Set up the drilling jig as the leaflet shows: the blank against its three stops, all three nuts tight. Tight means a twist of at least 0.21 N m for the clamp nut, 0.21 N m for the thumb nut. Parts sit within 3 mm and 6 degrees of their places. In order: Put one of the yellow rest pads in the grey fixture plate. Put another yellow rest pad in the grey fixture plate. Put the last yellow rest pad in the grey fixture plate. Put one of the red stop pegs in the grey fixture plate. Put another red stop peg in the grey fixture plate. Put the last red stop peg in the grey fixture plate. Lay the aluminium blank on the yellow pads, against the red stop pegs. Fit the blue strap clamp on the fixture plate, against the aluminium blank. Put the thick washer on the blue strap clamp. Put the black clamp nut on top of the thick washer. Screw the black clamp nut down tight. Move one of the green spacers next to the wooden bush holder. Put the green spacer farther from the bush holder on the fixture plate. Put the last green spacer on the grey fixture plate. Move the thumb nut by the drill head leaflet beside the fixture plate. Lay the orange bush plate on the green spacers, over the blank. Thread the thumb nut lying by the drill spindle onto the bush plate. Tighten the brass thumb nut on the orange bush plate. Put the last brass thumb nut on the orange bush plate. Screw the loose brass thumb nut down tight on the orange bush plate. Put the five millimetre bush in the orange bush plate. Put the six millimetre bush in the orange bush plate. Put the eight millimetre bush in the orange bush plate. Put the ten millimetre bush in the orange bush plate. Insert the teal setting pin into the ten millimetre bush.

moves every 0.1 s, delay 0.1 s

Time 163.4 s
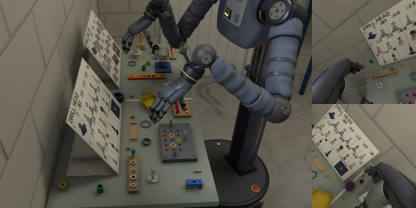C537 R480662561500600500409500459096t515488623i521606624m504606625r487607622l472604602e524677615 L511665455500600500591500541096t515512623i521394624m504394625r487393622l472396602e600662457

hold
Lm500502500
Li498500500m500519499r500511501l500502501
Li496500500m500544485r500542494l502524507
Li495500500m502555462r502564467l506554496
Lm502542456r503551448l507561468
Li498500500m502518469r502524456l504538454
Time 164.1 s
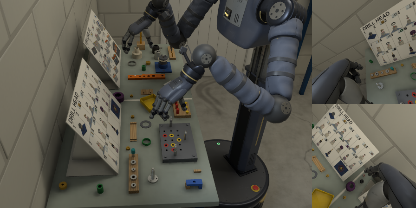C537 R480662561500600500409500459096t515488623i521606624m504606625r487607622l472604602e524677615 L511665455500600500591500541073t515512623i516395624m505452591r489457591l477450598e600662457

Lr501504479l502512463
Lm500501494l500500484
Lt500499500i500501500m500500495r500499495l501500494
L502504506t500491501i500509501
L505511515500499500500t500487501i500512501
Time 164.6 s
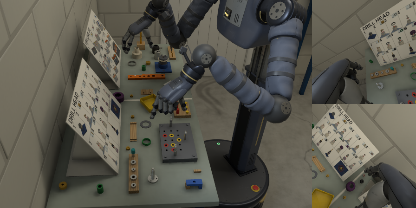C537 R480662561500600500409500459096t515488623i521606624m504606625r487607622l472604602e524677615 L511665455500600500591500542070t515511623i516396624m506456575r490460568l479461560e600662457

L509518526500498500500t500486499i499515495
L512522533500498500500t500488493i500514489
L513525538500498500500t500487486i501514483
L514528541500497500500t500489485i501511488
L515530543500497500500t501488489i501510494
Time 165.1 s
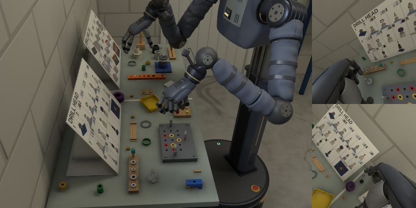C537 R480663561500600500409500459096t515488623i521606624m504606625r487607622l472604602e524677615 L516677471500600500589500545035t515489615i516421611m506456574r490460566l479461559e605668464

L515530543500497500500t501488495i501510499
L515530543500497500500i501506500
L515530543500497500500t501497499i501504500
L515530543500498499500
L515530543500498499500
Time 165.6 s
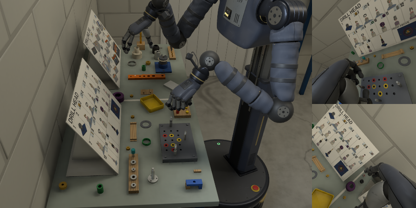C537 R480662561500600500409500459096t515488623i521606624m504606625r487607622l472604602e524677615 L525695497500600500587500550017t517476607i518432608m506456574r490460566l479461559e614679480

L515530543500497500500t500498500
L515530543500497500500t500497500
L515530543500497500500t500499500i500501500
L514530542500497500500t500498499i500505498m500500499r500500499l500499499e512506526
L513528539t500500499i500501500m501500500r500500499l500499500e511505522
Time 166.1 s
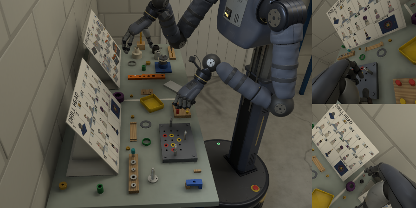C537 R480662561500600500409500459096t515488623i521606624m504606625r487607622l472604602e524677615 L531709518500600500584500554015t517475606i518433608m506456574r490460566l479461559e620684494

L512526534501498500500t500499500m500500501r500501500e510504521
L510523526m500500501r500500501l500500501
L507520518500499500500
L503514510
Li499499500
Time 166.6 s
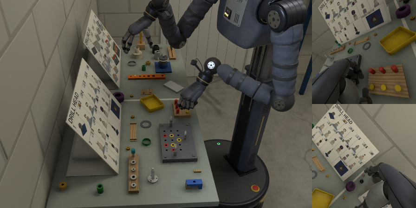C537 R480662561500600500409500459096t515488623i521606624m504606625r487607622l472604602e524677615 L536722533500600500582500557013t517473606i518434608m506456575r490460567l479461560e625686504

L500501500
hold
Lt500499500i500501500
L500507500t501495500i501505500
L500518500
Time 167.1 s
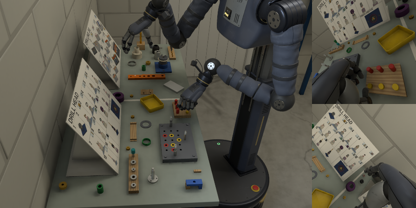C537 R480662561500600500409500459096t515488623i521606624m504606625r487607622l472604602e524677615 L536723533500600500582500557013t517473606i517433608m506456575r490460567l479461560e625686504

L501521500t500496500i500506500
L500515500i501505500
L500507500t500499500i501506500r500500499
Lt500498500i501506500
Lt500502500i500503500
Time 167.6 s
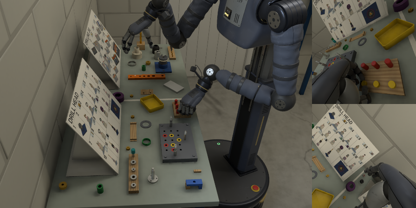C537 R480662561500600500409500459096t515488623i521606624m504606625r487607622l472604602e524677615 L536730533500600500582500557004t518468606i519441608m506456575r490460566l479461560e626686505

Lt500499499i500502499m500500499
Lt501496497i501504497m500500497r500500497l500500498
Lt501492497i501505497l501500497
Lt501494497i501505497m500500497r500500497
Lt500494498i501507497m500500497r500500497l501499497
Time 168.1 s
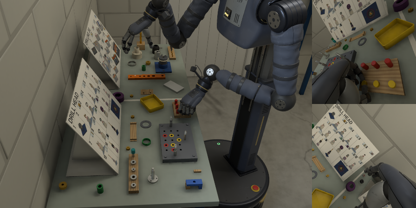C537 R480663561500600500409500459096t515488623i521606624m504606625r487607622l472604602e524677615 L536730533500600500582500557002t518467606i519442608m506456572r490460563l479461557e626686505

Lm500500497r500500497
L500495500m500500497r500500497l500500498
L500487500m500500497r500500497l500500498
L497482496500503500500e496499491
L494482490500510500500m500500497r500499497l500499498
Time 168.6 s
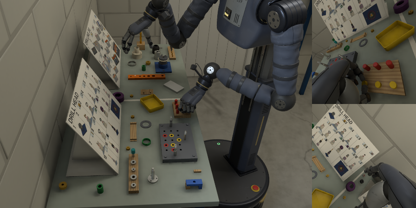C537 R480662561500600500409500459096t515488623i521606624m504606625r487607622l472604602e524677615 L536726533500600500583500555002t518466606i519442608m506456567r490460559l479460554e625685503

L492484484500515500500
L491487481500518500500i501508496m500500497l500499498
L490489481501519500500
L489490481501519500500m500499498r500499499l500499499
L490491481500519500500
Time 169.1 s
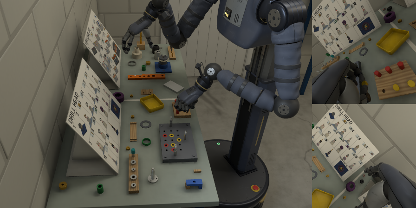C537 R480663561500600500409500459096t515488623i521606624m504606625r487607622l472604602e524677615 L531719524500600500596500529002t518466606i518443608m506456563r490459557l478459551e623682489

L490491480500519500500
L490491480500519500500r499498499
L489491480501519500500
L489492480501518500500
L490492480500518500500
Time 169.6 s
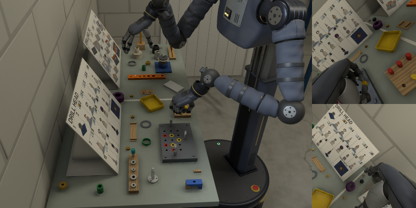C537 R480663561500600500409500459096t515488623i521606624m504606625r487607622l472604602e524677615 L526715513500600500600500494002t518466606i518443608m506455563r490457555l478458551e619673470

L490493481500519500500
L490494480501519500500
L489497480501519500500
L489500480500519500500
L490504481500519500500
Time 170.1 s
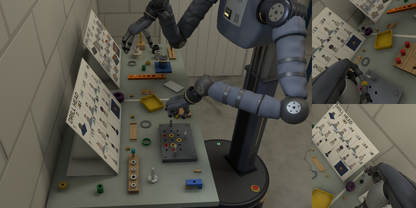C537 R480663561500600500409500459096t515488623i521606624m504606625r487607622l472604602e524677615 L521712503500600500591500460002t518467606i518443608m506455563r490457555l478458551e613660455

L491509482501519500500
L492514485501519500500
L494519489500518500500
L497522493500513500500
L498522497500506500500
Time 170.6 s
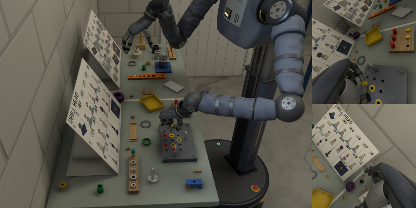C537 R480663561500600500409500459096t515488623i521606624m504606625r487607622l472604602e524677615 L517720494500600500572500430002t518466606i518443608m506455563r490457555l478458551e605655451

L500516500
L501507500
hold
L500500500
hold
L500502500
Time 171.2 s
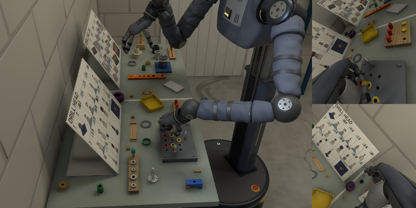C537 R480663561500600500409500459096t515488623i521606624m504606625r487607622l472604602e524677615 L517725494500600500571500430002t518466606i518443608m506455563r490457555l478458551e605656452

L500504500
L500505501
L500505501
L500506500
L500507500
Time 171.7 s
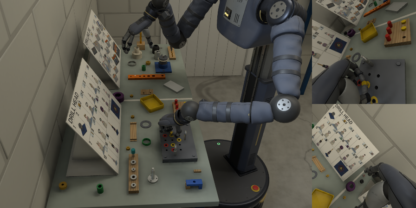C537 R480663561500600500409500459096t515488623i521606624m504606625r487607622l472604602e524677615 L517727494500600500571500430002t518466606i518443608m506455563r490457555l478458551e604657453

L500506500
hold
hold
hold
Lt500497499i501504498
L500501500500501500500t500501500i500499500
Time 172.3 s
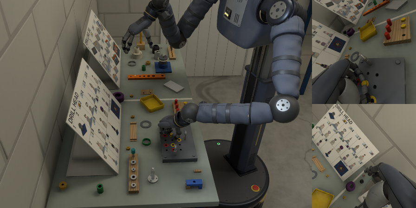C537 R480663561500600500409500459096t515488623i521606624m504606625r487607622l472604602e524677615 L516729494500600500571500430002t518467606i518443608m506455563r490457555l478458551e604658453

Lt500502500i500498500
L500500500500500500500t500503500i499497500
L500500500500499500500t500504501i499496500
L500499500t500507500i499491500m500501503r500502502l500501502
L500494500t500504500i499490500m500501506r500501504l500501503
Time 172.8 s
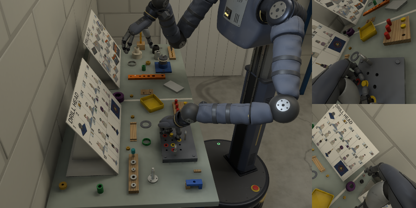C537 R480663561500600500409500459096t515488623i521606624m504606625r487607622l472604602e524677615 L516729494500600500571500430008t518471607i518439608m506455563r490457556l478458551e604658453

L500488500i499494499r500502507l501502505e499493494
L501477502i500499500m500500506l501501503
L502469505500502500500m500500506l501502504
L504470510500509500500r500500502
L506475516500516500500i500501500m500500503r500500502l501501503
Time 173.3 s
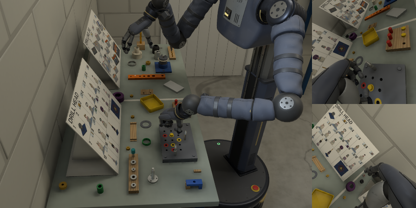C537 R480663561500600500409500459096t515488623i521606624m504606625r487607622l472604602e524677615 L517718495500600500569500428015t518474607i517432608m506457572r490459563l479461557e605654450

L508483521500519500500r500500502
L509489525500519500500r500500502
L511495528501519499500l500500501
L512499529501520499500
L512503528500519500500
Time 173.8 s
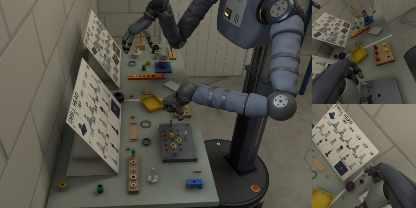C537 R480663561500600500409500459096t515488623i521606624m504606625r487607622l472604602e524677615 L522712509500600500536500407014t518474607i517432608m506457574r490459566l479461560e598653451

L511505528500519500500
L511506528500519500500
L511506527500519500500
L511506527500519500500
L511506527500519500500
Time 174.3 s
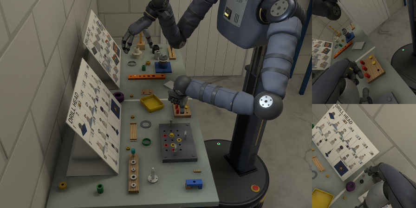C537 R480663561500600500409500459096t515488623i521606624m504606625r487607622l472604602e524677615 L528715525500600500501500400014t518474607i517432608m506457574r490459566l479461560e590657457

L511507528500519500500
L511509527500519499500
L511511526500519499500
L510512525501518500500
L508515520500515500500
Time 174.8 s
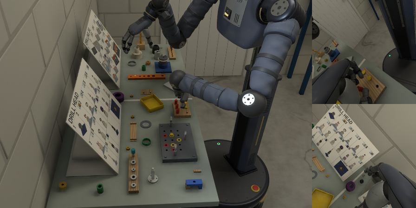C537 R480663561500600500409500459096t515488623i521606624m504606625r487607622l472604602e524677615 L533719538500600500470500405014t518474607i517432608m506457574r490459566l479461560e581661464

L505516513500511500500
L503511506
hold
hold
hold
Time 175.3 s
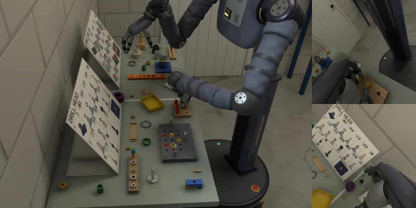C537 R480663561500600500409500459096t515488623i521606624m504606625r487607622l472604602e524677615 L535725543500600500457500410014t518474607i517432608m506457574r490459566l479461560e577664469

L500507501t500496500i501504500
L500514502t500495500i501505500
L500514501i501505500
L500510500i500505500
L500505500i500505500
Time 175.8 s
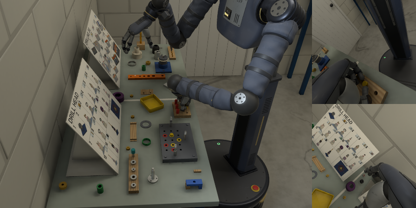C537 R480663561500600500409500459096t515488623i521606624m504606625r487607622l472604602e524677615 L535729543500600500458500409007t518469607i518437608m506457574r490459566l479461560e578665471

Lt500498500i500505500
Lt500497500i501505500
Lt500500499i501505500
Lt500499499i500502499
Lt500496497i500504497m500500497r500500498l500499498
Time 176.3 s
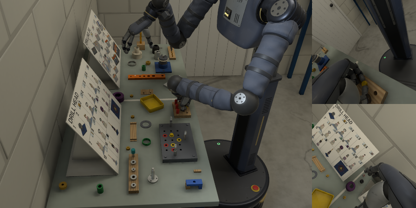C537 R480663561500600500409500459096t515488623i521606624m504606625r487607622l472604602e524677615 L535730543500600500458500409004t518469607i519443608m506457574r490459566l479461560e578666471

Lt501492496i501505496r500500497l501500497
Lt501494497m500500497l501500497
L500499499t500494498i501507497m500500497r500500497l501499497
L500492499m500500497r500500497l501499497
L500484498m500500497
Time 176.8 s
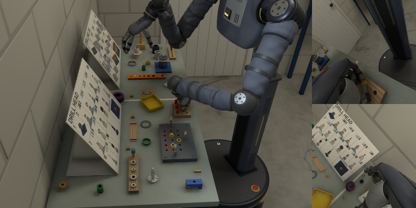C537 R480663561500600500409500459096t515488623i521606624m504606625r487607622l472604602e524677615 L535730543500600500458500409002t518466606i518442608m506456570r490459562l479460556e578665471

L497482489500499500500t501494497m500500497r500499497l500500498
L495484477500496500500
L493488466500494500500m500500497r500499497l500500498e510486478
L491491459500492500500e512485476
L489493454500491500500
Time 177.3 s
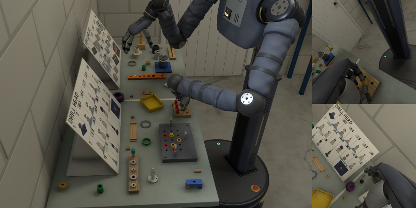C537 R480662561500600500409500459096t515488623i521606624m504606625r487607622l472604602e524677615 L532722532500600500464500407002t518466606i518442608m507456565r490458558l479460553e580661464

L490494452500491500500m500499498r500499498l500499499
L489494452500492500500
L489495452500492500500
L489497453500491500500
L490500454500491500500
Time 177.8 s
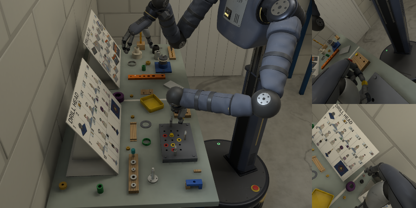C537 R480662561500600500409500459096t515488623i521606624m504606625r487607622l472604602e524677615 L527719506500600500479500402002t518466606i518442608m507455563r490458556l478459551e589654454

L491506460500492500500
L493512468499494500500
L496516480499496500500
L498516490
L499511497500499500500
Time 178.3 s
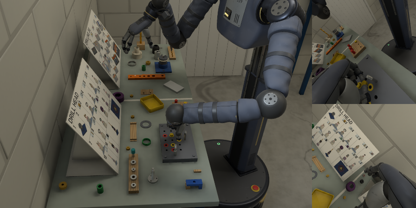C537 R480663561500600500409500459096t515488623i521606624m504606625r487607622l472604602e524677615 L524725488500600500491500400002t518466606i518442608m507455563r490458556l478459551e592653452

hold
hold
hold
L500502500
L500505500501500500500
L500508500502500500500
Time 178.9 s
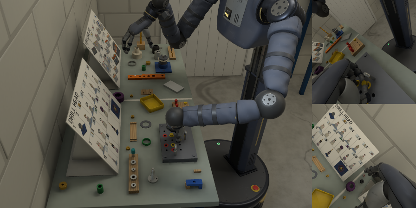C537 R480663561500600500409500459096t515488623i521606624m504606625r487607622l472604602e524677615 L524726488500600500491500400002t518466606i518442608m507455563r490458556l478459551e591654453

L500508500
L500506500
Li502508496r499499500l500499499
hold
hold
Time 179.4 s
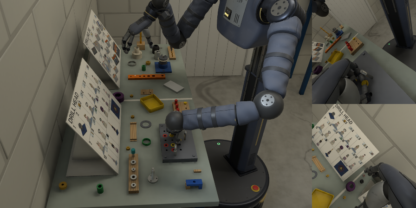C537 R480662561500600500409500459096t515488623i521606624m504606625r487607622l472604602e524677615 L524729488500600502492502400002t518466606i518442608m507455563r490457556l478459551e591655454

L500501500500501500500t500497499i500504498
Lt499500500i499500500r501501500l500501501
Lt500502500i499498500
Lt500503500i499497500
L500500500500499500500t500504500i499496500
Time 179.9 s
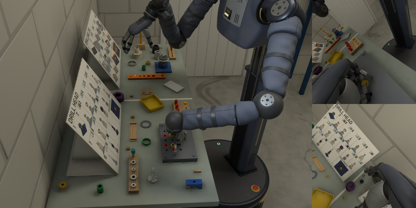C537 R480662561500600500409500459096t515488623i521606624m504606625r487607622l472604602e524677615 L524729488499600502491502400004t518468606i518441608m507455563r490458556l478459551e591655454

Lt500507500i499491500m500501503r500501502l501500501
L500494500t499507500i499491500m500500506r500503503l501500503
L501488501t499504500m500500506r500501506l501501503
L501479504t499499500i500499500m500500506r500501504l501502506e502489492
L502474509m500501505r500500503l500501504
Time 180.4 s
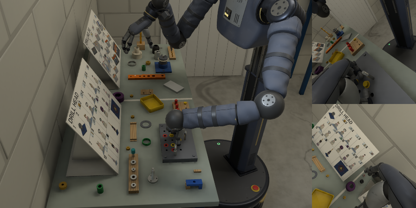C537 R480663561500600500409500459096t515488623i521606624m504606625r487607622l472604602e524677615 L524727488500600502492502400017t517476606i517431608m507456568r491460560l478460554e592654453

L503474521499500500500m500501504r500500502l500501504
L506480535i500501500r500500502
L508489543r500500502
L509498547r500500502
L509504549
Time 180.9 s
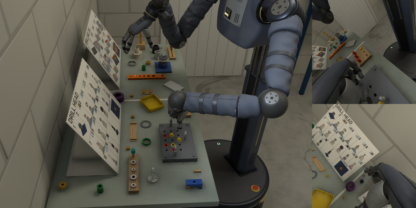C537 R480663561500600500409500459096t515488623i521606624m504606625r487607622l472604602e524677615 L526716504499600501492501400013t517473606i517433608m507457574r491460564l479461559e592653452

L509506549m500500501r499500502
L510506549500501500500
L509506549
L509507548
L508507545499500500500
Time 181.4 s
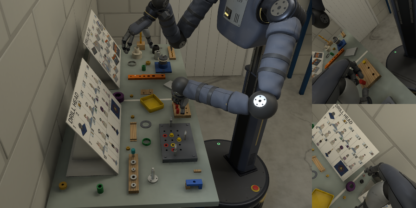C537 R480663561500600500409500459096t515488623i521606624m504606625r487607622l472604602e524677615 L530719528500600501491501400013t517473606i517433608m507457574r490460566l479461559e588659459

L508507541e488512518
L507508535e490510517
L505509525
L504510517
L502506509
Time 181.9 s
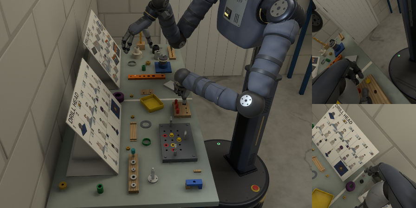C537 R480662561500600500409500459096t515488623i521606624m504606625r487607622l472604602e524677615 L533723549500600500491500400013t517473606i517433608m507457574r490460566l479461559e582665469

hold
hold
hold
L500508500t501495500i501505500
L500515501
L500515501i500505500
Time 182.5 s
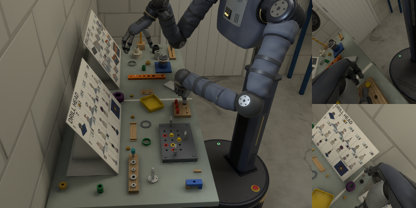C537 R480663561500600500409500459096t515488623i521606624m504606625r487607622l472604602e524677615 L534726551500600500491500400012t517472606i517434608m507457574r490460566l479461559e582667471

L500509501t500498500i500505500
L500504500i500505500
L500502500t500499500i501505500
Lt500503500i501505500
Lt500499499i500501499m500500499r500500499
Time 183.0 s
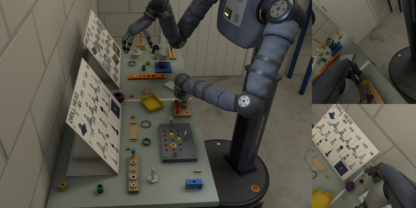C537 R480662561500600500409500459096t515488623i521606624m504606625r487607622l472604602e524677615 L533730551500600500491500400004t518468606i518441608m507457574r490460566l479461559e582668472

Lt500496498i500503498m500500497r500500497l500499498
Lt501492497i501504497l501500497
Lm500500497r500500497l501499497
Lt501494498i501506498m500500497r500500497l501499497
L501499500m500500497r500500497
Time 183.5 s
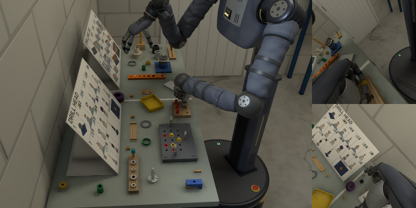C537 R480663561500600500409500459096t515488623i521606624m504606625r487607622l472604602e524677615 L533730551500600500491500400002t518467606i519442607m507457571r490460563l479461557e582668472

L501492500m500500497r500500497l500500498
L500484498500499500500i501507497m500500497r500499497l500500498
L497480488500495500500
L493481475500490500500t500494497m500500497r500499497l500499498
L491485464500486500500
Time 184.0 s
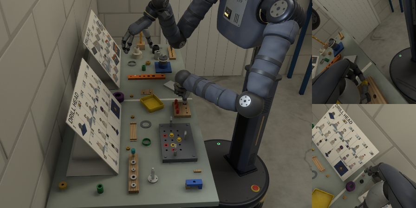C537 R480663561500600500409500459096t515488623i521606624m504606625r487607622l472604602e524677615 L533725549500600500494500400002t518466606i518442608m507457567r490460559l478460553e583666469

L489487457500483500500
L489489454500481500500m500499498r500499499l500499499
L488490453500481500500
L488490454500481500500
L488490454500481500500m500499499r500499499
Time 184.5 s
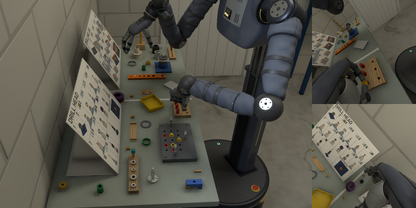C537 R480663561500600500409500459096t515488623i521606624m504606625r487607622l472604602e524677615 L528718526500600500525500403002t518466606i518442608m507456563r490459557l478458551e595659457

L488491454500481500500
L488491453500481500500
L488491453500481500500
L488492453500482500500
L488499454500482500500
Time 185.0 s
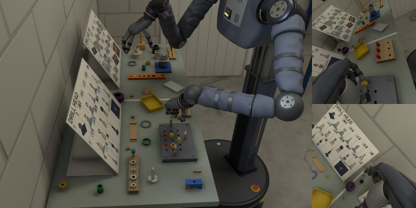C537 R480663561500600500409500459096t515488623i521606624m504606625r487607622l472604602e524677615 L522712501500600500557500418002t518466606i518442608m507455563r490458556l478458551e605651449

L489508456499481500500
L492521465499482500500
L495530477500485500500
L497529489500492500500
L498523496
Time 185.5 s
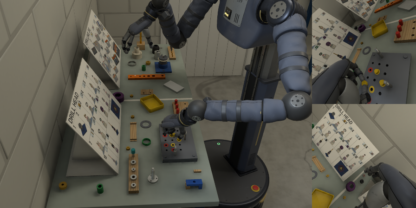C537 R480663561500600500409500459096t515488623i521606624m504606625r487607622l472604602e524677615 L518719481500600501581500441002t518466606i518442608m507455563r490458556l478458551e610651448

L500513499
hold
L500500500
hold
hold
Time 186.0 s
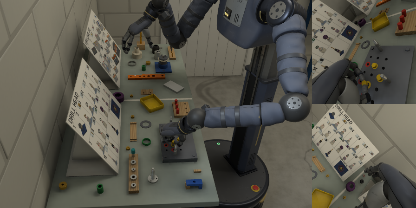C537 R480662561500600500409500459096t515488623i521606624m504606625r487607622l472604602e524677615 L518726480500600500582500442002t518466606i518442608m507455563r490458556l478458551e610653449

L500501500
L500501500501500500500
L500503500
L500504500
L500507500
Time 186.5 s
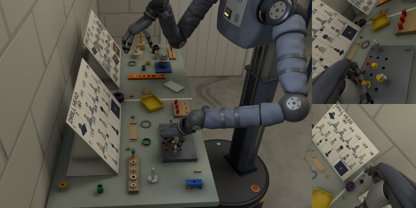C537 R480663561500600500409500459096t515488623i521606624m504606625r487607622l472604602e524677615 L518727480500600501582501442002t518466606i518442608m507455563r490458556l478458551e610653450

L500508500e498500500
L500505500
L500501500
hold
hold
L500501500500501500500t500497499i501504498
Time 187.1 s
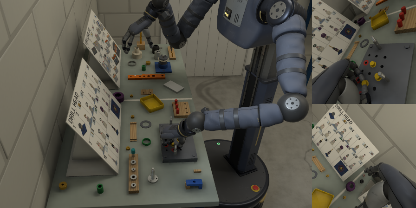C537 R480662561500600500409500459096t515488623i521606624m504606625r487607622l472604602e524677615 L518729480500600501582501442002t518466606i518442608m507455563r490458556l478458551e609654450

Lt501500500i500501500
Lt500502500i500499500
L500501500500499500500t500503500i500497500
Lt499504500i499496500
L500500500t499507500i498490500m500501503r500501502l500501501
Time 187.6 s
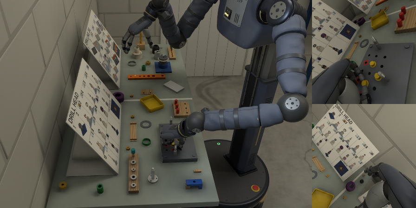C537 R480663561500600500409500459096t515488623i521606624m504606625r487607622l472604602e524677615 L518729479500600501582501442006t518469606i518441607m507455563r490458556l478458551e609654450

L500494500t499506501i498490500m500501506r500503503l500500503
L500487501t500503500i499491500r500501506l500501504
L500477503i500498500m500500506r500501504l501503504
L501469507t500499500i500501500m500500506r500500503l501502505
L502465519t500499500i500503500r500500502
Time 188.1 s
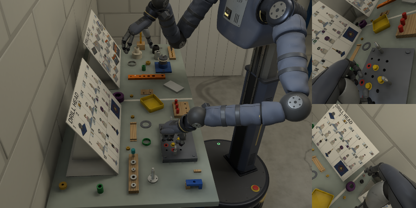C537 R480663561500600500409500459096t515488623i521606624m504606625r487607622l472604602e524677615 L518722480500600501582501442016t517475606i517430608m507456570r490460561l478461556e610652448

L503467533r500500502
L505480545i500501500r500500502l500500502
L506494552m500500501r500500502
L506503556r500500502
L505506555
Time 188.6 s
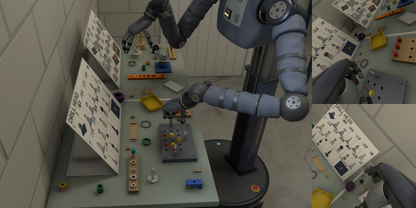C537 R480663561500600500409500459096t515488623i521606624m504606625r487607622l472604602e524677615 L519711502500600501582501442014t517474607i517433608m507456574r490460565l478461560e609652449

L506507555
L506507555499500500500
L506507555
L506508554
L505508549
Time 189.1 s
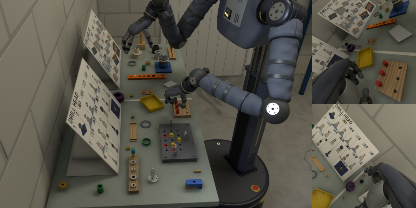C537 R480662561500600500409500459096t515488623i521606624m504606625r487607622l472604602e524677615 L522716534500600500582500443014t517474606i517433608m507456574r490460566l478461560e601670466

L505509542
L503510531
L503511521
L501507511
hold
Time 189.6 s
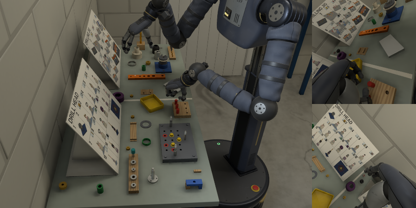C537 R480662561500600500409500459096t515488623i521606624m504606625r487607622l472604602e524677615 L523721549500600500582500442014t517474606i517433608m507456574r490460566l478461560e598677478

hold
hold
L500508500t500495500i500505500
L500515501
L500517501i500505500
L500514500i500505500
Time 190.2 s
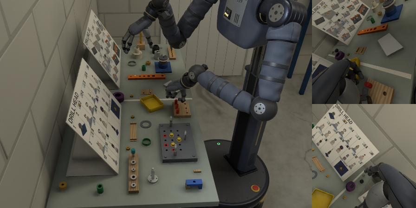C537 R480663561500600500409500459096t515488623i521606624m504606625r487607622l472604602e524677615 L523724550500600500582500442009t517470607i518436608m507456574r490460566l478461560e599677478

L500509500t500499500i500505500
Lt500498500i500505500
Lt500497500i500505500
Lt500500499i500501499
Lt501497498i501504498m500500498r500500499l501500498
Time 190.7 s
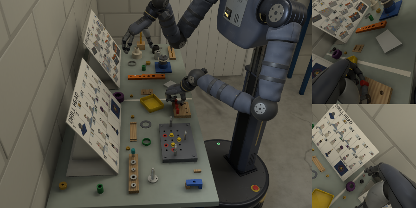C537 R480663561500600500409500459096t515488623i521606624m504606625r487607622l472604602e524677615 L523728550500600500582500442003t517468607i518442609m507456574r490460566l478461560e599678479

Lt501494496i501506496m500500497r500500497
Lt501493496i501507496m500500497l501500497
Lt501492497i502508496m500500497r500500497
L500498500m500500497r500500497l501500497
L500491500m500500497r500500497
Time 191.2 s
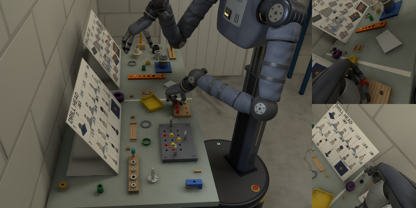C537 R480663561500600500409500459096t515488623i521606624m504606625r487607622l472604602e524677615 L523728550500600500582500442002t518466606i519442608m507456570r490460562l479461557e599678479

L500482499m500500497r500500497l500500498
L499474496m500500497r500500497l500500498
L498470491
L495470479m500500497r500499498l500499498
L491473466
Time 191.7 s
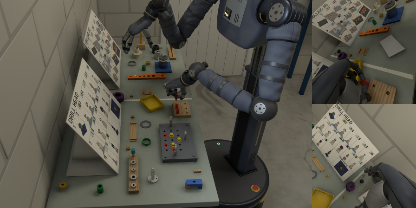C537 R480663561500600500409500459096t515488623i521606624m504606625r487607622l472604602e524677615 L522716547500600500582500442002t518466606i520442608m507456566r491460558l479461553e597674474

L488480456
L487488452t501493497m500499498r499499499l500499499
L487493450
L487495450
L486496449r500498499l500499499
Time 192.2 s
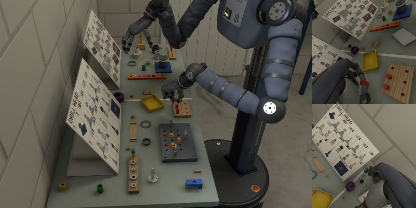C537 R480663561500600500409500459096t515488623i521606624m504606625r487607622l472604602e524677615 L517708525500600500582500442002t518466606i520442608m507455563r490459557l478459552e599665461

L486499450
L488507452
L489516456
L492526468
L494531480
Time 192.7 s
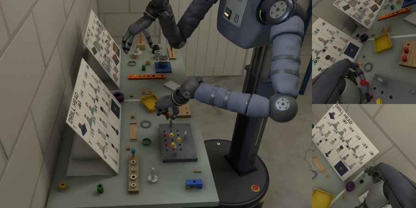C537 R480663561500600500409500459096t515488623i521606624m504606625r487607622l472604602e524677615 L511711499500600501582500442002t518466606i520442608m507455563r490457556l478458551e602656452

L497529491
L499522496
L501512500
L501504500
hold
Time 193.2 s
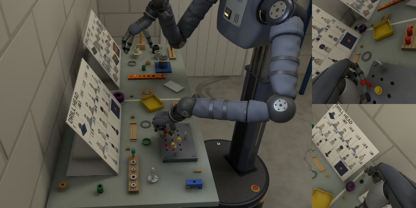C537 R480663561500600500409500459096t515488623i521606624m504606625r487607622l472604602e524677615 L510723493500600500582500442002t518466606i520442608m507455563r490457556l478458551e602659454

hold
L500500500501500502500
L500501499502500503500e503498498
L500503499502500502500e501498498
L500504500
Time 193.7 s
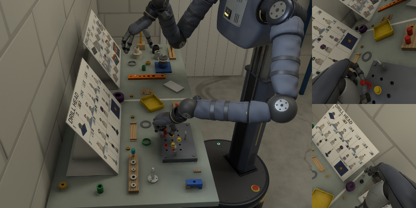C537 R480662561500600500409500459096t515488623i521606624m504606625r487607622l472604602e524677615 L510724493497600502582504442002t518466606i520442608m507455563r490457556l478458551e603658454

L500506501
L500509500
L501509500
L501507500
hold
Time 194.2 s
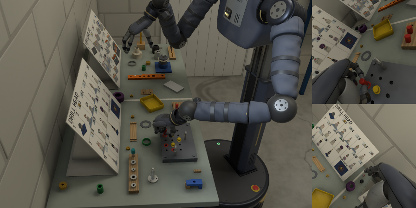C537 R480662561500600500409500459096t515488623i521606624m504606625r487607622l472604602e524677615 L509726493497600503582504442003t518466606i520442608m507455563r490457556l478458551e603659454

hold
L500500500
L500496500
L500492499
L500491499
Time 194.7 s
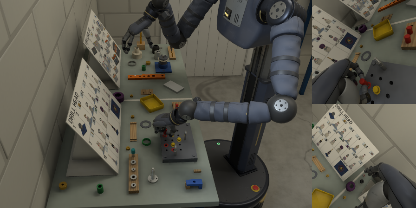C537 R480663561500600500409500459096t515488623i521606624m504606625r487607622l472604602e524677615 L509725493497600503582504442003t518466606i520443608m507455563r490457556l478458551e603659454

L501494500
hold
hold
hold
L499502500503500498500
L499504500506500497500
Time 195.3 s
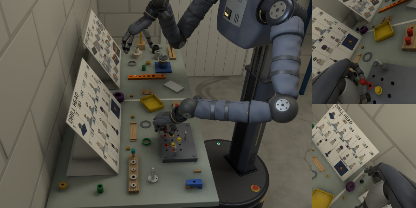C537 R480663561500600500409500459096t515488623i521606624m504606625r487607622l472604602e524677615 L510723493497600503582504442003t518466606i520443608m507455563r490457556l478458551e603658453

L499505500508500497500
L499505500507500497500
L500503500504500498500t502493497
hold
L500500500
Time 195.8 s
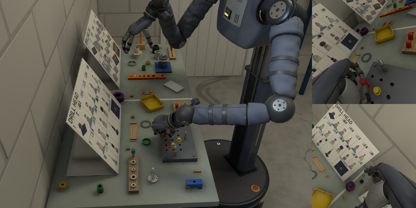C537 R480663561500600500409500459096t515488623i521606624m504606625r487607622l472604602e524677615 L509725493502599514582506443003t518466607i520443608m507455563r490457556l478458551e601659454

hold
hold
hold
L500501500
L500503500
L500504500
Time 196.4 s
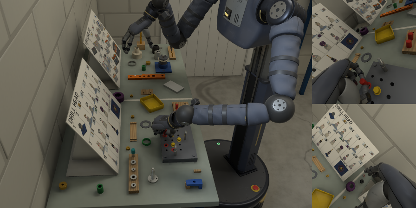C537 R480663561500600500409500459096t515488623i521606624m504606625r487607622l472604602e524677615 L509726493502599514582506443003t519467607i520443608m507455563r490457556l478458551e601659455

L500506500
L500508500
hold
hold
hold
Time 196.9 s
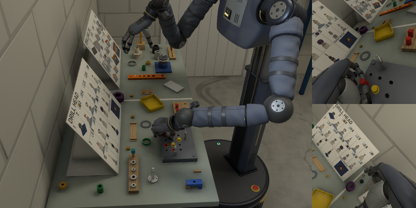C537 R480663561500600500409500459096t515488623i521606624m504606625r487607622l472604602e524677615 L509728493502599514582506443003t519467607i520443608m507455563r490457556l478458551e601660456

Lt501496498i500504498
L500500500500501500500t500501500i500501500
Lt500502500i500499500
L500500500500499500500t500503500i500497500
Lt500504500i500496499
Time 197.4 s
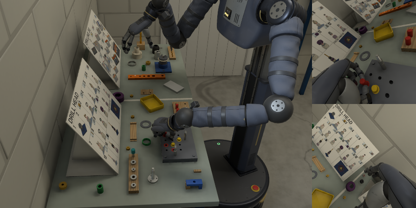C537 R480663561500600500409500459096t515488623i521606624m504606625r487607622l472604602e524677615 L509728493502599514582506443006t519469607i520441608m507455563r490457556l478458551e601660456

L501499500t499507500i499491500m500501503r500501502l500501501
L500492500t499504500m500501507r500503503l501503503
L500483500i498495500m500502507r500502506l501502505
L501475503t499499500m499501507r500501504
L503472508m499500505l500500502
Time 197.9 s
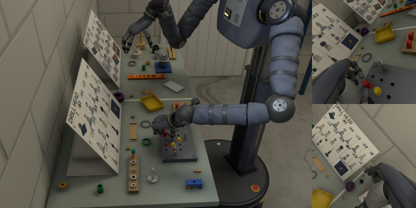C537 R480663561500600500409500459096t515488623i521606624m504606625r487607622l472604602e524677615 L509724493502599514582506443014t518474607i518433608m507457569r490460560l479461555e601659454

L507474520498500500500r500499504l500500503
L510478532497500500500
L514486541497500501500m500500501r500500502l500500503
L515494546497500501500r500500502
L516501547496500500500r500501501
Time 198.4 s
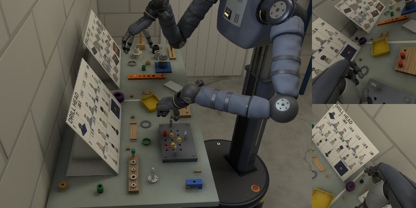C537 R480663561500600500409500459096t515488623i521606624m504606625r487607622l472604602e524677615 L515713511501600509582504443014t517473607i517432608m506457574r490459565l478461559e603659454

L515503547496500500500
L515505546497501501500
L514506544497500501500
L513508539497500501500
L511510532497500500500
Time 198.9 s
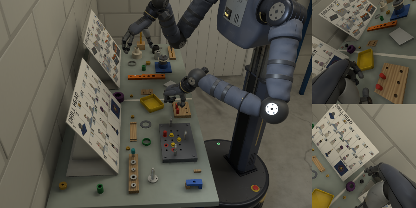C537 R480663561500600500409500459096t515488623i521606624m504606625r487607622l472604602e524677615 L521715532500600503582502443014t517473607i517432608m506457574r490460566l478461559e601668464

L507513522498500500500
L504514513
L502510506
hold
hold
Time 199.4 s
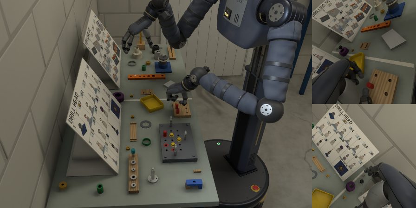C537 R480662561500600500409500459096t515488623i521606624m504606625r487607622l472604602e524677615 L523721541500600500582500443014t517473607i517432608m506457574r490460566l478461559e601674472

hold
L500508500t500495499i500505500
L500515501499500500500
L501517501t500496500
L500514500i501505500
L500509500t500499500i501505500
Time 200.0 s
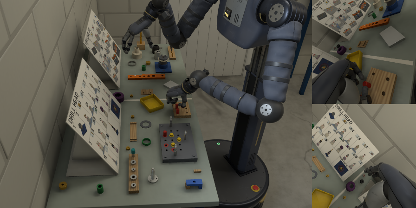C537 R480663561500600500409500459096t515488623i521606624m504606625r487607622l472604602e524677615 L523726541500600500582500443007t517469606i518436608m506457574r490460566l478461559e602675473

Lt500498500i500505500
L500500500t500497500i500505500
Lt500499500i500501500
Lt501499498i501503498
Lt501496497i501505496m500500497r500500497l501500498
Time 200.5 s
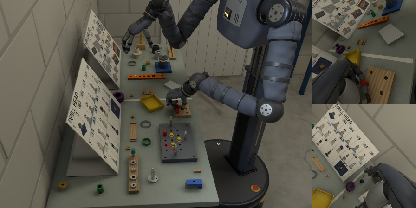C537 R480663561500600500409500459096t515488623i521606624m504606625r487607622l472604602e524677615 L523728541500600500582500443003t517468607i518441609m506457574r490460566l478461559e602675474

Lt501493496i501507495
Li501506497m500500497r500500497l501499497
L500498500t500493498i501508497m500500497r500500497
L500491500m500500497l501500498
L500483499m500500497r500500497l500500498
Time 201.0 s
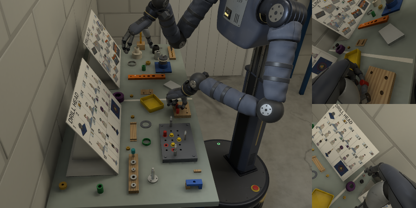C537 R480663561500600500409500459096t515488623i521606624m504606625r487607622l472604602e524677615 L523727541500600500582500443002t518466606i518442608m506457569r490460562l479460556e602675474

L499476493t501493497m500500497r500500497l500500498
L498472484
L497476469m500500497r500499497l500499498
L496482457
L495489449
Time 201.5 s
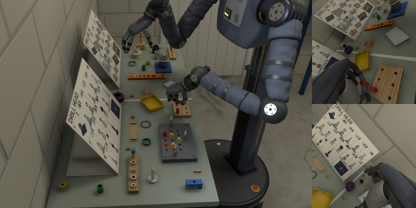C537 R480663561500600500409500459096t515488623i521606624m504606625r487607622l472604602e524677615 L523715531500600499582500443002t518466606i518442608m506457565r491459558l479459553e602670467

L494494446m500499498r499499499l500499499
L494497446
L494497446
L494497446m500499500r500498499l500500499
L495497446
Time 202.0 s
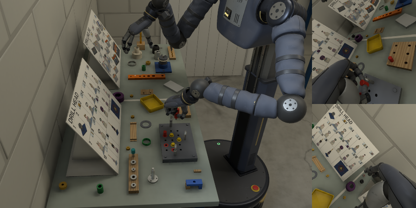C537 R480663561500600500409500459096t515488623i521606624m504606625r487607622l472604602e524677615 L521712502500600500582500443002t518466606i518442608m506456563r490458556l478458551e608656452

L495501446
L495506448
L495514457
L496522468
L498525481e496504503
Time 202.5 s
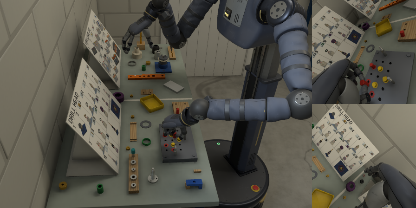C537 R480662561500600500409500459096t515488623i521606624m504606625r487607622l472604602e524677615 L519716476500600500582500443003t518466606i518442608m506455563r490457556l478458551e612647445

L500522492
L500513498
hold
hold
hold
L500500500501500501500
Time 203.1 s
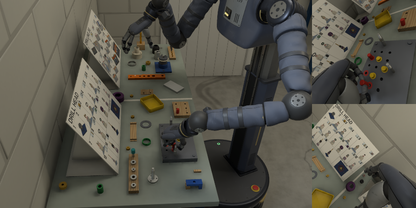C537 R480663561500600500409500459096t515488623i521606624m504606625r487607622l472604602e524677615 L518723473500600500582500443003t518466606i518442608m506455563r490457556l478458551e611649447

L500501500502500502500
L500501500502500502500
hold
L500499500
hold
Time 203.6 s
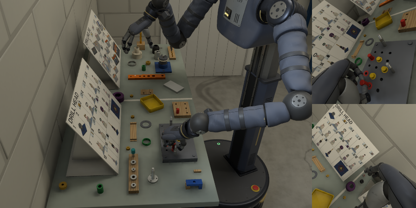C537 R480663561500600500409500459096t515488623i521606624m504606625r487607622l472604602e524677615 L518724473498600502582503443003t518466606i518442608m506455563r490457556l478458551e612650447

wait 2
L500500500
L500501500
L500503501
L500504501
L500506500
L500508500
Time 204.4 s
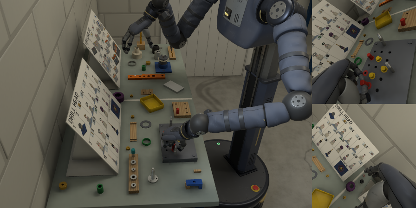C537 R480663561500600500409500459096t515488623i521606624m504606625r487607622l472604602e524677615 L518725473498600502582503443003t518466606i518442608m506455563r490457556l478458551e611650447

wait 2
L500500500
hold
Lt500495498i501506497
Lt500498499i500502499
L500500500500501500500t500501500i500499500
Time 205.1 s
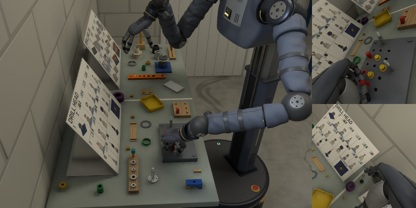C537 R480662561500600500409500459096t515488623i521606624m504606625r487607622l472604602e524677615 L518727473498600502582503443003t518466606i518442608m506455563r490457556l478458551e611651448

Lt500503500i500498500
L500500500500500500500t500504501i500497500
L500500500500499500500t500505501i499496500
L500499500t500506501i499492500m500501505r500502504l500501504
L501491500t500503499m500500506l500501503
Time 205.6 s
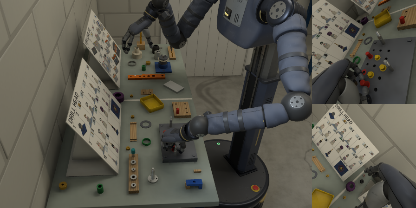C537 R480663561500600500409500459096t515488623i521606624m504606625r487607622l472604602e524677615 L518727473497600502582503443009t518471607i518439608m506455563r490457556l478458551e611651448

L501482501m500500506r500502507l501502506
L501476507500501500500m500500506r500501504l501500503
L501473517500503500500m500501505r500500504l500500503
L503476531499506500500i500500499r500500502l500500502
L505483544499508499500r500500502
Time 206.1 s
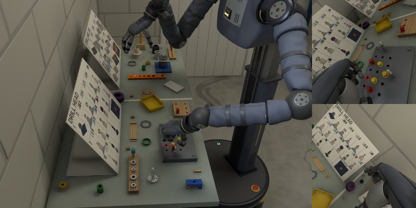C537 R480663561500600500409500459096t515488623i521606624m504606625r487607622l472604602e524677615 L519718476497600502581503441014t518474606i517432608m506456572r490459563l478460557e612648446

L507491553500509499500m500500501r500500502
L506495555500509499500l501500501
L506497555500509499500r500501501
L507498555499509499500
L507500555499509500500l500501501
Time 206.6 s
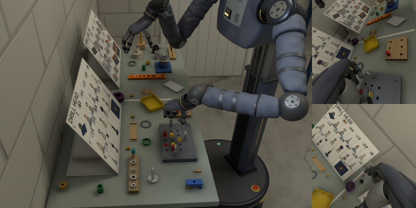C537 R480663561500600500409500459096t515488623i521606624m504606625r487607622l472604602e524677615 L521712503499600501571501429014t518474606i517432607m506456574r490459566l479460559e607652449

L506502554500509500500
L506508548500508499500
L505514539500507500500
L503519525500505500500
L502519513500503500500
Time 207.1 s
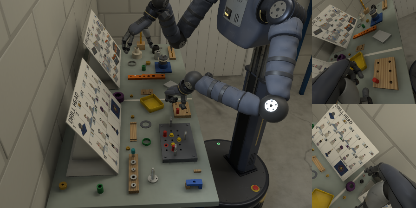C537 R480663561500600500409500459096t515488623i521606624m504606625r487607622l472604602e524677615 L523716531500600500558500419014t518474606i517432607m506456574r490460566l479461560e597664461

L501512504
hold
hold
hold
L501507500t500495500i501505500
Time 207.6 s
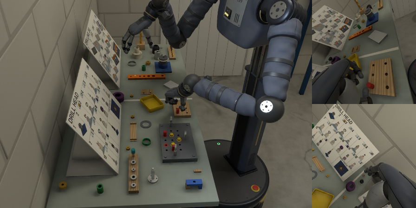C537 R480663561500600500409500459096t515488623i521606624m504606625r487607622l472604602e524677615 L524721533500600500557500418014t518474606i517432607m506456574r490460566l479461560e596665462

L502515500
L502517500e500502502
L500515500i500505500
L499509500t500499500
Lt500499500i500505500
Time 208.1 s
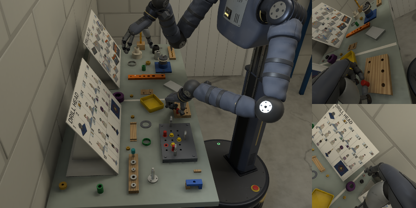C537 R480663561500600500409500459096t515488623i521606624m504606625r487607622l472604602e524677615 L524728533500600500557500418006t518469606i518438608m506456574r490460566l479461560e597666463

Lt500497500i501505500
Lt500496500i501505500
Lt500500499i500501499
Lt500497498i500503498m500500498r500499498l500499498
Lt501494496i501506496m500500497r500500497l501500497
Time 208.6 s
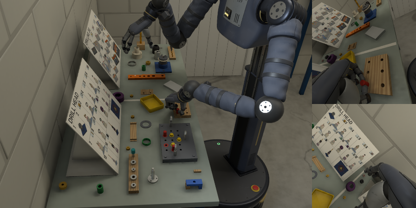C537 R480663561500600500409500459096t515488623i521606624m504606625r487607622l472604602e524677615 L524728533500600500557500418003t517468606i518442608m506456574r490460565l479461559e597666463

Lt501493497m500500497r500500497l501499497
Lt501492497i502508496m500500497r500500497l501499497
Lm500500497r500500497
L500498500500501500500i501508496m500500497r500500497l500500498
L500491500m500500497r500500497l500500498
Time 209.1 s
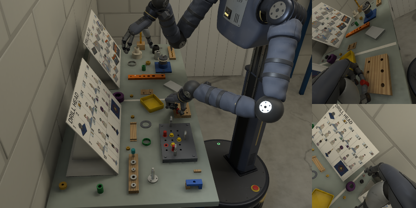C537 R480663561500600500409500459096t515488623i521606624m504606625r487607622l472604602e524677615 L524728533500600500557500418002t518466606i519442608m506456569r490460561l479460555e597666463

L500482500500499500500
L500473498500499500500t501493497m500500497r500499497l500499498
L499467494500502500500
L495465484500509500500m500500497l500499498
L492468474500516500500
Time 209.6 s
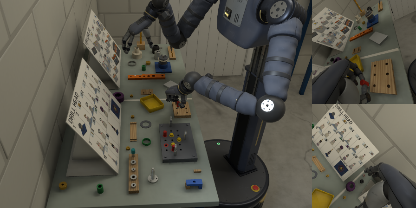C537 R480662561500600500409500459096t515488623i521606624m504606625r487607622l472604602e524677615 L524715531499600500554500416002t518466606i518442608m506456565r490459557l479459552e596663460

L489478463500519499500m500499498r499499499l500499499
L488489457500519499500
L487497455500519500500
L487502455500519500500r500498499
L487504455500519500500
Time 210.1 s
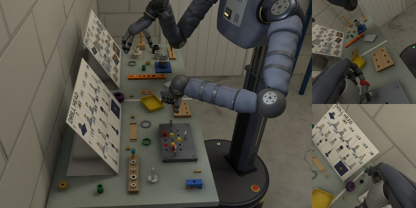C537 R480663561500600500409500459096t515488623i521606624m504606625r487607622l472604602e524677615 L518708510499600500523500403002t518466606i518442608m506455563r490458556l478458551e591651451

L487505456500519499500
L487509456500519500500
L488513458500519500500
L490521464499519500500
L492526473499517500500
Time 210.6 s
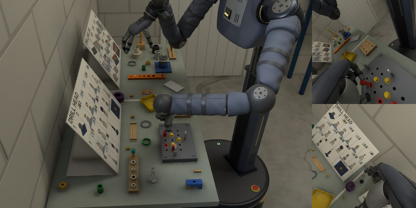C537 R480663561500600500409500459096t515488623i521606624m504606625r487607622l472604602e524677615 L512713486500600501488501401002t518466606i518442608m506455563r490457556l478458551e583648452

L495527484499511500500
L498523493499505500500
L500513498
L500504499
hold
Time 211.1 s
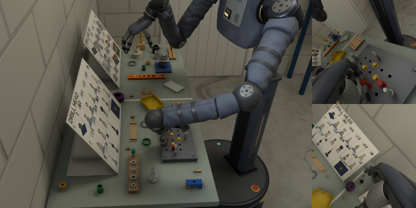C537 R480663561500600500409500459096t515488623i521606624m504606625r487607622l472604602e524677615 L511723480500600500474500403002t518466606i518442608m506455563r490457556l478458551e574650458

L500500500
hold
L500503500501500500500
L501506500502500499500
L501508500
L500508500
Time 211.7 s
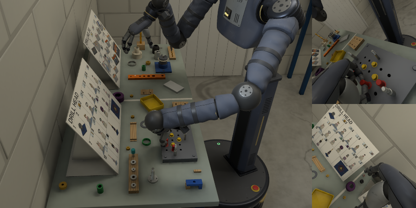C537 R480663561500600500409500459096t515488623i521606624m504606625r487607622l472604602e524677615 L511725480501600502474502403002t518466606i518442608m506455563r490457556l478458551e573651460

L500505500
L500502500
hold
hold
Rm500499500
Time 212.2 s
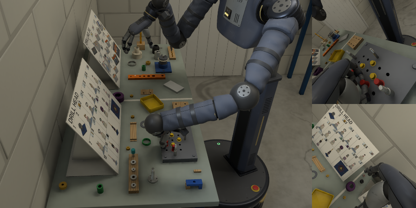C537 R480662561500600500409500459096t515488623i521606624m504606625r487607622l472604602e524677615 L511727480501600502474502403002t518466606i518442608m506455563r490457556l478458551e573652461

Ri498500500m500485500r500492501l500499501
Ri496500500m500453485r500462496l502480507
Ri495500500m501445465r502437471l505448498
Rm502458453r502446450l507437471
Ri498500500m502482464r502473451l505458452
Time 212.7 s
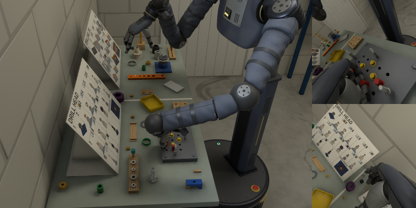C537 R480663561500600500409500459081t515488623i517606624m504561611r487567616l474580609e524677615 L511727480501600502474502403002t518466606i518442608m506455563r490457556l478458551e573652461

Rr501495473l502486464
Rl500500482
Rr500501497l500501495
R502506502500498500500t500508501i500492501l501501496e501501511 Lt501497499i501504498
R505517506500496500500t500512501i500489501e506503528 L500500500500501500500t500501500i500501500
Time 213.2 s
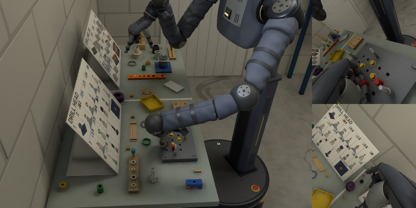C537 R480663561500600500409500458072t515488623i516605624m506543575r490540567l478539561e524677617 L511727480501600502474502403002t518466606i518442608m506455563r490457556l478458551e573652461

R509529512500493500500t500513501i500488501e519508538 Lt500502500i500499500
R512538516500490500500t500506500 L500500500500500500500t500503501i500497500
R516543517500488500500t500505500i500495500 Lt500504500i500496500
R520546518500488500500t500510501i500490501m500500498r500500499l500500499 Lt499505500i499493500m500501503r500501502l500501501
R524546520499487500500t500503500i500498500m500500499r500499500l500499500 L500495500t500502500i499495500m500501507r500504504l501502505
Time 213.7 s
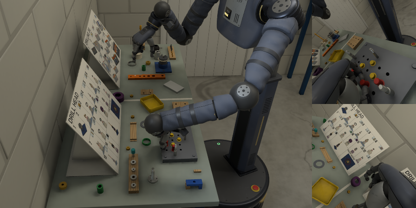C537 R485679568500600501416500446051t515502624i516591625m506543575r490541566l479539560e535681635 L511727480501600502474502403007t518469607i518439608m506455563r490457556l478458551e573652461

R528544521499487500500l500500501 L500487501m500502507r500501505l500501503
R532541521500487500500m500500501l500500501 L500478501m500500506r500501503l501502505
R535539521500487500500 L501474500m500500505r500499504l500501504
R537537521500487500500 L501469499r500500504e506487486
R539535520500487500500 L500463500e505484486
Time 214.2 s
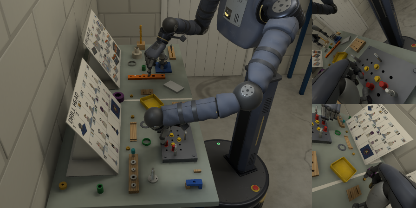C537 R502704580500600500433500425047t515505624i516589625m506543574r490540566l478539560e563674665 L511717480501600502474502403011t518472607i517434608m506457573r490459562l478461557e575648456

R536533519500488500500 L499458500r500500502l501500501
R532531517500490500500 L500457501m500500501r500500502l501500501
R525527514500491500500 L500460500
R517523510500493500500 L500464499r500501501
R510516505 L500471500
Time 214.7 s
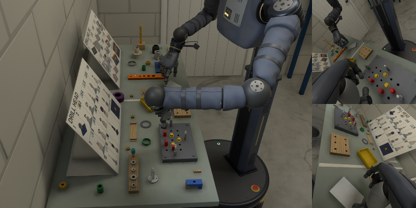C537 R518719589500600500448500414047t515505624i516589625m506543574r490540566l478539560e572663677 L511697480500600502474502403011t518472607i517434608m506457574r490459565l479461559e577641451

R504508502500499500500 L500478500
R501501500 L500486500
L500493500
hold
hold
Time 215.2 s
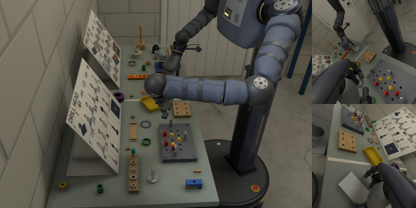C537 R520723591499600500451500413047t515505624i516589625m506543574r490540566l478539560e573661679 L511687480501600502474502403011t518472607i517434608m506457574r490460566l479461559e578638449

hold
R500508500t500505500i500495500
R500515500
R500515500t500505500i500495500
R500510500t500504500i500495500
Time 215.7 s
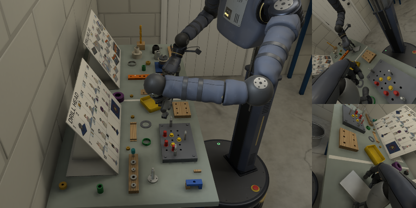C537 R520727591500600500451500413041t515509624i516585625m506543574r490540566l478539560e573662678 L511687480501600502474502403011t518472607i517434608m506457574r490460566l479461559e578638449

R500505500t500504500i500495500
R500502500t500499500i500495500
Rt500501500i500499500
Rt500514499i500487499m500500498r500501498l501500498
Rt501528496i502474495m500500497r500500497l501500497
Rt502537491i504465490m500500497
Rt502535492m500500497r500500497l501500497
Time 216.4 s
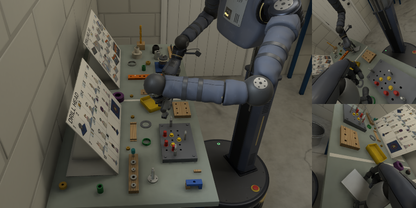C537 R520729591500600500451500413034t516512624i515579625m506543572r490540564l479539558e573663677 L511687480501600502474502403011t518472607i517434608m506457574r490460566l479461559e578638449

Rt502537490i504464489m500500497r500500497
Rm500500497l501501497
Rm500500497r500500497
Rm500500497l500500498
Rm500500497r500501497l500500498e485493509
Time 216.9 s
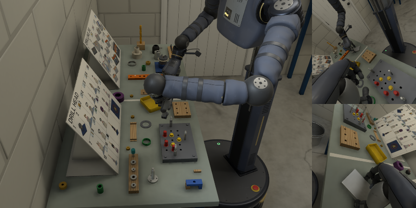C537 R520729591500600500451500413033t515513624i513579625m506544568r490540560l479540555e573663677 L511687480501600502474502403011t518472607i517434608m506457574r490460566l479461559e578638449

Re471487515
Rm500500497r500501498l500501498e466485516
R499500500499500499500e467485513
Re468485510 L500500500
Ri506464489m500501499r500501499l500501499e469485508
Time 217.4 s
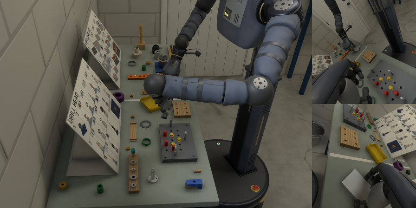C537 R520729591500600500451500413033t515513624i513579625m506544564r490541557l479540552e560657683 L511687480501600502474502403011t518472607i517434608m506457574r490460566l479461559e578638449

Re470486506
Re472487504
Rm500501500r499502499e473487503
Re474487501
Re476488500
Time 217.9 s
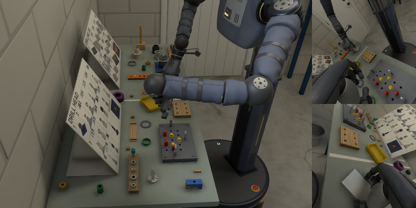C537 R520729591500600500451500413034t515513624i513579625m506545563r490542556l478541551e544650685 L511687480501600502474502403011t518472607i517434608m506457574r490460566l479461559e578638449

Re477489499
Re478489498
Re479490497
Re480490496
Re481491496
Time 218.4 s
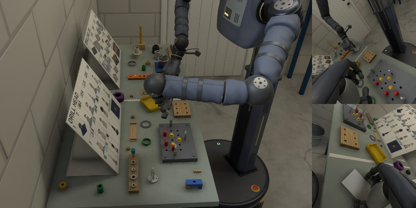C537 R520729591500600500451500413034t515513624i513579625m506545563r490543556l478541551e530643683 L511687480501600502474502403011t518472607i517434608m506457574r490460566l479461559e578638449

Re482491495
Re482491495
Rt501536490e483492494
Re483492494
Re483492493
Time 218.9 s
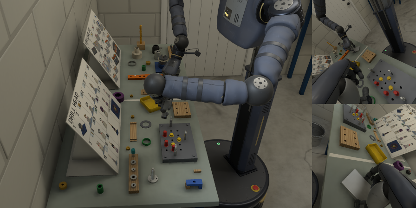C537 R520729591500600500451500413034t514513624i513579625m506545563r490543556l478541551e522639681 L511687480501600502474502403011t518472607i517434608m506457574r490460566l479461559e578638449

Re483492492
R500499500e485492493 L500496500
R500496500e491493497 L500485500
R501490497500501500500 L500472500e500486494
R503482489500504500500 L501461500
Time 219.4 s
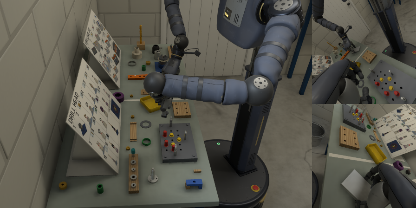C537 R520729591500600500451500413034t512513624i513579625m506545563r490543556l478541551e515635677 L511684480501600502474502403011t518472607i517434608m506457574r490460566l479461559e577637448

R504475478500508500500t505536491 L501453500
R505470466500511500500 L500448500
R506469459499513499500 L500446499
R506470455499515499500e483530460 L500445500
R507470454499515500500e483533450 L500447500e494469496
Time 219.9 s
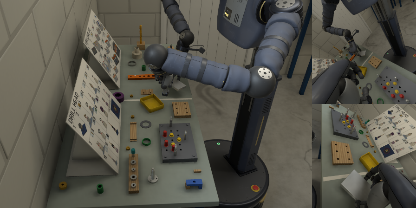C537 R523714575501600498436500423034t513513624i513579625m506545563r490543556l478541551e509645665 L511656480501600502474502403011t518472607i517434608m506457574r490460566l479461559e575625445

R507469453499515500500e486534443 L500452500e495467496
R507470454499515499500e491533437 L501458500e496470497
R507470454500515500500e494530432 L501468500e497475498
R507470454500515500500e499526428 L500477500
R507470454499515500500e504520427 L500489499500499500500
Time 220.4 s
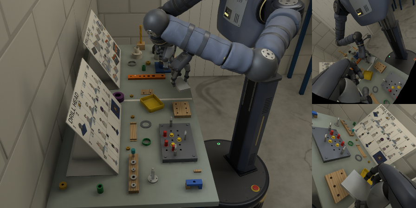C537 R528698550501600496417499444034t513513624i513579625m506545563r490543556l478541551e506661631 L511634480501600502474502403011t518472607i517434608m506457574r490460566l479461559e573610444

R507472456499515500500e508514431 L500497500
R506477462499512500500e497494438
R506482468499510500500e473461441
R503488475500508501500e471452449
R501493480500506500500e485466463
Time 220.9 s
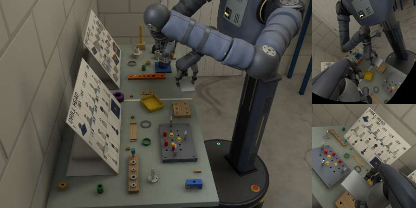C537 R532686529500600494406498465034t513513624i513579625m506545563r490543556l478541551e501652597 L511632480501600502475502403011t518472607i517434608m506457574r490460566l479461559e573610444

R502497487500504499500e495484480 L500500500
R501498495
hold
hold
hold
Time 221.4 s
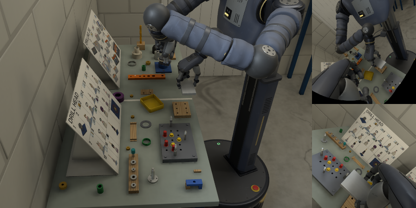C537 R532685525501600495405499470034t513513624i513579625m506545563r490543556l478541551e500648592 L511632480501600502475502403011t518472607i517434608m506457574r490460566l479461559e573610444

R500503500e500503500 L500503500e500502500
R500509500e500509500 L501509500e500509500
R500516500t505537491e500517500 L501517500e500517500
R500523500e500522500 L500524500e500522500
R500527500e501524501 L499528500e500525500
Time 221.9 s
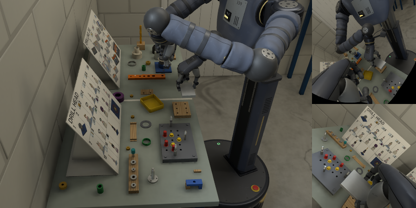C537 R532689525501600495405499470034t513513624i513579625m506545563r490543556l478541551e500652592 L511636480501600502475502403011t518472607i517434608m506457574r490460566l479461559e573614444

R500524500e501522501 L500524500e500523500
R500519500e500520500 L500519501e500520500
R501519501e500520500 L501519501e500520500
R501519501e500520500 L500520500e500520500
R500519500e500520500 L500520500e500519500
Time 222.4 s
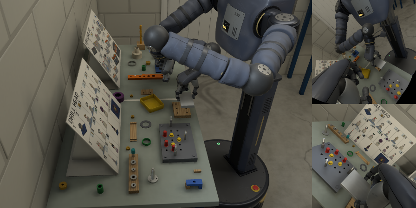C537 R532703525501600495405499470034t514513624i513579625m506545563r490543556l478541551e500666593 L511650480501600502475502403011t518472607i517434608m506457574r490460566l479461559e573628444

R500514500e499518498 L500515500e499517500
R500507500e499512498 L500507500e499511501
hold
L501499501
hold
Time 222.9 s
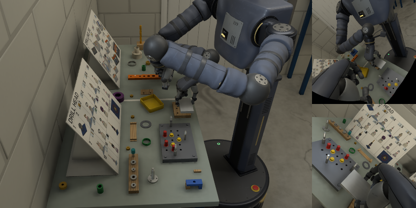C537 R532708525501600494405499470034t514513624i513579625m506545563r490543556l478541551e500672592 L511655480501600502475502403011t518472607i517434608m506457574r490460566l479461559e573633444

hold
R495499488
R490497475
R487495464
R485494457
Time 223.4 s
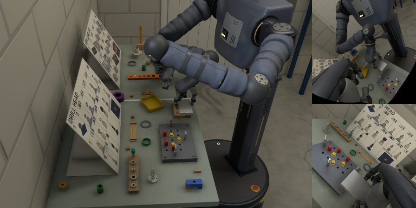C537 R530708520501600495405499470034t514513624i513579625m506545563r490543556l478541551e500670589 L511655480501600502475502403011t518472607i517434608m506457574r490460566l479461559e573633444

R482496451e506486472
R481500450e508487471
R483510457e511494476
R487519467499500501500e512500483
R492523480e510505491
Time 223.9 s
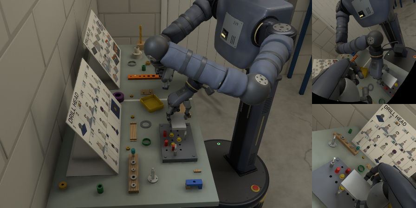C537 R522708495501600495405500470034t514513624i513579625m506545563r490543556l478541551e505665575 L511655480501600502475502403011t518472607i517434608m506457574r490460566l479461559e573633444

R497522491e507507497
R500514498
hold
R500500501
hold
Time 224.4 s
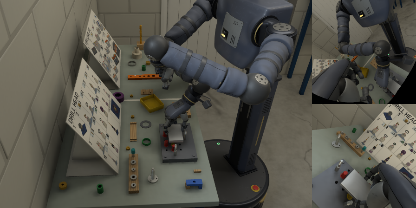C537 R520717489500600495405499470034t514513624i513579625m506545563r490543556l478541551e509667573 L511655480501600502475502403011t518472607i517434608m506457574r490460566l479461559e573633444

R500500500
R500504499
R501508499501500499500
R501510499
R500510500
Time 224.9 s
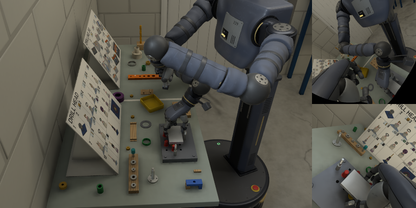C537 R520720489501600495405500470034t514513624i513579625m506545563r490543556l478541551e510669573 L511655480501600502475502403011t518472607i517434608m506457574r490460566l479461559e573633444

R500507500
R500504500
R499501499
R498500498
R497500498
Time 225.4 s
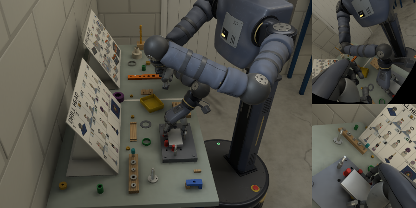C537 R520722488501600495405500470034t514513624i513578625m506545563r490543556l478541551e511669572 L511655480501600502475502403011t518472607i517434608m506457574r490460566l479461559e573633444

hold
hold
hold
Lt500501501i500499502
Lt500507509i499491511m499499511
Lt501521517i501477517m498485535
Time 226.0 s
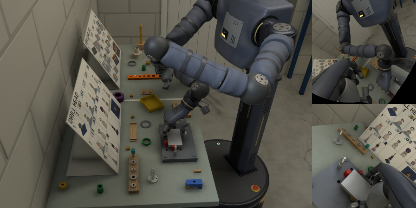C537 R519722488501600495405500470034t514513624i514578625m506545563r490543556l478541551e511669572 L511655480501600502475502403012t518472607i517433610m506457575r490460566l479461559e573633444

Lt500530516i502467513m499463547
Lt499530508i506472505m501442538
Lt498520501i506487500m502456517
Lt497511498i505495499m501473502
Lm500488499
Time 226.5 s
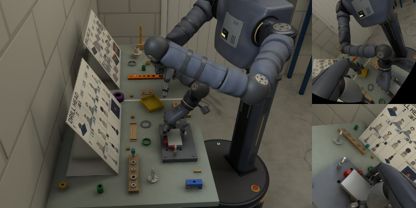C537 R519722488501600495405500470034t514513624i514578625m506545563r490543556l478541551e511669572 L511655480501600502475502403094t517509624i523397625m506402626r490460566l479461559e573633444

Lm500493499
hold
R500500500500501500500t501519497i503481497 L502505496t500491501i500509501m500510500
Rt499500500i500499500 L505513490500498500500t500485501i500512501m500512500
Rt500499500i500501500 L509521483500496500500t500485501i500512500m500512500
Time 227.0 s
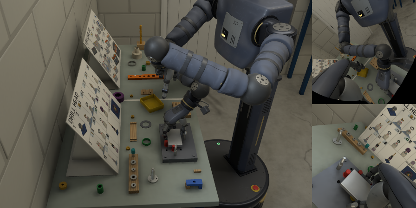C537 R519722488501600495404500471035t514512624i514579625m506545563r490543556l478541551e511669572 L512657479501600502475502403092t515507624i524401626m506399625r490460566l479461559e573633443

R500500499t500498500i499503500 L512528477500496500500t500488500i500510500m500512500
Rt501497500i500503500 L514533474500495500500t500487500i500511500m500512500
R500500500t501494500i500507500m500499503r500499502l500499501 L515536471499494500500t500486500i500512500m500512500
Rt501496500i501505500m500499506r501497503l501497503 L515537470499494500500t500488500i500511500m500512500
Rt501499500i501503500r500499505l501498505 L516538469500494500500t500490500i500512500m500512500
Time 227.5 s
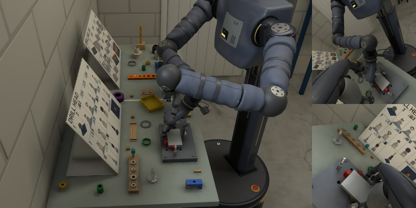C537 R519722488501600495404500471044t514506624i514585625m506545564r490542557l478541551e511669572 L519673466501600501484501401051t515485624i524419626m506418625r490460566l479461559e586640439

Rt501502500i501500500m500500506r500499504 L516538469500494501500t500499500i500502500m500502500e526508494
Rm500500505r500501505 L516538469499494501500t500494499i499504499m500503499r500500498l500500499e523506495
R499500500m500499505r500499505l500501503 L516538470499494500500t500501500i500501500m500501500r500500501l500500501e521507497
R497500500t500501500l500500504 L516539470500494500500t500496499i500505499m500504499r500500499l500500499e517508498
R496500499r500500502l500500502 L515538470499494500500t500500501i500502500m500502500r500500501l500500501e514507499
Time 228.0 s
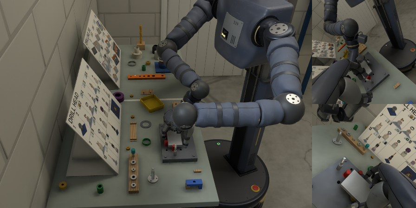C537 R519722488501600495404500471043t515507624i515586625m506544573r490541564l478540557e511669572 L528694449500600501496501400036t515478624i524427625m506426625r490460566l479461559e599645437

R497500499r500500501l500500501 L515538470499494500500t500497500
R499500499l501500501 L514536473499495500500t500492499i500503500m500503500r500499498l500500498
R502500500 L512532476499495500500t500501500i500500501m500501501r500500501l501500500
R503496501t500503500 L509527482500496500500i500499500r500500501
R503490502 L506522488500497500500l500500501
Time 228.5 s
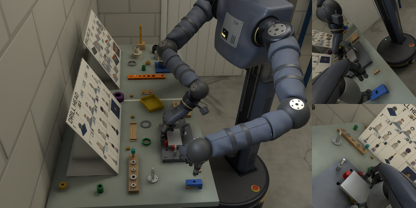C537 R519722487501600495404500471043t515507624i515586625m506543574r490540566l479539560e511669572 L536713435500600500506500400030t515475624i524430626m506429625r490460565l479461559e604650437

R504485507 L503515494t500502500
R507482516500499500500t500500501e489494509 L501506498
R510480527t500499500
R513479536
R516481541
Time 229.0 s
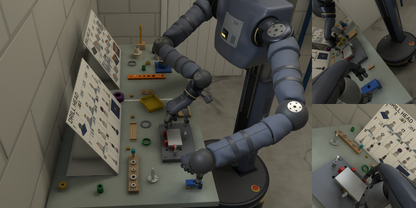C537 R523712498501600495405499470042t515508624i515586625m506543574r490540566l479539560e505668578 L537719432500600500508500400034t515478624i524428625m506429626r490460566l478461559e604652438

R517482544
R516484543e490502520
R515487538e491498516 L500500500
R512493531e490492511
R509498524e490488507
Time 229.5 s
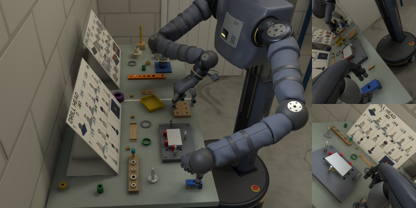C537 R530705518501600494405499470042t515507624i515586625m506543574r490540566l479539560e500668587 L537719432500600500508500400034t515478624i524428625m506429626r490460566l478461559e604652438

R506502516e493490503
hold
hold
hold
L500507500500499500500t500495500i500504500m500506499
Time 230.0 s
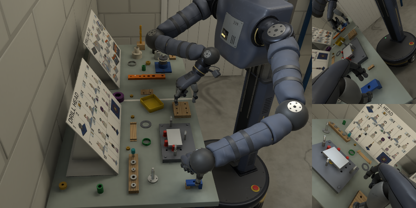C537 R531705523501600495405499470042t515507624i515586625m506543574r490540566l479539560e497665589 L537719432500600500508500400034t515478624i524428625m506429626r490460566l478461559e604652438

L500515501
L500517501i500504500m500506500
L500514500t500496500i500504500m500504500
L500508500t500496500i500504500m500504500
Lt500496500i500504500m500502500
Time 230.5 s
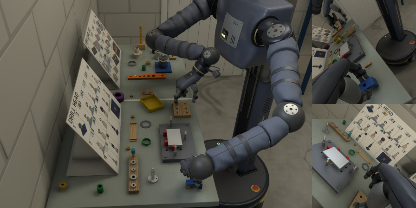C537 R531705523501600495405500470042t515507624i515586625m506543574r490540566l479539560e497665589 L537726432500600500509500400021t515472624i524435625m506436625r490460566l478461559e602655439

Lt500501500i500504500m500499500
Li500504500m500499500
Lt500496499i500501500m500503499
Lt501487497i499504499m500507498r500500498l501500498
Lt502479494i499507497m500510496r500500497
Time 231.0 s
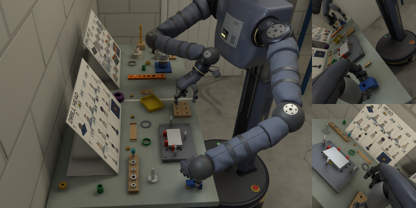C537 R531705523501600495405500470042t515507624i515586625m506543574r490540566l479539560e497665589 L537726432500600500509500400019t515472624i524437625m506437625r490460566l478461559e602655439

Lt502478493i499509497m500510496l501500497
Li499510497m499511496r500500497
Li498510497r500500497l500500498
L500499501r500500497l500500498
L500496501r500500497l500500498
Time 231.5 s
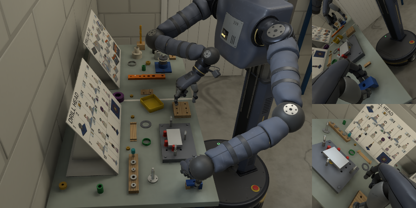C537 R531705523501600495405500470042t515507624i515586625m506543574r490540566l479539560e497665589 L537726432500600500509500400017t515470624i523438625m506438625r490460562l479461556e602655439

L500493502
L499487510r500499497l500499498e507492497
L499484522e511490496
L498483533e513491496
L497484541r499499498l500499498
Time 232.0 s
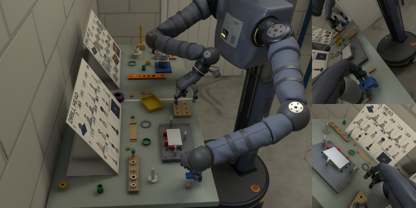C537 R531705523501600495405500470042t515507624i515586625m506543574r490540566l479539560e497665589 L537720439500600500509500400016t515470624i523438625m505438625r490459558l479460553e605652438

L497485545
L497486548
L497487548t501479493r500498499l500499500
L497488548
L497489548
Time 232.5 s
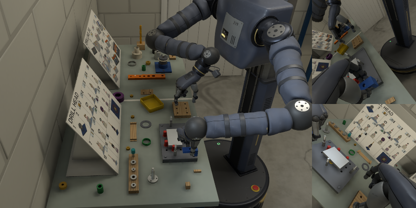C537 R531705523501600495405500470042t515507624i515586625m506543574r490540566l479539560e497665589 L534713463500600500509500400016t515470624i523438625m505438625r490458556l478458551e609651437

L496490547e492500501
L497494542
L498498535
L499505525
L499510515
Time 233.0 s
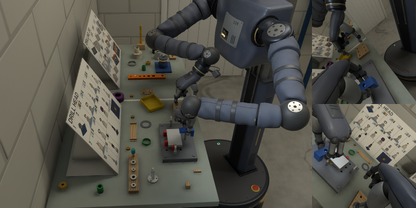C537 R531705523501600495405500470042t515507624i515586625m506543574r490540566l479539560e497665589 L532710485500600500509500400016t515470624i523438625m505438625r490457556l478458551e605652438

L500508507
L500502502
hold
hold
L500501501500501500500
L500503501501502500500
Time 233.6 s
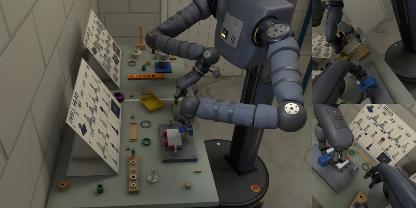C537 R531705523501600495405500470042t515507624i515586625m506543574r490540566l479539560e497665589 L532713488500600500508500400016t515470624i523438625m505438625r490457556l478458551e604654438

L500503501
hold
hold
hold
L500502500
L500504500
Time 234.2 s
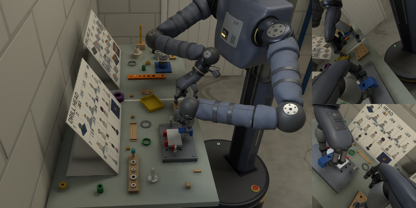C537 R531705523501600495405500470042t515507624i515586625m506543574r490540566l479539560e497665589 L532714488500600501507501400016t515470624i523438625m505438625r490457556l478458551e603655439

L500508500t500480493m500510495
L500510500
L500512500
L500511500
L501508500
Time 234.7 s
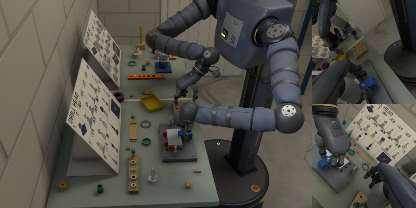C537 R532705523501600495405500470042t515507624i515586625m506543574r490540566l479539560e497664589 L532719488500600501507501400016t514470624i523438625m506438625r490457556l478458551e603657440

R500500500 L501509500
L500509500
hold
hold
L500502500
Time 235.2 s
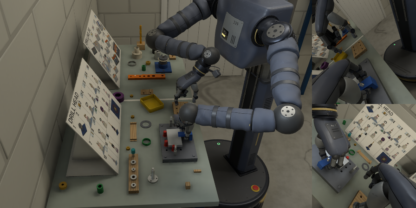C537 R532705523501600495405500470042t515507624i515586625m506543574r490540566l479539560e497665589 L532721489500600501507501400016t514470624i523439625m506439624r490457556l478458551e603658440

L500499500
L500494500
L500490500
L500486500t502479493i500507498m500509497
L500485500
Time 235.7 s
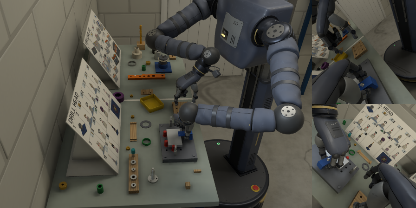C537 R532705523501600495405500470042t515507624i515586625m506543574r490540566l479539560e497665589 L532719488500600501507501400016t514470624i523439625m506439624r490457556l478458551e603657440

L500485501
L500487500t502487496i498509497m499511495
L500491502500501500500t501488496i499506498m500506498
Lt500496499i499506498
Lt500496499i499506498
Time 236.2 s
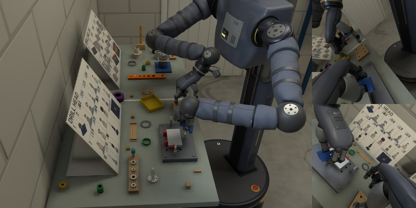C537 R532705523501600495405500470042t515507624i515586625m506543574r490540566l479539560e497665589 L532713489500600501506501400000t515455620i523445623m506447622r490457556l478458551e603655439

L500500500t500495499i499507498m500504499
L500499499t501493498
L500496499m499504499
L500492497500499500500t501491497i499507498m499505498
L499491492500497500500
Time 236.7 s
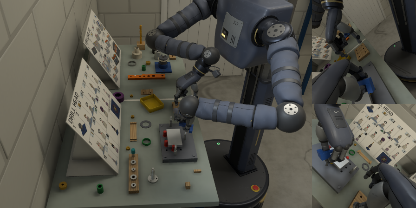C537 R532705523501600495405500470042t515507624i515586625m506543574r490540566l479539560e497665589 L532712488500600501506501400000t515456621i523446624m506448623r490457556l478458551e603655439

L498492487500494500500
L497494483500490500500m500505498
L497496481500487500500i498508497
L497499480500486500500e513491496
L496499480500485500500t501490497
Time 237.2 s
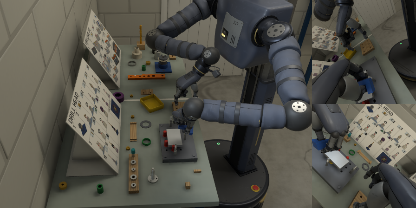C537 R532705523501600495405500470042t515507624i515586625m506543574r490540566l479539560e497665589 L530709479500600501525501403000t515456622i523447624m506449623r490457556l478458551e609651437

L496499480500485500500
L496499480500486500500
L497500480500486500500t501489496i498509497m500506498
L497500480499486500500
L497499480499486500500i498509496
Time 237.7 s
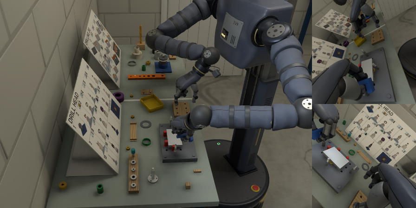C537 R532705523501600495405500470042t515507624i515586625m506543574r490540566l479539560e497665588 L529709468500600501550501414000t515456622i523447625m506449624r490457556l478458551e615648436

L496499480500486501500t501488495i498510496m499507496
L496499480500486501500
L497499480500486500500
L497499480500486500500
L497500480500486500500
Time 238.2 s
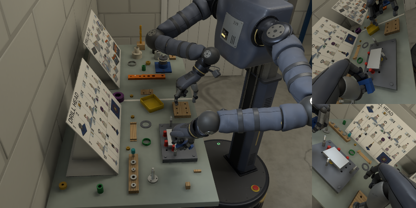C537 R532705523501600495405500470042t515507624i515586625m506543574r490540566l479539560e497665588 L527709457499600501571501430000t515456622i523447624m506450623r490457556l478458551e620646436

L497500480499485500500
L497500480499485500500t500488495
L496501481500486500500
L496504481500486500500
L497509483500486501500
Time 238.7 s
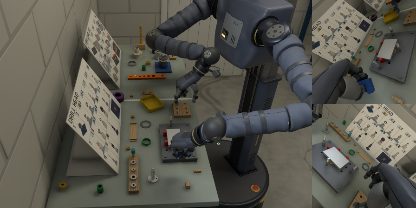C537 R532705523501600495405500470042t515507624i515586625m506543574r490540566l479539560e497665588 L526710447500600501586501449000t515456622i523448624m506450623r490457556l478458551e622644436

L498513487500486501500
L499516491500486500500
L499518495499486500500
L499520498499486500500
L500520500500487500500e499500500
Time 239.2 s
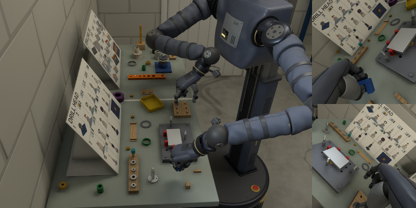C537 R532705523501600495405500470042t515507624i515586625m506543574r490540566l479539560e497665588 L525718441499600500596501473000t515456622i523448624m506450623r490457556l478458551e623645437

L501519501500492500500e497501500
L500516501t500488496m500507496e497505501
L500515501
L500511500m499507496
L500506500m498506497
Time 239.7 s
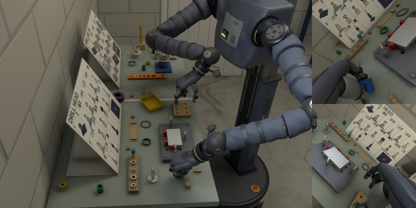C537 R532705523501600495405500470042t515507624i515586625m506543574r490540566l479539560e497665589 L525728441499600500599501483000t515457623i523448624m507450623r490457556l478458551e622648437

L500501500500499500500
Lm500507497
Li498510496
Lm500507496
L500501500t500487495
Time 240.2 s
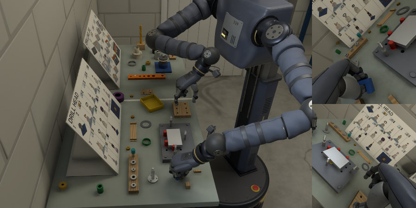C537 R532705523501600495405500470042t515507624i515586625m506543574r490540566l479539560e497665589 L525728441499600500599501484000t515457623i523448624m506450624r490457556l478458551e621648437

L500502500
L501502501
L501501501
Lm500507496
hold
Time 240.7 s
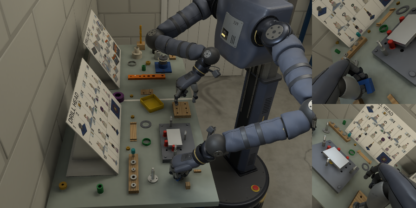C537 R532705523501600495405500470042t515507624i515586625m506543574r490540566l479539560e497665589 L525729441499600500599501484000t515457623i523448624m506451623r490457556l478458551e621649437

hold
L500500500500501500500t500493497i499505498m499504498
Lt499500500i500499500m499500500
Lt499501500i500498500m499498500
Lt500503500i500497500m500497500
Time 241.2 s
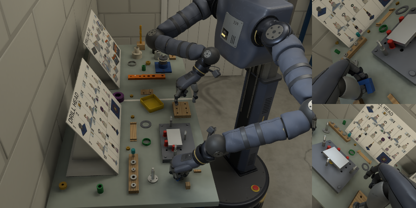C537 R532705523501600495405500470042t515507624i515586625m506543574r490540566l479539560e497665589 L525729441499600500599501483000t515458623i524446625m506450624r490457556l478458551e621649437

Lt500504500i500497500m500496500
Lt499510500i500492500m500490500r500501502l500501501
L500500501500499500500t499518501i500484500m500484501r500503503l501502505
Lt500520500i500484500m500485501r500501505l500501503
L500500500500500500500t500518500i500492500m500489501r500501503l501502505
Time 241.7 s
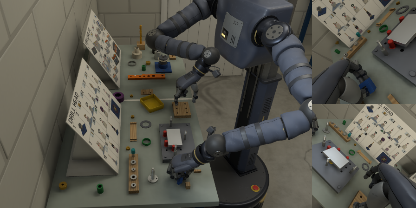C537 R532705523501600495405500470042t515507624i515586625m506543574r490540566l479539560e497665589 L525729441499600500599501484020t514470624i524434625m506436624r490459558l478460554e621649437

Lt500512500i500499501m500496501r500499504l501501504
Lt500503501i500502501m500500501r500501505
Lt501495500i500499500r500501505l500500503
Lt501484499i499502499m500504499r500501501l501500500
Lt502477496i499506498m500507497r500500497l500500497
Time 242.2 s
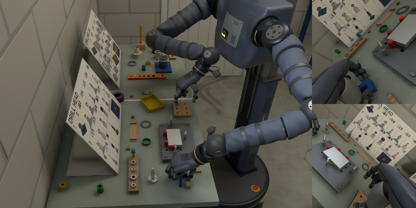C537 R532705523501600495405500470042t515507624i515586625m506543574r490540566l479539560e497665589 L525729441499600500599501483032t515478624i524430625m506431625r490460565l479461559e621649437

Lt502478495i499509498m500509496r500500497l501500497
Lt501485496i500508499m500507498r500500497l501500497
Lt499515504i501496502m500494503r500500502l500500502
Lt498521505i501493502r500499503l500500502
L500499500t498524503i501489501m500488502
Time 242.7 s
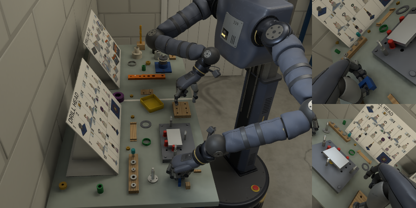C537 R532705523501600495405500470042t515507624i515586625m506543574r490540566l479539560e497665589 L525730441499600500599501483017t516467623i523435625m506435624r490460563l479461557e621649437

L500498499t499513501i500493500r500500502l500500502
L500496498t500507500i500497500m500496500
L500492498t500499500
L500488500t501496500
L500485500
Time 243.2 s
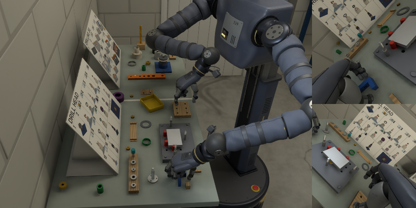C537 R532705523501600495405500470042t515507624i515586625m506543574r490540566l479539560e497665589 L525727441499600500599501483041t515483625i524426625m506426626r490460566l479461560e621648437

L500487500499497500500
L499492500497491500500t500499500
L498496501494485500500
L498498501493483500500
L498499501493482500500
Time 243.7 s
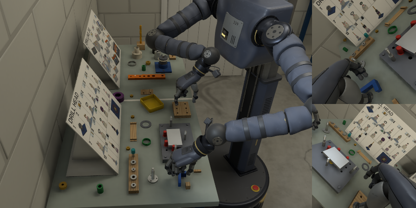C537 R532705523501600495405500470042t515507624i515586625m506543574r490540566l479539560e497665589 L524722441500600494600500499038t515480625i524426625m506426626r490460566l479461560e623646437

L498499501493482500500
L498499501493482500500
L497499500493482499500
L497499500493481498500
L497499501494482498500
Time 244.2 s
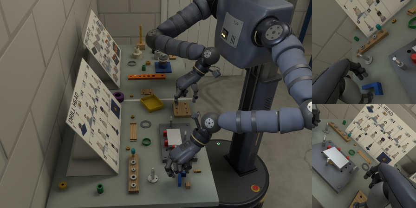C537 R532705523501600495405500470042t515507624i515586625m506543574r490540566l479539560e497665589 L523722440506598482594501535038t515480625i524427625m506426626r490460566l479461560e619652438

L497500500494482497500
L497500500494482496500
L497500500494482496500e475512505
L496500500494482496500
L496499500494482496500
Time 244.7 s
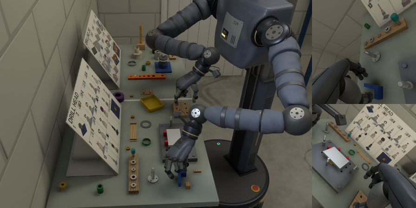C537 R532705523501600495405500470042t515507624i515586625m506543574r490540566l479539560e497665588 L522722440520595476577501564038t515480625i524427625m506426626r490460566l479461560e607659440

L497499500495482495500
L497500500495483494500
L497500500496483494500
L496500500496482494500
L496500499496482494500
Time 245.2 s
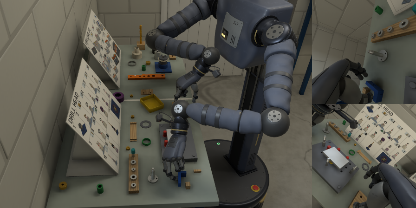C537 R532705523501600495405500470042t515507624i515586625m506543574r490540566l479539560e497665588 L521721440537590478551500586038t515480625i524427625m506426626r490460566l479461560e592666446

L497500499496482494500
L497500498497482494500
L497500499498482494500
L497501499498483493500e473498513
L496501499499483493500e470485508
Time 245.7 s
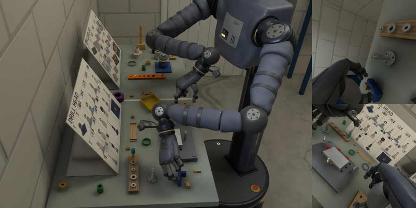C537 R532705523501600495405500470042t515507624i515586625m506543574r490540566l479539560e497665588 L520721439553584489520500598038t515480625i524427625m506426626r490460566l479461560e578668453

L496501498499483493500e468476506
L497500497499486495500e474478505
L499500498499492498500
hold
hold
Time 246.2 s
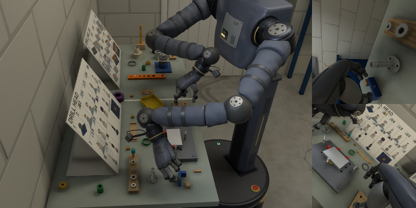C537 R531705523501600495405500470042t515507624i515586625m506543574r490540566l479539560e497665588 L519722439560580500500501600038t515480625i524427625m506426626r490460566l479461560e568660454

hold
Li500499500
Lt500506501i499493502m499508496
Lt500517501i496481501m499522482
Lt500526499i494474499m500529462
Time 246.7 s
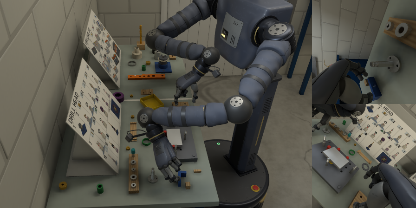C537 R532705523501600495405500470042t515507624i515586625m506543574r490540566l479539560e497665588 L519722439560580500500500600041t515483625i523422627m506431623r490460566l479461560e568661454

Lt500526498i493477497m500519461
Li495486497m501507470
Lt500508498
Lm501501493
hold
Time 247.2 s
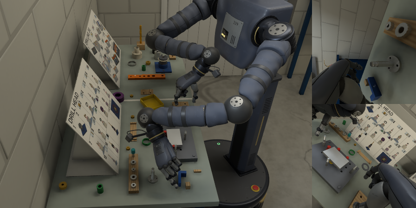C537 R532705523501600495405500470042t515507624i515586625m506543574r490540566l479539560e497665588 L520722439560580500500500600071t515511623i516395624m506456577r490460566l479461560e568661454

Lt500489501i500506501
L501502500t500483502i500511502
L502504500t500484501i500512501
L503506500500501500500t500498500i500505500
L503507500t500494500i500509500m500500498r500500499l500500499
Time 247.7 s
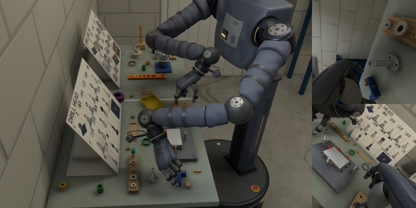C537 R532705523501600495405500470042t515507624i515586625m506543574r490540566l479539560e497665588 L520723439560580500500500600049t515496625i516407626m507457575r490460566l479461560e568661454

L504508500500501500500t500498500i500504500m499500500r499500500l501500500
L504509500500501500500t500498500i500502500
L504509500500502500500t500490500i500509500m500500499r500500499l500500499
L504507500t500498500i500503500m501500500r500500501l500500501
L503506500t500490500i500511500m500500498r500500499l500500499
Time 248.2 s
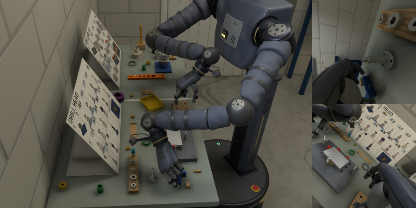C537 R532705523501600495405500470042t515507624i515586625m506543574r490540566l479539560e497665588 L522727439560580498503500600039t515490625i516415626m506457574r490460565l479461559e570663454

L502504500t500505500i500496500m500500501r500500501l500500501
hold
Lt500507500i500494500
Lt500502500
hold
hold
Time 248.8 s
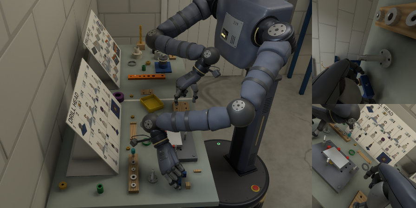C537 R532705523501600495405500470042t515507624i515586625m506543574r490540566l479539560e497665588 L523729439560580498503500600044t515494625i515412626m506457574r490460566l478461560e570664454

L501501500501501500500t500497500i500504500
L501501499
hold
L500499500499500500500t500497500i500504500
Li500504500
Li500504500
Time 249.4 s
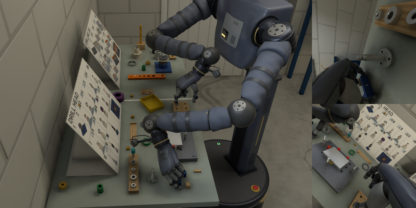C537 R532705523501600495405500470042t515507624i515586625m506543574r490540566l479539560e497665588 L523729438560580498504500600039t515491625i516417626m506457574r490460566l478461560e571664454

Lt500497500i500505500
Li499500500
Li500504499
Lt501486499i501515498m500500497r500500498l501500498
Lt502475496i503526495r500500497
L500500500t502471495i503528494m500500497l501500497
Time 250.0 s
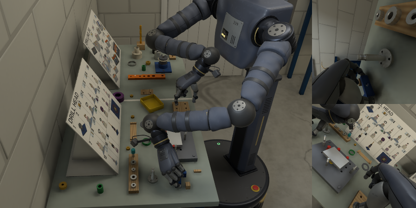C537 R532705523501600495405500470042t515507624i515586625m506543574r490540566l479539560e497665588 L523729438560580497504500600034t515489625i515422625m506457573r490460565l479461559e571664454

Lt502470494i503528493m500500497r500500497l501500497
Lt501473495i502526494m500500497r500500497
L500499500501500500500t501474495i502525494m500500497r500500497l501500498
L500492500t501475496i502524495m500500497r500500497l500500498
L500485501t501476496m500500497l500500498
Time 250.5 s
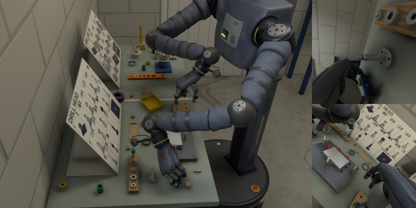C537 R532705523501600495405500470042t515507624i515586625m506543574r490540566l479539560e497665588 L523729438560580498504499600033t515488625i515422625m506456568r490460561l479461555e571664454

L501481504499502503500i503523495m500500497r500499497l500500498
L502481506500505505500m500500497l500499498
L503484508501507507500t501477496e515490486
L503488509501508509500m500499498r500499499l500499499
L503491510502509510500
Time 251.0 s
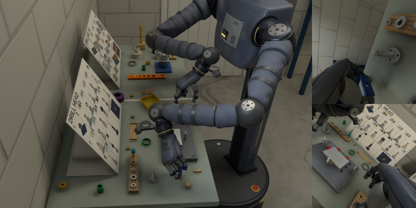C537 R532705523501600495405500470042t515507624i515586625m506543574r490540566l479539560e497665589 L523720442550586493514501599034t515488625i515422625m506456564r490459557l479460552e578659448

L504492510503509510500
L504492510503509509500i502522495r499499499l500499499
L504492511503509509500
L503493511503509510500
L504494511503509510500
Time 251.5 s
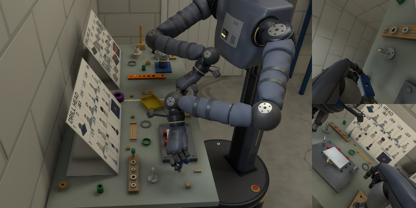C537 R532705523501600495405500470042t515507624i515586625m506543574r490540566l479539560e497665589 L524716447534593490529500596034t515488625i515422625m506455563r490458556l478459551e587658443

L504494510504509509500
L504494510504509509500
L503494511505509509500
L503494511505509508500
L503494510505509508500
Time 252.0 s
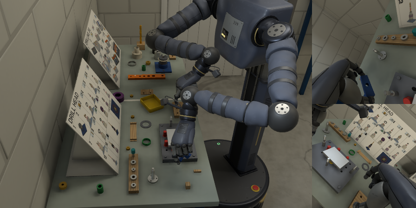C537 R532705523501600495405500470042t515507624i515586625m506543574r490540566l479539560e497665589 L525714453516598492545500589034t515488625i515422625m506455563r490458556l478459551e598655440

L504495510505509509500
L504495510506509509500
L504494510506509508500
L503495510507509508500
L503496511507510508500
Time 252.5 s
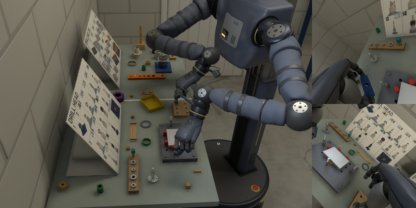C537 R532705523501600495405500470042t515507624i515586625m506543574r490540566l479539560e497665589 L526711459497600502561500579034t515488625i515422625m506455563r490458556l478459551e612651437

L504495510507510507500
L504495510507509507500
L503495510507509507500
L503495509508509507500
L503495510508509507500
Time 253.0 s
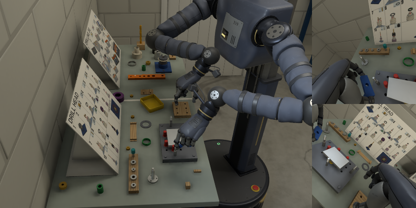C537 R532705523501600495405500470042t515507624i515586625m506543574r490540566l479539560e497665589 L527709464487598514573500569034t515488625i515422625m506455563r490458556l478459551e621647437

L503495510508509507500
L503496509508509506500
L503496509509509505500
L502496510509510505500
L502497510509509505500
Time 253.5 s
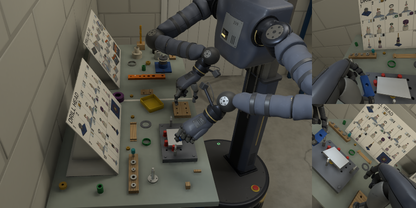C537 R532705523501600495405500470042t515507624i515586625m506543574r490540566l479539560e497665589 L528706471479592533584500554034t515488625i515422625m506455563r490458556l478459551e631640437

L503497510509509505500
L503497510509509505500
L502498510509509504500
L502499510509510503500
L502499510510510503500
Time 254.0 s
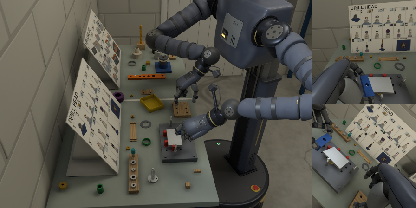C537 R532705523501600495405500470042t515507624i515586625m506543574r490540566l479539560e497665589 L529705477478584550592500540034t515488625i515422625m506455563r490458556l478459551e634638438

L502499510510509504500
L501501510509508503500
L501502510509508502500
L501504509509509502500
L501506509509509502500
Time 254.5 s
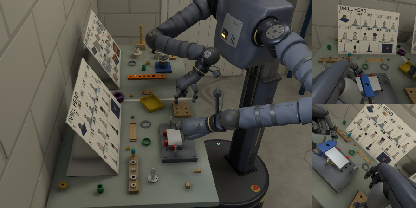C537 R532705523501600495405500470042t515507624i515586625m506543574r490540566l479539560e497665588 L530705482483573566597500525034t514488624i515422625m506455563r490458556l478459551e633639437

L501508509510509502500
L501509507510509502500
L500512505508507501500
L500516504505504500500
L500513503502502500500
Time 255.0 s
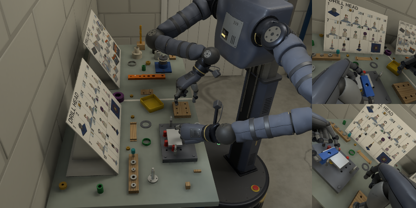C537 R532705523501600495405500470042t515507624i515586625m506543574r490540566l479539560e497665588 L530711486492560579600500510034t514488624i515422625m506455563r490458556l478459551e629649438

hold
hold
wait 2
L500501500
L500502501501500501500
L500502501501499501500
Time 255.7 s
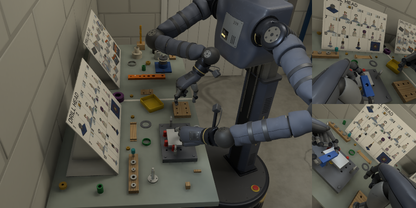C537 R532705523501600495405500470042t515507624i515586625m506543574r490540566l479539560e497665588 L530713487493560580600500509034t514488624i515422625m506455563r490458556l478459551e628651439

L500502501
hold
hold
hold
L501500499
hold
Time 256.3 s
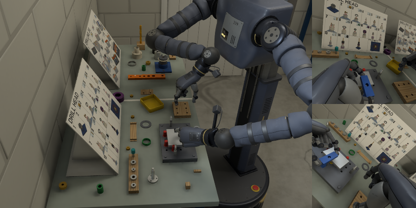C537 R532705523501600495405500470042t515507624i515586625m506543574r490540566l479539560e497665588 L530714487491560580599501510034t514488624i515422625m506455563r490458556l478459551e628651439

L501501500
L500502500
L500503500
L500503500
L500504500
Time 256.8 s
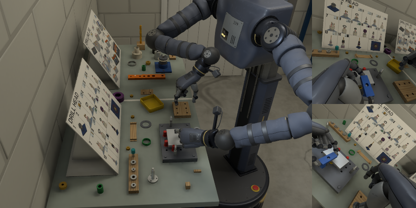C537 R532705523501600495405500470042t515507624i515586625m506543574r490540566l479539560e497665588 L531715487491560580599501510034t514488624i515422625m506455563r490458556l478459551e628652439

L500504500
hold
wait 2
L500501501
L500503501
L500505501
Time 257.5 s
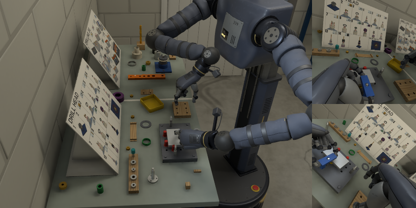C537 R532705523501600495405500470042t515507624i515586625m506543574r490540566l479539560e497665588 L530717487491560580599501510034t514488624i515422625m506455563r490458556l478459551e628653439

L500505500
L500505500
L500505500
L500504500
L500502500
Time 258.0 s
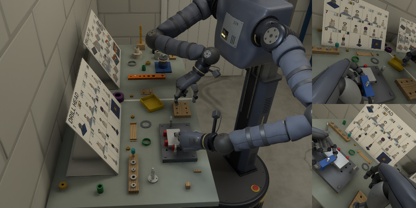C537 R532705523501600495405500470042t515507624i515586625m506543574r490540566l479539560e497665588 L530720487491560580599501510034t514488624i515422625m506455563r490458556l478459551e627655440

hold
hold
L500501500500500501500t502488499i501511499
L500500500500501501500t500501500i500501500
Lt500501500i500498500
L500500501500500499500t500503500i500498500
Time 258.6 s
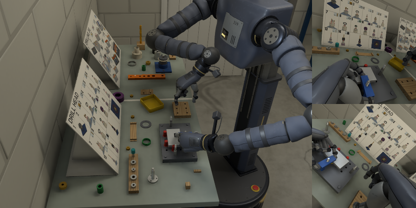C537 R532705523501600495405500470042t515507624i515586625m506543574r490540566l479539560e497665588 L530720487491559580600502509035t514489624i515422625m506455563r490458556l478459551e627656440

L500500500500499499500t500503500i500497500
Lt501504500i500494500m500501503r500501502l500501501
Lt501502500i500493500m500500506l501503503
Lt501500500m500500506r500501506l501502505
Li499499500m500500506r500501504
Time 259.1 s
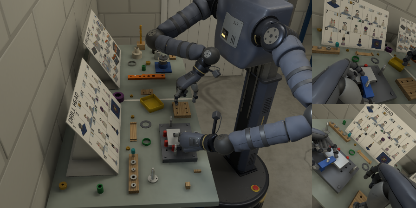C537 R532705523501600495405500470042t515507624i515586625m506543574r490540566l479539560e497665589 L530720487491559580599501510043t514494624i515415625m506456566r490459558l478460552e627655440

Lt500499500m500500505r500500504
Lt500499500i500501500m500501504r500500504l500500502
Li500501500m500500503r500500504
Lr500500505l500500502
Rt500498501i500503501 Lr500500505
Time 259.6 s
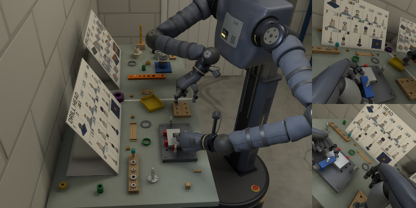C537 R532705523501600495405500470042t515507624i515586625m506543574r490540566l479539560e497665588 L530720487491560580599502510042t515493624i515414625m506457573r490460564l478461557e627655440

Rt500492501i500509501 L500500501l501500502
Rt500486500i500515499 Lr500499502
Rt500484498i500515498
Rt500488498
Ri501505499
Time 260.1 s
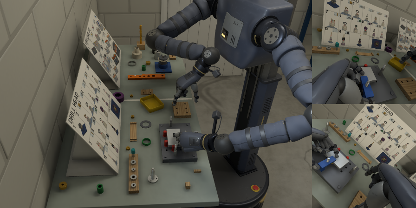C537 R532705523501600495405500470063t515494624i514601625m506543574r490540566l479539560e497665588 L530720487491560580599502510042t515493624i515414625m506456574r490460569l479461560e627655440

hold
Lr500500499
R498500502t500504501i500496501 L500500500
R491501510t500512502i499488502e490487510 L500495500r501500498
R482501519t500513501e484481521 L500490500
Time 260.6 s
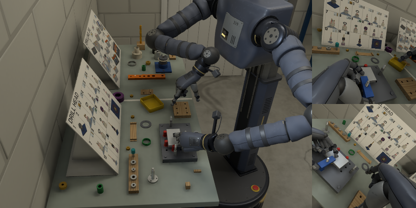C537 R530705525501600495405500470065t515492624i515600625m506543574r490540566l479539560e496663590 L531719487491560580599501510042t515493624i515414625m506456574r490460568l479461560e628655440

R474501528t500512499i500486496e482484536 L500485501r500500498
R469502535500499500500t500510493i500489491e483488549 L500483499
R464502539t500511487i501488484e486486558 L502482491496499500500
R462503541501499500500t501511484i501490486e490484563 L505484482491497499500
R462502542501499500500t501510488i501490491e496483565 L507487476488496499500
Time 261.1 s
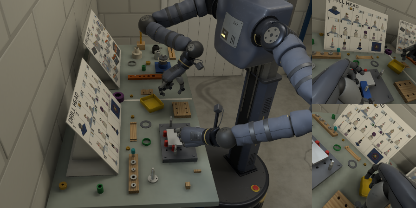C537 R514706540501600495405499469036t515511616i515581613m506543574r490540566l479539560e488656610 L531712484490563577599501511042t515493624i515414625m506456574r490460566l479461560e629649439

R462502542t500507495i499501500 L508491474488495498500
R462502541500499500500t500507497i501496498m500500499r500500499l500500499 L508492472487495498500
R462503541t501503499i501496499m500501500r500499500l500499500 L508493472487495498500
R462503542501499500500t501503499i501498498r500500501l500499500 L508494473487496498500
R463502543i500497500m500500501r500500501l500500501 L508495473487496497500
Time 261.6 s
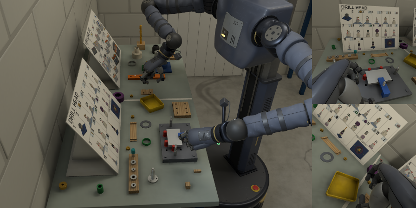C537 R493708562501600496406500467022t517521606i517573607m506544574r490540566l479539559e489648645 L536708469487579559598501520042t515493624i515414625m506456574r490460566l479461560e636637438

R467502545500499500500t499500500r500501500l500501500 L507495473487495497500
R471502548500499500500t500507498i501490497m500500498r500500497l500501498 L507495473487495497500
R478501551500499501500t500501500i500499500m500500499r500500499l501500500 L507495472487495497500
R486501554500499501500t501507498i501494498m500500498r500500498l500500499 L507494472487496497500
R495501555t500498501i499504502m500500501r500500501l500500501 L508495473487496496500
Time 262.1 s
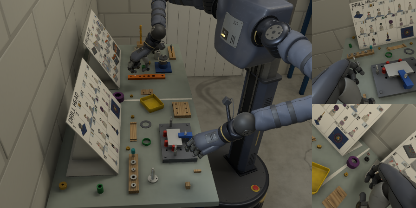C537 R477709587501600497406500465015t517525606i517567606m506544573r490540565l479539559e504639673 L540706453488592538596501528042t515493624i515414625m506456574r490460566l479461560e642630440

R501500556501499500500r500500501 L508496473487495496500
R504499556 L507496473487495496500
R505500556500499500500m500500501 L507496472487495496500
R506501556500499500500t500499500 L507497472487495495500
R506500556e551483518 L506499473487496495500
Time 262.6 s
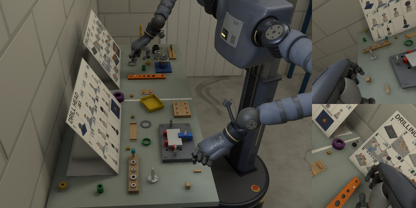C537 R477709618500600498407500463018t517524606i517570608m506544574r490540566l478539560e529629694 L545704438494599514593500537042t515493624i515414625m506456574r490460566l479461560e645627441

R506500556501499500500e549484513 L505502477489496496500
R506500556e543481508 L504505483492497497500
R509501556e535476503 L503504491
R510501553500499500500e527472500 L501502497
R511501546e517473497
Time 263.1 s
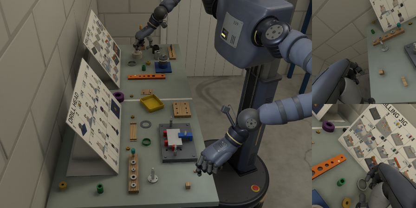C537 R480709648500600498407500462019t517523606i517570608m506544574r490540566l478539560e553619700 L547705428499600500591500541042t515493624i515414625m506456574r490460566l479461560e645627441

R511501538501499500500
R511502533
R511502528
R509501521
R508501517
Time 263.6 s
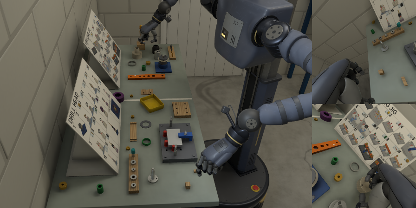C537 R485709667500600499408500461019t517523606i517570608m506544574r490540566l478539560e555602697 L547705428499600500591500541042t515493624i515414625m506456574r490460566l479461560e645627441

R508502516500499500500
R509502517
R510502518
R516503528
R524505539501499500500
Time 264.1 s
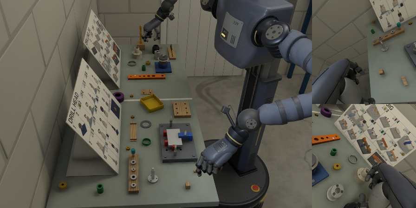C537 R490710676500600499408499460019t517523606i517570608m506544574r490540566l478539560e545592691 L547705428499600500591500541042t515493624i515414625m506456574r490460566l479461560e645627441

R528511545
R527519544500499500500
R521529535500499499500
R514535523
R507533512
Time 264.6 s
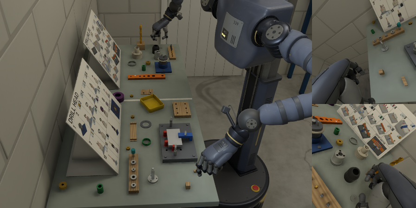C537 R502720698500600500409500458019t517523606i517570608m506544574r490540566l478539560e541597691 L547705428499600500591500541042t515493624i515414625m506456574r490460566l479461560e645627441

R503526505
R501515501
R501506500
hold
hold
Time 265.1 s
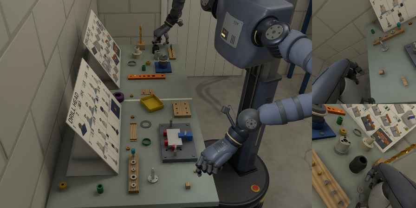C537 R503730700500600500409500458019t517523606i517570608m506544574r490540566l478539560e538607694 L547705428499600500591500541042t515493624i515414625m506456574r490460566l479461560e645627441

R499507501t500502500i500497500
R499514501t501505500i501495500
R500512500i501495500
R500506501i501495500
Ri500495500
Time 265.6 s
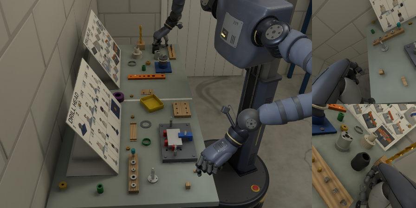C537 R503734701500600500409500458012t517528606i518566608m506544574r490540566l478539560e537611695 L547705428499600500591500541042t515493624i515414625m506456574r490460566l479461560e645627441

Rt500501500i500495500
Rt500502500i500495500
Rt500503500i501495500
Rt500504500i500495500
Rt500501499i500499499
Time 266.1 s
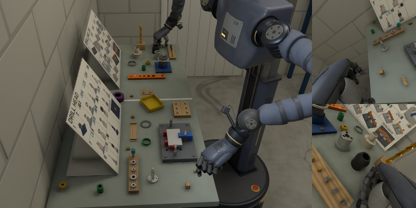C537 R503734700500600500409500458007t518530607i518560608m506544574r490540566l478539560e537611695 L547705428499600500591500541042t515493624i515414625m506456574r490460566l479461560e645627441

Rt500503498i500497498m500500498r500500498l501500498
Rm500500497r500500497
R500500500t501504498i501495498m500500497l501500497
R500497500t500504498m500500497r500500497
R500492500m500500497r500500497l500500498
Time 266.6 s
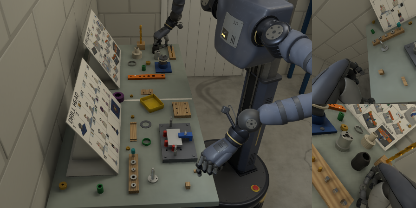C537 R503734700500600500409500458006t518531606i518561608m506544571r490540563l479539557e537611695 L547705428499600500591500541042t515493624i515414625m506456574r490460566l479461560e645627441

R500480500i501494497m500500497r500500497l500500498
R500468498
R498459492500498501500m500500497r500500497l501501498
R496456484500496500500
R492461471500494500500m500500497r500501497l500501498
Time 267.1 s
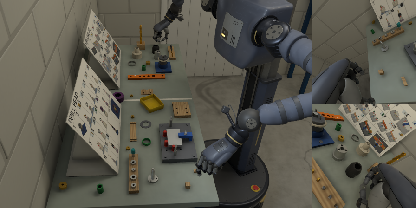C537 R503716697500600501410500456006t518531607i518561608m506544566r490540559l479540554e541595691 L547705428499600500591500541042t515493624i515414625m506456574r490460566l479461560e645627441

R488472459500494500500
R486485451499494500500m500501497l500501498
R485494449499494500500
R486499448499494500500r499501499l500501499
R486500448499494500500
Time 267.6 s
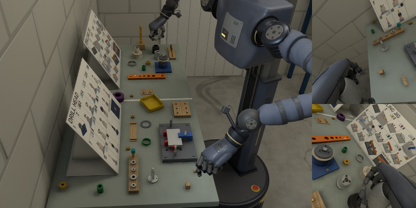C537 R497708674500600501415500447007t518531607i518561608m506545563r491541557l479541551e544587688 L547705428499600500591500541042t515493624i515414625m506456574r490460566l479461560e645627441

R487500452500495500500
R488500457500496500500r500502499
R489501459499495500500
R490501460499495500500
R489501461500495500500
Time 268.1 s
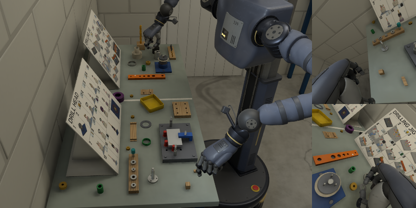C537 R491709648500600500421500439007t518531607i518561608m506545563r490543556l478542551e551603696 L547705428499600500591500541042t515493624i515414625m506456574r490460566l479461560e645627441

R487500457500495501500
R486500451500495500500
R485499448500495500500
R485500447500494500500
R485500447500494501500
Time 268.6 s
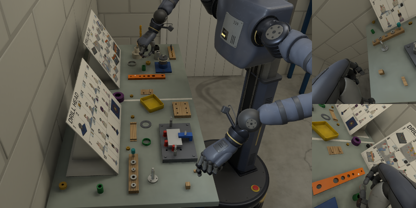C537 R484709621500600500428500431007t518531607i518561608m506545563r490543556l478542551e539622697 L547705428499600500591500541042t515493624i515414625m506456574r490460566l479461560e645627441

R486500447500494501500
R489500447500494500500
R494501446500494500500
R500500446500494500500
R505500446500494501500
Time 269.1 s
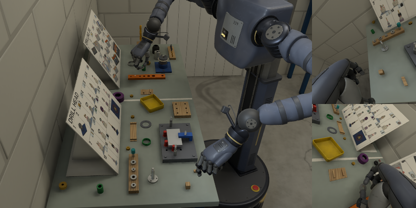C537 R480709595500600500435500424007t518531607i518561608m506545563r490543556l478542551e521635688 L547705428500600500591500541042t515493624i515414625m506456574r490460566l479461560e645627441

R511500447500494501500
R517501449499494500500e468521465
R521500450499494500500e471521463
R523500450500494500500e473523460
R524501450500494500500e475523456
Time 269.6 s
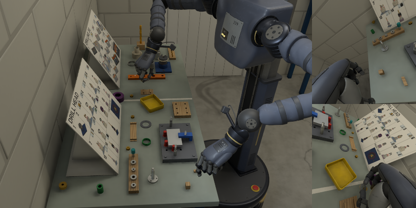C537 R489710567500600500444500417007t518531607i518561608m506545563r490543556l478542551e503648670 L547705428500600500591500541042t515493624i515414625m506456574r490460566l479461560e645627441

R524501451500494500500e478521453
R523500451500495500500e481520450
R524500451500495500500e484518448
R524500451500494500500t498503498i501493497e487515447 L500500500
R524500451499494500500e491513446
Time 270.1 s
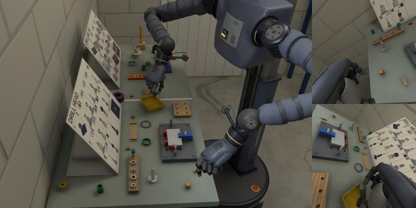C537 R503710541500600501453501412007t518531607i518561608m506545563r490543556l478542551e492659644 L547705428500600500591500541042t515493624i515414625m506456574r490460566l479461560e645627441

R523500450499494501500e494511446
R523500451500494501500
R524500451500494500500
R524501451500494500500
R524501451499494500500e508502449
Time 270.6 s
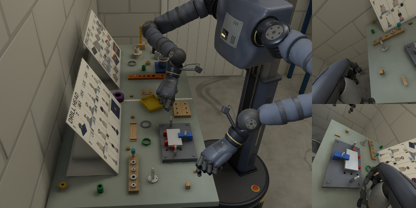C537 R516710515500600501463501407007t517531607i518561608m506545563r490543556l478542551e491665614 L547705428500600500591500541042t515493624i515414625m506456574r490460566l479461560e645627441

R523501452499494500500
R521503456499495500500
R519507461499495500500
R514511471499496500500
R508514482
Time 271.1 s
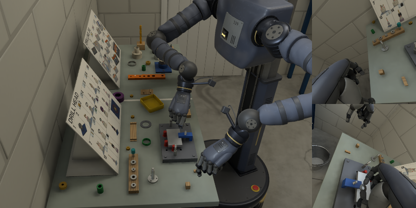C537 R528713491500600500473500404007t517531607i518561608m506545563r490543556l478542551e498667589 L547705428499600500591500541042t515493624i515414625m506456574r490460566l479461560e645627441

R503512492500499500500
hold
hold
hold
hold
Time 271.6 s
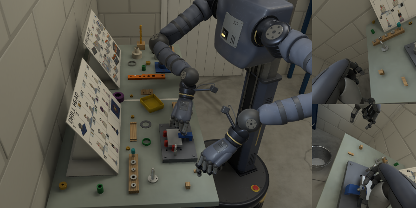C537 R530716488500600500474500403007t517531607i518561608m506545563r490543556l478542551e501668585 L547705428499600500591500541042t515493624i515414625m506456574r490460566l479461560e645627441

R501500500
R501501501
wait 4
R500501500
R500503500
R501504501
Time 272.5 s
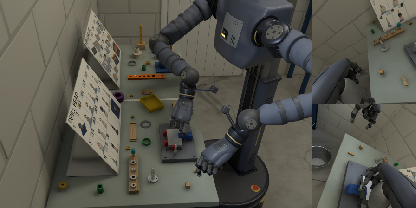C537 R530717488500600500474500403007t517531607i518561608m506545563r490543556l478542551e501669585 L547705428499600500591500541042t515493624i515414625m506456574r490460566l479461560e645627441

R501508501
R500511500
R500509500
R500505500t500503498
hold
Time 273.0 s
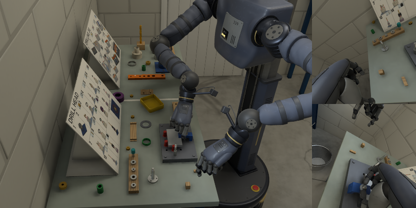C537 R530721488500600500474500403007t517531607i518561608m506545563r490543556l478542551e503671585 L547705428499600500591500541042t515493624i515414625m506456574r490460566l479461560e645627441

hold
Rt500502499i501495497
R500501500500501500500t500501499i500498499
Rt500499500i500501500
R500501501500500500500t500497500i500502500e498497500
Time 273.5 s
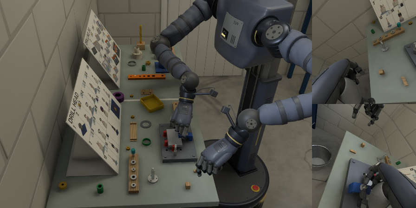C537 R530721488500600500474500404007t517531607i518561608m506545563r490543556l478542551e503671585 L547705428499600500591500541042t515493624i515414625m506456574r490460566l479461560e645627441

Rt500496501i500504500
R500499500t499495500i499505500
R500494500t500497500i499507500m500499505r500498504l501498502
R500487500i499504500m500498507l501497503
R500477500m500498508r500498507l500498505
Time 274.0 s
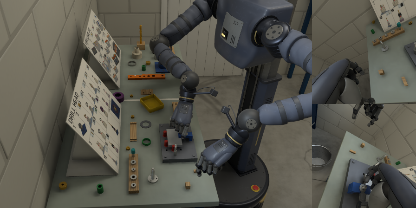C537 R530720488500600500474500403015t517526607i517568608m506544565r490542557l479541552e502670585 L547705428499600500591500541042t515493624i515414625m506456574r490460566l479461560e645627441

R500467500m500500506
R500456500m500501504l500500502
R500449500r500500502l501500502e489474494
R500445500500501500500r500500502e490471491
R500444500500502500500m500500501r500500502l500500502e493472490
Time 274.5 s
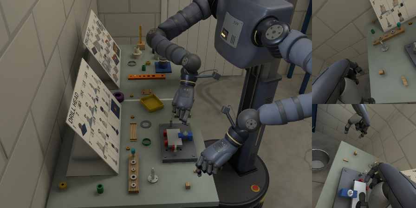C537 R530695488500600500473500404016t517526607i517569608m506544573r490540564l479539557e497658582 L547705428499600500591500541042t515493624i515414625m506456574r490460566l479461560e645627441

R501444500500504500500r500500502l500500502e492462489
R500444501500505500500e489445491
R497445506500506500500e490444496
R494448513501506500500e493457502
R489458526501506499500e490475516
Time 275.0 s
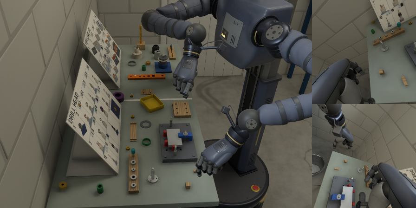C537 R529669490500600500465499406016t517526607i517569608m506543574r490540566l479539559e493638579 L547705428499600500591500541042t515493624i515414625m506456574r490460566l479461560e645627441

R484469538500506499500e485485531
R479484547500506500500
R477496551500506500500
R477503552501505500500
R478505552501505500500
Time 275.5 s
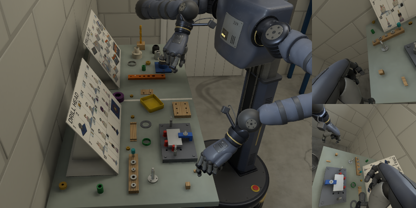C537 R518658514500600499454499411016t517526607i517569608m506543574r490540566l479539559e484632601 L547705428499600500591500541042t515493624i515414625m506456574r490460566l479461560e645627441

R478505552501506500500
R478505552501506500500
R478506552501506500500e503503559
R477505551500506500500e508508560
R477504551500506500500e513512561
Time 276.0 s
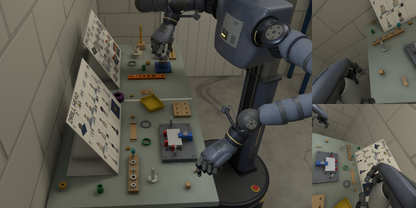C537 R505660542500600499445499417016t517526607i517569608m506543574r490540566l479539559e484636632 L547705428499600500591500541042t515493624i515414625m506456574r490460566l479461560e645627441

R478505552501506499500e519506560
R478505552501506500500
R478504551501506500500
R479504551500505500500
R478504551500505500500
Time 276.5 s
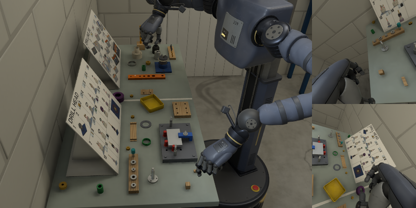C537 R493662566500600500437500423016t517526607i517569608m506543574r490540566l479539559e493637659 L547705428499600500591500541042t515493624i515414625m506456574r490460566l479461560e645627441

R478504552501506500500
R478505551501506500500
R478508550500506500500
R479513548500506500500
R482525543500506500500
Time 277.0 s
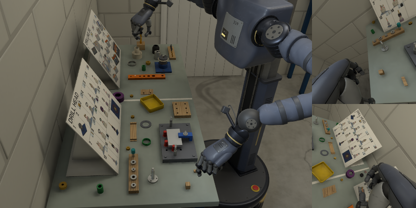C537 R481666594500600500429500430016t517526607i517569608m506543574r490540566l479539559e517631686 L547705428499600500591500541042t515493624i515414625m506456574r490460566l479461560e645627441

R485536535500506500500
R490541522500505500500
R495540511500504500500
R498534504
R500525501
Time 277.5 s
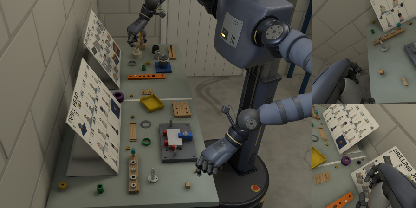C537 R475685607500600500423500436016t517526607i517569608m506543574r490540566l479539559e530626694 L547705428499600500591500541042t515493624i515414625m506456574r490460566l479461560e645627441

R500514500
hold
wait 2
Li500499500m500500501
Lt500504501i502494501m499499512
Lt500512501i505487501m498486535
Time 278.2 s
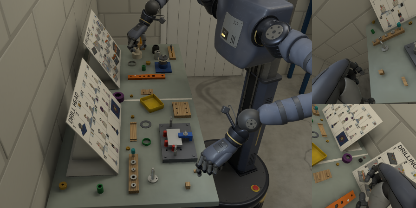C537 R475690607500600500423500436016t517526607i517569608m506543574r490540566l479539559e529627693 L547705428499600500591500541042t515493624i515414625m506456574r490460566l479461560e645627441

Lt500517499i506483499m499463546
Lt500515497i506488498m501443536
Lt500508498i504493498m502452516
Lm502472502
Lm500489500
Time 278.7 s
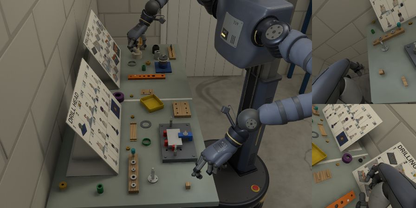C537 R475690607500600500423500436016t517526607i517569608m506543574r490540566l479539559e529627693 L547705428499600500591500541096t515512623i523396625m506400626r490460566l479461560e645627441

Lm500496500
B500500497
B500500488
B500500474
R500500501 L499500501 B500500460
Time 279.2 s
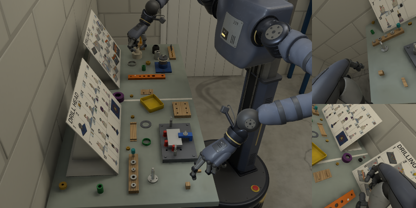C537 R475690609500600500421500438016t517526607i517569608m506543574r490540566l479539559e533627696 L544705429499600500592500539096t515512623i523394624m506394625r490460566l479461560e640627439

B500500448
L499499501 B500500439
R501500501 L499499501 B500500432
B500500427
R501500501 B500500424
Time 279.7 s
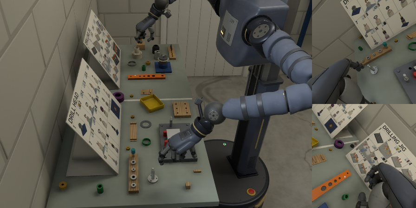C537 R484690633500600500411500454016t517526607i517569608m506543574r490540566l479539559e556627707 L517705444500600500598500521096t515512623i523394624m506394625r490460566l479461560e615627435

R500500501500501500500 B500500425
B500500428
B500500433
B500500441
R500500499 B500500451
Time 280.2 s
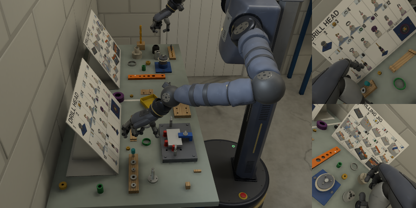C537 R507690666500600500401500483016t517526607i517569608m506543574r490540566l479539559e599627715 L483705475500600500600500492096t515512623i523394624m506394625r490460566l479461560e571627439

B500500463
L500500499 B500500476
R499499499500499500500 L501500498 B500500490
R499499498
hold
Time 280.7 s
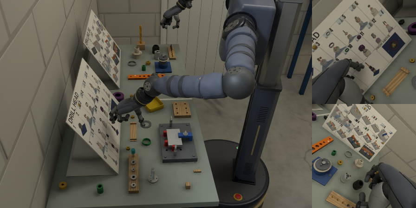C537 R516690675500600500400500492016t517526607i517569608m506543574r490540566l479539559e610627715 L474705487500600500598500482096t515512623i523394624m506394625r490460566l479461560e561627442

hold
L500500500
hold
hold
L500488505t500493501i500508501m500508500
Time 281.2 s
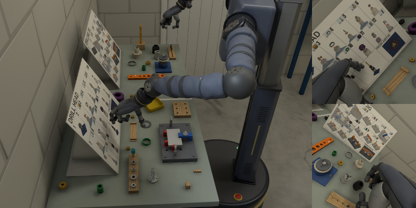C537 R516690675500600500400500492016t517526607i517569608m506543574r490540566l479539559e610627715 L474705487500600500598500482096t515512623i523394624m506394625r490460566l479461560e561627442

L500477512t500489501i500512501m500512500
L500475525500501500500t500486501i500511500m500512500
L499479538t500488500i501506499m500512500
L498485549500501500500t500488500i501508499m500512500
L498491554t500487500i500511500m500512500
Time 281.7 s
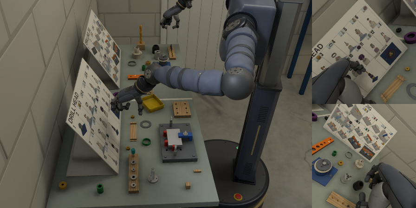C537 R516690675500600500400500492016t517526607i517569608m506543574r490540566l479539559e610627715 L473695497499600500598501481075t515497624i523408625m506408625r490460566l479461560e558628442

L495494556500501500500t500487500i500511500m500512500
L492495555t500490500i500512500m500510500
L487496554500502500500t500498500i500505500m500505500
L480496552t500498500i500505500m500503500e454525535
L472496549500501500500m500502500e455520539
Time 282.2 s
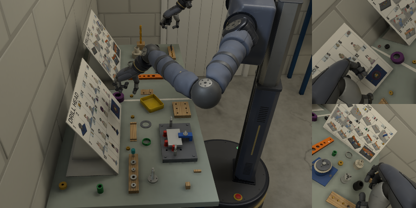C537 R516690675500600500400500492016t517526607i517569608m506543574r490540566l479539559e610627715 L468692529500600501598501479043t515482624i524423626m506425625r490460566l479461560e532647456

L467497545500501500500t501491499i500505500m500505499r500500498l500500498e458515542
L464497542500501500500t500498500i500502500m500502500r500500499l499500500
L461496540500501500500m500499500l500500501
L460497539500501501500t500503500i500499500r500500501l500500501
L460501538500501501500t500502500
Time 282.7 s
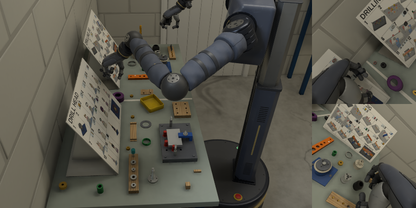C537 R516690675500600500400500492016t517526607i517569608m506543574r490540566l479539559e610627715 L450690550501600500597500477036t515478624i524427626m506428625r490460565l478461559e515652474

L462511536500501501500
L466523532500501501500
L476538523500502501500e493511530
L485548513
L493549504
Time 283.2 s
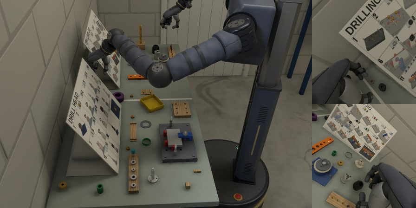C537 R516690675500600500400500492016t517526607i517569608m506543574r490540566l479539559e610627715 L431699567501600500597499475039t515480624i524426626m506426625r490460566l478461560e504656497

L498546500
L500537499
L501527499
L500514499
hold
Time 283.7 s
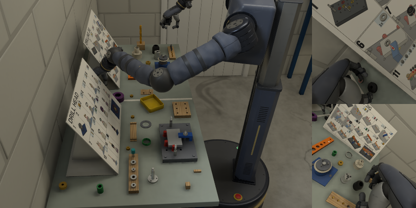C537 R516690675500600500400500492016t517526607i517569608m506543574r490540566l479539559e610627715 L429721569500600500597500474039t515480624i524426626m506426625r490460566l478461560e506665502

hold
hold
L500508499t500495500i500506500m500505500
L499516499
L500518500t500495500i500506500m500505500
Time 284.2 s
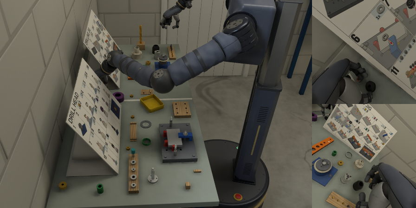C537 R516690675500600500400500492016t517526607i517569608m506543574r490540566l479539559e610627715 L429725568500600500597500474031t515477624i524431626m506429625r490460566l478461560e507667502

L500514500t500496500i500506500m500505500
L500508499t500496500i500506500m500505500
Lt500496500i500503500m500505500
L500501500t500501500i500500499m500505500
Lt500496499i499504499m500502499
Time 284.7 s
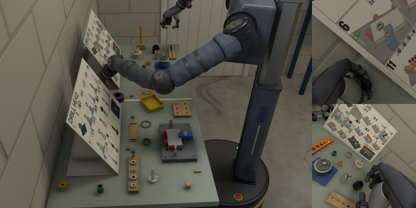C537 R516690675500600500400500492016t517526607i517569608m506543574r490540566l479539559e610627715 L429728568500600500597500474024t515474625i524435626m506435626r490460566l478461560e507668503

Lt501489497i499507498m500504498r500500498l500500498
Lt501486497i499508499m500504498r500500497l501500497
hold
Li499507498r500500497l501499497
L500500499r500500497
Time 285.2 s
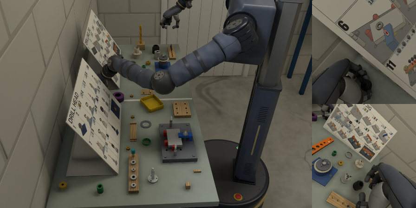C537 R516690675500600500400500492016t517526607i517569608m506543574r490540566l479539559e610627715 L429728568500600500597500474022t515473624i524437626m506436625r490460563l479461557e507668503

L500497499l501500498
L501493499t501487497m500505498r500500497l500500498
L507485498e499493488
L515479495t501486496r500499497l500500498e501491480
L524475491t501485496i499508498l500499498
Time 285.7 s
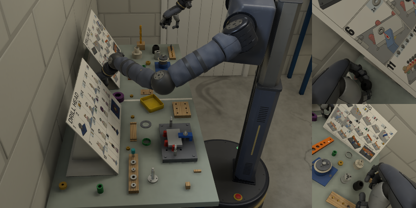C537 R516690675500600500400500492016t517526607i517569608m506543574r490540566l479539559e610627715 L432723567499600500597501474022t515473624i524437626m506436625r490460559l479460553e507666498

L530474489t502484496m500506498r500499498
L534473488t502483495i498510497m499507497r499499498
L536473488l500499499
L537474488r499499499
L536476488r500498499
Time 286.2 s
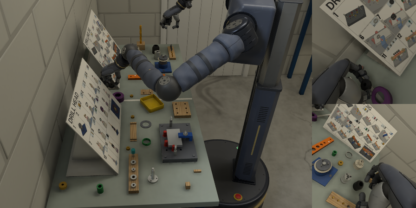C537 R516690675500600500400500492016t517526607i517569608m506543574r490540566l479539559e610627715 L448710562499600500597501475021t515473624i524436626m506436625r490458556l478459551e512663486

L532479489e508489478
L528483490
L522490492
L516496495
L509499497
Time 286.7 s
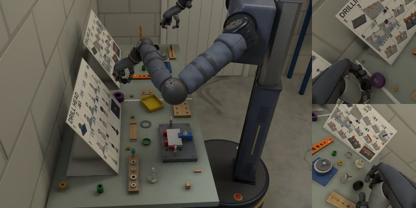C537 R516690675500600500400500492016t517526607i517569608m506543574r490540566l479539559e610627715 L464701557499600500597501474021t515473624i524436626m505436625r490457556l478458551e517659475

L503500499
hold
hold
hold
B500500504
B500500511
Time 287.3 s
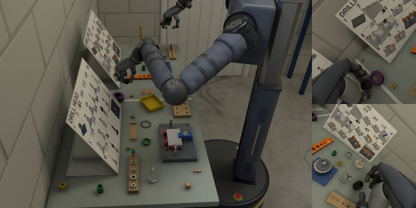C537 R516690675500600500400500492016t517526607i517569608m506543574r490540566l479539559e610627715 L465701557500600500597500474021t515473624i524436626m505436625r490457556l478458551e517659475

B500500519
B500500527
R499500499 L500500498 B500500535
B500500542
B500500548
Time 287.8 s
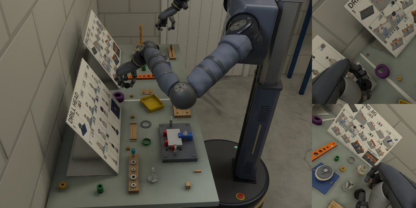C537 R508690667500600500401500484016t517526607i517569608m506543574r490540566l479539559e598627715 L467701546500600500598500482021t515473624i524436626m505436625r490457556l478458551e526659468

R500499499 B500500554
B500500560
B500500566
R500500499 L500500499 B500500571
B500500575
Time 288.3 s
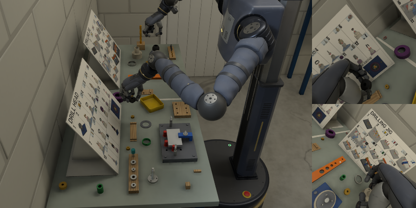C537 R491690645500600500407500464016t517526607i517569608m506543574r490540566l479539559e569627711 L476701518500600500600500503021t515473624i524436626m505436625r490457556l478458551e550659454

L501500499 B500500578
B500500580
B500500582
B500500584
B500500584
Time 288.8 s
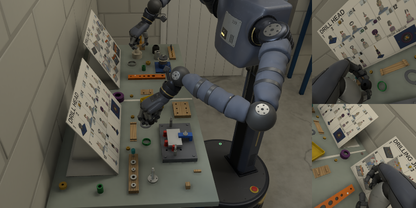C537 R475690609500600500421500438016t517526607i517569608m506543574r490540566l479539559e531627695 L498701483500600500595500532021t515473624i524436626m505436625r490457556l478458551e588659443

B500500584
B500500583
B500500582
B500500579
B500500575
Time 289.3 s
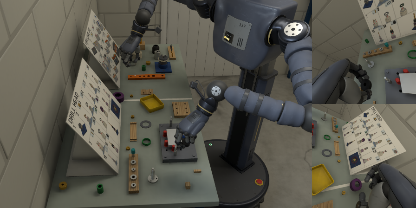C537 R471690564500600500447500415016t517526607i517569608m506543574r490540566l479539559e492627660 L536701453500600500578500562021t515473624i524436626m505436625r490457556l478458551e637659446

B500500571
B500500567
B500500562
B500500556
L499500500 B500500549
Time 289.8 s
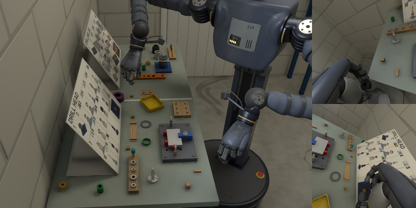C537 R478690531500600500470500405016t517526607i517569608m506543574r490540566l479539559e475627630 L569701439500600500560500580021t515473624i524436626m505436625r490457556l478458551e667659458

B500500542
B500500535
R499500501 B500500529
L499499501 B500500521
R500500501 B500500513
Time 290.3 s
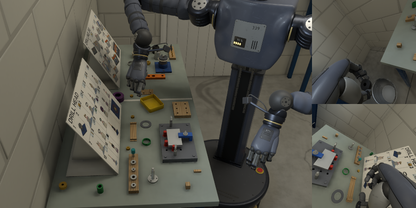C537 R485690515500600500483500402016t517526607i517569608m506543574r490540566l479539559e470627616 L586701436500600500550500587021t515473624i524436626m505436625r490457556l478458551e679659466

R500500502
L499500500
hold
hold
hold
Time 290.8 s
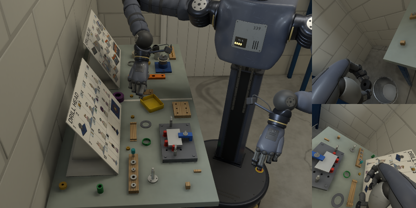C537 R487690512500600500485500401016t517526607i517569608m506543574r490540566l479539559e469627613 L589701435500600500547500588021t515473624i524436626m505436625r490457556l478458551e682659467

L491501509
L481502519500501500500
L472503528500502500500t501483495m501506498
L466504532500502500500
L462505536500502500500
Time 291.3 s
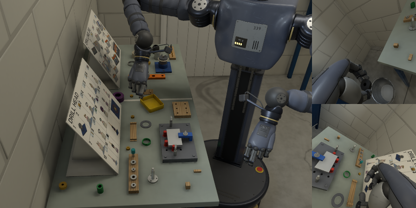C537 R487690512500600500485500401016t517526607i517569608m506543574r490540566l479539559e469627613 L580702444500600500549500587022t515473624i524436626m506436625r490457556l478458551e671664466

L461504538500503500500e457511497
L460504539500503500500
L460504538500502500500
L460505539500502500500
L460505539500503500500
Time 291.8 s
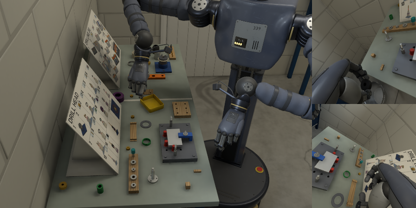C537 R487690512500600500485500401016t517526607i517569608m506543574r490540566l479539559e469627613 L560705462500600500552500585022t515473624i524436626m507435625r490457556l478458551e652670465

L460505539500503500500e452506511
L461505538500502500500
L464505534500502500500
L469507530500502500500
L477508523
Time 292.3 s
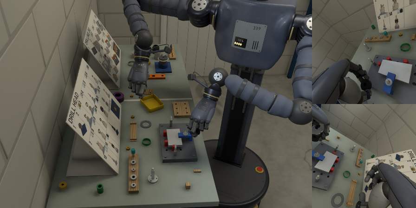C537 R487690512500600500485500401016t517526607i517569608m506543574r490540566l479539559e469627613 L538707481500600500556500583022t515473624i524436626m507435625r490457556l478458551e626674471

L485509516500501501500
L493507508
hold
hold
hold
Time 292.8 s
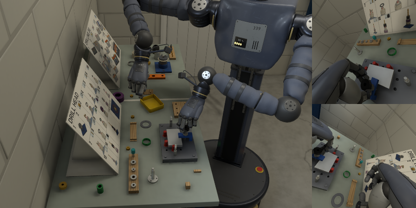C537 R487690512500600500485500401016t517526607i517569608m506543574r490540566l479539559e469627613 L531711488500600500557500582022t515473624i524436626m507435625r490457556l478458551e618676476

Lt503483495i498511496
hold
L500502500
L500505499500500501500
L501507499e503500499
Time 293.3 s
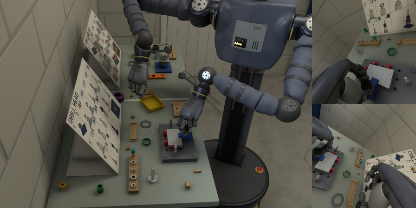C537 R487690512500600500485500401016t517526607i517569608m506543574r490540566l479539559e469627613 L530712488499600500558501582022t515473624i524436625m507435625r490457556l478458551e619677476

L501507500
L500504500
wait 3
L500500500
Rt500499501i500501502m500500501
Rt501494508i500508510m499501511
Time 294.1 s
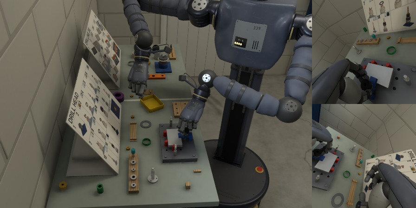C537 R487690512500600500485500401016t517526607i517569608m506543574r490540566l479539559e469627613 L531714488499600500557501582022t515473624i524437625m507435625r490457556l478458551e620677476

Rt500481516i502522517m498513534
Rt500470515i502531513m499544547
Rt500471508i505527505m501558538
Rt499480501i506514500m502548517
Rt498491499i505505499m501525502
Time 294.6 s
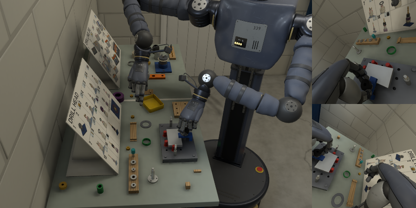C537 R487690512500600500485500401089t517493624i520604625m505591626r490540566l479539559e469627613 L531714488499600500557501582022t515473624i524437625m507435625r490457556l478458551e620677476

Rm500509499
hold
Rt499509501i500489501m500492499 Lt501491498i499505499m500503499
R500500500500501500500t500511501i500484501m500489500 L500500500500501500500t501500500i500501500m500501500
Rt500514501i500486501m500488500 Lt500501500i500498500m500498500
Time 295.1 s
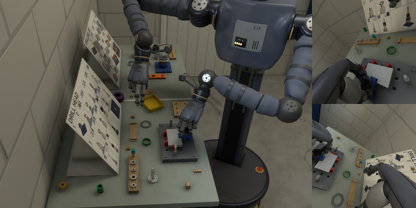C537 R487690512500600500485500401092t515493624i524599625m506601625r490540566l479539559e469627613 L531714488499600500558501582022t515473624i524436626m507435625r490457556l478458551e620677476

R501500500500500500500t500512500i500488500m500488500 L500500500500500500500t500502500i500497500m500497500
R500500500500499500500t500512500i500488500m500488500 L500500500500499500500t500503500i500496500m500496500
R500500500t500513500i500489500m500488500 Lt500507500i500491500m500492500r500501502l500501501
Rt500512500i500494500m500488500 Lr500504504l501503503
Rt500509500i500495500m500495500 Lt500503500r500501505l501502505
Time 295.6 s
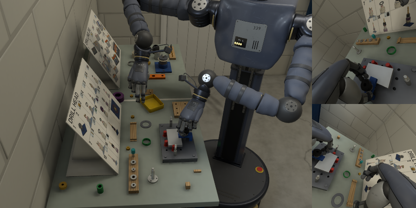C537 R487690512500600500485500401053t515513625i524579626m506582625r490540566l479539559e469627613 L531714488499600500557501582035t515479624i524429626m507429625r490457557l478459552e620677476

Rt500502500i500496500m500495500 Lr500501503l500501503
Rt500498500i500499500m500499500 Lr500499505l500500502
Rt500503499i500497499m500496499r500500499 L500495501l500500502
Rt500502500i500499500m500498500r500499500 L500487500
Rt500503500i500497500r500500499 L502478501r500500502
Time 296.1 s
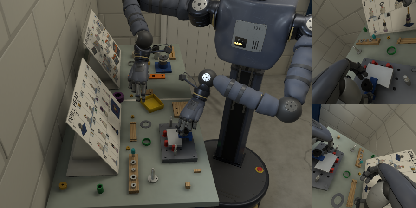C537 R487690512500600500485500401042t515518624i524574625m506575625r490540566l479539559e469627613 L531713488499600500557501582040t515481624i524425626m507426625r490459564l478461557e619677476

Rt500499500i500501500m500501500r500500501 L506471502l501500502
Rt499500500m501500500 L509464503r500501501
Ri500501500 L513458504r500501501e496482489
Rm500499500 L515453506l500500501e494467482
L516451506e494454477
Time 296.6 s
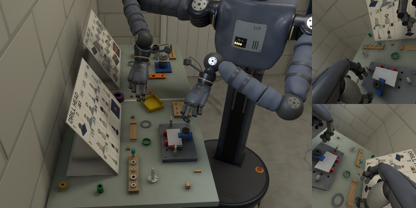C537 R487690512500600500485500401041t515519624i524575625m507575625r490540566l479539559e469627613 L535694490498600500558501582040t515481624i524425626m507426625r490460566l479461559e618671473

L516450506e494445477
Rt501500500 L516451506e497442479
L516453505e499442484
L514458505e502446488
L512466504e503454493
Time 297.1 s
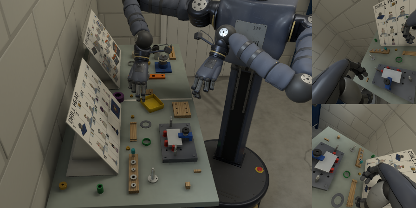C537 R487690512500600500485500401040t515519624i524574625m506574625r490540566l479539559e469627613 L543668493498600499558502582040t515481624i524425626m507426625r490460566l479461559e616643462

L510475503e505463495
L507485502e504476498
Le502489499
R505502497500498500500
R514506492500493500500 L500500500
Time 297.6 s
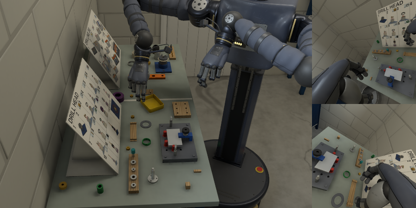C537 R487690512500600500486500401040t515519624i524574625m506574625r490540566l479539559e469627613 L547659495499600500557501582040t515481624i524425626m507426625r490460566l479461559e618627459

R524510486500489500500
R530512482500485500500
R534514480500483500500
R536515479500483500500
R538515479500482500500
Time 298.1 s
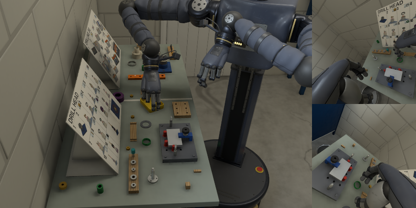C537 R502696504500600500510500400040t515519624i524574625m506574625r490540566l479539559e466635603 L547659495499600500557501582040t515481624i524425626m507426625r490460566l479461559e618627459

R538515478500482500500
R537516478500482500500
R536517478500482500500
R534518480500483500500e504521464
R531519483499484500500e506517467
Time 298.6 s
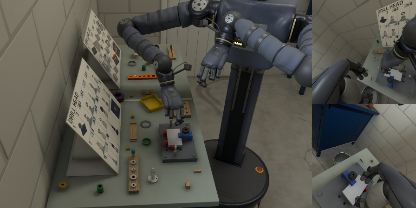C537 R522705493500600501542501409040t515519624i524574625m506574625r490540566l479539559e466650583 L547659495499600500557501582040t515481624i524425626m507426625r490460566l479461559e618627459

R523519487499487500500
R515519491499492500500
R508514496500496500500
R503507499
hold
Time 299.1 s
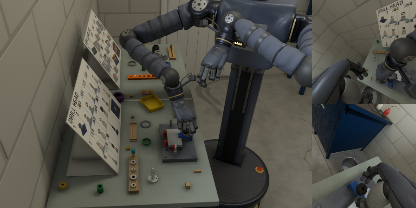C537 R531714488500600500557500418040t515519624i524574625m506574625r490540566l479539559e469657571 L547659495499600500557501582040t515481624i524425626m507426625r490460566l479461559e618627459

hold
hold
hold
R495499506t500503500i500497500m500498500
R490499510t500504500i500498500r500500499
R484499507t500502500i500498500m500498500
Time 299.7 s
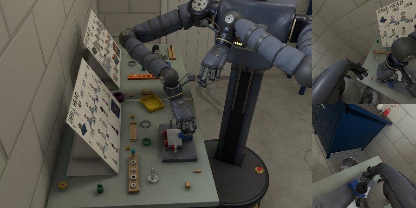C537 R530714490500600500557500418038t515520624i524573625m506574625r490540566l479539559e469657572 L547659494499600500557501582040t515481624i524425626m507426625r490460566l479461559e618627459

R479500502500500500500t500503499
R477500505t500507499i498490499m500494499r500500497l500500498
R481500513m500496499l501500497
R491499523r500500497
R505497529r500500497l501501497
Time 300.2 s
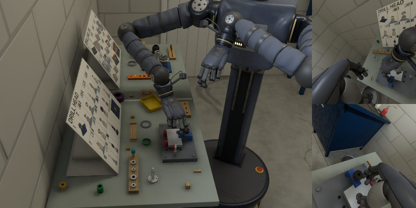C537 R520713494500600500556500417028t516528623i522573626m506570625r490540563l479539557e466652581 L547659494499600500557501582040t515481624i524425626m507426625r490460566l479461559e618627459

R520496526t499493501i501498500m500502501r500500502l500500502
R527498516i501502500r500501503l500500502
R527502502
R522505490t500498500r500500502l500500502
R512505484
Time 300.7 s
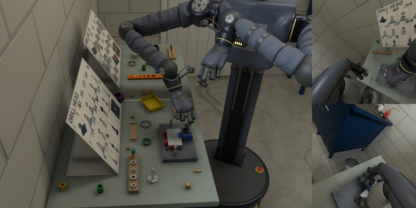C537 R532713500500600500557500418035t515522624i524572625m506571625r490541565l479539559e467655581 L547659495499600500557501582040t515481624i524425626m507426625r490460566l479461559e618627459

R502503481
R491500481
R480500480
R472501484m499499499e496490499
R470502493m498493498
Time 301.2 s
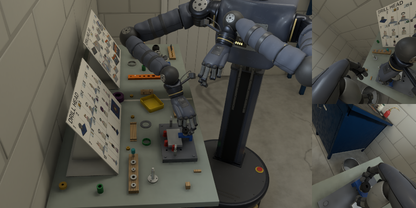C537 R530714491500600500558500418039t515522624i524573625m507578627r490540566l479539560e469657575 L548659495499600500557501582040t515481624i524425626m507426625r490460566l479461559e618627459

R474500505m499494498
R481499515
R492498523m500500501
R505497529i500484499
R521497528i501485498
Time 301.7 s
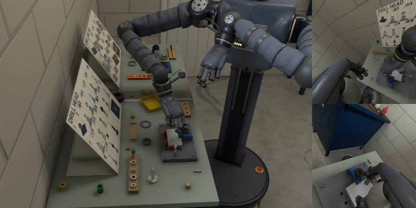C537 R520713495500600500556500417037t515522624i522575625m506572625r490540566l479539560e466651581 L547659494499600500558501582040t515481624i524425626m507426625r490460566l479461559e618627459

R527498518i501495500
R527502503i501501500
R522505490i501505501 L500501498
R511504483
R501502481
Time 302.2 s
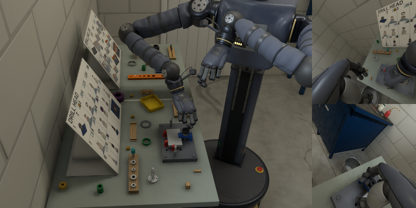C537 R533714499500600500557500418034t515522624i524571625m506572626r490540566l479539560e467655580 L547659495499600500557501582040t515481624i524425626m507426625r490460566l479461559e618627459

R491500481
R481500481m499503500
R471501484
R470502493m498493498
R474501504m499493498
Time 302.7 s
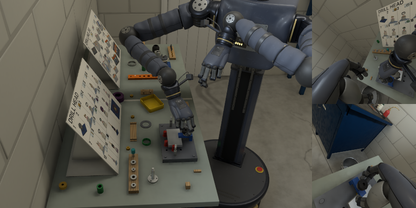C537 R527714490501600500558500418040t515522624i526579626m506575626r490540566l479539560e468656574 L548659494499600500557501582040t515481624i524425626m507426625r490460566l479461559e619627459

R481500514 L499499502
R492498524m501500500
R505496530i500485499m501501501
R521497528i501485498
R527498518i501494499
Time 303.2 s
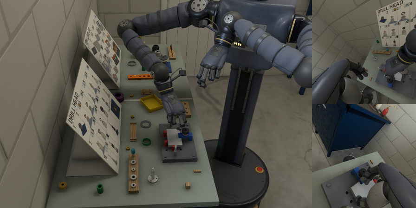C537 R522713498500600500556500417035t515522624i523571625m507572625r490540566l479539560e466651583 L546659495499600500558501582040t515481624i524425626m507426625r490460566l479461559e618627459

R527502503i501501500
R522505492i501505501
R512504492
hold
hold
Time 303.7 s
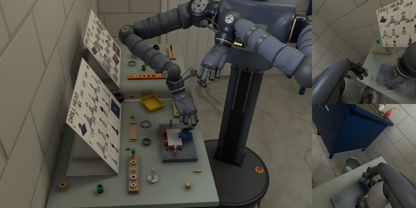C537 R533714499500600500557500418035t515522624i524571625m507572626r490540566l479539560e468656580 L547659494499600500557501582040t515481624i524425626m507426625r490460566l479461559e618627459

hold
R499501491e500499492
R497502482
R491501480
R481500481
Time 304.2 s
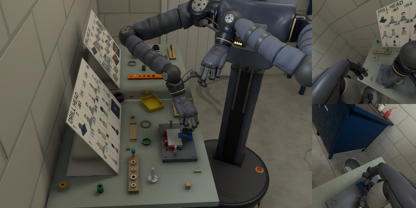C537 R533715495501600500558500418035t515522624i524571625m508571625r490540566l479539560e468656576 L547659495499600500557501582040t515481624i524425626m507426625r490460566l479461559e618627459

R473501485m498498499
R472502494m498492498
R474501505m498493498
R481500514i498489499
R492498523i498484499m500500501
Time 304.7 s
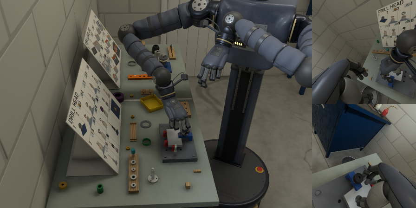C537 R521714491500600499557499418041t515522624i523585626m506571625r490540566l479539560e467653578 L547659494499600500557501582040t515481624i524425626m507426625r490460566l479461559e619627459

R505497529i500482498
R520497527i501488498m501501500
R527498517i501499500
R528502503i501504501
R522505491
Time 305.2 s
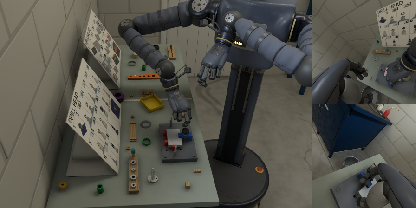C537 R530713501500600500557500418033t515522624i523568625m506572625r490540566l479539560e467653583 L547659495499600500558501582040t515481624i524425626m507426625r490460566l479461559e618627459

R512505484
R501502481
R491500480i500501500
R481500481m499502501
R472501485
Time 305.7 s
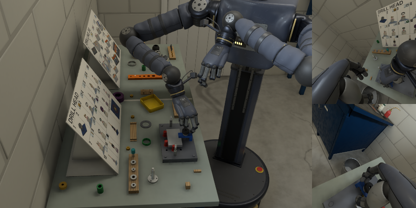C537 R532714493501600500558500418037t515522624i524571625m508576626r490540566l479539560e469657575 L548659495499600499557501582040t515481624i524425626m507426625r490460566l479461559e619627459

R471501494m498493499
R474501505m499493498
R481500514i498490499m500498499
R492498523i498484499
R505496529i500481499m500501501
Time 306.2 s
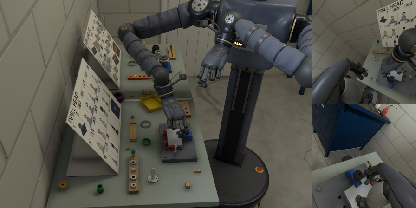C537 R521714492500600499556499417041t515522624i522584626m506571625r490540566l479539560e467653578 L547659494499600500557501582040t515481624i524425626m507426625r490460566l479461559e619627459

R520497528i502484498
R525498519i501497499e500499504
R518500509i501503500
R506500501i501506501
hold
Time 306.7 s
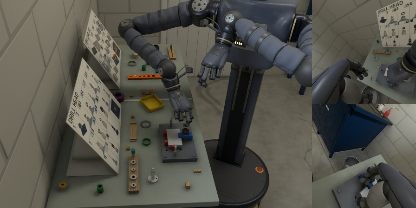C537 R528713502500600500557500418034t515522624i523569625m506572626r490540566l479539560e466651584 L547659495499600500558501582040t515481624i524425626m507426625r490460566l479461559e618627459

hold
hold
hold
R509503494
R516505489
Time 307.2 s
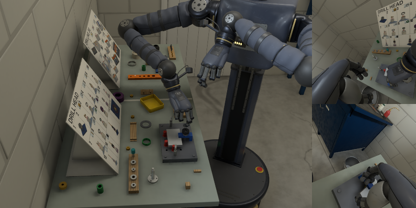C537 R529713502500600500557500418035t515522624i524571625m506572626r490540566l479539560e466651584 L547659495499600500557501582040t515481624i524425626m507426625r490460566l479461559e618627459

R512504484
R502502481
R491501480
R480500481
R472501484
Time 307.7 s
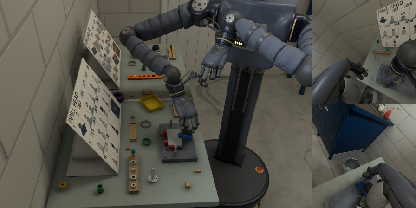C537 R532715493501600500558500418037t515522624i524571625m508577627r490540566l479539560e468657575 L548659495499600499557501582040t515481624i524425626m507426625r490460566l479461559e619627459

R471502493m498493498
R474501504m499493498
R480500512m500498499
R487500506i498487499
R495500495i499483499
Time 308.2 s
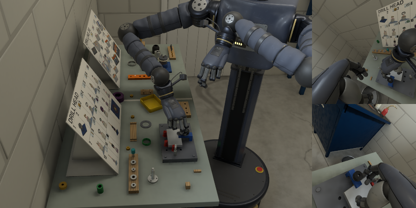C537 R521714491500600499557499418042t515522624i524587626m506571625r490540566l479539560e467653578 L547659494499600500557501582040t515481624i524425626m507426625r490460566l479461559e619627459

R508500488i499483498m500501500
R519500485
R525502493i500499500
R526502504500497500500i501505501e502503490
R518502508500483500500i502505501e499493488
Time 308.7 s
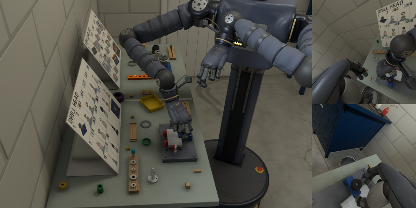C537 R528715487500600500557500418034t515522624i523568625m506572625r490540566l479539560e469657572 L547659494499600500558501582040t515481624i524425626m507426625r490460566l479461559e618627459

R506500504500468500500i501503501
R500500500500460500500
R499500499500456499500
R500499499500455499500
R500499500500454500500
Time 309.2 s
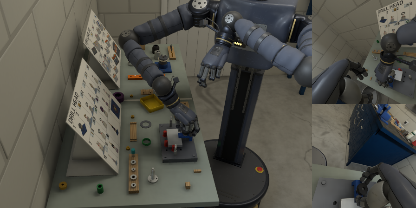C537 R531716488500600500597500477035t515522624i524572626m506572625r490540566l479539560e471655560 L547659494499600500557501582040t515481624i524425626m507426625r490460566l479461559e618627459

R500499500500454500500
R500500500500455500500
R500500499500468500500
R500500500500486500500
hold
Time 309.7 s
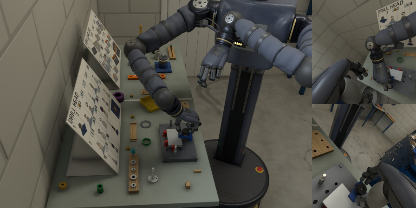C537 R531715488501600500592499538035t515522624i524572626m506572625r490540566l479539560e477657546 L547659494499600500557501582040t515481624i524425626m507426625r490460566l479461559e618627459

hold
R499500501t500501500i500497499m500499500
R499500500501501501500t500505500i500494499m500496500
Ri500495500
R500500500500500500500t500504500i500496500m500496500
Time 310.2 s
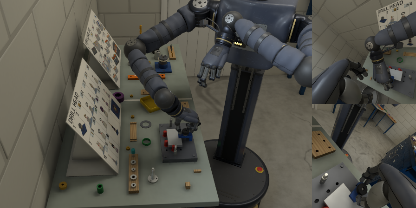C537 R531715488500600500592500538030t515525624i524568625m506570625r490540566l479539560e477657546 L547659495499600500557501582040t515481624i524425626m507426625r490460566l479461559e618627459

Rt500499500i500496500m500496500
R500500501500503500500m500496500e498497502
R500500500500521500500t501505499i499499500m500499500l500500499e491496517
R500500500500540500500t501512498i499497499m500497499r500500497l500500497
R499500501500549500500t501516496i499495498m500495497
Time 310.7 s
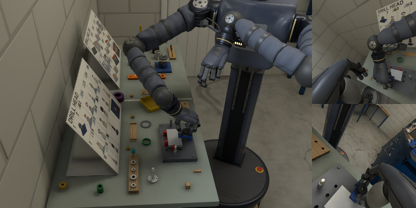C537 R531715488500600500598500518025t515526624i524565625m506566625r490540566l479539559e475656548 L547659494499600500557501582040t515481624i524425626m507426625r490460566l479461559e619627459

R500500501499551500500t502513497i499493498l501500497
R500499500499548500500t505513497i499492498m500492497r500500497l501501498
R500499500499545500500l501501498
R501500499500543499500t507513497i498492498r500500497l500500498e499509525
R500499499499543499500r499500497l500500498e507526524
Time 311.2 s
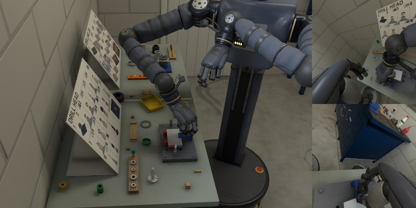C537 R531715489499600501577501437023t512528624i525564625m507567625r491540561l479540555e469654567 L547659495499600500557501582040t515481624i524425626m507426625r490460566l479461559e619627459

R498499499499539500500e512533520
R498499499499523500500t507514496r500501497l500501498
L500500500
Rt509513497m499491497r500501498l500501498
R498499499500501501500
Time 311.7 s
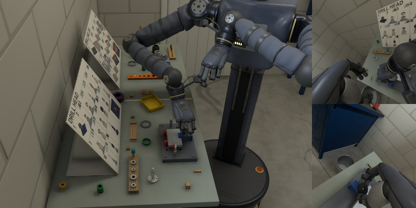C537 R531715489501600500544499410022t512528624i524563625m507567625r490541557l479541552e472664575 L547659495499600500557501582040t515481624i524425626m507426625r490460566l479461559e618627459

hold
Rr500502499
R498500500500501500500t509519494i498491497m499489496
R497500502500504500500t510530488i497485494m499484493r500501500
R495499504500507500500t511533487i497484494m499483493
R495500506500508501500i496483494
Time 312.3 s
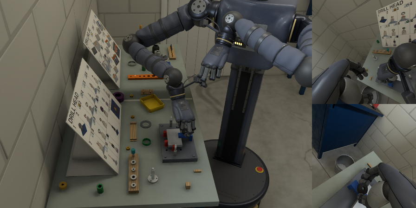C537 R531715489501600499541499409021t513529624i525564625m506566625r490543556l478541551e472665575 L547659495499600500557501582040t515481624i524425626m507426625r490460566l479461559e618627459

R494500506501509501500t510530487i496481493m500481492
R495500506501509500500m500480491r499501499l500501500
R496500505501509500500t509527488i496478492
R496500505501509501500
R496500505501509501500
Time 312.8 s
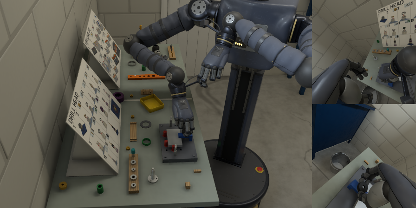C537 R531715489501600499528499404020t514533623i525567626m505569626r490543556l478542551e473666577 L547659494499600500557501582040t515481624i524425626m507426625r490460566l479461559e619627459

R496500505501509501500
R496500505501508501500
R496500505501506501500
hold
hold
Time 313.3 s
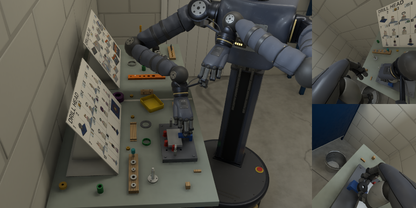C537 R531715490501600498516498401020t513533623i526566626m505569626r490543556l478542551e474669577 L547659494499600500557501582040t515481624i524425626m507426625r490460566l479461559e618627459

R497500504t507518494i496485495m500485494
R498500502502501501500t502504499i499496499m500496499
R498500501t500499500i500501500m500501500
R499501499t500498500i500503500m500502500
R500501497501500500500t501497500i500503500m500503500
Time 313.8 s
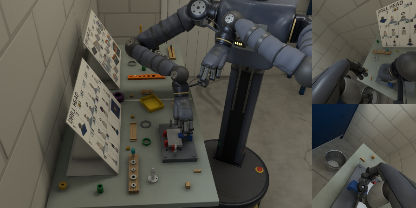C537 R531715490500600499515499401024t513531623i526568626m505571626r490543556l478542551e474669576 L547659495499600500558501582040t515481624i524425626m507426625r490460566l479461559e618627459

R501500496t501493500i499504500m500504500r500499501l500500501
R502500497t502491500i498504499m500503499r500498504l501498503 L500500499
Rt502491500i498502499m501499499r500499503l501497504 L501500499
Rt501496501i499500500r500498506l500499503
Rr500499504l500500502
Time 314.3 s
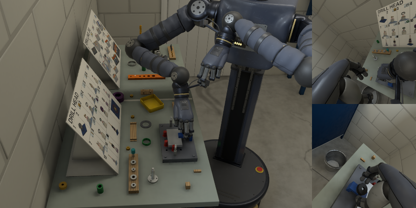C537 R531715488500600500515500401038t515521624i524573625m506574625r490542559l478540554e475670574 L547659494499600500558501582040t515481624i524425626m507426625r490460566l479461559e618627459

Rt500501500r500500504l500500502
Rt500501500r500501503
R500500500500497500500i499500500r500500502l500500502
R500500500500481500500r500500502
R500500501500464500500l501500502
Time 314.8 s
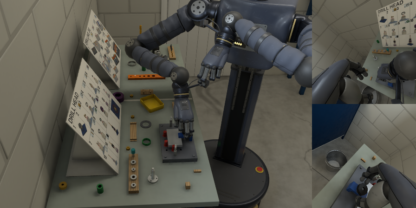C537 R531715488500600500520500402037t515521624i524572626m506572625r490541565l478540557e475670574 L547659494499600500557501582040t515481624i524425626m507426625r490460566l479461559e619627459

R499500501500457500500r500499501e488474493 L499500501
R499499500499457500500
R499499499499457499500l500499501 L500500500
R500500499500456499500
R501499499500454500500
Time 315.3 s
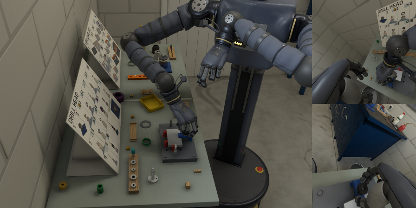C537 R531716488500600500587500452037t515521624i523572626m506572625r490540566l478539559e471660567 L547659495499600500557501582040t515481624i524425626m507426625r490460566l479461559e618627459

R501499500500452500500
R500500500501452500500l501500500
R500500500501452500500
R501499500500462500500
R501499500500481500500
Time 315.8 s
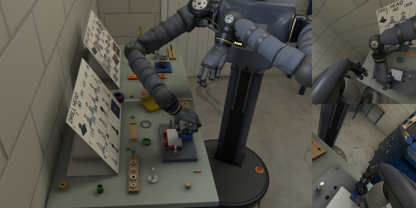C537 R531715488501600499595500532037t515521624i523572626m506572625r490540566l479539559e478661548 L547659494499600500557501582040t515481624i524425626m507426625r490460566l479461559e618627459

hold
hold
hold
R499500499t500505500i500494500m500495500
hold
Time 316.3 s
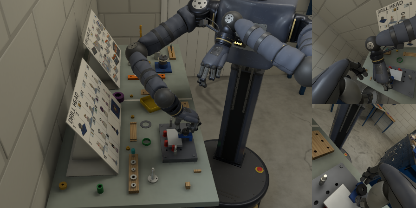C537 R531715489500600500593500536036t515521624i523572626m506572625r490540566l479539559e478661547 L547659495499600500557501582040t515481624i524425626m507426625r490460566l479461559e618627459

Ri500494500m500495500
R500500500t500504500i500496500m500495500
Rt500501500i500499500m500499500
R500500500500503500500t500506499i500497499m500498499r500500499l500500499
R500500500500518500500t501511497i499494498m500496498r500500497l500500497
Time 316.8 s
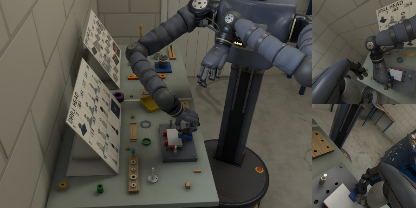C537 R531715488500600500593500536026t515525625i523566626m506566625r490540566l479539559e478661547 L547659495499600500557501582040t515481624i524425626m507426625r490460566l479461559e618627459

R500500500500535500500t501514496i499493498m500494498l501500497e487498528
R500500501500543500500t502511497i499494498m500496498r500500497
R500500501500544500500t505513497i499492498m499494498r500500497l501501498
R500500500500545500500t508513497i499491498m499493498l501500498
R500499499499545500500i499492498r500500497l500500498
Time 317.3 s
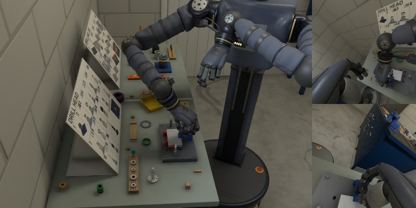C537 R531716488499600501593501462022t511528624i524564625m506566625r490540561l479540555e472660564 L547659495499600500557501582040t515481624i524425626m507426625r490460566l479461559e618627459

R500499499499544500500t508514497i498493498r500501497l500500498
R500500499500543499500e502510522
R501500501500544499500t510514497i497492498r500501498l500501498
R500500500500543500500
R499500499500529501500t510514496i498493498m500492497r500501498
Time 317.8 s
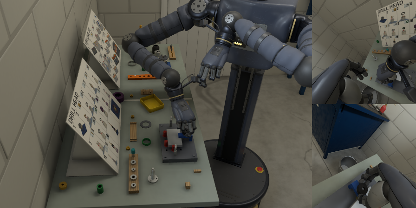C537 R531715489501600500545500411022t513528624i524563625m506567625r490541558l479540552e471663573 L547659495499600500557501582040t515481624i524425626m507426625r490460566l479461559e618627459

R497500498500512501500
Rt506514496l500501499
Rr499501499
R498500500500501500500t506517495i498492497m500491496r499502499
R497500502500505500500t507528490i497487495m499486494r500501500
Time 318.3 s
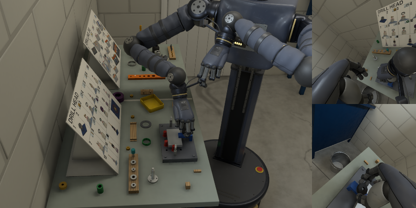C537 R531715488500600500529500404022t515527624i524563625m506566625r490542556l478541551e473667574 L547659495499600500557501582040t515481624i524425626m507426625r490460566l479461559e618627459

R496500505500508500500t507536485i497483494m499482492
R496500507500510501500i497482493
R495500508500511501500i496480493m500480491
R495501507501511501500t509531486i495479492m499478490r500501499
R496501506501511501500i495478491m499476488
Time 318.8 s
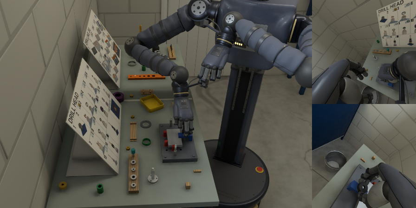C537 R531715490501600499513499401020t512533623i525566626m507570626r490543556l478541551e474669576 L547659494499600500557501582040t515481624i524425626m507426625r490460566l479461559e619627459

R496501506502511501500
R496501506502512500500t511529487i495477491
R496501506502512500500
R496501506501512501500
R495501506501511502500t502529486i496481493m498477491
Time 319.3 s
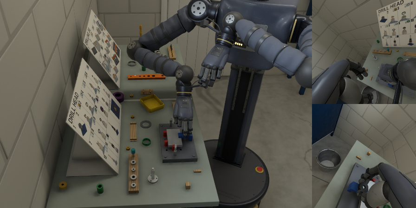C537 R532715490501600498494498400019t517534623i525565626m508571626r490543556l478541551e477673575 L548659494499600500557501582040t515481624i524425626m507426625r490460566l479461559e619627459

R495501506502511501500
R495501506502512501500
R495501506502512501500
R494501506502508501500t506527487i495481493m497474489
hold
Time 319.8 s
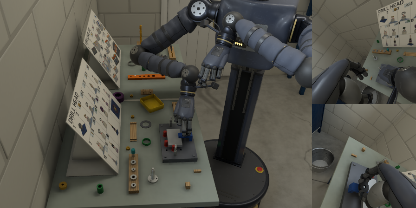C537 R532715490501600499478499402018t513536622i526564625m508574627r490543556l478541551e480677573 L547659494499600500557501582040t515481624i524425626m507426625r490460566l479461559e618627459

hold
R493501504t504516494i497490497m499485496
R493501502t501501500i500499500m501498500
R493501501t500499500i500502500m501501500
R494501499501502501500t500498500i500503500m500503500
R496501496t500497499i499503499m500503499
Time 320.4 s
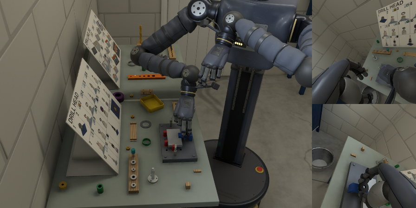C537 R532715490501600499478499403022t513534623i527566626m508575627r490543556l478541551e480678572 L547659495499600500558501582040t515481624i524425626m507426625r490460566l479461559e618627459

R497501495501498501500t500492500i499506499m500505499r500499502l500499501
R500501497501483500500t501491501i499506500m499500499r500498504l500499503 L500500499
R501501499500467500500t502491501i498504500m499496499r500497505
R500500500500459500500t502494501i498500500m499494499r500499506l501499505
R500499501500461500500t501498501
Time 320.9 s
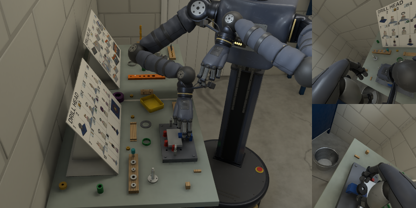C537 R531715488499600500508500400038t514521624i525573625m507576626r490541560l478540554e475670574 L547659494499600500558501582040t515481624i524425626m507426625r490460566l479461559e619627459

R500499500499475499500r500500503l500500503
Rt500501500r500500502l500500502
Rr500500502l500500502
hold
Rr500499501
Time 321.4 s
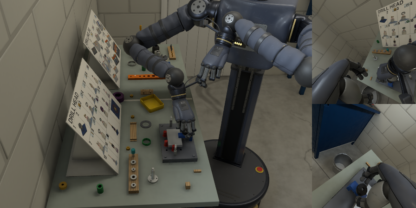C537 R531715488500600499537499407037t515521624i524572625m507573625r490541565l478539559e473666574 L547659494499600500557501582040t515481624i524425626m507426625r490460566l479461559e619627459

R499500501l500500501 L499500501
Rt500504500i500496500m500495500
R499500501501501500500
Rt500504500i500496500m500495500
R500500500500499500500t500504500i500496500m500495500
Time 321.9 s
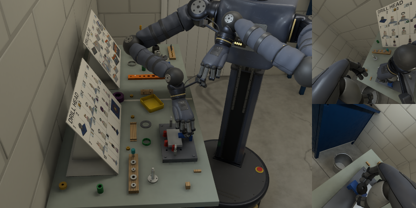C537 R531715489500600500536500407030t515524624i524569625m507569625r490540566l478539560e473666575 L547659495499600500557501582040t515481624i524425626m507426625r490460566l479461559e618627459

Ri500496500
Rt500504500i500496500m500500499
Rt500501500i499499500m500498499
Rt501507498i499497499m500495498r500501499l501500499
R500500500500504500500t501509497i499496498m500493498r500500497l501500497
R500500500500510500500t501509498
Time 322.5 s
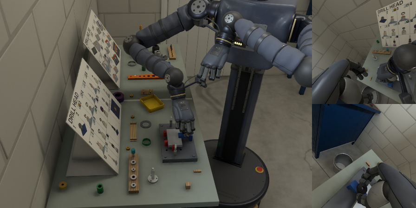C537 R531715488500600500536500407024t515528624i524566625m507566625r490540565l479540558e473666575 L547659495499600500557501582040t515481624i524425626m507426625r490460566l479461559e618627459

R500499500500511500500i499495499r500500497
Rr500500497l500500498
R500499500500502500500t503511497i499495499m499493498l500500498
Rt503512497i499494499m499492498r500500497l501501498
Rt504514496i499493498r500500497l501501498
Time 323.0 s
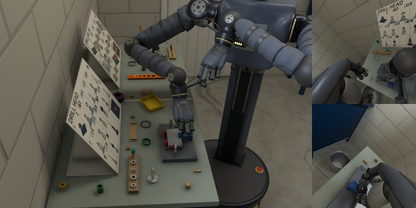C537 R531715488501600500526500403023t514528624i524565625m507566625r491540561l479540555e474668575 L547659495499600500557501582040t515481624i524425626m507426625r490460566l479461559e618627459

R499500502500502500500t505523492i498489496m499487495l500501498
R499500504500506500500t506534486i497483494m499482492r499501498l500500498e499499502
R498500506500510501500t506534485i497482494m499481491l500500498
R498500508500511501500m499479491l500501498
R498500508501511500500t508532486i497480493m499478490r500501499
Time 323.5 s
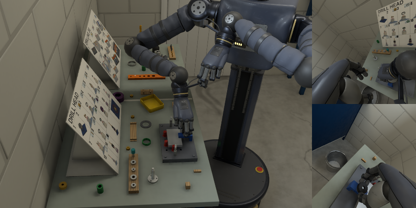C537 R531715489500600499517499401020t512531623i524566625m506568626r490541558l479541552e474668575 L547659494499600500557501582040t515481624i524425626m507426625r490460566l479461559e618627459

R498500507501511500500m499476489r500501499
R498500507501511500500
R499500506501511500500t511529487i495478492r500501499
R500500506501511500500
R500500505502511501500i494476491r500502499
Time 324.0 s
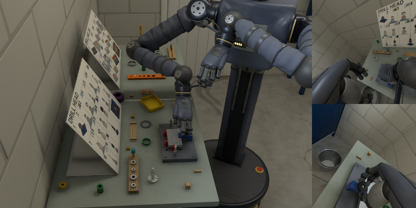C537 R531715490501600498497498400018t511534622i526567626m502567626r490542556l478542551e476673575 L547659494499600500557501582040t515481624i524425626m507426625r490460566l479461559e618627459

R500500505502511501500
R500500506501512500500
R500500506501512500500 L500499502
R500500506502512500500t514527488
R500500506502509501500i494475490m503476488
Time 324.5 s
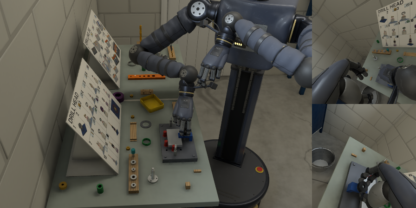C537 R531715490501600499480499402018t510534622i527567626m502568626r490543556l478542551e479676573 L547659494499600500557501582040t515481624i524425626m507426625r490460566l479461559e618627459

R500500506501505501500
hold
hold
Rt513528487i492473489m498477489
R504500505t507515495i495486496m498488496 L502499502
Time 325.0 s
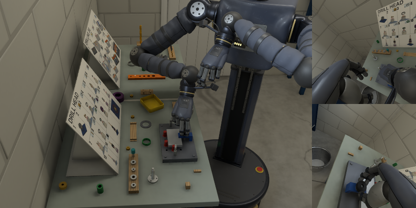C537 R530715490500600498475498403019t513534623i528568626m508567626r490543556l478542551e480678572 L547659494499600500558501582040t515481624i524425626m507426625r490460566l479461559e618627459

R503500503t499500500i501499500m499500500
R503500502t500499500i503500500m500502500
R502500500t500498500i502502500m501503500
R501500497t501497500i501503500m501503500
R501500496t502491500i499505499m500505499r500499502l500499501
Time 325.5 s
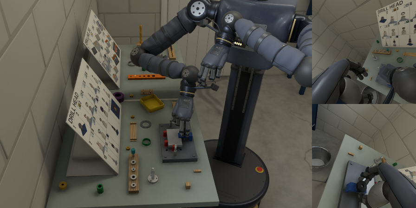C537 R531715490500600499474499403025t511531623i528571626m508571626r490543556l478542551e481678572 L547659495499600500558501582040t515481624i524425626m507426625r490460566l479461559e618627459

R501500496501491500500t503490501i497503499m499504499r500496504l501497503
R500500498501474500500t504490501i496500499m499500499r500499505l500498505
R499500500500462500500t502496501m499498500r500499503
R499500501499459499500t501500500m499498500r500501504l500500502e480468510
R499499501499468499500t500502500r500500503l500500502
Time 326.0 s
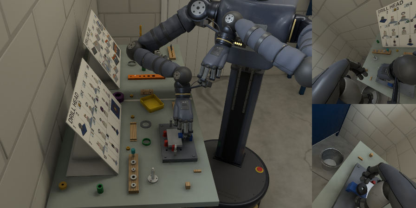C537 R531716488499600500522500402038t515520624i524573625m507573625r490541561l478539556e474669574 L547659495499600500557501582040t515481624i524425626m507426625r490460566l479461559e619627459

R499499500499484499500r500501503 L500500500
Rr500500502
Rl501500502
Rr500499501
Rr500499501
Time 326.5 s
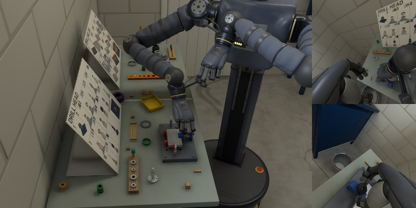C537 R531715488500600499535499406037t515521624i524573625m506573625r490541565l479539559e472665575 L547659495499600500557501582040t515481624i524425626m507426625r490460566l479461559e618627459

Rt500504500i499497500m500496500r500499501l500500501
Ri499491500m500495500
R501500500501501500500t500504500i500496500m500495500
Rt500504500i500496500m500495500
R501499500500499500500i500501500m500496500
Rt500501500m500499500
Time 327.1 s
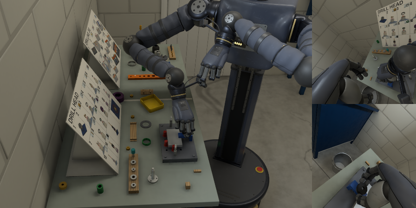C537 R531715488500600500534500406027t515526624i524567625m506567625r490540566l479539559e472666574 L547659495499600500557501582040t515481624i524425626m507426625r490460566l479461559e618627459

Rt500504499i500499500m500497499
Rt501510497i499495499m500495497r500500497l500500498
R500500500500501500500t501514496i499493498m500492497l501500497
R500500500500507500500
R500499500500512500500t500511498i500495499r500500497l501501497
R500499500500509500500t500509498i500497499m500494498
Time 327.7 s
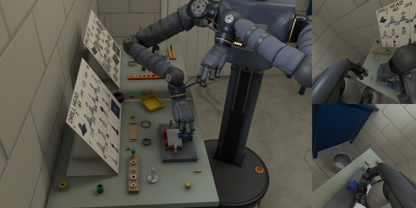C537 R531715488500600500532500405023t515528624i523565625m506566625r491540563l479539557e473666574 L547659495499600500557501582040t515481624i524425626m507426625r490460566l479461559e618627459

Rt502509498i499497500r500500497l500500498
Rr500500497l500500498
Rt503511497i499496499l500500498
R500500500500501501500t503516496i499493498m499491497r499501498l500501498
R499500503500505501500t505527490i498488496m499485494
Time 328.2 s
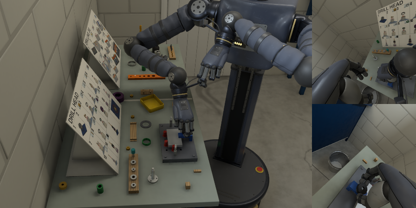C537 R531715488500600500524500403023t514528624i524565625m507566625r491540558l479540553e474668574 L547659495499600500557501582040t515481624i524425626m507426625r490460566l479461559e618627459

R499500505500508500500t506535485i498484494m499482491l500501499
R498500507500510500500i497483494m499481491r500501499l500501499
R498500508500511500500i497482494m499480491
R499500508501511500500t507530487m498478490r500501499
R499500507501510500500i497480493m498476489r500501499
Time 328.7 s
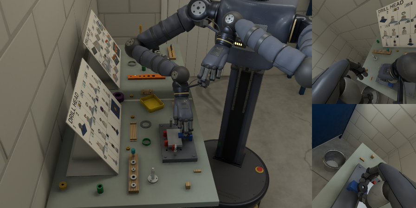C537 R531715489500600499511499401020t513533623i525567625m507569626r490541557l478541552e475670576 L547659494499600500557501582040t515481624i524425626m507426625r490460566l479461559e618627459

R499500506501510500500t509528488
R499500506501511501500
R500500505501511501500t510527488i495478492r500501499l500500499
R501500505501511500500
R501500505501511500500
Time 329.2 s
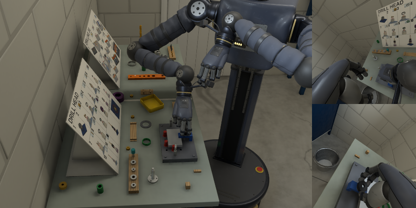C537 R531715490500600499493499400018t512535623i528568625m502567625r490542556l478542551e477674575 L547659494499600500557501582040t515481624i524425626m507426625r490460566l479461559e618627459

R501500505502511500500t511526488i493476491m503478490
R501500505502511500500
R501500505501511500500t513526488
Rt514526488i492478492m500476489
hold
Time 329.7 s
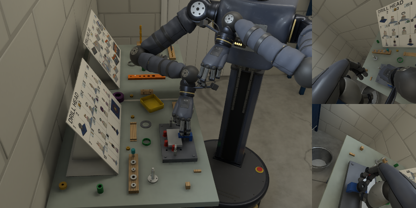C537 R531715490500600499474499404018t510535622i528567625m506569626r490543556l478542551e481678572 L547659494499600500557501582040t515481624i524425626m507426625r490460566l479461559e618627459

R501500505t516526488
hold
Rt512521491i496480493m501483492 L501499502
R503500504t503508498i499492498m500495498
R503500502t498500500i501500500m499501500
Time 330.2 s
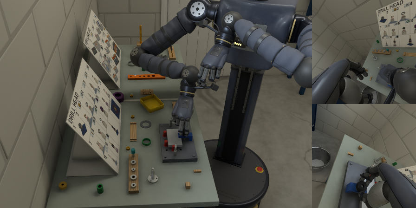C537 R531715490500600499473499404019t512534623i524569626m505567626r490543556l478542551e481678572 L547659494499600500558501582040t515481624i524425626m507426625r490460566l479461559e618627459

R502500500501501500500t499498500i501501500m499503500
R501500498t500497500i501503500m499503500
R500500496t501496500i500504500m500504500
R500500495500498500500t503490501i499504500m501505500r500498504l500499503
R500500497500483500500t505489501i498500500m502502500e489485504
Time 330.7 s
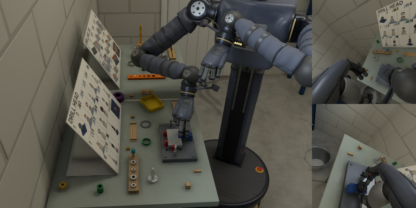C537 R531715489500600500472500404027t509530623i526573626m504571626r490543556l478542551e481679571 L547659495499600500558501582040t515481624i524425626m507426625r490460566l479461559e618627459

R500500499500467500500t507490501m501499499r500498507l501498506
R499500500500460500500t504497501m501498500l501499503
R499499501500461500500t501501500r500500504
R499499500499475499500r500500502l500500502
Rt499502500r500500502
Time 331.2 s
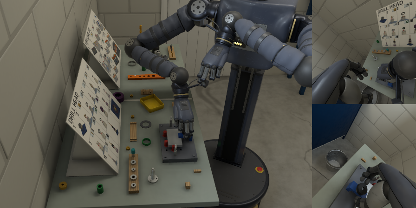C537 R531715488499600500525500403038t516519624i524573626m506572626r490540563l479539556e474668574 L547659495499600500557501582040t515481624i524425626m507426625r490460566l479461559e618627459

R500499500r500500502 L500500500
R500499500500500500500l500500502
Rt500504500i500494499m500495499
Rt500505500i500493499m500494499
R500500501500501500500t500505500i500493500m500494500
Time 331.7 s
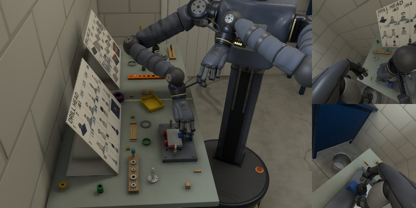C537 R531715488500600500533499406032t515523624i524570625m506570625r490541566l478539559e473666574 L547659495499600500557501582040t515481624i524425626m507426625r490460566l479461559e618627459

Rt500504500i500496500m500496500
R500500500500499500500t500502500i499500500m500499500
Rt501507498i499498499m500497498r500500498l501500499
Rt501513496i499495498m500495497r500500497l501500497
Rt501514496i499494498m500494497
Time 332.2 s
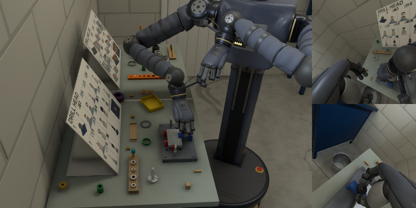C537 R531715488500600500533499406025t515526624i524566625m506566625r490541565l478539559e473666574 L547659495499600500557501582040t515481624i524425626m507426625r490460566l479461559e618627459

R501500500500501500500t501514496i499493498m500493498r500500497
R501499500500507500500r500500497l501500498
R500499500500512500500l501501498
R500499500500509500500t501513497r500500497l500501498
Rl500500498
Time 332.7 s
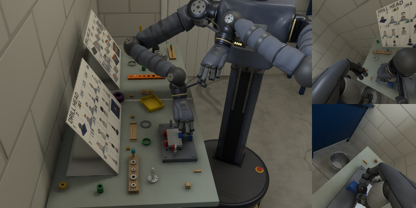C537 R531715488501600500525500403023t514528624i524565625m506566625r490540561l479540555e474668575 L547659495499600500557501582040t515481624i524425626m507426625r490460566l479461559e618627459

Rt503513497r500501497l500500498
hold
R500500500500501500500t504517495i499492498m499491497r499501498l500501498
R499500502500505500500t505529490i498486496m499486494r499501499l500501499
R499500505500508500500t506535485i497483494m499483492
R499500507500510500500t506535485i497481494m499481492r500502499
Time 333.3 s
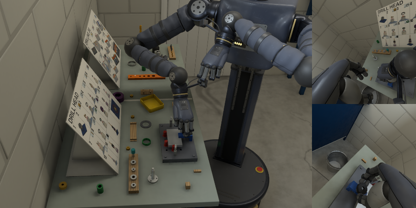C537 R531715489501600499517499402021t513530624i524565625m506566625r490542557l479541552e474669575 L547659495499600500557501582040t515481624i524425626m507426625r490460566l479461559e618627459

R498500508501510501500t507533485i497480493m499480491l500501499
R498500508501511501500t508531486i496479492m499478490
R500500507501511500500i495478492
R500500506501511500500
R499500506501511500500t510529487i495477491m501476489
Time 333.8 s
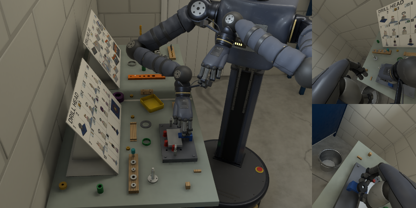C537 R531715489501600499501499400019t511533623i525567626m504568626r490543556l478542551e476672575 L547659494499600500557501582040t515481624i524425626m507426625r490460566l479461559e618627459

R499500506501511500500
R499500506502511501500
R500500507502511501500t513529487e504505494
R500500507501511500500
R500500507501511500500t515529487m497473487
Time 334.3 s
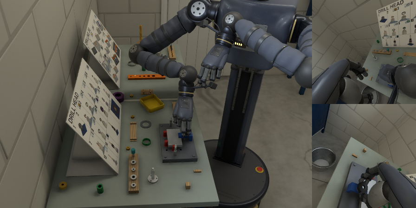C537 R531715489500600499481499402020t509533622i526566626m508570626r490543556l478542551e479676573 L547659494499600500557501582040t515481624i524425626m507426625r490460566l479461559e618627459

R499500507502511500500
R499501506502508501500t517529487
Ri495478492m506479491
R499500506
Ri494477491
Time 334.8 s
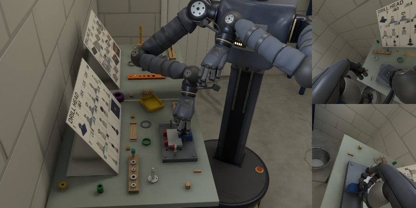C537 R531715490500600499471499404016t510535622i527567626m499565625r490543556l478542551e481679571 L547659494499600500558501582040t515481624i524425626m507426625r490460566l479461559e618627459

R501501505t512521492i494481494m503482492
R501501503t503507498i497493499m500493498
R500501501t499499500i499501500m499500500
R500501499t499498500i499502500m499502500 L501499501
R499501498t500497500i499503500m498503500 L501500500
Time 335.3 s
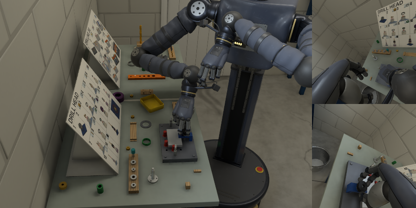C537 R531715490500600500470500405021t510533623i529569626m502568626r490543556l478542551e481679570 L547659495499600500558501582040t515481624i524425626m507426625r490460566l479461559e618627459

R499501496t501496500i499503500m498504500
R499500495500497500500t503490501i498505500m501505500r500498503l500498504
R500500497500483500500t505489501i497502499m503502499r500499503l500499503
R500500499500468500500t506490501i497500499m504500499r500498506l501498506
R500500501500460499500t503496501m504500500r500499503l500500503
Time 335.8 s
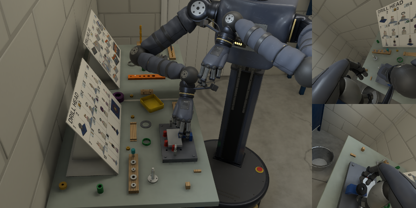C537 R531715488499600500486500401036t513522624i526573626m503573625r490542559l478541554e480677571 L547659495499600500558501582040t515481624i524425626m507426625r490460566l479461559e619627459

R500499501500461499500t501501500m503500500l500500503
R499499500499475499500i499500500r500500502l500500502
Rr500500503
Rr500500502 L500500500
R500500501500500500500r500500502l501500501
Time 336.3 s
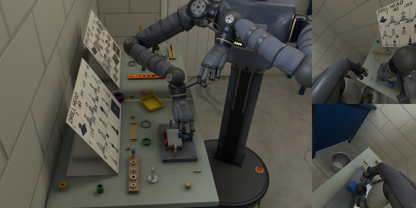C537 R531715488500600500531500405037t515521624i524573625m506572625r490541564l478540558e473667575 L547659494499600500557501582040t515481624i524425626m507426625r490460566l479461559e619627459

R500500501r500500502
Rl500499501
Rr500499501l500499501
R501500500
R501500501
hold
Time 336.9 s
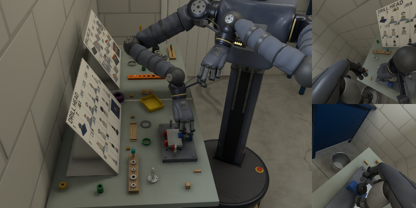C537 R531715488500600500531500405037t515521624i524573625m506572625r490540566l479539560e473667575 L547659495499600500557501582040t515481624i524425626m507426625r490460566l479461559e618627459

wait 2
R501500499t500504500i500496500m500495500
R501500499500501500500
R501500500500500500500i500496500m500495500
Rt499503500i500496500m500495500
Rt499503500i500496500
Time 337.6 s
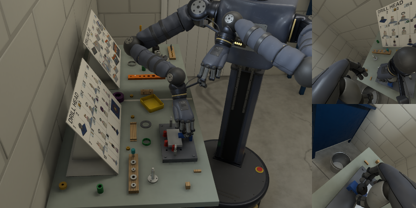C537 R531715488500600500530500405029t516525624i524569625m506568625r490540566l479539560e473667575 L547659495499600500557501582040t515481624i524425626m507426625r490460566l479461559e618627459

Rt500503500i500496500m500501500
Rt500501500i500499500m500498499
R499500500500501500500t501507498i499498499m500495498r500500498l500500498
R499500500500507500500t501509498i499497499m500493498r500500497l501500497
R500500500500512500500r500500497
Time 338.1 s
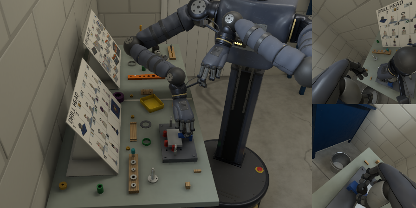C537 R531716488500600500527500404024t515527624i523565625m506566625r490540564l479539558e474668575 L547659495499600500557501582040t515481624i524425626m507426625r490460566l479461559e618627459

R500499500500509500500t500509498i500496499m500493498r500500497l501501497
Rr500500497
Rt502509498r500500497l501500498
Rt502511497i499495499m499492497r500500497l500500498
Rt503513497m499491497l500500498
Ri499494499r500501497l500500498
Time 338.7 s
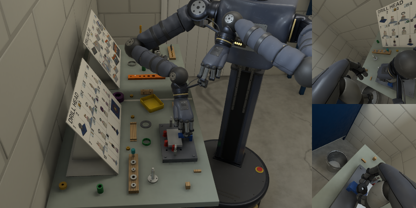C537 R531715488500600500519500402023t514527624i524565625m506566625r490540559l479540554e474669575 L547659495499600500557501582040t515481624i524425626m507426625r490460566l479461559e618627459

Rt503514497m500491497l500501498
Ri499494498
hold
Rr499501499l500501499
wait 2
R499499503500504500500t503523492i498489497m499487495r500502500e499498500
R499499505500509500500t505534485i497483494m499481491
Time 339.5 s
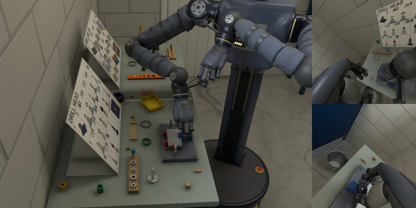C537 R531715488500600500517499402022t515528624i524565625m506566626r490542556l478541551e474669575 L547659494499600500557501582040t515481624i524425626m507426625r490460566l479461559e618627459

R498499507500510500500t505534485m499480491
R498499508501510500500t506533486i497480493m499478490
R499500508501511500500m499476489r500500499
R499500507501511501500i496478492
R500500507501511501500
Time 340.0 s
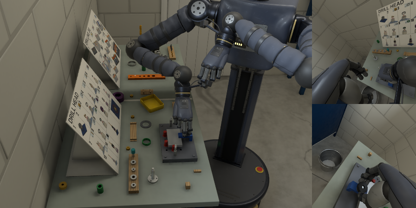C537 R531715489500600499499499400020t513532623i526566626m508568627r490543556l478541551e476672575 L547659494499600500557501582040t515481624i524425626m507426625r490460566l479461559e619627459

R500500506501511500500t508530487m497473488 L500499503
R500500506501511500500
R500500507501511500500t511530487m496473487
R500500507502511500500
R500500506502511500500
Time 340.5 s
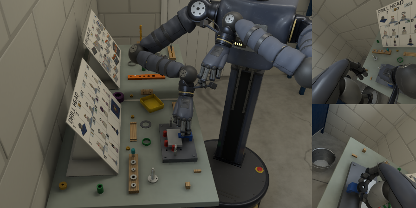C537 R531715490500600498483499402017t511534623i527566626m501566626r490543556l478541551e478675573 L547659494499600500557501582040t515481624i524425626m507426625r490460566l479461559e618627459

R500500505501511500500t513528487i493475490m507480490
R501499504501511500500i492476491
hold
Rt511526487i493469488m502482491 L501499501
R506499504
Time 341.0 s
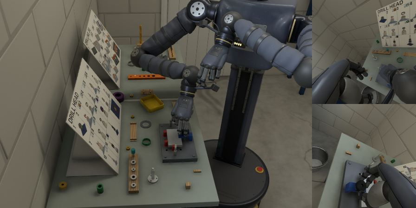C537 R530715490500600499468499405017t514535623i525571626m504562625r490543556l478541551e481679571 L546659494499600500558501582040t515481624i524425626m507426625r490460566l479461559e618627459

hold
R507499503t507521491i502476492m501490495
R506499501t502507498i502490498m501497499
R506499500t500499500i501501500m500501500
R506499498t500498500i500503500m500503500
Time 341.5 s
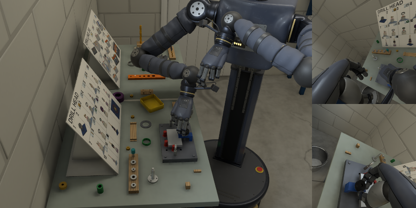C537 R530715490500600500468500405017t514533623i519571626m504559624r490543556l478541551e481679571 L547659495499600500558501582040t515481624i524425626m507426625r490460566l479461559e618627459

R505499497t500498500i500503500m500503500 L502500500
R504499496t501497500i500504500m500504500
R503499495500496500500t502490501i502504500m501510501r500498504l500500503
R503500496500478500500t502489501i504501500m502512501r500499504l500499503
R501500498500458500500t502490501i504497500m503510501r500498507l501498506e476468515
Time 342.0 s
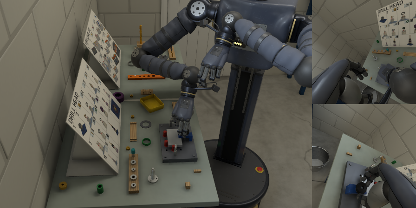C537 R531715488500600500481500402035t515523624i520577626m504570625r490541559l478541553e480677571 L547659494499600500557501582040t515481624i524425626m507426625r490460566l479461559e619627459

R498500501500451500500t500497500i503496499m502503500l500499504
R498500502500452499500t500501500m501499500r500500504l500500503e479463506
R500499500499467499500r500500502l500500502
R500498499499486499500r500500502
hold
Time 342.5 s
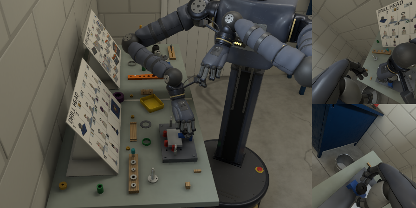C537 R531715488500600500545500411037t515521624i523573625m506573625r490541565l478540558e471663573 L547659494499600500557501582040t515481624i524425626m507426625r490460566l479461559e619627459

Rr500500501l500500501 L500499501
Rt500501500i500499500m500499500r500500501
Rt500504500i500496500m500496500
R500500499500501500500
Rt500504500i500496500m500496500
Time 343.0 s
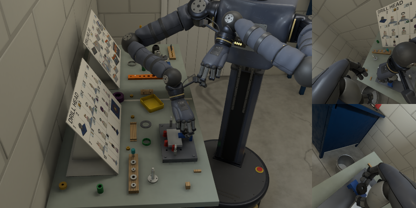C537 R531715488500600500545500411033t515523624i523570625m506570625r490541566l478540559e471663574 L547659495499600500557501582040t515481624i524425626m507426625r490460566l479461559e618627459

R501500500500500500500t500504500i500496500m500496500
R500500500500499500500t500504500i500496500m500496500
R500500500t499500500i500499500m500499500
Rt500505499i500499500m500499500r500500499
Rt501511497i500496499m500497499r500500497l501500498
R500500500500505500500t501515496i499494498m500495498
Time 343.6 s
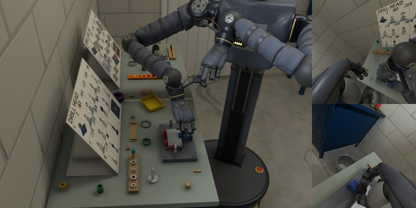C537 R531715488500600500545500411026t515526624i523567625m506566625r490541566l478540559e471663573 L547659495499600500557501582040t515481624i524425626m507426625r490460566l479461559e618627459

R500499500500511500500t501513497r500500497l501501497
R501499500500511500500t501511497m500495498r500500497
Rt502510498l500500498
R500499499t504511497m500494498r500500497l500500498
Rt504513497i499494499m500493498l500500498
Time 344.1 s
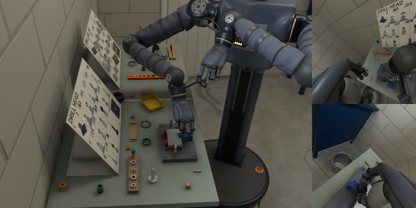C537 R531715488500600500534500406024t513528624i523566625m506566625r490541561l479540556e472665574 L547659495499600500557501582040t515481624i524425626m507426625r490460566l479461559e618627459

Rt504516496i499493499m500492498r500500497l500501498
R500499501500503500500t505526491i499488497m499487495r500501498l500501498
R499500504500507500500t507536485i498483494m499483492l500501498
R498500506500510500500i498482494m499482492r499501499
R498500508500510500500t507535485i497480493m499481492r499501498e500500505
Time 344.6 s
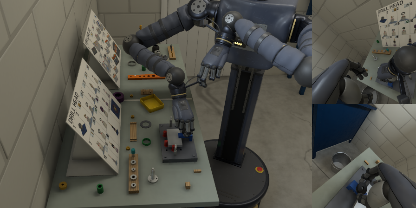C537 R530715489500600500528500404021t514530624i524566625m506566625r490541558l478541552e472666575 L547659494499600500557501582040t515481624i524425626m507426625r490460566l479461559e618627459

R499500507500510500500t507533485m499480491l500500499
R500500506501511501500i495478492r500501499
R500500506501511501500
R500500506501510500500
R499500505501510500500t509530486i496476491m501477489
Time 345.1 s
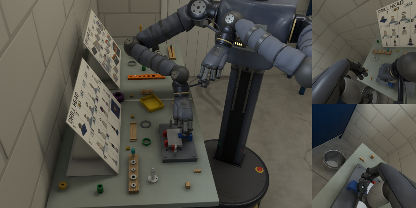C537 R531715489500600499511499401020t512533623i525567626m504567626r490542556l478542551e474668575 L547659494499600500557501582040t515481624i524425626m507426625r490460566l479461559e619627459

R499500505501511500500
R499500505501511501500
R500500506502511501500t511530487r500501499
R500500506502511500500
R500500506501511500500t513529486
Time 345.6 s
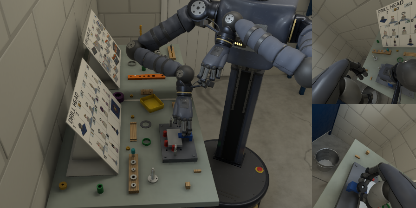C537 R531715489500600499493499400019t511534623i527566626m506569626r490543556l478542551e476672574 L547659494499600500557501582040t515481624i524425626m507426625r490460566l479461559e618627459

R500501506501509501500
Rt515529486m499474488
hold
R499500506501501500500
hold
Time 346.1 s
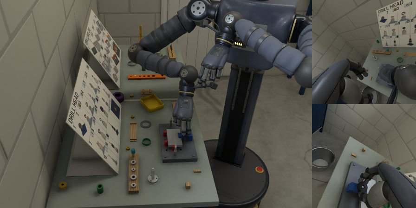C537 R531715489500600499483499401019t512533623i527565625m510570626r490543556l478542551e478674572 L547659494499600500557501582040t515481624i524425626m507426625r490460566l479461559e618627459

Rt513527488m495476489
R500501504t507513496i496490497m497488496
R500501501t500499500i500501500m501500500
R500500499t500499500i500502500m501502500
R499501496t501498500i500503500m501503500
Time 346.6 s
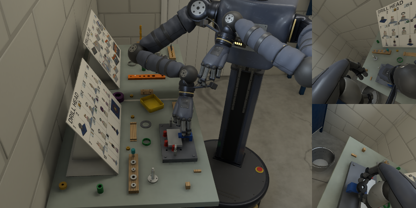C537 R531715489500600499483499402023t511531623i528567626m510571626r490543556l478542551e478674572 L547659495499600500558501582040t515481624i524425626m507426625r490460566l479461559e618627459

R500501495t501497500i500503500m501504500
Rt502490500i499508499m499507499r500499502l500499501
Rt504490501i498506500m497503500r500498506l501498505 L501500499
Rt505490501i497504500m496500500r500499504l500499504
Rt503497501r500497504l500499503
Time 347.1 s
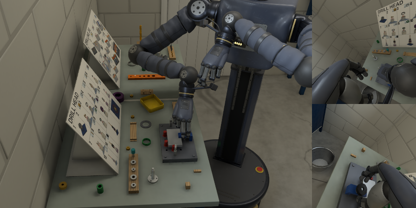C537 R531715488500600500482500402041t513520624i526575625m509577626r490541559l478540554e479675570 L547659495499600500557501582040t515481624i524425626m507426625r490460566l479461559e618627459

Rt501500500i498500500m498498499r500498504l500500502
R500494501t500502500
R500485501l501500502 L500500500
R491482506r500500502
R480484513500499500500l500500502
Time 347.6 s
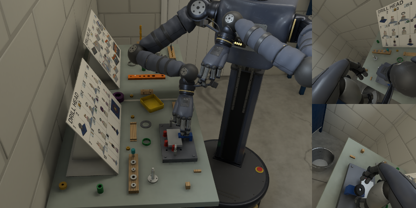C537 R531711488500600500482500402041t515519624i524575625m506574625r490539564l478540557e478674570 L547659494499600500557501582040t515481624i524425626m507426625r490460566l479461559e619627459

R468488521r500501501l500500502e480469534 L499500501
R460491528500499500500r500501501
R455494531
R454496532500498500500
R454497531
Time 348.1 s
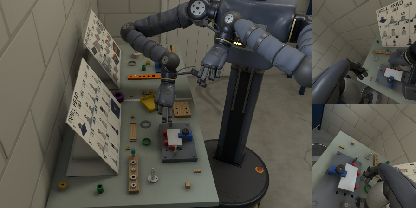C537 R510706501500600500484500401041t515519624i524575625m506574625r490540566l478540559e469657589 L547659495499600500558501582040t515481624i524425626m507426625r490460566l479461559e618627459

R453496531501499499500
R453496531501499499500
R453496532500498500500
R456497535
R460496538500499500500
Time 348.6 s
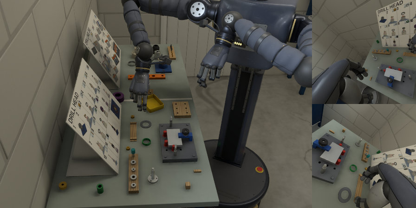C537 R485704517500600500487500401041t515519624i524575625m506574625r490540566l478540559e469628612 L547659495499600500557501582040t515481624i524425626m507426625r490460566l479461559e618627459

R468496544500498500500e518450518
R477496549e521447513
R488496548500499500500e520447503
R497497542e516448487
R502498538500499500500e512450474
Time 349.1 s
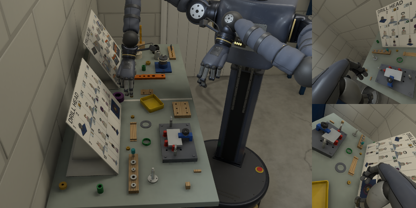C537 R471702541500600500490500401041t515519624i524575625m506574625r490540566l478540559e478599620 L547659495499600500557501582040t515481624i524425626m507426625r490460566l479461559e618627459

R506498541e512457474
R511497548500498499500e514466483
R510496554
R510497557500498499500
R511497556
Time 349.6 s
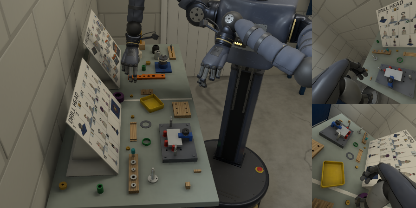C537 R475700570500600499492499400041t515519624i524575625m506574625r490540566l478540559e487577611 L547659495499600500557501582040t515481624i524425626m507426625r490460566l479461559e618627459

R510497555501498500500
R509499551
R509501546
R507504536501499499500
R504507526
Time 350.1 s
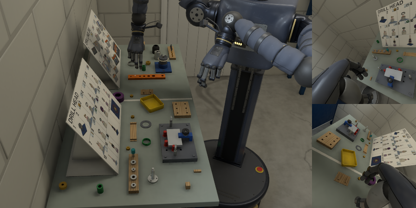C537 R478700594499600500494500400041t515519624i524575625m506574625r490540566l478540559e490575612 L547659495499600500557501582040t515481624i524425626m507426625r490460566l479461559e618627459

R502506515
hold
R501501500
hold
hold
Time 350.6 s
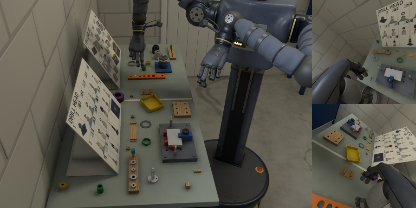C537 R479702600500600500495500400041t515519624i524575625m506574625r490540566l478540559e488577613 L547659495499600500557501582040t515481624i524425626m507426625r490460566l479461559e618627459

hold
hold
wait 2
R500500500 B502500501
B510500501
R499500499 B523500500
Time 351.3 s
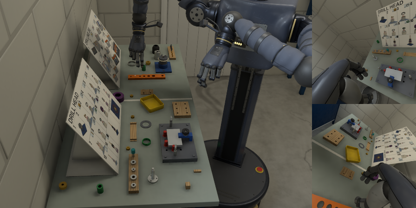C537 R479702599500600500495500400041t515519624i524575625m506574625r490540566l478540559e488577613 L547659494499600499557501582040t515481624i524425626m507426625r490460566l479461559e618627459

B537500500
B549500501
B557500501
B560500500
B559500500
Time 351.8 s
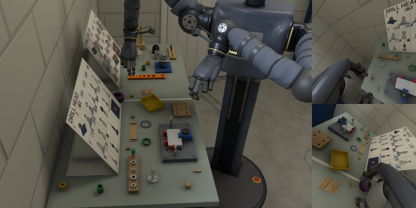C537 R467702574500600501495501400041t515519624i524575625m506574625r490540566l478540559e477577587 L536659469499600500557501582040t515481624i524425626m507426625r490460566l479461559e607627434

B554500500
B545500500
B534500500
B520500500
B506500497
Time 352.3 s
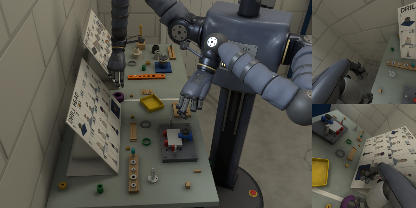C537 R459702553501600501495501400041t515519624i524575625m506574625r490540566l478540559e468577568 L527660448499600500557500582040t515481624i524425626m507426625r490460566l479461559e599627414

B499500488
B499500474
R500500502 B500500460
L498501499 B500500448
B500500438
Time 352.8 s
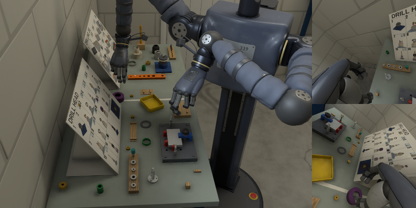C537 R462702566500600501486501401041t515519624i524575625m506574625r490540566l478540559e471577576 L521659455499600500564501577040t515481624i524425626m507426625r490460566l479461559e591627414

R501500501 L500499502 B500500430
B500500426
B500500425
R501500500 B500500426
B500500430
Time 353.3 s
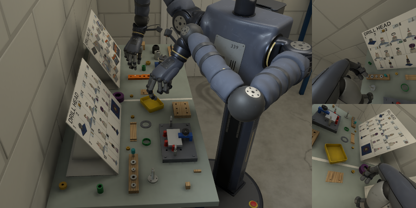C537 R477702600500600500458500409041t515519624i524575625m506574625r490540566l478540559e491577608 L501659477499600500584501555040t515481624i524425626m507426625r490460566l479461559e554627418

B500500437
R500499500 B500500447
B500500458
B500500471
R499500498 L500500498 B500500485
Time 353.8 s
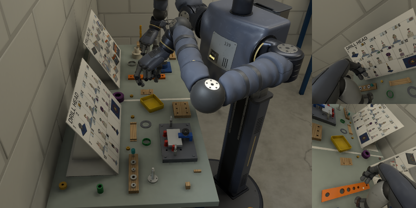C537 R492702618500600500442500419041t515519624i524575625m506574625r490540566l478540559e507577624 L493659493499600500592501538040t515481624i524425626m507426625r490460566l479461559e534627425

hold
L500500498
R500499499
hold
R500500500
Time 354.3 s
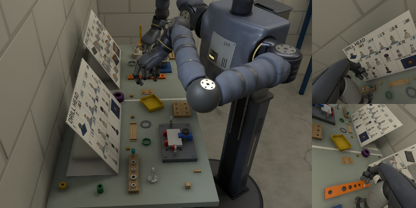C537 R492702618500600500441500419041t515519624i524575625m506574625r490540566l478540559e507577625 L493659493499600500593501538040t515481624i524425626m507426625r490460566l479461559e534627425

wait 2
R499501501t500501500i500499500
R495507506t500504500i500498500m500499500
R491513512t501516497i499492499m500493499r500500498l501500499
R486520518t500504500i500498500m500498500r499500500l501499500
R483524522t501515496i499492498m500492498r500500498l500500499
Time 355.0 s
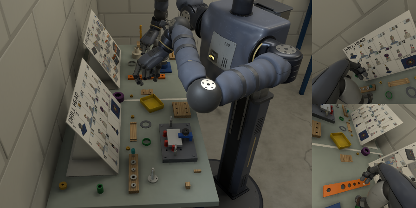C537 R490705621501600500441500419033t516524624i524572625m506573625r490540566l479540559e506580626 L493659493499600500593501538040t515481624i524425626m507426625r490460566l479461559e534627425

R483525521t499493502i500502501m500501501r500500501l500500501
R485523519t499493501l500500501
R489519514500499501500
R493515509
R497509505
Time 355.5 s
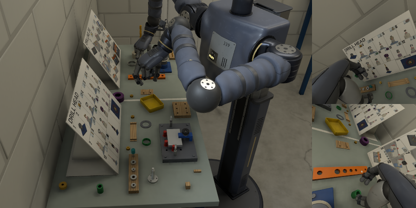C537 R482717631500600499442500419033t515523624i523571626m506571625r490540566l479539560e500594632 L493659493499600500593501538040t515481624i524425626m507426625r490460566l479461559e534627425

hold
R500499500
hold
hold
hold
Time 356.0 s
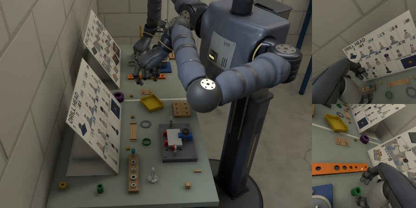C537 R481719632500600500442500418034t515522624i523571626m506571625r490540566l479539560e500597633 L493659493499600500593501538040t515481624i524425626m507426625r490460566l479461559e534627425

hold
R501500501
hold
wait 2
R500507500t500506500i500493500m500495500
R500515500
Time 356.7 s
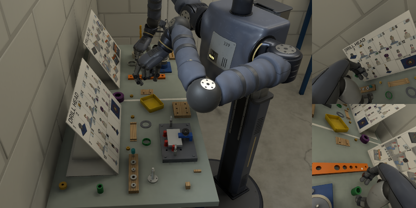C537 R481719632500600500442500418034t515522624i523571626m506571625r490540566l479539560e500597633 L493659493499600500593501538040t515481624i524425626m507426625r490460566l479461559e534627425

R500517500i500493499m500495500
R500515500t500505500i500493499m500495500
R500509500t500504500i500494500m500495500
Rt500504500m500495500
Rt500499500i500501500m500494500
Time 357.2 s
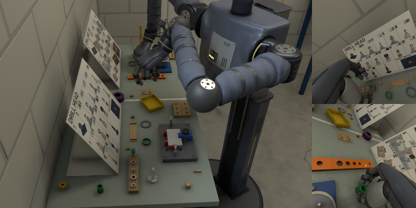C537 R481727632500600500442500418018t515530624i524561626m506563626r490540566l479539560e498603635 L493659493499600500593501538040t515481624i524425626m507426625r490460566l479461559e534627425

Rt500503499i500497499m500498499
Rt501509497i499495498m500497498r500500498l500500498
Rt501513496i499494498r500500497l501500497
Rt501511497m500496498
Rr500500497l501501497
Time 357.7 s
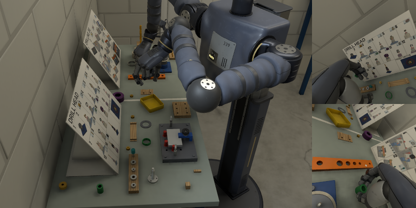C537 R481726632500600500442500418015t515531624i524560625m506561625r490540564l479539558e498603635 L493659493499600500593501538040t515481624i524425626m507426625r490460566l479461559e534627425

Rr500500497
Rl500500498e506499503
Rr500500497l500500498e513498506
Re517499508
Rr500501497l500501498e518499508
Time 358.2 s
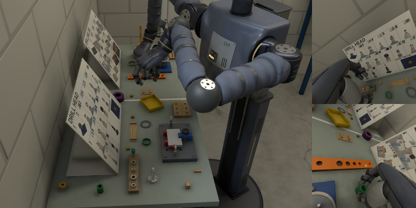C537 R481726632500600500442500418015t515531624i524560625m506561625r490540560l479540554e501603636 L493659493499600500593501538040t515481624i524425626m507426625r490460566l479461559e534627425

Re516500507
Re517500507
Rr500501499l500501498e517501507
Re518502507
Re517502506
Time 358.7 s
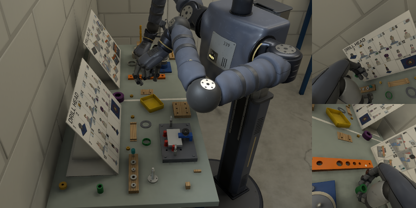C537 R481726632500600500442500418015t515531624i524560625m506561625r490541557l478541552e512604642 L493659493499600500593501538040t515481624i524425626m507426625r490460566l479461559e534627425

Rr499501499e517503506
Re518504506
Re517503505
R500499500e517505505
Re518505505
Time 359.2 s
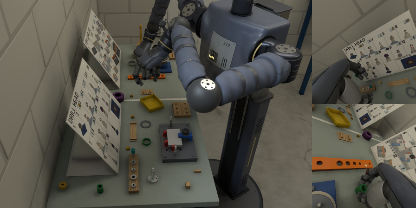C537 R481726632500600500442500418015t515531624i524560625m506561625r490542556l478542551e519606644 L493659493499600500593501538040t515481624i524425626m507426625r490460566l479461559e534627425

Re516505504
R500499500e515504503
R500496500e510500501
R498492498500499500500e504494499
R491488490500496500500e495491497
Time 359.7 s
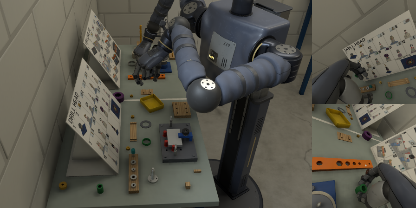C537 R481726632500600500442500418015t515531624i524560625m506561625r490542556l478542551e527608647 L493659493499600500593501538040t515481624i524425626m507426625r490460566l479461559e534627425

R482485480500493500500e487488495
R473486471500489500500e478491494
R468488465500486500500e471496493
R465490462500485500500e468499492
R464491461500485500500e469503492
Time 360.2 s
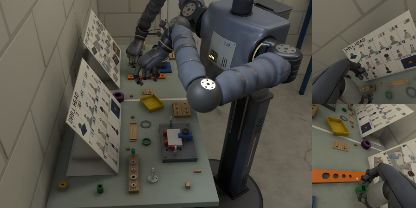C537 R470719621500600500456500410015t515531624i524560625m506561625r490542556l478542551e518604644 L493659493499600500593501538040t515481624i524425626m507426625r490460566l479461559e534627425

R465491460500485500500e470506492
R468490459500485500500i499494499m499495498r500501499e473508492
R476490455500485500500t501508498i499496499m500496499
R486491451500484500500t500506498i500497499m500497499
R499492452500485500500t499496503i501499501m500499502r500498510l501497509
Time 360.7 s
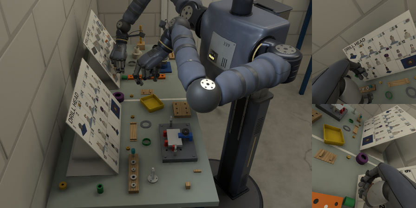C537 R454714598501600501483501401000t516541621i523554624m506557623r490543556l478542551e503606639 L493659493499600500593501538040t515481624i524425626m507426625r490460566l479461559e534627425

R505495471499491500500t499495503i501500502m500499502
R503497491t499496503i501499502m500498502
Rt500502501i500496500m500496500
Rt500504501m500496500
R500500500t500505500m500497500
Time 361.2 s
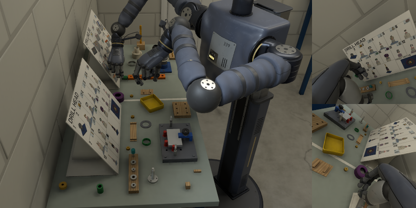C537 R454712585501600500497500400000t515539624i524552626m506553625r490541566l479539560e499608637 L493659493499600500593501538040t515481624i524425626m507426625r490460566l479461559e534627425

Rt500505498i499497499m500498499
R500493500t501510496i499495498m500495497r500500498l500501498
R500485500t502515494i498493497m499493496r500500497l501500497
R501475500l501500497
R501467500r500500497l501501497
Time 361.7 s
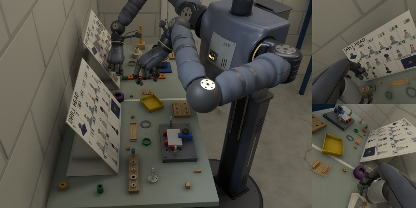C537 R454709585501600500497500400000t515542624i524550625m506550624r490541564l479539558e500606637 L493659493499600500593501538040t515481624i524425626m507426625r490460566l479461559e534627425

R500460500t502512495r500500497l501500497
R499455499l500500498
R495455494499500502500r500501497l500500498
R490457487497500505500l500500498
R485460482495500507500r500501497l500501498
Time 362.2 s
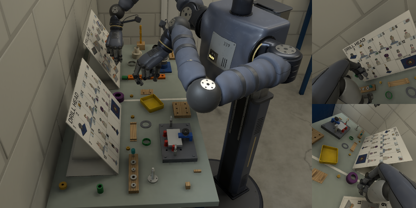C537 R453688584499600500497500400000t515543623i523550625m505550624r490541560l479539554e508593635 L493659493499600500593501538040t515481624i524425626m507426625r490460566l479461559e534627425

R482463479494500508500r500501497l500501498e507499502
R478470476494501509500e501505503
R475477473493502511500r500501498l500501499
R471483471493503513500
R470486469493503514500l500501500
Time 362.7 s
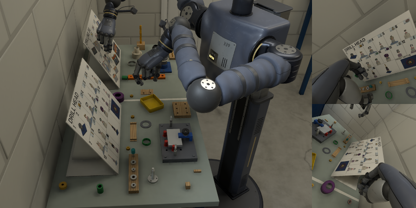C537 R443670572483598489496488401000t515543623i523550625m505550624r490542556l478541551e511592636 L493659493499600500593501538040t515481624i524425626m507426625r490460566l479461559e534627425

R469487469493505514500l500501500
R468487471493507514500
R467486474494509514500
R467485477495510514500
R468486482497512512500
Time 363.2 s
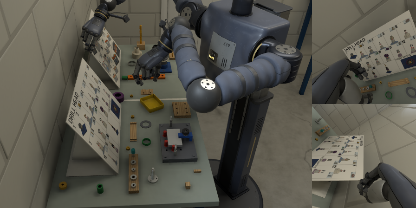C537 R425662555458589480491474404000t515543623i523550625m505550624r490543556l478542551e503598635 L493659493499600500593501538040t515481624i524425626m507426625r490460566l479461559e534627425

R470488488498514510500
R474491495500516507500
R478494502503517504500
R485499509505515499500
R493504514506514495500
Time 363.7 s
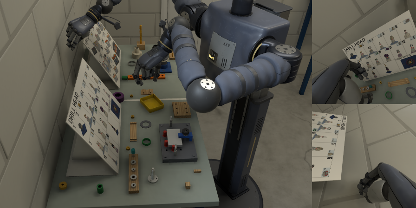C537 R409656551442581495468471410000t515543623i523550625m505550624r490543556l478542551e495582620 L493659493499600500593501538040t515481624i524425626m507426625r490460566l479461559e534627425

R502507519507511491500
R510509522508508488500
R517510522507504486500
R522510522506501484500
R526508521504498483500
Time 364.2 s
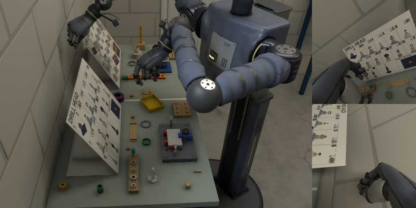C537 R412660561457589513451489413000t515543623i523550625m505550624r490543556l478542551e497571609 L493659493499600500593501538040t515481624i524425626m507426625r490460566l479461559e534627425

R530506520503495484500e513498509
R532503519502493485500e516503516
R534500518500491485500e517505519
R535496518499489486500
R535494517497487488500
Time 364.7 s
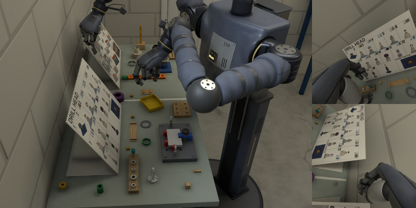C537 R429663572482597515460507409000t515543623i523550625m505550624r490543556l478542551e504570615 L493659493499600500593501538040t515481624i524425626m507426625r490460566l479461559e534627425

R534492516496486490500
R534490516495486491500
R531501516495486493500
R528517514495487495500
R522532511495489496500
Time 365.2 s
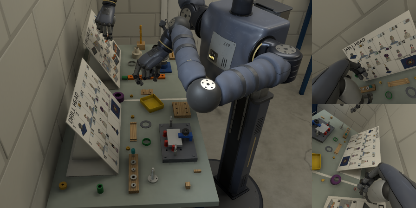C537 R448661582497600505487504401000t515543623i523550625m505550624r490543556l478542551e516578628 L493659493499600500593501538040t515481624i524425626m507426625r490460566l479461559e534627425

R516541509496492497500
R509546505498495499500
R503546501
R501542500
R500535500
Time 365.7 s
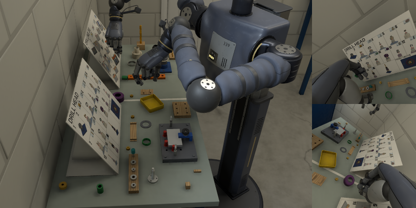C537 R454684585501600500497500400000t515543623i523550625m505550624r490543556l478542551e508590634 L493659493499600500593501538040t515481624i524425626m507426625r490460566l479461559e534627425

R500526500
R500518500
R500509500
hold
hold
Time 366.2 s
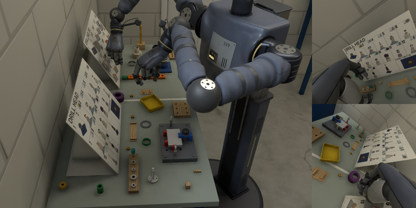C537 R454694585500600500497500400000t515543623i523550625m505550624r490543556l478542551e505595635 L493659493499600500593501538040t515481624i524425626m507426625r490460566l479461559e534627425

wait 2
R500500500
Lt499506501i498493501m499507497
Lt500516501i496482501m498522483
Lt500526500i495477500m499530462
Lt500525498i494480498m501521460
Lt500517497i494486497m501508469
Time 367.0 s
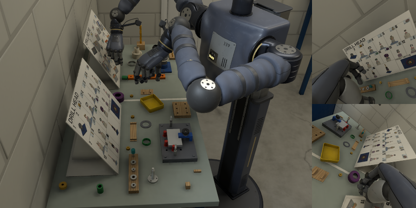C537 R454694585500600500497500400000t515543623i523550625m505550624r490543556l478542551e505594635 L493659493499600500593501538052t515496626i521409627m505448607r490460566l479461559e534627425

Lt500507498i496492498m501502488
Lm500501494
Lm500500497
B500500498
B500500492
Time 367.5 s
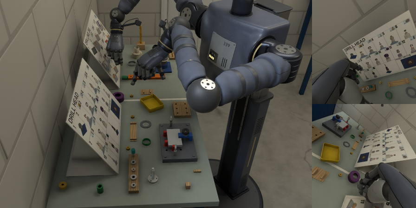C537 R454694585500600500497500400000t515543623i523550625m505550624r490543556l478542551e505594635 L493659493499600500593501538070t515512623i515396624m506457576r490460566l479461559e534627425

B500500481
B500500469
R501500501 L500500502 B500500458
R501500502 B500500449
B500500441
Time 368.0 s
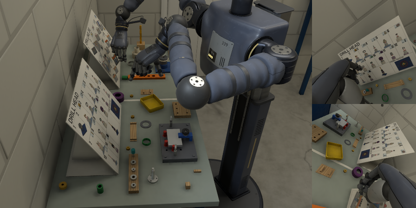C537 R460694596500600500489500401000t515543623i523550625m505550624r490543556l478542551e514594641 L490659501499600501595501530071t515512623i515396624m506456575r490460566l479461559e525627430

B500500434
B500500428
R501500500 B500500424
R501500501 L501499501 B500500421
R501500500500501500500 B500500420
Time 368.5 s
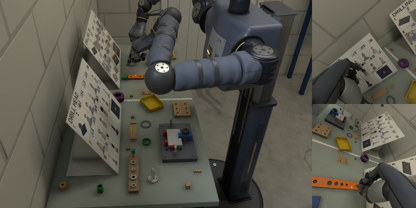C537 R483695628500600500461500408000t515543623i523550625m505550624r490543556l478542551e552594657 L486659529499600501600501502071t515512623i515396624m506456575r490460566l479461559e497627453

B500500421
B500500424
R500499500 L500500499 B500500428
B500500434
B500500441
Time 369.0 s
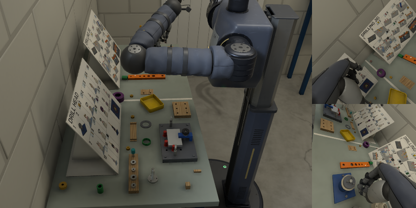C537 R515694653500600500436500423000t515543623i523550625m505550624r490543556l478542551e588594661 L489659557499600501596501474071t515512623i515396624m506456575r490460566l479461559e479627480

B500500449
R499500499 B500500459
L499500499 B500500469
B500500480
R499500499500499500500 L499500498
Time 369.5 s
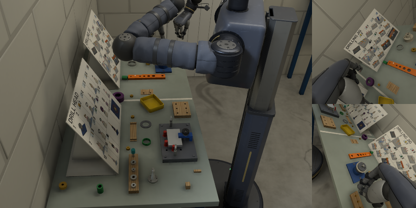C537 R534695662500600500425500433000t515543623i523550625m505550624r490543556l478542551e605594660 L495659571499600501591501459071t515512623i515396624m506456575r490460566l479461559e474627494

R498500499
hold
R500499499
hold
hold
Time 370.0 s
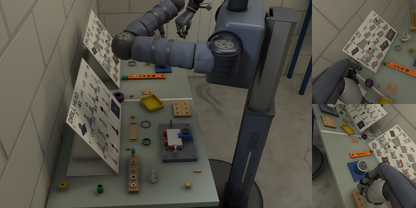C537 R536694663500600500425500434000t515543623i523550625m505550624r490543556l478542551e607595660 L495659572499600501591501458071t515512623i515396624m506456575r490460566l479461559e473627495

hold
hold
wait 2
L495509506497505501500t500492501i500504501e500494499
L490518512495510503500t500484501i500512501e501489500
L486523515494513504500t500485501i500512501e500496500
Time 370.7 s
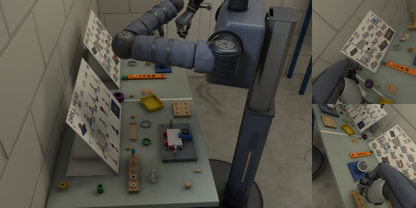C537 R536694663500600500425500434000t515543623i523550625m505550624r490543556l478542551e607594660 L494662574498600498589501454064t515508624i515400625m506456575r490460566l479461559e473626495

L485526517493514505500t500488500i500508499e501504505
L485528517493515506500t500487500i500508499e501507506
L486528517493516506500t500486500i500510500
L485527517494516506500t500487500i500512500e502513506
L485528517494515507500t500490500i500512500
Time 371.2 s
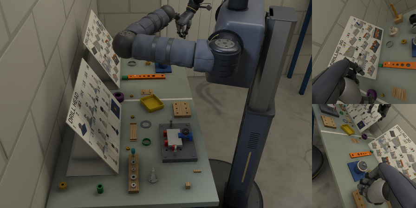C537 R536695663500600500425500434000t515543623i523550625m505550624r490543556l478542551e606594660 L484677583485598486571500429031t515483624i515419626m506456575r490460566l479461559e474628498

L485528517495515507500t500502500i500501500
L486528517495515507500t500497499i500505499m500500499r500500499l500500499
L486529517496516508500t500499500i500504500r499500500l500500501
L486528517496516508500t500497500r500500501
L485528516497515508500t500501500i500501500r500500501l500500501
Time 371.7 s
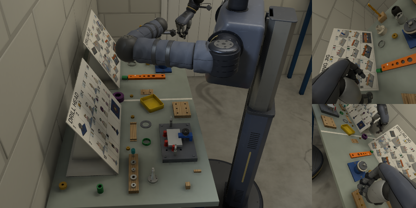C537 R536694663500600500425500434000t515543623i523550625m505550624r490543556l478542551e607594660 L475692592468593482548500412022t515479624i515427625m506456574r490460566l478461560e475634503

L486528516497515509500t500493499i500506499r500500499l500500499
L486528516498516509500t500498500i500502500m500500501r500500499l501500500e504519505
L486528516498516509500t500496500i500505500m501500500l501500499e505530501
L486529515498515509500t500502500i500499500m500500501l501500500e507537499
L486529515499515509500t500501500i500499500e509538499
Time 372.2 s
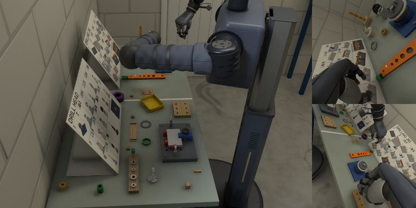C537 R536694663500600500425500434000t515543623i523550625m505550624r490543556l478542551e607595660 L467705600451586488524500403017t515476624i515431625m507457574r490460566l479461559e477642506

L486529514500515509500e510537497
L487528513500515509500e511534497
L490525510500512507500e511529497
L494520506501508505500e510524497
L497512503e507516497
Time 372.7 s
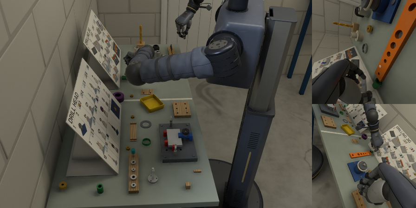C537 R536694663500600500425500434000t515543623i523550625m505550624r490543556l478542551e607594660 L460720607437577501498499400019t515477624i515429625m506456575r490460566l479461559e484662505

L499504501501501501500
L500500500
hold
Lt500499500i499502500
L498504500t500496500i500504500m500500499
L497509500t500499500i500502500e505509500
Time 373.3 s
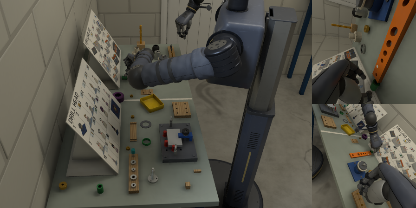C537 R536694663500600500425500434000t515543623i523550625m505550624r490543556l478542551e607594660 L459722607436577502497500400018t515477624i515430625m506456575r490460566l479461559e484664505

L496511500t501495499i501505499e507513500
L496512500t500501500i500499500e507512500
L496511501m500500501e507511501
L497509501e507511501
L498506500e506509500
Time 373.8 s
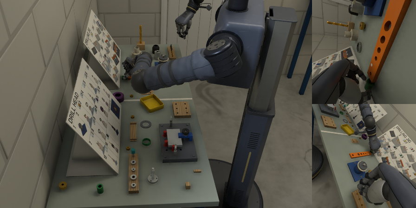C537 R536694663500600500425500434000t515543623i523550625m505550624r490543556l478542551e607594660 L457727608436577502497500400015t515474624i516432625m506457574r490460566l479461559e488669505

L499504500e505507499
hold
hold
hold
L500500498t500499500i499502500
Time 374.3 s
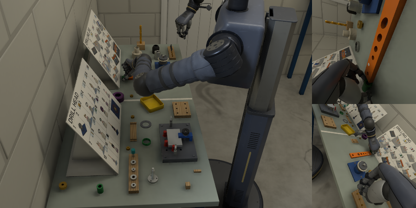C537 R536694663500600500425500434000t515543623i523550625m505550624r490543556l478542551e607594660 L457729608436577502497500400016t515475624i516431625m506457575r490460566l479461559e490672505

L500500497499501500500t500496500i499504500
L500500498500500500500i500504500
Li500505500
Lt500497500i501505500
Lt500497500i500505500
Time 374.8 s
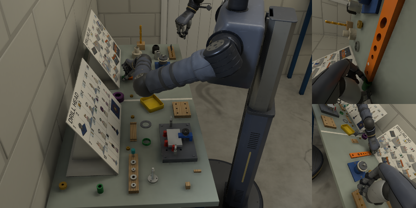C537 R536694663500600500425500434000t515543623i523550625m505550624r490543556l478542551e607594660 L457729607436577502497500400010t515472624i515436625m506457575r490460566l479461559e489672505

Lt500501500i501505500
Lt501496499i501506498m500500499
Lt501489497i502511496m500500497r500500497l500500498
Lt502482495i502515494
Li502514495m500500497r500500497l501500497
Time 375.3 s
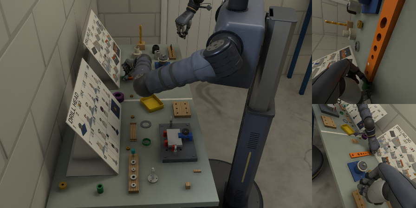C537 R536694663500600500425500434000t515543623i523550625m505550624r490543556l478542551e607594660 L457729607436577502497500400009t515472624i516440625m506456574r490460565l479461559e489672505

Lt501482495i502514495m500500497r500500497l501499497
L500498500m500500497
L500491500m500500497r500500497l500500498
L500482499t502483495m500500497r500500497l500500498
L503475495500498498500
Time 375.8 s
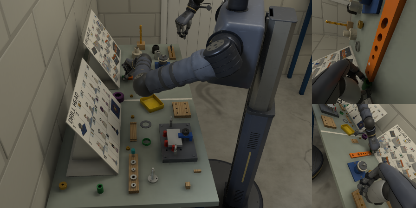C537 R536694663500600500425500434000t515543623i523550625m505550624r490543556l478542551e607594660 L457728607436577502497500400007t515470624i516440625m506456569r490460561l479460555e489672504

L505472490500496496500m500500497r500499497l500499498
L508474483500494493500
L512479477500492491500m500500497
L514485474500491490500r499499499l500499499
L515489472500490490500
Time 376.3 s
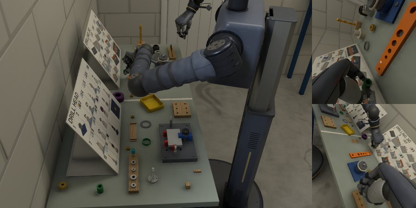C537 R536694663500600500425500434000t515543623i523550625m505550624r490543556l478542551e607594660 L461715600443582497506501400007t515470624i516440625m507456565r490459557l479460552e485668498

L515492471500490490500m500499498r500498499e496501479
L514493470500491490500
L513494469501491490500
L512496468502491489500
L510496467502491490500
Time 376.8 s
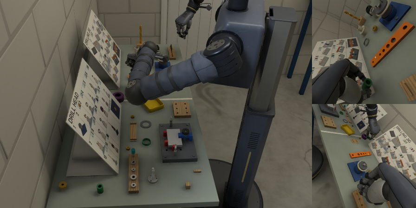C537 R536694663500600500425500434000t515543623i523550625m505550624r490543556l478542551e607594660 L470710585460591491522500403008t515470624i516440625m507455562r490457556l478459551e483670486

L509496467502491490500
L507497467502490490500
L506498466502490490500
L504498466503491491500
L503499465503491491500e506500464
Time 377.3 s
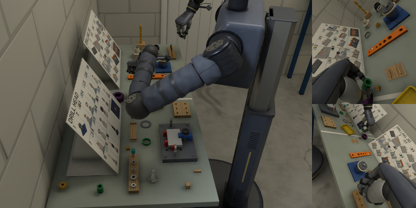C537 R536694663500600500425500434000t515543623i523550625m505550624r490543556l478542551e607594660 L475709567479597491539500408008t515470624i516440625m507455562r490457556l478459551e486673469

L501500465504491491500e507498462
L500500465504491491500
L500500464504491491500
L501500464505491491500
L501500465505491491500
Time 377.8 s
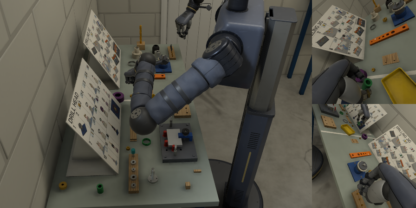C537 R536694663500600500425500434000t515543623i523550625m505550624r490543556l478542551e607595660 L477709546498600498555500417008t515470624i516440625m507455562r490457556l478459551e494672445

L500500465505491491500
L500500464506491492500
L501500464506491492500
L501500464506491492500
L501500464506491493500
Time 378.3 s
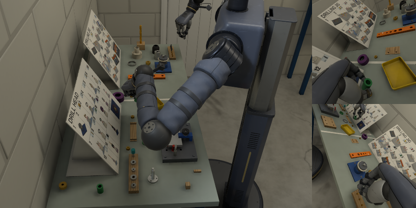C537 R536694663500600500425500434000t515543623i523550625m505550624r490543556l478542551e607595660 L479709528513599511569499427008t515470624i516440625m507455562r490457556l478459551e506665423

L501501464507491493500
L501501464507491493500
L502500464507491493500
L504500464507491493500
L507501465508491493500
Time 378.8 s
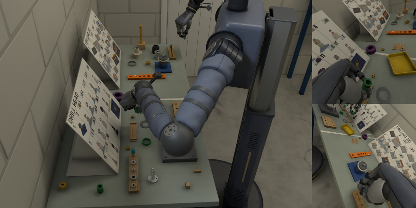C537 R536694663500600500425500434000t515543623i523550625m505550624r490543556l478542551e607595660 L481709509521594526580499440008t515470624i516440625m507455562r490457556l478459551e522648406

L509500466508491494500
L513500466508492494500
L516500468508492495500
L517500471508491495500
L518500474508492495500
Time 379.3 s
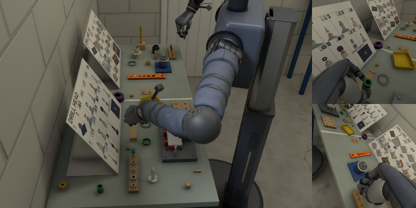C537 R536694662500600500425500434000t515543623i523550625m505550624r490543556l478542551e607595660 L488708492525586544588498453008t515470624i516440625m507455562r490457556l478459551e534625399

L516500477507492496500e503463503
L515500482506494497500e495467506
L516500487506496497500e494475506
L518499486506495497500e496479506
L522499481507493497500
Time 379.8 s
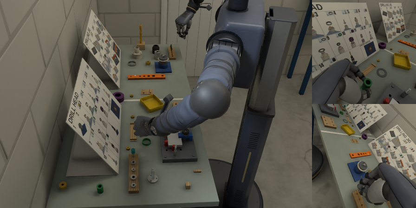C537 R536694663500600500425500434000t515543623i523550625m505550624r490543556l478542551e607595660 L497708482524578557593498464008t515470624i516440625m507455562r490457556l478459551e533609402

L526499477509491497500
L528500477510491497500
L528501477509492497500
L527502477508493497500
L525503479506495498500
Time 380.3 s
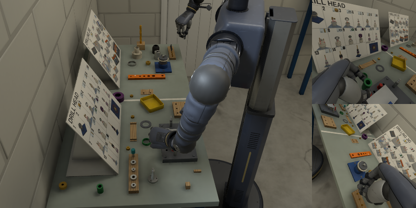C537 R536694663500600500425500434000t515543623i523550625m505550624r490543556l478542551e607594660 L511707471517567572598498479008t515470624i516440625m507455562r490457556l478459551e532603404

L521506483
L514507489
L507504495
hold
hold
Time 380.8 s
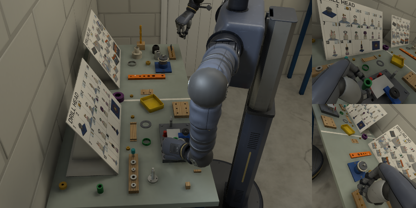C537 R536694662500600500425500434000t515543623i523550625m505550624r490543556l478542551e607594660 L519710464515564575598498482008t515470624i516440625m507455562r490457556l478459551e532605403

hold
L501501500
L501502500
L500504500
L500508500
L500510500
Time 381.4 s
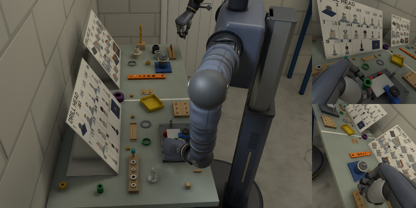C537 R536694663500600500425500434000t515543623i523550625m505550624r490543556l478542551e607594660 L520711465515564575598498482008t515470624i516440625m507455562r490457556l478459551e532606403

L500511500
L500511500
L500509500
L500505500
L500502500
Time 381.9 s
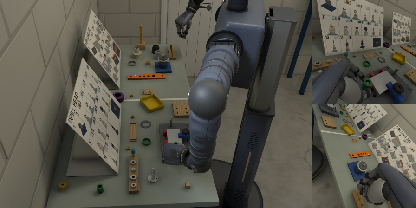C537 R536694663500600500425500434000t515543623i523550625m505550624r490543556l478542551e607594660 L520716465515564575598498482008t515470624i516440625m507455562r490457556l478459551e532612401

Li502514495
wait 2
L500500501
hold
L500501501
L500502500
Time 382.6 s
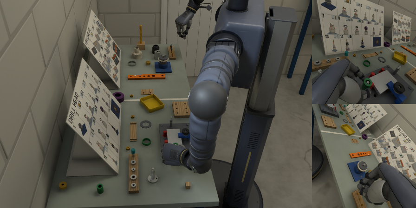C537 R536694663500600500425500434000t515543623i523550625m505550624r490543556l478542551e607594660 L519717465515564575598498482008t515470624i516439625m507455562r490457556l478459551e532613401

L500503500t503482494
L500503500
L500504500
L500504499
hold
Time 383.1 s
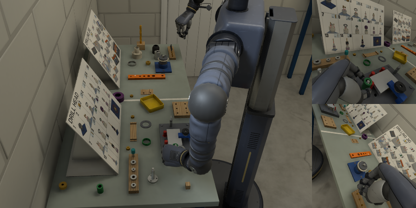C537 R536694663500600500425500434000t515543623i523550625m505550624r490543556l478542551e607594660 L520719465515564575598498482007t516469624i515439625m507455562r490457556l478459551e533615401

Lt501484495
hold
hold
L500500500
L501501500
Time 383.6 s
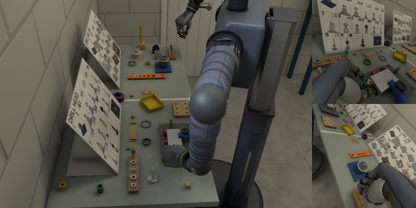C537 R536694663500600500425500434000t515543623i523550625m505550624r490543556l478542551e607594660 L520719465515564575598498482007t516469624i515439625m507455562r490457556l478459551e533615401

L501502500
L500503500
L500505500
L500506500
L500507500
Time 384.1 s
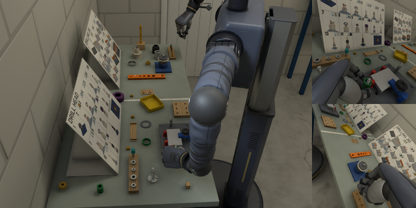C537 R536694663500600500425500434000t515543623i523550625m505550624r490543556l478542551e607594660 L520721465515564575598498482007t516469624i515439625m507455562r490457556l478459551e533617400

L500507500
L500505500
L500504500
L500503500
L500502500
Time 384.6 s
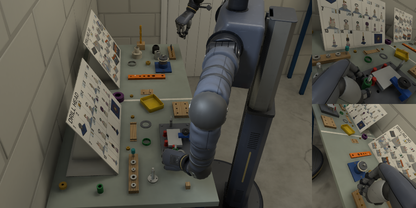C537 R536694663500600500425500434000t515543623i523550625m505550624r490543556l478542551e607594660 L520724465515564575598498482007t516469624i515439625m507455562r490457556l478459551e533620400

L500501500
hold
hold
L500492500
L500483500
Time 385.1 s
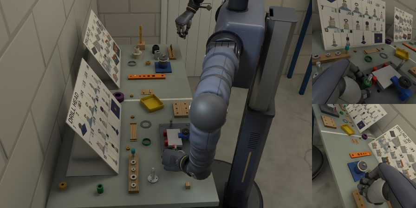C537 R536694662500600500425500434000t515543623i523550625m505550624r490543556l478542551e607594660 L520723465515564575598498482007t516469624i515439625m507455562r490457556l478459551e533620400

L500473500
L500466500
L500459500
L499456500500500500500
L493456499497502502500
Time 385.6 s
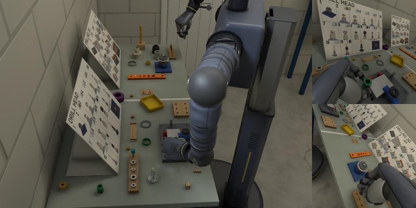C537 R536694662500600500425500434000t515543623i523550625m505550624r490543556l478542551e607594660 L520707465515565575598498482007t516469624i515439625m507455562r490457556l478459551e532605403

L486459498493504505500
L479472497490505507500
L475487496489506507500
L472502495488506507500
L470512493487506508500
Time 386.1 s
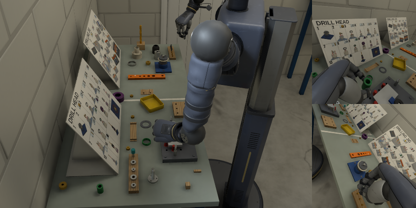C537 R536694663500600500425500434000t515543623i523550625m505550624r490543556l478542551e607594660 L508693462514579560596504473007t516469624i515439625m507455562r490457556l478459551e533581415

L469514492487506508500
L468513492486506507500
L467511492486506507500t500484495
L466509491486506507500
L464506489485506506500e497507497
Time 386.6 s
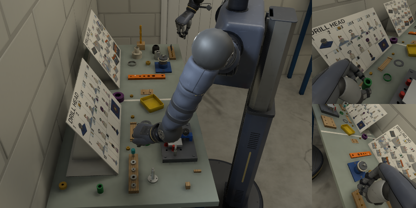C537 R536694663500600500425500434000t515543623i523550625m505550624r490543556l478542551e607594660 L491701456509593536591507460007t515469624i515439625m507455562r490457556l478459551e533586411

L463504488485506506500e493505500
L462501487485506505500e488501504
L462497486486506504500e482495511
L461492484486507504500e473485523
L461487483486508503500e466478535
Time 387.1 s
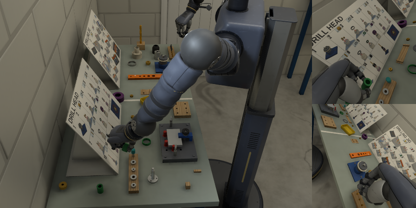C537 R536694662500600500425500434000t515543623i523550625m505550624r490543556l478542551e607594660 L472701448505599511586501449007t514469624i515439625m507455562r490457556l478459551e527586414

L462481482487509501500e464474546
L465476482489510500500e470477546
L471471483492511499500e482482537
L477466482495513498500e493486524
L485462480498514498500e503490510
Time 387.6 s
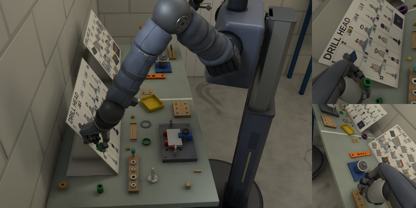C537 R536695663500600500425500434000t515543623i523550625m505550624r490543556l478542551e607594660 L453687436505599490573489432007t514469624i515439625m507455562r490457556l478459551e510573437

L490460480501515498500e511494496
L495460482504515499500t503484495e517498485
L500464484505515500500e520503478
L504480485506514502500e517511473
L506499487506513502500e509518473
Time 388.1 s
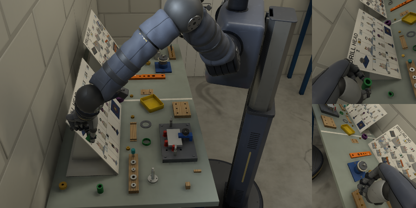C537 R536694663500600500425500434000t515543623i523550625m505550624r490543556l478542551e607595660 L451669427503600495552494415007t515469624i515439625m507455562r490457556l478459551e519573429

L505521491505510502500e499524476
L502538494503507502500
L501546497502503501500
L501546500
L501540500500500500500
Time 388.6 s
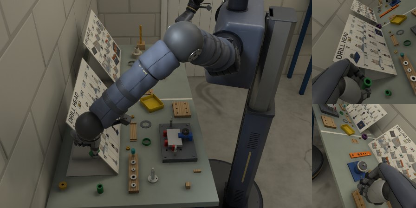C537 R536694662500600500425500434000t515543623i523550625m505550624r490543556l478542551e607594660 L453685425500600501542500409007t515469624i515439625m507455562r490457556l478459551e517585420

L500532500
L500524501
L500517501
L500508500
hold
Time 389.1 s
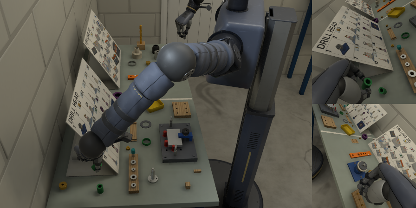C537 R536694662500600500425500434000t515543623i523550625m505550624r490543556l478542551e607594660 L453699425500600500542500409007t515469624i515439625m507455562r490457556l478459551e513596415

hold
L501512500t501488496i502512496
L501525500t500496499i500504499
L500535499t500501500i500499500
L500537500t500502500i500498500
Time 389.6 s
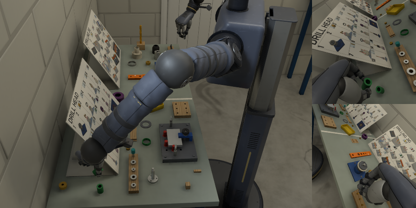C537 R536694663500600500425500434000t515543623i523550625m505550624r490543556l478542551e607594660 L453706425500600500542500409008t515470624i515438625m507455562r490457556l478459551e512600414

L500532500t500503500i500497500
L500523500t500504500i500496500
L500512500t500505500i500493500m500501505r500500503l500501501
L501504500t500504500m500502507r500501504l500502505
Lm500502508r500502507l500501504
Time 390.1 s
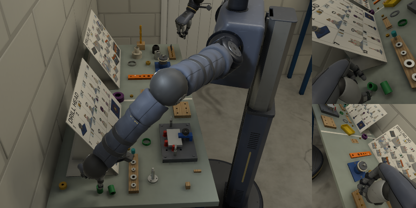C537 R536694663500600500425500434000t515543623i523550625m505550624r490543556l478542551e607594660 L453719425500600500542500409017t515475624i515431625m507456565r490457557l478459552e509611412

L500500500t500502500m500500506l500501503
Lm500499505r499500503l500500502
Lr500500502
Lr500500502l501500502
L500504501t500496500i499504500r500501503l501501503
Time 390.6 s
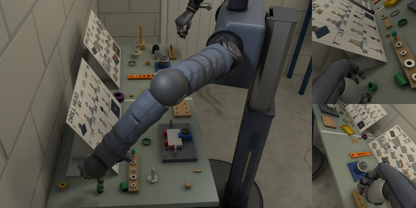C537 R536694663500600500425500434000t515543623i523550625m505550624r490543556l478542551e607594660 L453719425500600500542500409020t515478624i515429625m507456573r490459564l478460557e510612412

L500511501
L500516501i500505500
L499516501t500497501i500505500
L499512500i501505500
Lt500497500i500505500
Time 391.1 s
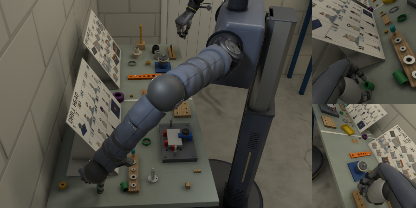C537 R536694662500600500425500434000t515543623i523550625m505550624r490543556l478542551e607594660 L453726425500600500542500409012t515473624i515435625m507456574r490460566l479461559e508616412

Lt500495500i501505500
Lt500494500i500501500
Lt501496499i501504499r500500499
Lt501491497i501510497m500500498r500500497l500499498
Lt501487495i502516494m500500497l501500497
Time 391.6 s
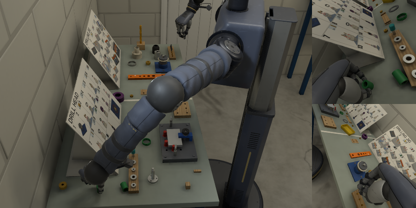C537 R536694663500600500425500434000t515543623i523550625m505550624r490543556l478542551e607594660 L453726425500600500542500409009t515470625i515437626m507456574r490460566l479461559e507617412

Lr500500497l501499497
Lt501485496i503515495m500500497r500500497l501499497
L500498500m500500497r500500497
L500495500i502513496m500500497r500500497l500500498
L501487501m500500497r500500497l500500498
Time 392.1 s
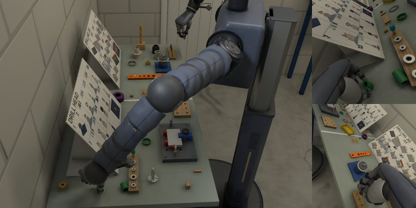C537 R536694663500600500425500434000t515543623i523550625m505550624r490543556l478542551e607594660 L453726425500600500542500409007t515470624i516439625m507456569r490460561l479460555e508617412

L503475502e505478501
L507466508500505500500t501486496i502515495m500500497r500499497l500499498
L515463515500512500500
L523468522500516499500m500500497l500499498
L530478528500518499500
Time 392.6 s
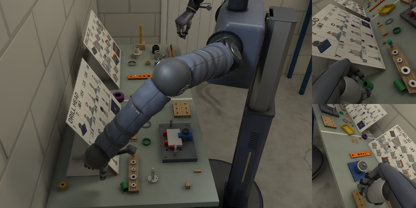C537 R536694663500600500425500434000t515543623i523550625m505550624r490543556l478542551e607594660 L459709431500600500529500404007t515470624i515439625m507456565r490459557l478459552e512601414

L535487532500519499500m500499498r500499499l500499499
L537494534500519500500
L537498534500518500500
L537499534500518499500r499499499
L536499535500519499500
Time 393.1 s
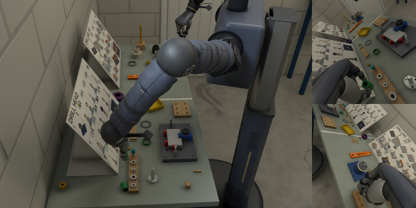C537 R536694662500600500425500434000t515543623i523550625m505550624r490543556l478542551e607594660 L478706449500600500495500400008t515470624i515439625m507455563r490458556l478458551e514592417

L536499535500519499500
L536498535501518499500
L535498536501518500500
L534498537500518500500
L532498538500518500500
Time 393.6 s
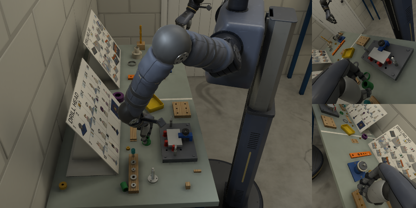C537 R536694662500600500425500434000t515543623i523550625m505550624r490543556l478542551e607594660 L494705467500600500464500407008t515470624i515439625m507455563r490458556l478458551e510588422

L530498540501518500500
L528498542501518499500
L525498543500518499500e472501533
L522498544500518500500e473506532
L519498543501517500500e475509531
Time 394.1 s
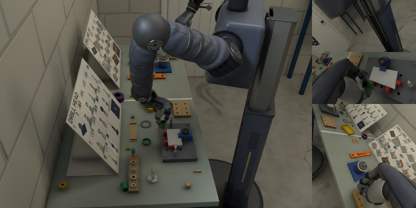C537 R536694663500600500425500434000t515543623i523550625m505550624r490543556l478542551e607594660 L509704490500600499434499424008t515470624i515439625m507455563r490458556l478458551e497586437

L517500539501515500500e478511531
L514503532501512500500e481515524
L509506524501509500500e484520512
L505506514501505500500e490518503
L502503505e496510499
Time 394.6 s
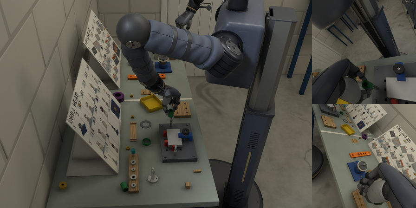C537 R536694663500600500425500434000t515543623i523550625m505550624r490543556l478542551e607594660 L516706508500600500418500442008t515470624i515439625m507455563r490458556l478458551e485593451

hold
hold
hold
L500501500500500499500
L501503501e498507497
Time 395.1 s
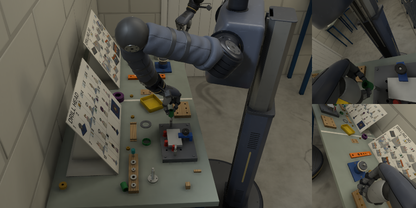C537 R536694663500600500425500434000t515543623i523550625m505550624r490543556l478542551e607594660 L516706509500600500418500442008t515470624i515439625m507455563r490458556l478458551e484595451

L501505501500500499500e497509497
L500507500e497510498
L500508499e497510499
L501509500e496510499
L500506500
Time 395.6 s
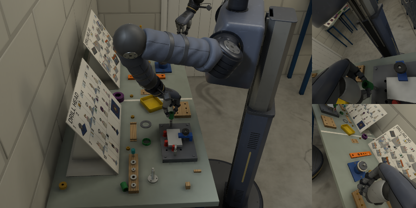C537 R536694663500600500425500434000t515543623i523550625m505550624r490543556l478542551e607594660 L517710509501600500418501442008t515470624i515439625m507455563r490458556l478458551e482601450

hold
hold
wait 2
L501500500
L501501500
L500502500
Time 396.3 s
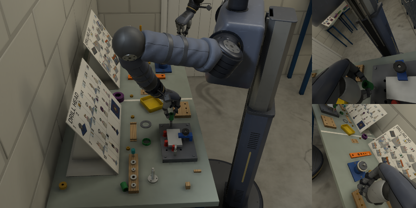C537 R536694663500600500425500434000t515543623i523550625m505550624r490543556l478542551e607594660 L517711509501600500418501442008t515470624i515439625m507455563r490458556l478458551e481602450

L500503500
L500503500
L500504500
L500504500
hold
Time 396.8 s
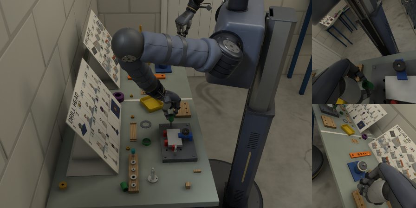C537 R536694663500600500425500434000t515543623i523550625m505550624r490543556l478542551e607594660 L517713509501600500418501442008t515470624i515439625m507455563r490458556l478458551e481603451

hold
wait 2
L500500500t500486496r500499500
R500501500 L500501500
R500502500 L500502500
R500503500e500503500 L500503499e501503499
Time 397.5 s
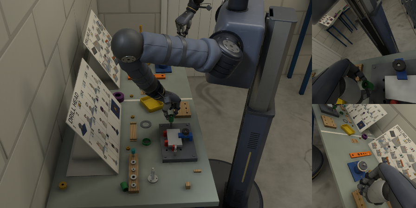C537 R536695663500600500425500434000t515543623i523550625m505550624r490543556l478542551e606595660 L517714509501600500418501442008t515470624i515439625m507455563r490457556l478458551e480604451

R500503500e500504499 L500503499e501504499
R500503499e501504499 L501503500e501504499
R500503500e500504500 L500503500
R500504500e500504500 L500504500
R500505500e500505500 L500504500
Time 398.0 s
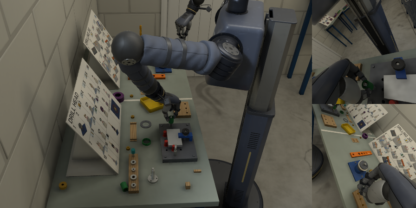C537 R536697663500600500425500434000t515543623i523550625m505550624r490543556l478542551e607597660 L517716509501600500418501442008t515470624i515439625m507455563r490457556l478458551e481606451

R500505500e500505500 L500505500
R500505500e500505500 L500505500
R500505500e500505500 L500505500
R500505500e500505500 L500504500
R500504500e500504500 L500504500
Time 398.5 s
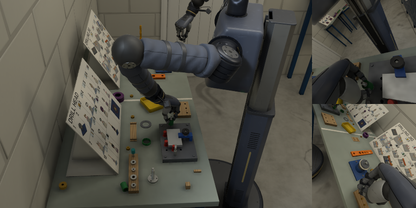C537 R536700663500600500425500434000t515543623i523550625m505550624r490543556l478542551e607600660 L517719509501600500418501442008t515470624i515439625m507455563r490457556l478458551e481609451

R500504500e500504500 L500504500
R501504499e500504500 L500504500
R501504499e500504500 L500504500
R500503500e500504500 L500503500
R500503500 L500503500
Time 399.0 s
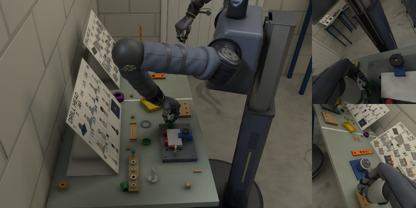C537 R536702662500600500425500434000t515543623i523550625m505550624r490543556l478542551e607601660 L517721509501600500418501442008t515470624i515439625m507455563r490457556l478458551e481610451

R500502500
L500501500
R500501500 L500501500
hold
hold
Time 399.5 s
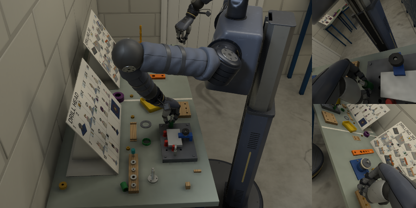C537 R536702662500600500425500434000t515543623i523550625m505550624r490543556l478542551e607602660 L517721509501600500418501442008t515470624i515439625m507455563r490457556l478458551e480611451

hold
L500500500500501500500t501492498i502509497
Lt500499500i500502500
Lt500501500i500499500
L501500500500499500500t500502500i500497500
Lt500503500i500497500
Lt500505500i500493500m500500502r500501501l500501501
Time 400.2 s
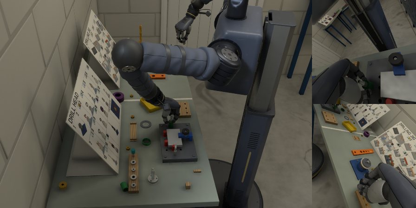C537 R536702662500600500425500434000t515543623i523550625m505550624r490543556l478542551e607602660 L517721509501600500418501442012t515472625i516436626m507455563r490457556l478458551e480611451

Lm500499504r500500503
L500499499t500502500m499500506r500502506l501502505
L500496499m499500506r500501503l501501503
L500492500m499501505r500503504l501501506
L500487500r500502504
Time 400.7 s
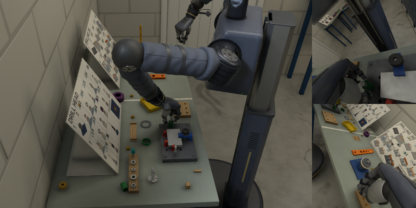C537 R536703662500600500425500434000t515543623i523550625m505550624r490543556l478542551e607602660 L517721509501600500418501442019t515476625i515430626m506455569r490459561l478460555e481611451

L500482500m500500502l500501504e509490488
L500477500m500500502l500500502e512490482
L500472500r500499501e515486483
R500499500 L500469500r500499501e516482485
L500470500m500501501
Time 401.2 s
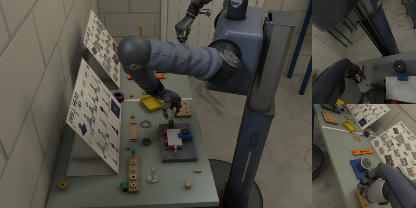C537 R536702662500600500425500434000t515543623i523550625m505550624r490543556l478542551e607603660 L517710509501600500418501442018t515476625i515429626m506456573r490460565l478461559e486605444

L500475500r500500501
L500482500m500501501
L500491500m500500501
L500497500
hold
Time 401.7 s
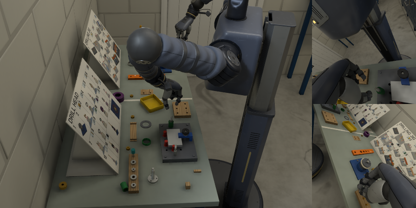C537 R536702663500600500425500434000t515543623i523550625m505550624r490543556l478542551e607603660 L517698509501600500418501442018t515476625i515429626m506457574r490460566l478461560e493598439

hold
L494501490499495500500t500504500i499497500
L487502478499490499500t500506500i499495500
L482502469499486499500
L479503464498483499500i500498500
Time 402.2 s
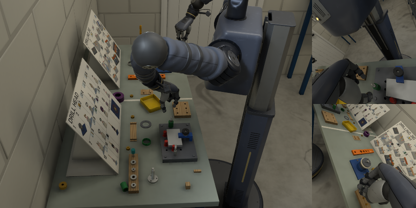C537 R536703663500600500425500434000t515543623i523550625m505550624r490543556l478542551e607603660 L513699503502600499424501435024t515480625i515426626m506456574r490460566l478461560e497598433

L478503462498482499500
L478502462498482498500e537513463
L478502462498482498500
L478503462497482498500
L477503461497482498500
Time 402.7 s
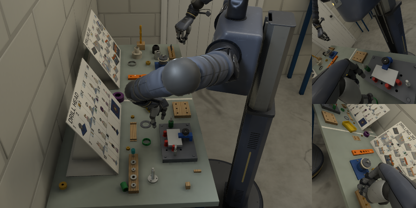C537 R536702663500600500425500434000t515543623i523550625m505550624r490543556l478542551e607603660 L502700482506600499450502413026t515482625i515425626m506456574r490460566l478461560e517605413

L477503461498481498500
L477505461498481498500
L477507461498482498500
L477510461498482498500
L478512462499482498500
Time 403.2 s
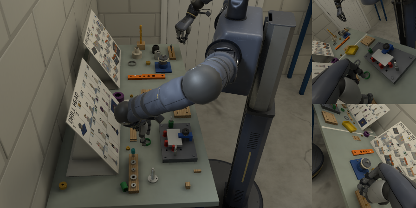C537 R536702663500600500425500434000t515543623i523550625m505550624r490543556l478542551e607603660 L490704459511599500486501401026t515482625i515425626m506456574r490460566l478461560e530606406

L479514463499482498500
L479516464499482498500
L480519465499482498500
L480521466499482498500
L481521467499482498500
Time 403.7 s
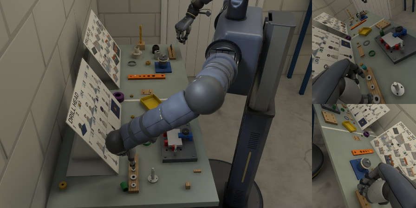C537 R536702663500600500425500434000t515543623i523550625m505550624r490543556l478542551e607603660 L480712441515599503517501401026t515482625i515425626m506456574r490460566l478461560e531611404

L483520470500484499500
L486516476500487499500
L490511482500490499500
L494506490
hold
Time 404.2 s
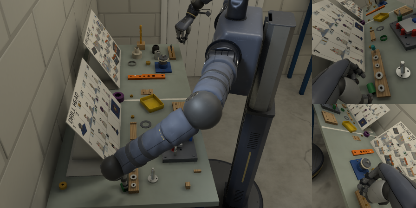C537 R536702662500600500425500434000t515543623i523550625m505550624r490543556l478542551e607603660 L473720428516598508540500409026t515482625i515425626m506456574r490460566l478461560e530622402

hold
hold
hold
L500504501t500498500i500502500
L500509501500499500500t501493499i501507499m500500499r500500499
L500512501t500498500i500502500m501500500r500499500
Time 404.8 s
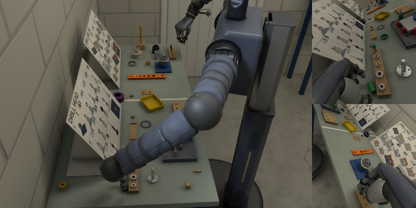C537 R536702663500600500425500434000t515543623i523550625m505550624r490543556l478542551e607603660 L473721428516598507540500408026t515482625i515425626m506456574r490460566l478461560e530622401

L500511500t500499500i500501500m500500501r500499500
L501511500m500500501
L500510500
L500508500r500501500
L500506500
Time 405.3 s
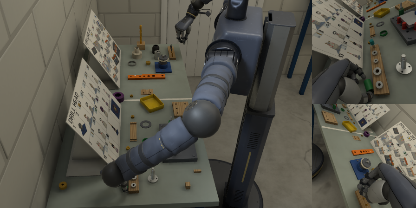C537 R536702663500600500425500434000t515543623i523550625m505550624r490543556l478542551e607603660 L473728428516598507541500409021t515479624i515428626m506457575r490459566l478461560e530629401

hold
hold
L500500500
hold
Lt500495500i500505500
L500500500500501500500i500506500
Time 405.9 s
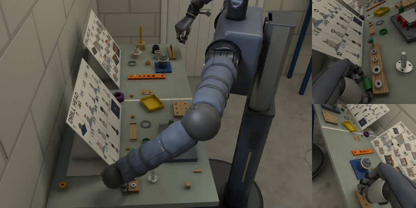C537 R536702663500600500425500434000t515543623i523550625m505550624r490543556l478542551e607603660 L473729428516598507541500409020t515478624i515429626m506457575r490460566l478461560e530630400

Lt500495500
Lt500495500i500506500
L501500500i500506500
Lt500500499i500506500
Lt500499500i500503500
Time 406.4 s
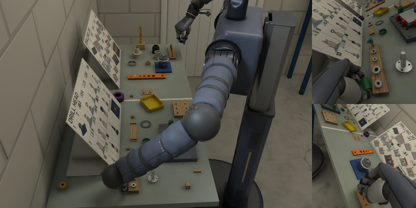C537 R536702663500600500425500434000t515543623i523550625m505550624r490543556l478542551e607603660 L473729428516598507540500408010t515472625i515437626m506457575r490460566l478461560e530630400

Lt500495499i500505498m500500499
Lt501489498i501508497m500500497r500500497l501500498
Lt501486496i502511496
L500500500500499500500m500500497r500500497l501500497
Lt501488497m500500497r500500497
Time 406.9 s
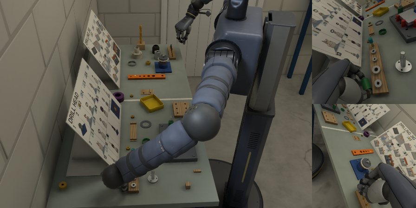C537 R536702663500600500425500434000t515543623i523550625m505550624r490543556l478542551e607603660 L473729428516598507540500409007t515470624i516439625m506456572r490460564l479461558e530630400

Lt501489497m500500497r500500497l501500498
L499498501m500500497r500500497l500500498
L496495500500499500500
L493493499500496500500m500500497r500499497l500500498
L492493498500490500500
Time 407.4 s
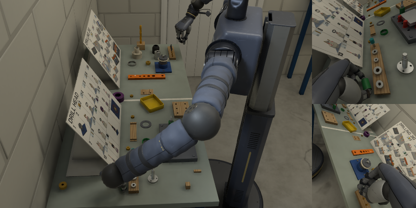C537 R536702663500600500425500434000t515543623i523550625m505550624r490543556l478542551e607603660 L472728428516598508542500409007t515470624i516439625m507456568r490460560l479461555e530629401

L493495499500485500500m500500497r500499498l500499498
L493497498500483500500
L493499498500483500500m500500497r500499498l500499498
L493499497499483500500
L493499497500483500500
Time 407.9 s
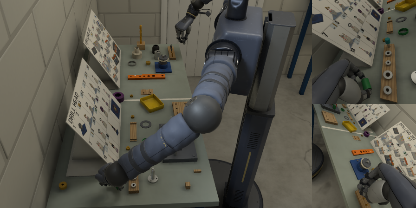C537 R536702663500600500425500434000t515543623i523550625m505550624r490543556l478542551e607603660 L468726427513598512566500425007t515470624i516439625m507456564r490459557l478459552e530624401

L493499497500483501500m500499499r499498499l500499499
L494500498500483501500
L494500498500482500500
L493500498500482500500
L493501498500483500500
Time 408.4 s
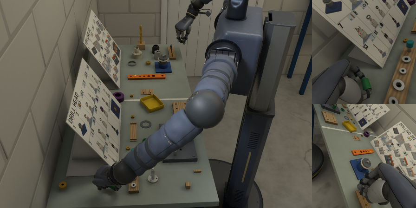C537 R536702663500600500425500434000t515543623i523550625m505550624r490543556l478542551e607603660 L464726426509598515587500450008t515470624i516439625m507455562r490457556l478458551e531620402

L494503498500484500500
L495505498499487500500
L496506499500491500500
L497505500500495500500
L499503500
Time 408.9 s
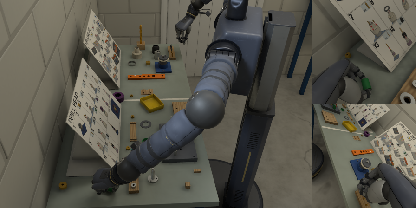C537 R536702663500600500425500434000t515543623i523550625m505550624r490543556l478542551e607603660 L461728425505598517596500472008t515470624i516439625m507455562r490457556l478458551e532621401

L500501500
hold
L500500500
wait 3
L500500500t501495499i501505499
L500501500t501500500i500501500
Lt500502500i500499500
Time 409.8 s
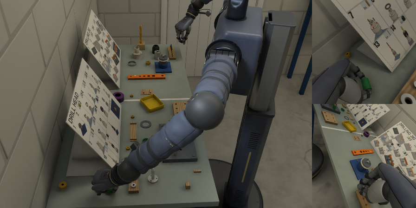C537 R536702663500600500425500434000t515543623i523550625m505550624r490543556l478542551e607603660 L461729425505598517596500472009t515471624i516438625m507455562r490457556l478458551e531621401

Lt500503500i500497500
Lt500503500i500496500
Lt500507500i500490500m500500502r500501502l500501501
Li499490500m500501507r501503503l501503503
Li499493500m500501508r500502506l501502505
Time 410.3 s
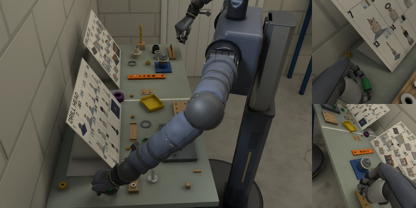C537 R536702663500600500425500434000t515543623i523550625m505550624r490543556l478542551e607603660 L461729425505598517596500472018t515477624i516431625m507455564r490458557l478459551e531621401

Lm500501507r500501504
L500499500m500500505l500500502
L500495500r500500502l500499503
L500490500m499500502r500500502
L500485500r500500502
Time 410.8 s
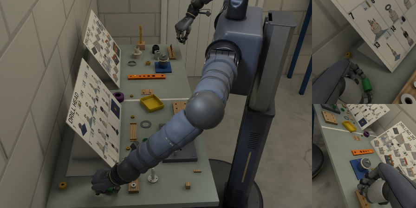C537 R536702662500600500425500434000t515543623i523550625m505550624r490543556l478542551e607603660 L461728425505598517596500472023t515480624i515427625m507456573r490460562l478460557e532621401

L500483501r500500502l500500501
L500488501497505501500m500500501r500500502
L500495501495510502500r500500502
L501499501494512503500r500500502l501501501
L500499501494513503500
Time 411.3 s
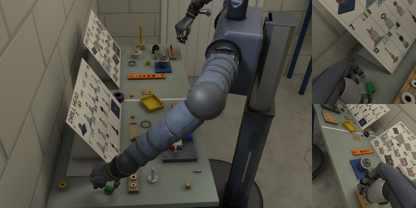C537 R536702663500600500425500434000t515543623i523550625m505550624r490543556l478542551e607603660 L461722425504599511593500463023t515480624i515427625m506457574r490460565l478460558e532615403

L500499501494513503500
L501499501494513503500
L501500501494513504500
L501499501495512504500
L501499501495512504500
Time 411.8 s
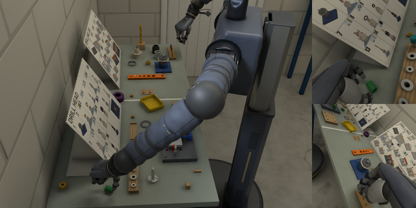C537 R536702663500600500425500434000t515543623i523550625m505550624r490543556l478542551e607603660 L461722425499600499582500442023t515480624i515426625m506457574r490460566l479461559e531614403

L501499500495513504500
L501500501495513505500
L501500501496512505500
L501499501496512505500
L501499500496513505500
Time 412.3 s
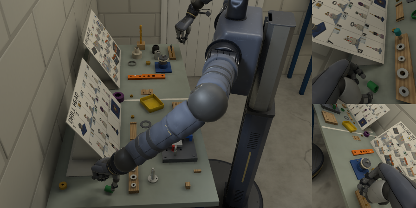C537 R536702663500600500425500434000t515543623i523550625m505550624r490543556l478542551e607603660 L461721425490599491566500425023t515480624i515426625m506457574r490460566l479461559e533615402

L501500500496513506500
L501500500496512506500
L501499501497512506500
L501499500497513506500
L501500499497513506500
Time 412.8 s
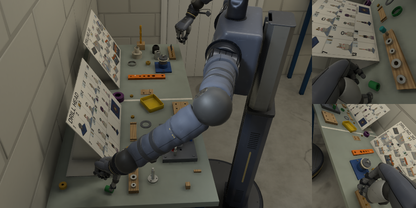C537 R536702663500600500425500434000t515543623i523550625m505550624r490543556l478542551e607603660 L461721425476596488546500411023t515480624i515426625m506457574r490460566l479461559e536617401

L502500500498512506500
L502500500498512506500
L501500499498513506500
L501500499499513506500
L501499500499512507500
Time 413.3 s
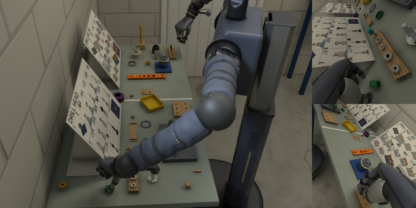C537 R536702663500600500425500434000t515543623i523550625m505550624r490543556l478542551e607603660 L462721425463592491524500403023t515480624i515426625m506457574r490460566l479461559e538620400

L501500500499512507500
L501500499499513507500
L501501499500513506500
L501501499500512506500
L501502499500512507500
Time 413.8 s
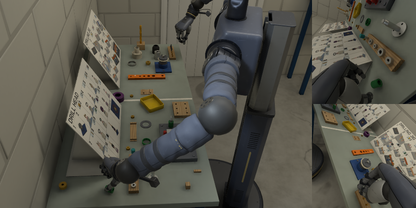C537 R536702663500600500425500434000t515543623i523550625m505550624r490543556l478542551e607603660 L462721425450587500501500400023t515480624i515426625m506457574r490460566l479461559e539623399

L501501499501513507500
L501501498501513507500
L501501498501512506500
L501502499502512506500
L500502499502512506500
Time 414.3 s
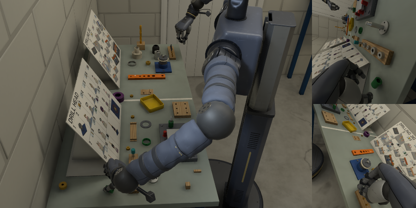C537 R536702663500600500425500434000t515543623i523550625m505550624r490543556l478542551e607603660 L462721425441580513477500403023t515480624i515426625m506457574r490460566l479461559e539626399

L500501499501507504500
hold
hold
hold
L500506501t500499500i500501500
L500512501t500495499i500505499m500500499r500500499l500500499
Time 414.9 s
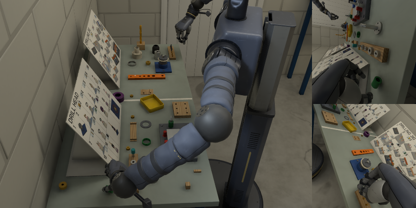C537 R536702663500600500425500434000t515543623i523550625m505550624r490543556l478542551e607603660 L462721425439577520469500405023t515480624i515426625m506457574r490460566l479461559e537629399

L501514501t500497500i500503500m500499500r500500499l500500501
L500514500m500499500l500500501
L500512500t500495499i500505499m500500499r500500499l500500499
L500510500t500500501i500501500m500500501r500500501l501500500
Lt500496499i500505499m500500499r500500499l500500499
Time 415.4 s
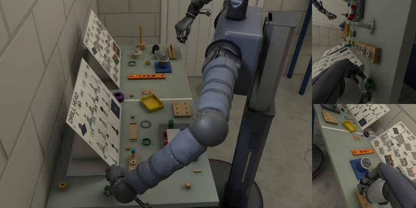C537 R536702663500600500425500434000t515543623i523550625m505550624r490543556l478542551e607603660 L462728426439577520469500405018t515476624i515430625m506456574r490460565l479461560e535633399

Lt500501500i500500501m500500501r500500501l500500501
Lt500495499i500505499m500500499r500500499l500500499
Lt500502501i500498501m500500501r500500501l500500501
Lt500499501i500503500
L500500500500501500500t500498501
L501500500t500496500i500505500
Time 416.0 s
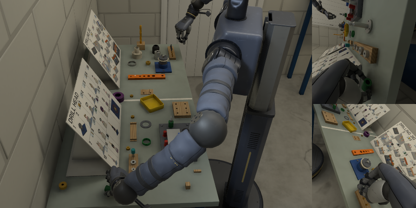C537 R536702663500600500425500434000t515543623i523550625m505550624r490543556l478542551e607603660 L462729425439577520469500405014t515474624i515432625m506456574r490460566l478461560e535634399

Lt500495500i500504500
L501500500500499500500t500495500i500504500
Lt500499500i500501500
Lt501495498i501506498m500500499r500500499l501500499
Lt501489496i501511496m500500497r500500497l501500497
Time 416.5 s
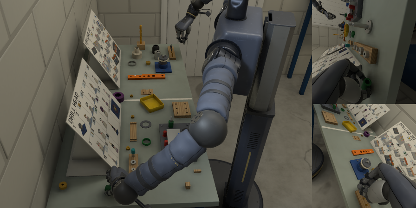C537 R536702663500600500425500434000t515543623i523550625m505550624r490543556l478542551e607603660 L462729425439577520469500405009t515470625i515437626m506456574r490460566l478461560e535634399

Lt501486495i502514495
Lt501486496m500500497r500500497l501500497
Lm500500497r500500497l501500497
Lm500500497
L500497500m500500497r500500497l500500498
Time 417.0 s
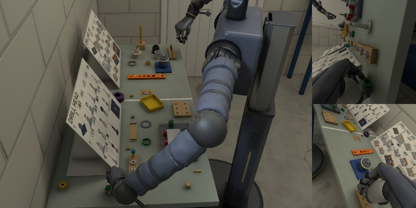C537 R536702663500600500425500434000t515543623i523550625m505550624r490543556l478542551e607603660 L462729425439577520469500405007t515469624i516438625m506456570r490460561l479461556e535634399

L500493500500500499500m500500497r500500497l500500498
L503487502499498497500
L507483506498495495500m500500497r500499498l500499498
L509484508498493493500
L511488509498492491500m500500497r499499498
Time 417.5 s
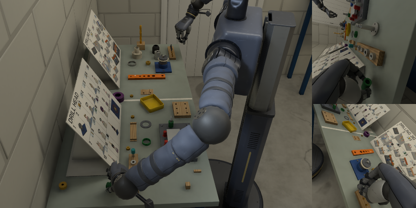C537 R536702662500600500425500434000t515543623i523550625m505550624r490543556l478542551e607603660 L464725426442579516472500404007t515469624i516438625m506456566r491460558l479461553e537629399

L511491509498492490500
L511492509498492490500m500499498r500499499l500499499e508488500
L511493509499491490500e506488501
L512493510499491490500e503487502
L513494509499491489500r499498499l500499499
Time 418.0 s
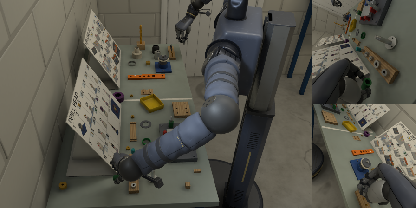C537 R536702662500600500425500434000t515543623i523550625m505550624r490543556l478542551e607603660 L471720431457590505490500401008t515469624i516438625m507455563r490459556l478459551e541619399

L511494509499491490500
L512496509500492490500
L512496509500492490500
L512495509501491490500
L512495509501491490500
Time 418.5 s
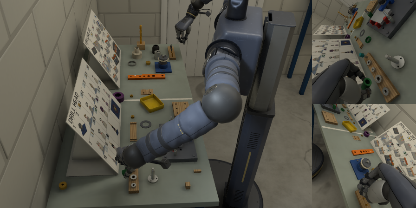C537 R536702663500600500425500434000t515543623i523550625m505550624r490543556l478542551e607603660 L477718436473596499504500400008t515469624i516438625m507455562r490457556l478458551e541614401

L512496509501491490500
L512496509501491489500
L512496508502492489500
L512496508502492490500
L512496508503491490500
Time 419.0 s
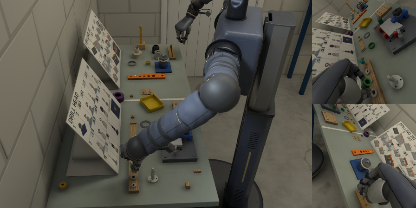C537 R536702663500600500425500434000t515543623i523550625m505550624r490543556l478542551e607603660 L485716441494600499522501403008t515469624i516438625m507455562r490457556l478458551e539607403

L512496509503491490500
L512497508503491490500
L512497508503491491500
L512496508504492491500
L512496508504492491500
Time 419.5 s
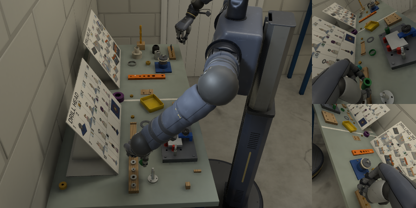C537 R536702663500600500425500434000t515543623i523550625m505550624r490543556l478542551e607603660 L491714446510599505537501407008t515469624i516438625m507455562r490457556l478458551e538604405

L512497508504491490500
L512497507505491490500
L512497507505491491500
L512497508505491492500
L513497508506491492500
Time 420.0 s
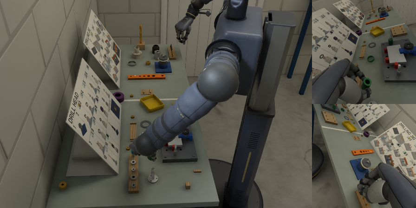C537 R536702663500600500425500434000t515543623i523550625m505550624r490543556l478542551e607603660 L498712450525595516552501415008t515469624i516438625m507455562r490457556l478458551e538603405

L513496507506492491500
L513497507506492491500
L513498507506491492500
L513497508507491492500
L513497507507491492500
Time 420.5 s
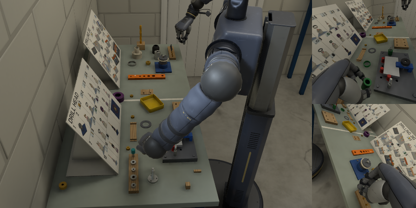C537 R536702663500600500425500434000t515543623i523550625m505550624r490543556l478542551e607603660 L506710456536587534567501426008t515469624i516438625m507455562r490457556l478458551e540602405

L513498507507491493500
L513498507507492493500
L514498508508492493500
L514499507508491493500
L513500507508491494500
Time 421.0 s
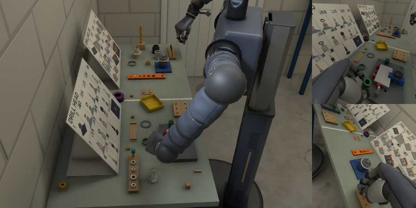C537 R536702663500600500425500434000t515543623i523550625m505550624r490543556l478542551e607603660 L512708460539577550577502436008t515469624i516438625m507455562r490457556l478458551e542604404

L514500507508492494500
L513503507507493495500
L512505506506494496500
L507503504504496497500
L502501501
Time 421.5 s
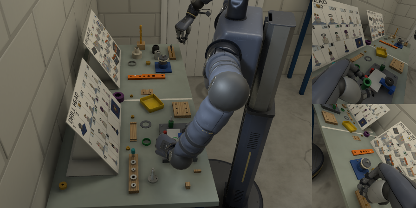C537 R536702663500600500425500434000t515543623i523550625m505550624r490543556l478542551e607603660 L520709465538565566586502449008t515469624i516438625m507455562r490457556l478458551e544608402

hold
hold
L500501500
L500503499
L500504499
L500506500
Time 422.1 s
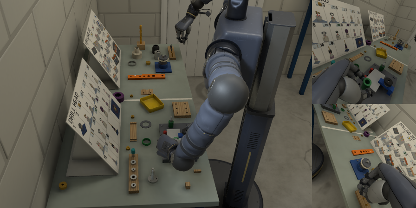C537 R536702663500600500425500434000t515543623i523550625m505550624r490543556l478542551e607603660 L520710465538564567586502450008t515469624i516438625m507455562r490457556l478458551e544609402

L500509500
L500512500
L500513500
L500511500
L500506500
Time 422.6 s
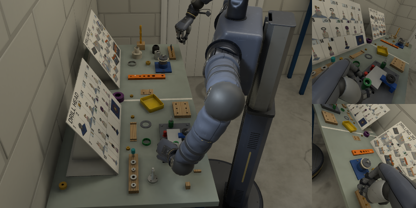C537 R536702663500600500425500434000t515543623i523550625m505550624r490543556l478542551e607603660 L520716465538564567586502450008t515469624i516438625m507455562r490457556l478458551e542615400

hold
hold
L500500500
L500501500
L500502500
L500503500
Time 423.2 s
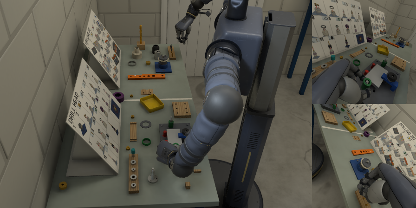C537 R536702663500600500425500434000t515543623i523550625m505550624r490543556l478542551e607603660 L520717465538564567586502450008t515469624i516438625m507455562r490457556l478458551e541616400

L500505500
L500507500
L500509500
L500510500
L500510500
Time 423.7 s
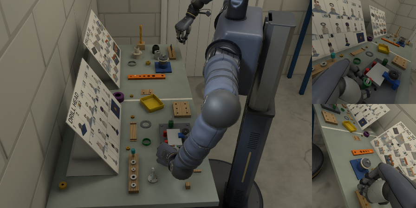C537 R536702663500600500425500434000t515543623i523550625m505550624r490543556l478542551e607603660 L520721465538564567586502450008t515469624i516438625m507455562r490457556l478458551e540620399

L500509500
L500506500
L500503500
hold
L500501500
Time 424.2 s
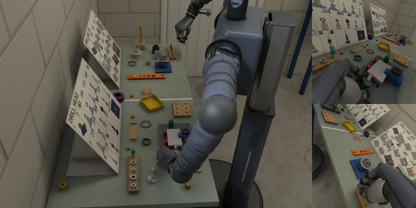C537 R536702663500600500425500434000t515543623i523550625m505550624r490543556l478542551e607603660 L520724465538564567586502450008t515469624i516438625m507455562r490457556l478458551e539623399

hold
hold
Lt501490497i501509497
L500500500500501501500t500496499i500503499
Lt500501500i500499500
L500500500500500500500t500502500i500498500
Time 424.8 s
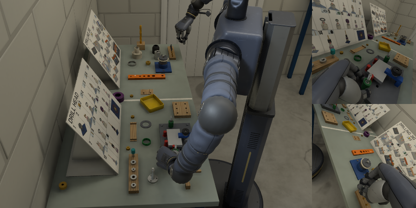C537 R536702663500600500425500434000t515543623i523550625m505550624r490543556l478542551e607603660 L520724465538564567586502449008t515470624i515437625m507455562r490457556l478458551e539623399

L500500500500499499500t500503500i500497500
Lt500504500i500496500
Lt500505500i500495500m500501505r500502504l500502504
L500499500i500496500m500502507r500501504l500501503
L500491500i500497500m500502508r500502507l501502506
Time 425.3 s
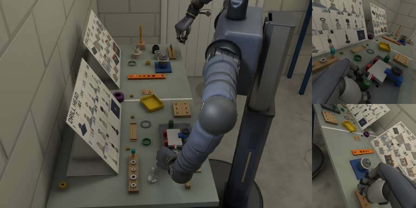C537 R536702663500600500425500434000t515543623i523550625m505550624r490543556l478542551e607603660 L520724465538564567586501450015t515474624i515433625m507455563r490458556l478459551e539623399

L499482499m500500506r500500504l501500503
L497476491m500500502r500500504l500500503
L493474483m500500502r500500502l500500502e512474504
L487476473499501501500m500500502r500500502e510476505
L483482468497502502500
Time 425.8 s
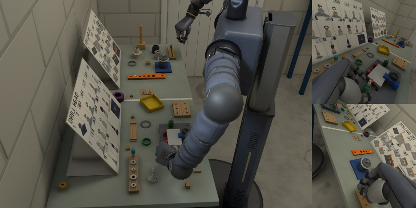C537 R536702663500600500425500434000t515543623i523550625m505550624r490543556l478542551e607603660 L518715462538564567586501450018t515477624i515430625m507457572r490459564l478460557e543613401

L482489472494504504500r500500501l501500501
L483495479491506506500r500501501
L483498484490507507500
L482500486490507507500r500501501l500501501
L481501487490507507500
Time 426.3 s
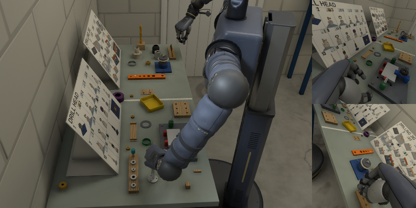C537 R536702663500600500425500434000t515543623i523550625m505550624r490543556l478542551e607603660 L509710447537575555582501442018t515477624i515430625m507457574r490460565l479460559e544606403

L481502487490506508500
L481503488491506509500
L481503489491507509500
L481503488491507509500
L481503488491507509500
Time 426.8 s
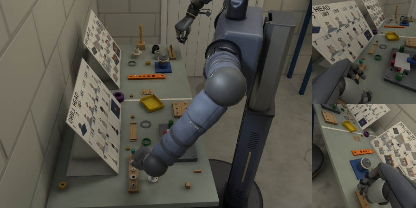C537 R536702663500600500425500434000t515543623i523550625m505550624r490543556l478542551e607603660 L498712439530589533573501431018t515477624i515430625m507457574r490460566l478461560e542605404

L481504489491507509500
L481504489492507509500
L481503488492507510500
L481503488492506510500
L481503488492506510500
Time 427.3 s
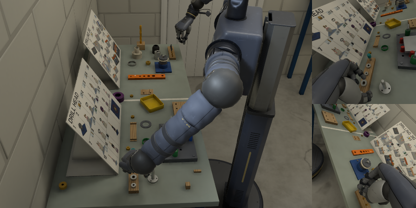C537 R536702663500600500425500434000t515543623i523550625m505550624r490543556l478542551e607603660 L488714432519597517564501423018t515477624i515430625m507457574r490460566l478461560e540606404

L481504488493507510500
L481504488493507511500
L482504488493507511500
L482504488493507511500
L481504490494507511500
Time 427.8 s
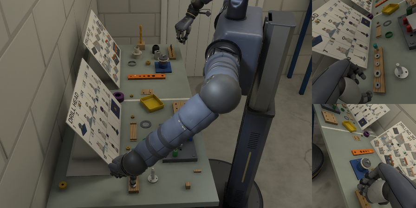C537 R536702663500600500425500434000t515543623i523550625m505550624r490543556l478542551e607603660 L477716424499600500552500415018t515477624i515430625m507457574r490460566l478461560e540610402

L480504491494506511500
L479504492494506511500
L479503495495507512500
L478502497495507512500
L478503499495507512500
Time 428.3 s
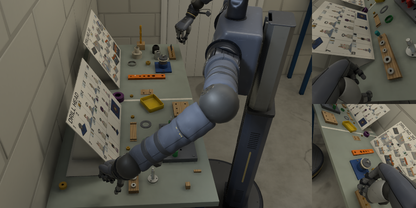C537 R536702663500600500425500434000t515543623i523550625m505550624r490543556l478542551e607603660 L465718419478597490541500409018t515477624i515430625m507457574r490460566l478461560e539617400

L476503502496506511500
L465503507497504507500
L453502513499502503500
L447502515
L447502513
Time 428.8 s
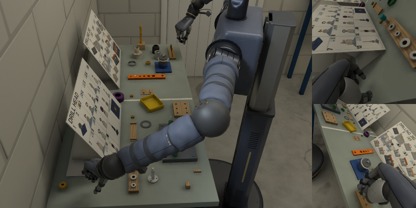C537 R536702663500600500425500434000t515543623i523550625m505550624r490543556l478542551e607603660 L448719422465593488534500406018t515477624i515430625m507457574r490460566l478461560e534628400

L452503511e478560512
L457503511e475545517
L466503510e476531517
L476504507
L487502504
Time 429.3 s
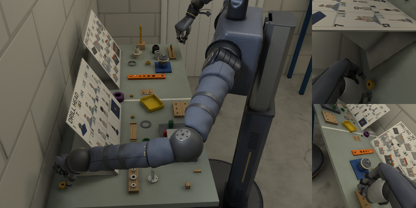C537 R536702662500600500425500434000t515543623i523550625m505550624r490543556l478542551e607603660 L424721427465593488534500406018t515477624i515430625m507457574r490460566l478461560e521655406

hold
hold
hold
L500503501t500503500i500498500
L500506501
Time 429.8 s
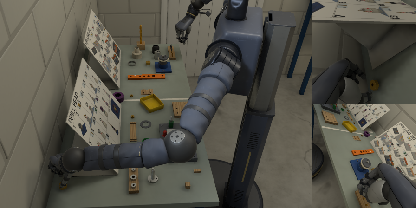C537 R536702663500600500425500434000t515543623i523550625m505550624r490543556l478542551e607603660 L420722428465593487534500406018t515477624i515429625m507457574r490460566l478461560e519658408

L500508500
L500509500
L500511500
L500511500
L500509500
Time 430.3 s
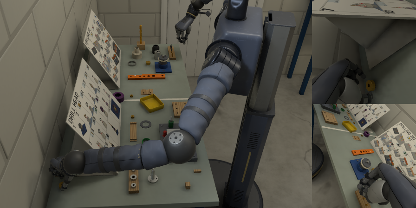C537 R536702663500600500425500434000t515543623i523550625m505550624r490543556l478542551e607603660 L420726428465593487534500406022t515479624i515428625m507457574r490460566l478461560e518660409

L501507500
hold
hold
hold
Lt500495500i500503500
L500499499499501500500
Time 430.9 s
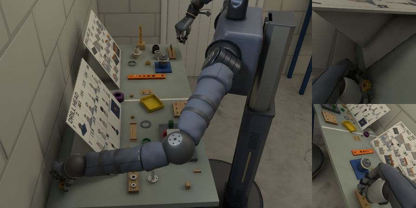C537 R536702663500600500425500434000t515543623i523550625m505550624r490543556l478542551e607603660 L420729428465593487534500406022t515479624i515428625m507457574r490460566l478461560e518661409

Li500503500
L500500499500499500500t500496500i500503500
Li500503500
Lt500497500i500503500
Lt500502500i500504500
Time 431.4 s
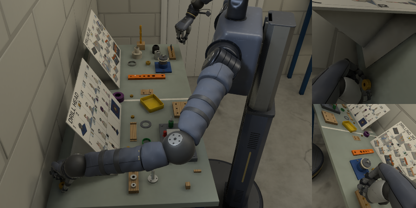C537 R536702663500600500425500434000t515543623i523550625m505550624r490543556l478542551e607603660 L420729428465593487534500406014t515473624i516432625m507457574r490460566l478461560e518661409

Lt500501500i500499500
Lt500494499i500505499r500500499l501500499
Lt501487497i501511497m500500497r500500497l501500497
Lt502482495i502516495
L500500500500501500500m500500497r500500497l501500497
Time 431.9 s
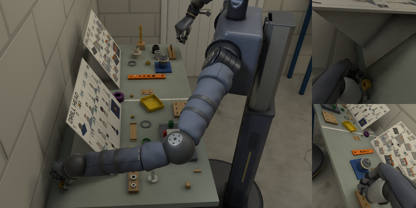C537 R536702663500600500425500434000t515543623i523550625m505550624r490543556l478542551e607603660 L420729428465593487534500406012t515472624i515434625m507457573r490460565l479461559e518661409

Lm500500497r500500497l501499497
Li502515496m500500497
L500500500500499500500t501484496m500500497r500500497l500500498
Lm500500497r500499497l500500498
L500499500
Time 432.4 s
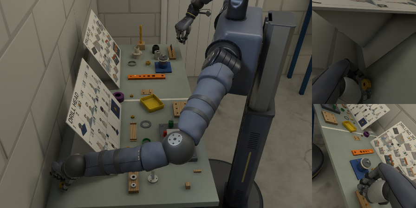C537 R536702663500600500425500434000t515543623i523550625m505550624r490543556l478542551e607603660 L420729428465593487534500406011t515471624i515435625m507457568r490460560l479461554e518661409

L500498500m500500497r500499498l500499498
L500496500
L500493500
L502491499m500499498r500499499l500499499
L511492493
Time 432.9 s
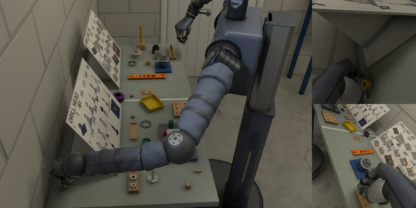C537 R536702663500600500425500434000t515543623i523550625m505550624r490543556l478542551e607603660 L420727428465593487534500406010t515471624i515434625m507457564r490459558l479460552e518660409

L521494486500501500500
L531493481m500499500r500499499
L539492478501502500500
L544490482501502500500
L546489490500502500500
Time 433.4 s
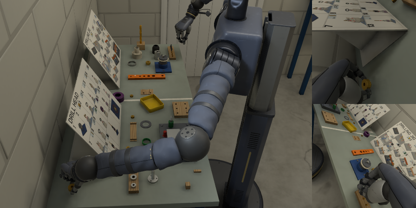C537 R536702662500600500425500434000t515543623i523550625m505550624r490543556l478542551e607603660 L433723420465593488533500405011t515471624i515434625m507455563r490458556l478459551e528648402

L548488500500502500500
L548488507
L547489514501501499500
L545490519501502499500
L543491524500502500500
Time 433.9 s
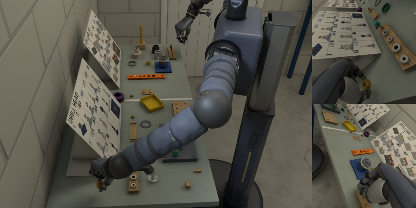C537 R536702663500600500425500434000t515543623i523550625m505550624r490543556l478542551e607603660 L461717423464593489530500404011t515471624i515434625m507455563r490458556l478459551e539614401

L542492527500502500500
L542493529
L541493529500502499500
L540495530
L538498532501502500500
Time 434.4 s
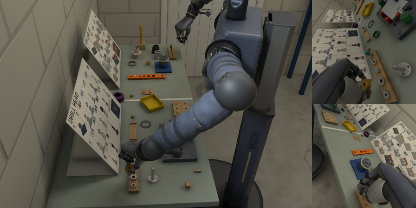C537 R536702663500600500425500434000t515543623i523550625m505550624r490543556l478542551e607603660 L481713437464593489527499404011t515471624i515434625m507455563r490458556l478459551e549606403

L536502534501502500500
L533508532500502499500
L524520523500502499500
L513531513
L505531505501501500500
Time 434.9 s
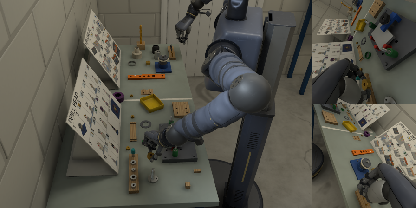C537 R536702663500600500425500434000t515543623i523550625m505550624r490543556l478542551e607603660 L498717454464593491524499403011t515471624i515434625m507455563r490458556l478459551e556610401

L501524501500501500500
L500512500
hold
L501500501
hold
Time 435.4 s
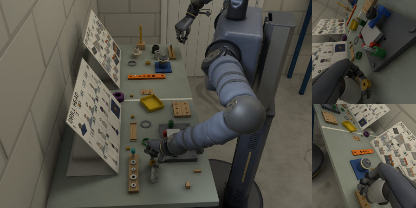C537 R536702663500600500425500434000t515543623i523550625m505550624r490543556l478542551e607603660 L499727455463593491523500403011t515471624i515434625m507455563r490458556l478459551e555621398

hold
L500501499
L500503500
L500504500
L500503500
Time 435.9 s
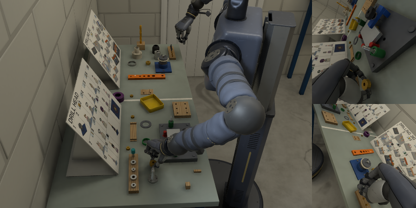C537 R536702663500600500425500434000t515543623i523550625m505550624r490543556l478542551e607603660 L500728455464593491523500403011t515471624i515434625m507455563r490458556l478459551e555622398

hold
hold
hold
L500500500500501500500t500492498i501508498
Lt500501500i500501500
Lt500501500i500498500
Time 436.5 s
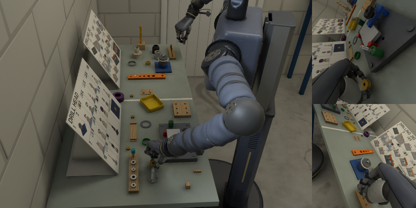C537 R536702663500600500425500434000t515543623i523550625m505550624r490543556l478542551e607603660 L500729455463593492522500402012t514471624i515434625m507455563r490458556l478459551e555622398

Lt500502500i500497500
Lt500503500i500496500
L500499500t500507500i500495500m500501503r500501502l500501501
L500496500m500501507r500503503l501503503
L500492500t501504500m500502507r500501506l500502505
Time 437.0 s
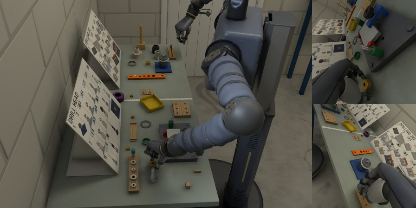C537 R536702663500600500425500434000t515543623i523550625m505550624r490543556l478542551e607603660 L500728455463593492522500402020t514477624i515428625m507456565r490459557l478459552e555622398

L500485500m499501507r500501504
L500479500r500501503l500500502
L500471500m500500503r500500502l501500502
L500466500r500500502
L500467500r500500502
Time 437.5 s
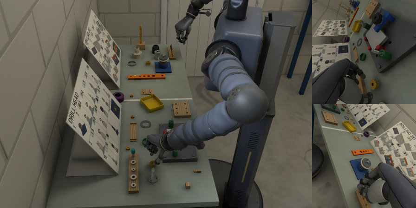C537 R536702662500600500425500434000t515543623i523550625m505550624r490543556l478542551e607603660 L500717455464593491522500402023t515480624i515427625m506457573r490460563l479461557e557608402

L500472501m500499501r500500502l500500502
L500483500
Lr500499501
Ll500500501
hold
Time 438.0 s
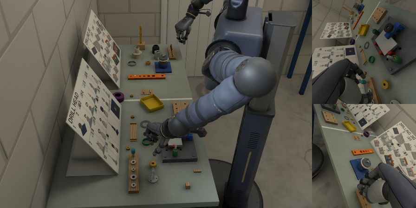C537 R536702663500600500425500434000t515543623i523550625m505550624r490543556l478542551e607603660 L500707455464593491522500402023t515480624i515427625m507456574r490460565l479461559e559600405

hold
L497499501500499501500
L490499502500498502500
L481498504500496503500
L471496506500494504500
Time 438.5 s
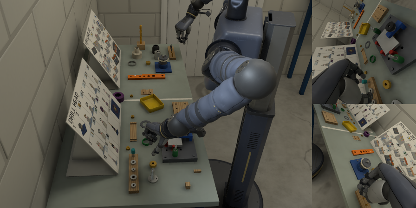C537 R536702663500600500425500434000t515543623i523550625m505550624r490543556l478542551e607603660 L498707456462592491523500403023t515480624i515427625m507456574r491460566l479461560e558601405

L463493509500492505500
L458490512501490506500
L455488515502487506500e481524492
L455485518502486504500e479529492
L457482520503485502500
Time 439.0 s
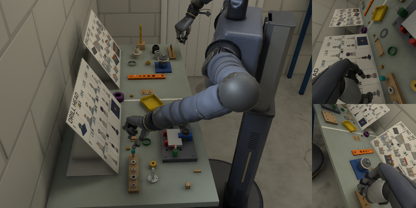C537 R536702663500600500425500434000t515543623i523550625m505550624r490543556l478542551e607603660 L477703460457589485539504408023t515480624i515427625m507456574r491460566l479461560e549609402

L462481522505485500500
L469480523506485498500
L477479524507486494500
L486479524507488491500
L494479523507490489500
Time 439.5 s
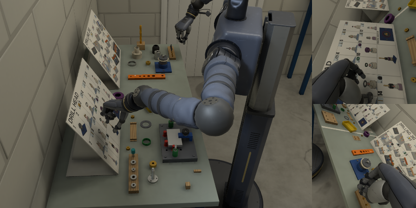C537 R536702663500600500425500434000t515543623i523550625m505550624r490543556l478542551e607603660 L459693471464592482563510423023t515480624i515427625m507456574r491460566l479461560e536626399

L501480521508493488500
Re500499500 L507481519508495488500e485528506
L511482516507497487500e488527505
L513484512506500488500e490524506
L511485509505501490500e492520505
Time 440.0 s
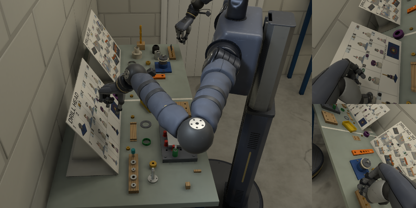C537 R536702663500600500425500434000t515543623i523550625m505550624r490543556l478542551e607603660 L461683483488599493574505433023t515480624i515427625m507456574r491460566l479461560e527643402

L511489507504501492500e493517506
L508492505502501495500e495512504
L504496502501501497500e497507503
hold
hold
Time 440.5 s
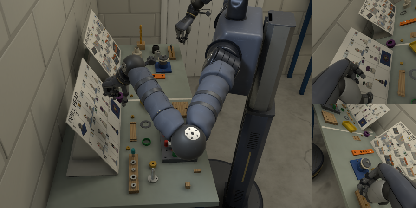C537 R536702663500600500425500434000t515543623i523550625m505550624r490543556l478542551e607602660 L466677486500600500573500431023t515480624i515427625m507456574r491460566l479461560e524651404

hold
L501500500
hold
R497499500500500501500 L500500500
R489498499501500504500
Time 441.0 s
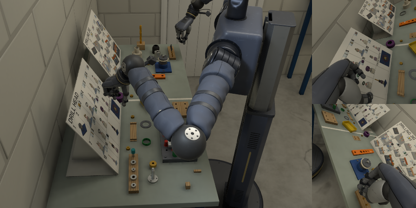C537 R536702663500600500425500434000t515543623i523550625m505550624r490543556l478542551e607603660 L466677486500600500573500431023t515480624i515427625m507456574r491460566l479461560e524651404

R480497498501501507500e497504503
R471496497501502510500e494504504
R464494497502503512500e492506505
R457491496503504515500e492509506
R453489497503506516500e492511507
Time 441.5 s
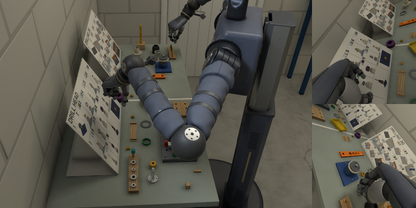C537 R521700661483599502424489436000t515543623i523550625m505550624r490543556l478542551e604605661 L466678486500600500573500431023t515480624i515427625m507456574r491460566l479461560e524651404

R451487498503508517500e491513508
R450486499503510516500e491515509
R452486501504512514500e491518509
R457488502504514512500e492521509
R463490503503515509500e492522508
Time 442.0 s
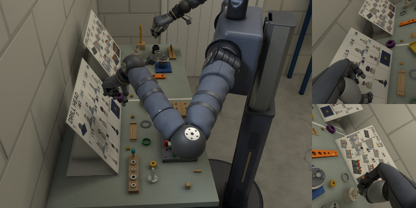C537 R494693660458590513419470449000t515543623i523550625m505550624r490543556l478542551e599611666 L466678486500600500573500431023t515480624i515427625m507456574r491460566l479461560e524651404

R469493503503515504500e492525508
R477496501503514500500e494527507
R484497497503512496500e495528506
R492499493502508492500e496530505
R501501489501504489500e500529504
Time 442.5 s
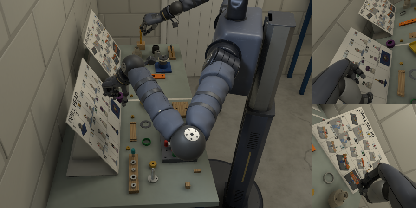C537 R481690660465589528409474469000t515543623i523550625m505550624r490543556l478542551e594627670 L466678486500600500573500431023t515480624i515427625m507456574r491460566l479461560e524651404

R510501485499499487500e501529501
R517502481498495485500e502528501
R522501477496491484500e504526500
R527499475495487484500e507525498
R531496475494484485500e509522497
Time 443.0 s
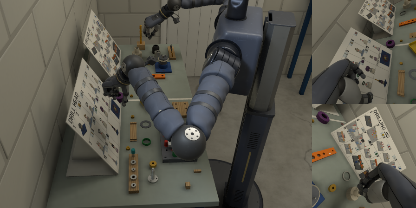C537 R492691649488597522409498459000t515543623i523550625m505550624r490543556l478542551e596642670 L466678486500600500573500431023t515480624i515427625m507456574r491460566l479461560e524651404

R533492475493482488500e510518496
R535490477493480490500e509516495
R534489479493479492500e509514495
R532488481494480494500e508512495
R530488484494481495500e508509496
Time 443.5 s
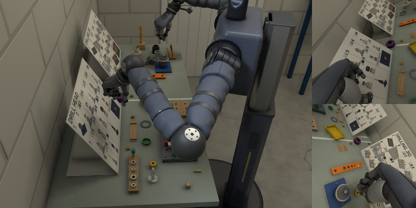C537 R511686637498600509430505429000t515543623i523550625m505550624r490543556l478542551e602652667 L466677486500600500573500431023t515480624i515427625m507456574r491460566l479461560e524651404

R527488488494483497500e507506496
R523490491495485498500e507507496
R518492493496488499500e505505497
R513494495498491500500e504502498
R508497497499495499500
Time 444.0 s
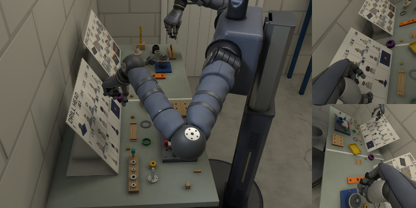C537 R522681632499600501449500414000t515543623i523550625m505550624r490543556l478542551e605656665 L466678486500600500573500431023t515480624i515427625m507456574r491460566l479461560e524651404

R503498499499498499500
hold
hold
hold
B500500507
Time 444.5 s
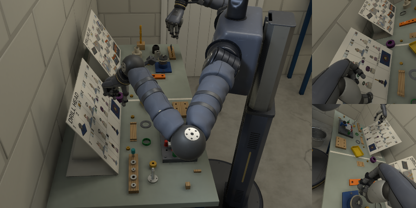C537 R523680632500600500452500412000t515543623i523550625m505550624r490543556l478542551e606656665 L466678486500600500573500431023t515480624i515427625m507456574r491460566l479461560e524651404

B500500522
L500500499 B500500536
R499500498 B500500540
B500500530
R500500500 B499500515
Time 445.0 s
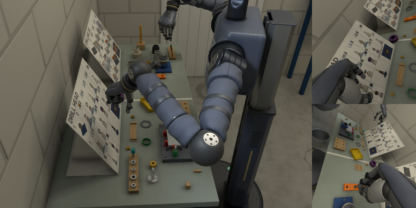C537 R513680625500600500461500408000t515543623i523550625m505550624r490543556l478542551e594656666 L471678474500600500579500439023t515480624i515427625m507456574r491460566l479461560e535651399

R501500502 L500499502 B496500511
B490500522
L502499499 B484499539
B479499553
R501498497 B475499563
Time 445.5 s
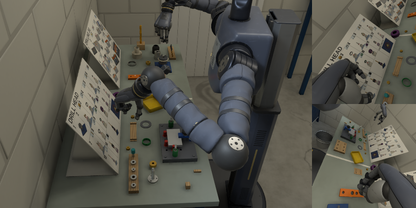C537 R508680616500600500472500404000t515543623i523550625m505550624r490543556l478542551e582656666 L485677461500600500586500449023t515480624i515427625m507456574r491460566l479461560e559650393

B472498569
B471498573
L501500500 B472498570
B473498565
B476499558
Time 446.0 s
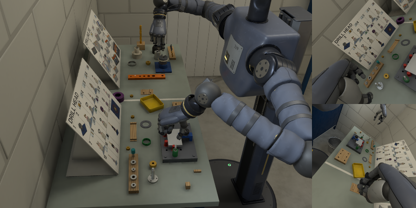C537 R504680595500600500496500400000t515543623i523550625m505550624r490543556l478542551e565655662 L518678439500600500596500470023t515480624i515427625m507456574r491460566l479461560e601650391

L499500501 B481499546
B487499533
R499501501 L497500501 B493500518
R499501501
R499501501
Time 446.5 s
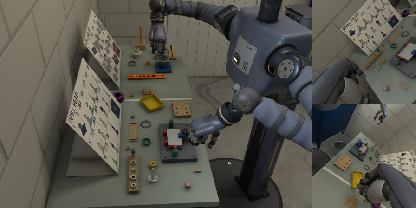C537 R504680584500600500509500400000t515543623i523550625m505550624r490543556l478542551e554656657 L537677431500600500599500483023t515480624i515427625m507456574r491460566l479461560e631650395

hold
L500500501
hold
hold
hold
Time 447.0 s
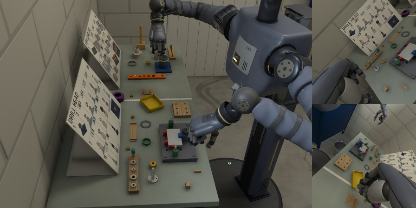C537 R504680584500600500508500400000t515543623i523550625m505550624r490543556l478542551e555656657 L537677431500600500599500483023t515480624i515427625m507456574r491460566l479461560e631651394

R498510507
R496520515t501503499i500502500m501503500r500499502l500499501
R494529521t500486501i502515501m501517501r500498507l501499503
R492534525t500475501i502525501m501522501r500498506l501497506
R491539528t500474501i501523501m500519501l501498507
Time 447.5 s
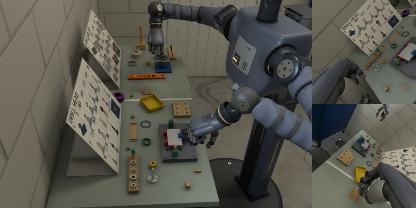C537 R502690591500600500508500400006t515538624i524558626m506559625r490541560l478541553e558661657 L537677431500600500599500483023t515480624i515427625m507456574r491460566l479461560e631651394

R490542530i499515499m500514500r500500502e513509499
R490543530r500500502
R491542529r500500502l500500501
R492538526r500500502
R493533522r500500502
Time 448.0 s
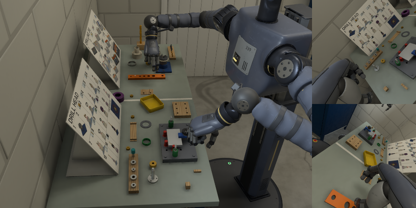C537 R496712606501600500508500400046t515516624i524578625m506577625r490540564l478539559e564666656 L537677431500600500599500483023t515480624i515427625m507456574r491460566l479461560e631651394

R494527516
R496521510
R499511504
R500503501
R500500500
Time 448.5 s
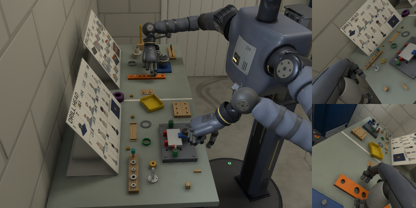C537 R494723613500600500509500400047t515516624i524578625m506577625r490540566l478539559e564669655 L537677431500600500599500483023t515480624i515427625m507456574r491460566l479461560e631651394

hold
R500501500t500504500i500496500m500496500
R500507500t500505500m500495500
R500514501500501500500t500505500i500496500e500502499
R500514501t500504500i500496500m500495500e500502499
R500510500t500504500i500496500m500495500e500502499
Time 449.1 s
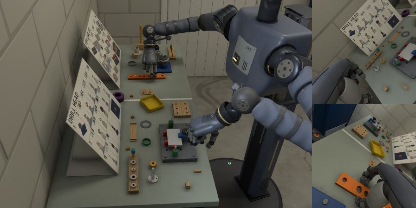C537 R494728613501600500508500400037t515521624i524573625m506572625r490540566l478539559e563670654 L537677431500600500599500483023t515480624i515427625m507456574r491460566l479461560e631651394

R500506500t500504500i500496500m500495500e500501500
R500502500t500504500i500496500m500495500
Rt500499500m500501500
Rt500506499i499499500m500497499
Rt502521494i499493498m500491496r500500498l501501498
Rt503533489i498487496m499484494r500500497
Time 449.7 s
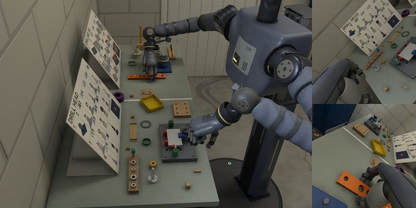C537 R494729613500600500508500400031t515523624i524569625m506569625r490540566l478539559e563670654 L537678431500600500599500483023t515480624i515427625m507456574r491460566l479461560e630651394

Rt504535487i498484495m499483493l501501497
Ri498484495m499482493r500500497
Rr500500497l500500498
Rl500500498
R500499500r500500497l500500498
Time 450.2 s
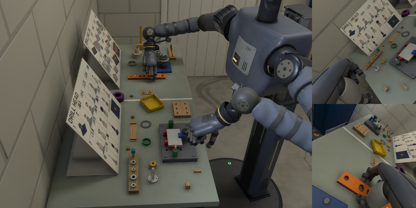C537 R494729613500600500508500400028t515525624i523568625m506568625r490540561l479540555e563670654 L537677431500600500599500483023t515480624i515427625m507456574r491460566l479461560e630651394

R500496500
R500492498500499500500r500501497l500501498
R502488488500495501500
R504485476500491501500
R506485464500487501500t502534487r499501499l500501498
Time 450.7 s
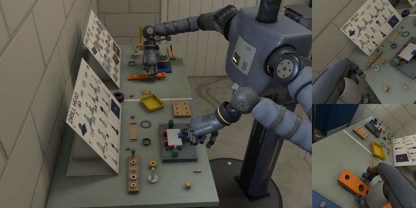C537 R495726609500600500513500401028t516525624i523568625m507568625r490541557l479541552e563669654 L537677431500600500599500483023t515480624i515427625m507456574r491460566l479461560e630651394

R507486457500484501500
R507489454500482500500
R507490454499482500500r500501499
R508490454499482501500
R508491453499482501500
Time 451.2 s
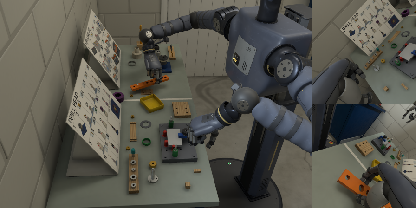C537 R499720586499600500542500409028t515525624i523568625m507568625r490542556l478542551e551666653 L537678431500600500599500483023t515480624i515427625m507456574r491460566l479461560e630651394

R508491452499482501500
R508490452499482501500
R508490453499482501500
R508491453499482501500
R508491453498482500500
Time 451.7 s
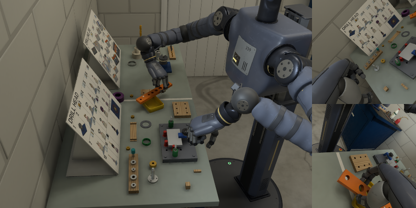C537 R505715559498600499573501431028t515525624i523568625m507568625r490543556l478542551e532682633 L537677431500600500599500483023t515480624i515427625m507456574r491460566l479461560e630651394

R508490453498482500500e469513458
R507490453499482501500e467503460
R507491454499482501500e465495461
R508491454499482500500e466491460
R508490453498483500500e469489457
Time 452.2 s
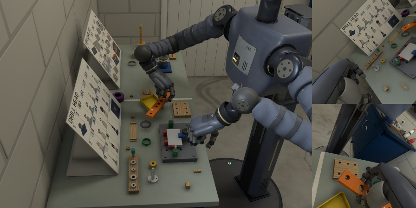C537 R509711536498600497590500457028t515525624i523568625m507568625r490543556l478542551e518684615 L537678431500600500599500483023t515480624i515427625m507456574r491460566l479461560e631651394

R508490453498482500500e471485455
R508491453499482501500e473482453
R508491453499482501500e477482450
R508492454498483500500e482482449
R508496458498484500500e487482452
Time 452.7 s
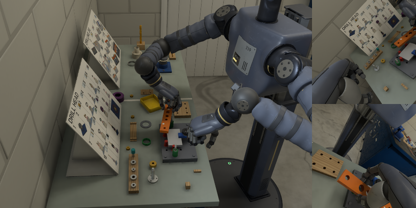C537 R514706510499600495599500489028t515525624i523568625m507568625r490543556l478542551e504676589 L537678431500600500599500483023t515480624i515427625m507456574r491460566l479461560e631651394

R507500463499486500500e494488456
R505506474499490500500e500496467
R503510484499494500500
R501508493499497500500
hold
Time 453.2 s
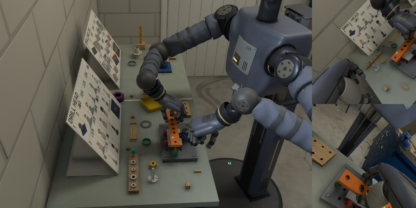C537 R517709495501600494600500509028t515525624i523568625m507568625r490543556l478542551e502671568 L537678431500600500599500483023t515480624i515427625m507456574r491460566l479461560e631651395

hold
hold
R500500501498500500500
R500501501497501500500
R501501501496501500500
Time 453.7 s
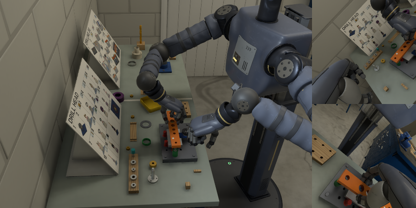C537 R517709495501600493600500509028t515525624i523568625m507568625r490543556l478542551e502672569 L537678431500600500599500483023t515480624i515427625m507456574r491460566l479461560e631651395

R501501501496501500500
hold
hold
hold
R501499500
R502499501
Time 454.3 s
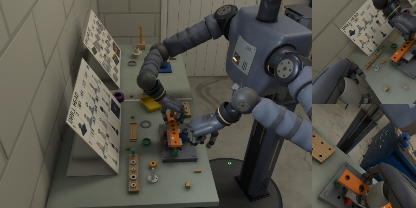C537 R517710495501599489600500508028t515525624i523568625m507568625r490543556l478542551e502673571 L537678431500600500599500483023t515480624i515427625m507456574r491460566l479461560e631651395

R502500501500500500500
hold
hold
R500499500
hold
hold
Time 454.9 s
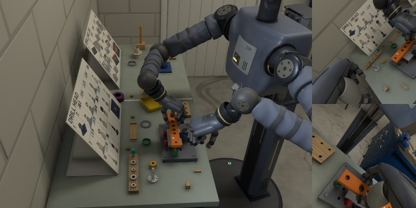C537 R518710496501599489600500508028t515525624i523568625m507568625r490543556l478542551e502673571 L537678431500600500599500483023t515480624i515427625m507456574r491460566l479461560e631651395

R500500500
R500501500
R500503500
R500505500
R500506500
R500507501
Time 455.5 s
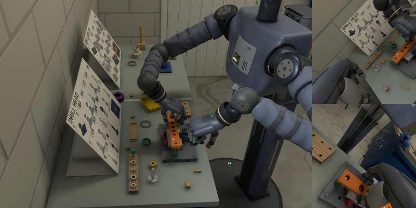C537 R518712495501599489600500508028t515525624i523568625m507568625r490543556l478542551e503674571 L537678431500600500599500483023t515480624i515427625m507456574r491460566l479461560e631651395

R500506501
R500505500
R500505500
R500505500
R500505500
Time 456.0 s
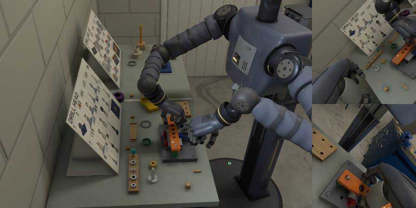C537 R518716495501599489600500508028t515525624i523568625m507568625r490543556l478542551e504676571 L537678431500600500599500483023t515480624i515427625m507456574r491460566l479461560e631651395

R500504500
R501503500
hold
R500500500
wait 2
R500500500500501500500t502526491i499489497m499486494
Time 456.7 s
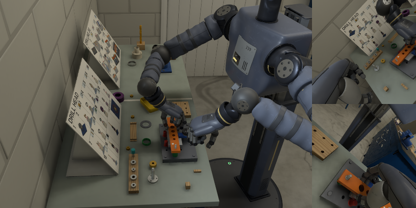C537 R518717495501599489600500508028t515525624i523568625m507568625r490543556l478542551e504676571 L537678431500600500599500483023t515480624i515427625m507456574r491460566l479461560e631651395

Rt501509498i500496499m500495498
Rt500499500i500501500m500501500
Rt500498500i500502500m500502500
R500500501t500497500i500503500m500503500
R500500501500499501500t500497500i500504500m500504500
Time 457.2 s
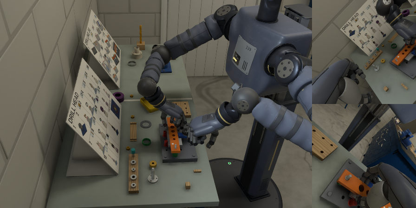C537 R518717495501599489600500507032t515523624i524570625m507570626r490543556l478542551e504676571 L537677431500600500599500483023t515480624i515427625m507456574r491460566l479461560e631651395

Rt500493500i500507501m500506500r500500503l500498504
Rt500495500i500504501m500504500r500499504l500499503
Rt500497500i500501500r500498507l501498506
R500499500i500499500r500499504l500500503
R500493500t500501500r500501503l500500503
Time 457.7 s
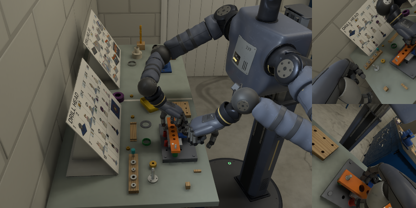C537 R518717496500599489600501508044t515517624i524576626m507576626r490541560l478540554e504676571 L537678431500600500599500483023t515480624i515427625m507456574r491460566l479461560e631651395

R500487499500501500500r500500502l500500502
R497484494500505499500r500500502
R494484488501509499500
R491488483501514500500r500499501l501500501
R490493479501517500500r500499501
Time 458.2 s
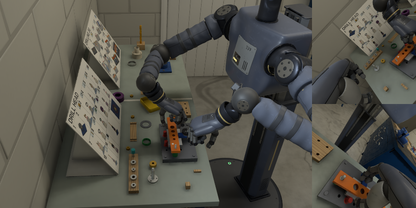C537 R516711493500599490600500501043t515518624i524575626m507576626r490541564l478540558e503674570 L537677431500600500599500483023t515480624i515427625m507456574r491460566l479461560e631651395

R489498479502518500500
R489500479502518500500r500500501l500499501
R489501479501518500500
R489501478501518499500
R489502478501518499500e500497492
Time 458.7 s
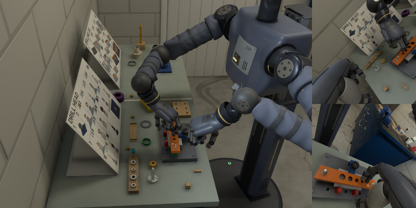C537 R510710480497600494594500465043t515518624i524575626m507576626r490540566l479539560e504673563 L537678431500600500599500483023t515480624i515427625m507456574r491460566l479461560e631651395

R489502479501518500500
R489503479501518500500
R489503479501519500500
R490504479500518499500
R490505480500518499500
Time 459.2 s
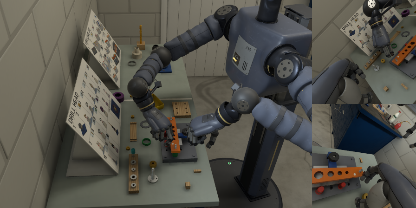C537 R505711470497600498579501438043t515518624i524575626m507576626r490540566l479539560e504672558 L537677431500600500599500483023t515480624i515427625m507456574r491460566l479461560e631651394

R489507480501518499500
R489509480501518499500
R490512482500518499500
R492514484500518499500
R494517489500513500500
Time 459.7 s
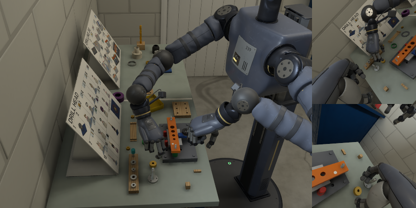C537 R499716458500600500551500414043t515518624i524575626m507576626r490540566l479539560e507673552 L537678431500600500599500483023t515480624i515427625m507456574r491460566l479461560e631651394

R497517494500508500500
R499512498
hold
hold
hold
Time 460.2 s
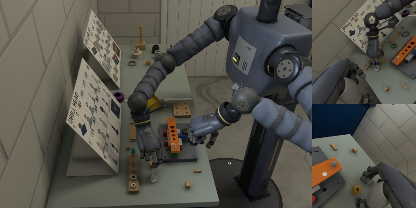C537 R498722455500600500541500409043t515518624i524575626m507576626r490540566l479539560e509675551 L537678431500600500599500483023t515480624i515427625m507456574r491460566l479461560e631651394

R501507500t500505500i500494500m500494500
R501515499
R501517499t500505500i500494500m500494500
R501514500t500504500i500494500m500494500
R500508501t500504500i500494500m500494500
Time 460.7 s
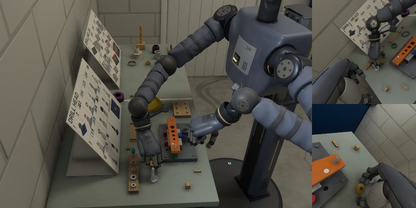C537 R499728455500600500541500409032t515523624i524569626m507570626r490540566l479539560e510677550 L537678431500600500599500483023t515480624i515427625m507456574r491460566l479461560e631651394

R500503500t500504500i500494500m500494500
Rt500505500i500499500m500494500
Rt500500499m500494500
Rt500502499i500498499m500499499
Rt501508498i499494499m499497498r500500499l500501499
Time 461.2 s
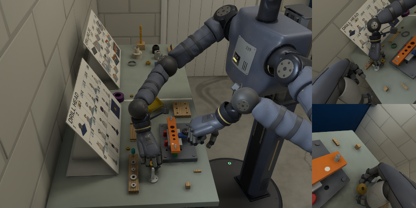C537 R499729455500600500542500409024t515525624i524565626m507562626r490540566l479539560e511678550 L537677431500600500599500483023t515480624i515427625m507456574r491460566l479461560e631651394

R500500501t501515497i499492498m499495497r500500497l501500497
Rt501512498i499494499
Rt501512497i499493498r500500497l501501497
Rr500500497l501501497
R500499500t501512497m500494498
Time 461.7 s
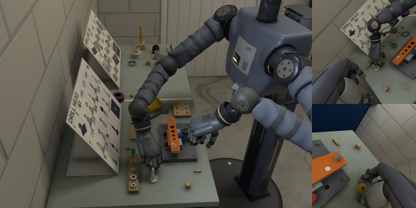C537 R499729455500600500542500409021t515527624i524563626m506562625r490540562l479540556e511678550 L537678431500600500599500483023t515480624i515427625m507456574r491460566l479461560e631651394

R500496500r500500497l500500498
R502492501t501513497r500500497l500500498
R508483504i499492498l500500498e493495510
R516474507r500501497l500501498
R525467512t501514496
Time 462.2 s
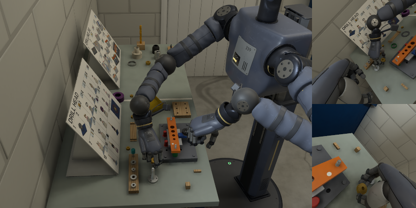C537 R501724456500600500541500409020t515527624i524563626m506562625r490540558l479540553e509677552 L537678431500600500599500483023t515480624i515427625m507456574r491460566l479461560e631651394

R532465515t502515496i498492497m500493497l500501499
R533468516t502517496i498491497m500492497r499501499l500501499
R530475514
R524488511t502517495r499501499
R517500508r500502499
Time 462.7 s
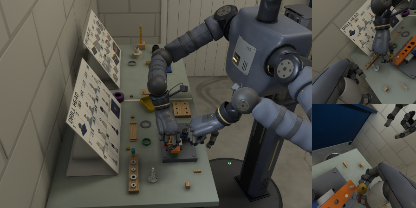C537 R517708465500600500541500409020t514527624i524562625m506562625r490542556l478542551e505676563 L537677431500600500599500483023t515480624i515427625m507456574r491460566l479461560e631651394

R509504504
hold
R500500500
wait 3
R501500499
hold
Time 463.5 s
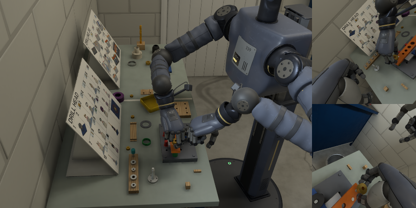C537 R520709466500600500542500409020t514528624i524562626m506562625r490543556l478542551e505677564 L537677431500600500599500483023t515480624i515427625m507456574r491460566l479461560e630651394

R501500500
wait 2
R500500501
R500501501
R500502500
R500503500
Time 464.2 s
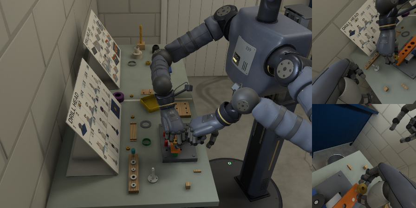C537 R520710466500600500542500409020t514528624i524562626m506562625r490543556l478542551e506677564 L537678431500600500599500483023t515480624i515427625m507456574r491460566l479461560e630651394

R500505500
R500506500
R500506500t503516496i498490497
R500504500
R500502501
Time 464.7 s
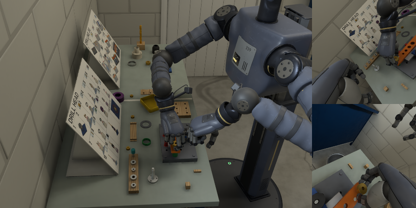C537 R520713466500600500541500409020t515527624i524562626m506562625r490543556l478542551e506678564 L537678431500600500599500483023t515480624i515427625m507456574r491460566l479461560e630651394

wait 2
Rt501509498i499495498m500496498
R500500501500501500500t500499500i500499500m500499500
Rt500498500i500501500m500501500
R500500502500499500500t500497500i500503500m500503500
R496499507t500497500i500504500m500504500
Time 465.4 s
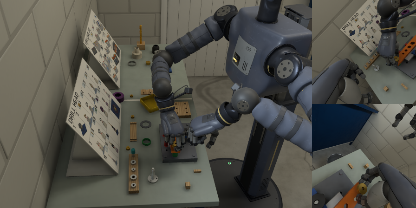C537 R520713466500600500541500409024t515525624i524564626m506563626r490543556l478542551e506679564 L537678431500600500599500483023t515480624i515427625m507456574r491460566l479461560e631651394

R492498511t500494500i500508500m500509500r500499502l500499501
R485499510t500497500i499506499m500507499r500496504l501497503
R479500507i498502499m500503498r500499505l501498505
R479499509i497496498r500499503
R484499515i497489498m500499500r500501505l500500502
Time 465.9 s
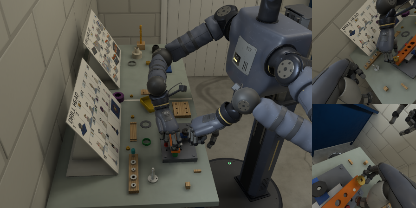C537 R513712469500600500542500409044t515521624i524586626m506574625r490541561l479539555e505678568 L537678431500600500599500483023t515480624i515427625m507456574r491460566l479461560e631651395

R495497522i499484498m500498500l500500502
R509495525t500501500i500482498
R523495520i502491499r500500502l500500502e500500519
R528498511i501500501l500500502
R525503497i501504502r500499501
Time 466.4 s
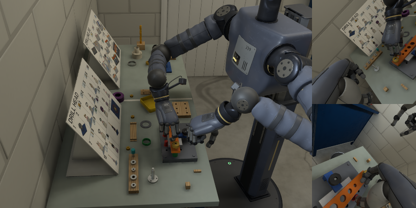C537 R517711479500600500542500409033t515522624i523567624m506572625r490541565l478539558e504678576 L537677432500600500599500483023t515480624i515427625m507456574r491460566l479461560e630651394

R519505487r500499501l501500502
R508504482
R498503481m500502501
R488501483
R477501485
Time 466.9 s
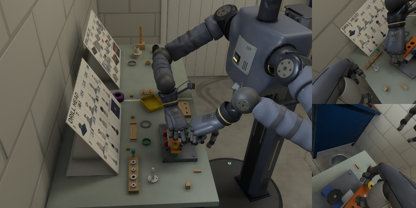C537 R523712471501600500543500410036t515522624i523571625m508574625r490540566l479539560e506679569 L537677431500600500599500483023t515480624i515427625m507456574r491460566l479461560e631651395

R470501491
R472501499m498494499
R477500510500501501500m499496499
R484500518i499490499 L499499502
R496498524i499485498
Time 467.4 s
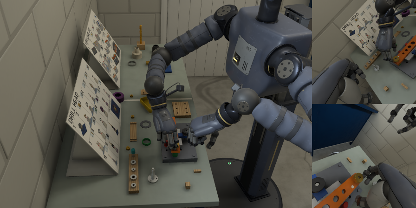C537 R512712470500600500542500409041t515522624i523583626m506572625r490540566l479539560e505677568 L537678431500600500599500483023t515480624i515427625m507456574r491460566l479461560e631651395

R509496526i500484498
R523496520i501492499 L502499501
R528498511i501501500
R526502498i501504501
R519505488i500505501
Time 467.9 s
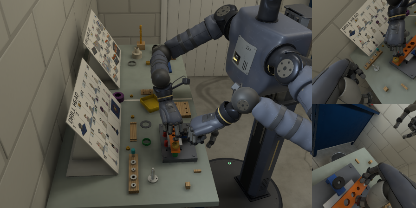C537 R520711479500600500542500409033t515522624i523568625m506571625r490540566l479539560e505679577 L537677431500600500599500483023t515480624i515427625m507456574r491460566l479461560e631651394

R508505483
R497503481i500501500m500502501
R487501482m500502501
R477500485m499504501
R470501491
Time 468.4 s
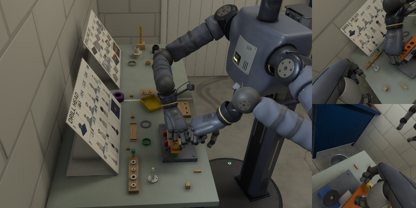C537 R522713470500600500543500410037t515522624i524572625m508577626r490540566l479539560e506679569 L538677431500600500599500483023t515480624i515427625m507456574r491460566l479461560e631651395

R472501499m498494499
R477500509m500496499
R484499518i498490499
R495498524i499485499 L500499502
R508496526i500482498
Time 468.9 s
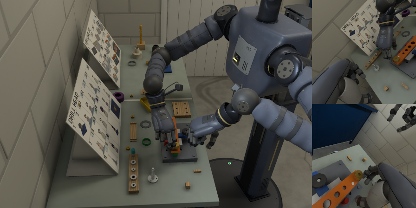C537 R511712471500600500541500409040t515522624i522581626m506572625r490540566l479539560e505677569 L537678431500600500599500483023t515480624i515427625m507456574r491460566l479461560e631651395

R523497521i501489498
R528498512i501500500e501502512
R526502499i501505501
R519504489
R510504490
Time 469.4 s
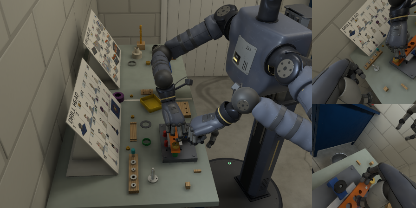C537 R523712477500600500542500409034t515522624i524571625m506571625r490540566l479539560e506679575 L537677431500600500599500483023t515480624i515427625m507456574r491460566l479461560e630651394

hold
hold
hold
R498501492
R495501484
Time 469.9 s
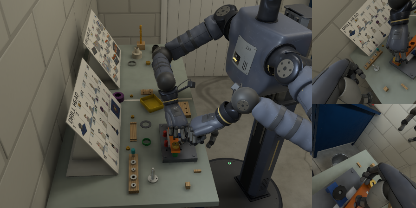C537 R524713476500600500542500409034t515522624i524571625m506571625r490540566l479539560e506680574 L537677431500600500599500483023t515480624i515427625m507456574r491460566l479461560e631651394

R488500482
R477500484m499503501
R470501491m498499500
R472501500m498494499
R477500509m499496499
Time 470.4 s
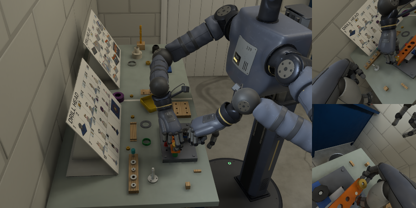C537 R517713468500600500543500410039t515522624i525579626m506574626r490540566l479539560e506678567 L537678431500600500599500483023t515480624i515427625m507456574r491460566l479461560e631651395

R484500517i498489499
R496498524i498484499
R509496527i500483498m501500500
R523496521i501491499
R528498511i501501500
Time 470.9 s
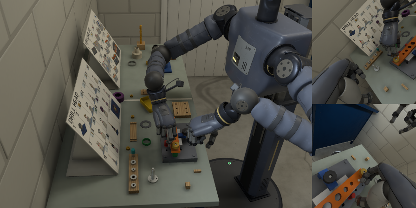C537 R513712478500600500541500409033t515522624i523567625m506571625r490540566l479539560e504678575 L536677431500600500599500483023t515480624i515427625m507456574r491460566l479461560e630651394

R526503498i501505501
R519505488
R508504482
R497502481i500501500
R488501483
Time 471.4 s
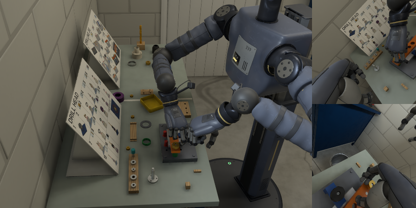C537 R524713474500600500542500409033t515522624i524571625m507570624r490540566l479539560e506680573 L537677431500600500599500483023t515480624i515427625m507456574r491460566l479461560e630651394

R478500485m499503501
R470501491
R472501499m497494499
R477500509m498495499
R484500518i498490499m500498500
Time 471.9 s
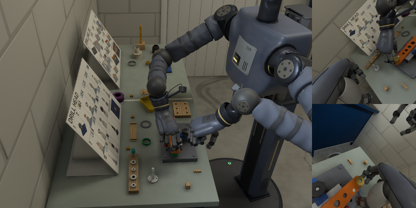C537 R514713468500600500542500409040t515522624i525582626m506573626r490540566l479539560e506678567 L537678431500600500599500483023t515480624i515427625m507456574r491460566l479461560e631651395

R495498524i499485499
R509496527i500482498
R523497521i501489499e499501520
R527498512i501500500e501502512
R525502498i501505501
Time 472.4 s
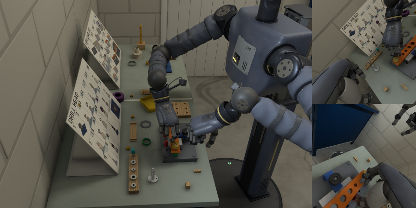C537 R518712479500600500542500409032t515522624i523566625m506571626r490540566l479539560e505679577 L537677432500600500599500483023t515480624i515427625m507456574r491460566l479461560e630651394

R519505488
R509505482
R498503481m500502500
R487501483
R477500485
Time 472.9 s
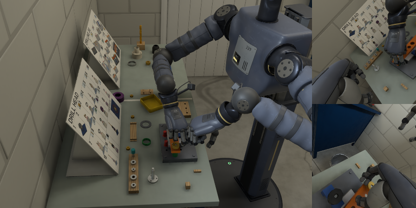C537 R523713471500600500543500410036t515522624i524571625m508574626r490540566l479539560e506680569 L537677432500600500599500483023t515480624i515427625m507456574r491460566l479461560e631651395

R470501491
R472501499m497494499
R477500509m498495499
R483499515i497490499m500499500
R488499508i498485498
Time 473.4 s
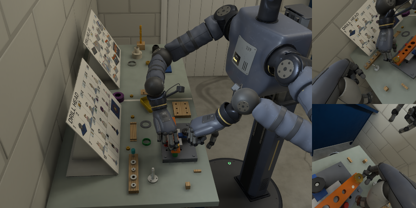C537 R512713469500600500542500409041t515522624i524584626m505572625r490540566l479539560e505678568 L537678431500600500599500483023t515480624i515427625m507456574r491460566l479461560e631651395

R494499496i499483498
R506499485i500492499
R517500481i501501501
R523502489i501505501
R524503500500498500500
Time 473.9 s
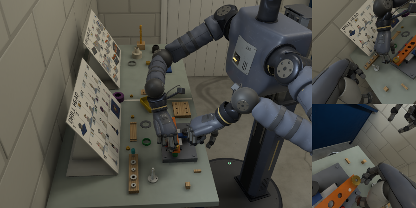C537 R515713465500600500542500409033t515522624i523568625m506572625r490540566l479539560e506677564 L537678431500600500599500483023t515480624i515427625m507456574r491460566l479461560e630651394

R515502504500486500500
R505500502500473500500
R500499499500466500500
R500500499500467500500
R500499500500480500500
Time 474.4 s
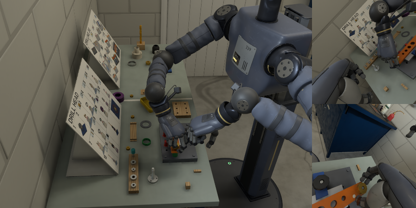C537 R520714466500600500574500432035t515522624i524572625m506572625r490540566l479539560e507676558 L537677431500600500599500483023t515480624i515427625m507456574r491460566l479461560e631651394

R500499501500493500500
hold
hold
hold
hold
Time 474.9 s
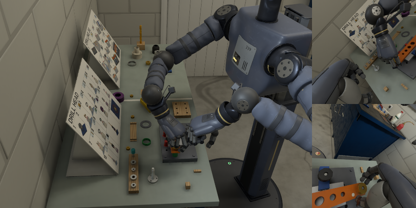C537 R520714466500600500581500442035t515522624i524572625m506572625r490540566l479539560e507674554 L537677431500600500599500483023t515480624i515427625m507456574r491460566l479461560e631651394

Rt500505500i500495500m500495500
R501500501500501500500
Rt500505500i500495500m500495500
R500500500500499500500t500505500i500495500m500495500
Rt501502500i500499500m500499500
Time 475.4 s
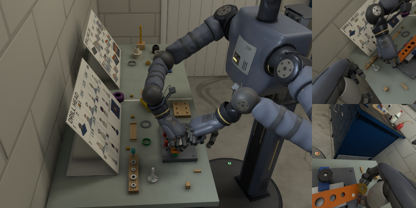C537 R520714466500600500581500441025t515527625i524566625m506567625r490540566l479539560e507674555 L537677431500600500599500483023t515480624i515427625m507456574r491460566l479461560e631651394

R500500500500503500500t501506498i500498499m500498498r500500499l500500498
R500500500500519500500t501512496i499495498m500496497r500500497l500500497
R500500500500535500500t501514496i499494498m500494498
R501499500499542500500t502514496i499494498r500500497l501500497e498509529
R501499500499544500500r500500497
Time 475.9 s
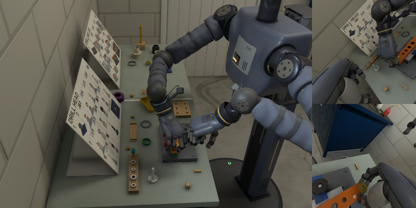C537 R520714466499600500550501413021t513529624i524565625m506564625r490540563l479539557e506677563 L537677431500600500599500483023t515480624i515427625m507456574r491460566l479461560e631651394

R501500500500545500500l501501498
R501500499500545500500t504514497i499494499m499494498r500500497l500500498
R500499499500544500500l500500498
R500499499499542500500t506514497r500501497l500500498
R500499499499527500500
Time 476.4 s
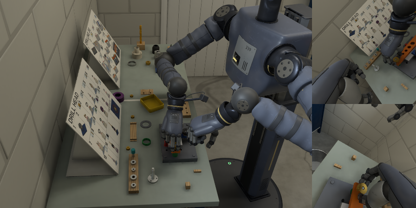C537 R520714466500600500479500402020t511529624i524564625m506564625r490540559l479539554e509683567 L537677431500600500599500483023t515480624i515427625m507456574r491460566l479461560e630651394

R500499499500510500500
R499500499501502500500t509514496r499501498l500501499
hold
R500500500501501500500t510518495i498493498m500493498r499501499
R501500502501504500500t510529489i497488496m500488495r500501500l500501499
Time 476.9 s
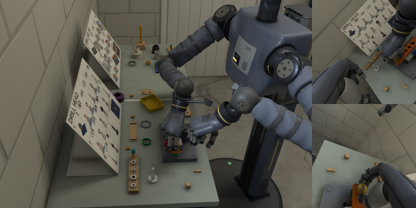C537 R520714466500600499464499407020t511529624i524564625m506564625r490542557l478541552e511686565 L537677431500600500599500483023t515480624i515427625m507456574r491460566l479461560e630651394

R501500503500507500500t511533486i497485495m500486494
R502500505500508500500t511534485i497482493m499483492r500501499
R503500505501508500500i497481493
R504500504501508500500t511531486i497478492
R504500503501508500500t511530487m501484493
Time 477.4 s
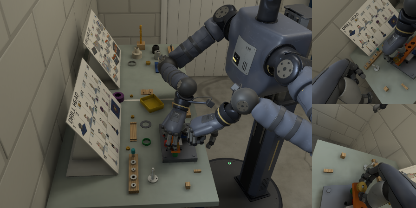C537 R520714467500600499451499413017t512533623i525567626m504563625r490543556l478541551e513688565 L537678431500600500599500483023t515480624i515427625m507456574r491460566l479461560e631651394

R504500503501508500500
R504500502501508499500i494477491
R505500502501508499500
R505500502501507500500t512529487i494476491m499483492
R505500502501504500500
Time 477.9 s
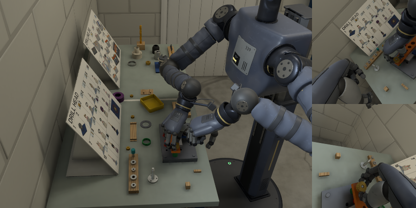C537 R520714467499600499439498421017t512534623i525566626m506564625r490543556l478541551e515689562 L536678431500600500599500483023t515480624i515427625m507456574r491460566l479461560e630651394

hold
Rt513529487
hold
Rt511522491i495481493m500487494
R504500500t504508498i498494498m500495498
R503500499t500499500i500501500m500501500
R502500499501500499500t500498500i500502500m500502500
R501500498t501497500i500503500m500503500
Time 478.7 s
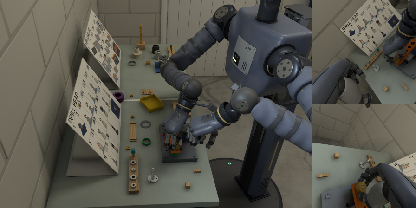C537 R520714467499600499438499422020t511532623i527567626m506566625r490543556l478541551e515689562 L537677431500600500599500483023t515480624i515427625m507456574r491460566l479461560e630651394

R499500497t501497500i500504500m500503500
R499500497t503491500i499506500m500508500r500500503l500500503
R499501498t505490501i498503500m500505500r500499504l500499503
Rt506491501i497501500r500498507l501498506
Rt502497501r500499504
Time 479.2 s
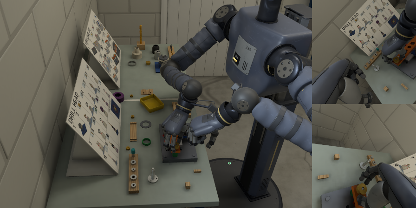C537 R520714466500600500438500422035t513523624i526573626m506573625r490542558l478541553e515689560 L537677431500600500599500483023t515480624i515427625m507456574r491460566l479461560e631651395

Rt500501500r500501503l500500503
Rr500500502l500500502
Rr500500502l500500502
Rt500509500i500494500m500492500r500498503l501499502
R501500501500501500500t500511500m500490500r500499502
Rt500504500i500494500m500495500
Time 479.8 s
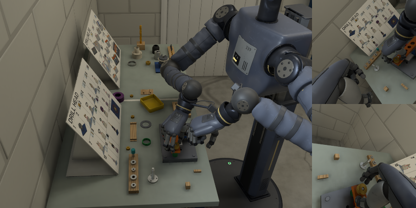C537 R520714466500600500438500422034t515522624i524571626m506571625r490541565l478539559e515689560 L537677431500600500599500483023t515480624i515427625m507456574r491460566l479461560e631651394

R500499500500500500500i500498500
Rt500504499i499497499m500499499r500500499l500500499
Rt501511497i499495498m500495498r500500497l500500498
Rt501515496i499494498m500494497l501500497
Rt501510498i500497499m500497499r500500497
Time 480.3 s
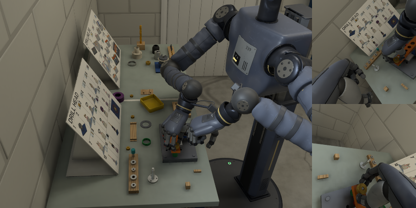C537 R520714466500600500438500422022t515527624i523564625m506564625r490540564l479539558e515689560 L537677431500600500599500483023t515480624i515427625m507456574r491460566l479461560e630651394

R500500500500503500500t501510497i500497499m500497499r500500497l501501497
R500500500500508500500t501509498m500498499r500500497
R500500500500509500500r500500497l500500498
Rm500497499r500500497l500500498
Rt502508498l500500498
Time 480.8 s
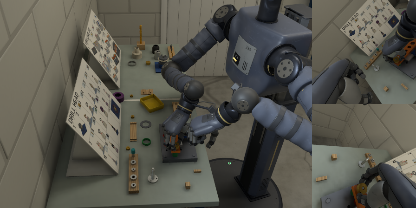C537 R520714466500600500431500428021t514528624i524564625m506565624r490540560l479540555e517690559 L537677431500600500599500483023t515480624i515427625m507456574r491460566l479461560e630651394

Rr500501497l500501498
Rl500501498
R500499500500502500500t503515496i499494499m499494498l500501499
R502499502500506500500t504524492i498490497m499490496r499502500l500501499
R503500503500509500500t504526490i498488496m499488495r499502500
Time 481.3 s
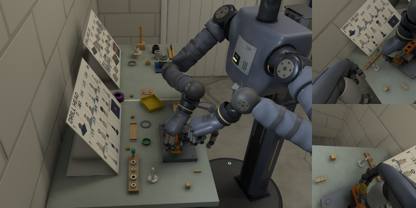C537 R520714466500600500429500430021t514529624i524564625m506564624r490541557l478541552e517690558 L537677431500600500599500483023t515480624i515427625m507456574r491460566l479461560e630651394

R504500504500510500500t505528489i498485495m500486494r500502499
R504500504501510500500t506530487i497483494m500484493r500501499
R504500503501510500500t507530487i496481493m499482492
R504500502501510500500i496481493m498481491
R504500503500510500500t509529487m499480491
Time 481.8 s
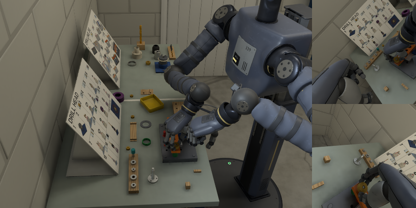C537 R521714466499600500418499443018t512533623i524565625m506566625r490543556l478541551e520692555 L537678431500600500599500483023t515480624i515427625m507456574r491460566l479461560e630651394

R503500503500510499500e501498492
R503500502501510499500e496492491
R504499502501511499500e494489490
R504500502501511499500t511529487e494489491
R504500502501508500500e495491493
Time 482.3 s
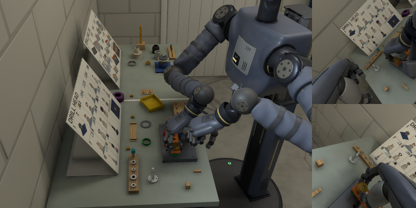C537 R521714466500600499409499460018t511533623i525565625m507567625r490543556l478541551e520690551 L536678431500600500599500483023t515480624i515427625m507456574r491460566l479461560e630651394

Rt513529487m498479490
hold
hold
R502500502500501499500t507515495i497490497m498489496e498497499
R501500501t499500500i500499500m500499500e495494499
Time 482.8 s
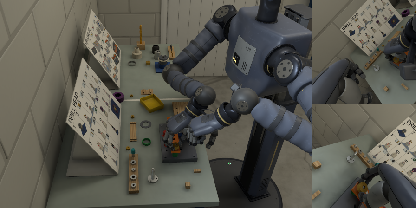C537 R521714466499600500407499464018t511533623i525565625m508567625r490543556l478541551e518687549 L536678431500600500599500483023t515480624i515427625m507456574r491460566l479461560e630651394

R500500501t500499500i500502500m500501500e495493499
R498500500t501498500i500503500m501503500e495493499
R497500500t501497500i500504500m500503500e494492499
R497500499t502492500i500507500m500506500r500499502l500499501e494492499
R498500499t504491501i499504500m499503500r500500504l501497503
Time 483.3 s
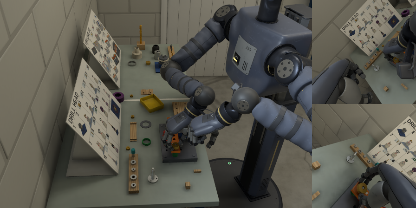C537 R520714466499600500407499464027t510528623i525569625m507571625r490543556l478541551e515683549 L537677431500600500599500483023t515480624i515427625m507456574r491460566l479461560e630651395

Rt505492501m499501500r500499504l501498505
Rt503497501r500497504l500499503
Rt501500500r500497504l500500502
Rr500499505l500500502
Re497496500
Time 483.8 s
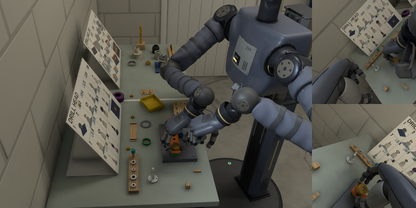C537 R520714466500600500407500464037t515521624i524572625m506573625r490540564l478539556e515682549 L537677431500600500599500483023t515480624i515427625m507456574r491460566l479461560e630651394

R500499500500497500500t500501500r500500502l501500502e492491502
R499499500500482500500r500500501l501500502e484485514
R500500501500465500500
R500500502500457500500
R500500501500459499500l500500501e483485530
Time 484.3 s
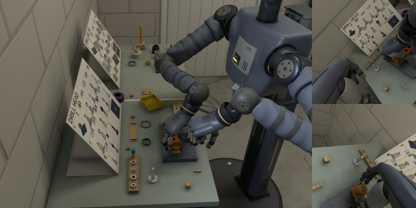C537 R520714466499600500429500429036t515521624i524572625m506573625r490540566l479539559e507676558 L537677431500600500599500483023t515480624i515427625m507456574r491460566l479461560e630651394

R500499500500474500500
R500499500499490500500
hold
R500500500
Rt500503500i499496500m500496500
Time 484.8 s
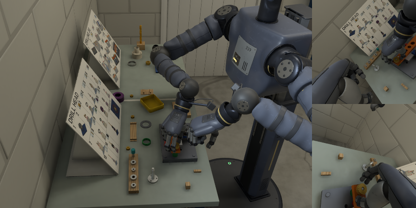C537 R520714466500600500448499415036t515521624i524572625m506573625r490540566l479539559e504673563 L537677431500600500599500483023t515480624i515427625m507456574r491460566l479461560e630651394

Rt500510500m500495500
R500500500500501500500i500496500m500495500
Rt500504500i500496500m500495500
R500500500500499500500t500497500i500496500m500495500
Ri500496500m500496500
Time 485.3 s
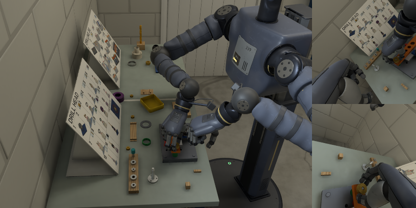C537 R520714466500600500448500415025t514526625i524566625m506565626r490540566l479539559e504673563 L537677431500600500599500483023t515480624i515427625m507456574r491460566l479461560e630651394

Rt501505499i500499500m500499499
Rt501512498i500498499m500498498r500501498l500501498
R501500501500502500500t502516496i499496498m500496497r500500497l501500497
R500499500500510500500i499495498l501500497
R500499499500517500500t502514496i499494498m499494498r500500497l501501497
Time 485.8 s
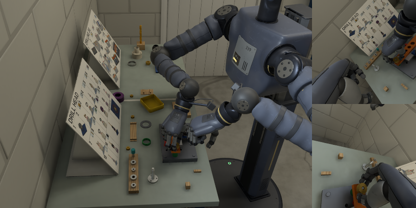C537 R520714466500600500445500416021t514529624i524565625m507564624r490540564l479539557e504673563 L537677431500600500599500483023t515480624i515427625m507456574r491460566l479461560e630651394

R500499499500513500500r500500497l501500498
Rr500500497l500500498
Rt505514497i499495499m500494498r500500497l500500498
hold
R500499500500501500500t506518495i499493498m500493497r500501497l500501498
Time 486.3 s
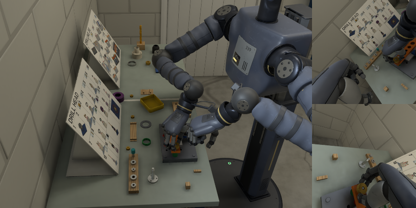C537 R520714466500600500434500425021t512529624i524564625m506564624r490540559l479540553e506675560 L537677431500600500599500483023t515480624i515427625m507456574r491460566l479461560e630651394

R501499501500504500500t507529489i498487496m500487495
R503500502500508500500t508535485i497484494m499484493
R504500503500510500500t508536484i497482493m499483492r499501499l500501499
R505499503500510500500i497481493m499482492
R504499503501510500500i497480493r500501499l500501499
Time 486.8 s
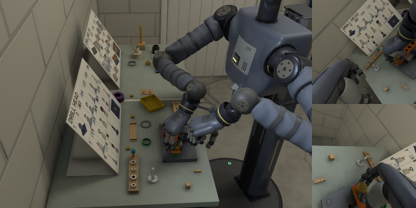C537 R521714467500600499425499434017t511533623i525565625m505564625r490541557l478541552e507677557 L537678431500600500599500483023t515480624i515427625m507456574r491460566l479461560e630651394

R504499502501510500500t511532485i496479492m500481491r500501499
R504500502500510500500e503500491
R504500501500510500500e503500491
R504499501501510499500t513531486r500501499
R504499501501510499500
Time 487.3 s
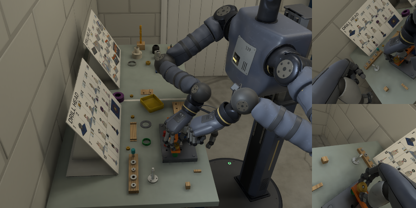C537 R521714467499600499414499449017t509533623i526565625m505565625r490542556l478542551e509678553 L536678431500600500599500483023t515480624i515427625m507456574r491460566l479461560e630651394

R504500501501510500500t515531486i494479492m500479490
R503500502501510500500
R503500502
R503500503500503499500
R503500503
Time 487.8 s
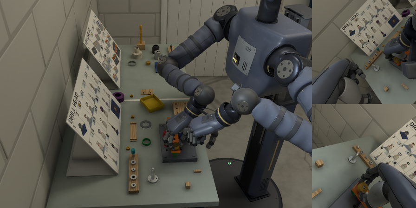C537 R521714466500600499409499459018t511533623i524565625m504566625r490543556l478542551e512679550 L537678431500600500599500483023t515480624i515427625m507456574r491460566l479461560e630651394

hold
Rt511525490i497484494m501483492
R502500502t504509498i499494499m501494498
R500500502t500499500i500501500m500501500
R499500501t500498500i500502500m499502500
R498500500t500497500i499503500m499502500
R497500500t501496500i499504500m499503500
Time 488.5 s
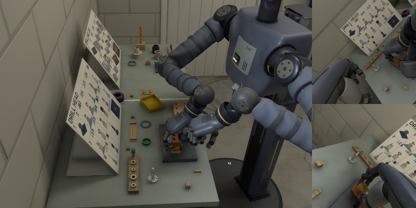C537 R521714466500600499408500460022t511531624i524567625m504568626r490543556l478542551e512679550 L537677431500600500599500483023t515480624i515427625m507456574r491460566l479461560e630651394

R496501499t503490500i500507500m501505500r500498504l500498504
Rt504490500i500504500m502503500r500499504l500499503
Rt504492500i500501500r500498507l501498506
Rt502499501i500499500
Rr500500504l500500503
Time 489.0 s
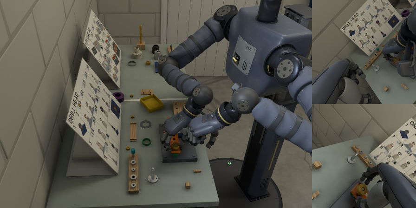C537 R520714466500600500408500460039t515519624i524572625m506573626r490541562l479540556e512679550 L537677431500600500599500483023t515480624i515427625m507456574r491460566l479461560e630651394

Rr500500502l500500502
Rt500502500r500500502l500500502
R500499500500497500500
R500499500500482500500r500500502
R500500500500465500500e483488527
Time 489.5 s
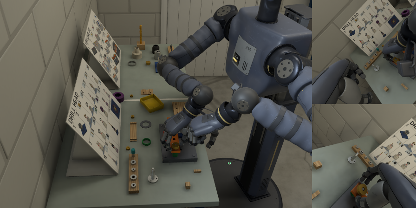C537 R520714466500600500409500459037t515521625i524572625m506573626r490541565l478539559e511679550 L537677431500600500599500483023t515480624i515427625m507456574r491460566l479461560e630651394

R499500501500457500500
R499499501500459500500
R500499501499474500500
R500499500499490500500
hold
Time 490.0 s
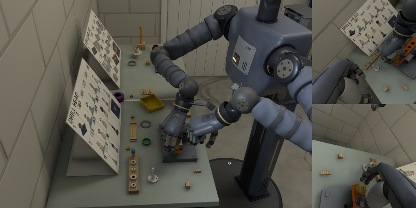C537 R520714466500600500451500413036t515521625i524572625m506573626r490541566l478539559e504673563 L537677431500600500599500483023t515480624i515427625m507456574r491460566l479461560e630651394

R500500500
hold
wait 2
R500501501
hold
hold
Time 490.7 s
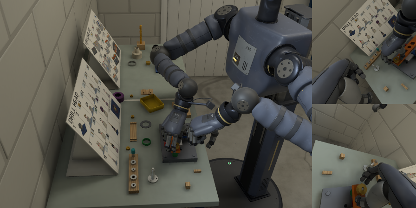C537 R520714466500600500452500412036t515521625i524572625m506573626r490541566l478539559e504673563 L537677431500600500599500483023t515480624i515427625m507456574r491460566l479461560e630651394

hold
Rt500505500i500495500m501494500
hold
Rt500505500i500495500m500494500
Rt500505500i500495500m500494500
Rt500501500i500499500m500499500
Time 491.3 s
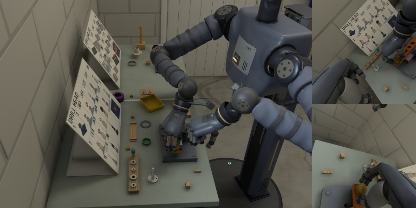C537 R520714466500600500452500412027t515526625i524567625m507567626r490541566l478539559e504673564 L537677431500600500599500483023t515480624i515427625m507456574r491460566l479461560e630651394

Rt500505499i500499500m500498499r500500499
Rt500510497i499497499m500497498r500500497l501500498
R500500500500501500500t501515496i499494498m499494497
R500500499500509500500r500500497l501500497
R500499499500517500500t501515496i499493498m500493498r500500497
R500499499500513500500r500500497l500500498
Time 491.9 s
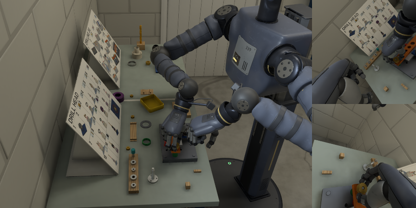C537 R520714466500600500444500417021t514528624i524564625m506564624r490540563l479539557e505675561 L537677431500600500599500483023t515480624i515427625m507456574r491460566l479461560e630651394

Rt504515496r500500497l500500498
R499499500500501500500r500500497l500500498
hold
R500499500500501500500t506519494i499493498m499491496r500501497l500501498e499497499
R501499501500505500500t507530488i498487496m499486494e500498497
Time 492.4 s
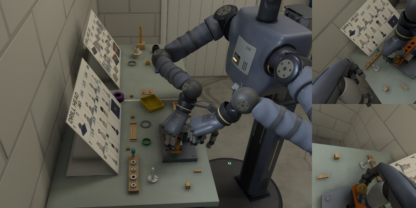C537 R520714466500600500438500422021t513528624i523564625m507564625r490540559l479539554e505675560 L537677431500600500599500483023t515480624i515427625m507456574r491460566l479461560e630651394

R502500503500508500500t508536484i498483494m499483492
R504500504500510500500t508537484i497482494m499482492r499501499l500501499
R505499504500510500500t509535484i497481493m498481491l500501499
R505499503501510500500t509534485r499501499l500501499
R505500502501509500500i496479492r500501499
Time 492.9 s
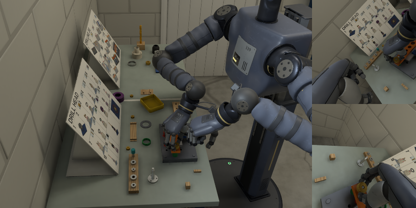C537 R520714467500600499428499431018t512532623i525565626m506564625r490542557l478541552e507676559 L536678431500600500599500483023t515480624i515427625m507456574r491460566l479461560e630651394

R504499502500509500500
R504499502500510499500t511531485i495478491
R504500501501510499500
R504499501501510500500t513531485i495477491
R504499501501510500500
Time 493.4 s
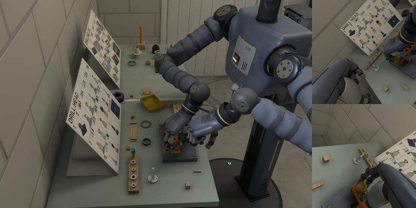C537 R521714467500600499417499445016t510533623i526565625m504563625r490543556l478542551e509678555 L536678431500600500599500483023t515480624i515427625m507456574r491460566l479461560e630651394

R504499501501510499500
R504499500500506499500t515531486i492477491
hold
Rt517531486i493476490
hold
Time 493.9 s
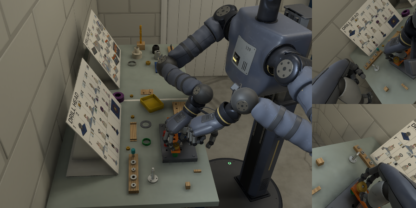C537 R521714467499600499411499455015t509534623i525566626m503562624r490543556l478542551e511679552 L536678431500600500599500483023t515480624i515427625m507456574r491460566l479461560e630651394

R501499500500500500500
Rt517531485i493474489
Rm502486493
hold
Rt514528487i495478491m501488494
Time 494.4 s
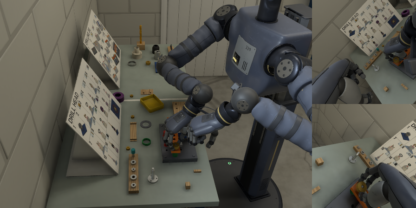C537 R520714467499600499411499455015t511533623i525566626m505560624r490543556l478542551e511679552 L537677431500600500599500483023t515480624i515427625m507456574r491460566l479461560e630651394

Rt505513496i499490497m499496498
Rt498500500i501500500m498501500
Rt498499500i502501500m499503501
Rt499498500i501502500m499504500
Rt500497500i501503500m499504500
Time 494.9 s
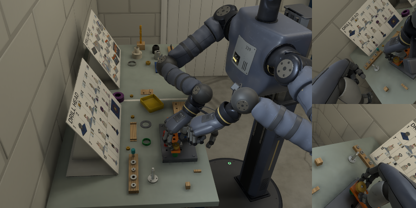C537 R520714467499600499410499456019t511531624i525568626m505561624r490543556l478542551e511679552 L537677431500600500599500483023t515480624i515427625m507456574r491460566l479461560e630651394

Rt502488500i499509499m500512500r500500503l500499501
Rt503484500i499513499m501519500r500499504l501497503
Rt503488500i499507499m501519500r500497504l501498505
Rt503494501i499502500m502507501r500498505l500499503
Rm502499501r500500504l500500502
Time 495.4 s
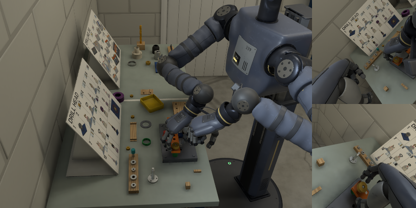C537 R521714467499600499411499455049t513516624i525580625m505580624r490541560l479539554e511679552 L537677431500600500599500483023t515480624i515427625m507456574r491460566l479461560e631651395

Rr500500504l500500502
Rm500497500r500500502
Rr500500502
Rm500499500l501500502
hold
Rr500500501
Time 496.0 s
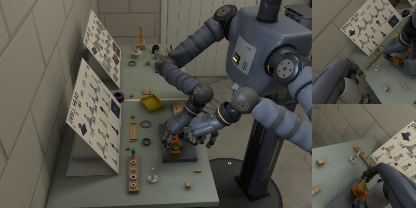C537 R521714467499600499411499455049t515515625i524579625m506578625r490540566l479539559e511679552 L537677431500600500599500483023t515480624i515427625m507456574r491460566l479461560e631651394

Rt500503500i500497500m500497500l500500501
R502493500t500505500i500495500m500495500
R503484501501501500500
R500479509501500500500t500508498i499497499m500497499r500500499
R496479519500498500500t500502500i500499500m500499500r500499500
R490485534500496500500r500499500
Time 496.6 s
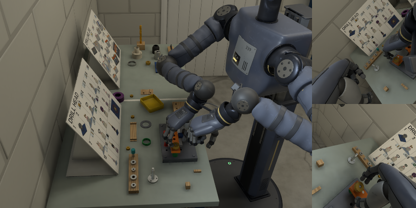C537 R521709468499600500410500455038t515520625i524574625m506573625r490540566l479539560e510678551 L537677431500600500599500483023t515480624i515427625m507456574r491460566l479461560e630651394

R486493546500495499500r500500501e485496548
R485499552500495499500t500499500r500501500e487496558
R485501554500495500500
R485503554500494500500
R485503553501494500500
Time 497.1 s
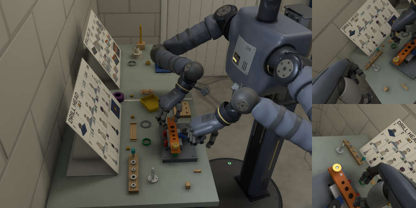C537 R514705492500600500415499448038t515521625i524574625m506573625r490540566l479539560e503676577 L537677431500600500599500483023t515480624i515427625m507456574r491460566l479461560e631651394

R485503553501494500500
R485504554500494499500e514481570
R484504554500495499500
R484503554500495500500
R485503554500494500500
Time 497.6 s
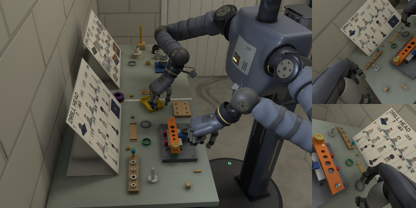C537 R505707520500600500421500439038t515520624i524574625m506573625r490541566l479539560e508669615 L537677431500600500599500483023t515480624i515427625m507456574r491460566l479461560e631651394

R485503554500494500500
R486503554500494500500
R487503554500495500500
R489503555500495499500
R491504555500494499500
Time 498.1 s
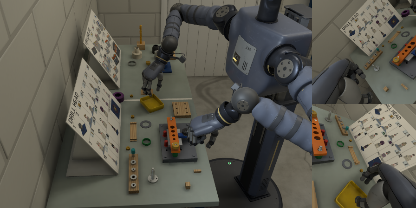C537 R496708549500600500428500431038t515520624i524574625m506573625r490541566l479539560e528651645 L537677431500600500599500483023t515480624i515427625m507456574r491460566l479461560e631651394

R493504555500494500500
R496504555500494500500
R498503556500495500500
R498503556500495500500
R499503556501494500500e527478504
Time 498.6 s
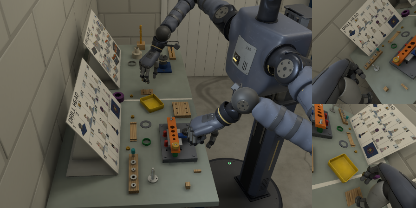C537 R492710582500600500436500423038t515520624i524574625m506573625r490541566l479539560e553628659 L537677431500600500599500483023t515480624i515427625m507456574r491460566l479461560e630651394

R499504556501494500500e526485504
R499503555500494500500e523492503
R499504555500494500500
R499503555500493500500
R500503556500493500500
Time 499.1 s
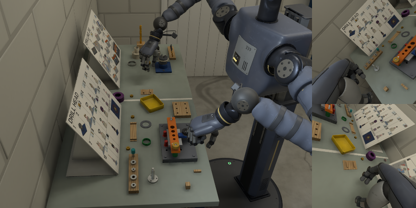C537 R490712612500600501444501417038t515520624i524574625m506573625r490541566l479539560e564624661 L537677431500600500599500483023t515480624i515427625m507456574r491460566l479461560e631651394

R499504555500494500500
R499505554500494500500
R499507550500494499500
R499510544501495499500
R499514531501497500500
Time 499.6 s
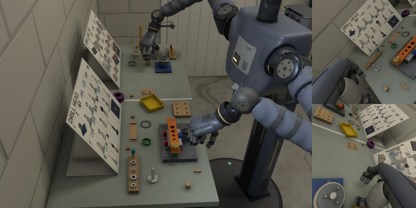C537 R489715641500600500454500411038t515520624i524574625m506573625r490541566l479539560e564629661 L537677431500600500599500483023t515480624i515427625m507456574r491460566l479461560e631651394

R500516519501498500500
R500512509
hold
hold
hold
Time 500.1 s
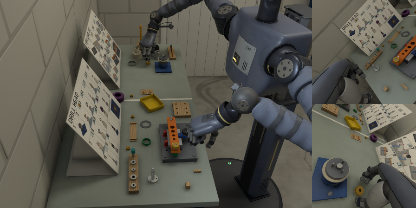C537 R489721648501600501456501410038t515520624i524574625m506573625r490541566l479539560e561631661 L537677431500600500599500483023t515480624i515427625m507456574r491460566l479461560e631651394

hold
hold
R495508500499499501500t500502500m500499500
R491515500t501509499i499496500m500496499r500500499l500500499
R492516500t500502500i500497500m500498500r500499500l501500500
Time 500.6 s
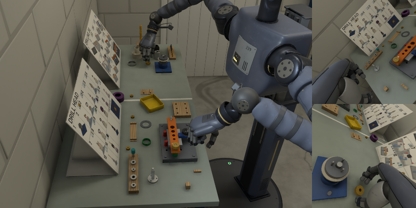C537 R487723648500600500457500410037t515521624i524573625m506573625r490541566l479539560e560631661 L537677431500600500599500483023t515480624i515427625m507456574r491460566l479461560e630651394

R497514500t500508498i499496499m500496499r500500499l500500499
R500511500t499497500i501500500m500501500r500500501l500500501
R501507500i500501500
R501504500t500495501m500502501
hold
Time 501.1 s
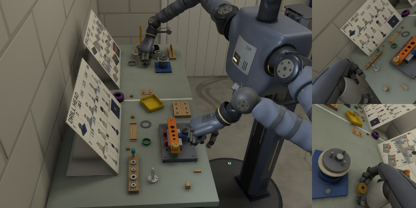C537 R486729648500600500457500410033t515523624i524571625m506571625r490540567l479539560e555634660 L537677431500600500599500483023t515480624i515427625m507456574r491460566l479461560e630651394

R500500500500499500500
hold
hold
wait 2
R500500499
hold
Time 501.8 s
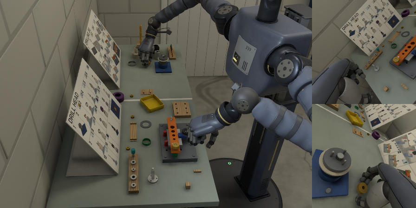C537 R486729648500600500458500409034t515522624i524571625m506571625r490540567l479539560e555634660 L537677431500600500599500483023t515480624i515427625m507456574r491460566l479461560e630651394

hold
R500499500
hold
hold
R500500500500501500500t500506500i500496500m500495500
hold
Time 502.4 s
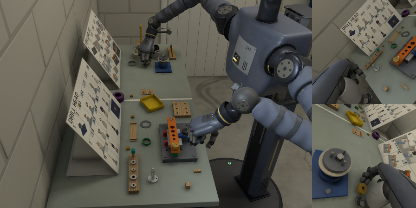C537 R486729648500600500457500409033t515523624i524570625m506570626r490540567l479539560e555634660 L537677431500600500599500483023t515480624i515427625m507456574r491460566l479461560e630651394

Ri500496500m500494500
Rt500504500i500496500m500494500
Rt500499500i500496500m500494500
Rt500499500i500496500m500500499
Ri500495500
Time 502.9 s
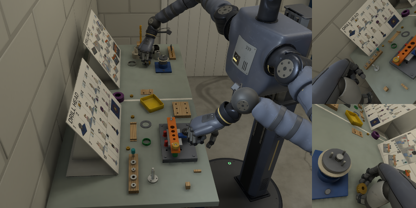C537 R486729648500600500457500410023t515526625i524565625m506564626r490540567l479539560e555634660 L537677431500600500599500483023t515480624i515427625m507456574r491460566l479461560e630651394

Ri500495500
Rt501508498i499498499m500495499r500500499l500500499
Rt501514496i499496498m500492498r500500497l501500497
Rt502518495i499495497m500491497
Rt501513497i499494498m500494498r500500497l501501497
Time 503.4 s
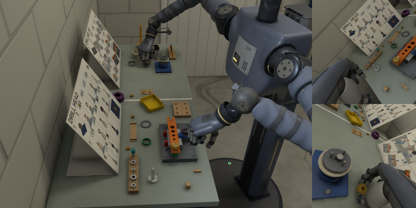C537 R486729648500600500457500410021t515528624i524563625m506563625r490540565l479539558e555634660 L537677431500600500599500483023t515480624i515427625m507456574r491460566l479461560e630651394

Rt501511497r500500497l501500497
Rr500500497
Ri499495499r500500497l500500498
R500497500
R501491499500499500500r500500497l500500498
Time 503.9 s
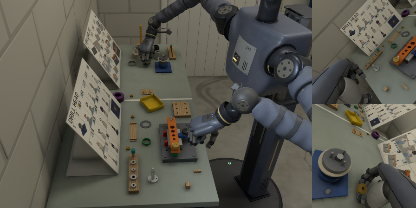C537 R486729648500600500457500410021t515528624i524563625m507563625r491540560l479539554e555634660 L537677431500600500599500483023t515480624i515427625m507456574r491460566l479461560e630651394

R501480496500498500500
R502471490500497500500m499493498r500501497l500501498
R505469476500493500500t501512497i499494498
R508473462500489500500t501514497i499493498m499492497r499501499l500501499
R509482453500488500500t501516496i499492498m500491497r499501499l500501499
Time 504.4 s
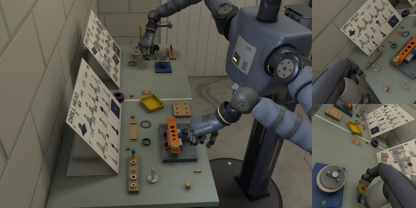C537 R488716641499600500465500406021t515528624i524563625m506563625r491541557l479540552e561631661 L537677431500600500599500483023t515480624i515427625m507456574r491460566l479461560e630651394

R510490448500487500500m500491496
R510494446500487500500t501517495r500502499l500501499
R510496446499487500500
R510496446499487499500t500514496i499494498m500493497
R510496446500486499500t500511497i499495498m500494497
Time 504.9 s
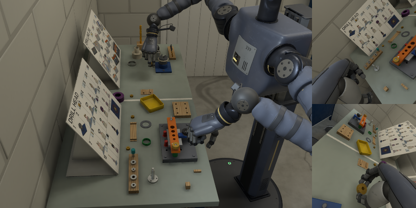C537 R494712613499600500488500401020t515528624i524563625m506562625r490543556l478542551e561629661 L537677431500600500599500483023t515480624i515427625m507456574r491460566l479461560e630651394

R511497446500486500500
R511497446499487500500
R511496446499487500500t501512497m500494498
R510496446500487500500
R510496446500487500500
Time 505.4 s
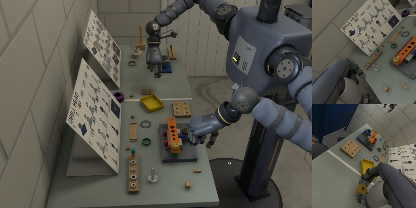C537 R501710584500600500513500401021t515527624i524563625m506563625r490543556l478542551e550634658 L537677431500600500599500483023t515480624i515427625m507456574r491460566l479461560e630651394

R510496446499487500500
R510496447499487500500
R510497447500487500500e458518475
R510496446500487500500e456515470
R511496446500487500500e456513465
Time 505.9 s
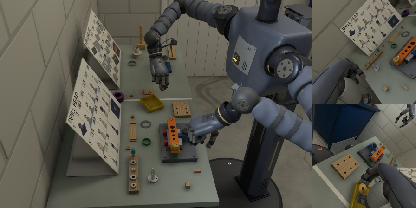C537 R508708552500600500539500408021t515527624i524563625m506563625r490543556l478542551e525646644 L537677431500600500599500483023t515480624i515427625m507456574r491460566l479461560e630651394

R511497446500487500500
R510497446499487500500
R510496447499487500500
R510497448500487500500t501513497m499493497
R510498452500488500500t501514497i499494499m499492497
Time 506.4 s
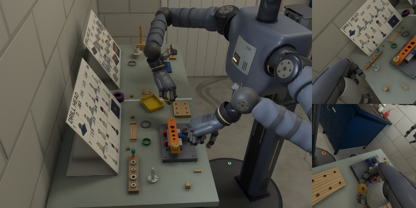C537 R513707526500600500559500419021t515527624i524563625m506563625r490543556l478542551e508652624 L537677431500600500599500483023t515480624i515427625m507456574r491460566l479461560e630651394

R509500458499490500500t501513497i499495499m500493497
R506504469499493501500t501514496i499494498m500492497e487504466
R504507479500495501500t501516496i499493498m500491497e492503477
R502504490t501517495m500491496e496501487
R501501497499499500500t501514496i499494498m500492497
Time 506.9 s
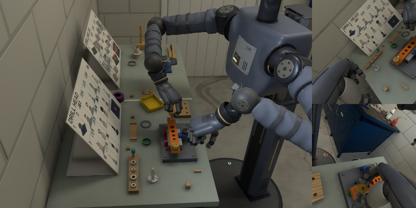C537 R517708508499600501570501429020t515528624i524563625m506563625r490543556l478542551e498656601 L537677431500600500599500483023t515480624i515427625m507456574r491460566l479461560e630651394

Rt501511497i499495498m500493497
hold
hold
Ri499496499
hold
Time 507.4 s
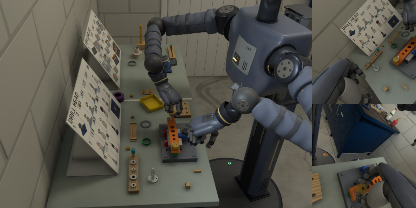C537 R517708508499600500570500429021t515527624i524563625m507562625r490543556l478542551e498656602 L537677431500600500599500483023t515480624i515427625m507456574r491460566l479461560e630651394

R500501501499500501500
R499501501498500503500
R499501501497500503500
R500500501498500502500
hold
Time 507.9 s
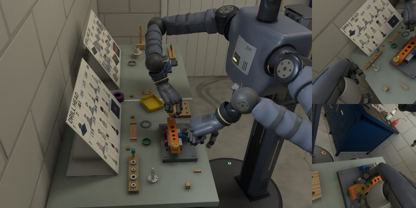C537 R517709508496600496570500429021t515527624i524563625m507563625r490543556l478542551e499656603 L537677431500600500599500483023t515480624i515427625m507456574r491460566l479461560e630651394

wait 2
R500501500
hold
R500502500
R500503500
R500505500
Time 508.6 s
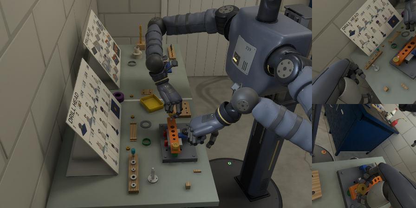C537 R517709508496600496570500429021t515527624i524563625m507563625r490543556l478542551e499656604 L537677431500600500599500483023t515480624i515427625m507456574r491460566l479461560e630651394

R500506500
R500506500
R500504500
hold
Rt501513497i499495499
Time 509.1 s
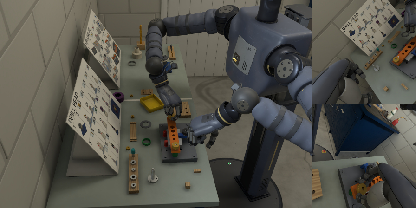C537 R517712508496600496570500429021t515527624i524563625m507563625r490543556l478542551e499658603 L537677431500600500599500483023t515480624i515427625m507456574r491460566l479461560e630651394

Rt501512497
hold
Rt500509498i500497499m500495498
R501500500500501500500t500503499i500499499m500498499
Rt500499500i500501500m500501500
Rt500498500i500502500m500502500
R499500501500499500500t500497500i500504500m500504500
R494499505502499498500t500496500i500505500m500504500
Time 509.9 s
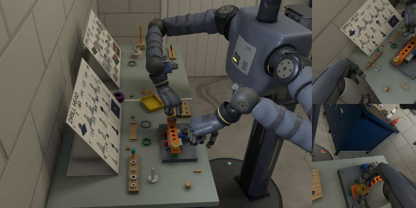C537 R517712508496600496570500428024t515525625i524564625m507564625r490543556l478542551e499658603 L537677431500600500599500483023t515480624i515427625m507456574r491460566l479461560e630651394

R488499507504500496500i500506500m500507500r500500503l500498504
R482499503503500497500i500504500m500505500r500499504l500499503
R478500499i499501500m500502499r500498507l501498506
R477500502i498495500r500499504l500500503
R480499509i497489499m500499500r500501503l500500503
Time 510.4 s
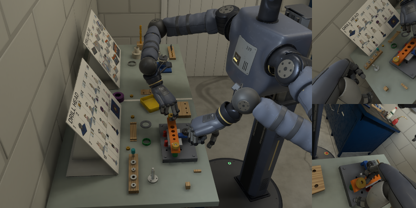C537 R511712509500600500571500429042t515521624i525583626m507573625r490541562l478540556e499658602 L537677431500600500599500483023t515480624i515427625m507456574r491460566l479461560e631651395

R488498520t500501500i498483499r500500502l500500502
R498496528i500480498
R514497530i501485498e509493526
R523498522i501498499r500499501l501500501
R525502507i501504501r500499501
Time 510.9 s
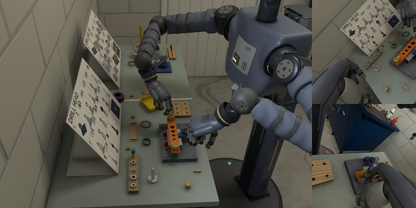C537 R509711520499600500570500429032t515522624i522566624m507572625r490541564l478540558e502655613 L537677432500600500599500483023t515480624i515427625m507456574r491460566l479461560e630651394

R522505494i502506501r500500502
R514504485r500500501l500499501
R505502482
R494501480
R485500479
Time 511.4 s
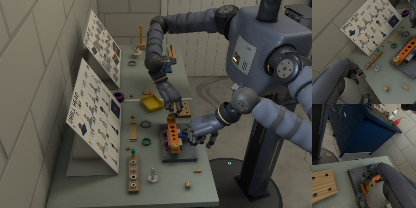C537 R518712516500600501571501429034t515522624i524572625m507571625r490540566l479539560e501657609 L537677431500600500599500483023t515480624i515427625m507456574r491460566l479461560e631651394

R477500482m498498500
R474501490m498493499
R476500501m498494499
R480499511i498490499m500499499e500494506
R488498521i498485499
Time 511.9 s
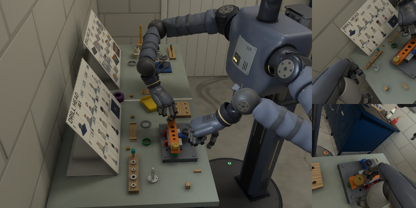C537 R509712508500600500571500429040t515522624i525583626m506571625r490540566l479539560e499658601 L537678431500600500599500483023t515480624i515427625m507456574r491460566l479461560e631651395

R498496529i500481498m501501500
R514497530i502483498
R523498523i501497500
R525502508i501504501
R522505494i501506501
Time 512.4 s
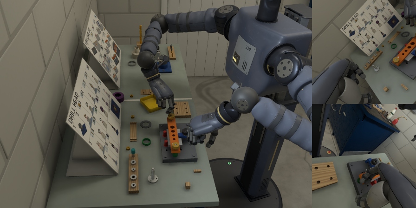C537 R511711520499600500570500429032t515522624i523565624m506572625r490540566l479539560e502656613 L537677432500600500599500483023t515480624i515427625m507456574r491460566l479461560e630651394

R513505485
R504502482i500502500
R494500480e492501481
R485500479m499503501e492500479
R477500482e494500484
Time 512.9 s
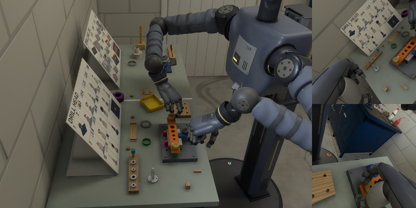C537 R518712514500600500571500430035t515522624i524571625m508574625r490540566l479539560e501658607 L537677432500600500599500483023t515480624i515427625m507456574r491460566l479461560e630651394

R474501490500501500500m498494499e496499489
R475500501m499495499
R480499511i498490500
R489498521i498485499m500499500
R499497529i500481498m500501500
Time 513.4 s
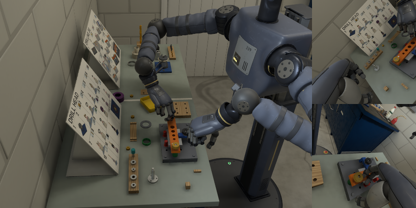C537 R507712510500600499570500428041t515522624i522584626m506571625r490540566l479539560e499657604 L537678431500600500599500483023t515480624i515427625m507456574r491460566l479461560e631651395

R514497531i501483498
R523498523i501496499
R524502507i501503501
R521504495i501506501
R512503494
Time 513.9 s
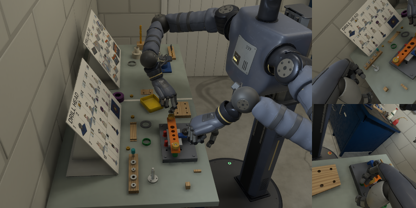C537 R514711521500600500570500429032t515522624i523566624m506572625r490540566l479539560e503657613 L537677432500600500599500483023t515480624i515427625m507456574r491460566l479461560e630651394

hold
R501500501i500501500
hold
R500500498
R500501491e496499493
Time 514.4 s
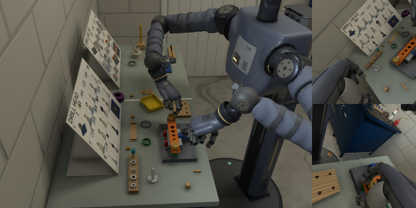C537 R517712519500600500570500429035t515522624i523571625m506572625r490540566l479539560e503657612 L537677431500600500599500483023t515480624i515427625m507456574r491460566l479461560e631651394

R500502484e493499485
R494501480
R485500478
R477500482
R475501490m499493499
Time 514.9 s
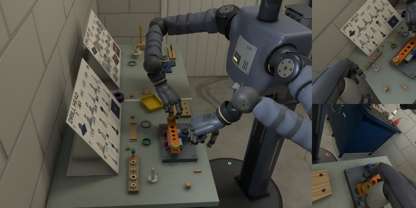C537 R516713512500600500571500429038t515522624i523571625m507578626r490540566l479539560e500658604 L537677432500600500599500483023t515480624i515427625m507456574r491460566l479461560e631651395

R476500501m500495499
R480499511i498490499m500499500
R489498521i499485499
R500496528i500483498
R515497529i502488498
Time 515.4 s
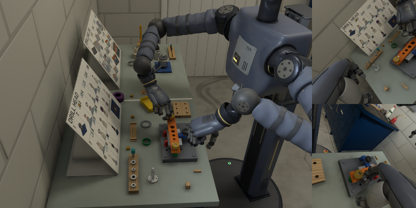C537 R506712511500600500570500428037t515522624i521576626m506571625r490540566l479539560e500657604 L537678431500600500599500483023t515480624i515427625m507456574r491460566l479461560e631651395

R522498521i501499500
R525502507i501504501e504498510
R522504494i501506501
R513504486
R504503482
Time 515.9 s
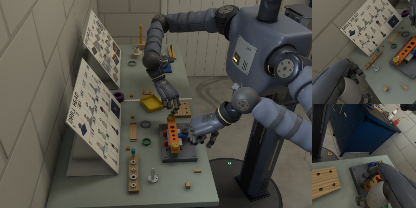C537 R517712519500600500570500429034t515522624i524571625m506572625r490540566l479539560e502657611 L537678431500600500599500483023t515480624i515427625m507456574r491460566l479461560e630651394

R494501480
R485500479
R476501482
R474501490
R476500501m499495499
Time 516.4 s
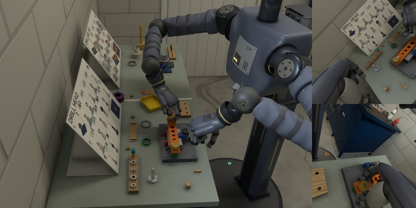C537 R514713510500600500571500430039t515522624i525576626m506575626r490540566l479539560e500659603 L537677431500600500599500483023t515480624i515427625m507456574r491460566l479461560e631651395

R481499511i498490500m500499500
R489498521i498485499
R498497529i500481498e507492525
R513497530i501484498
R523498523i501496499
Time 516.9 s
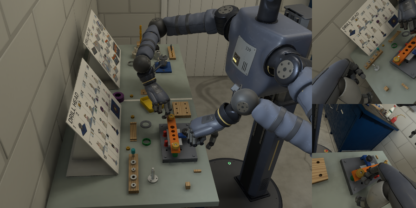C537 R506712515500600500570500428034t515522624i522570625m506572626r490540566l479539560e500657607 L536678431500600500599500483023t515480624i515427625m507456574r491460566l479461560e631651394

R526502508i501503501
R522505494i501506501
R513504485
R504503482
R494501480
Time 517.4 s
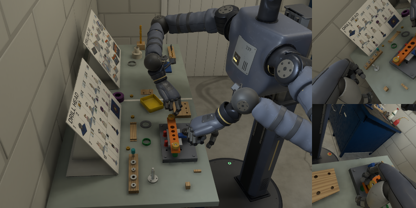C537 R517713518500600500570500429034t515522624i523571625m506571625r490540566l479539560e502658611 L537678431500600500599500483023t515480624i515427625m507456574r491460566l479461560e630651394

R485500479m499502500
R476500482
R474501490m498494498e495496489
R476500501m499495499
R480499508i499490499m500499500
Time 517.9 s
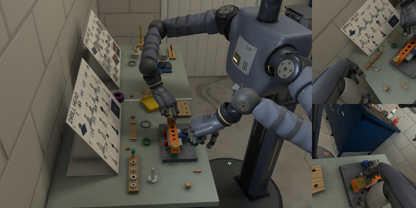C537 R510713508500600500571500429040t515522624i525581626m506572625r490540566l479539560e499658601 L537678431500600500599500483023t515480624i515427625m507456574r491460566l479461560e631651394

R487499503i499486499
R496499495i500483498
R510500489
R522501488i500499500
R526502498i501504501
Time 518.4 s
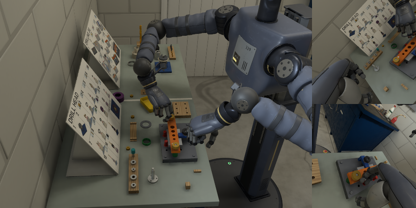C537 R509713506500600500570500429032t515522624i523566624m506571625r490540566l479539560e498658599 L537677431500600500599500483023t515480624i515427625m507456574r491460566l479461560e630651394

R524502508i501507501
R514501509
hold
R500500500
hold
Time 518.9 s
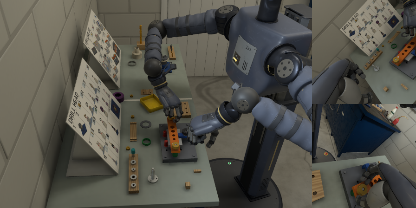C537 R517713509500600500570500429035t515522624i524572625m506572625r490540566l479539560e499659602 L537677432500600500599500483023t515480624i515427625m507456574r491460566l479461560e630651394

hold
hold
R500500501i500499500
hold
hold
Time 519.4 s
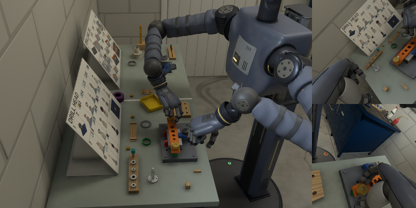C537 R517713508500600500570500429035t515522624i524572625m506572625r490540566l479539560e499659602 L537677431500600500599500483023t515480624i515427625m507456574r491460566l479461560e630651394

hold
hold
Rt500505500i500497500m500496500
R499500500500501500500i500496500
Rt500505500m500495500
R500500500500499500500t500502500i500496500m500495500
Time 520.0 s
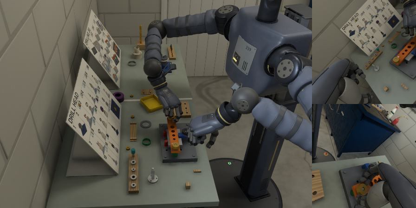C537 R517714508500600500570500428028t515526625i524568625m506568625r490540566l479539560e499659602 L537677431500600500599500483023t515480624i515427625m507456574r491460566l479461560e630651394

R500500500500499500500t500499500i500496500m500495500
R500500500500503500500t500499500i500496500
R500500500500518500500t500504499i500501500m500499499
R500500501500535500500t501510497i499498499m500497498r500500499l500501498
R500500501500542500500t501516496i499496498m500495497r500500497l501500497
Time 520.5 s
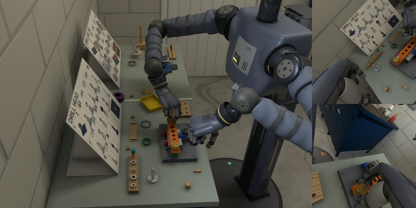C537 R516714508500600501556501417024t515526624i524565625m506564625r490540566l479539560e501659606 L537678431500600500599500483023t515480624i515427625m507456574r491460566l479461560e630651394

R501499501499542500500t502515496i499494498m500493497l501501497e511509518
R501499500500543500500t502513497r500500497l501501497
R501500500500544500500i499494499r500500497
R501499499500545501500t503512497l500500498
R501499499500543501500m500493498r500500497l500500498
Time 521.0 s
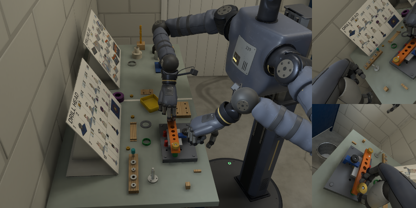C537 R517714509501600501488501401020t514529624i523565625m506564625r490540562l479540555e505664611 L537677431500600500599500483023t515480624i515427625m507456574r491460566l479461560e630651394

R500499499499529501500
Rr500501497l500501498
hold
hold
R502499502501503500500t503517495i499493498m500492497r499501499l500501499
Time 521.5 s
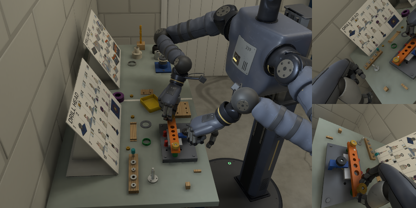C537 R517714508500600499448499414021t514529624i523564625m506564625r491541558l479541553e507672608 L537677431500600500599500483023t515480624i515427625m507456574r491460566l479461560e630651394

R503499503500507500500t505527490i498487496m499487494
R504499504500508500500t505531487i498484494m499484492r499501499
R505499505500508500500t505532487i498482494m499481492r500501499l500500499
R505499505501508500500t504530487i497480493m500481491
R505499503501508499500t504529488m500480491r500501499
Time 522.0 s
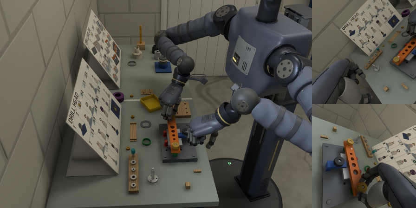C537 R517714509499600499438499421018t515533623i525567626m505565626r490542557l478542551e507675606 L536678431500600500599500483023t515480624i515427625m507456574r491460566l479461560e631651394

R504500503501508499500t504528488
R505500503500507499500
R505500503501507500500
R505500503501507500500
R505500503501505499500
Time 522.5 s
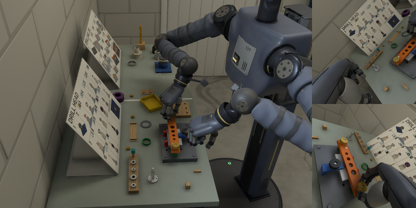C537 R517714509499600499429499430019t516533624i524567626m507566626r490543556l478542551e508677603 L536678431500600500599500483023t515480624i515427625m507456574r491460566l479461560e630651394

hold
hold
R504500502t502522492i498483495m499484493
R503500501t500508498i499494499m500494498
R502500500t500499500i500501500m500501500
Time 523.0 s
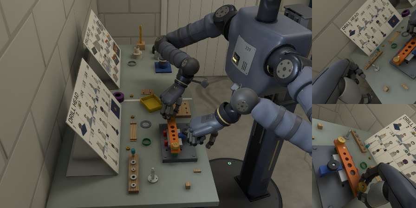C537 R517714509499600500425499434019t516532624i525567626m507565626r490543556l478542551e508678602 L536678431500600500599500483023t515480624i515427625m507456574r491460566l479461560e630651394

R501500499t500498500i499503500m500502500
R500500498t500497500i500503500m500503500
R499500498t500497500i500504500m500504500
Rt500491500i500505500m500506500r500498503l500498504
R499500500t500491500i500502500m500504500r500497504l500499503
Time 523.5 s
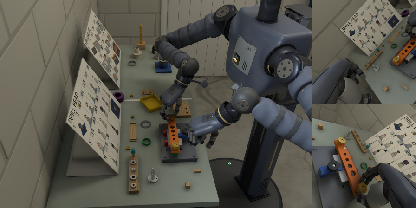C537 R517713508500600500425500433028t515528624i524571626m507570626r490543556l478542551e508678601 L537677431500600500599500483023t515480624i515427625m507456574r491460566l479461560e630651395

Rt500494500m500501499r500499505l501498506
Rr500500503
Rt500505500i500494499m500495499r500500506l501499505
R500500500t500510500i500493499m500495500
R499500500500501500500i500493499
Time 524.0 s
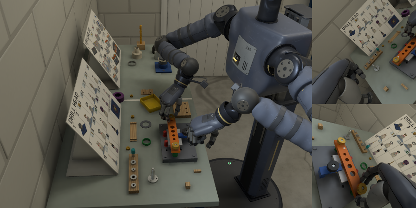C537 R517713508500600500426500433029t515525624i524568625m507569625r490540565l479539559e507678601 L537677431500600500599500483023t515480624i515427625m507456574r491460566l479461560e631651394

R499500500500500500500t500504500i500495500m500496500
Rt500498500i500496500m500495500
Rt500501500i499501500m499500500
Rt500507498i499499499m500499499r500500499l500500499
Rt500514497i499497499m500497498r500500497l500500497
R500500500500501500500t501516496i499494499m500495498l501500497
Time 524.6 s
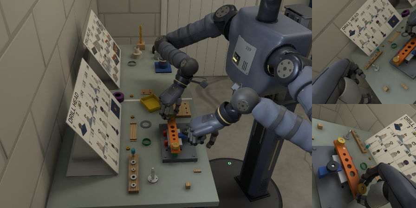C537 R516713508500600500426500433024t516527625i524565625m506566625r490541566l479539559e507678601 L537677431500600500599500483023t515480624i515427625m507456574r491460566l479461560e630651394

R500500500500509500500r500500497
R499500499500517500500t501514496i499492498m500494498r500500497l501501497
R499500499500514500500
Rr500500497
Rt503515496i499494498r500501497l500500498
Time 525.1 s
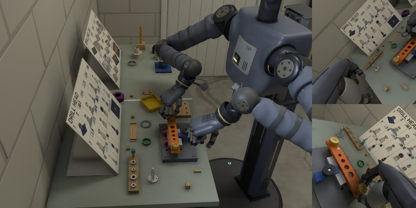C537 R517714508500600500416500446020t514529624i524564625m506564624r490540561l479540555e508681596 L537677431500600500599500483023t515480624i515427625m507456574r491460566l479461560e630651394

hold
Rt503519495i499492498m499493498r500501498l500501498
R502500501500504500500t504530488i498486495m499488495
R504500503500508500500t506536484i497483494m499485494r500501499
R505500503500510500500t505533486r500501499l500501499
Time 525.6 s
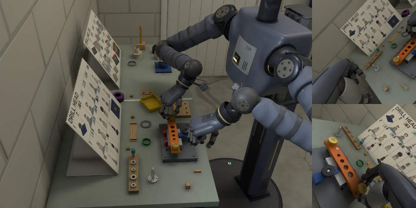C537 R517713509500600500414500449019t515530624i524564625m506564624r490541558l479541552e509682595 L537677431500600500599500483023t515480624i515427625m507456574r491460566l479461560e630651394

R506500503500510500500t505533486i497480493m499483493
R506500503500509500500t504533485i497478492m499482492r499501499
R506500502501509500500m500481491e501504488
R505500501501510499500i496477491e501504487
R505500501501510499500
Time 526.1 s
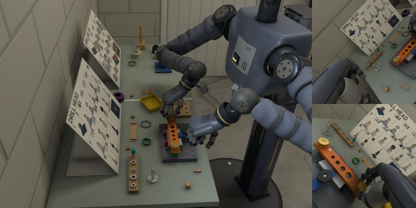C537 R517713509499600499406499465018t516533624i525566626m505565625r490543556l478542551e510685590 L536678431500600500599500483023t515480624i515427625m507456574r491460566l479461560e630651394

R506500501500509499500
R506500500500509499500e493493487
R506500500501509499500e479473485
R506500500501508499500e476466484
R505500500501505499500e486478489
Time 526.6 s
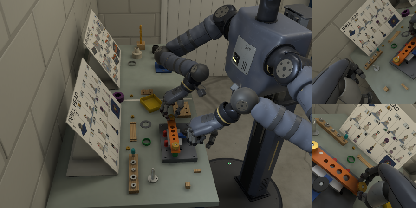C537 R518713509499600500401499483018t515533624i527566626m507566625r490543556l478542551e507681584 L536678431500600500599500483023t515480624i515427625m507456574r491460566l479461560e630651394

Rt506531486i494477491e495493495
R505500501500500499500
hold
hold
hold
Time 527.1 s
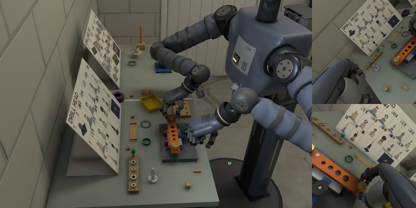C537 R518713509499600500401499488018t516533624i526566626m507566625r490543556l478542551e503676581 L536678431500600500599500483023t515480624i515427625m507456574r491460566l479461560e630651394

R504500500t503517494i497488496m499489496e498496499
R503500500t500499500i500499500m500499500e496493499
R501500500t500499500i500501500m500501500e496492499
R500500499t500497500i500502500m500502500e495491500
R499501499t500497500i500503500m500503500e495490500
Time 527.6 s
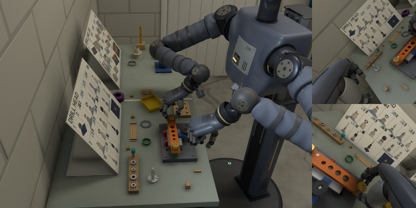C537 R518713509499600500401499488022t515531624i526567626m506567626r490543556l478542551e502673581 L537677431500600500599500483023t515480624i515427625m507456574r491460566l479461560e630651394

R497500499t500491500i499507500m500507500r500499502l500499501e496491500
Ri499505500m500507500r500498504l500498504e498495500
Ri498502499m500503499r500499503l500499503
Rm500499499r500499507l501499505
Ri499499500m500498500l501499504
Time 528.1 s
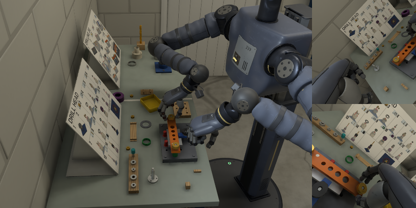C537 R517714508500600500401500488037t515522624i525573625m506574625r490541560l478540554e500670580 L537677431500600500599500483023t515480624i515427625m507456574r491460566l479461560e631651395

Rt500504500i499496500m500497500r500499505l501499505
R499500500t500505500i500490500m500489500e498496499
R499500500500501500500t500501500i500499500m500499500l500500501e497493498
Rt500506499i500498499m500498499r500500499l500500499e496492498
R500500501500499500500t500503500i500496500m500496500r501500500l501500500
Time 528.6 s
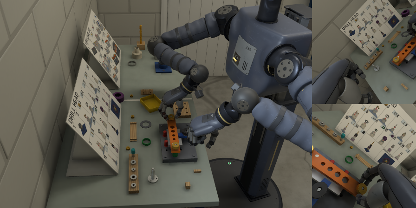C537 R516713508500600500401500489028t515525624i524568625m506568625r490540566l479539560e499668580 L537677431500600500599500483023t515480624i515427625m507456574r491460566l479461560e631651394

Ri500496500m500496500e498495500
Rt499497501i500497501m500496501r500500501l500500501
R500500500t500502500i499500500m500501500
R500500500500501500500t500509498i499497499m500498499r499500498l500500498
R500500500500506500500t501515496i499494498m500495498r500500497e499496493
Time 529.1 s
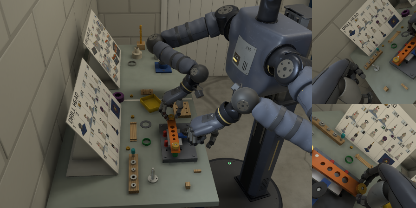C537 R516714508500600500401500488024t515526625i524565626m506565625r490540566l479539560e499666580 L537677431500600500599500483023t515480624i515427625m507456574r491460566l479461560e630651394

R500500500500510500500t501514496i499493498m500494498l501500497e497492488
R500500500500507500500t501514496i499492498m499493498r500500497l501501497
Rr500500497
Rt502509498i499495499m500496499r500500497l501500498
Rr500500497l500500498
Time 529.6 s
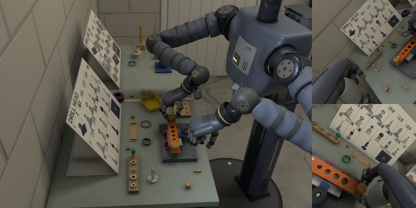C537 R517714508500600500400500497020t514528624i524564625m506563625r490540562l479540556e498665577 L537678431500600500599500483023t515480624i515427625m507456574r491460566l479461560e630651394

R500499500500501500500t502513497i499494498m500495498l500500498
R502500500500504500500t503521493i498489496m499491496r500501498l500501498e498495494
R505500500500508500500t503526491i498487496m499489495r500501498l500501498e498492487
R506500500500510500500i498486496m500487495e498491484
R507500500500510500500t503527489i498483494m500485493r500501498e498490483
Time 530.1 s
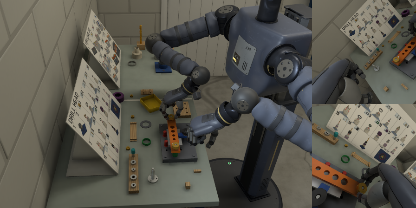C537 R517714508500600500400500504019t515530624i524565625m506564625r490541558l479540553e498663574 L537677431500600500599500483023t515480624i515427625m507456574r491460566l479461560e630651394

R507499499500509499500t504529488i497480493m500482492l500501499e498488484
R506500499501509499500t504532486i496477491m499480490r499501499e498488485
R506500499500509499500t504531486m498479490r499501499e499489486
R506500498500509499500m498479490r499502499e499490487
R505500498500509499500e499491489
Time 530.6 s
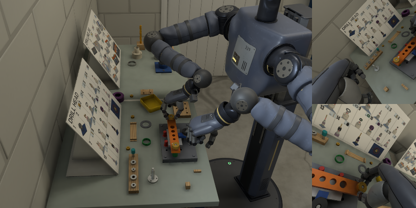C537 R518714508499600500402499522018t515532623i525566626m506565625r490542556l478542551e497656567 L536678431500600500599500483023t515480624i515427625m507456574r491460566l479461560e630651394

R505499499500509499500e500492489
R505500498500510499500e500493489
R505500498500509499500e501495490
R505499498500505499500e500497495
Re501499496
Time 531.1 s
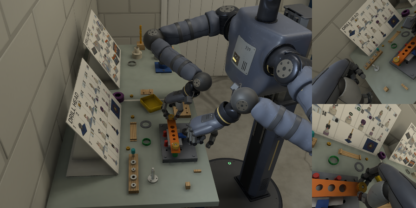C537 R518714508499600500408499539018t515532623i525565626m507565625r490543556l478542551e497652561 L536678431500600500599500483023t515480624i515427625m507456574r491460566l479461560e630651394

hold
hold
R504500499t503516495i497488497m499489496e500498499
R502500499t500499500i500499500m500499500e499493499
R501500500t500499500i500502500m500501500e499490498
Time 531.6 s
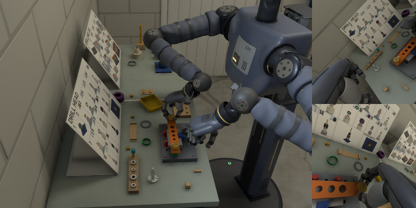C537 R517714508499600500409499541019t515532624i525566626m506566625r490543556l478542551e497651561 L536677431500600500599500483023t515480624i515427625m507456574r491460566l479461560e630651394

R500500500t500498500i500503500m500502500e498490500
R498500500t500497500i500503500m500503500e499493500
R497500501t500492500i499506500m500507500r500499502l500499501
Rt500491500i499504499r501497503l500500503
Rm500502499r500499505l500499503
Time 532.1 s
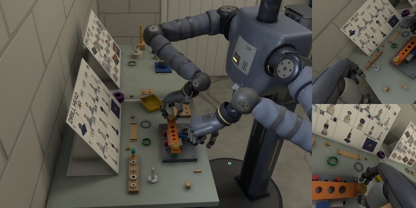C537 R517714508500600500408499540035t515524624i525573626m507573626r490542558l478541552e496647561 L537677431500600500599500483023t515480624i515427625m507456574r491460566l479461560e631651395

Rt500497500r500499503l501497504
Ri499500500r500501505l501498505
Rt500501500r500499505
hold
R500500501500497500500r500500502l500500502
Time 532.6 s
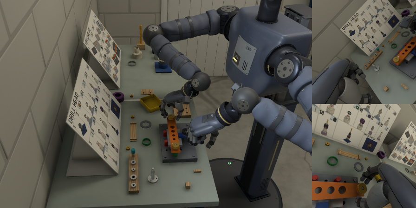C537 R517714508500600500408500540037t515521624i524573625m507573625r490540565l479539558e496647561 L537677431500600500599500483023t515480624i515427625m507456574r491460566l479461560e631651394

R500500501500482500500r500500501
R500500500500466500500
R500499500500457500500e494476526
R500499501500459500500
R500499501500474500500
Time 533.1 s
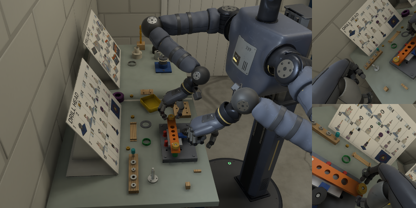C537 R517714508499600500400500491036t515522624i524573625m507573625r490540566l478539560e494641567 L537677431500600500599500483023t515480624i515427625m507456574r491460566l479461560e630651394

hold
hold
hold
hold
hold
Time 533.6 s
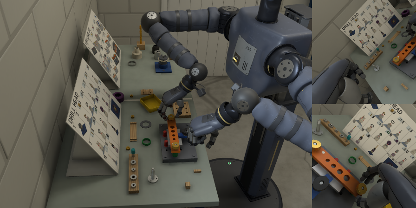C537 R517713508499600500403500476036t515522624i524573625m507573625r490540566l478539560e493637573 L537677431500600500599500483023t515480624i515427625m507456574r491460566l479461560e630651394

Rt500507500i500492500m500492500
Rt501501500i500499500m500499500
Rt501506499i500497499m500497499r500500499l501500499
Rt500503500i500495500m500495500r500500501l501500500
Rt500502501i500496501m500496501
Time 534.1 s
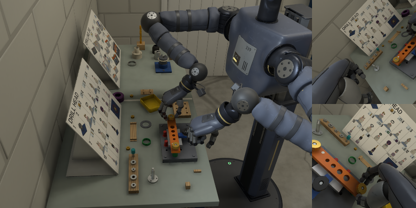C537 R517713508500600500403500476028t515526624i524569625m507569624r490540565l479539559e493637573 L537677431500600500599500483023t515480624i515427625m507456574r491460566l479461560e630651394

Rt500497501i500497501m500496501r500500501
Rt500501500m499500500
R500501500500501500500t500507498i499497498m499497498r500500498l500500499
R500500500500509500500t501513497i499494498m500495498r500500497l500500497e501503491
R500500500500517500500t501514497i499494498m500494498
R500500500500513500500i499493498m500494498r500500497l501500497
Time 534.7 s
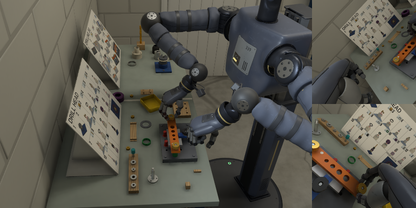C537 R517714508500600500402500482022t515528624i523565625m506564625r490540565l479539559e493638571 L537677431500600500599500483023t515480624i515427625m507456574r491460566l479461560e630651394

Rt502513497i499492498m500493498r500500497l501501497
hold
Rt503514496r500500497l500500498
R500500500500501500500t504518495i499491498m499492497l500500498
R502500500500504500500t505529489i498486495m499486494r500501497
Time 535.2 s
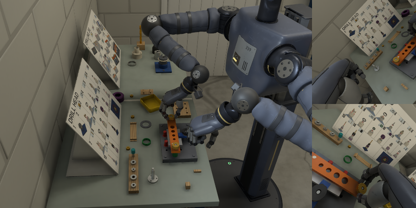C537 R517714508500600500400500493020t514528624i524564625m507563625r490540561l479540554e494640569 L537677431500600500599500483023t515480624i515427625m507456574r491460566l479461560e630651394

R505500501500508500500t506535485i497483494m499483492l500501498
R506500501500510500500t506536484i496481493m499481491
R507500500500510499500t506534485i496479493r499501498e502504489
R507500500500510499500i496478492l500501499
R506500500500509499500t505532485
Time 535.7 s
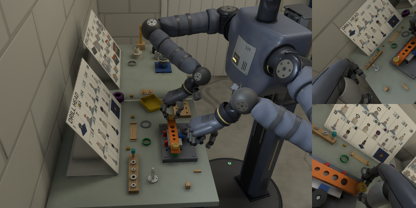C537 R517714508499600500400499507018t515532624i524566626m505564625r490541557l479540552e494642565 L536678431500600500599500483023t515480624i515427625m507456574r491460566l479461560e630651394

R505500499500509499500
R505500499500509499500i497476490r500502499
R505500499500510499500
R505500499500510499500
R505500498500510499500
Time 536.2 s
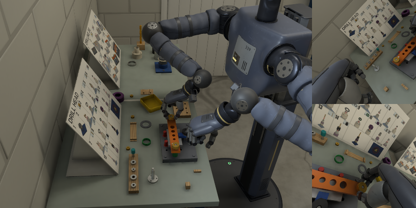C537 R517714508499600500404499526018t516532624i524566626m505564625r490543556l478541551e496646562 L536678431500600500599500483023t515480624i515427625m507456574r491460566l479461560e631651394

R505500498500509499500
hold
hold
R504500499t503524490i497482494m501484493
R503500500t501508498i499494499m500494498
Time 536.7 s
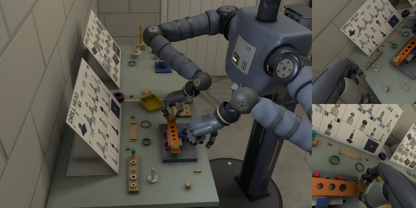C537 R517714508499600500407499536018t515532624i524566626m505564625r490543556l478541551e496648561 L536678431500600500599500483023t515480624i515427625m507456574r491460566l479461560e631651394

R501500500t500499500i500501500m500501500
R500500500t500498500i500502500m499502500
R499500501500501500500t500497500i500503500m500503500
R497500501t500497500i500504500m499503500
Rt500491500i500506500m501506500r500498503l500500503
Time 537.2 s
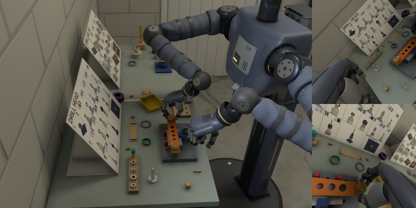C537 R517713508500600500407500536025t515529624i524569626m505568626r490543556l478541551e496647562 L537677431500600500599500483023t515480624i515427625m507456574r491460566l479461560e631651395

Rt500491500i500503499m501504499r500496505l500499503
Rr500499505l501498506
Rt500499501m501500500r500499503
Rt500501500i500499500r500500502l500500503
Rr500500502l500500502
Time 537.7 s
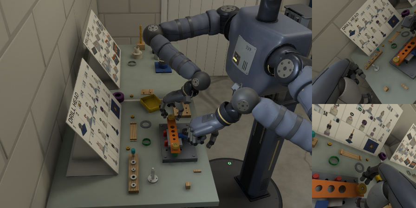C537 R517713508500600500407500536038t515520624i524573625m506572625r490541562l479539557e496647562 L537677431500600500599500483023t515480624i515427625m507456574r491460566l479461560e631651395

R500500501500497500500t500501500r500500502l500500502
R500500501500481500500r500500502e497488509
R500500500500465500500r500500502
R500500500500458500500r500500502e494474526
R500499501500459500500
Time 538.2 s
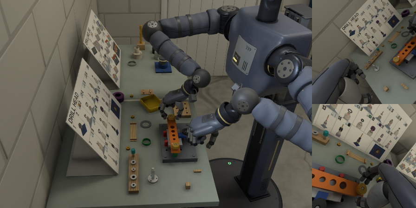C537 R517714508500600500401500510036t515521624i524572625m506572625r490540564l478539559e494643566 L537678431500600500599500483023t515480624i515427625m507456574r491460566l479461560e631651394

R500499501500474500500
hold
R500500499499499499500
hold
R500500500500500500500
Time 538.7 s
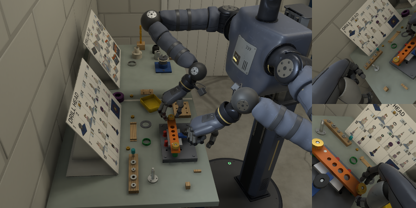C537 R517714508500600500404500471036t515521624i524572625m506572625r490540566l478539559e493637574 L537677431500600500599500483023t515480624i515427625m507456574r491460566l479461560e631651395

Rt500505500i500496500m500496500
Rm500495500
R500500500500501500500t500505500i500496500m500495500
Rt500505500i500496500m500495500
R500500500500500500500t500505500i500496500m500495500
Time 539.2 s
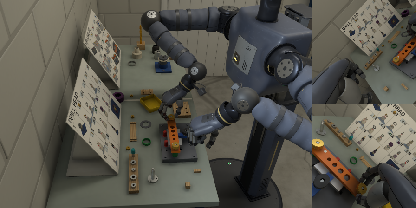C537 R517714508500600500404500472026t515526625i524568625m506567625r490540566l478539559e493637574 L537677431500600500599500483023t515480624i515427625m507456574r491460566l479461560e631651395

Rt500500499i500496500
Rt500505499i499499500m500498499
Rt501511497i499497499m500496498r500500498l501500498
R500500500500501500500t501516496i499495498m500494497r500500497
R500500500500509500500l501500497
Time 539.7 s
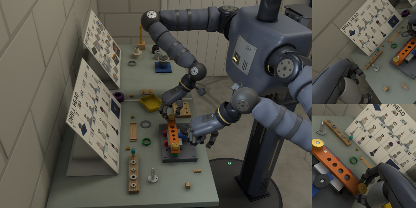C537 R517714508500600500404500472021t515528624i524565625m506564625r490540564l479539558e493637574 L537677431500600500599500483023t515480624i515427625m507456574r491460566l479461560e631651395

R500499500500517500500t501515496i499494498m500493497r500500497e501506485
R500499500500513500500r500500497l501500498
Rt503515496l500500498
R499499501500501500500r500500497l500500498
hold
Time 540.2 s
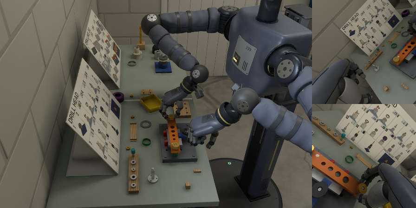C537 R517714508500600500401500488020t513529624i524564625m506564625r490540560l479540554e494639570 L537677431500600500599500483023t515480624i515427625m507456574r491460566l479461560e631651394

R500500501500501500500t505519494i499493498m499491496r500501497l500501498
R502500501500504500500t506530488i498487496m499485494
R504499501500508500500t507536484i497484495m499482492l500501498
R506499501500510500500i497483494r500501499
R507500501500510500500i497482494m499480491l500501499
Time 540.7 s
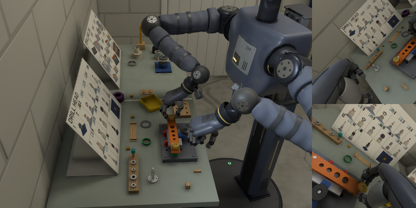C537 R517714508500600500400500498018t513532623i524565625m506565626r490541557l478541552e494641567 L536678431500600500599500483023t515480624i515427625m507456574r491460566l479461560e631651394

R506500501500510500500t508533485i497480493m499479490r500501499
R506500501500510499500r499501499
R506500500500510499500
R505500500500509499500
R505500500500509499500
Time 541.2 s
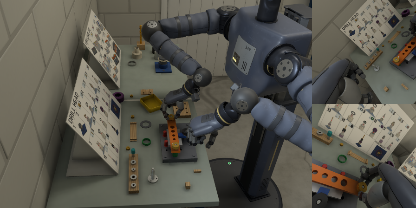C537 R518714508499600500401499515018t513533623i526565625m506566626r490542556l478542551e495644565 L536678431500600500599500483023t515480624i515427625m507456574r491460566l479461560e630651394

R505500499500510499500
R505500499500510499500t509531485m499477489r500501499e503504490
R505499499500509499500
R505499499500506499500t511531485i494480492
hold
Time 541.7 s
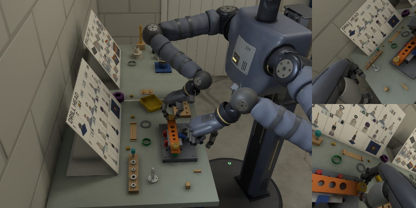C537 R518714508499600500405499531018t512533623i527565625m508567626r490543556l478542551e496646561 L536678431500600500599500483023t515480624i515427625m507456574r491460566l479461560e630651394

R505500499500500499500
hold
Rt509525490i497484494m497482492
R504500500t503509498i499494499m499493498
R503500500t500499500i500501500m501501500
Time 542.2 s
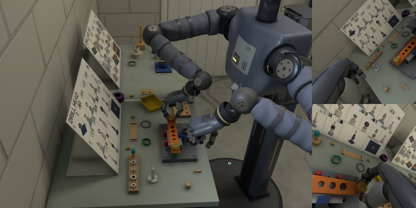C537 R518714508499600500405499531019t513533623i525566625m507567626r490543556l478542551e496647561 L536678431500600500599500483023t515480624i515427625m507456574r491460566l479461560e630651394

R501500501t500498500i500502500m501502500
R499500501t500497500i499503500m501502500
R498500501t500496500i499503500m501503500
R497500500500497500500t502490500i499507499m500506499r500498504l501498502
R498500500500482500500i499504499m499503499r500499504l501498503
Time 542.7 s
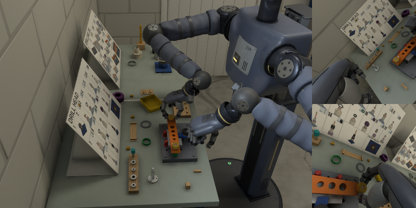C537 R517714508500600500405500530030t512527624i524572626m509572626r490542556l478541552e495646562 L537677431500600500599500483023t515480624i515427625m507456574r491460566l479461560e631651395

R499500500500465500500t502494501i500501500r500498507l500498505
R500499501500457500500m498499500r500500504e495475528
R500499501500455500500m499499500l500500502
R500500501500455499500t501501500r500500502l501500502e499475538
R500500501500455499500r500500502
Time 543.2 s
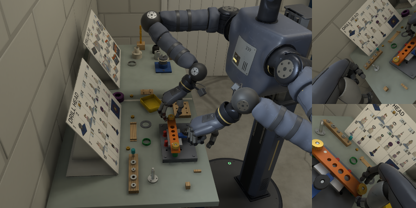C537 R517714508500600501407500465037t514521625i524573625m506573625r490541563l478539556e493637573 L537677431500600500599500483023t515480624i515427625m507456574r491460566l479461560e630651394

R500499500499455500500r500500502e504477540
R500499500499455500500r500500502l500500502
R500500501500455499500
R500500501500458499500r500499501e507480521
R499499500499474499500
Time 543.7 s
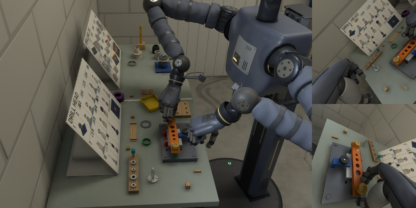C537 R517714508499600501463501407036t515522624i524573625m507573625r490541566l478539559e495625592 L537677431500600500599500483023t515480624i515427625m507456574r491460566l479461560e631651394

hold
R499499499499499500500
R500500500
hold
Rt500504500i499495500m500496500
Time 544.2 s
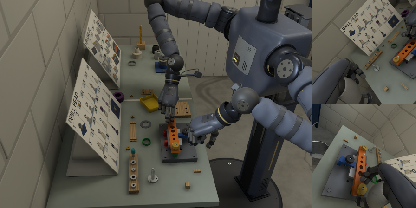C537 R517713508500600500478500402036t515522624i524573625m507573625r490540566l478539559e496622595 L537677431500600500599500483023t515480624i515427625m507456574r491460566l479461560e630651394

Rt500505500m500490500
R500500500500501500500i500494500m500495500
Rt500504500i500494500m500495500
R500500500500499500500t500504500i500495500m500497500
Rt500504500
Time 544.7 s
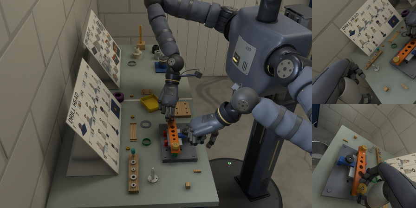C537 R517714508500600500477500403024t515527624i524565626m507565626r490540566l478539559e496622595 L537677431500600500599500483023t515480624i515427625m507456574r491460566l479461560e630651394

Rt500505499i500498499m500498499
Rt501510497i499495498m499496498r500500497l501500498
R500500500500501500500t501515496i499493498m499493497
R500500500500507500500t501514496i499493498r500500497l501501497
R500499500500512500500t501515496i499492498m500492497r500500497l501500497
R500499500500509500500t502515496
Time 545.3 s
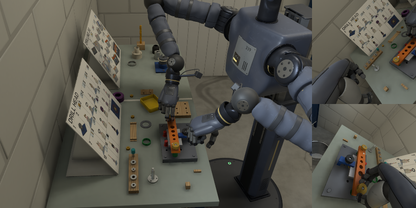C537 R517714508500600500474500403021t514528624i524564625m506564625r490540563l479539557e495623595 L537677431500600500599500483023t515480624i515427625m507456574r491460566l479461560e630651394

R500500500500504500500t503515496r500500497l500500498
Rt504515496r500500497l500500498
hold
Rt505519494i498491497m499491496r500501498l500501498
R500500502500504500500t506530488i497486495m499485493
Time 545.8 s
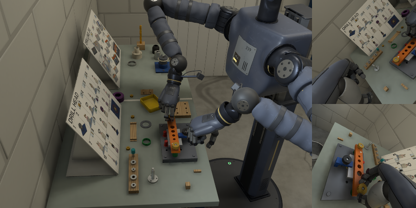C537 R517714508500600500466500406020t513528624i524563625m506564625r490540559l479539554e495625595 L537677431500600500599500483023t515480624i515427625m507456574r491460566l479461560e630651394

R501500505500508500500t507536484i497482494m499482492
R502500506500510500500i497482493m499481491r500501499l500501499
R502500507501510500500t509534485i497481493
R502500507501511500500i496480492m500478490r500501499l500501499
R502500505500511500500t510531486i495478491r499501499e499505494
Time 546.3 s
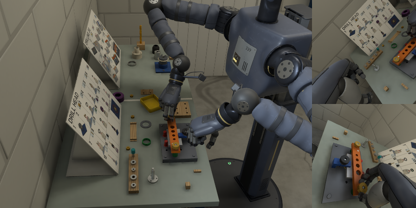C537 R517714509500600500455499411018t512533623i525565626m504565626r490541557l478541552e495629596 L537678431500600500599500483023t515480624i515427625m507456574r491460566l479461560e630651394

R503500505501511499500
R505500504501510499500
R505500504501510499500
R506500504501510499500
R506500504501510499500t511530486i496475491m496478489r500501499
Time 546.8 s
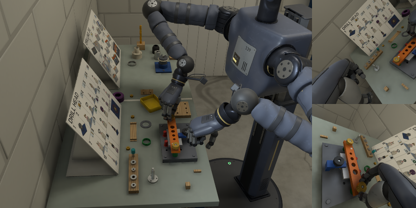C537 R517714509499600499439499421018t512533623i524567626m509566626r490542556l478542551e494632593 L536678431500600500599500483023t515480624i515427625m507456574r491460566l479461560e630651394

R506500504501509499500
R505500504501506500500
Rt513530486i497474490
R504500504501501499500
hold
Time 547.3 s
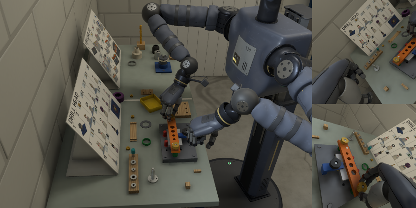C537 R517714509499600499430499428018t511533623i523567626m505565625r490543556l478542551e494634590 L537678431500600500599500483023t515480624i515427625m507456574r491460566l479461560e630651394

hold
hold
R505500503e501515507
Re503530514
Re506538516
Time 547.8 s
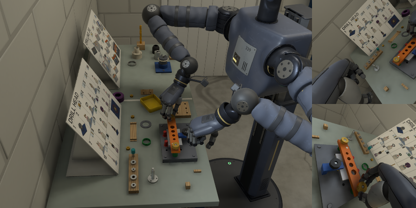C537 R517714509499600500430499428018t513533623i524567626m505565625r490543556l478542551e494640593 L536678431500600500599500483023t515480624i515427625m507456574r491460566l479461560e630651394

Re508539516
Re510539515
Re512539513
Re513537511
Re515537509
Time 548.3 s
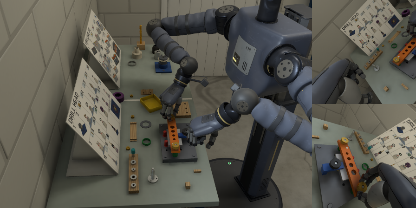C537 R517714509500600500430500428018t516533623i524567626m504565625r490543556l478542551e499660601 L536678431500600500599500483023t515480624i515427625m507456574r491460566l479461560e631651394

Re517537508
Re518536506
Rt507529486e519535504
Re521535502
Re523535501
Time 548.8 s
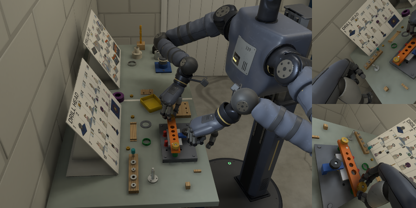C537 R517714509500600500430500429018t516533623i524567626m504565625r490543556l478542551e507675603 L536678431500600500599500483023t515480624i515427625m507456574r491460566l479461560e631651394

Re525535499
Re527534497
Rt505526489i497477491m501481491e528533495
R503500503t502512496i498489497m501491497e521523495
R503500502t500499500i500501500m499500500e509511496
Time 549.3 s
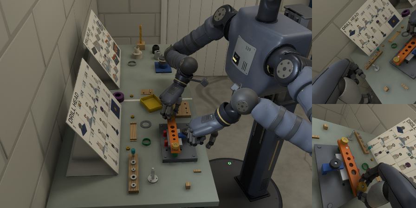C537 R517714509500600500430500429018t516533623i524567626m505565625r490543556l478542551e520692602 L536678431500600500599500483023t515480624i515427625m507456574r491460566l479461560e631651394

R502500500t500498500i499502500m499501500
R500500499t501497500i499502500m499502500
R499500498t501496500i499503500m500502499
R498500497t500491500i500505499m500506499r500499502l500499501
R498500497500486500500i500503499m501505499r500498506l500500503
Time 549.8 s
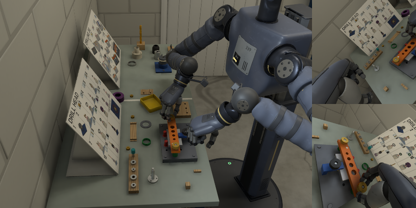C537 R517714509500600500430500429026t517529623i523571626m504569625r490543556l478542551e522695601 L537677431500600500599500483023t515480624i515427625m507456574r491460566l479461560e630651394

R499500499500465500500t499494501i500501499m502503500r500499505l500499504
R500500501500453500500i500499500r500499503l501497504
R500499501499451499500t499499501m501499500r500498504l501498505
R499499500499450499500i500499500
R499499500499450499500
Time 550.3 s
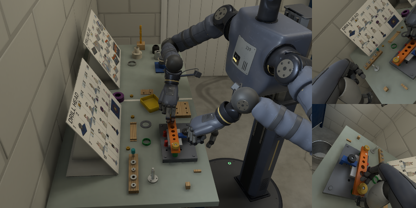C537 R517714509500600501492501400037t515521624i524573625m506573625r490540563l478539557e516685609 L537677431500600500599500483023t515480624i515427625m507456574r491460566l479461560e630651394

R500499500499450499500r500500502l500500501e481479489
R500499500499450499500r500501501
R500499500499450499500r500501501
R500499499500451499500e487499464
R500499499500465500500
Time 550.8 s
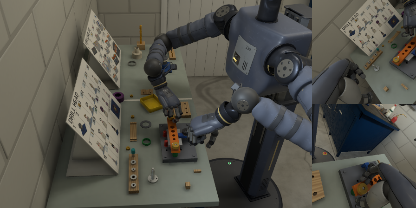C537 R517714509500600500574500433036t515521625i524572625m506572625r490540565l478539559e507676601 L537677431500600500599500483023t515480624i515427625m507456574r491460566l479461560e631651394

R500499499500484500500
hold
hold
R501500501500501500500t500502500i500499500m500499500
Rt500505500i500490500m500491500
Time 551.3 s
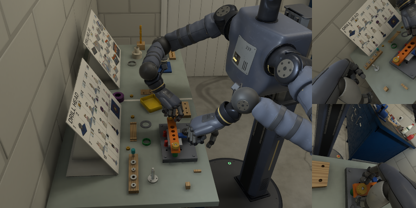C537 R517713508500600500588500452036t515521625i524572625m506572625r490540566l478539559e504676593 L537677431500600500599500483023t515480624i515427625m507456574r491460566l479461560e630651394

Rt500505500m500491500
Rt500505500i500495500m500495500
Rt500505500i500499500m500497500
R500500500500503500500t500503499i500498499m500499499
R500500500500522500500t501509498i499494499m500496499r500500498l501500499
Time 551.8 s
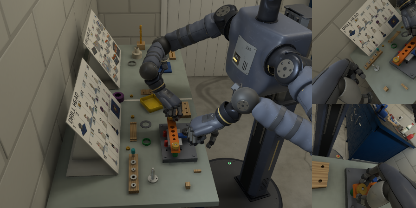C537 R517713508500600500587500451024t515526625i524565626m506565625r490540566l478539559e505676594 L537677431500600500599500483023t515480624i515427625m507456574r491460566l479461560e631651394

R500501501500543500500t501514496i499492498m500493497r500500497l501501497
R501500501500553500500t502515496
R501500501499554500500t503515496i499492498m500492497r500500497l501501497
R500500500499554500500t507514496m499491497r500500497
R499500500500551500500t511514497m499489497l500500498
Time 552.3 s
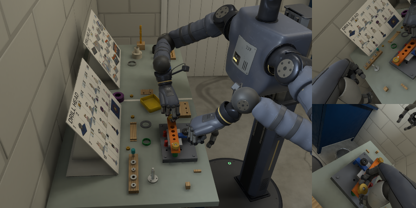C537 R518714509500600500515500401019t510529624i524560625m507566626r490540561l479540555e512679610 L537677431500600500599500483023t515480624i515427625m507456574r491460566l479461560e631651395

R496499499500534501500i498497499m498488496r500500497l500500498
R497499500499514500500
Rm499488495r500501497l500501498
R496500501
R499500500500500500500
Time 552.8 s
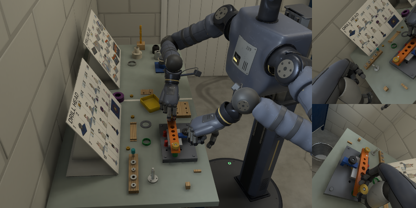C537 R518713508501600499485499401019t515529624i523560625m506566626r490540558l478541553e515682611 L537677431500600500599500483023t515480624i515427625m507456574r491460566l479461560e631651395

Rt504513496r500501499l500501498
R499500501
hold
R500500500500500500500r500501499
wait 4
R499500501t502506499i500498500m500494498
R497500501501501501500t500501500i500501500m500499500
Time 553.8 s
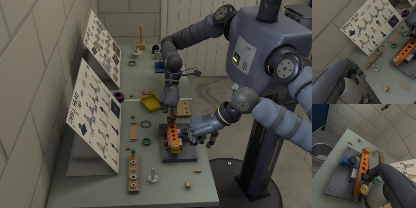C537 R518714508501600499486499401019t515529624i523560625m506565626r490542556l478542550e515683611 L537677431500600500599500483023t515480624i515427625m507456574r491460566l479461560e630651394

R496500501t500498500i500502500m500501500
R496500501501501501500t500497500i499503500m500503500
Rt500497500i499503500m500504500
Rt500494500i500508500m500506500r500499502l500499501
Ri500509499m500504499r500497503l501498505
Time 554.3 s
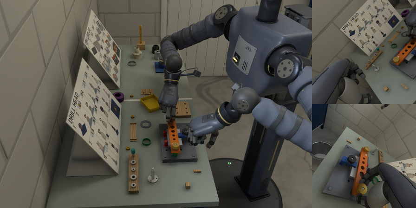C537 R517713508500600500484500401029t515525624i523566625m506570626r490542556l478542551e515682610 L537677431500600500599500483023t515480624i515427625m507456574r491460566l479461560e631651394

Rt500497500r500499506l500499504
Ri500503500r500499504l501498504
Rr500500503l500499504
Rr500500502l501499504
Ri500499500r500500502
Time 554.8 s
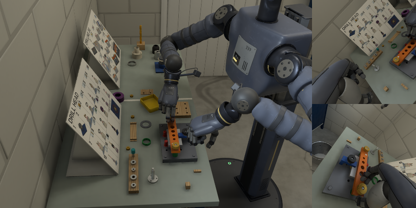C537 R517713508500600500484500401037t515521624i523573625m506573625r490540562l478539557e515682610 L537677431500600500599500483023t515480624i515427625m507456574r491460566l479461560e630651394

Rr500500502
Rr500500502l500500501
Rr500500502
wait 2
Rt500505500i500493500m500492500
R500500499500501500500i500490500m500490500
Ri500496500m500495500
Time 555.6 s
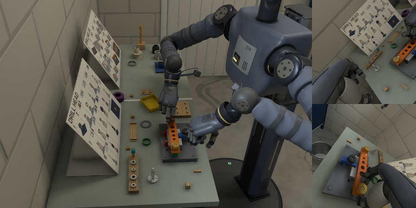C537 R517713508500600500484500401027t515525624i523567625m506566625r490540566l479539559e515683610 L537677431500600500599500483023t515480624i515427625m507456574r491460566l479461560e630651394

R500500500500499500500t500504500i500496500m500496500
Rm500501500
Ri500498500m500497499
Rt501507498i500497499m500495498r500500498l500500498
R500500500500501500500t501509498i500496499m500494498r500500497l501500497
R500500500500507500500t501510498i499494499m500492498
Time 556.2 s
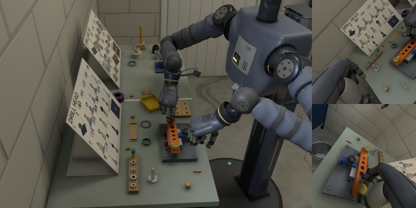C537 R517713508500600500485500401022t515527624i524564625m506565625r490540565l479539558e515682610 L537677431500600500599500483023t515480624i515427625m507456574r491460566l479461560e631651394

R500500500500512500500t500510498r500500497l501501497
R500500500500509500500t501511498r500500497
R500500501500504500500t502511497i499495498l500500498
R500500501t503512497r500500497l500500498
Rt503513496i499494498m499492497l500500498
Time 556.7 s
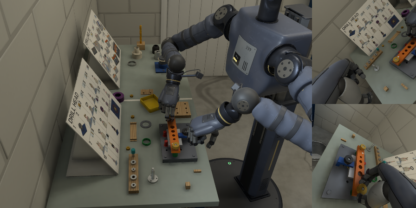C537 R517713508500600500472500404021t514528624i523563625m507564626r491540560l479540555e516684609 L537677431500600500599500483023t515480624i515427625m507456574r491460566l479461560e631651394

Rt504518495i499492498m499489496r499501498l500501498
R500500503500504500500t505529489i498486495m499484493
R501500505500508500500t506535484i497482493m499481490r499501499l500501499
R502500507500510500500t506534485m499480490r500501499l500501499
R502500508501510500500i497481493m499479490
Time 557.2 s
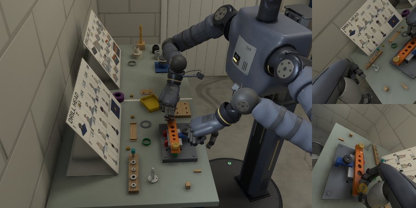C537 R517713509500600499464499407018t513532623i524564625m506566626r490541557l478541552e517686610 L537678431500600500599500483023t515480624i515427625m507456574r491460566l479461560e631651394

R502500507501510500500t508531486i497480492m499477489r500501499l500501499
R501500506501510500500i496479492r500501499
R502500506501511500500
R503500506501511500500t509529487m496474488r500501499
R502500505501510499500
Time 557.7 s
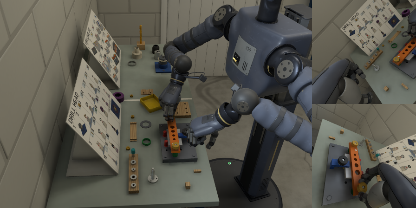C537 R517713509499600499449499414018t511533623i525564626m509568626r490542556l478542551e519688608 L537678431500600500599500483023t515480624i515427625m507456574r491460566l479461560e631651394

R502500506501510499500
R502500505501511500500t512528487i495477490m505479489
R502500504502511500500
hold
Rt510527488i494473489
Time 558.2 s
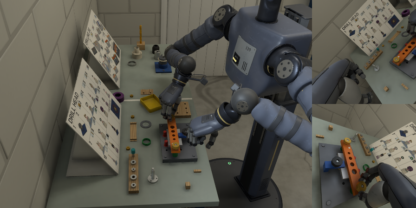C537 R516714510499600500435499424017t514534623i526568626m508564625r490543556l478542551e520692605 L536678431500600500599500483023t515480624i515427625m507456574r491460566l479461560e630651394

hold
hold
R502499501500500500500
hold
hold
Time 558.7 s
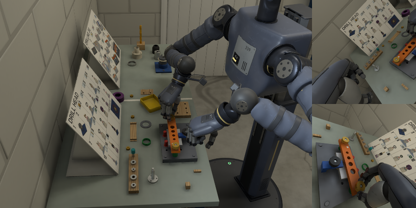C537 R516714510499600500434499425017t516533623i528566626m510562625r490543556l478542551e520692604 L536678431500600500599500483023t515480624i515427625m507456574r491460566l479461560e630651394

Rt508529487i492473489m495481491
R501500501500500500500
hold
Rt509530486i499473490m500486493
Rt506532485i501470489m501499501
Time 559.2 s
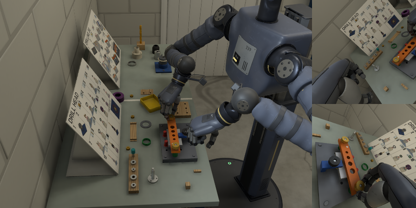C537 R515714510499600500434499425009t518533623i519567626m505547618r490543556l478542551e520692605 L537677431500600500599500483023t515480624i515427625m507456574r491460566l479461560e631651395

Rt505532485i500469488m501507506
Rt503529487i497471489m500499500
hold
R503500498i497470488m500494495
R500500500500500500500t504532486i499468488m500496499
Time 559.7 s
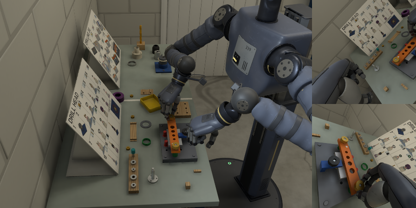C537 R515713511499600500434499425008t518534623i519567626m505546618r490543556l478542551e520692605 L537677431500600500599500483023t515480624i515427625m507456574r491460566l479461560e630651394

hold
Rt503530486i502471489m500498500
Rt504528487i499470488m500497499
hold
Rt504526486i497478491m499494497
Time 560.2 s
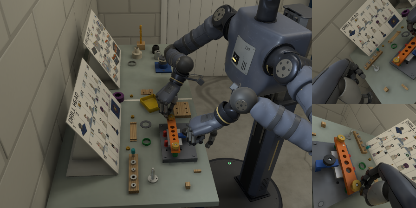C537 R513714511498600500432498426000t516544621i523558625m506545619r490543556l478542551e520691605 L536678431500600500599500483023t515480624i515427625m507456574r491460566l479461560e630651394

hold
Rm499493497
Rt500511494i491484493m499496499
Rt498492504i493494497m501509504r500499502l501499502
Rt498469511i496511500m501525507r500498506l501497504
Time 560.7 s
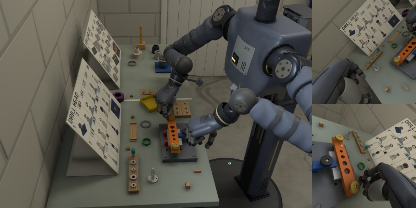C537 R512714511497600500432498427000t519564612i527556625m505540617r490543556l478542551e520691605 L536678431500600500599500483023t515480624i515427625m507456574r491460566l479461560e630651394

Rt497460512i499517500m503535508l501498507
Ri500517500m502532510
Rt499461509i498516500m500518504r500500502l500500504
Rt503461506i498507500m499509501r500500502
Rt503474502i499501500r500500502
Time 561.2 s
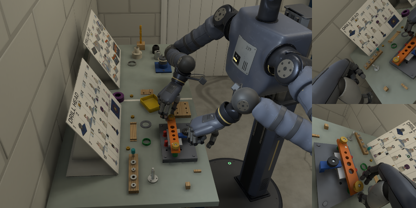C537 R515713510498600500433499425036t515524623i524578625m506572625r490541563l479539558e520692605 L537678431500600500599500483023t515480624i515427625m507456574r491460566l479461560e631651395

Rt500494500r500500502l500500501
Rt499505500r500500502
Rt499508500r500500502 L500500500
hold
hold
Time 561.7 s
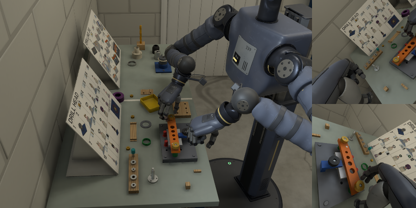C537 R515713510499600500434499425047t515515624i524577625m506577625r490540566l479539560e520692605 L537677431500600500599500483023t515480624i515427625m507456574r491460566l479461560e630651395

R502500496500499499500t500501500i500498500m500498500
R505500492500495499500t500505500i500495500m500495500
R504500493501477499500m500495500
R502500498501458499500i500496500m500496500
R499500501500449500500t500502500i500499500
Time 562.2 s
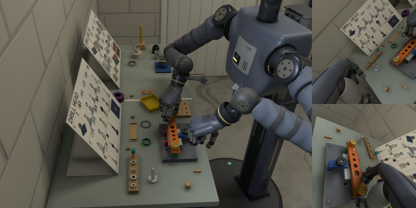C537 R517714508500600501453501412038t515520624i524573625m506573625r490540566l479539560e519690605 L537678431500600500599500483023t515480624i515427625m507456574r491460566l479461560e630651395

R499499501499451500500t501513498i499493499m500493498r500500498l500500498
R499498500498470499500t500503500i500498500m500498500r499500500l501500500
R499498499499489499500t501513497i499493499m500494498r500500498l500500498 L501500499
R500499500t499495501i500503501m500504501r500500501l500500501
Rt499495501
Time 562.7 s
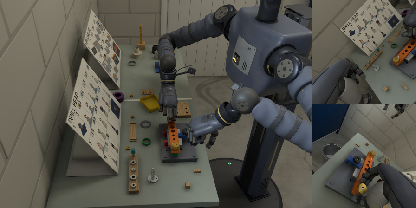C537 R517713508500600501507501400025t516527623i523567625m506567624r490540565l479539558e512680610 L537677431500600500599500483023t515480624i515427625m507456574r491460566l479461560e630651394

Rt499495501i501498500m500498501
Rt500499500i501495500m500496500
R500501500500501500500i500494500m500495500
R500501500500500500500t500502500i499500500m501500500
Rt500508499i499498499m500498499r500500499l501500499
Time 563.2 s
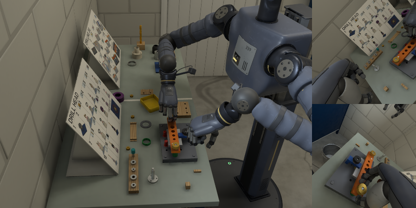C537 R517714508500600500507500400027t515523624i524565626m506566625r490540566l478539560e513680610 L537677431500600500599500483023t515480624i515427625m507456574r491460566l479461560e631651394

Rt501513497i499496498m500495498r500500497l501500497
Rt501515496i500493498m499493497
Rt501508498i500496499m500497499r500500497
R500499500500501500500t501508498m500497499r500500497l500500498
R500499500500507500500i499496499l501500498
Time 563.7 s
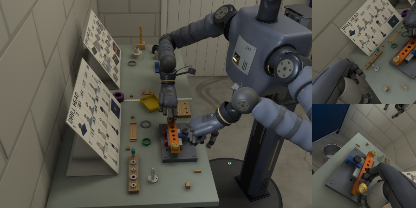C537 R517714508500600500507500400021t515528624i524564625m506564624r490540562l479539557e513680610 L537677431500600500599500483023t515480624i515427625m507456574r491460566l479461560e631651394

R500499500500512500500t501509498i499495499m500496499r500500497l501501498
R500499500499509500500r500500497l500501498
Rt502510498m500495499l500500498
Rt503512497i499494498m500494498r500501497l500500498
Rt504513497m499493497l500501498
Rt504517495i499492497m499491496
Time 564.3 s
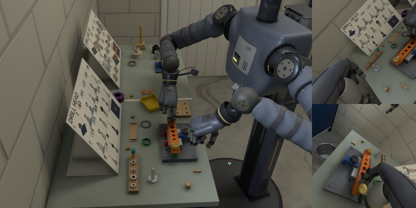C537 R517714508500600500495500400021t514528624i524564625m507565625r490541558l479540553e514681611 L537677431500600500599500483023t515480624i515427625m507456574r491460566l479461560e631651394

R501499502500504500500t505528489i498486495m499486494r499502500
R501499503500507500500t506534486i497483494m499484493r499502500
R502499504501508500500t507534485i497482494m499482492r499502499
R502499505501509500500r500501499
R501500505500509500500t509532486m500480491
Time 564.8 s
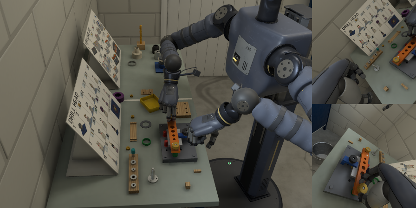C537 R517713509500600500484500401019t513531623i525563625m505566625r490543556l478541552e515682611 L537678431500600500599500483023t515480624i515427625m507456574r491460566l479461560e631651395

R501500504500509500500m500479490l500501499
R501500504501509500500i496481493m500478490
R501500504501508500500
R501500504501505500500
Rt507529487i495480492m500477489
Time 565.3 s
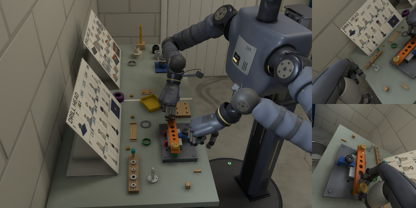C537 R517713509500600499472499404018t514533623i526563625m505567626r490543556l478542551e516684611 L537678431500600500599500483023t515480624i515427625m507456574r491460566l479461560e631651395

R501500503
hold
hold
R500500504501504500500
R501500505501507500500
R501500505501509500500
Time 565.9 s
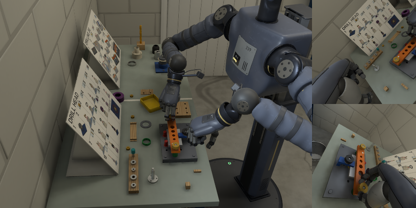C537 R518713509500600499470499405017t514533623i525563625m504567626r490543556l478542551e517685610 L537678431500600500599500483023t515480624i515427625m507456574r491460566l479461560e631651394

R501500505500509500500
R501500505500509500500t509528488i496479491m501476488
R501500505501508499500
R501500505501506499500
R501500505501503500500t510529487i493477490m503473487
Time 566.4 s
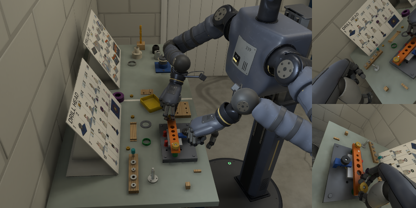C537 R518713509500600499456499410016t513534623i527562625m501567626r490543556l478542551e518688609 L537678431500600500599500483023t515480624i515427625m507456574r491460566l479461560e631651395

hold
hold
R502501505501504499500t510531487i500476492m499475488
R504501505501506499500
R505501505501507499500i501474491
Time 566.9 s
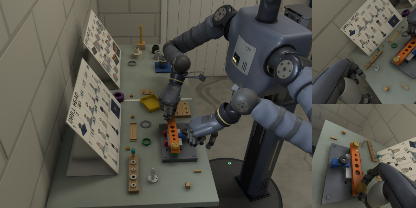C537 R517713509499600499452499412020t516531624i521566626m511566626r490543556l478542551e518688608 L536678431500600500599500483023t515480624i515427625m507456574r491460566l479461560e631651394

R507501504501506499500t506532486i498473490
R507501504501504499500
Ri495473489
hold
Rt508530487
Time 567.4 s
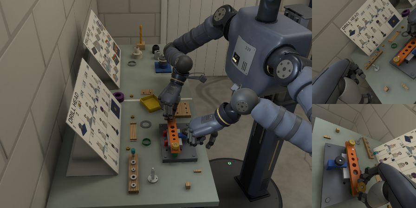C537 R516713509500600499445499416018t515532624i528564626m511566626r490543556l478542551e519690607 L536678431500600500599500483023t515480624i515427625m507456574r491460566l479461560e631651394

R506501504501500500500
R506501504501503500500t510531487
R506501504501505499500
R506501504501506499500
R506501504501507499500t512531486
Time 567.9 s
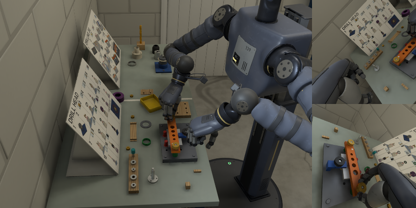C537 R517713509499600499442499418019t514532624i526564626m511567626r490543556l478542551e519691606 L536678431500600500599500483023t515480624i515427625m507456574r491460566l479461560e631651394

hold
hold
R506501504501503499500
R506501504501506499500t514531486m494474487
R506501504501508499500
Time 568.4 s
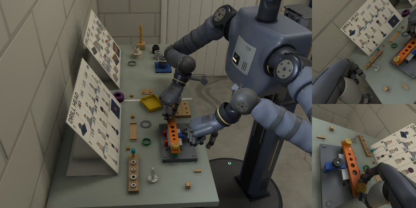C537 R517713509499600499435499424019t513532624i526564626m511567626r490543556l478542551e520693603 L536678431500600500599500483023t515480624i515427625m507456574r491460566l479461560e631651395

R505501504501507500500
R503501505501505500500t499522490i495476489m504475487
Rt491512494i496484493m506482492
R505501508t490509496i495486494 L501498504
Rt488507497i492489496m501484492
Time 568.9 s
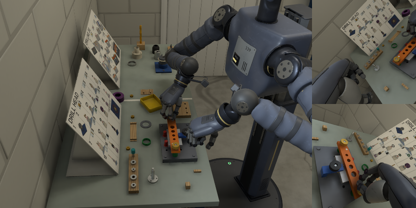C537 R517713508499600499429499429000t531553616i527558624m504563626r490543556l478542551e521694601 L536678431500600500599500483023t515480624i515427625m507456574r491460566l479461560e630651395

Rt489502499i496488495m502484492
R503501507t492499501i497489496m502484493 L501498502
R502495506t491492504i498494498m502489495r500499502l500499501
R500487504t491477508i499505500m502500498r500499503l501498505e491493496
R499482502t490467509i499513500m502508499r500498508l501497506
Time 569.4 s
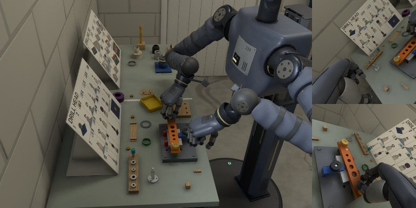C537 R518712508500600500429500429000t529552616i525561625m504566626r490543557l478542551e519693600 L536678431500600500599500483023t515480624i515427625m507456574r491460566l479461560e630651394

R499481501t489471506i499514500m501510499r500498507l501498507
R499488499i500510501m501509501l500499504
Rr500499503 L500501499
R499499499r500500502l500500501
Ri500499500
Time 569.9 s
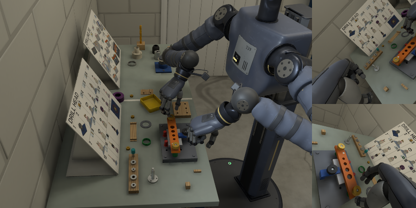C537 R517706508500600500429500429040t515520625i524575626m506574625r490540565l478539559e517691597 L537677431500600500599500483023t515480624i515427625m507456574r491460566l479461560e630651394

R500500501
R501502500
R500502500
hold
hold
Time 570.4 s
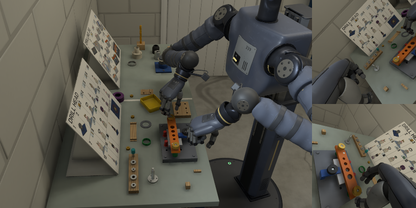C537 R517706508500600500429500429041t515519625i524574626m506575626r490540566l478539559e517691597 L537677431500600500599500483023t515480624i515427625m507456574r491460566l479461560e631651395

hold
Ri499502500m500499499
Rt500493501i498509501m499490495
Rt500482501i496521501m499478480
Rt500474499i495525499m500472461
Rt500476498i494521497m501480457
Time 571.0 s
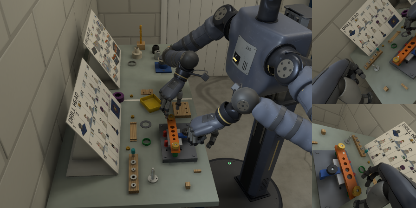C537 R517706508500600500429500429051t515507626i521590627m505557612r490540566l478539559e517691597 L537677431500600500599500483023t515480624i515427625m507456574r491460566l479461560e631651395

Ri495511497m501493472
Ri497505498
Rm500500496
hold
R500500500500497500500t500512501i499493501
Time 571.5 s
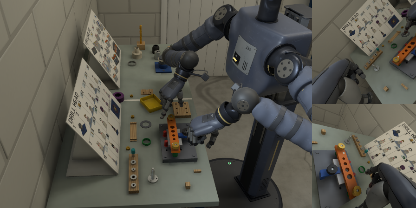C537 R517706508500600500429500429071t515488623i515604624m506544575r490540566l478539559e517691597 L537677431500600500599500483023t515480624i515427625m507456574r491460566l479461560e631651395

R500500500500491500500t500516501i499488501
R500501500500487500500t500515501i500489500
R500501500500487500500t500512500
R500501500500487500500t500513500i500493499
R500501500500486500500t500513500i500488500
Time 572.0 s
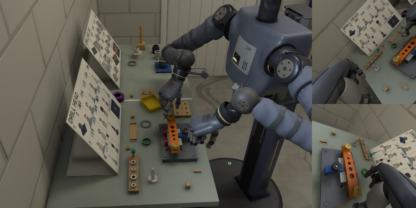C537 R517706508499600500443500418045t515507625i515590625m506544574r490540566l478539559e516689601 L537677431500600500599500483023t515480624i515427625m507456574r491460566l479461560e631651395

R500501500500486499500t500511500i500487500
R500500500499487499500t500508500i500488500
R500500500499487500500t500502500i500496500
R500501500500487500500t501514497i501485497m500500498r500500498l501500498
R500501500500486500500t500499500i500498500m501500500r500499500l501500500
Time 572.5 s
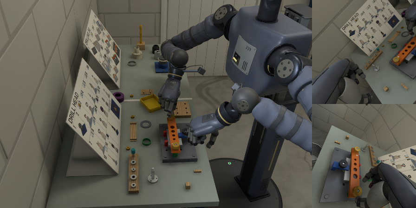C537 R517707508500600500468500405021t515522624i515572625m506544574r490540566l479539559e515685606 L537677431500600500599500483023t515480624i515427625m507456574r491460566l479461560e631651395

R499501500500486500500t501513497i501486497m500500499r500500499l500500499
R499503500500490500500t499495501i499504501m500500501r500500501l500500501
R500509501t500497501
R501513501500499500500
R501513500
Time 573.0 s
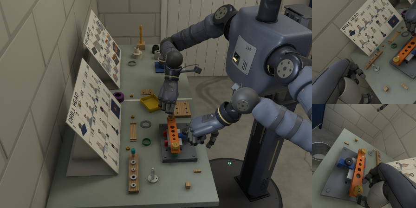C537 R517710508500600500483500402019t515523624i515571625m506544574r490540566l479539559e515684609 L537677431500600500599500483023t515480624i515427625m507456574r491460566l479461560e631651395

R500510500
R500507500
R500504500
hold
hold
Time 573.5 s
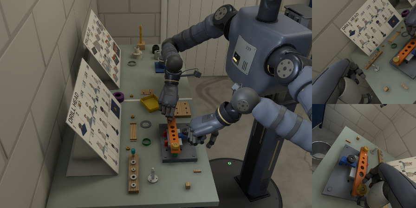C537 R517714508500600500482500402020t515523625i515571625m506544574r490540566l479539559e516685609 L537677431500600500599500483023t515480624i515427625m507456574r491460566l479461560e631651395

hold
Rt500506500i500496500
hold
Rt500506500i500496500
Rt500500499i500496500
Ri500496500
Ri500496500
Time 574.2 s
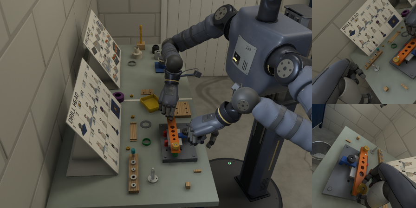C537 R517714508500600500482500402014t515526624i515567625m506544574r490540566l479539559e516685609 L537677431500600500599500483023t515480624i515427625m507456574r491460566l479461560e631651395

Rt501508499i501496499r500500499
Rt501515497i502490497m500500497r500500497l500500498
Rt501520495i502485495l501500497
Rt501518495m500500497r500500497
Ri502485495m500500497r500500497l501501497
Rm500500497r500500497
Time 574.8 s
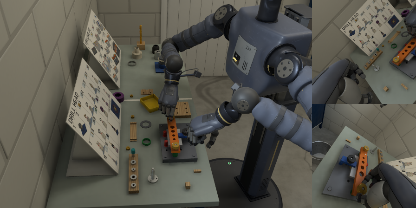C537 R517714508500600500482500402012t515528624i515565625m506544570r490540562l479539556e516685609 L537677431500600500599500483023t515480624i515427625m507456574r491460566l479461560e631651395

Rm500500497r500500497l500500498
Rm500500497r500500497l500500498
R500500500
Rm500500497r500501498l500501498
hold
Rm500500497r500501498
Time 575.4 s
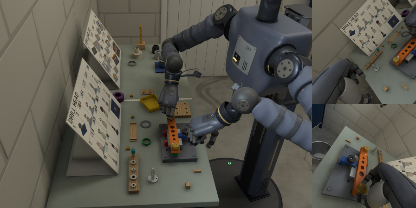C537 R517714508500600500482500402012t515528624i515565625m507544565r490541558l479540552e516685609 L537677431500600500599500483023t515480624i515427625m507456574r491460566l479461560e631651395

hold
Rm500501498r499501499l500501499
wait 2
Rt501509497i502491497m500499502r500499501l500499501
Rt500496500i500504500m500499503r501499502l501499502
Rt498495500i501505500m500499503r501499503l501499503
Rt493497500i507503500m500500503r500500503
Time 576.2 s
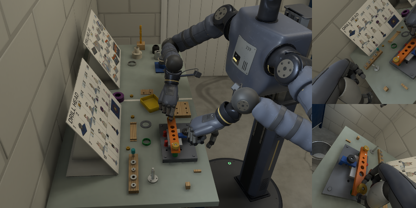C537 R517714508500600500482500402016t515525624i515568625m507544565r491540559l479540553e516685609 L537677431500600500599500483023t515480624i515427625m507456574r491460566l479461560e631651395

Rt487502500i513498500l500500502
Rt485507500i515493500m500500502r500500502
Rt489508500i509492500l500500501
Rt499511500i501490499m500500501
Rt509515499i493486497m500500501r500500501l501500501
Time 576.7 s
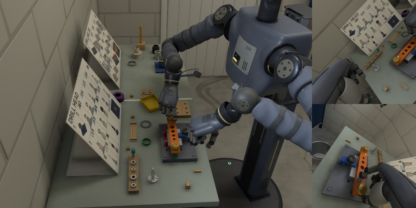C537 R517714508500600500482500402008t499531624i531562625m507544568r491540561l478540555e516685609 L537677431500600500599500483023t515480624i515427625m507456574r491460566l479461560e631651395

Rt514517497i491483494
Rt515511499i493488496m500500501
Rt515511498i494488495
Rt515511498m500500501r500500501
Rt516513497i494488494l500499501
Rt516513496i493488494
Rt517514496
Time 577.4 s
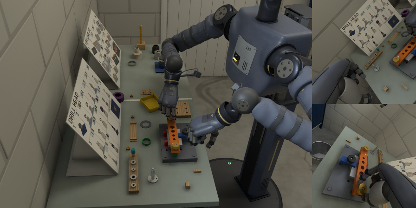C537 R517714508500600500483500401004t501533624i526559625m507544569r491540563l479540557e516685609 L537677431500600500599500483023t515480624i515427625m507456574r491460566l479461560e631651395

Rt518515495i494487494
hold
hold
Rt509496501i498503500
Rt508493501i499506500
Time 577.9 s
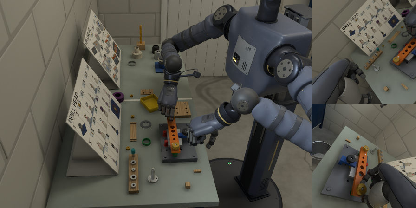C537 R516714508500600500483500401007t504531623i519563625m507544569r491540563l479539557e516685609 L536678431500600500599500483023t515480624i515427625m507456574r491460566l479461560e631651394

Rt508493501i500506500
Rt500497500i503503500
Rt492501500i508499500
Rt488505500i511495500
Rt489507500i510493500
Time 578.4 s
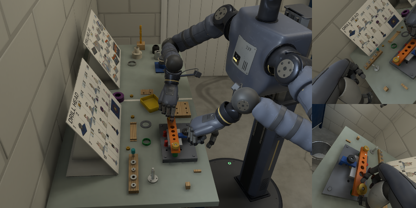C537 R517714508500600500482500402016t506525624i524568625m507544569r491540563l479539557e516685609 L537677431500600500599500483023t515480624i515427625m507456574r491460566l479461560e631651395

Rt497509500i504492499
Rt506513499i496487497
Rt513517498i492483495
Rt516512499i493487496
hold
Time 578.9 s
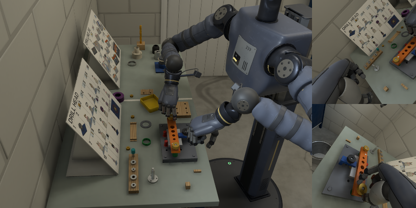C537 R517714508500600500482500402002t501534624i529557624m507544569r491540563l479539557e516685609 L537677431500600500599500483023t515480624i515427625m507456574r491460566l479461560e631651395

hold
Rt514512498i493488495
Rt515512497
Rt515513497
Ri494488494
Rt517514496
hold
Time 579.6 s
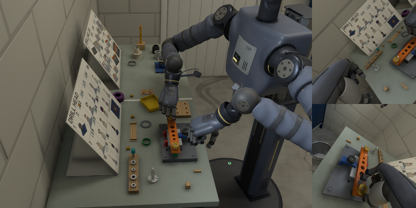C537 R517714508500600500483500401004t501532624i525559625m507544569r491540563l479539557e516685609 L537677431500600500599500483023t515480624i515427625m507456574r491460566l479461560e631651395

Rt513516496i497486494
Rt510509499i498493497
R498499501500501500500t506498501i501503500
Rt505494501i502507500
Rt506493501i500507500
Rt507494500i496505500
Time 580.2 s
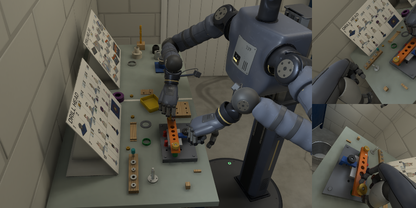C537 R517714508500600500483500401011t504528624i525565624m507544569r491540563l479539557e516685610 L537677431500600500599500483023t515480624i515427625m507456574r491460566l479461560e631651395

Rt508496500i492503500
Rt509498500i492502500
Rt499501500i501500500
Rt501500501i498501501m500500504r500500502l500500501
Rt502500501i498501501m500500505l500500502
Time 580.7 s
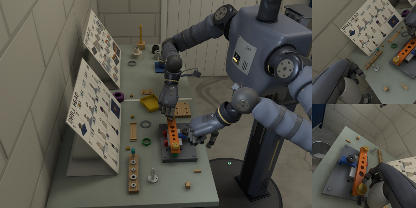C537 R517714508500600500483500402018t513524624i517569624m507544569r491540563l479539557e516685609 L537677431500600500599500483023t515480624i515427625m507456574r491460566l479461560e631651395

Rt504502501i496503501r499500503l500500502
Rt502506500i498497500l500500502
Rt500507500i499495500
Rt500504500
Rt500501499i500495500
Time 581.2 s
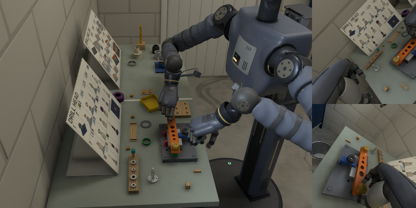C537 R517714508500600500483500402014t515527625i515568625m507544574r490540566l479539560e516685610 L537677431500600500599500483023t515480624i515427625m507456574r491460566l479461560e631651395

Rt500505499i500497500
Rt502520494i503483495m500500498r500500498l500500498
Rt503533488i505471488m500500497r500500497l501500497
Rt505540482i507465483m500500497
Rm500500497r500500497l501501497
R500500499i500467483m500500497r500500497
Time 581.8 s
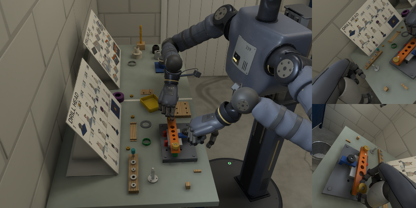C537 R517714508500600500482500402009t516529625i521564625m507544572r490540564l479539557e516685610 L537677431500600500599500483023t515480624i515427625m507456574r491460566l479461560e631651395

Rm500500497l500500498
Rt506538482m500500497r500500497l500500498
R498500500
Rm500500497r500501497l500501498
R499500500
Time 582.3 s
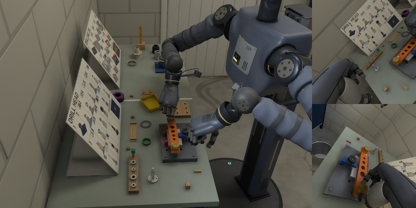C537 R517714508500600500483500401009t513530624i517564625m507544566r490540559l478540554e516685610 L537677431500600500599500483023t515480624i515427625m507456574r491460566l479461560e631651395

Rm500500497r500501498l500501498
hold
hold
Rm500501499r500501499l500501499
hold
R499500500
Rr500501499
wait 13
R499500500500502500500
R499500500500504500500
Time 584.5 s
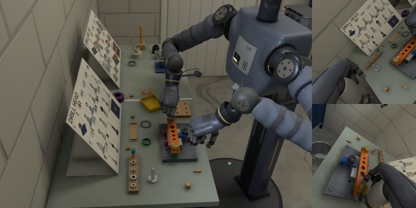C537 R518714508500600500483500402010t513530624i517564625m507545563r490543556l478542551e516685610 L537677431500600500599500483023t515480624i515427625m507456574r491460566l479461560e631651395

R499500500500504500500
R499500501500504500500
R499500501500504500500
R499500500500504500500
R499500500500504500500
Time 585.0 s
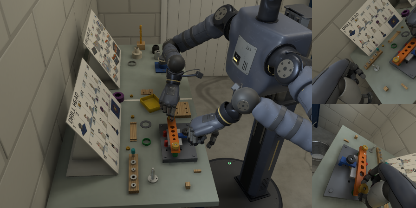C537 R518714508500600500476500403009t511531624i517564625m507545563r490543556l478542551e517686609 L537677431500600500599500483023t515480624i515427625m507456574r491460566l479461560e631651395

R499499501500504500500
R499500501500504500500
R498500500500504501500
R498499501500505501500t510536483
R498500501500505500500
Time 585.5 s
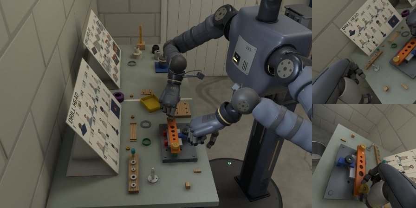C537 R518714508500600500470500405009t510531624i517564625m507545563r490543556l478542551e518687609 L537677431500600500599500483023t515480624i515427625m507456574r491460566l479461560e631651395

R498500500501504500500
R498499501501504500500
R498499501500505500500t512537483
R498500501500505500500
R498500501500505501500
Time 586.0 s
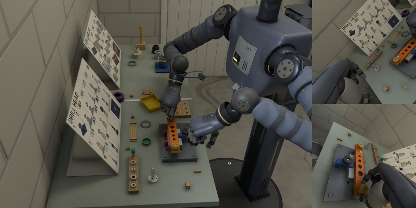C537 R518714508500600500463500407009t509531624i518564625m507545563r490543556l478542551e519689608 L537677431500600500599500483023t515480624i515427625m507456574r491460566l479461560e631651395

R498500501500504501500
R498499501500503500500
R498499501501503500500t514537483
hold
R498500501500502500500
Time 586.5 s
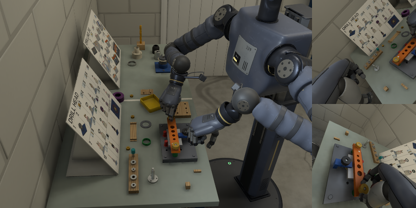C537 R518714508500600500457500410009t509531624i518564625m507545563r490543556l478542551e519690607 L537677431500600500599500483023t515480624i515427625m507456574r491460566l479461560e631651395

R498500501500502500500
R498499502500502500500t515537483
R498500501500502500500
R498500501500503501500
hold
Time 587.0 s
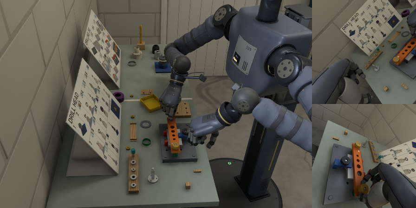C537 R518714508500600500456500410009t510531624i518564625m507545563r490543556l478542551e520690607 L537677431500600500599500483023t515480624i515427625m507456574r491460566l479461560e631651395

R498500502500502500500
R497500501501502500500t516537482
R497500501501503500500
R498500502500503500500
hold
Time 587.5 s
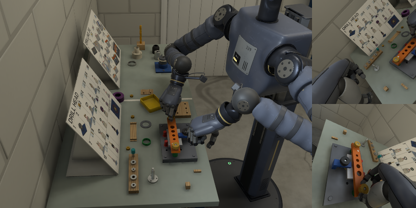C537 R518714508500600500454500411009t511531624i518564625m507545563r490543556l478542551e520691606 L537677431500600500599500483023t515480624i515427625m507456574r491460566l479461560e631651395

R499500500500500500500
hold
hold
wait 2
Rt511524492i501479492
Rt502504499i500496499
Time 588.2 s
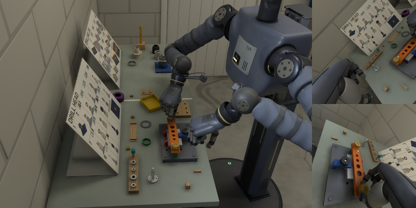C537 R518714508500600500454500411009t511530624i518564625m507545563r490543556l478542551e520691606 L537677431500600500599500483023t515480624i515427625m507456574r491460566l479461560e631651395

Rt500499500i500501500
Rt500498500i500502500
Rt501497500i500503500
Rt502493500i500506500m500500502r500499501l500499501
Rt503487500i498513500m500499506r500497503l500500503
Rt503491500i497511500r500498506l500499504
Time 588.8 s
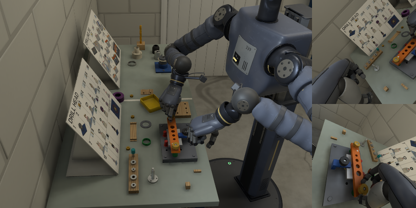C537 R518714508500600500453500412016t511526624i518568625m507545563r490542556l478542551e520691606 L537677431500600500599500483023t515480624i515427625m507456574r491460566l479461560e631651395

R501500500t503496500i497504500m500500506r500499504l501498506
Rm500500506r500500503
Rr500500502l500499502
Rr500500502l500500502
Rr500500502
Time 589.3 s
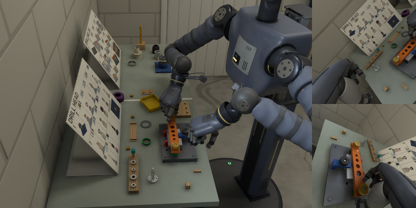C537 R518714508500600500453500412028t514517624i515576625m507544574r490540563l478540558e520691606 L537677431500600500599500483023t515480624i515427625m507456574r491460566l479461560e631651395

Rr500500502
Rr500500502
Rr500500502l501499501
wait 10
R500500500500497500500
R500500500500494500500
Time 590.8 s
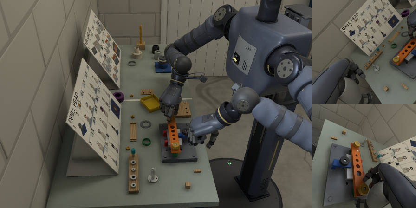C537 R518714508500600500454500411028t514517624i515576625m507544574r490540566l479539560e520691606 L537677431500600500599500483023t515480624i515427625m507456574r491460566l479461560e631651395

R500500501500493500500
R500500500500493500500
R500499500500493500500
R500499500500493500500
R500500500500494500500
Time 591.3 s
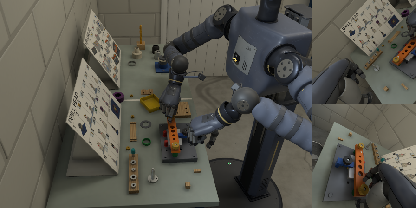C537 R518714508500600500466500406028t514517624i515576625m507544574r490540566l479539560e519689608 L537677431500600500599500483023t515480624i515427625m507456574r491460566l479461560e631651395

R500501500500494500500
R500500500500493500500
R500500500500493500500
R500499500500493500500
R500500500500494500500
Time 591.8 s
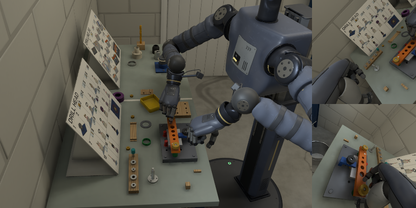C537 R518714508500600500479500402028t514517624i515576625m507544574r490540566l479539560e517686609 L537677431500600500599500483023t515480624i515427625m507456574r491460566l479461560e631651395

R500500500500496500500
hold
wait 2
Lt500503501i500495501
Lt500513502i500485502
Lt500524501i500478501
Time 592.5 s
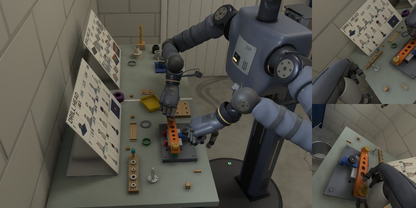C537 R518714508500600500482500402028t514517624i515576625m507544574r490540566l479539560e517686609 L537677431500600500599500483024t515480624i515426626m507456574r491460566l479461560e631651395

Lt500527498i500476498
Lt500520496i500483496
Lt500510497
hold
hold
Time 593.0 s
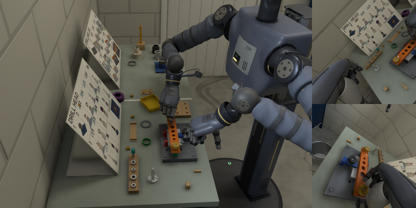C537 R518714508500600500482500402028t514517624i515576625m507544574r490540566l479539560e517686609 L537677431500600500599500483068t515511623i515398625m507456574r491460566l479461560e631651395

hold
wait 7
R500498500 L498500500t500498501i500499500
R500491501 L489500503t500485501i500508500
R499484502500499500500 L478501506500501500500t500483499i500511500
R491484508500495500500 L466501509t500486497i500511497
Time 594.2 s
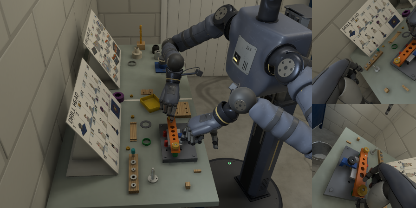C537 R518711508500600500482500402028t514517624i515576625m507544574r490540566l479539560e516685609 L534677432500600500599500483058t515504624i515404626m507456574r491460566l479461560e628654395

R483488516500490499500 L459501512500501500500t500491492i500510488
R477493523500486499500 L454500515500502500500t501489485i501512483
R476497526499484500500 L451501515499502500500t501490486i501510486
R475499526499483500500 L450501515499502501500t501489490i502510493
R475501526500483499500 L450502514t500489496i501509498
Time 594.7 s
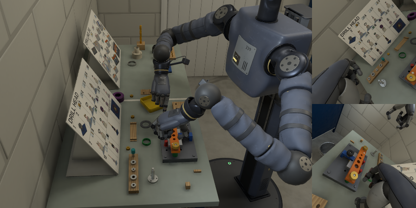C537 R508707518500600500505500400028t514517624i515576625m507544574r490540566l479539560e514676618 L510678438501600500598499480029t516484608i516423608m506456574r491460566l479461560e598668400

R475503525500483500500 L451506513500501501500t500497499i500502499
R477504523500484500500 L452512513500502501500t500497499i500503499m500500498r500500499l500499499
R482507519500488500500 L458523512t501500500i500502500m499500500r500500501l501500500
R487508513500491500500 L467534509500501501500t500499500
R494506507 L480544505500501501500t500498500i500500501m500500501l500500501
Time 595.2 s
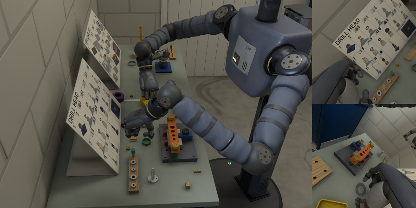C537 R495709530500600500531499405028t514517624i515576625m507544574r490540566l479539560e515671623 L485686444501600500597499476018t517477606i517430607m506456574r491460566l479461559e575671410

L490550501500502501500t500497499i501503499m500500499r500500499l500500499
L497553499t500498500i500501500m501500500r499500500l499500500
L500552499500501501500t500498500i500503499r500500499l500500499
L501546500t500500501i499499501m500500501r500500501l500500501
L501540500
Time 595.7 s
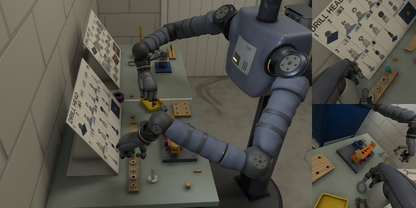C537 R495710531500600500534500406028t514517624i515576625m507544574r490540566l479539560e515671624 L481712445500600500596500474015t517474606i517433607m507456574r490460566l478461559e577681416

L500531500
L500523500
L500512500
Lr500500499
L500500500500500500500
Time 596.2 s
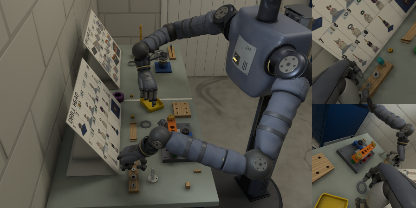C537 R495710531500600500534500406028t514517624i515576625m507544574r490540566l479539560e515671624 L481724445500600500596500474016t517475607i517431608m506456574r490460567l479461560e580686418

hold
L500501500t501496500i501505500
L500507500t501495500
L500513500i501506500
L500513500i500506500
L501509500t500499500i500506500
L501504500t500498500i501506500
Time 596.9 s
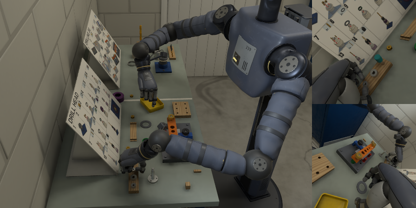C537 R495710531500600500534500406028t514517624i515576625m507544574r490540566l479539560e515671624 L481729445500600500596500474008t518470607i518438608m506456574r490460566l479461560e580688419

L500501500t500497500i501506500
Lt500500499i500502499l500500499
Lt500497498i500503497m500500498r500500499l500500498
Lt501494496i501505495m500500497r500500497l501500497
Li501506496m500500497
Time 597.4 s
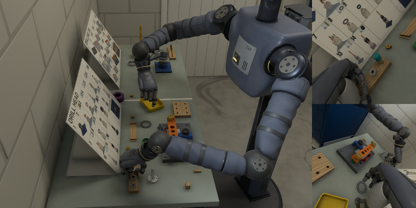C537 R495710531500600500534500406028t514517624i515576625m507544574r490540566l479539560e515671624 L481730445500600500596500474004t518468606i518442608m506456573r490460565l478461559e581688420

Lt500494498i501508497m500500497r500500497l501499497
Lm500500497r500500497
L500498500m500500497l500500498
L500492500t500494497m500500497r500500497l500500498
L501483501
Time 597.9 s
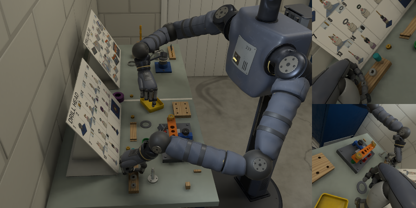C537 R495710531500600500534500406028t514517624i515576625m507544574r490540566l479539560e515671624 L481730445500600500596500474003t518467607i518442609m506456569r490460561l479460555e581688420

L508477506500502500500i502508495m500500497r500500497l500499498
L516475512500504500500
L526478520500507500500m500500497r499499498l500499498
L534482527501509500500
L540486532501510499500
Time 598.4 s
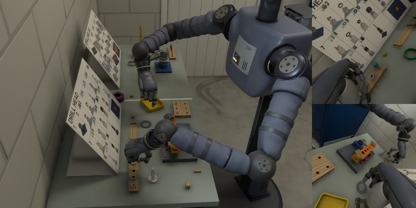C537 R495710531500600500534500406028t514517624i515576625m507544574r490540566l479539560e515671624 L487719450500600499595500468003t518467607i519442609m506456565r490460558l479459552e583686416

L541488533500511499500m500499499r500499499l500499499
L542490533500511499500
L541492533500511499500
L538496530500510499500r500498499
L532500526501508500500
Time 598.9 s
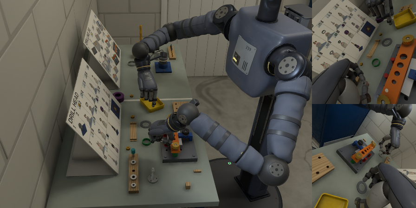C537 R495710531500600500534500406028t514517624i515576625m507544574r490540566l479539560e515671624 L508712468500600499587500450004t518467607i519442609m506455563r490458556l478458551e592687413

L523507519501506500500
L514511512500504499500
L507508505500502499500
L502503502
hold
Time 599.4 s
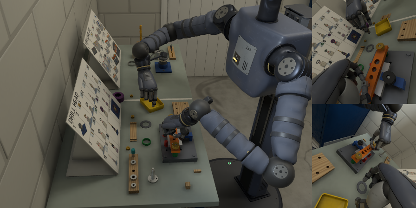C537 R495710531500600500534500406028t514517624i515576625m507544574r490540566l479539560e515671624 L519715478500600500582500442004t518467607i519442609m506455563r490457556l478458551e596689414

hold
L499500500501500502500
L499501499501500505500
hold
L500500500
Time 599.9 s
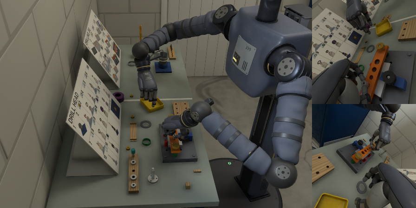C537 R495710531500600500534500406028t514517624i515576625m507544574r490540566l479539560e515671624 L518716477496600501581504442004t518467607i519442609m506455563r490457556l478458551e599689413

hold
hold
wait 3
L500501501
L500502500
L501503500
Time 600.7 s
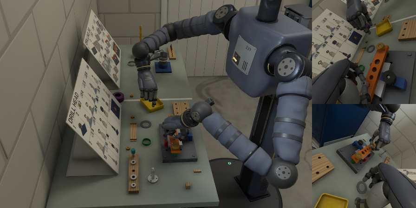C537 R495710531500600500534500406028t514517624i515576625m507544574r490540566l479539560e515671624 L518716478496600501581504442004t518467607i519442609m506455563r490457556l478458551e598689413

L501503500t502494497
L500506500
L500507500
L500505500
hold
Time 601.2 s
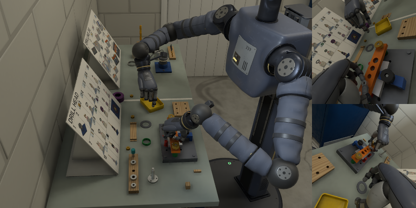C537 R495710531500600500534500406028t514517624i515576625m507544574r490540566l479539560e515671624 L518718478496600501581504442004t519467607i519442608m506455563r490457556l478458551e599690414

hold
hold
Lt500497498i500504498
L500500500500501500500t500500499i500501500
Lt500502500i500499500
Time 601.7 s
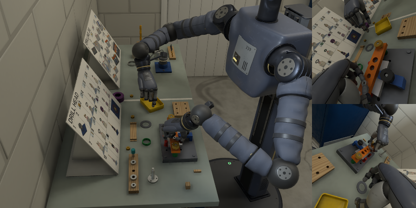C537 R495710531500600500534500406028t514517624i515576625m507544574r490540566l479539560e515671624 L518719478496600501581504442004t519467607i519442608m506455563r490457556l478458551e600690414

L500500500500500500500t500504501i500497500
L500500500500499500500t500505502i500496500
L500499500t499507500i499490499m500501503r500501502l500501501
L500495500t498507500m500501506r500504504l501503503
L499489499r500501505l500501504
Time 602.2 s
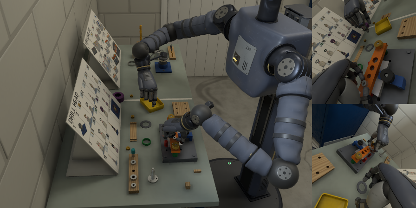C537 R495710531500600500534500406028t514517624i515576625m507544574r490540566l479539560e515671624 L518718478496600501581504442014t519474607i518434608m506456565r490457557l478459551e599690414

L495480494t499500500i499499500m500500506r500501503l500501503
L489475487500499500500m500500505r500499505l500499504
L480482474500497499500t500498499m500500505l501501504
L472493463500496499500l501501504
L468503457500496499500r500500502
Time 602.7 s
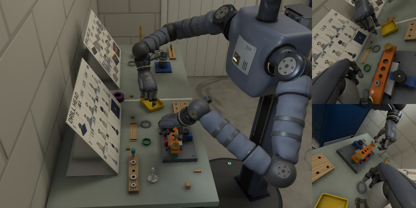C537 R495710531500600500534500406028t514517624i515576625m507544574r490540566l479539560e515671624 L514710471496600501583504444017t517476607i517431608m506456573r490459563l478460557e596686411

L466508456500495499500
L467511456500495499500r500501501
L467511457500495499500r500501501
L467511457499496499500
L467512458499496500500
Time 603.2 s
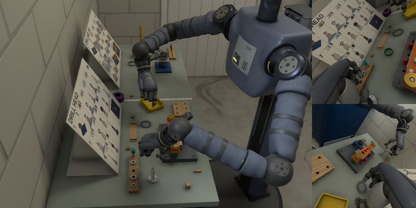C537 R495710531500600500534500406028t514517624i515576625m507544574r490540566l479539560e515671624 L497714447499600501587501451016t517475606i517431608m506456574r490459566l479461559e591682410

L471514462500496500500
L476516468500496500500
L484518478499497500500
L490517487
L496511495499499500500
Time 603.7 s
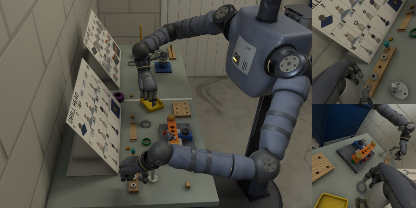C537 R495710531500600500534500406028t514517624i515576625m507544574r490540566l479539560e515671624 L483722429500600501590500457016t517475606i517431608m506456574r490460566l479461559e582681413

L499504499
hold
hold
L500507501t500496500i500504500
L500514501t500495500i500505500
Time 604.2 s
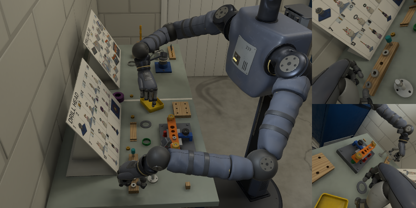C537 R495710531500600500534500406028t514517624i515576625m507544574r490540566l479539560e515671624 L482725427500600500590500457016t517475606i517431608m506456574r490460566l479461559e582682414

L501514501i500505500
L500509500i500505500
L500504500i501505500
Lt501499500i501505500
Lt501497500i501505500
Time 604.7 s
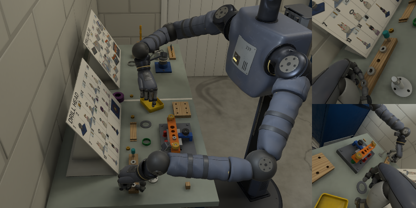C537 R495710531500600500534500406028t514517624i515576625m507544574r490540566l479539560e515671624 L482730427500600500590500457008t517470606i518438608m506456574r490460566l479461559e582683415

Lt500500499i500502499
Lt500497498i500503497m500500498r500500498l500499499
Lt500494497i501506496m500500497r500500497l501500497
Lm500500497
Lt500494498i501507497m500500497r500500497l501500497
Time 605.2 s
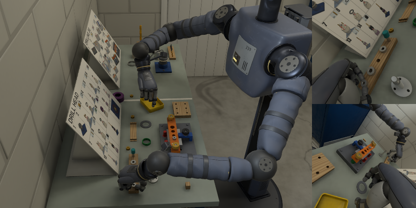C537 R495710531500600500534500406028t514517624i515576625m507544574r490540566l479539560e515671624 L482730427500600500590500457005t518469606i518440607m506456573r490460564l479461558e582683415

L500498500m500500497r500500497
L500491500m500500497l500500498
L500482501m500500497r500500497l500500498
L503475505t500497498i501506497m500500497l500500498
L508473511t500499499i501504498m500500497r500499497l500499498
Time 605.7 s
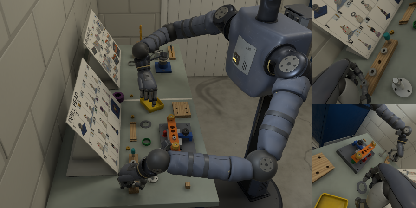C537 R495710531500600500534500406028t514517624i515576625m507544574r490540566l479539560e515671624 L482725428500600500591500457005t518468606i518440608m506456567r491460560l479461554e582681413

L515476522m500499498r499499499e510495491
L522481531r499498499
L527486538t500498499i501505498l500499500
L528490540t500497498i501506497m500500499r500499499l500499499
L529494542t500496498i501507497r500499499
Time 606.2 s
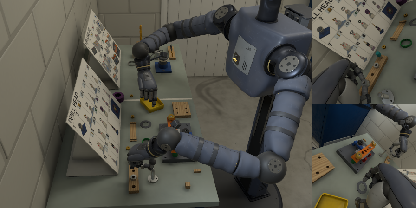C537 R495710531500600500534500406028t514517624i515576625m507544574r490540566l479539560e515671624 L491715441500600500591500458005t518468606i518440608m506455565r490458558l479460553e588681410

L529495542m500500498r500499498l500499499
L529495542t500495497i501508496
L529495541
L528496541
L527498540
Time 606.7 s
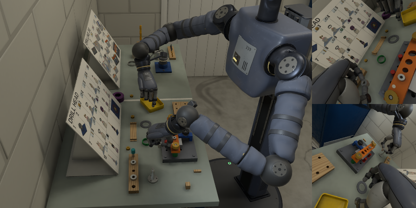C537 R495710531500600500534500406028t514517624i515576625m507544574r490540566l479539560e515671624 L506712464500600500591500458005t518468606i518440608m506455563r490457556l478458551e592685411

L525501536
L521504531
L515509521
L509512513t500496498i501507497
L504509506500501500500t500498499i501505498
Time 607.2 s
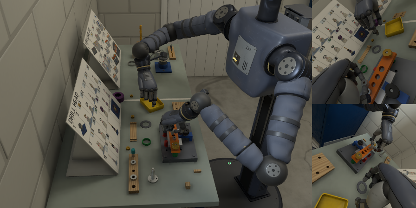C537 R495710531500600500534500406028t514517624i515576625m507544574r490540566l479539560e515671624 L518714482500600500591500458005t518468606i518440608m506455563r490457556l478458551e593692417

Lt500499499i501504498m500500501r500500501
Lm500500502l501501501
Lr500501502
Lm500500502l501501501
L499500498502500501500
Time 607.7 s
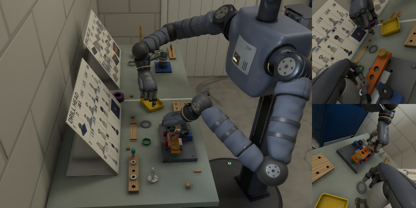C537 R495710531500600500534500406028t514517624i515576625m507544574r490540566l479539560e515671624 L518716483500600500590500457005t518468606i518440608m506455564r490458557l479459552e593692418

L499500497504500501500
L500500498503500501500
hold
hold
L500500501
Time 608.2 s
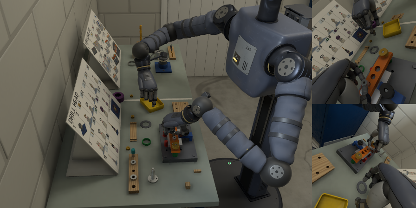C537 R495710531500600500534500406028t514517624i515576625m507544574r490540566l479539560e515671624 L518716482499600504590503457005t518468606i518440608m506455566r490458558l479459553e595692417

L500501501
hold
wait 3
L501500500
L501502500
L500504500
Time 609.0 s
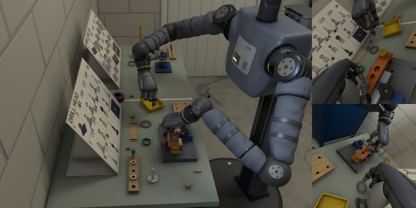C537 R495710531500600500534500406028t514517624i515576625m507544574r490540566l479539560e515671624 L518716483499600504590503457005t518468606i518440608m506455566r490458558l479459553e595692417

L500506500
L500507500
L500506500
hold
hold
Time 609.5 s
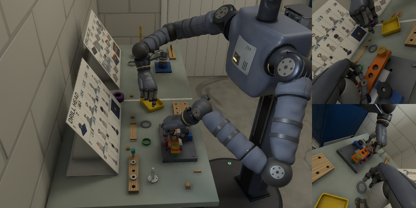C537 R495710531500600500534500406028t514517624i515576625m507544574r490540566l479539560e515671624 L518719483499600504590503457005t518468606i518440608m506455566r490458558l479459553e597693417

hold
Li500502499
L500500500500501500500t501500500i500501500
L500500500500500500500t500502500i500499500
Lt500504501i500497500
Lt499504500i500496499
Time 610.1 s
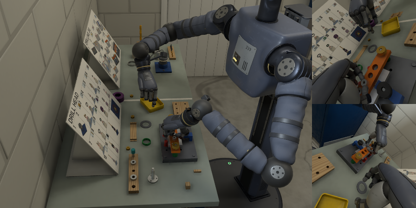C537 R495710531500600500534500406028t514517624i515576625m507544574r490540566l479539560e515671624 L518719483499600504590503457007t518469606i518439609m506455566r490458558l479459553e597693417

L500499500t499508501i499491499m500501502r500500502l500500502
L500494500t499506501m500501505l500501504
L499489499t499504500i499495500m500500506
L491484494500498500500m500500505r500500502l500500503
L482482487500495500500t500500499m500500504l500500502
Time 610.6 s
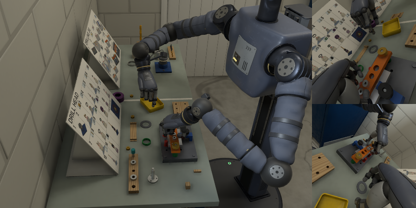C537 R495710531500600500534500406028t514517624i515576625m507544574r490540566l479539560e515671624 L518716482499600504590503457019t517477607i517429608m506456571r490458560l478460556e595692417

L471488479499492500500r500500502
L462497473499491499500r500500502l500500502
L457502471499490499500r500500502
L456504470499489500500r500500502
L457507470499488500500l501501501
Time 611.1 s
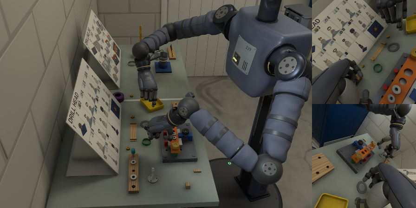C537 R495710531500600500534500406028t514517624i515576625m507544574r490540566l479539560e515671624 L502712471499600503595501470019t517477606i517429608m506456574r490458563l478460559e587689417

L459510471499489500500r500501501
L464515475498490500500r500501501
L472519480498492500500r500501501
L482521488499494501500
L491520493r500500501
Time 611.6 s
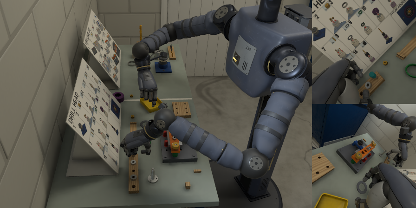C537 R494710531500600500534500406028t514517624i515576625m507544574r490540566l479539560e515671624 L481720455501600500599499489019t517477606i517429608m506456574r490460565l479461560e577689422

L497513498
L500504499500499500500
hold
hold
L500508500t500496500i500504500
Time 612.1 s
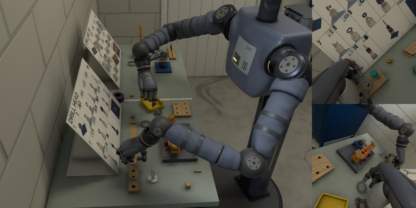C537 R495710531500600500534500406028t514517624i515576625m507544574r490540566l479539560e515671624 L480724454500600500600500492019t517477606i517429608m506456574r490460566l479461560e578689423

L501515500t501495500i501505500
L501514501i501505500
L500508501i500505500
L500504501t500499500i500505500
Lt500498500i501505500
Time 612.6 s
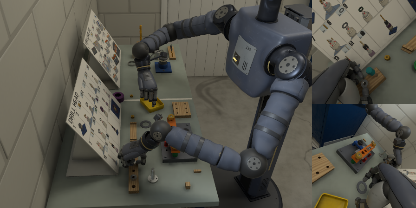C537 R495710531500600500534500406028t514517624i515576625m507544574r490540566l479539560e515671624 L480729454500600500600500492012t518472606i518435608m506456574r490460566l479461560e579691424

Lt500497500i501505500
L500500500t500501500i500501500
Lt500499499i500502499r500500499l500500499
Lt500496498i500505497m500500497r500500497l500500498
Lt501493497i501506496l501500497
Li501506497m500500497r500500497
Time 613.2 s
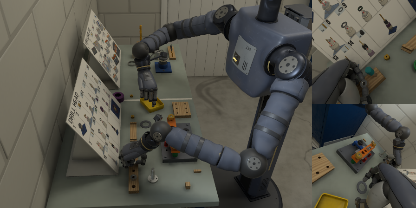C537 R495710531500600500534500406028t514517624i515576625m507544574r490540566l479539560e515671624 L480730454500600500600500492008t517471606i518439608m506456573r490460565l479461559e579691424

L500498500t500493498i501508497m500500497r500500497l501499497
L500491500m500500497r500500497
L500482501m500500497r500500497l500500498
L504476503500498500500m500500497r500500497l500500498
L510473508500495500500
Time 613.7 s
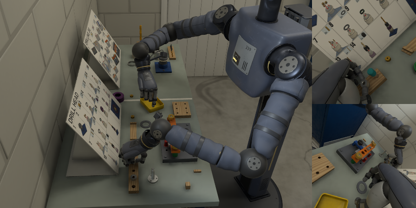C537 R495710531500600500534500406028t514517624i515576625m507544574r490540566l479539560e515671624 L480726454500600500600500492007t518470607i518439608m507456568r490460560l479460555e578690424

L519475516499490500500m500500497r500499498l500499498
L527479523499485500500e503505503
L533485528500483500500
L535490530500483499500m500499498r499499498l500499499
L536493531500483499500
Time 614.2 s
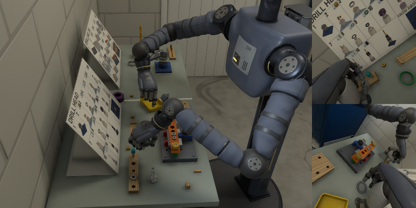C537 R495710531500600500534500406028t514517624i515576625m507544574r490540566l479539560e515671624 L491714464499600500599501512007t518469607i518439609m507456565r491459558l479460552e579692424

L536495531500482499500
L536496531500482499500
L534496530500484499500
L525499522500488499500
L515501513500493499500
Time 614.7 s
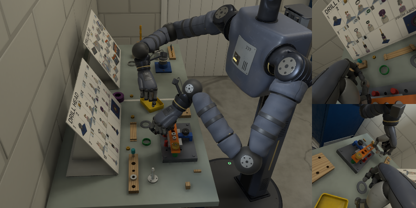C537 R495710531500600500534500406028t514517624i515576625m507544574r490540566l479539560e515671624 L510711482499600501589500545007t518469607i518439609m507455563r490458556l478459551e579701439

L510503509500495499500
L507501511500497501500e503510518
L505498516501498502500e524532558
L510503509500496500500e544540586
L514511503498494498500e539526562
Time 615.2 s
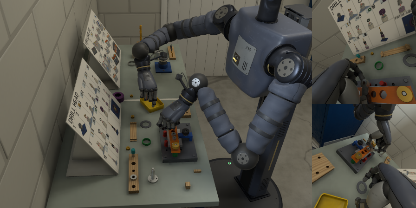C537 R494710530500600500534500406028t514517624i515576625m507544574r490540566l479539560e515671624 L514711487498600501586501551007t518469607i518439609m507455563r490458556l478459551e582708451

L511513502498495498500e522510524
L504509501
L501504500500499500500
hold
hold
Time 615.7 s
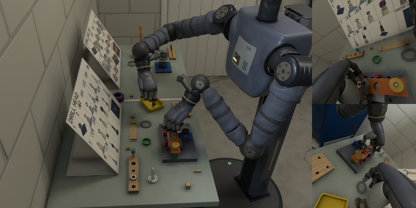C537 R494710530500600500534500406028t514517624i515576625m507544574r490540566l479539560e515671624 L518715489500600500582500557007t518469607i518439609m507455563r490458556l478459551e593715468

L500499500
hold
hold
L500500499
hold
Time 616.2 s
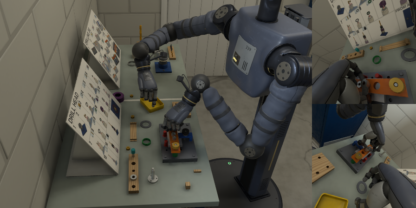C537 R495710531500600500534500406028t514517624i515576625m507544574r490540566l479539560e515671624 L518715489500600500582500557007t518469607i518439609m507455563r490458556l478459551e593715468

hold
L500500500499500501500
L501501500498500502500
L501503500499500502500
L500504500
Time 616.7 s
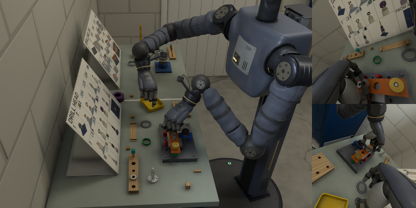C537 R495710531500600500534500406028t514517624i515576625m507544574r490540566l479539560e515671624 L518715489499600499583502556007t518469607i518439609m507455563r490458556l478459551e594715467

L500506499
L500508499
hold
L500502500
hold
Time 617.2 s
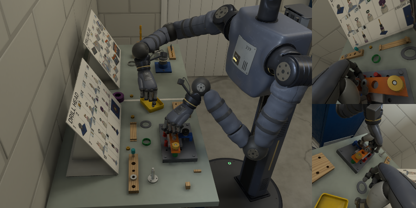C537 R495710531500600500534500406028t514517624i515576625m507544574r490540566l479539560e515671624 L518718488498600499582502557007t518469607i518439609m507455563r490458556l478459551e596716467

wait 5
L500500501
hold
hold
hold
Lt500497499i501504498r500499500
L500500500500501500500t500501500i500501500r500500499
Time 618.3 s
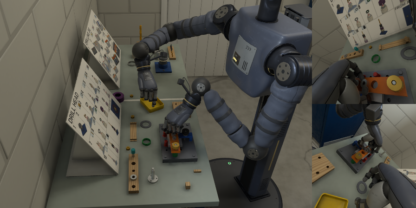C537 R495710531500600500534500406028t514517624i515576625m507544574r490540566l479539560e515671624 L518719489498600499582503557007t517469607i518439609m507455563r490458556l478459551e596716467

Lt500502500i500499500r500501500
L500500499500499500500t500503500i500497500r500501500
Lt500504500i500496499
L501499500t499507500i499491499m500501503r500500502l500501502
L501495500t499507500i499491499m500501506r500501504l500501504
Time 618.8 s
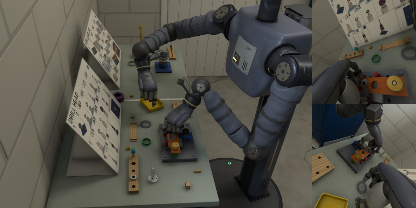C537 R495710531500600500534500406028t514517624i515576625m507544574r490540566l479539560e515671624 L518719489498600499582503557013t517474607i518435608m507455563r490459556l478459551e596716467

L499490499t499504500i499494500r500501507l500501503
L493485491m500500506l501501505
L486484481t500500499m500500506r500500504
L478491470r500500502l501501504
L472499462r500500502l500500502
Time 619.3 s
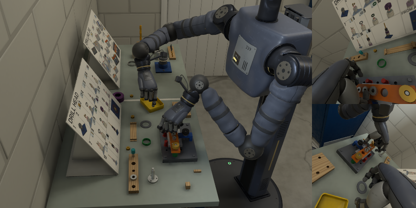C537 R495710531500600500534500406028t514517624i515576625m507544574r490540566l479539560e515671624 L514712483498600499582503557022t516479607i517427608m507456573r490460564l479461558e591715466

L469505458500500499500r500500502e488493477
L468508457e488490468
L468510456e488485459
L468510456e489485463
L468510456501500500500
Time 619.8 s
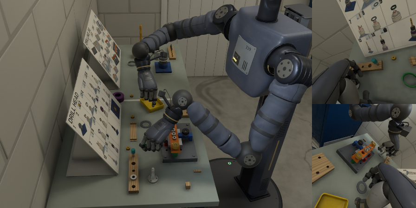C537 R495710531500600500534500406028t514517624i515576625m507544574r490540566l479539560e515671624 L497717457500600499582501557022t517479606i517427608m507456574r490460566l478461559e584708448

L469510457
L472510462
L476511467
L482512475
L488512483
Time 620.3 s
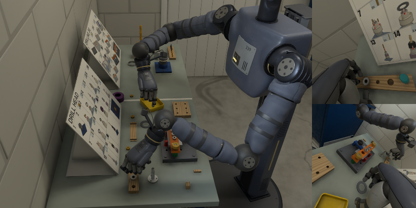C537 R495710531500600500534500406028t514517624i515576625m507544574r490540566l479539560e515671624 L483722438500600500582500557022t517479606i517427608m507456574r490460566l479461559e578703441

L494508492
L499503498500499500500
hold
L500500501500500500500
L500501501t501496500i501505499
L500508501t501495500
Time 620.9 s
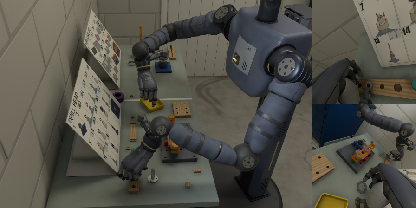C537 R495710531500600500534500406028t514517624i515576625m507544574r490540566l479539560e515671624 L482724436500600500582500557022t517479606i517427608m507456574r490460566l479461559e578702441

L501514500i501505500
L501514500i500505500
L500508500t500499500i500504500
L500504500t500498500i500505500
Lt500497500i501505500
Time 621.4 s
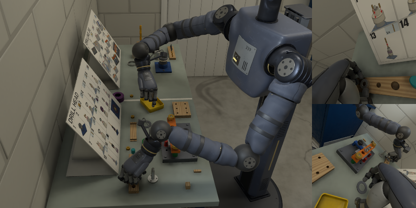C537 R495710531500600500534500406028t514517624i515576625m507544574r490540566l479539560e515671624 L482729436500600500582500557013t518474606i518435607m507456574r490460566l479461559e579703442

Lt499500500i500500501
Lt500498499i500502499r500500499
Lt500496498i500504497m500500497r500500497l500500498
Lt501494498i501506496l501500497
Li501506497m500500497r500500497
L500500500t500494498i501508497m500500497r500500497l501499498
L500498500t500494498m500500497r500500497l501500498
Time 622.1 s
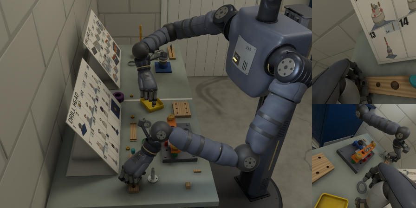C537 R495710531500600500534500406028t514517624i515576625m507544574r490540566l479539560e515671624 L482730436500600500582500557010t518471606i518437607m507456571r490460563l479461557e580704442

L500491500m500500497r500500497l500500498
L501483501m500500497r500500497l500500498
L505477508
L510477516t500496498i501507497m500500497r500499498l500499498
L517480527i501506497m500500497r500499498l500499498
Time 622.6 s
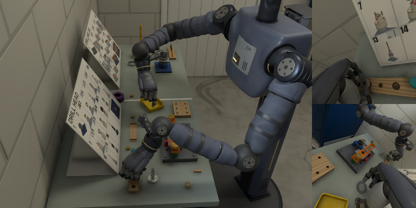C537 R495710531500600500534500406028t514517624i515576625m507544574r490540566l479539560e515671624 L483722438500600500582500557009t518471607i518437608m507456566r490460559l479460554e579703442

L523485535i501507497e506506508
L526489540t500495497m500499498r500499499l500499498
L527491543i502508496e506506507
L528492544r499499499e504504504
L528493543r499499499e501501501
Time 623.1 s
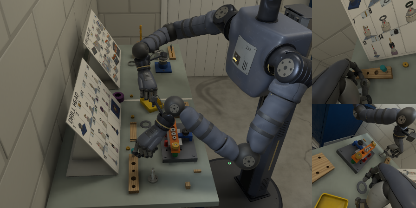C537 R495710531500600500534500406028t514517624i515576625m507544574r490540566l479539560e515671624 L494716456499600500582501557009t518471606i518437608m507455563r490459557l478458551e581706446

L528493543i501508496e498500503
L528493543e497503511
L528494544
L527495543e508515542
L524498538e518519555
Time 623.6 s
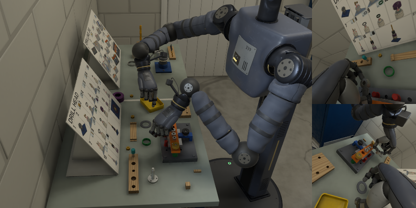C537 R495710531500600500534500406028t514517624i515576625m507544574r490540566l479539560e515671624 L509712480499600500582501557009t518471606i518437608m507455563r490458556l478458551e581708451

L521503532e522516550
L515508523e518509528
L509512514e513505511
L504509506
hold
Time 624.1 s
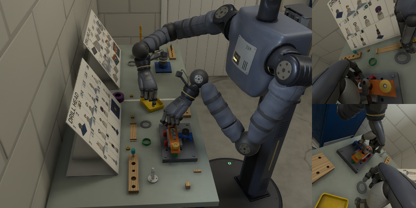C537 R495710531500600500534500406028t514517624i515576625m507544574r490540566l479539560e515671624 L518714495500600500582500557009t518471606i518437608m507455563r490458556l478458551e589714470

L500500500500501500500
hold
hold
L500500499499500498500
L500500499498500496500e497499508
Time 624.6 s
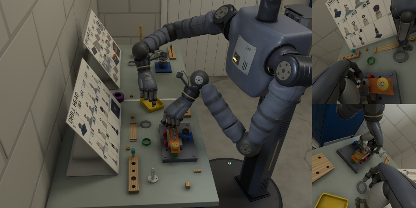C537 R495710531500600500534500406028t514517624i515576625m507544574r490540566l479539560e515671624 L518715495500600500583500556009t518471606i518437608m507455563r490458556l478458551e590715470

L500500499498500497500
hold
L501500500
hold
hold
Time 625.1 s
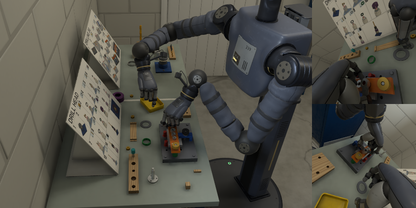C537 R495710531500600500534500406028t514517624i515576625m507544574r490540566l479539560e515671624 L518715495504600498583498556009t518471606i518437608m507455563r490458556l478458551e589714472

L500500500
L500501500
L500502499
L500504499
L500506500
L501508500
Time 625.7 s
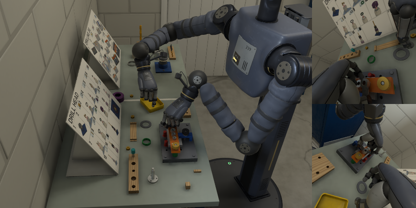C537 R495710531500600500534500406028t514517624i515576625m507544574r490540566l479539560e515671624 L518716495504600498583498556009t518471606i518437608m507455563r490458556l478458551e590715472

hold
L500502500
L500500500
hold
hold
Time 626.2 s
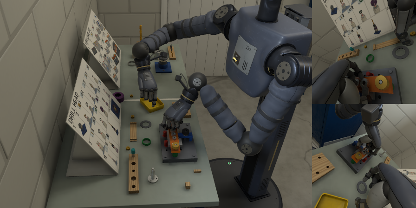C537 R495710531500600500534500406028t514517624i515576625m507544574r490540566l479539560e515671624 L518719495504600498583498556009t518470606i518437608m507455563r490458556l478458551e591715472

L500500500t499497498i501506497r500499500
Lt500499499i500502499r500499500
Lt500501500i500499500r500501500
Lt500503500i500498500r500501500
Lt500504501i500497500
L500499500t499505500i499495499m500500501
L500495500t499503500m500501505r500502503l500501501
L499490499m500502507r500501506l500502505
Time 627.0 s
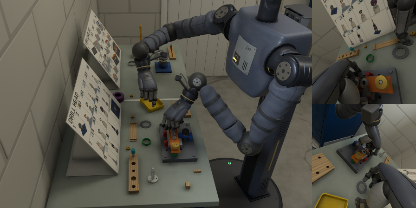C537 R495710531500600500534500406028t514517624i515576625m507544574r490540566l479539560e515671624 L518718495504600498583498556016t518475607i517433608m507455563r490458556l478458551e591715472

L490487492m500502508r500501505l500501504e485495495
L480487484m500500506l501501506e479493488
L470491476501499501500m500499504r500500502e477491483
L464494471r500500502l501501504e478490483
L461496469r500500502l500500502e480489484
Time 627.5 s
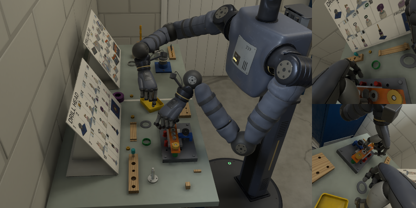C537 R495710531500600500534500406028t514517624i515576625m507544574r490540566l479539560e515671624 L509713487503600498582499557018t517476606i517430607m507456573r490460563l479461558e581711466

L460497468501500502500m499500501r500500502
L459498468r500500502l500500501
L460500469m500500501r500500502
L464503472500500502500e483486478
L470507476i500501500e487485470
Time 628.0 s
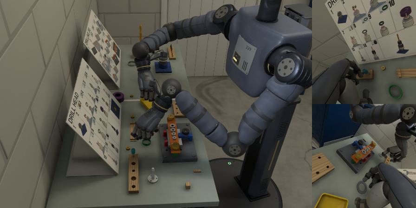C537 R495710531500600500534500406028t514517624i515576625m507544574r490540566l479539560e515671624 L488712470502600500582499557018t517476607i517430607m506456574r490460566l478461560e571704457

L479511482e492487473
L488513490501500501500e498492480
L495509496e501497489
L499503499
hold
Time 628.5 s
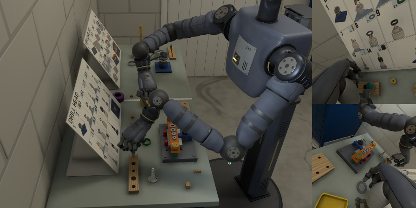C537 R495710531500600500534500406028t514517624i515576625m507544574r490540566l479539560e515671624 L480717463500600500582500557018t517476607i517431607m506456574r490460566l478461560e569700449

hold
L501508500t500496500i500504500e502499494
L501516500t500495500e504498489
L501517500i500505500e505500492
L500514500t500497500i500505500e504502498
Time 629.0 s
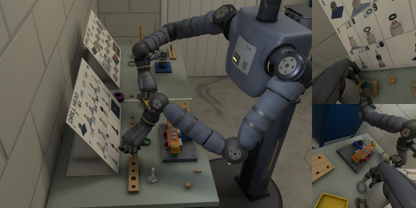C537 R495710531500600500534500406028t514517624i515576625m507544574r490540566l479539560e515671624 L480722463500600500582500557011t517472607i517435607m506456574r490460566l478461560e570700446

L500509500
Lt500498500i500505500
Lt500498500i500505500
Lt500497500i500505500
Lt500499500i500501500
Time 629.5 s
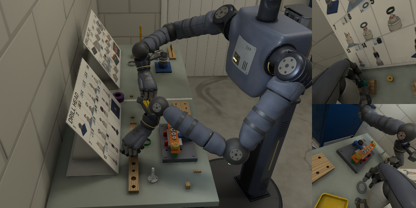C537 R495710531500600500534500406028t514517624i515576625m507544574r490540566l479539560e515671624 L480724463500600500582500557006t517469607i518441608m506456574r490460566l478461560e571700446

Lt501498498i501502498m500500499r500500499l500500499
Lt501495497i501505497m500500497r500500497l501500497
Lt501493496i501507496
Lm500500497r500500497
L501500500t500493497i501509496m500500497r500500497l501500497
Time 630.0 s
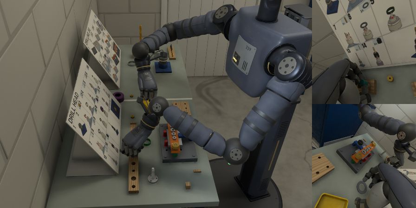C537 R495710531500600500534500406028t514517624i515576625m507544574r490540566l479539560e515671624 L480724463500600500582500557004t518467606i518441607m507456571r490460563l479461557e571700446

L501499500m500500497
L500492500i502509496m500500497r500500497
L500484500m500500497r500499497l500500498
L500478500e491490492
L502475501m500500497r500499498l500499498e490486487
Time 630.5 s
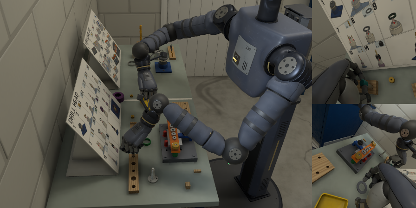C537 R495710531500600500534500406028t514517624i515576625m507544574r490540566l479539560e515671624 L480720463500600500582500557003t518467606i519441608m507456567r490460559l479461554e570699446

L509478507e494491492
L519483515m500500497r500499498e500500499
L528487523m500499498l500499499e503502498
L534489528e503501496
L538491530m500499499r499499499l500499499e504504502
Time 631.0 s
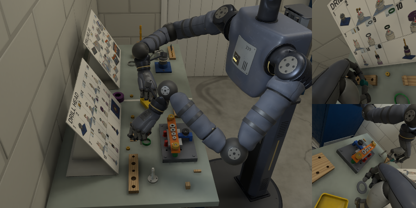C537 R495710531500600500534500406028t514517624i515576625m507544574r490540566l479539560e515671624 L489710471500600500582500557004t518467606i519441608m507455563r490459557l479459552e568696442

L539493530e505508509
L531494526500501500500e501503505
L522495522e483474477
L518496516e472453462
L519498512e473451469
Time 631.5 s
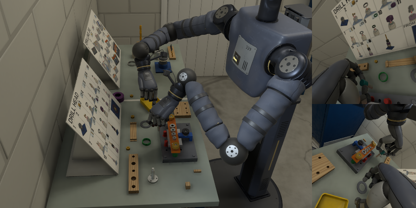C537 R495710531500600500534500406028t514517624i515576625m507544574r490540566l479539560e515671624 L504706485498600499583502556004t518467606i519441608m507455563r490458556l478459551e567694439

L523498516e474454482
L527498520e472454491
L524501518e478465499
L517504514e486480504
L510504508e493491504
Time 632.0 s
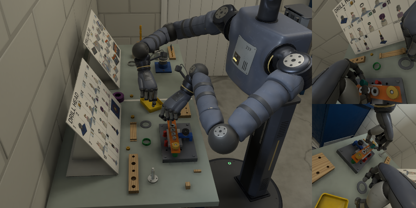C537 R495710531500600500534500406028t514517624i515576625m507544574r490540566l479539560e515671624 L516706494499600499582502557004t518467606i519441608m507455563r490458556l478459551e554671430

hold
hold
L500500500500500499500
hold
hold
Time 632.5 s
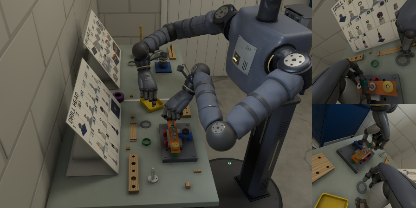C537 R495710531500600500534500406028t514517624i515576625m507544574r490540566l479539560e515671624 L518707495500600500582500557004t518467606i519441608m507455563r490458556l478459551e552669431

L500500500500500501500
L500500500499500503500e497495501
L500500500498500503500
hold
hold
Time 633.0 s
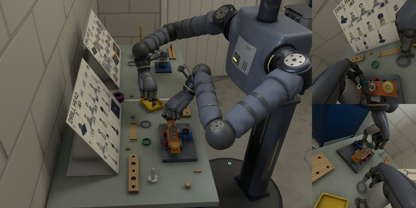C537 R495710531500600500534500406028t514517624i515576625m507544574r490540566l479539560e515671624 L518707495497600498582504557004t518467606i519441608m507455563r490458556l478459551e551667431

Lt501494497i501509495r500499500
hold
L500501499
L500502499e498493498
L500503500e496489498
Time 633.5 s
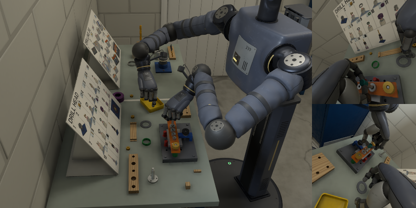C537 R495710531500600500534500406028t514517624i515576625m507544574r490540566l479539560e515671624 L518708495497600498582504556004t518467606i518441608m507455563r490457556l478459551e551668431

L500503500e497492499
L500506500e498495500
L500510500e499497499
L500513500e499497499
L500513500e499497500
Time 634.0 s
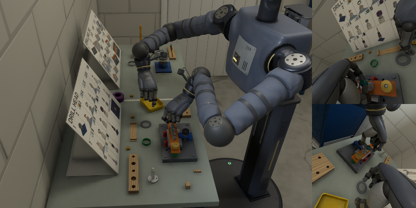C537 R495710531500600500534500406028t514517624i515576625m507544574r490540566l479539560e515671624 L518711495497600498582504557004t518467606i518441608m507455563r490457556l478459551e550664431

L500509499e499498500
L500505500
L501502500
L501501500
hold
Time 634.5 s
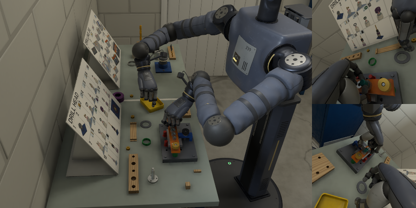C537 R495710531500600500534500406028t514517624i515576625m507544574r490540566l479539560e515671624 L518715495497600498582504557004t518467606i518441608m507455563r490457556l478459551e550663431

hold
Lt500495498i501508496
L500500500500501500500t500498499i501503498
Lt500501500i500499500
L500500500500499500500t500502500i500498500
Lt500504501i499497500
L500499500t500505501i499496500
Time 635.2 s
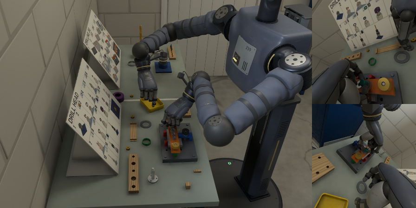C537 R495710531500600500534500406028t514517624i515576625m507544574r490540566l479539560e515671624 L518715495497600498582504557007t518469607i518439608m507455563r490457556l478459551e550664431

L500491500t499509500i499489499m500501504r500501502l500501501e496488499
L500482500t497511499i498485499m500502507r500502506l500502505e491474499
L501475500t497509500m500502507r500501505e489465500
L504471499t499506500m500500506r500501503e490461499
L509467498m500500505r500500502l501500502e492456498
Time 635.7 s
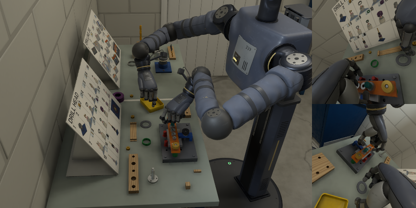C537 R495710531500600500534500406028t514517624i515576625m507544574r490540566l479539560e515671624 L518709495497600498582504557025t516481607i516425607m507457569r490459561l478461555e547654430

L515466496r500500502e495453498
Re500502500 L521471495r500500502l501500502e499455498
L524478494r500500502e501461498
L521487494r500500502l500500502e502467500
L517494495e501475502
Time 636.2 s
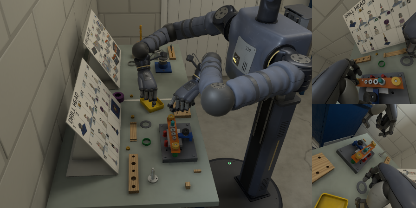C537 R494710531500600500534500406028t514517624i515576625m507544574r490540566l479539560e515672624 L527693493496600498582504557029t516484607i516423607m507457574r490459564l479461558e545631430

L509498498r500501501e500486502
Lr500501501
hold
hold
hold
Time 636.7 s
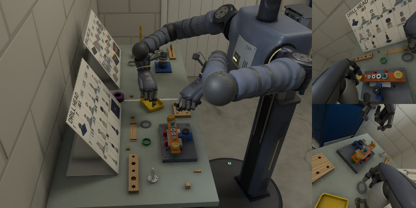C537 R495710531500600500534500406028t514517624i515576625m507544574r490540566l479539560e515671624 L531691492497600498582504557029t516484607i516423607m507457574r490460566l478461559e545625430

hold
hold
hold
hold
hold
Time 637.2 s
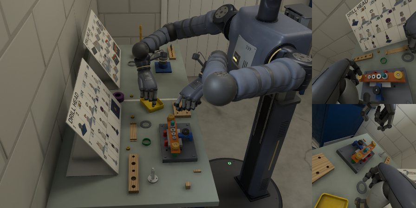C537 R495710531500600500534500406028t514517624i515576625m507544574r490540566l479539560e515671624 L531691492497600498582504557029t516484607i516423607m507457574r490460566l478461559e545625430

hold
L501500500
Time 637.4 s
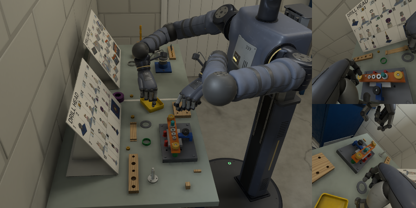C537 R495710531500600500534500406028t514517624i515576625m507544574r490540566l479539560e515671624 L531691492497600498582504557029t516484607i516423607m507457574r490460566l478461559e545625430

done
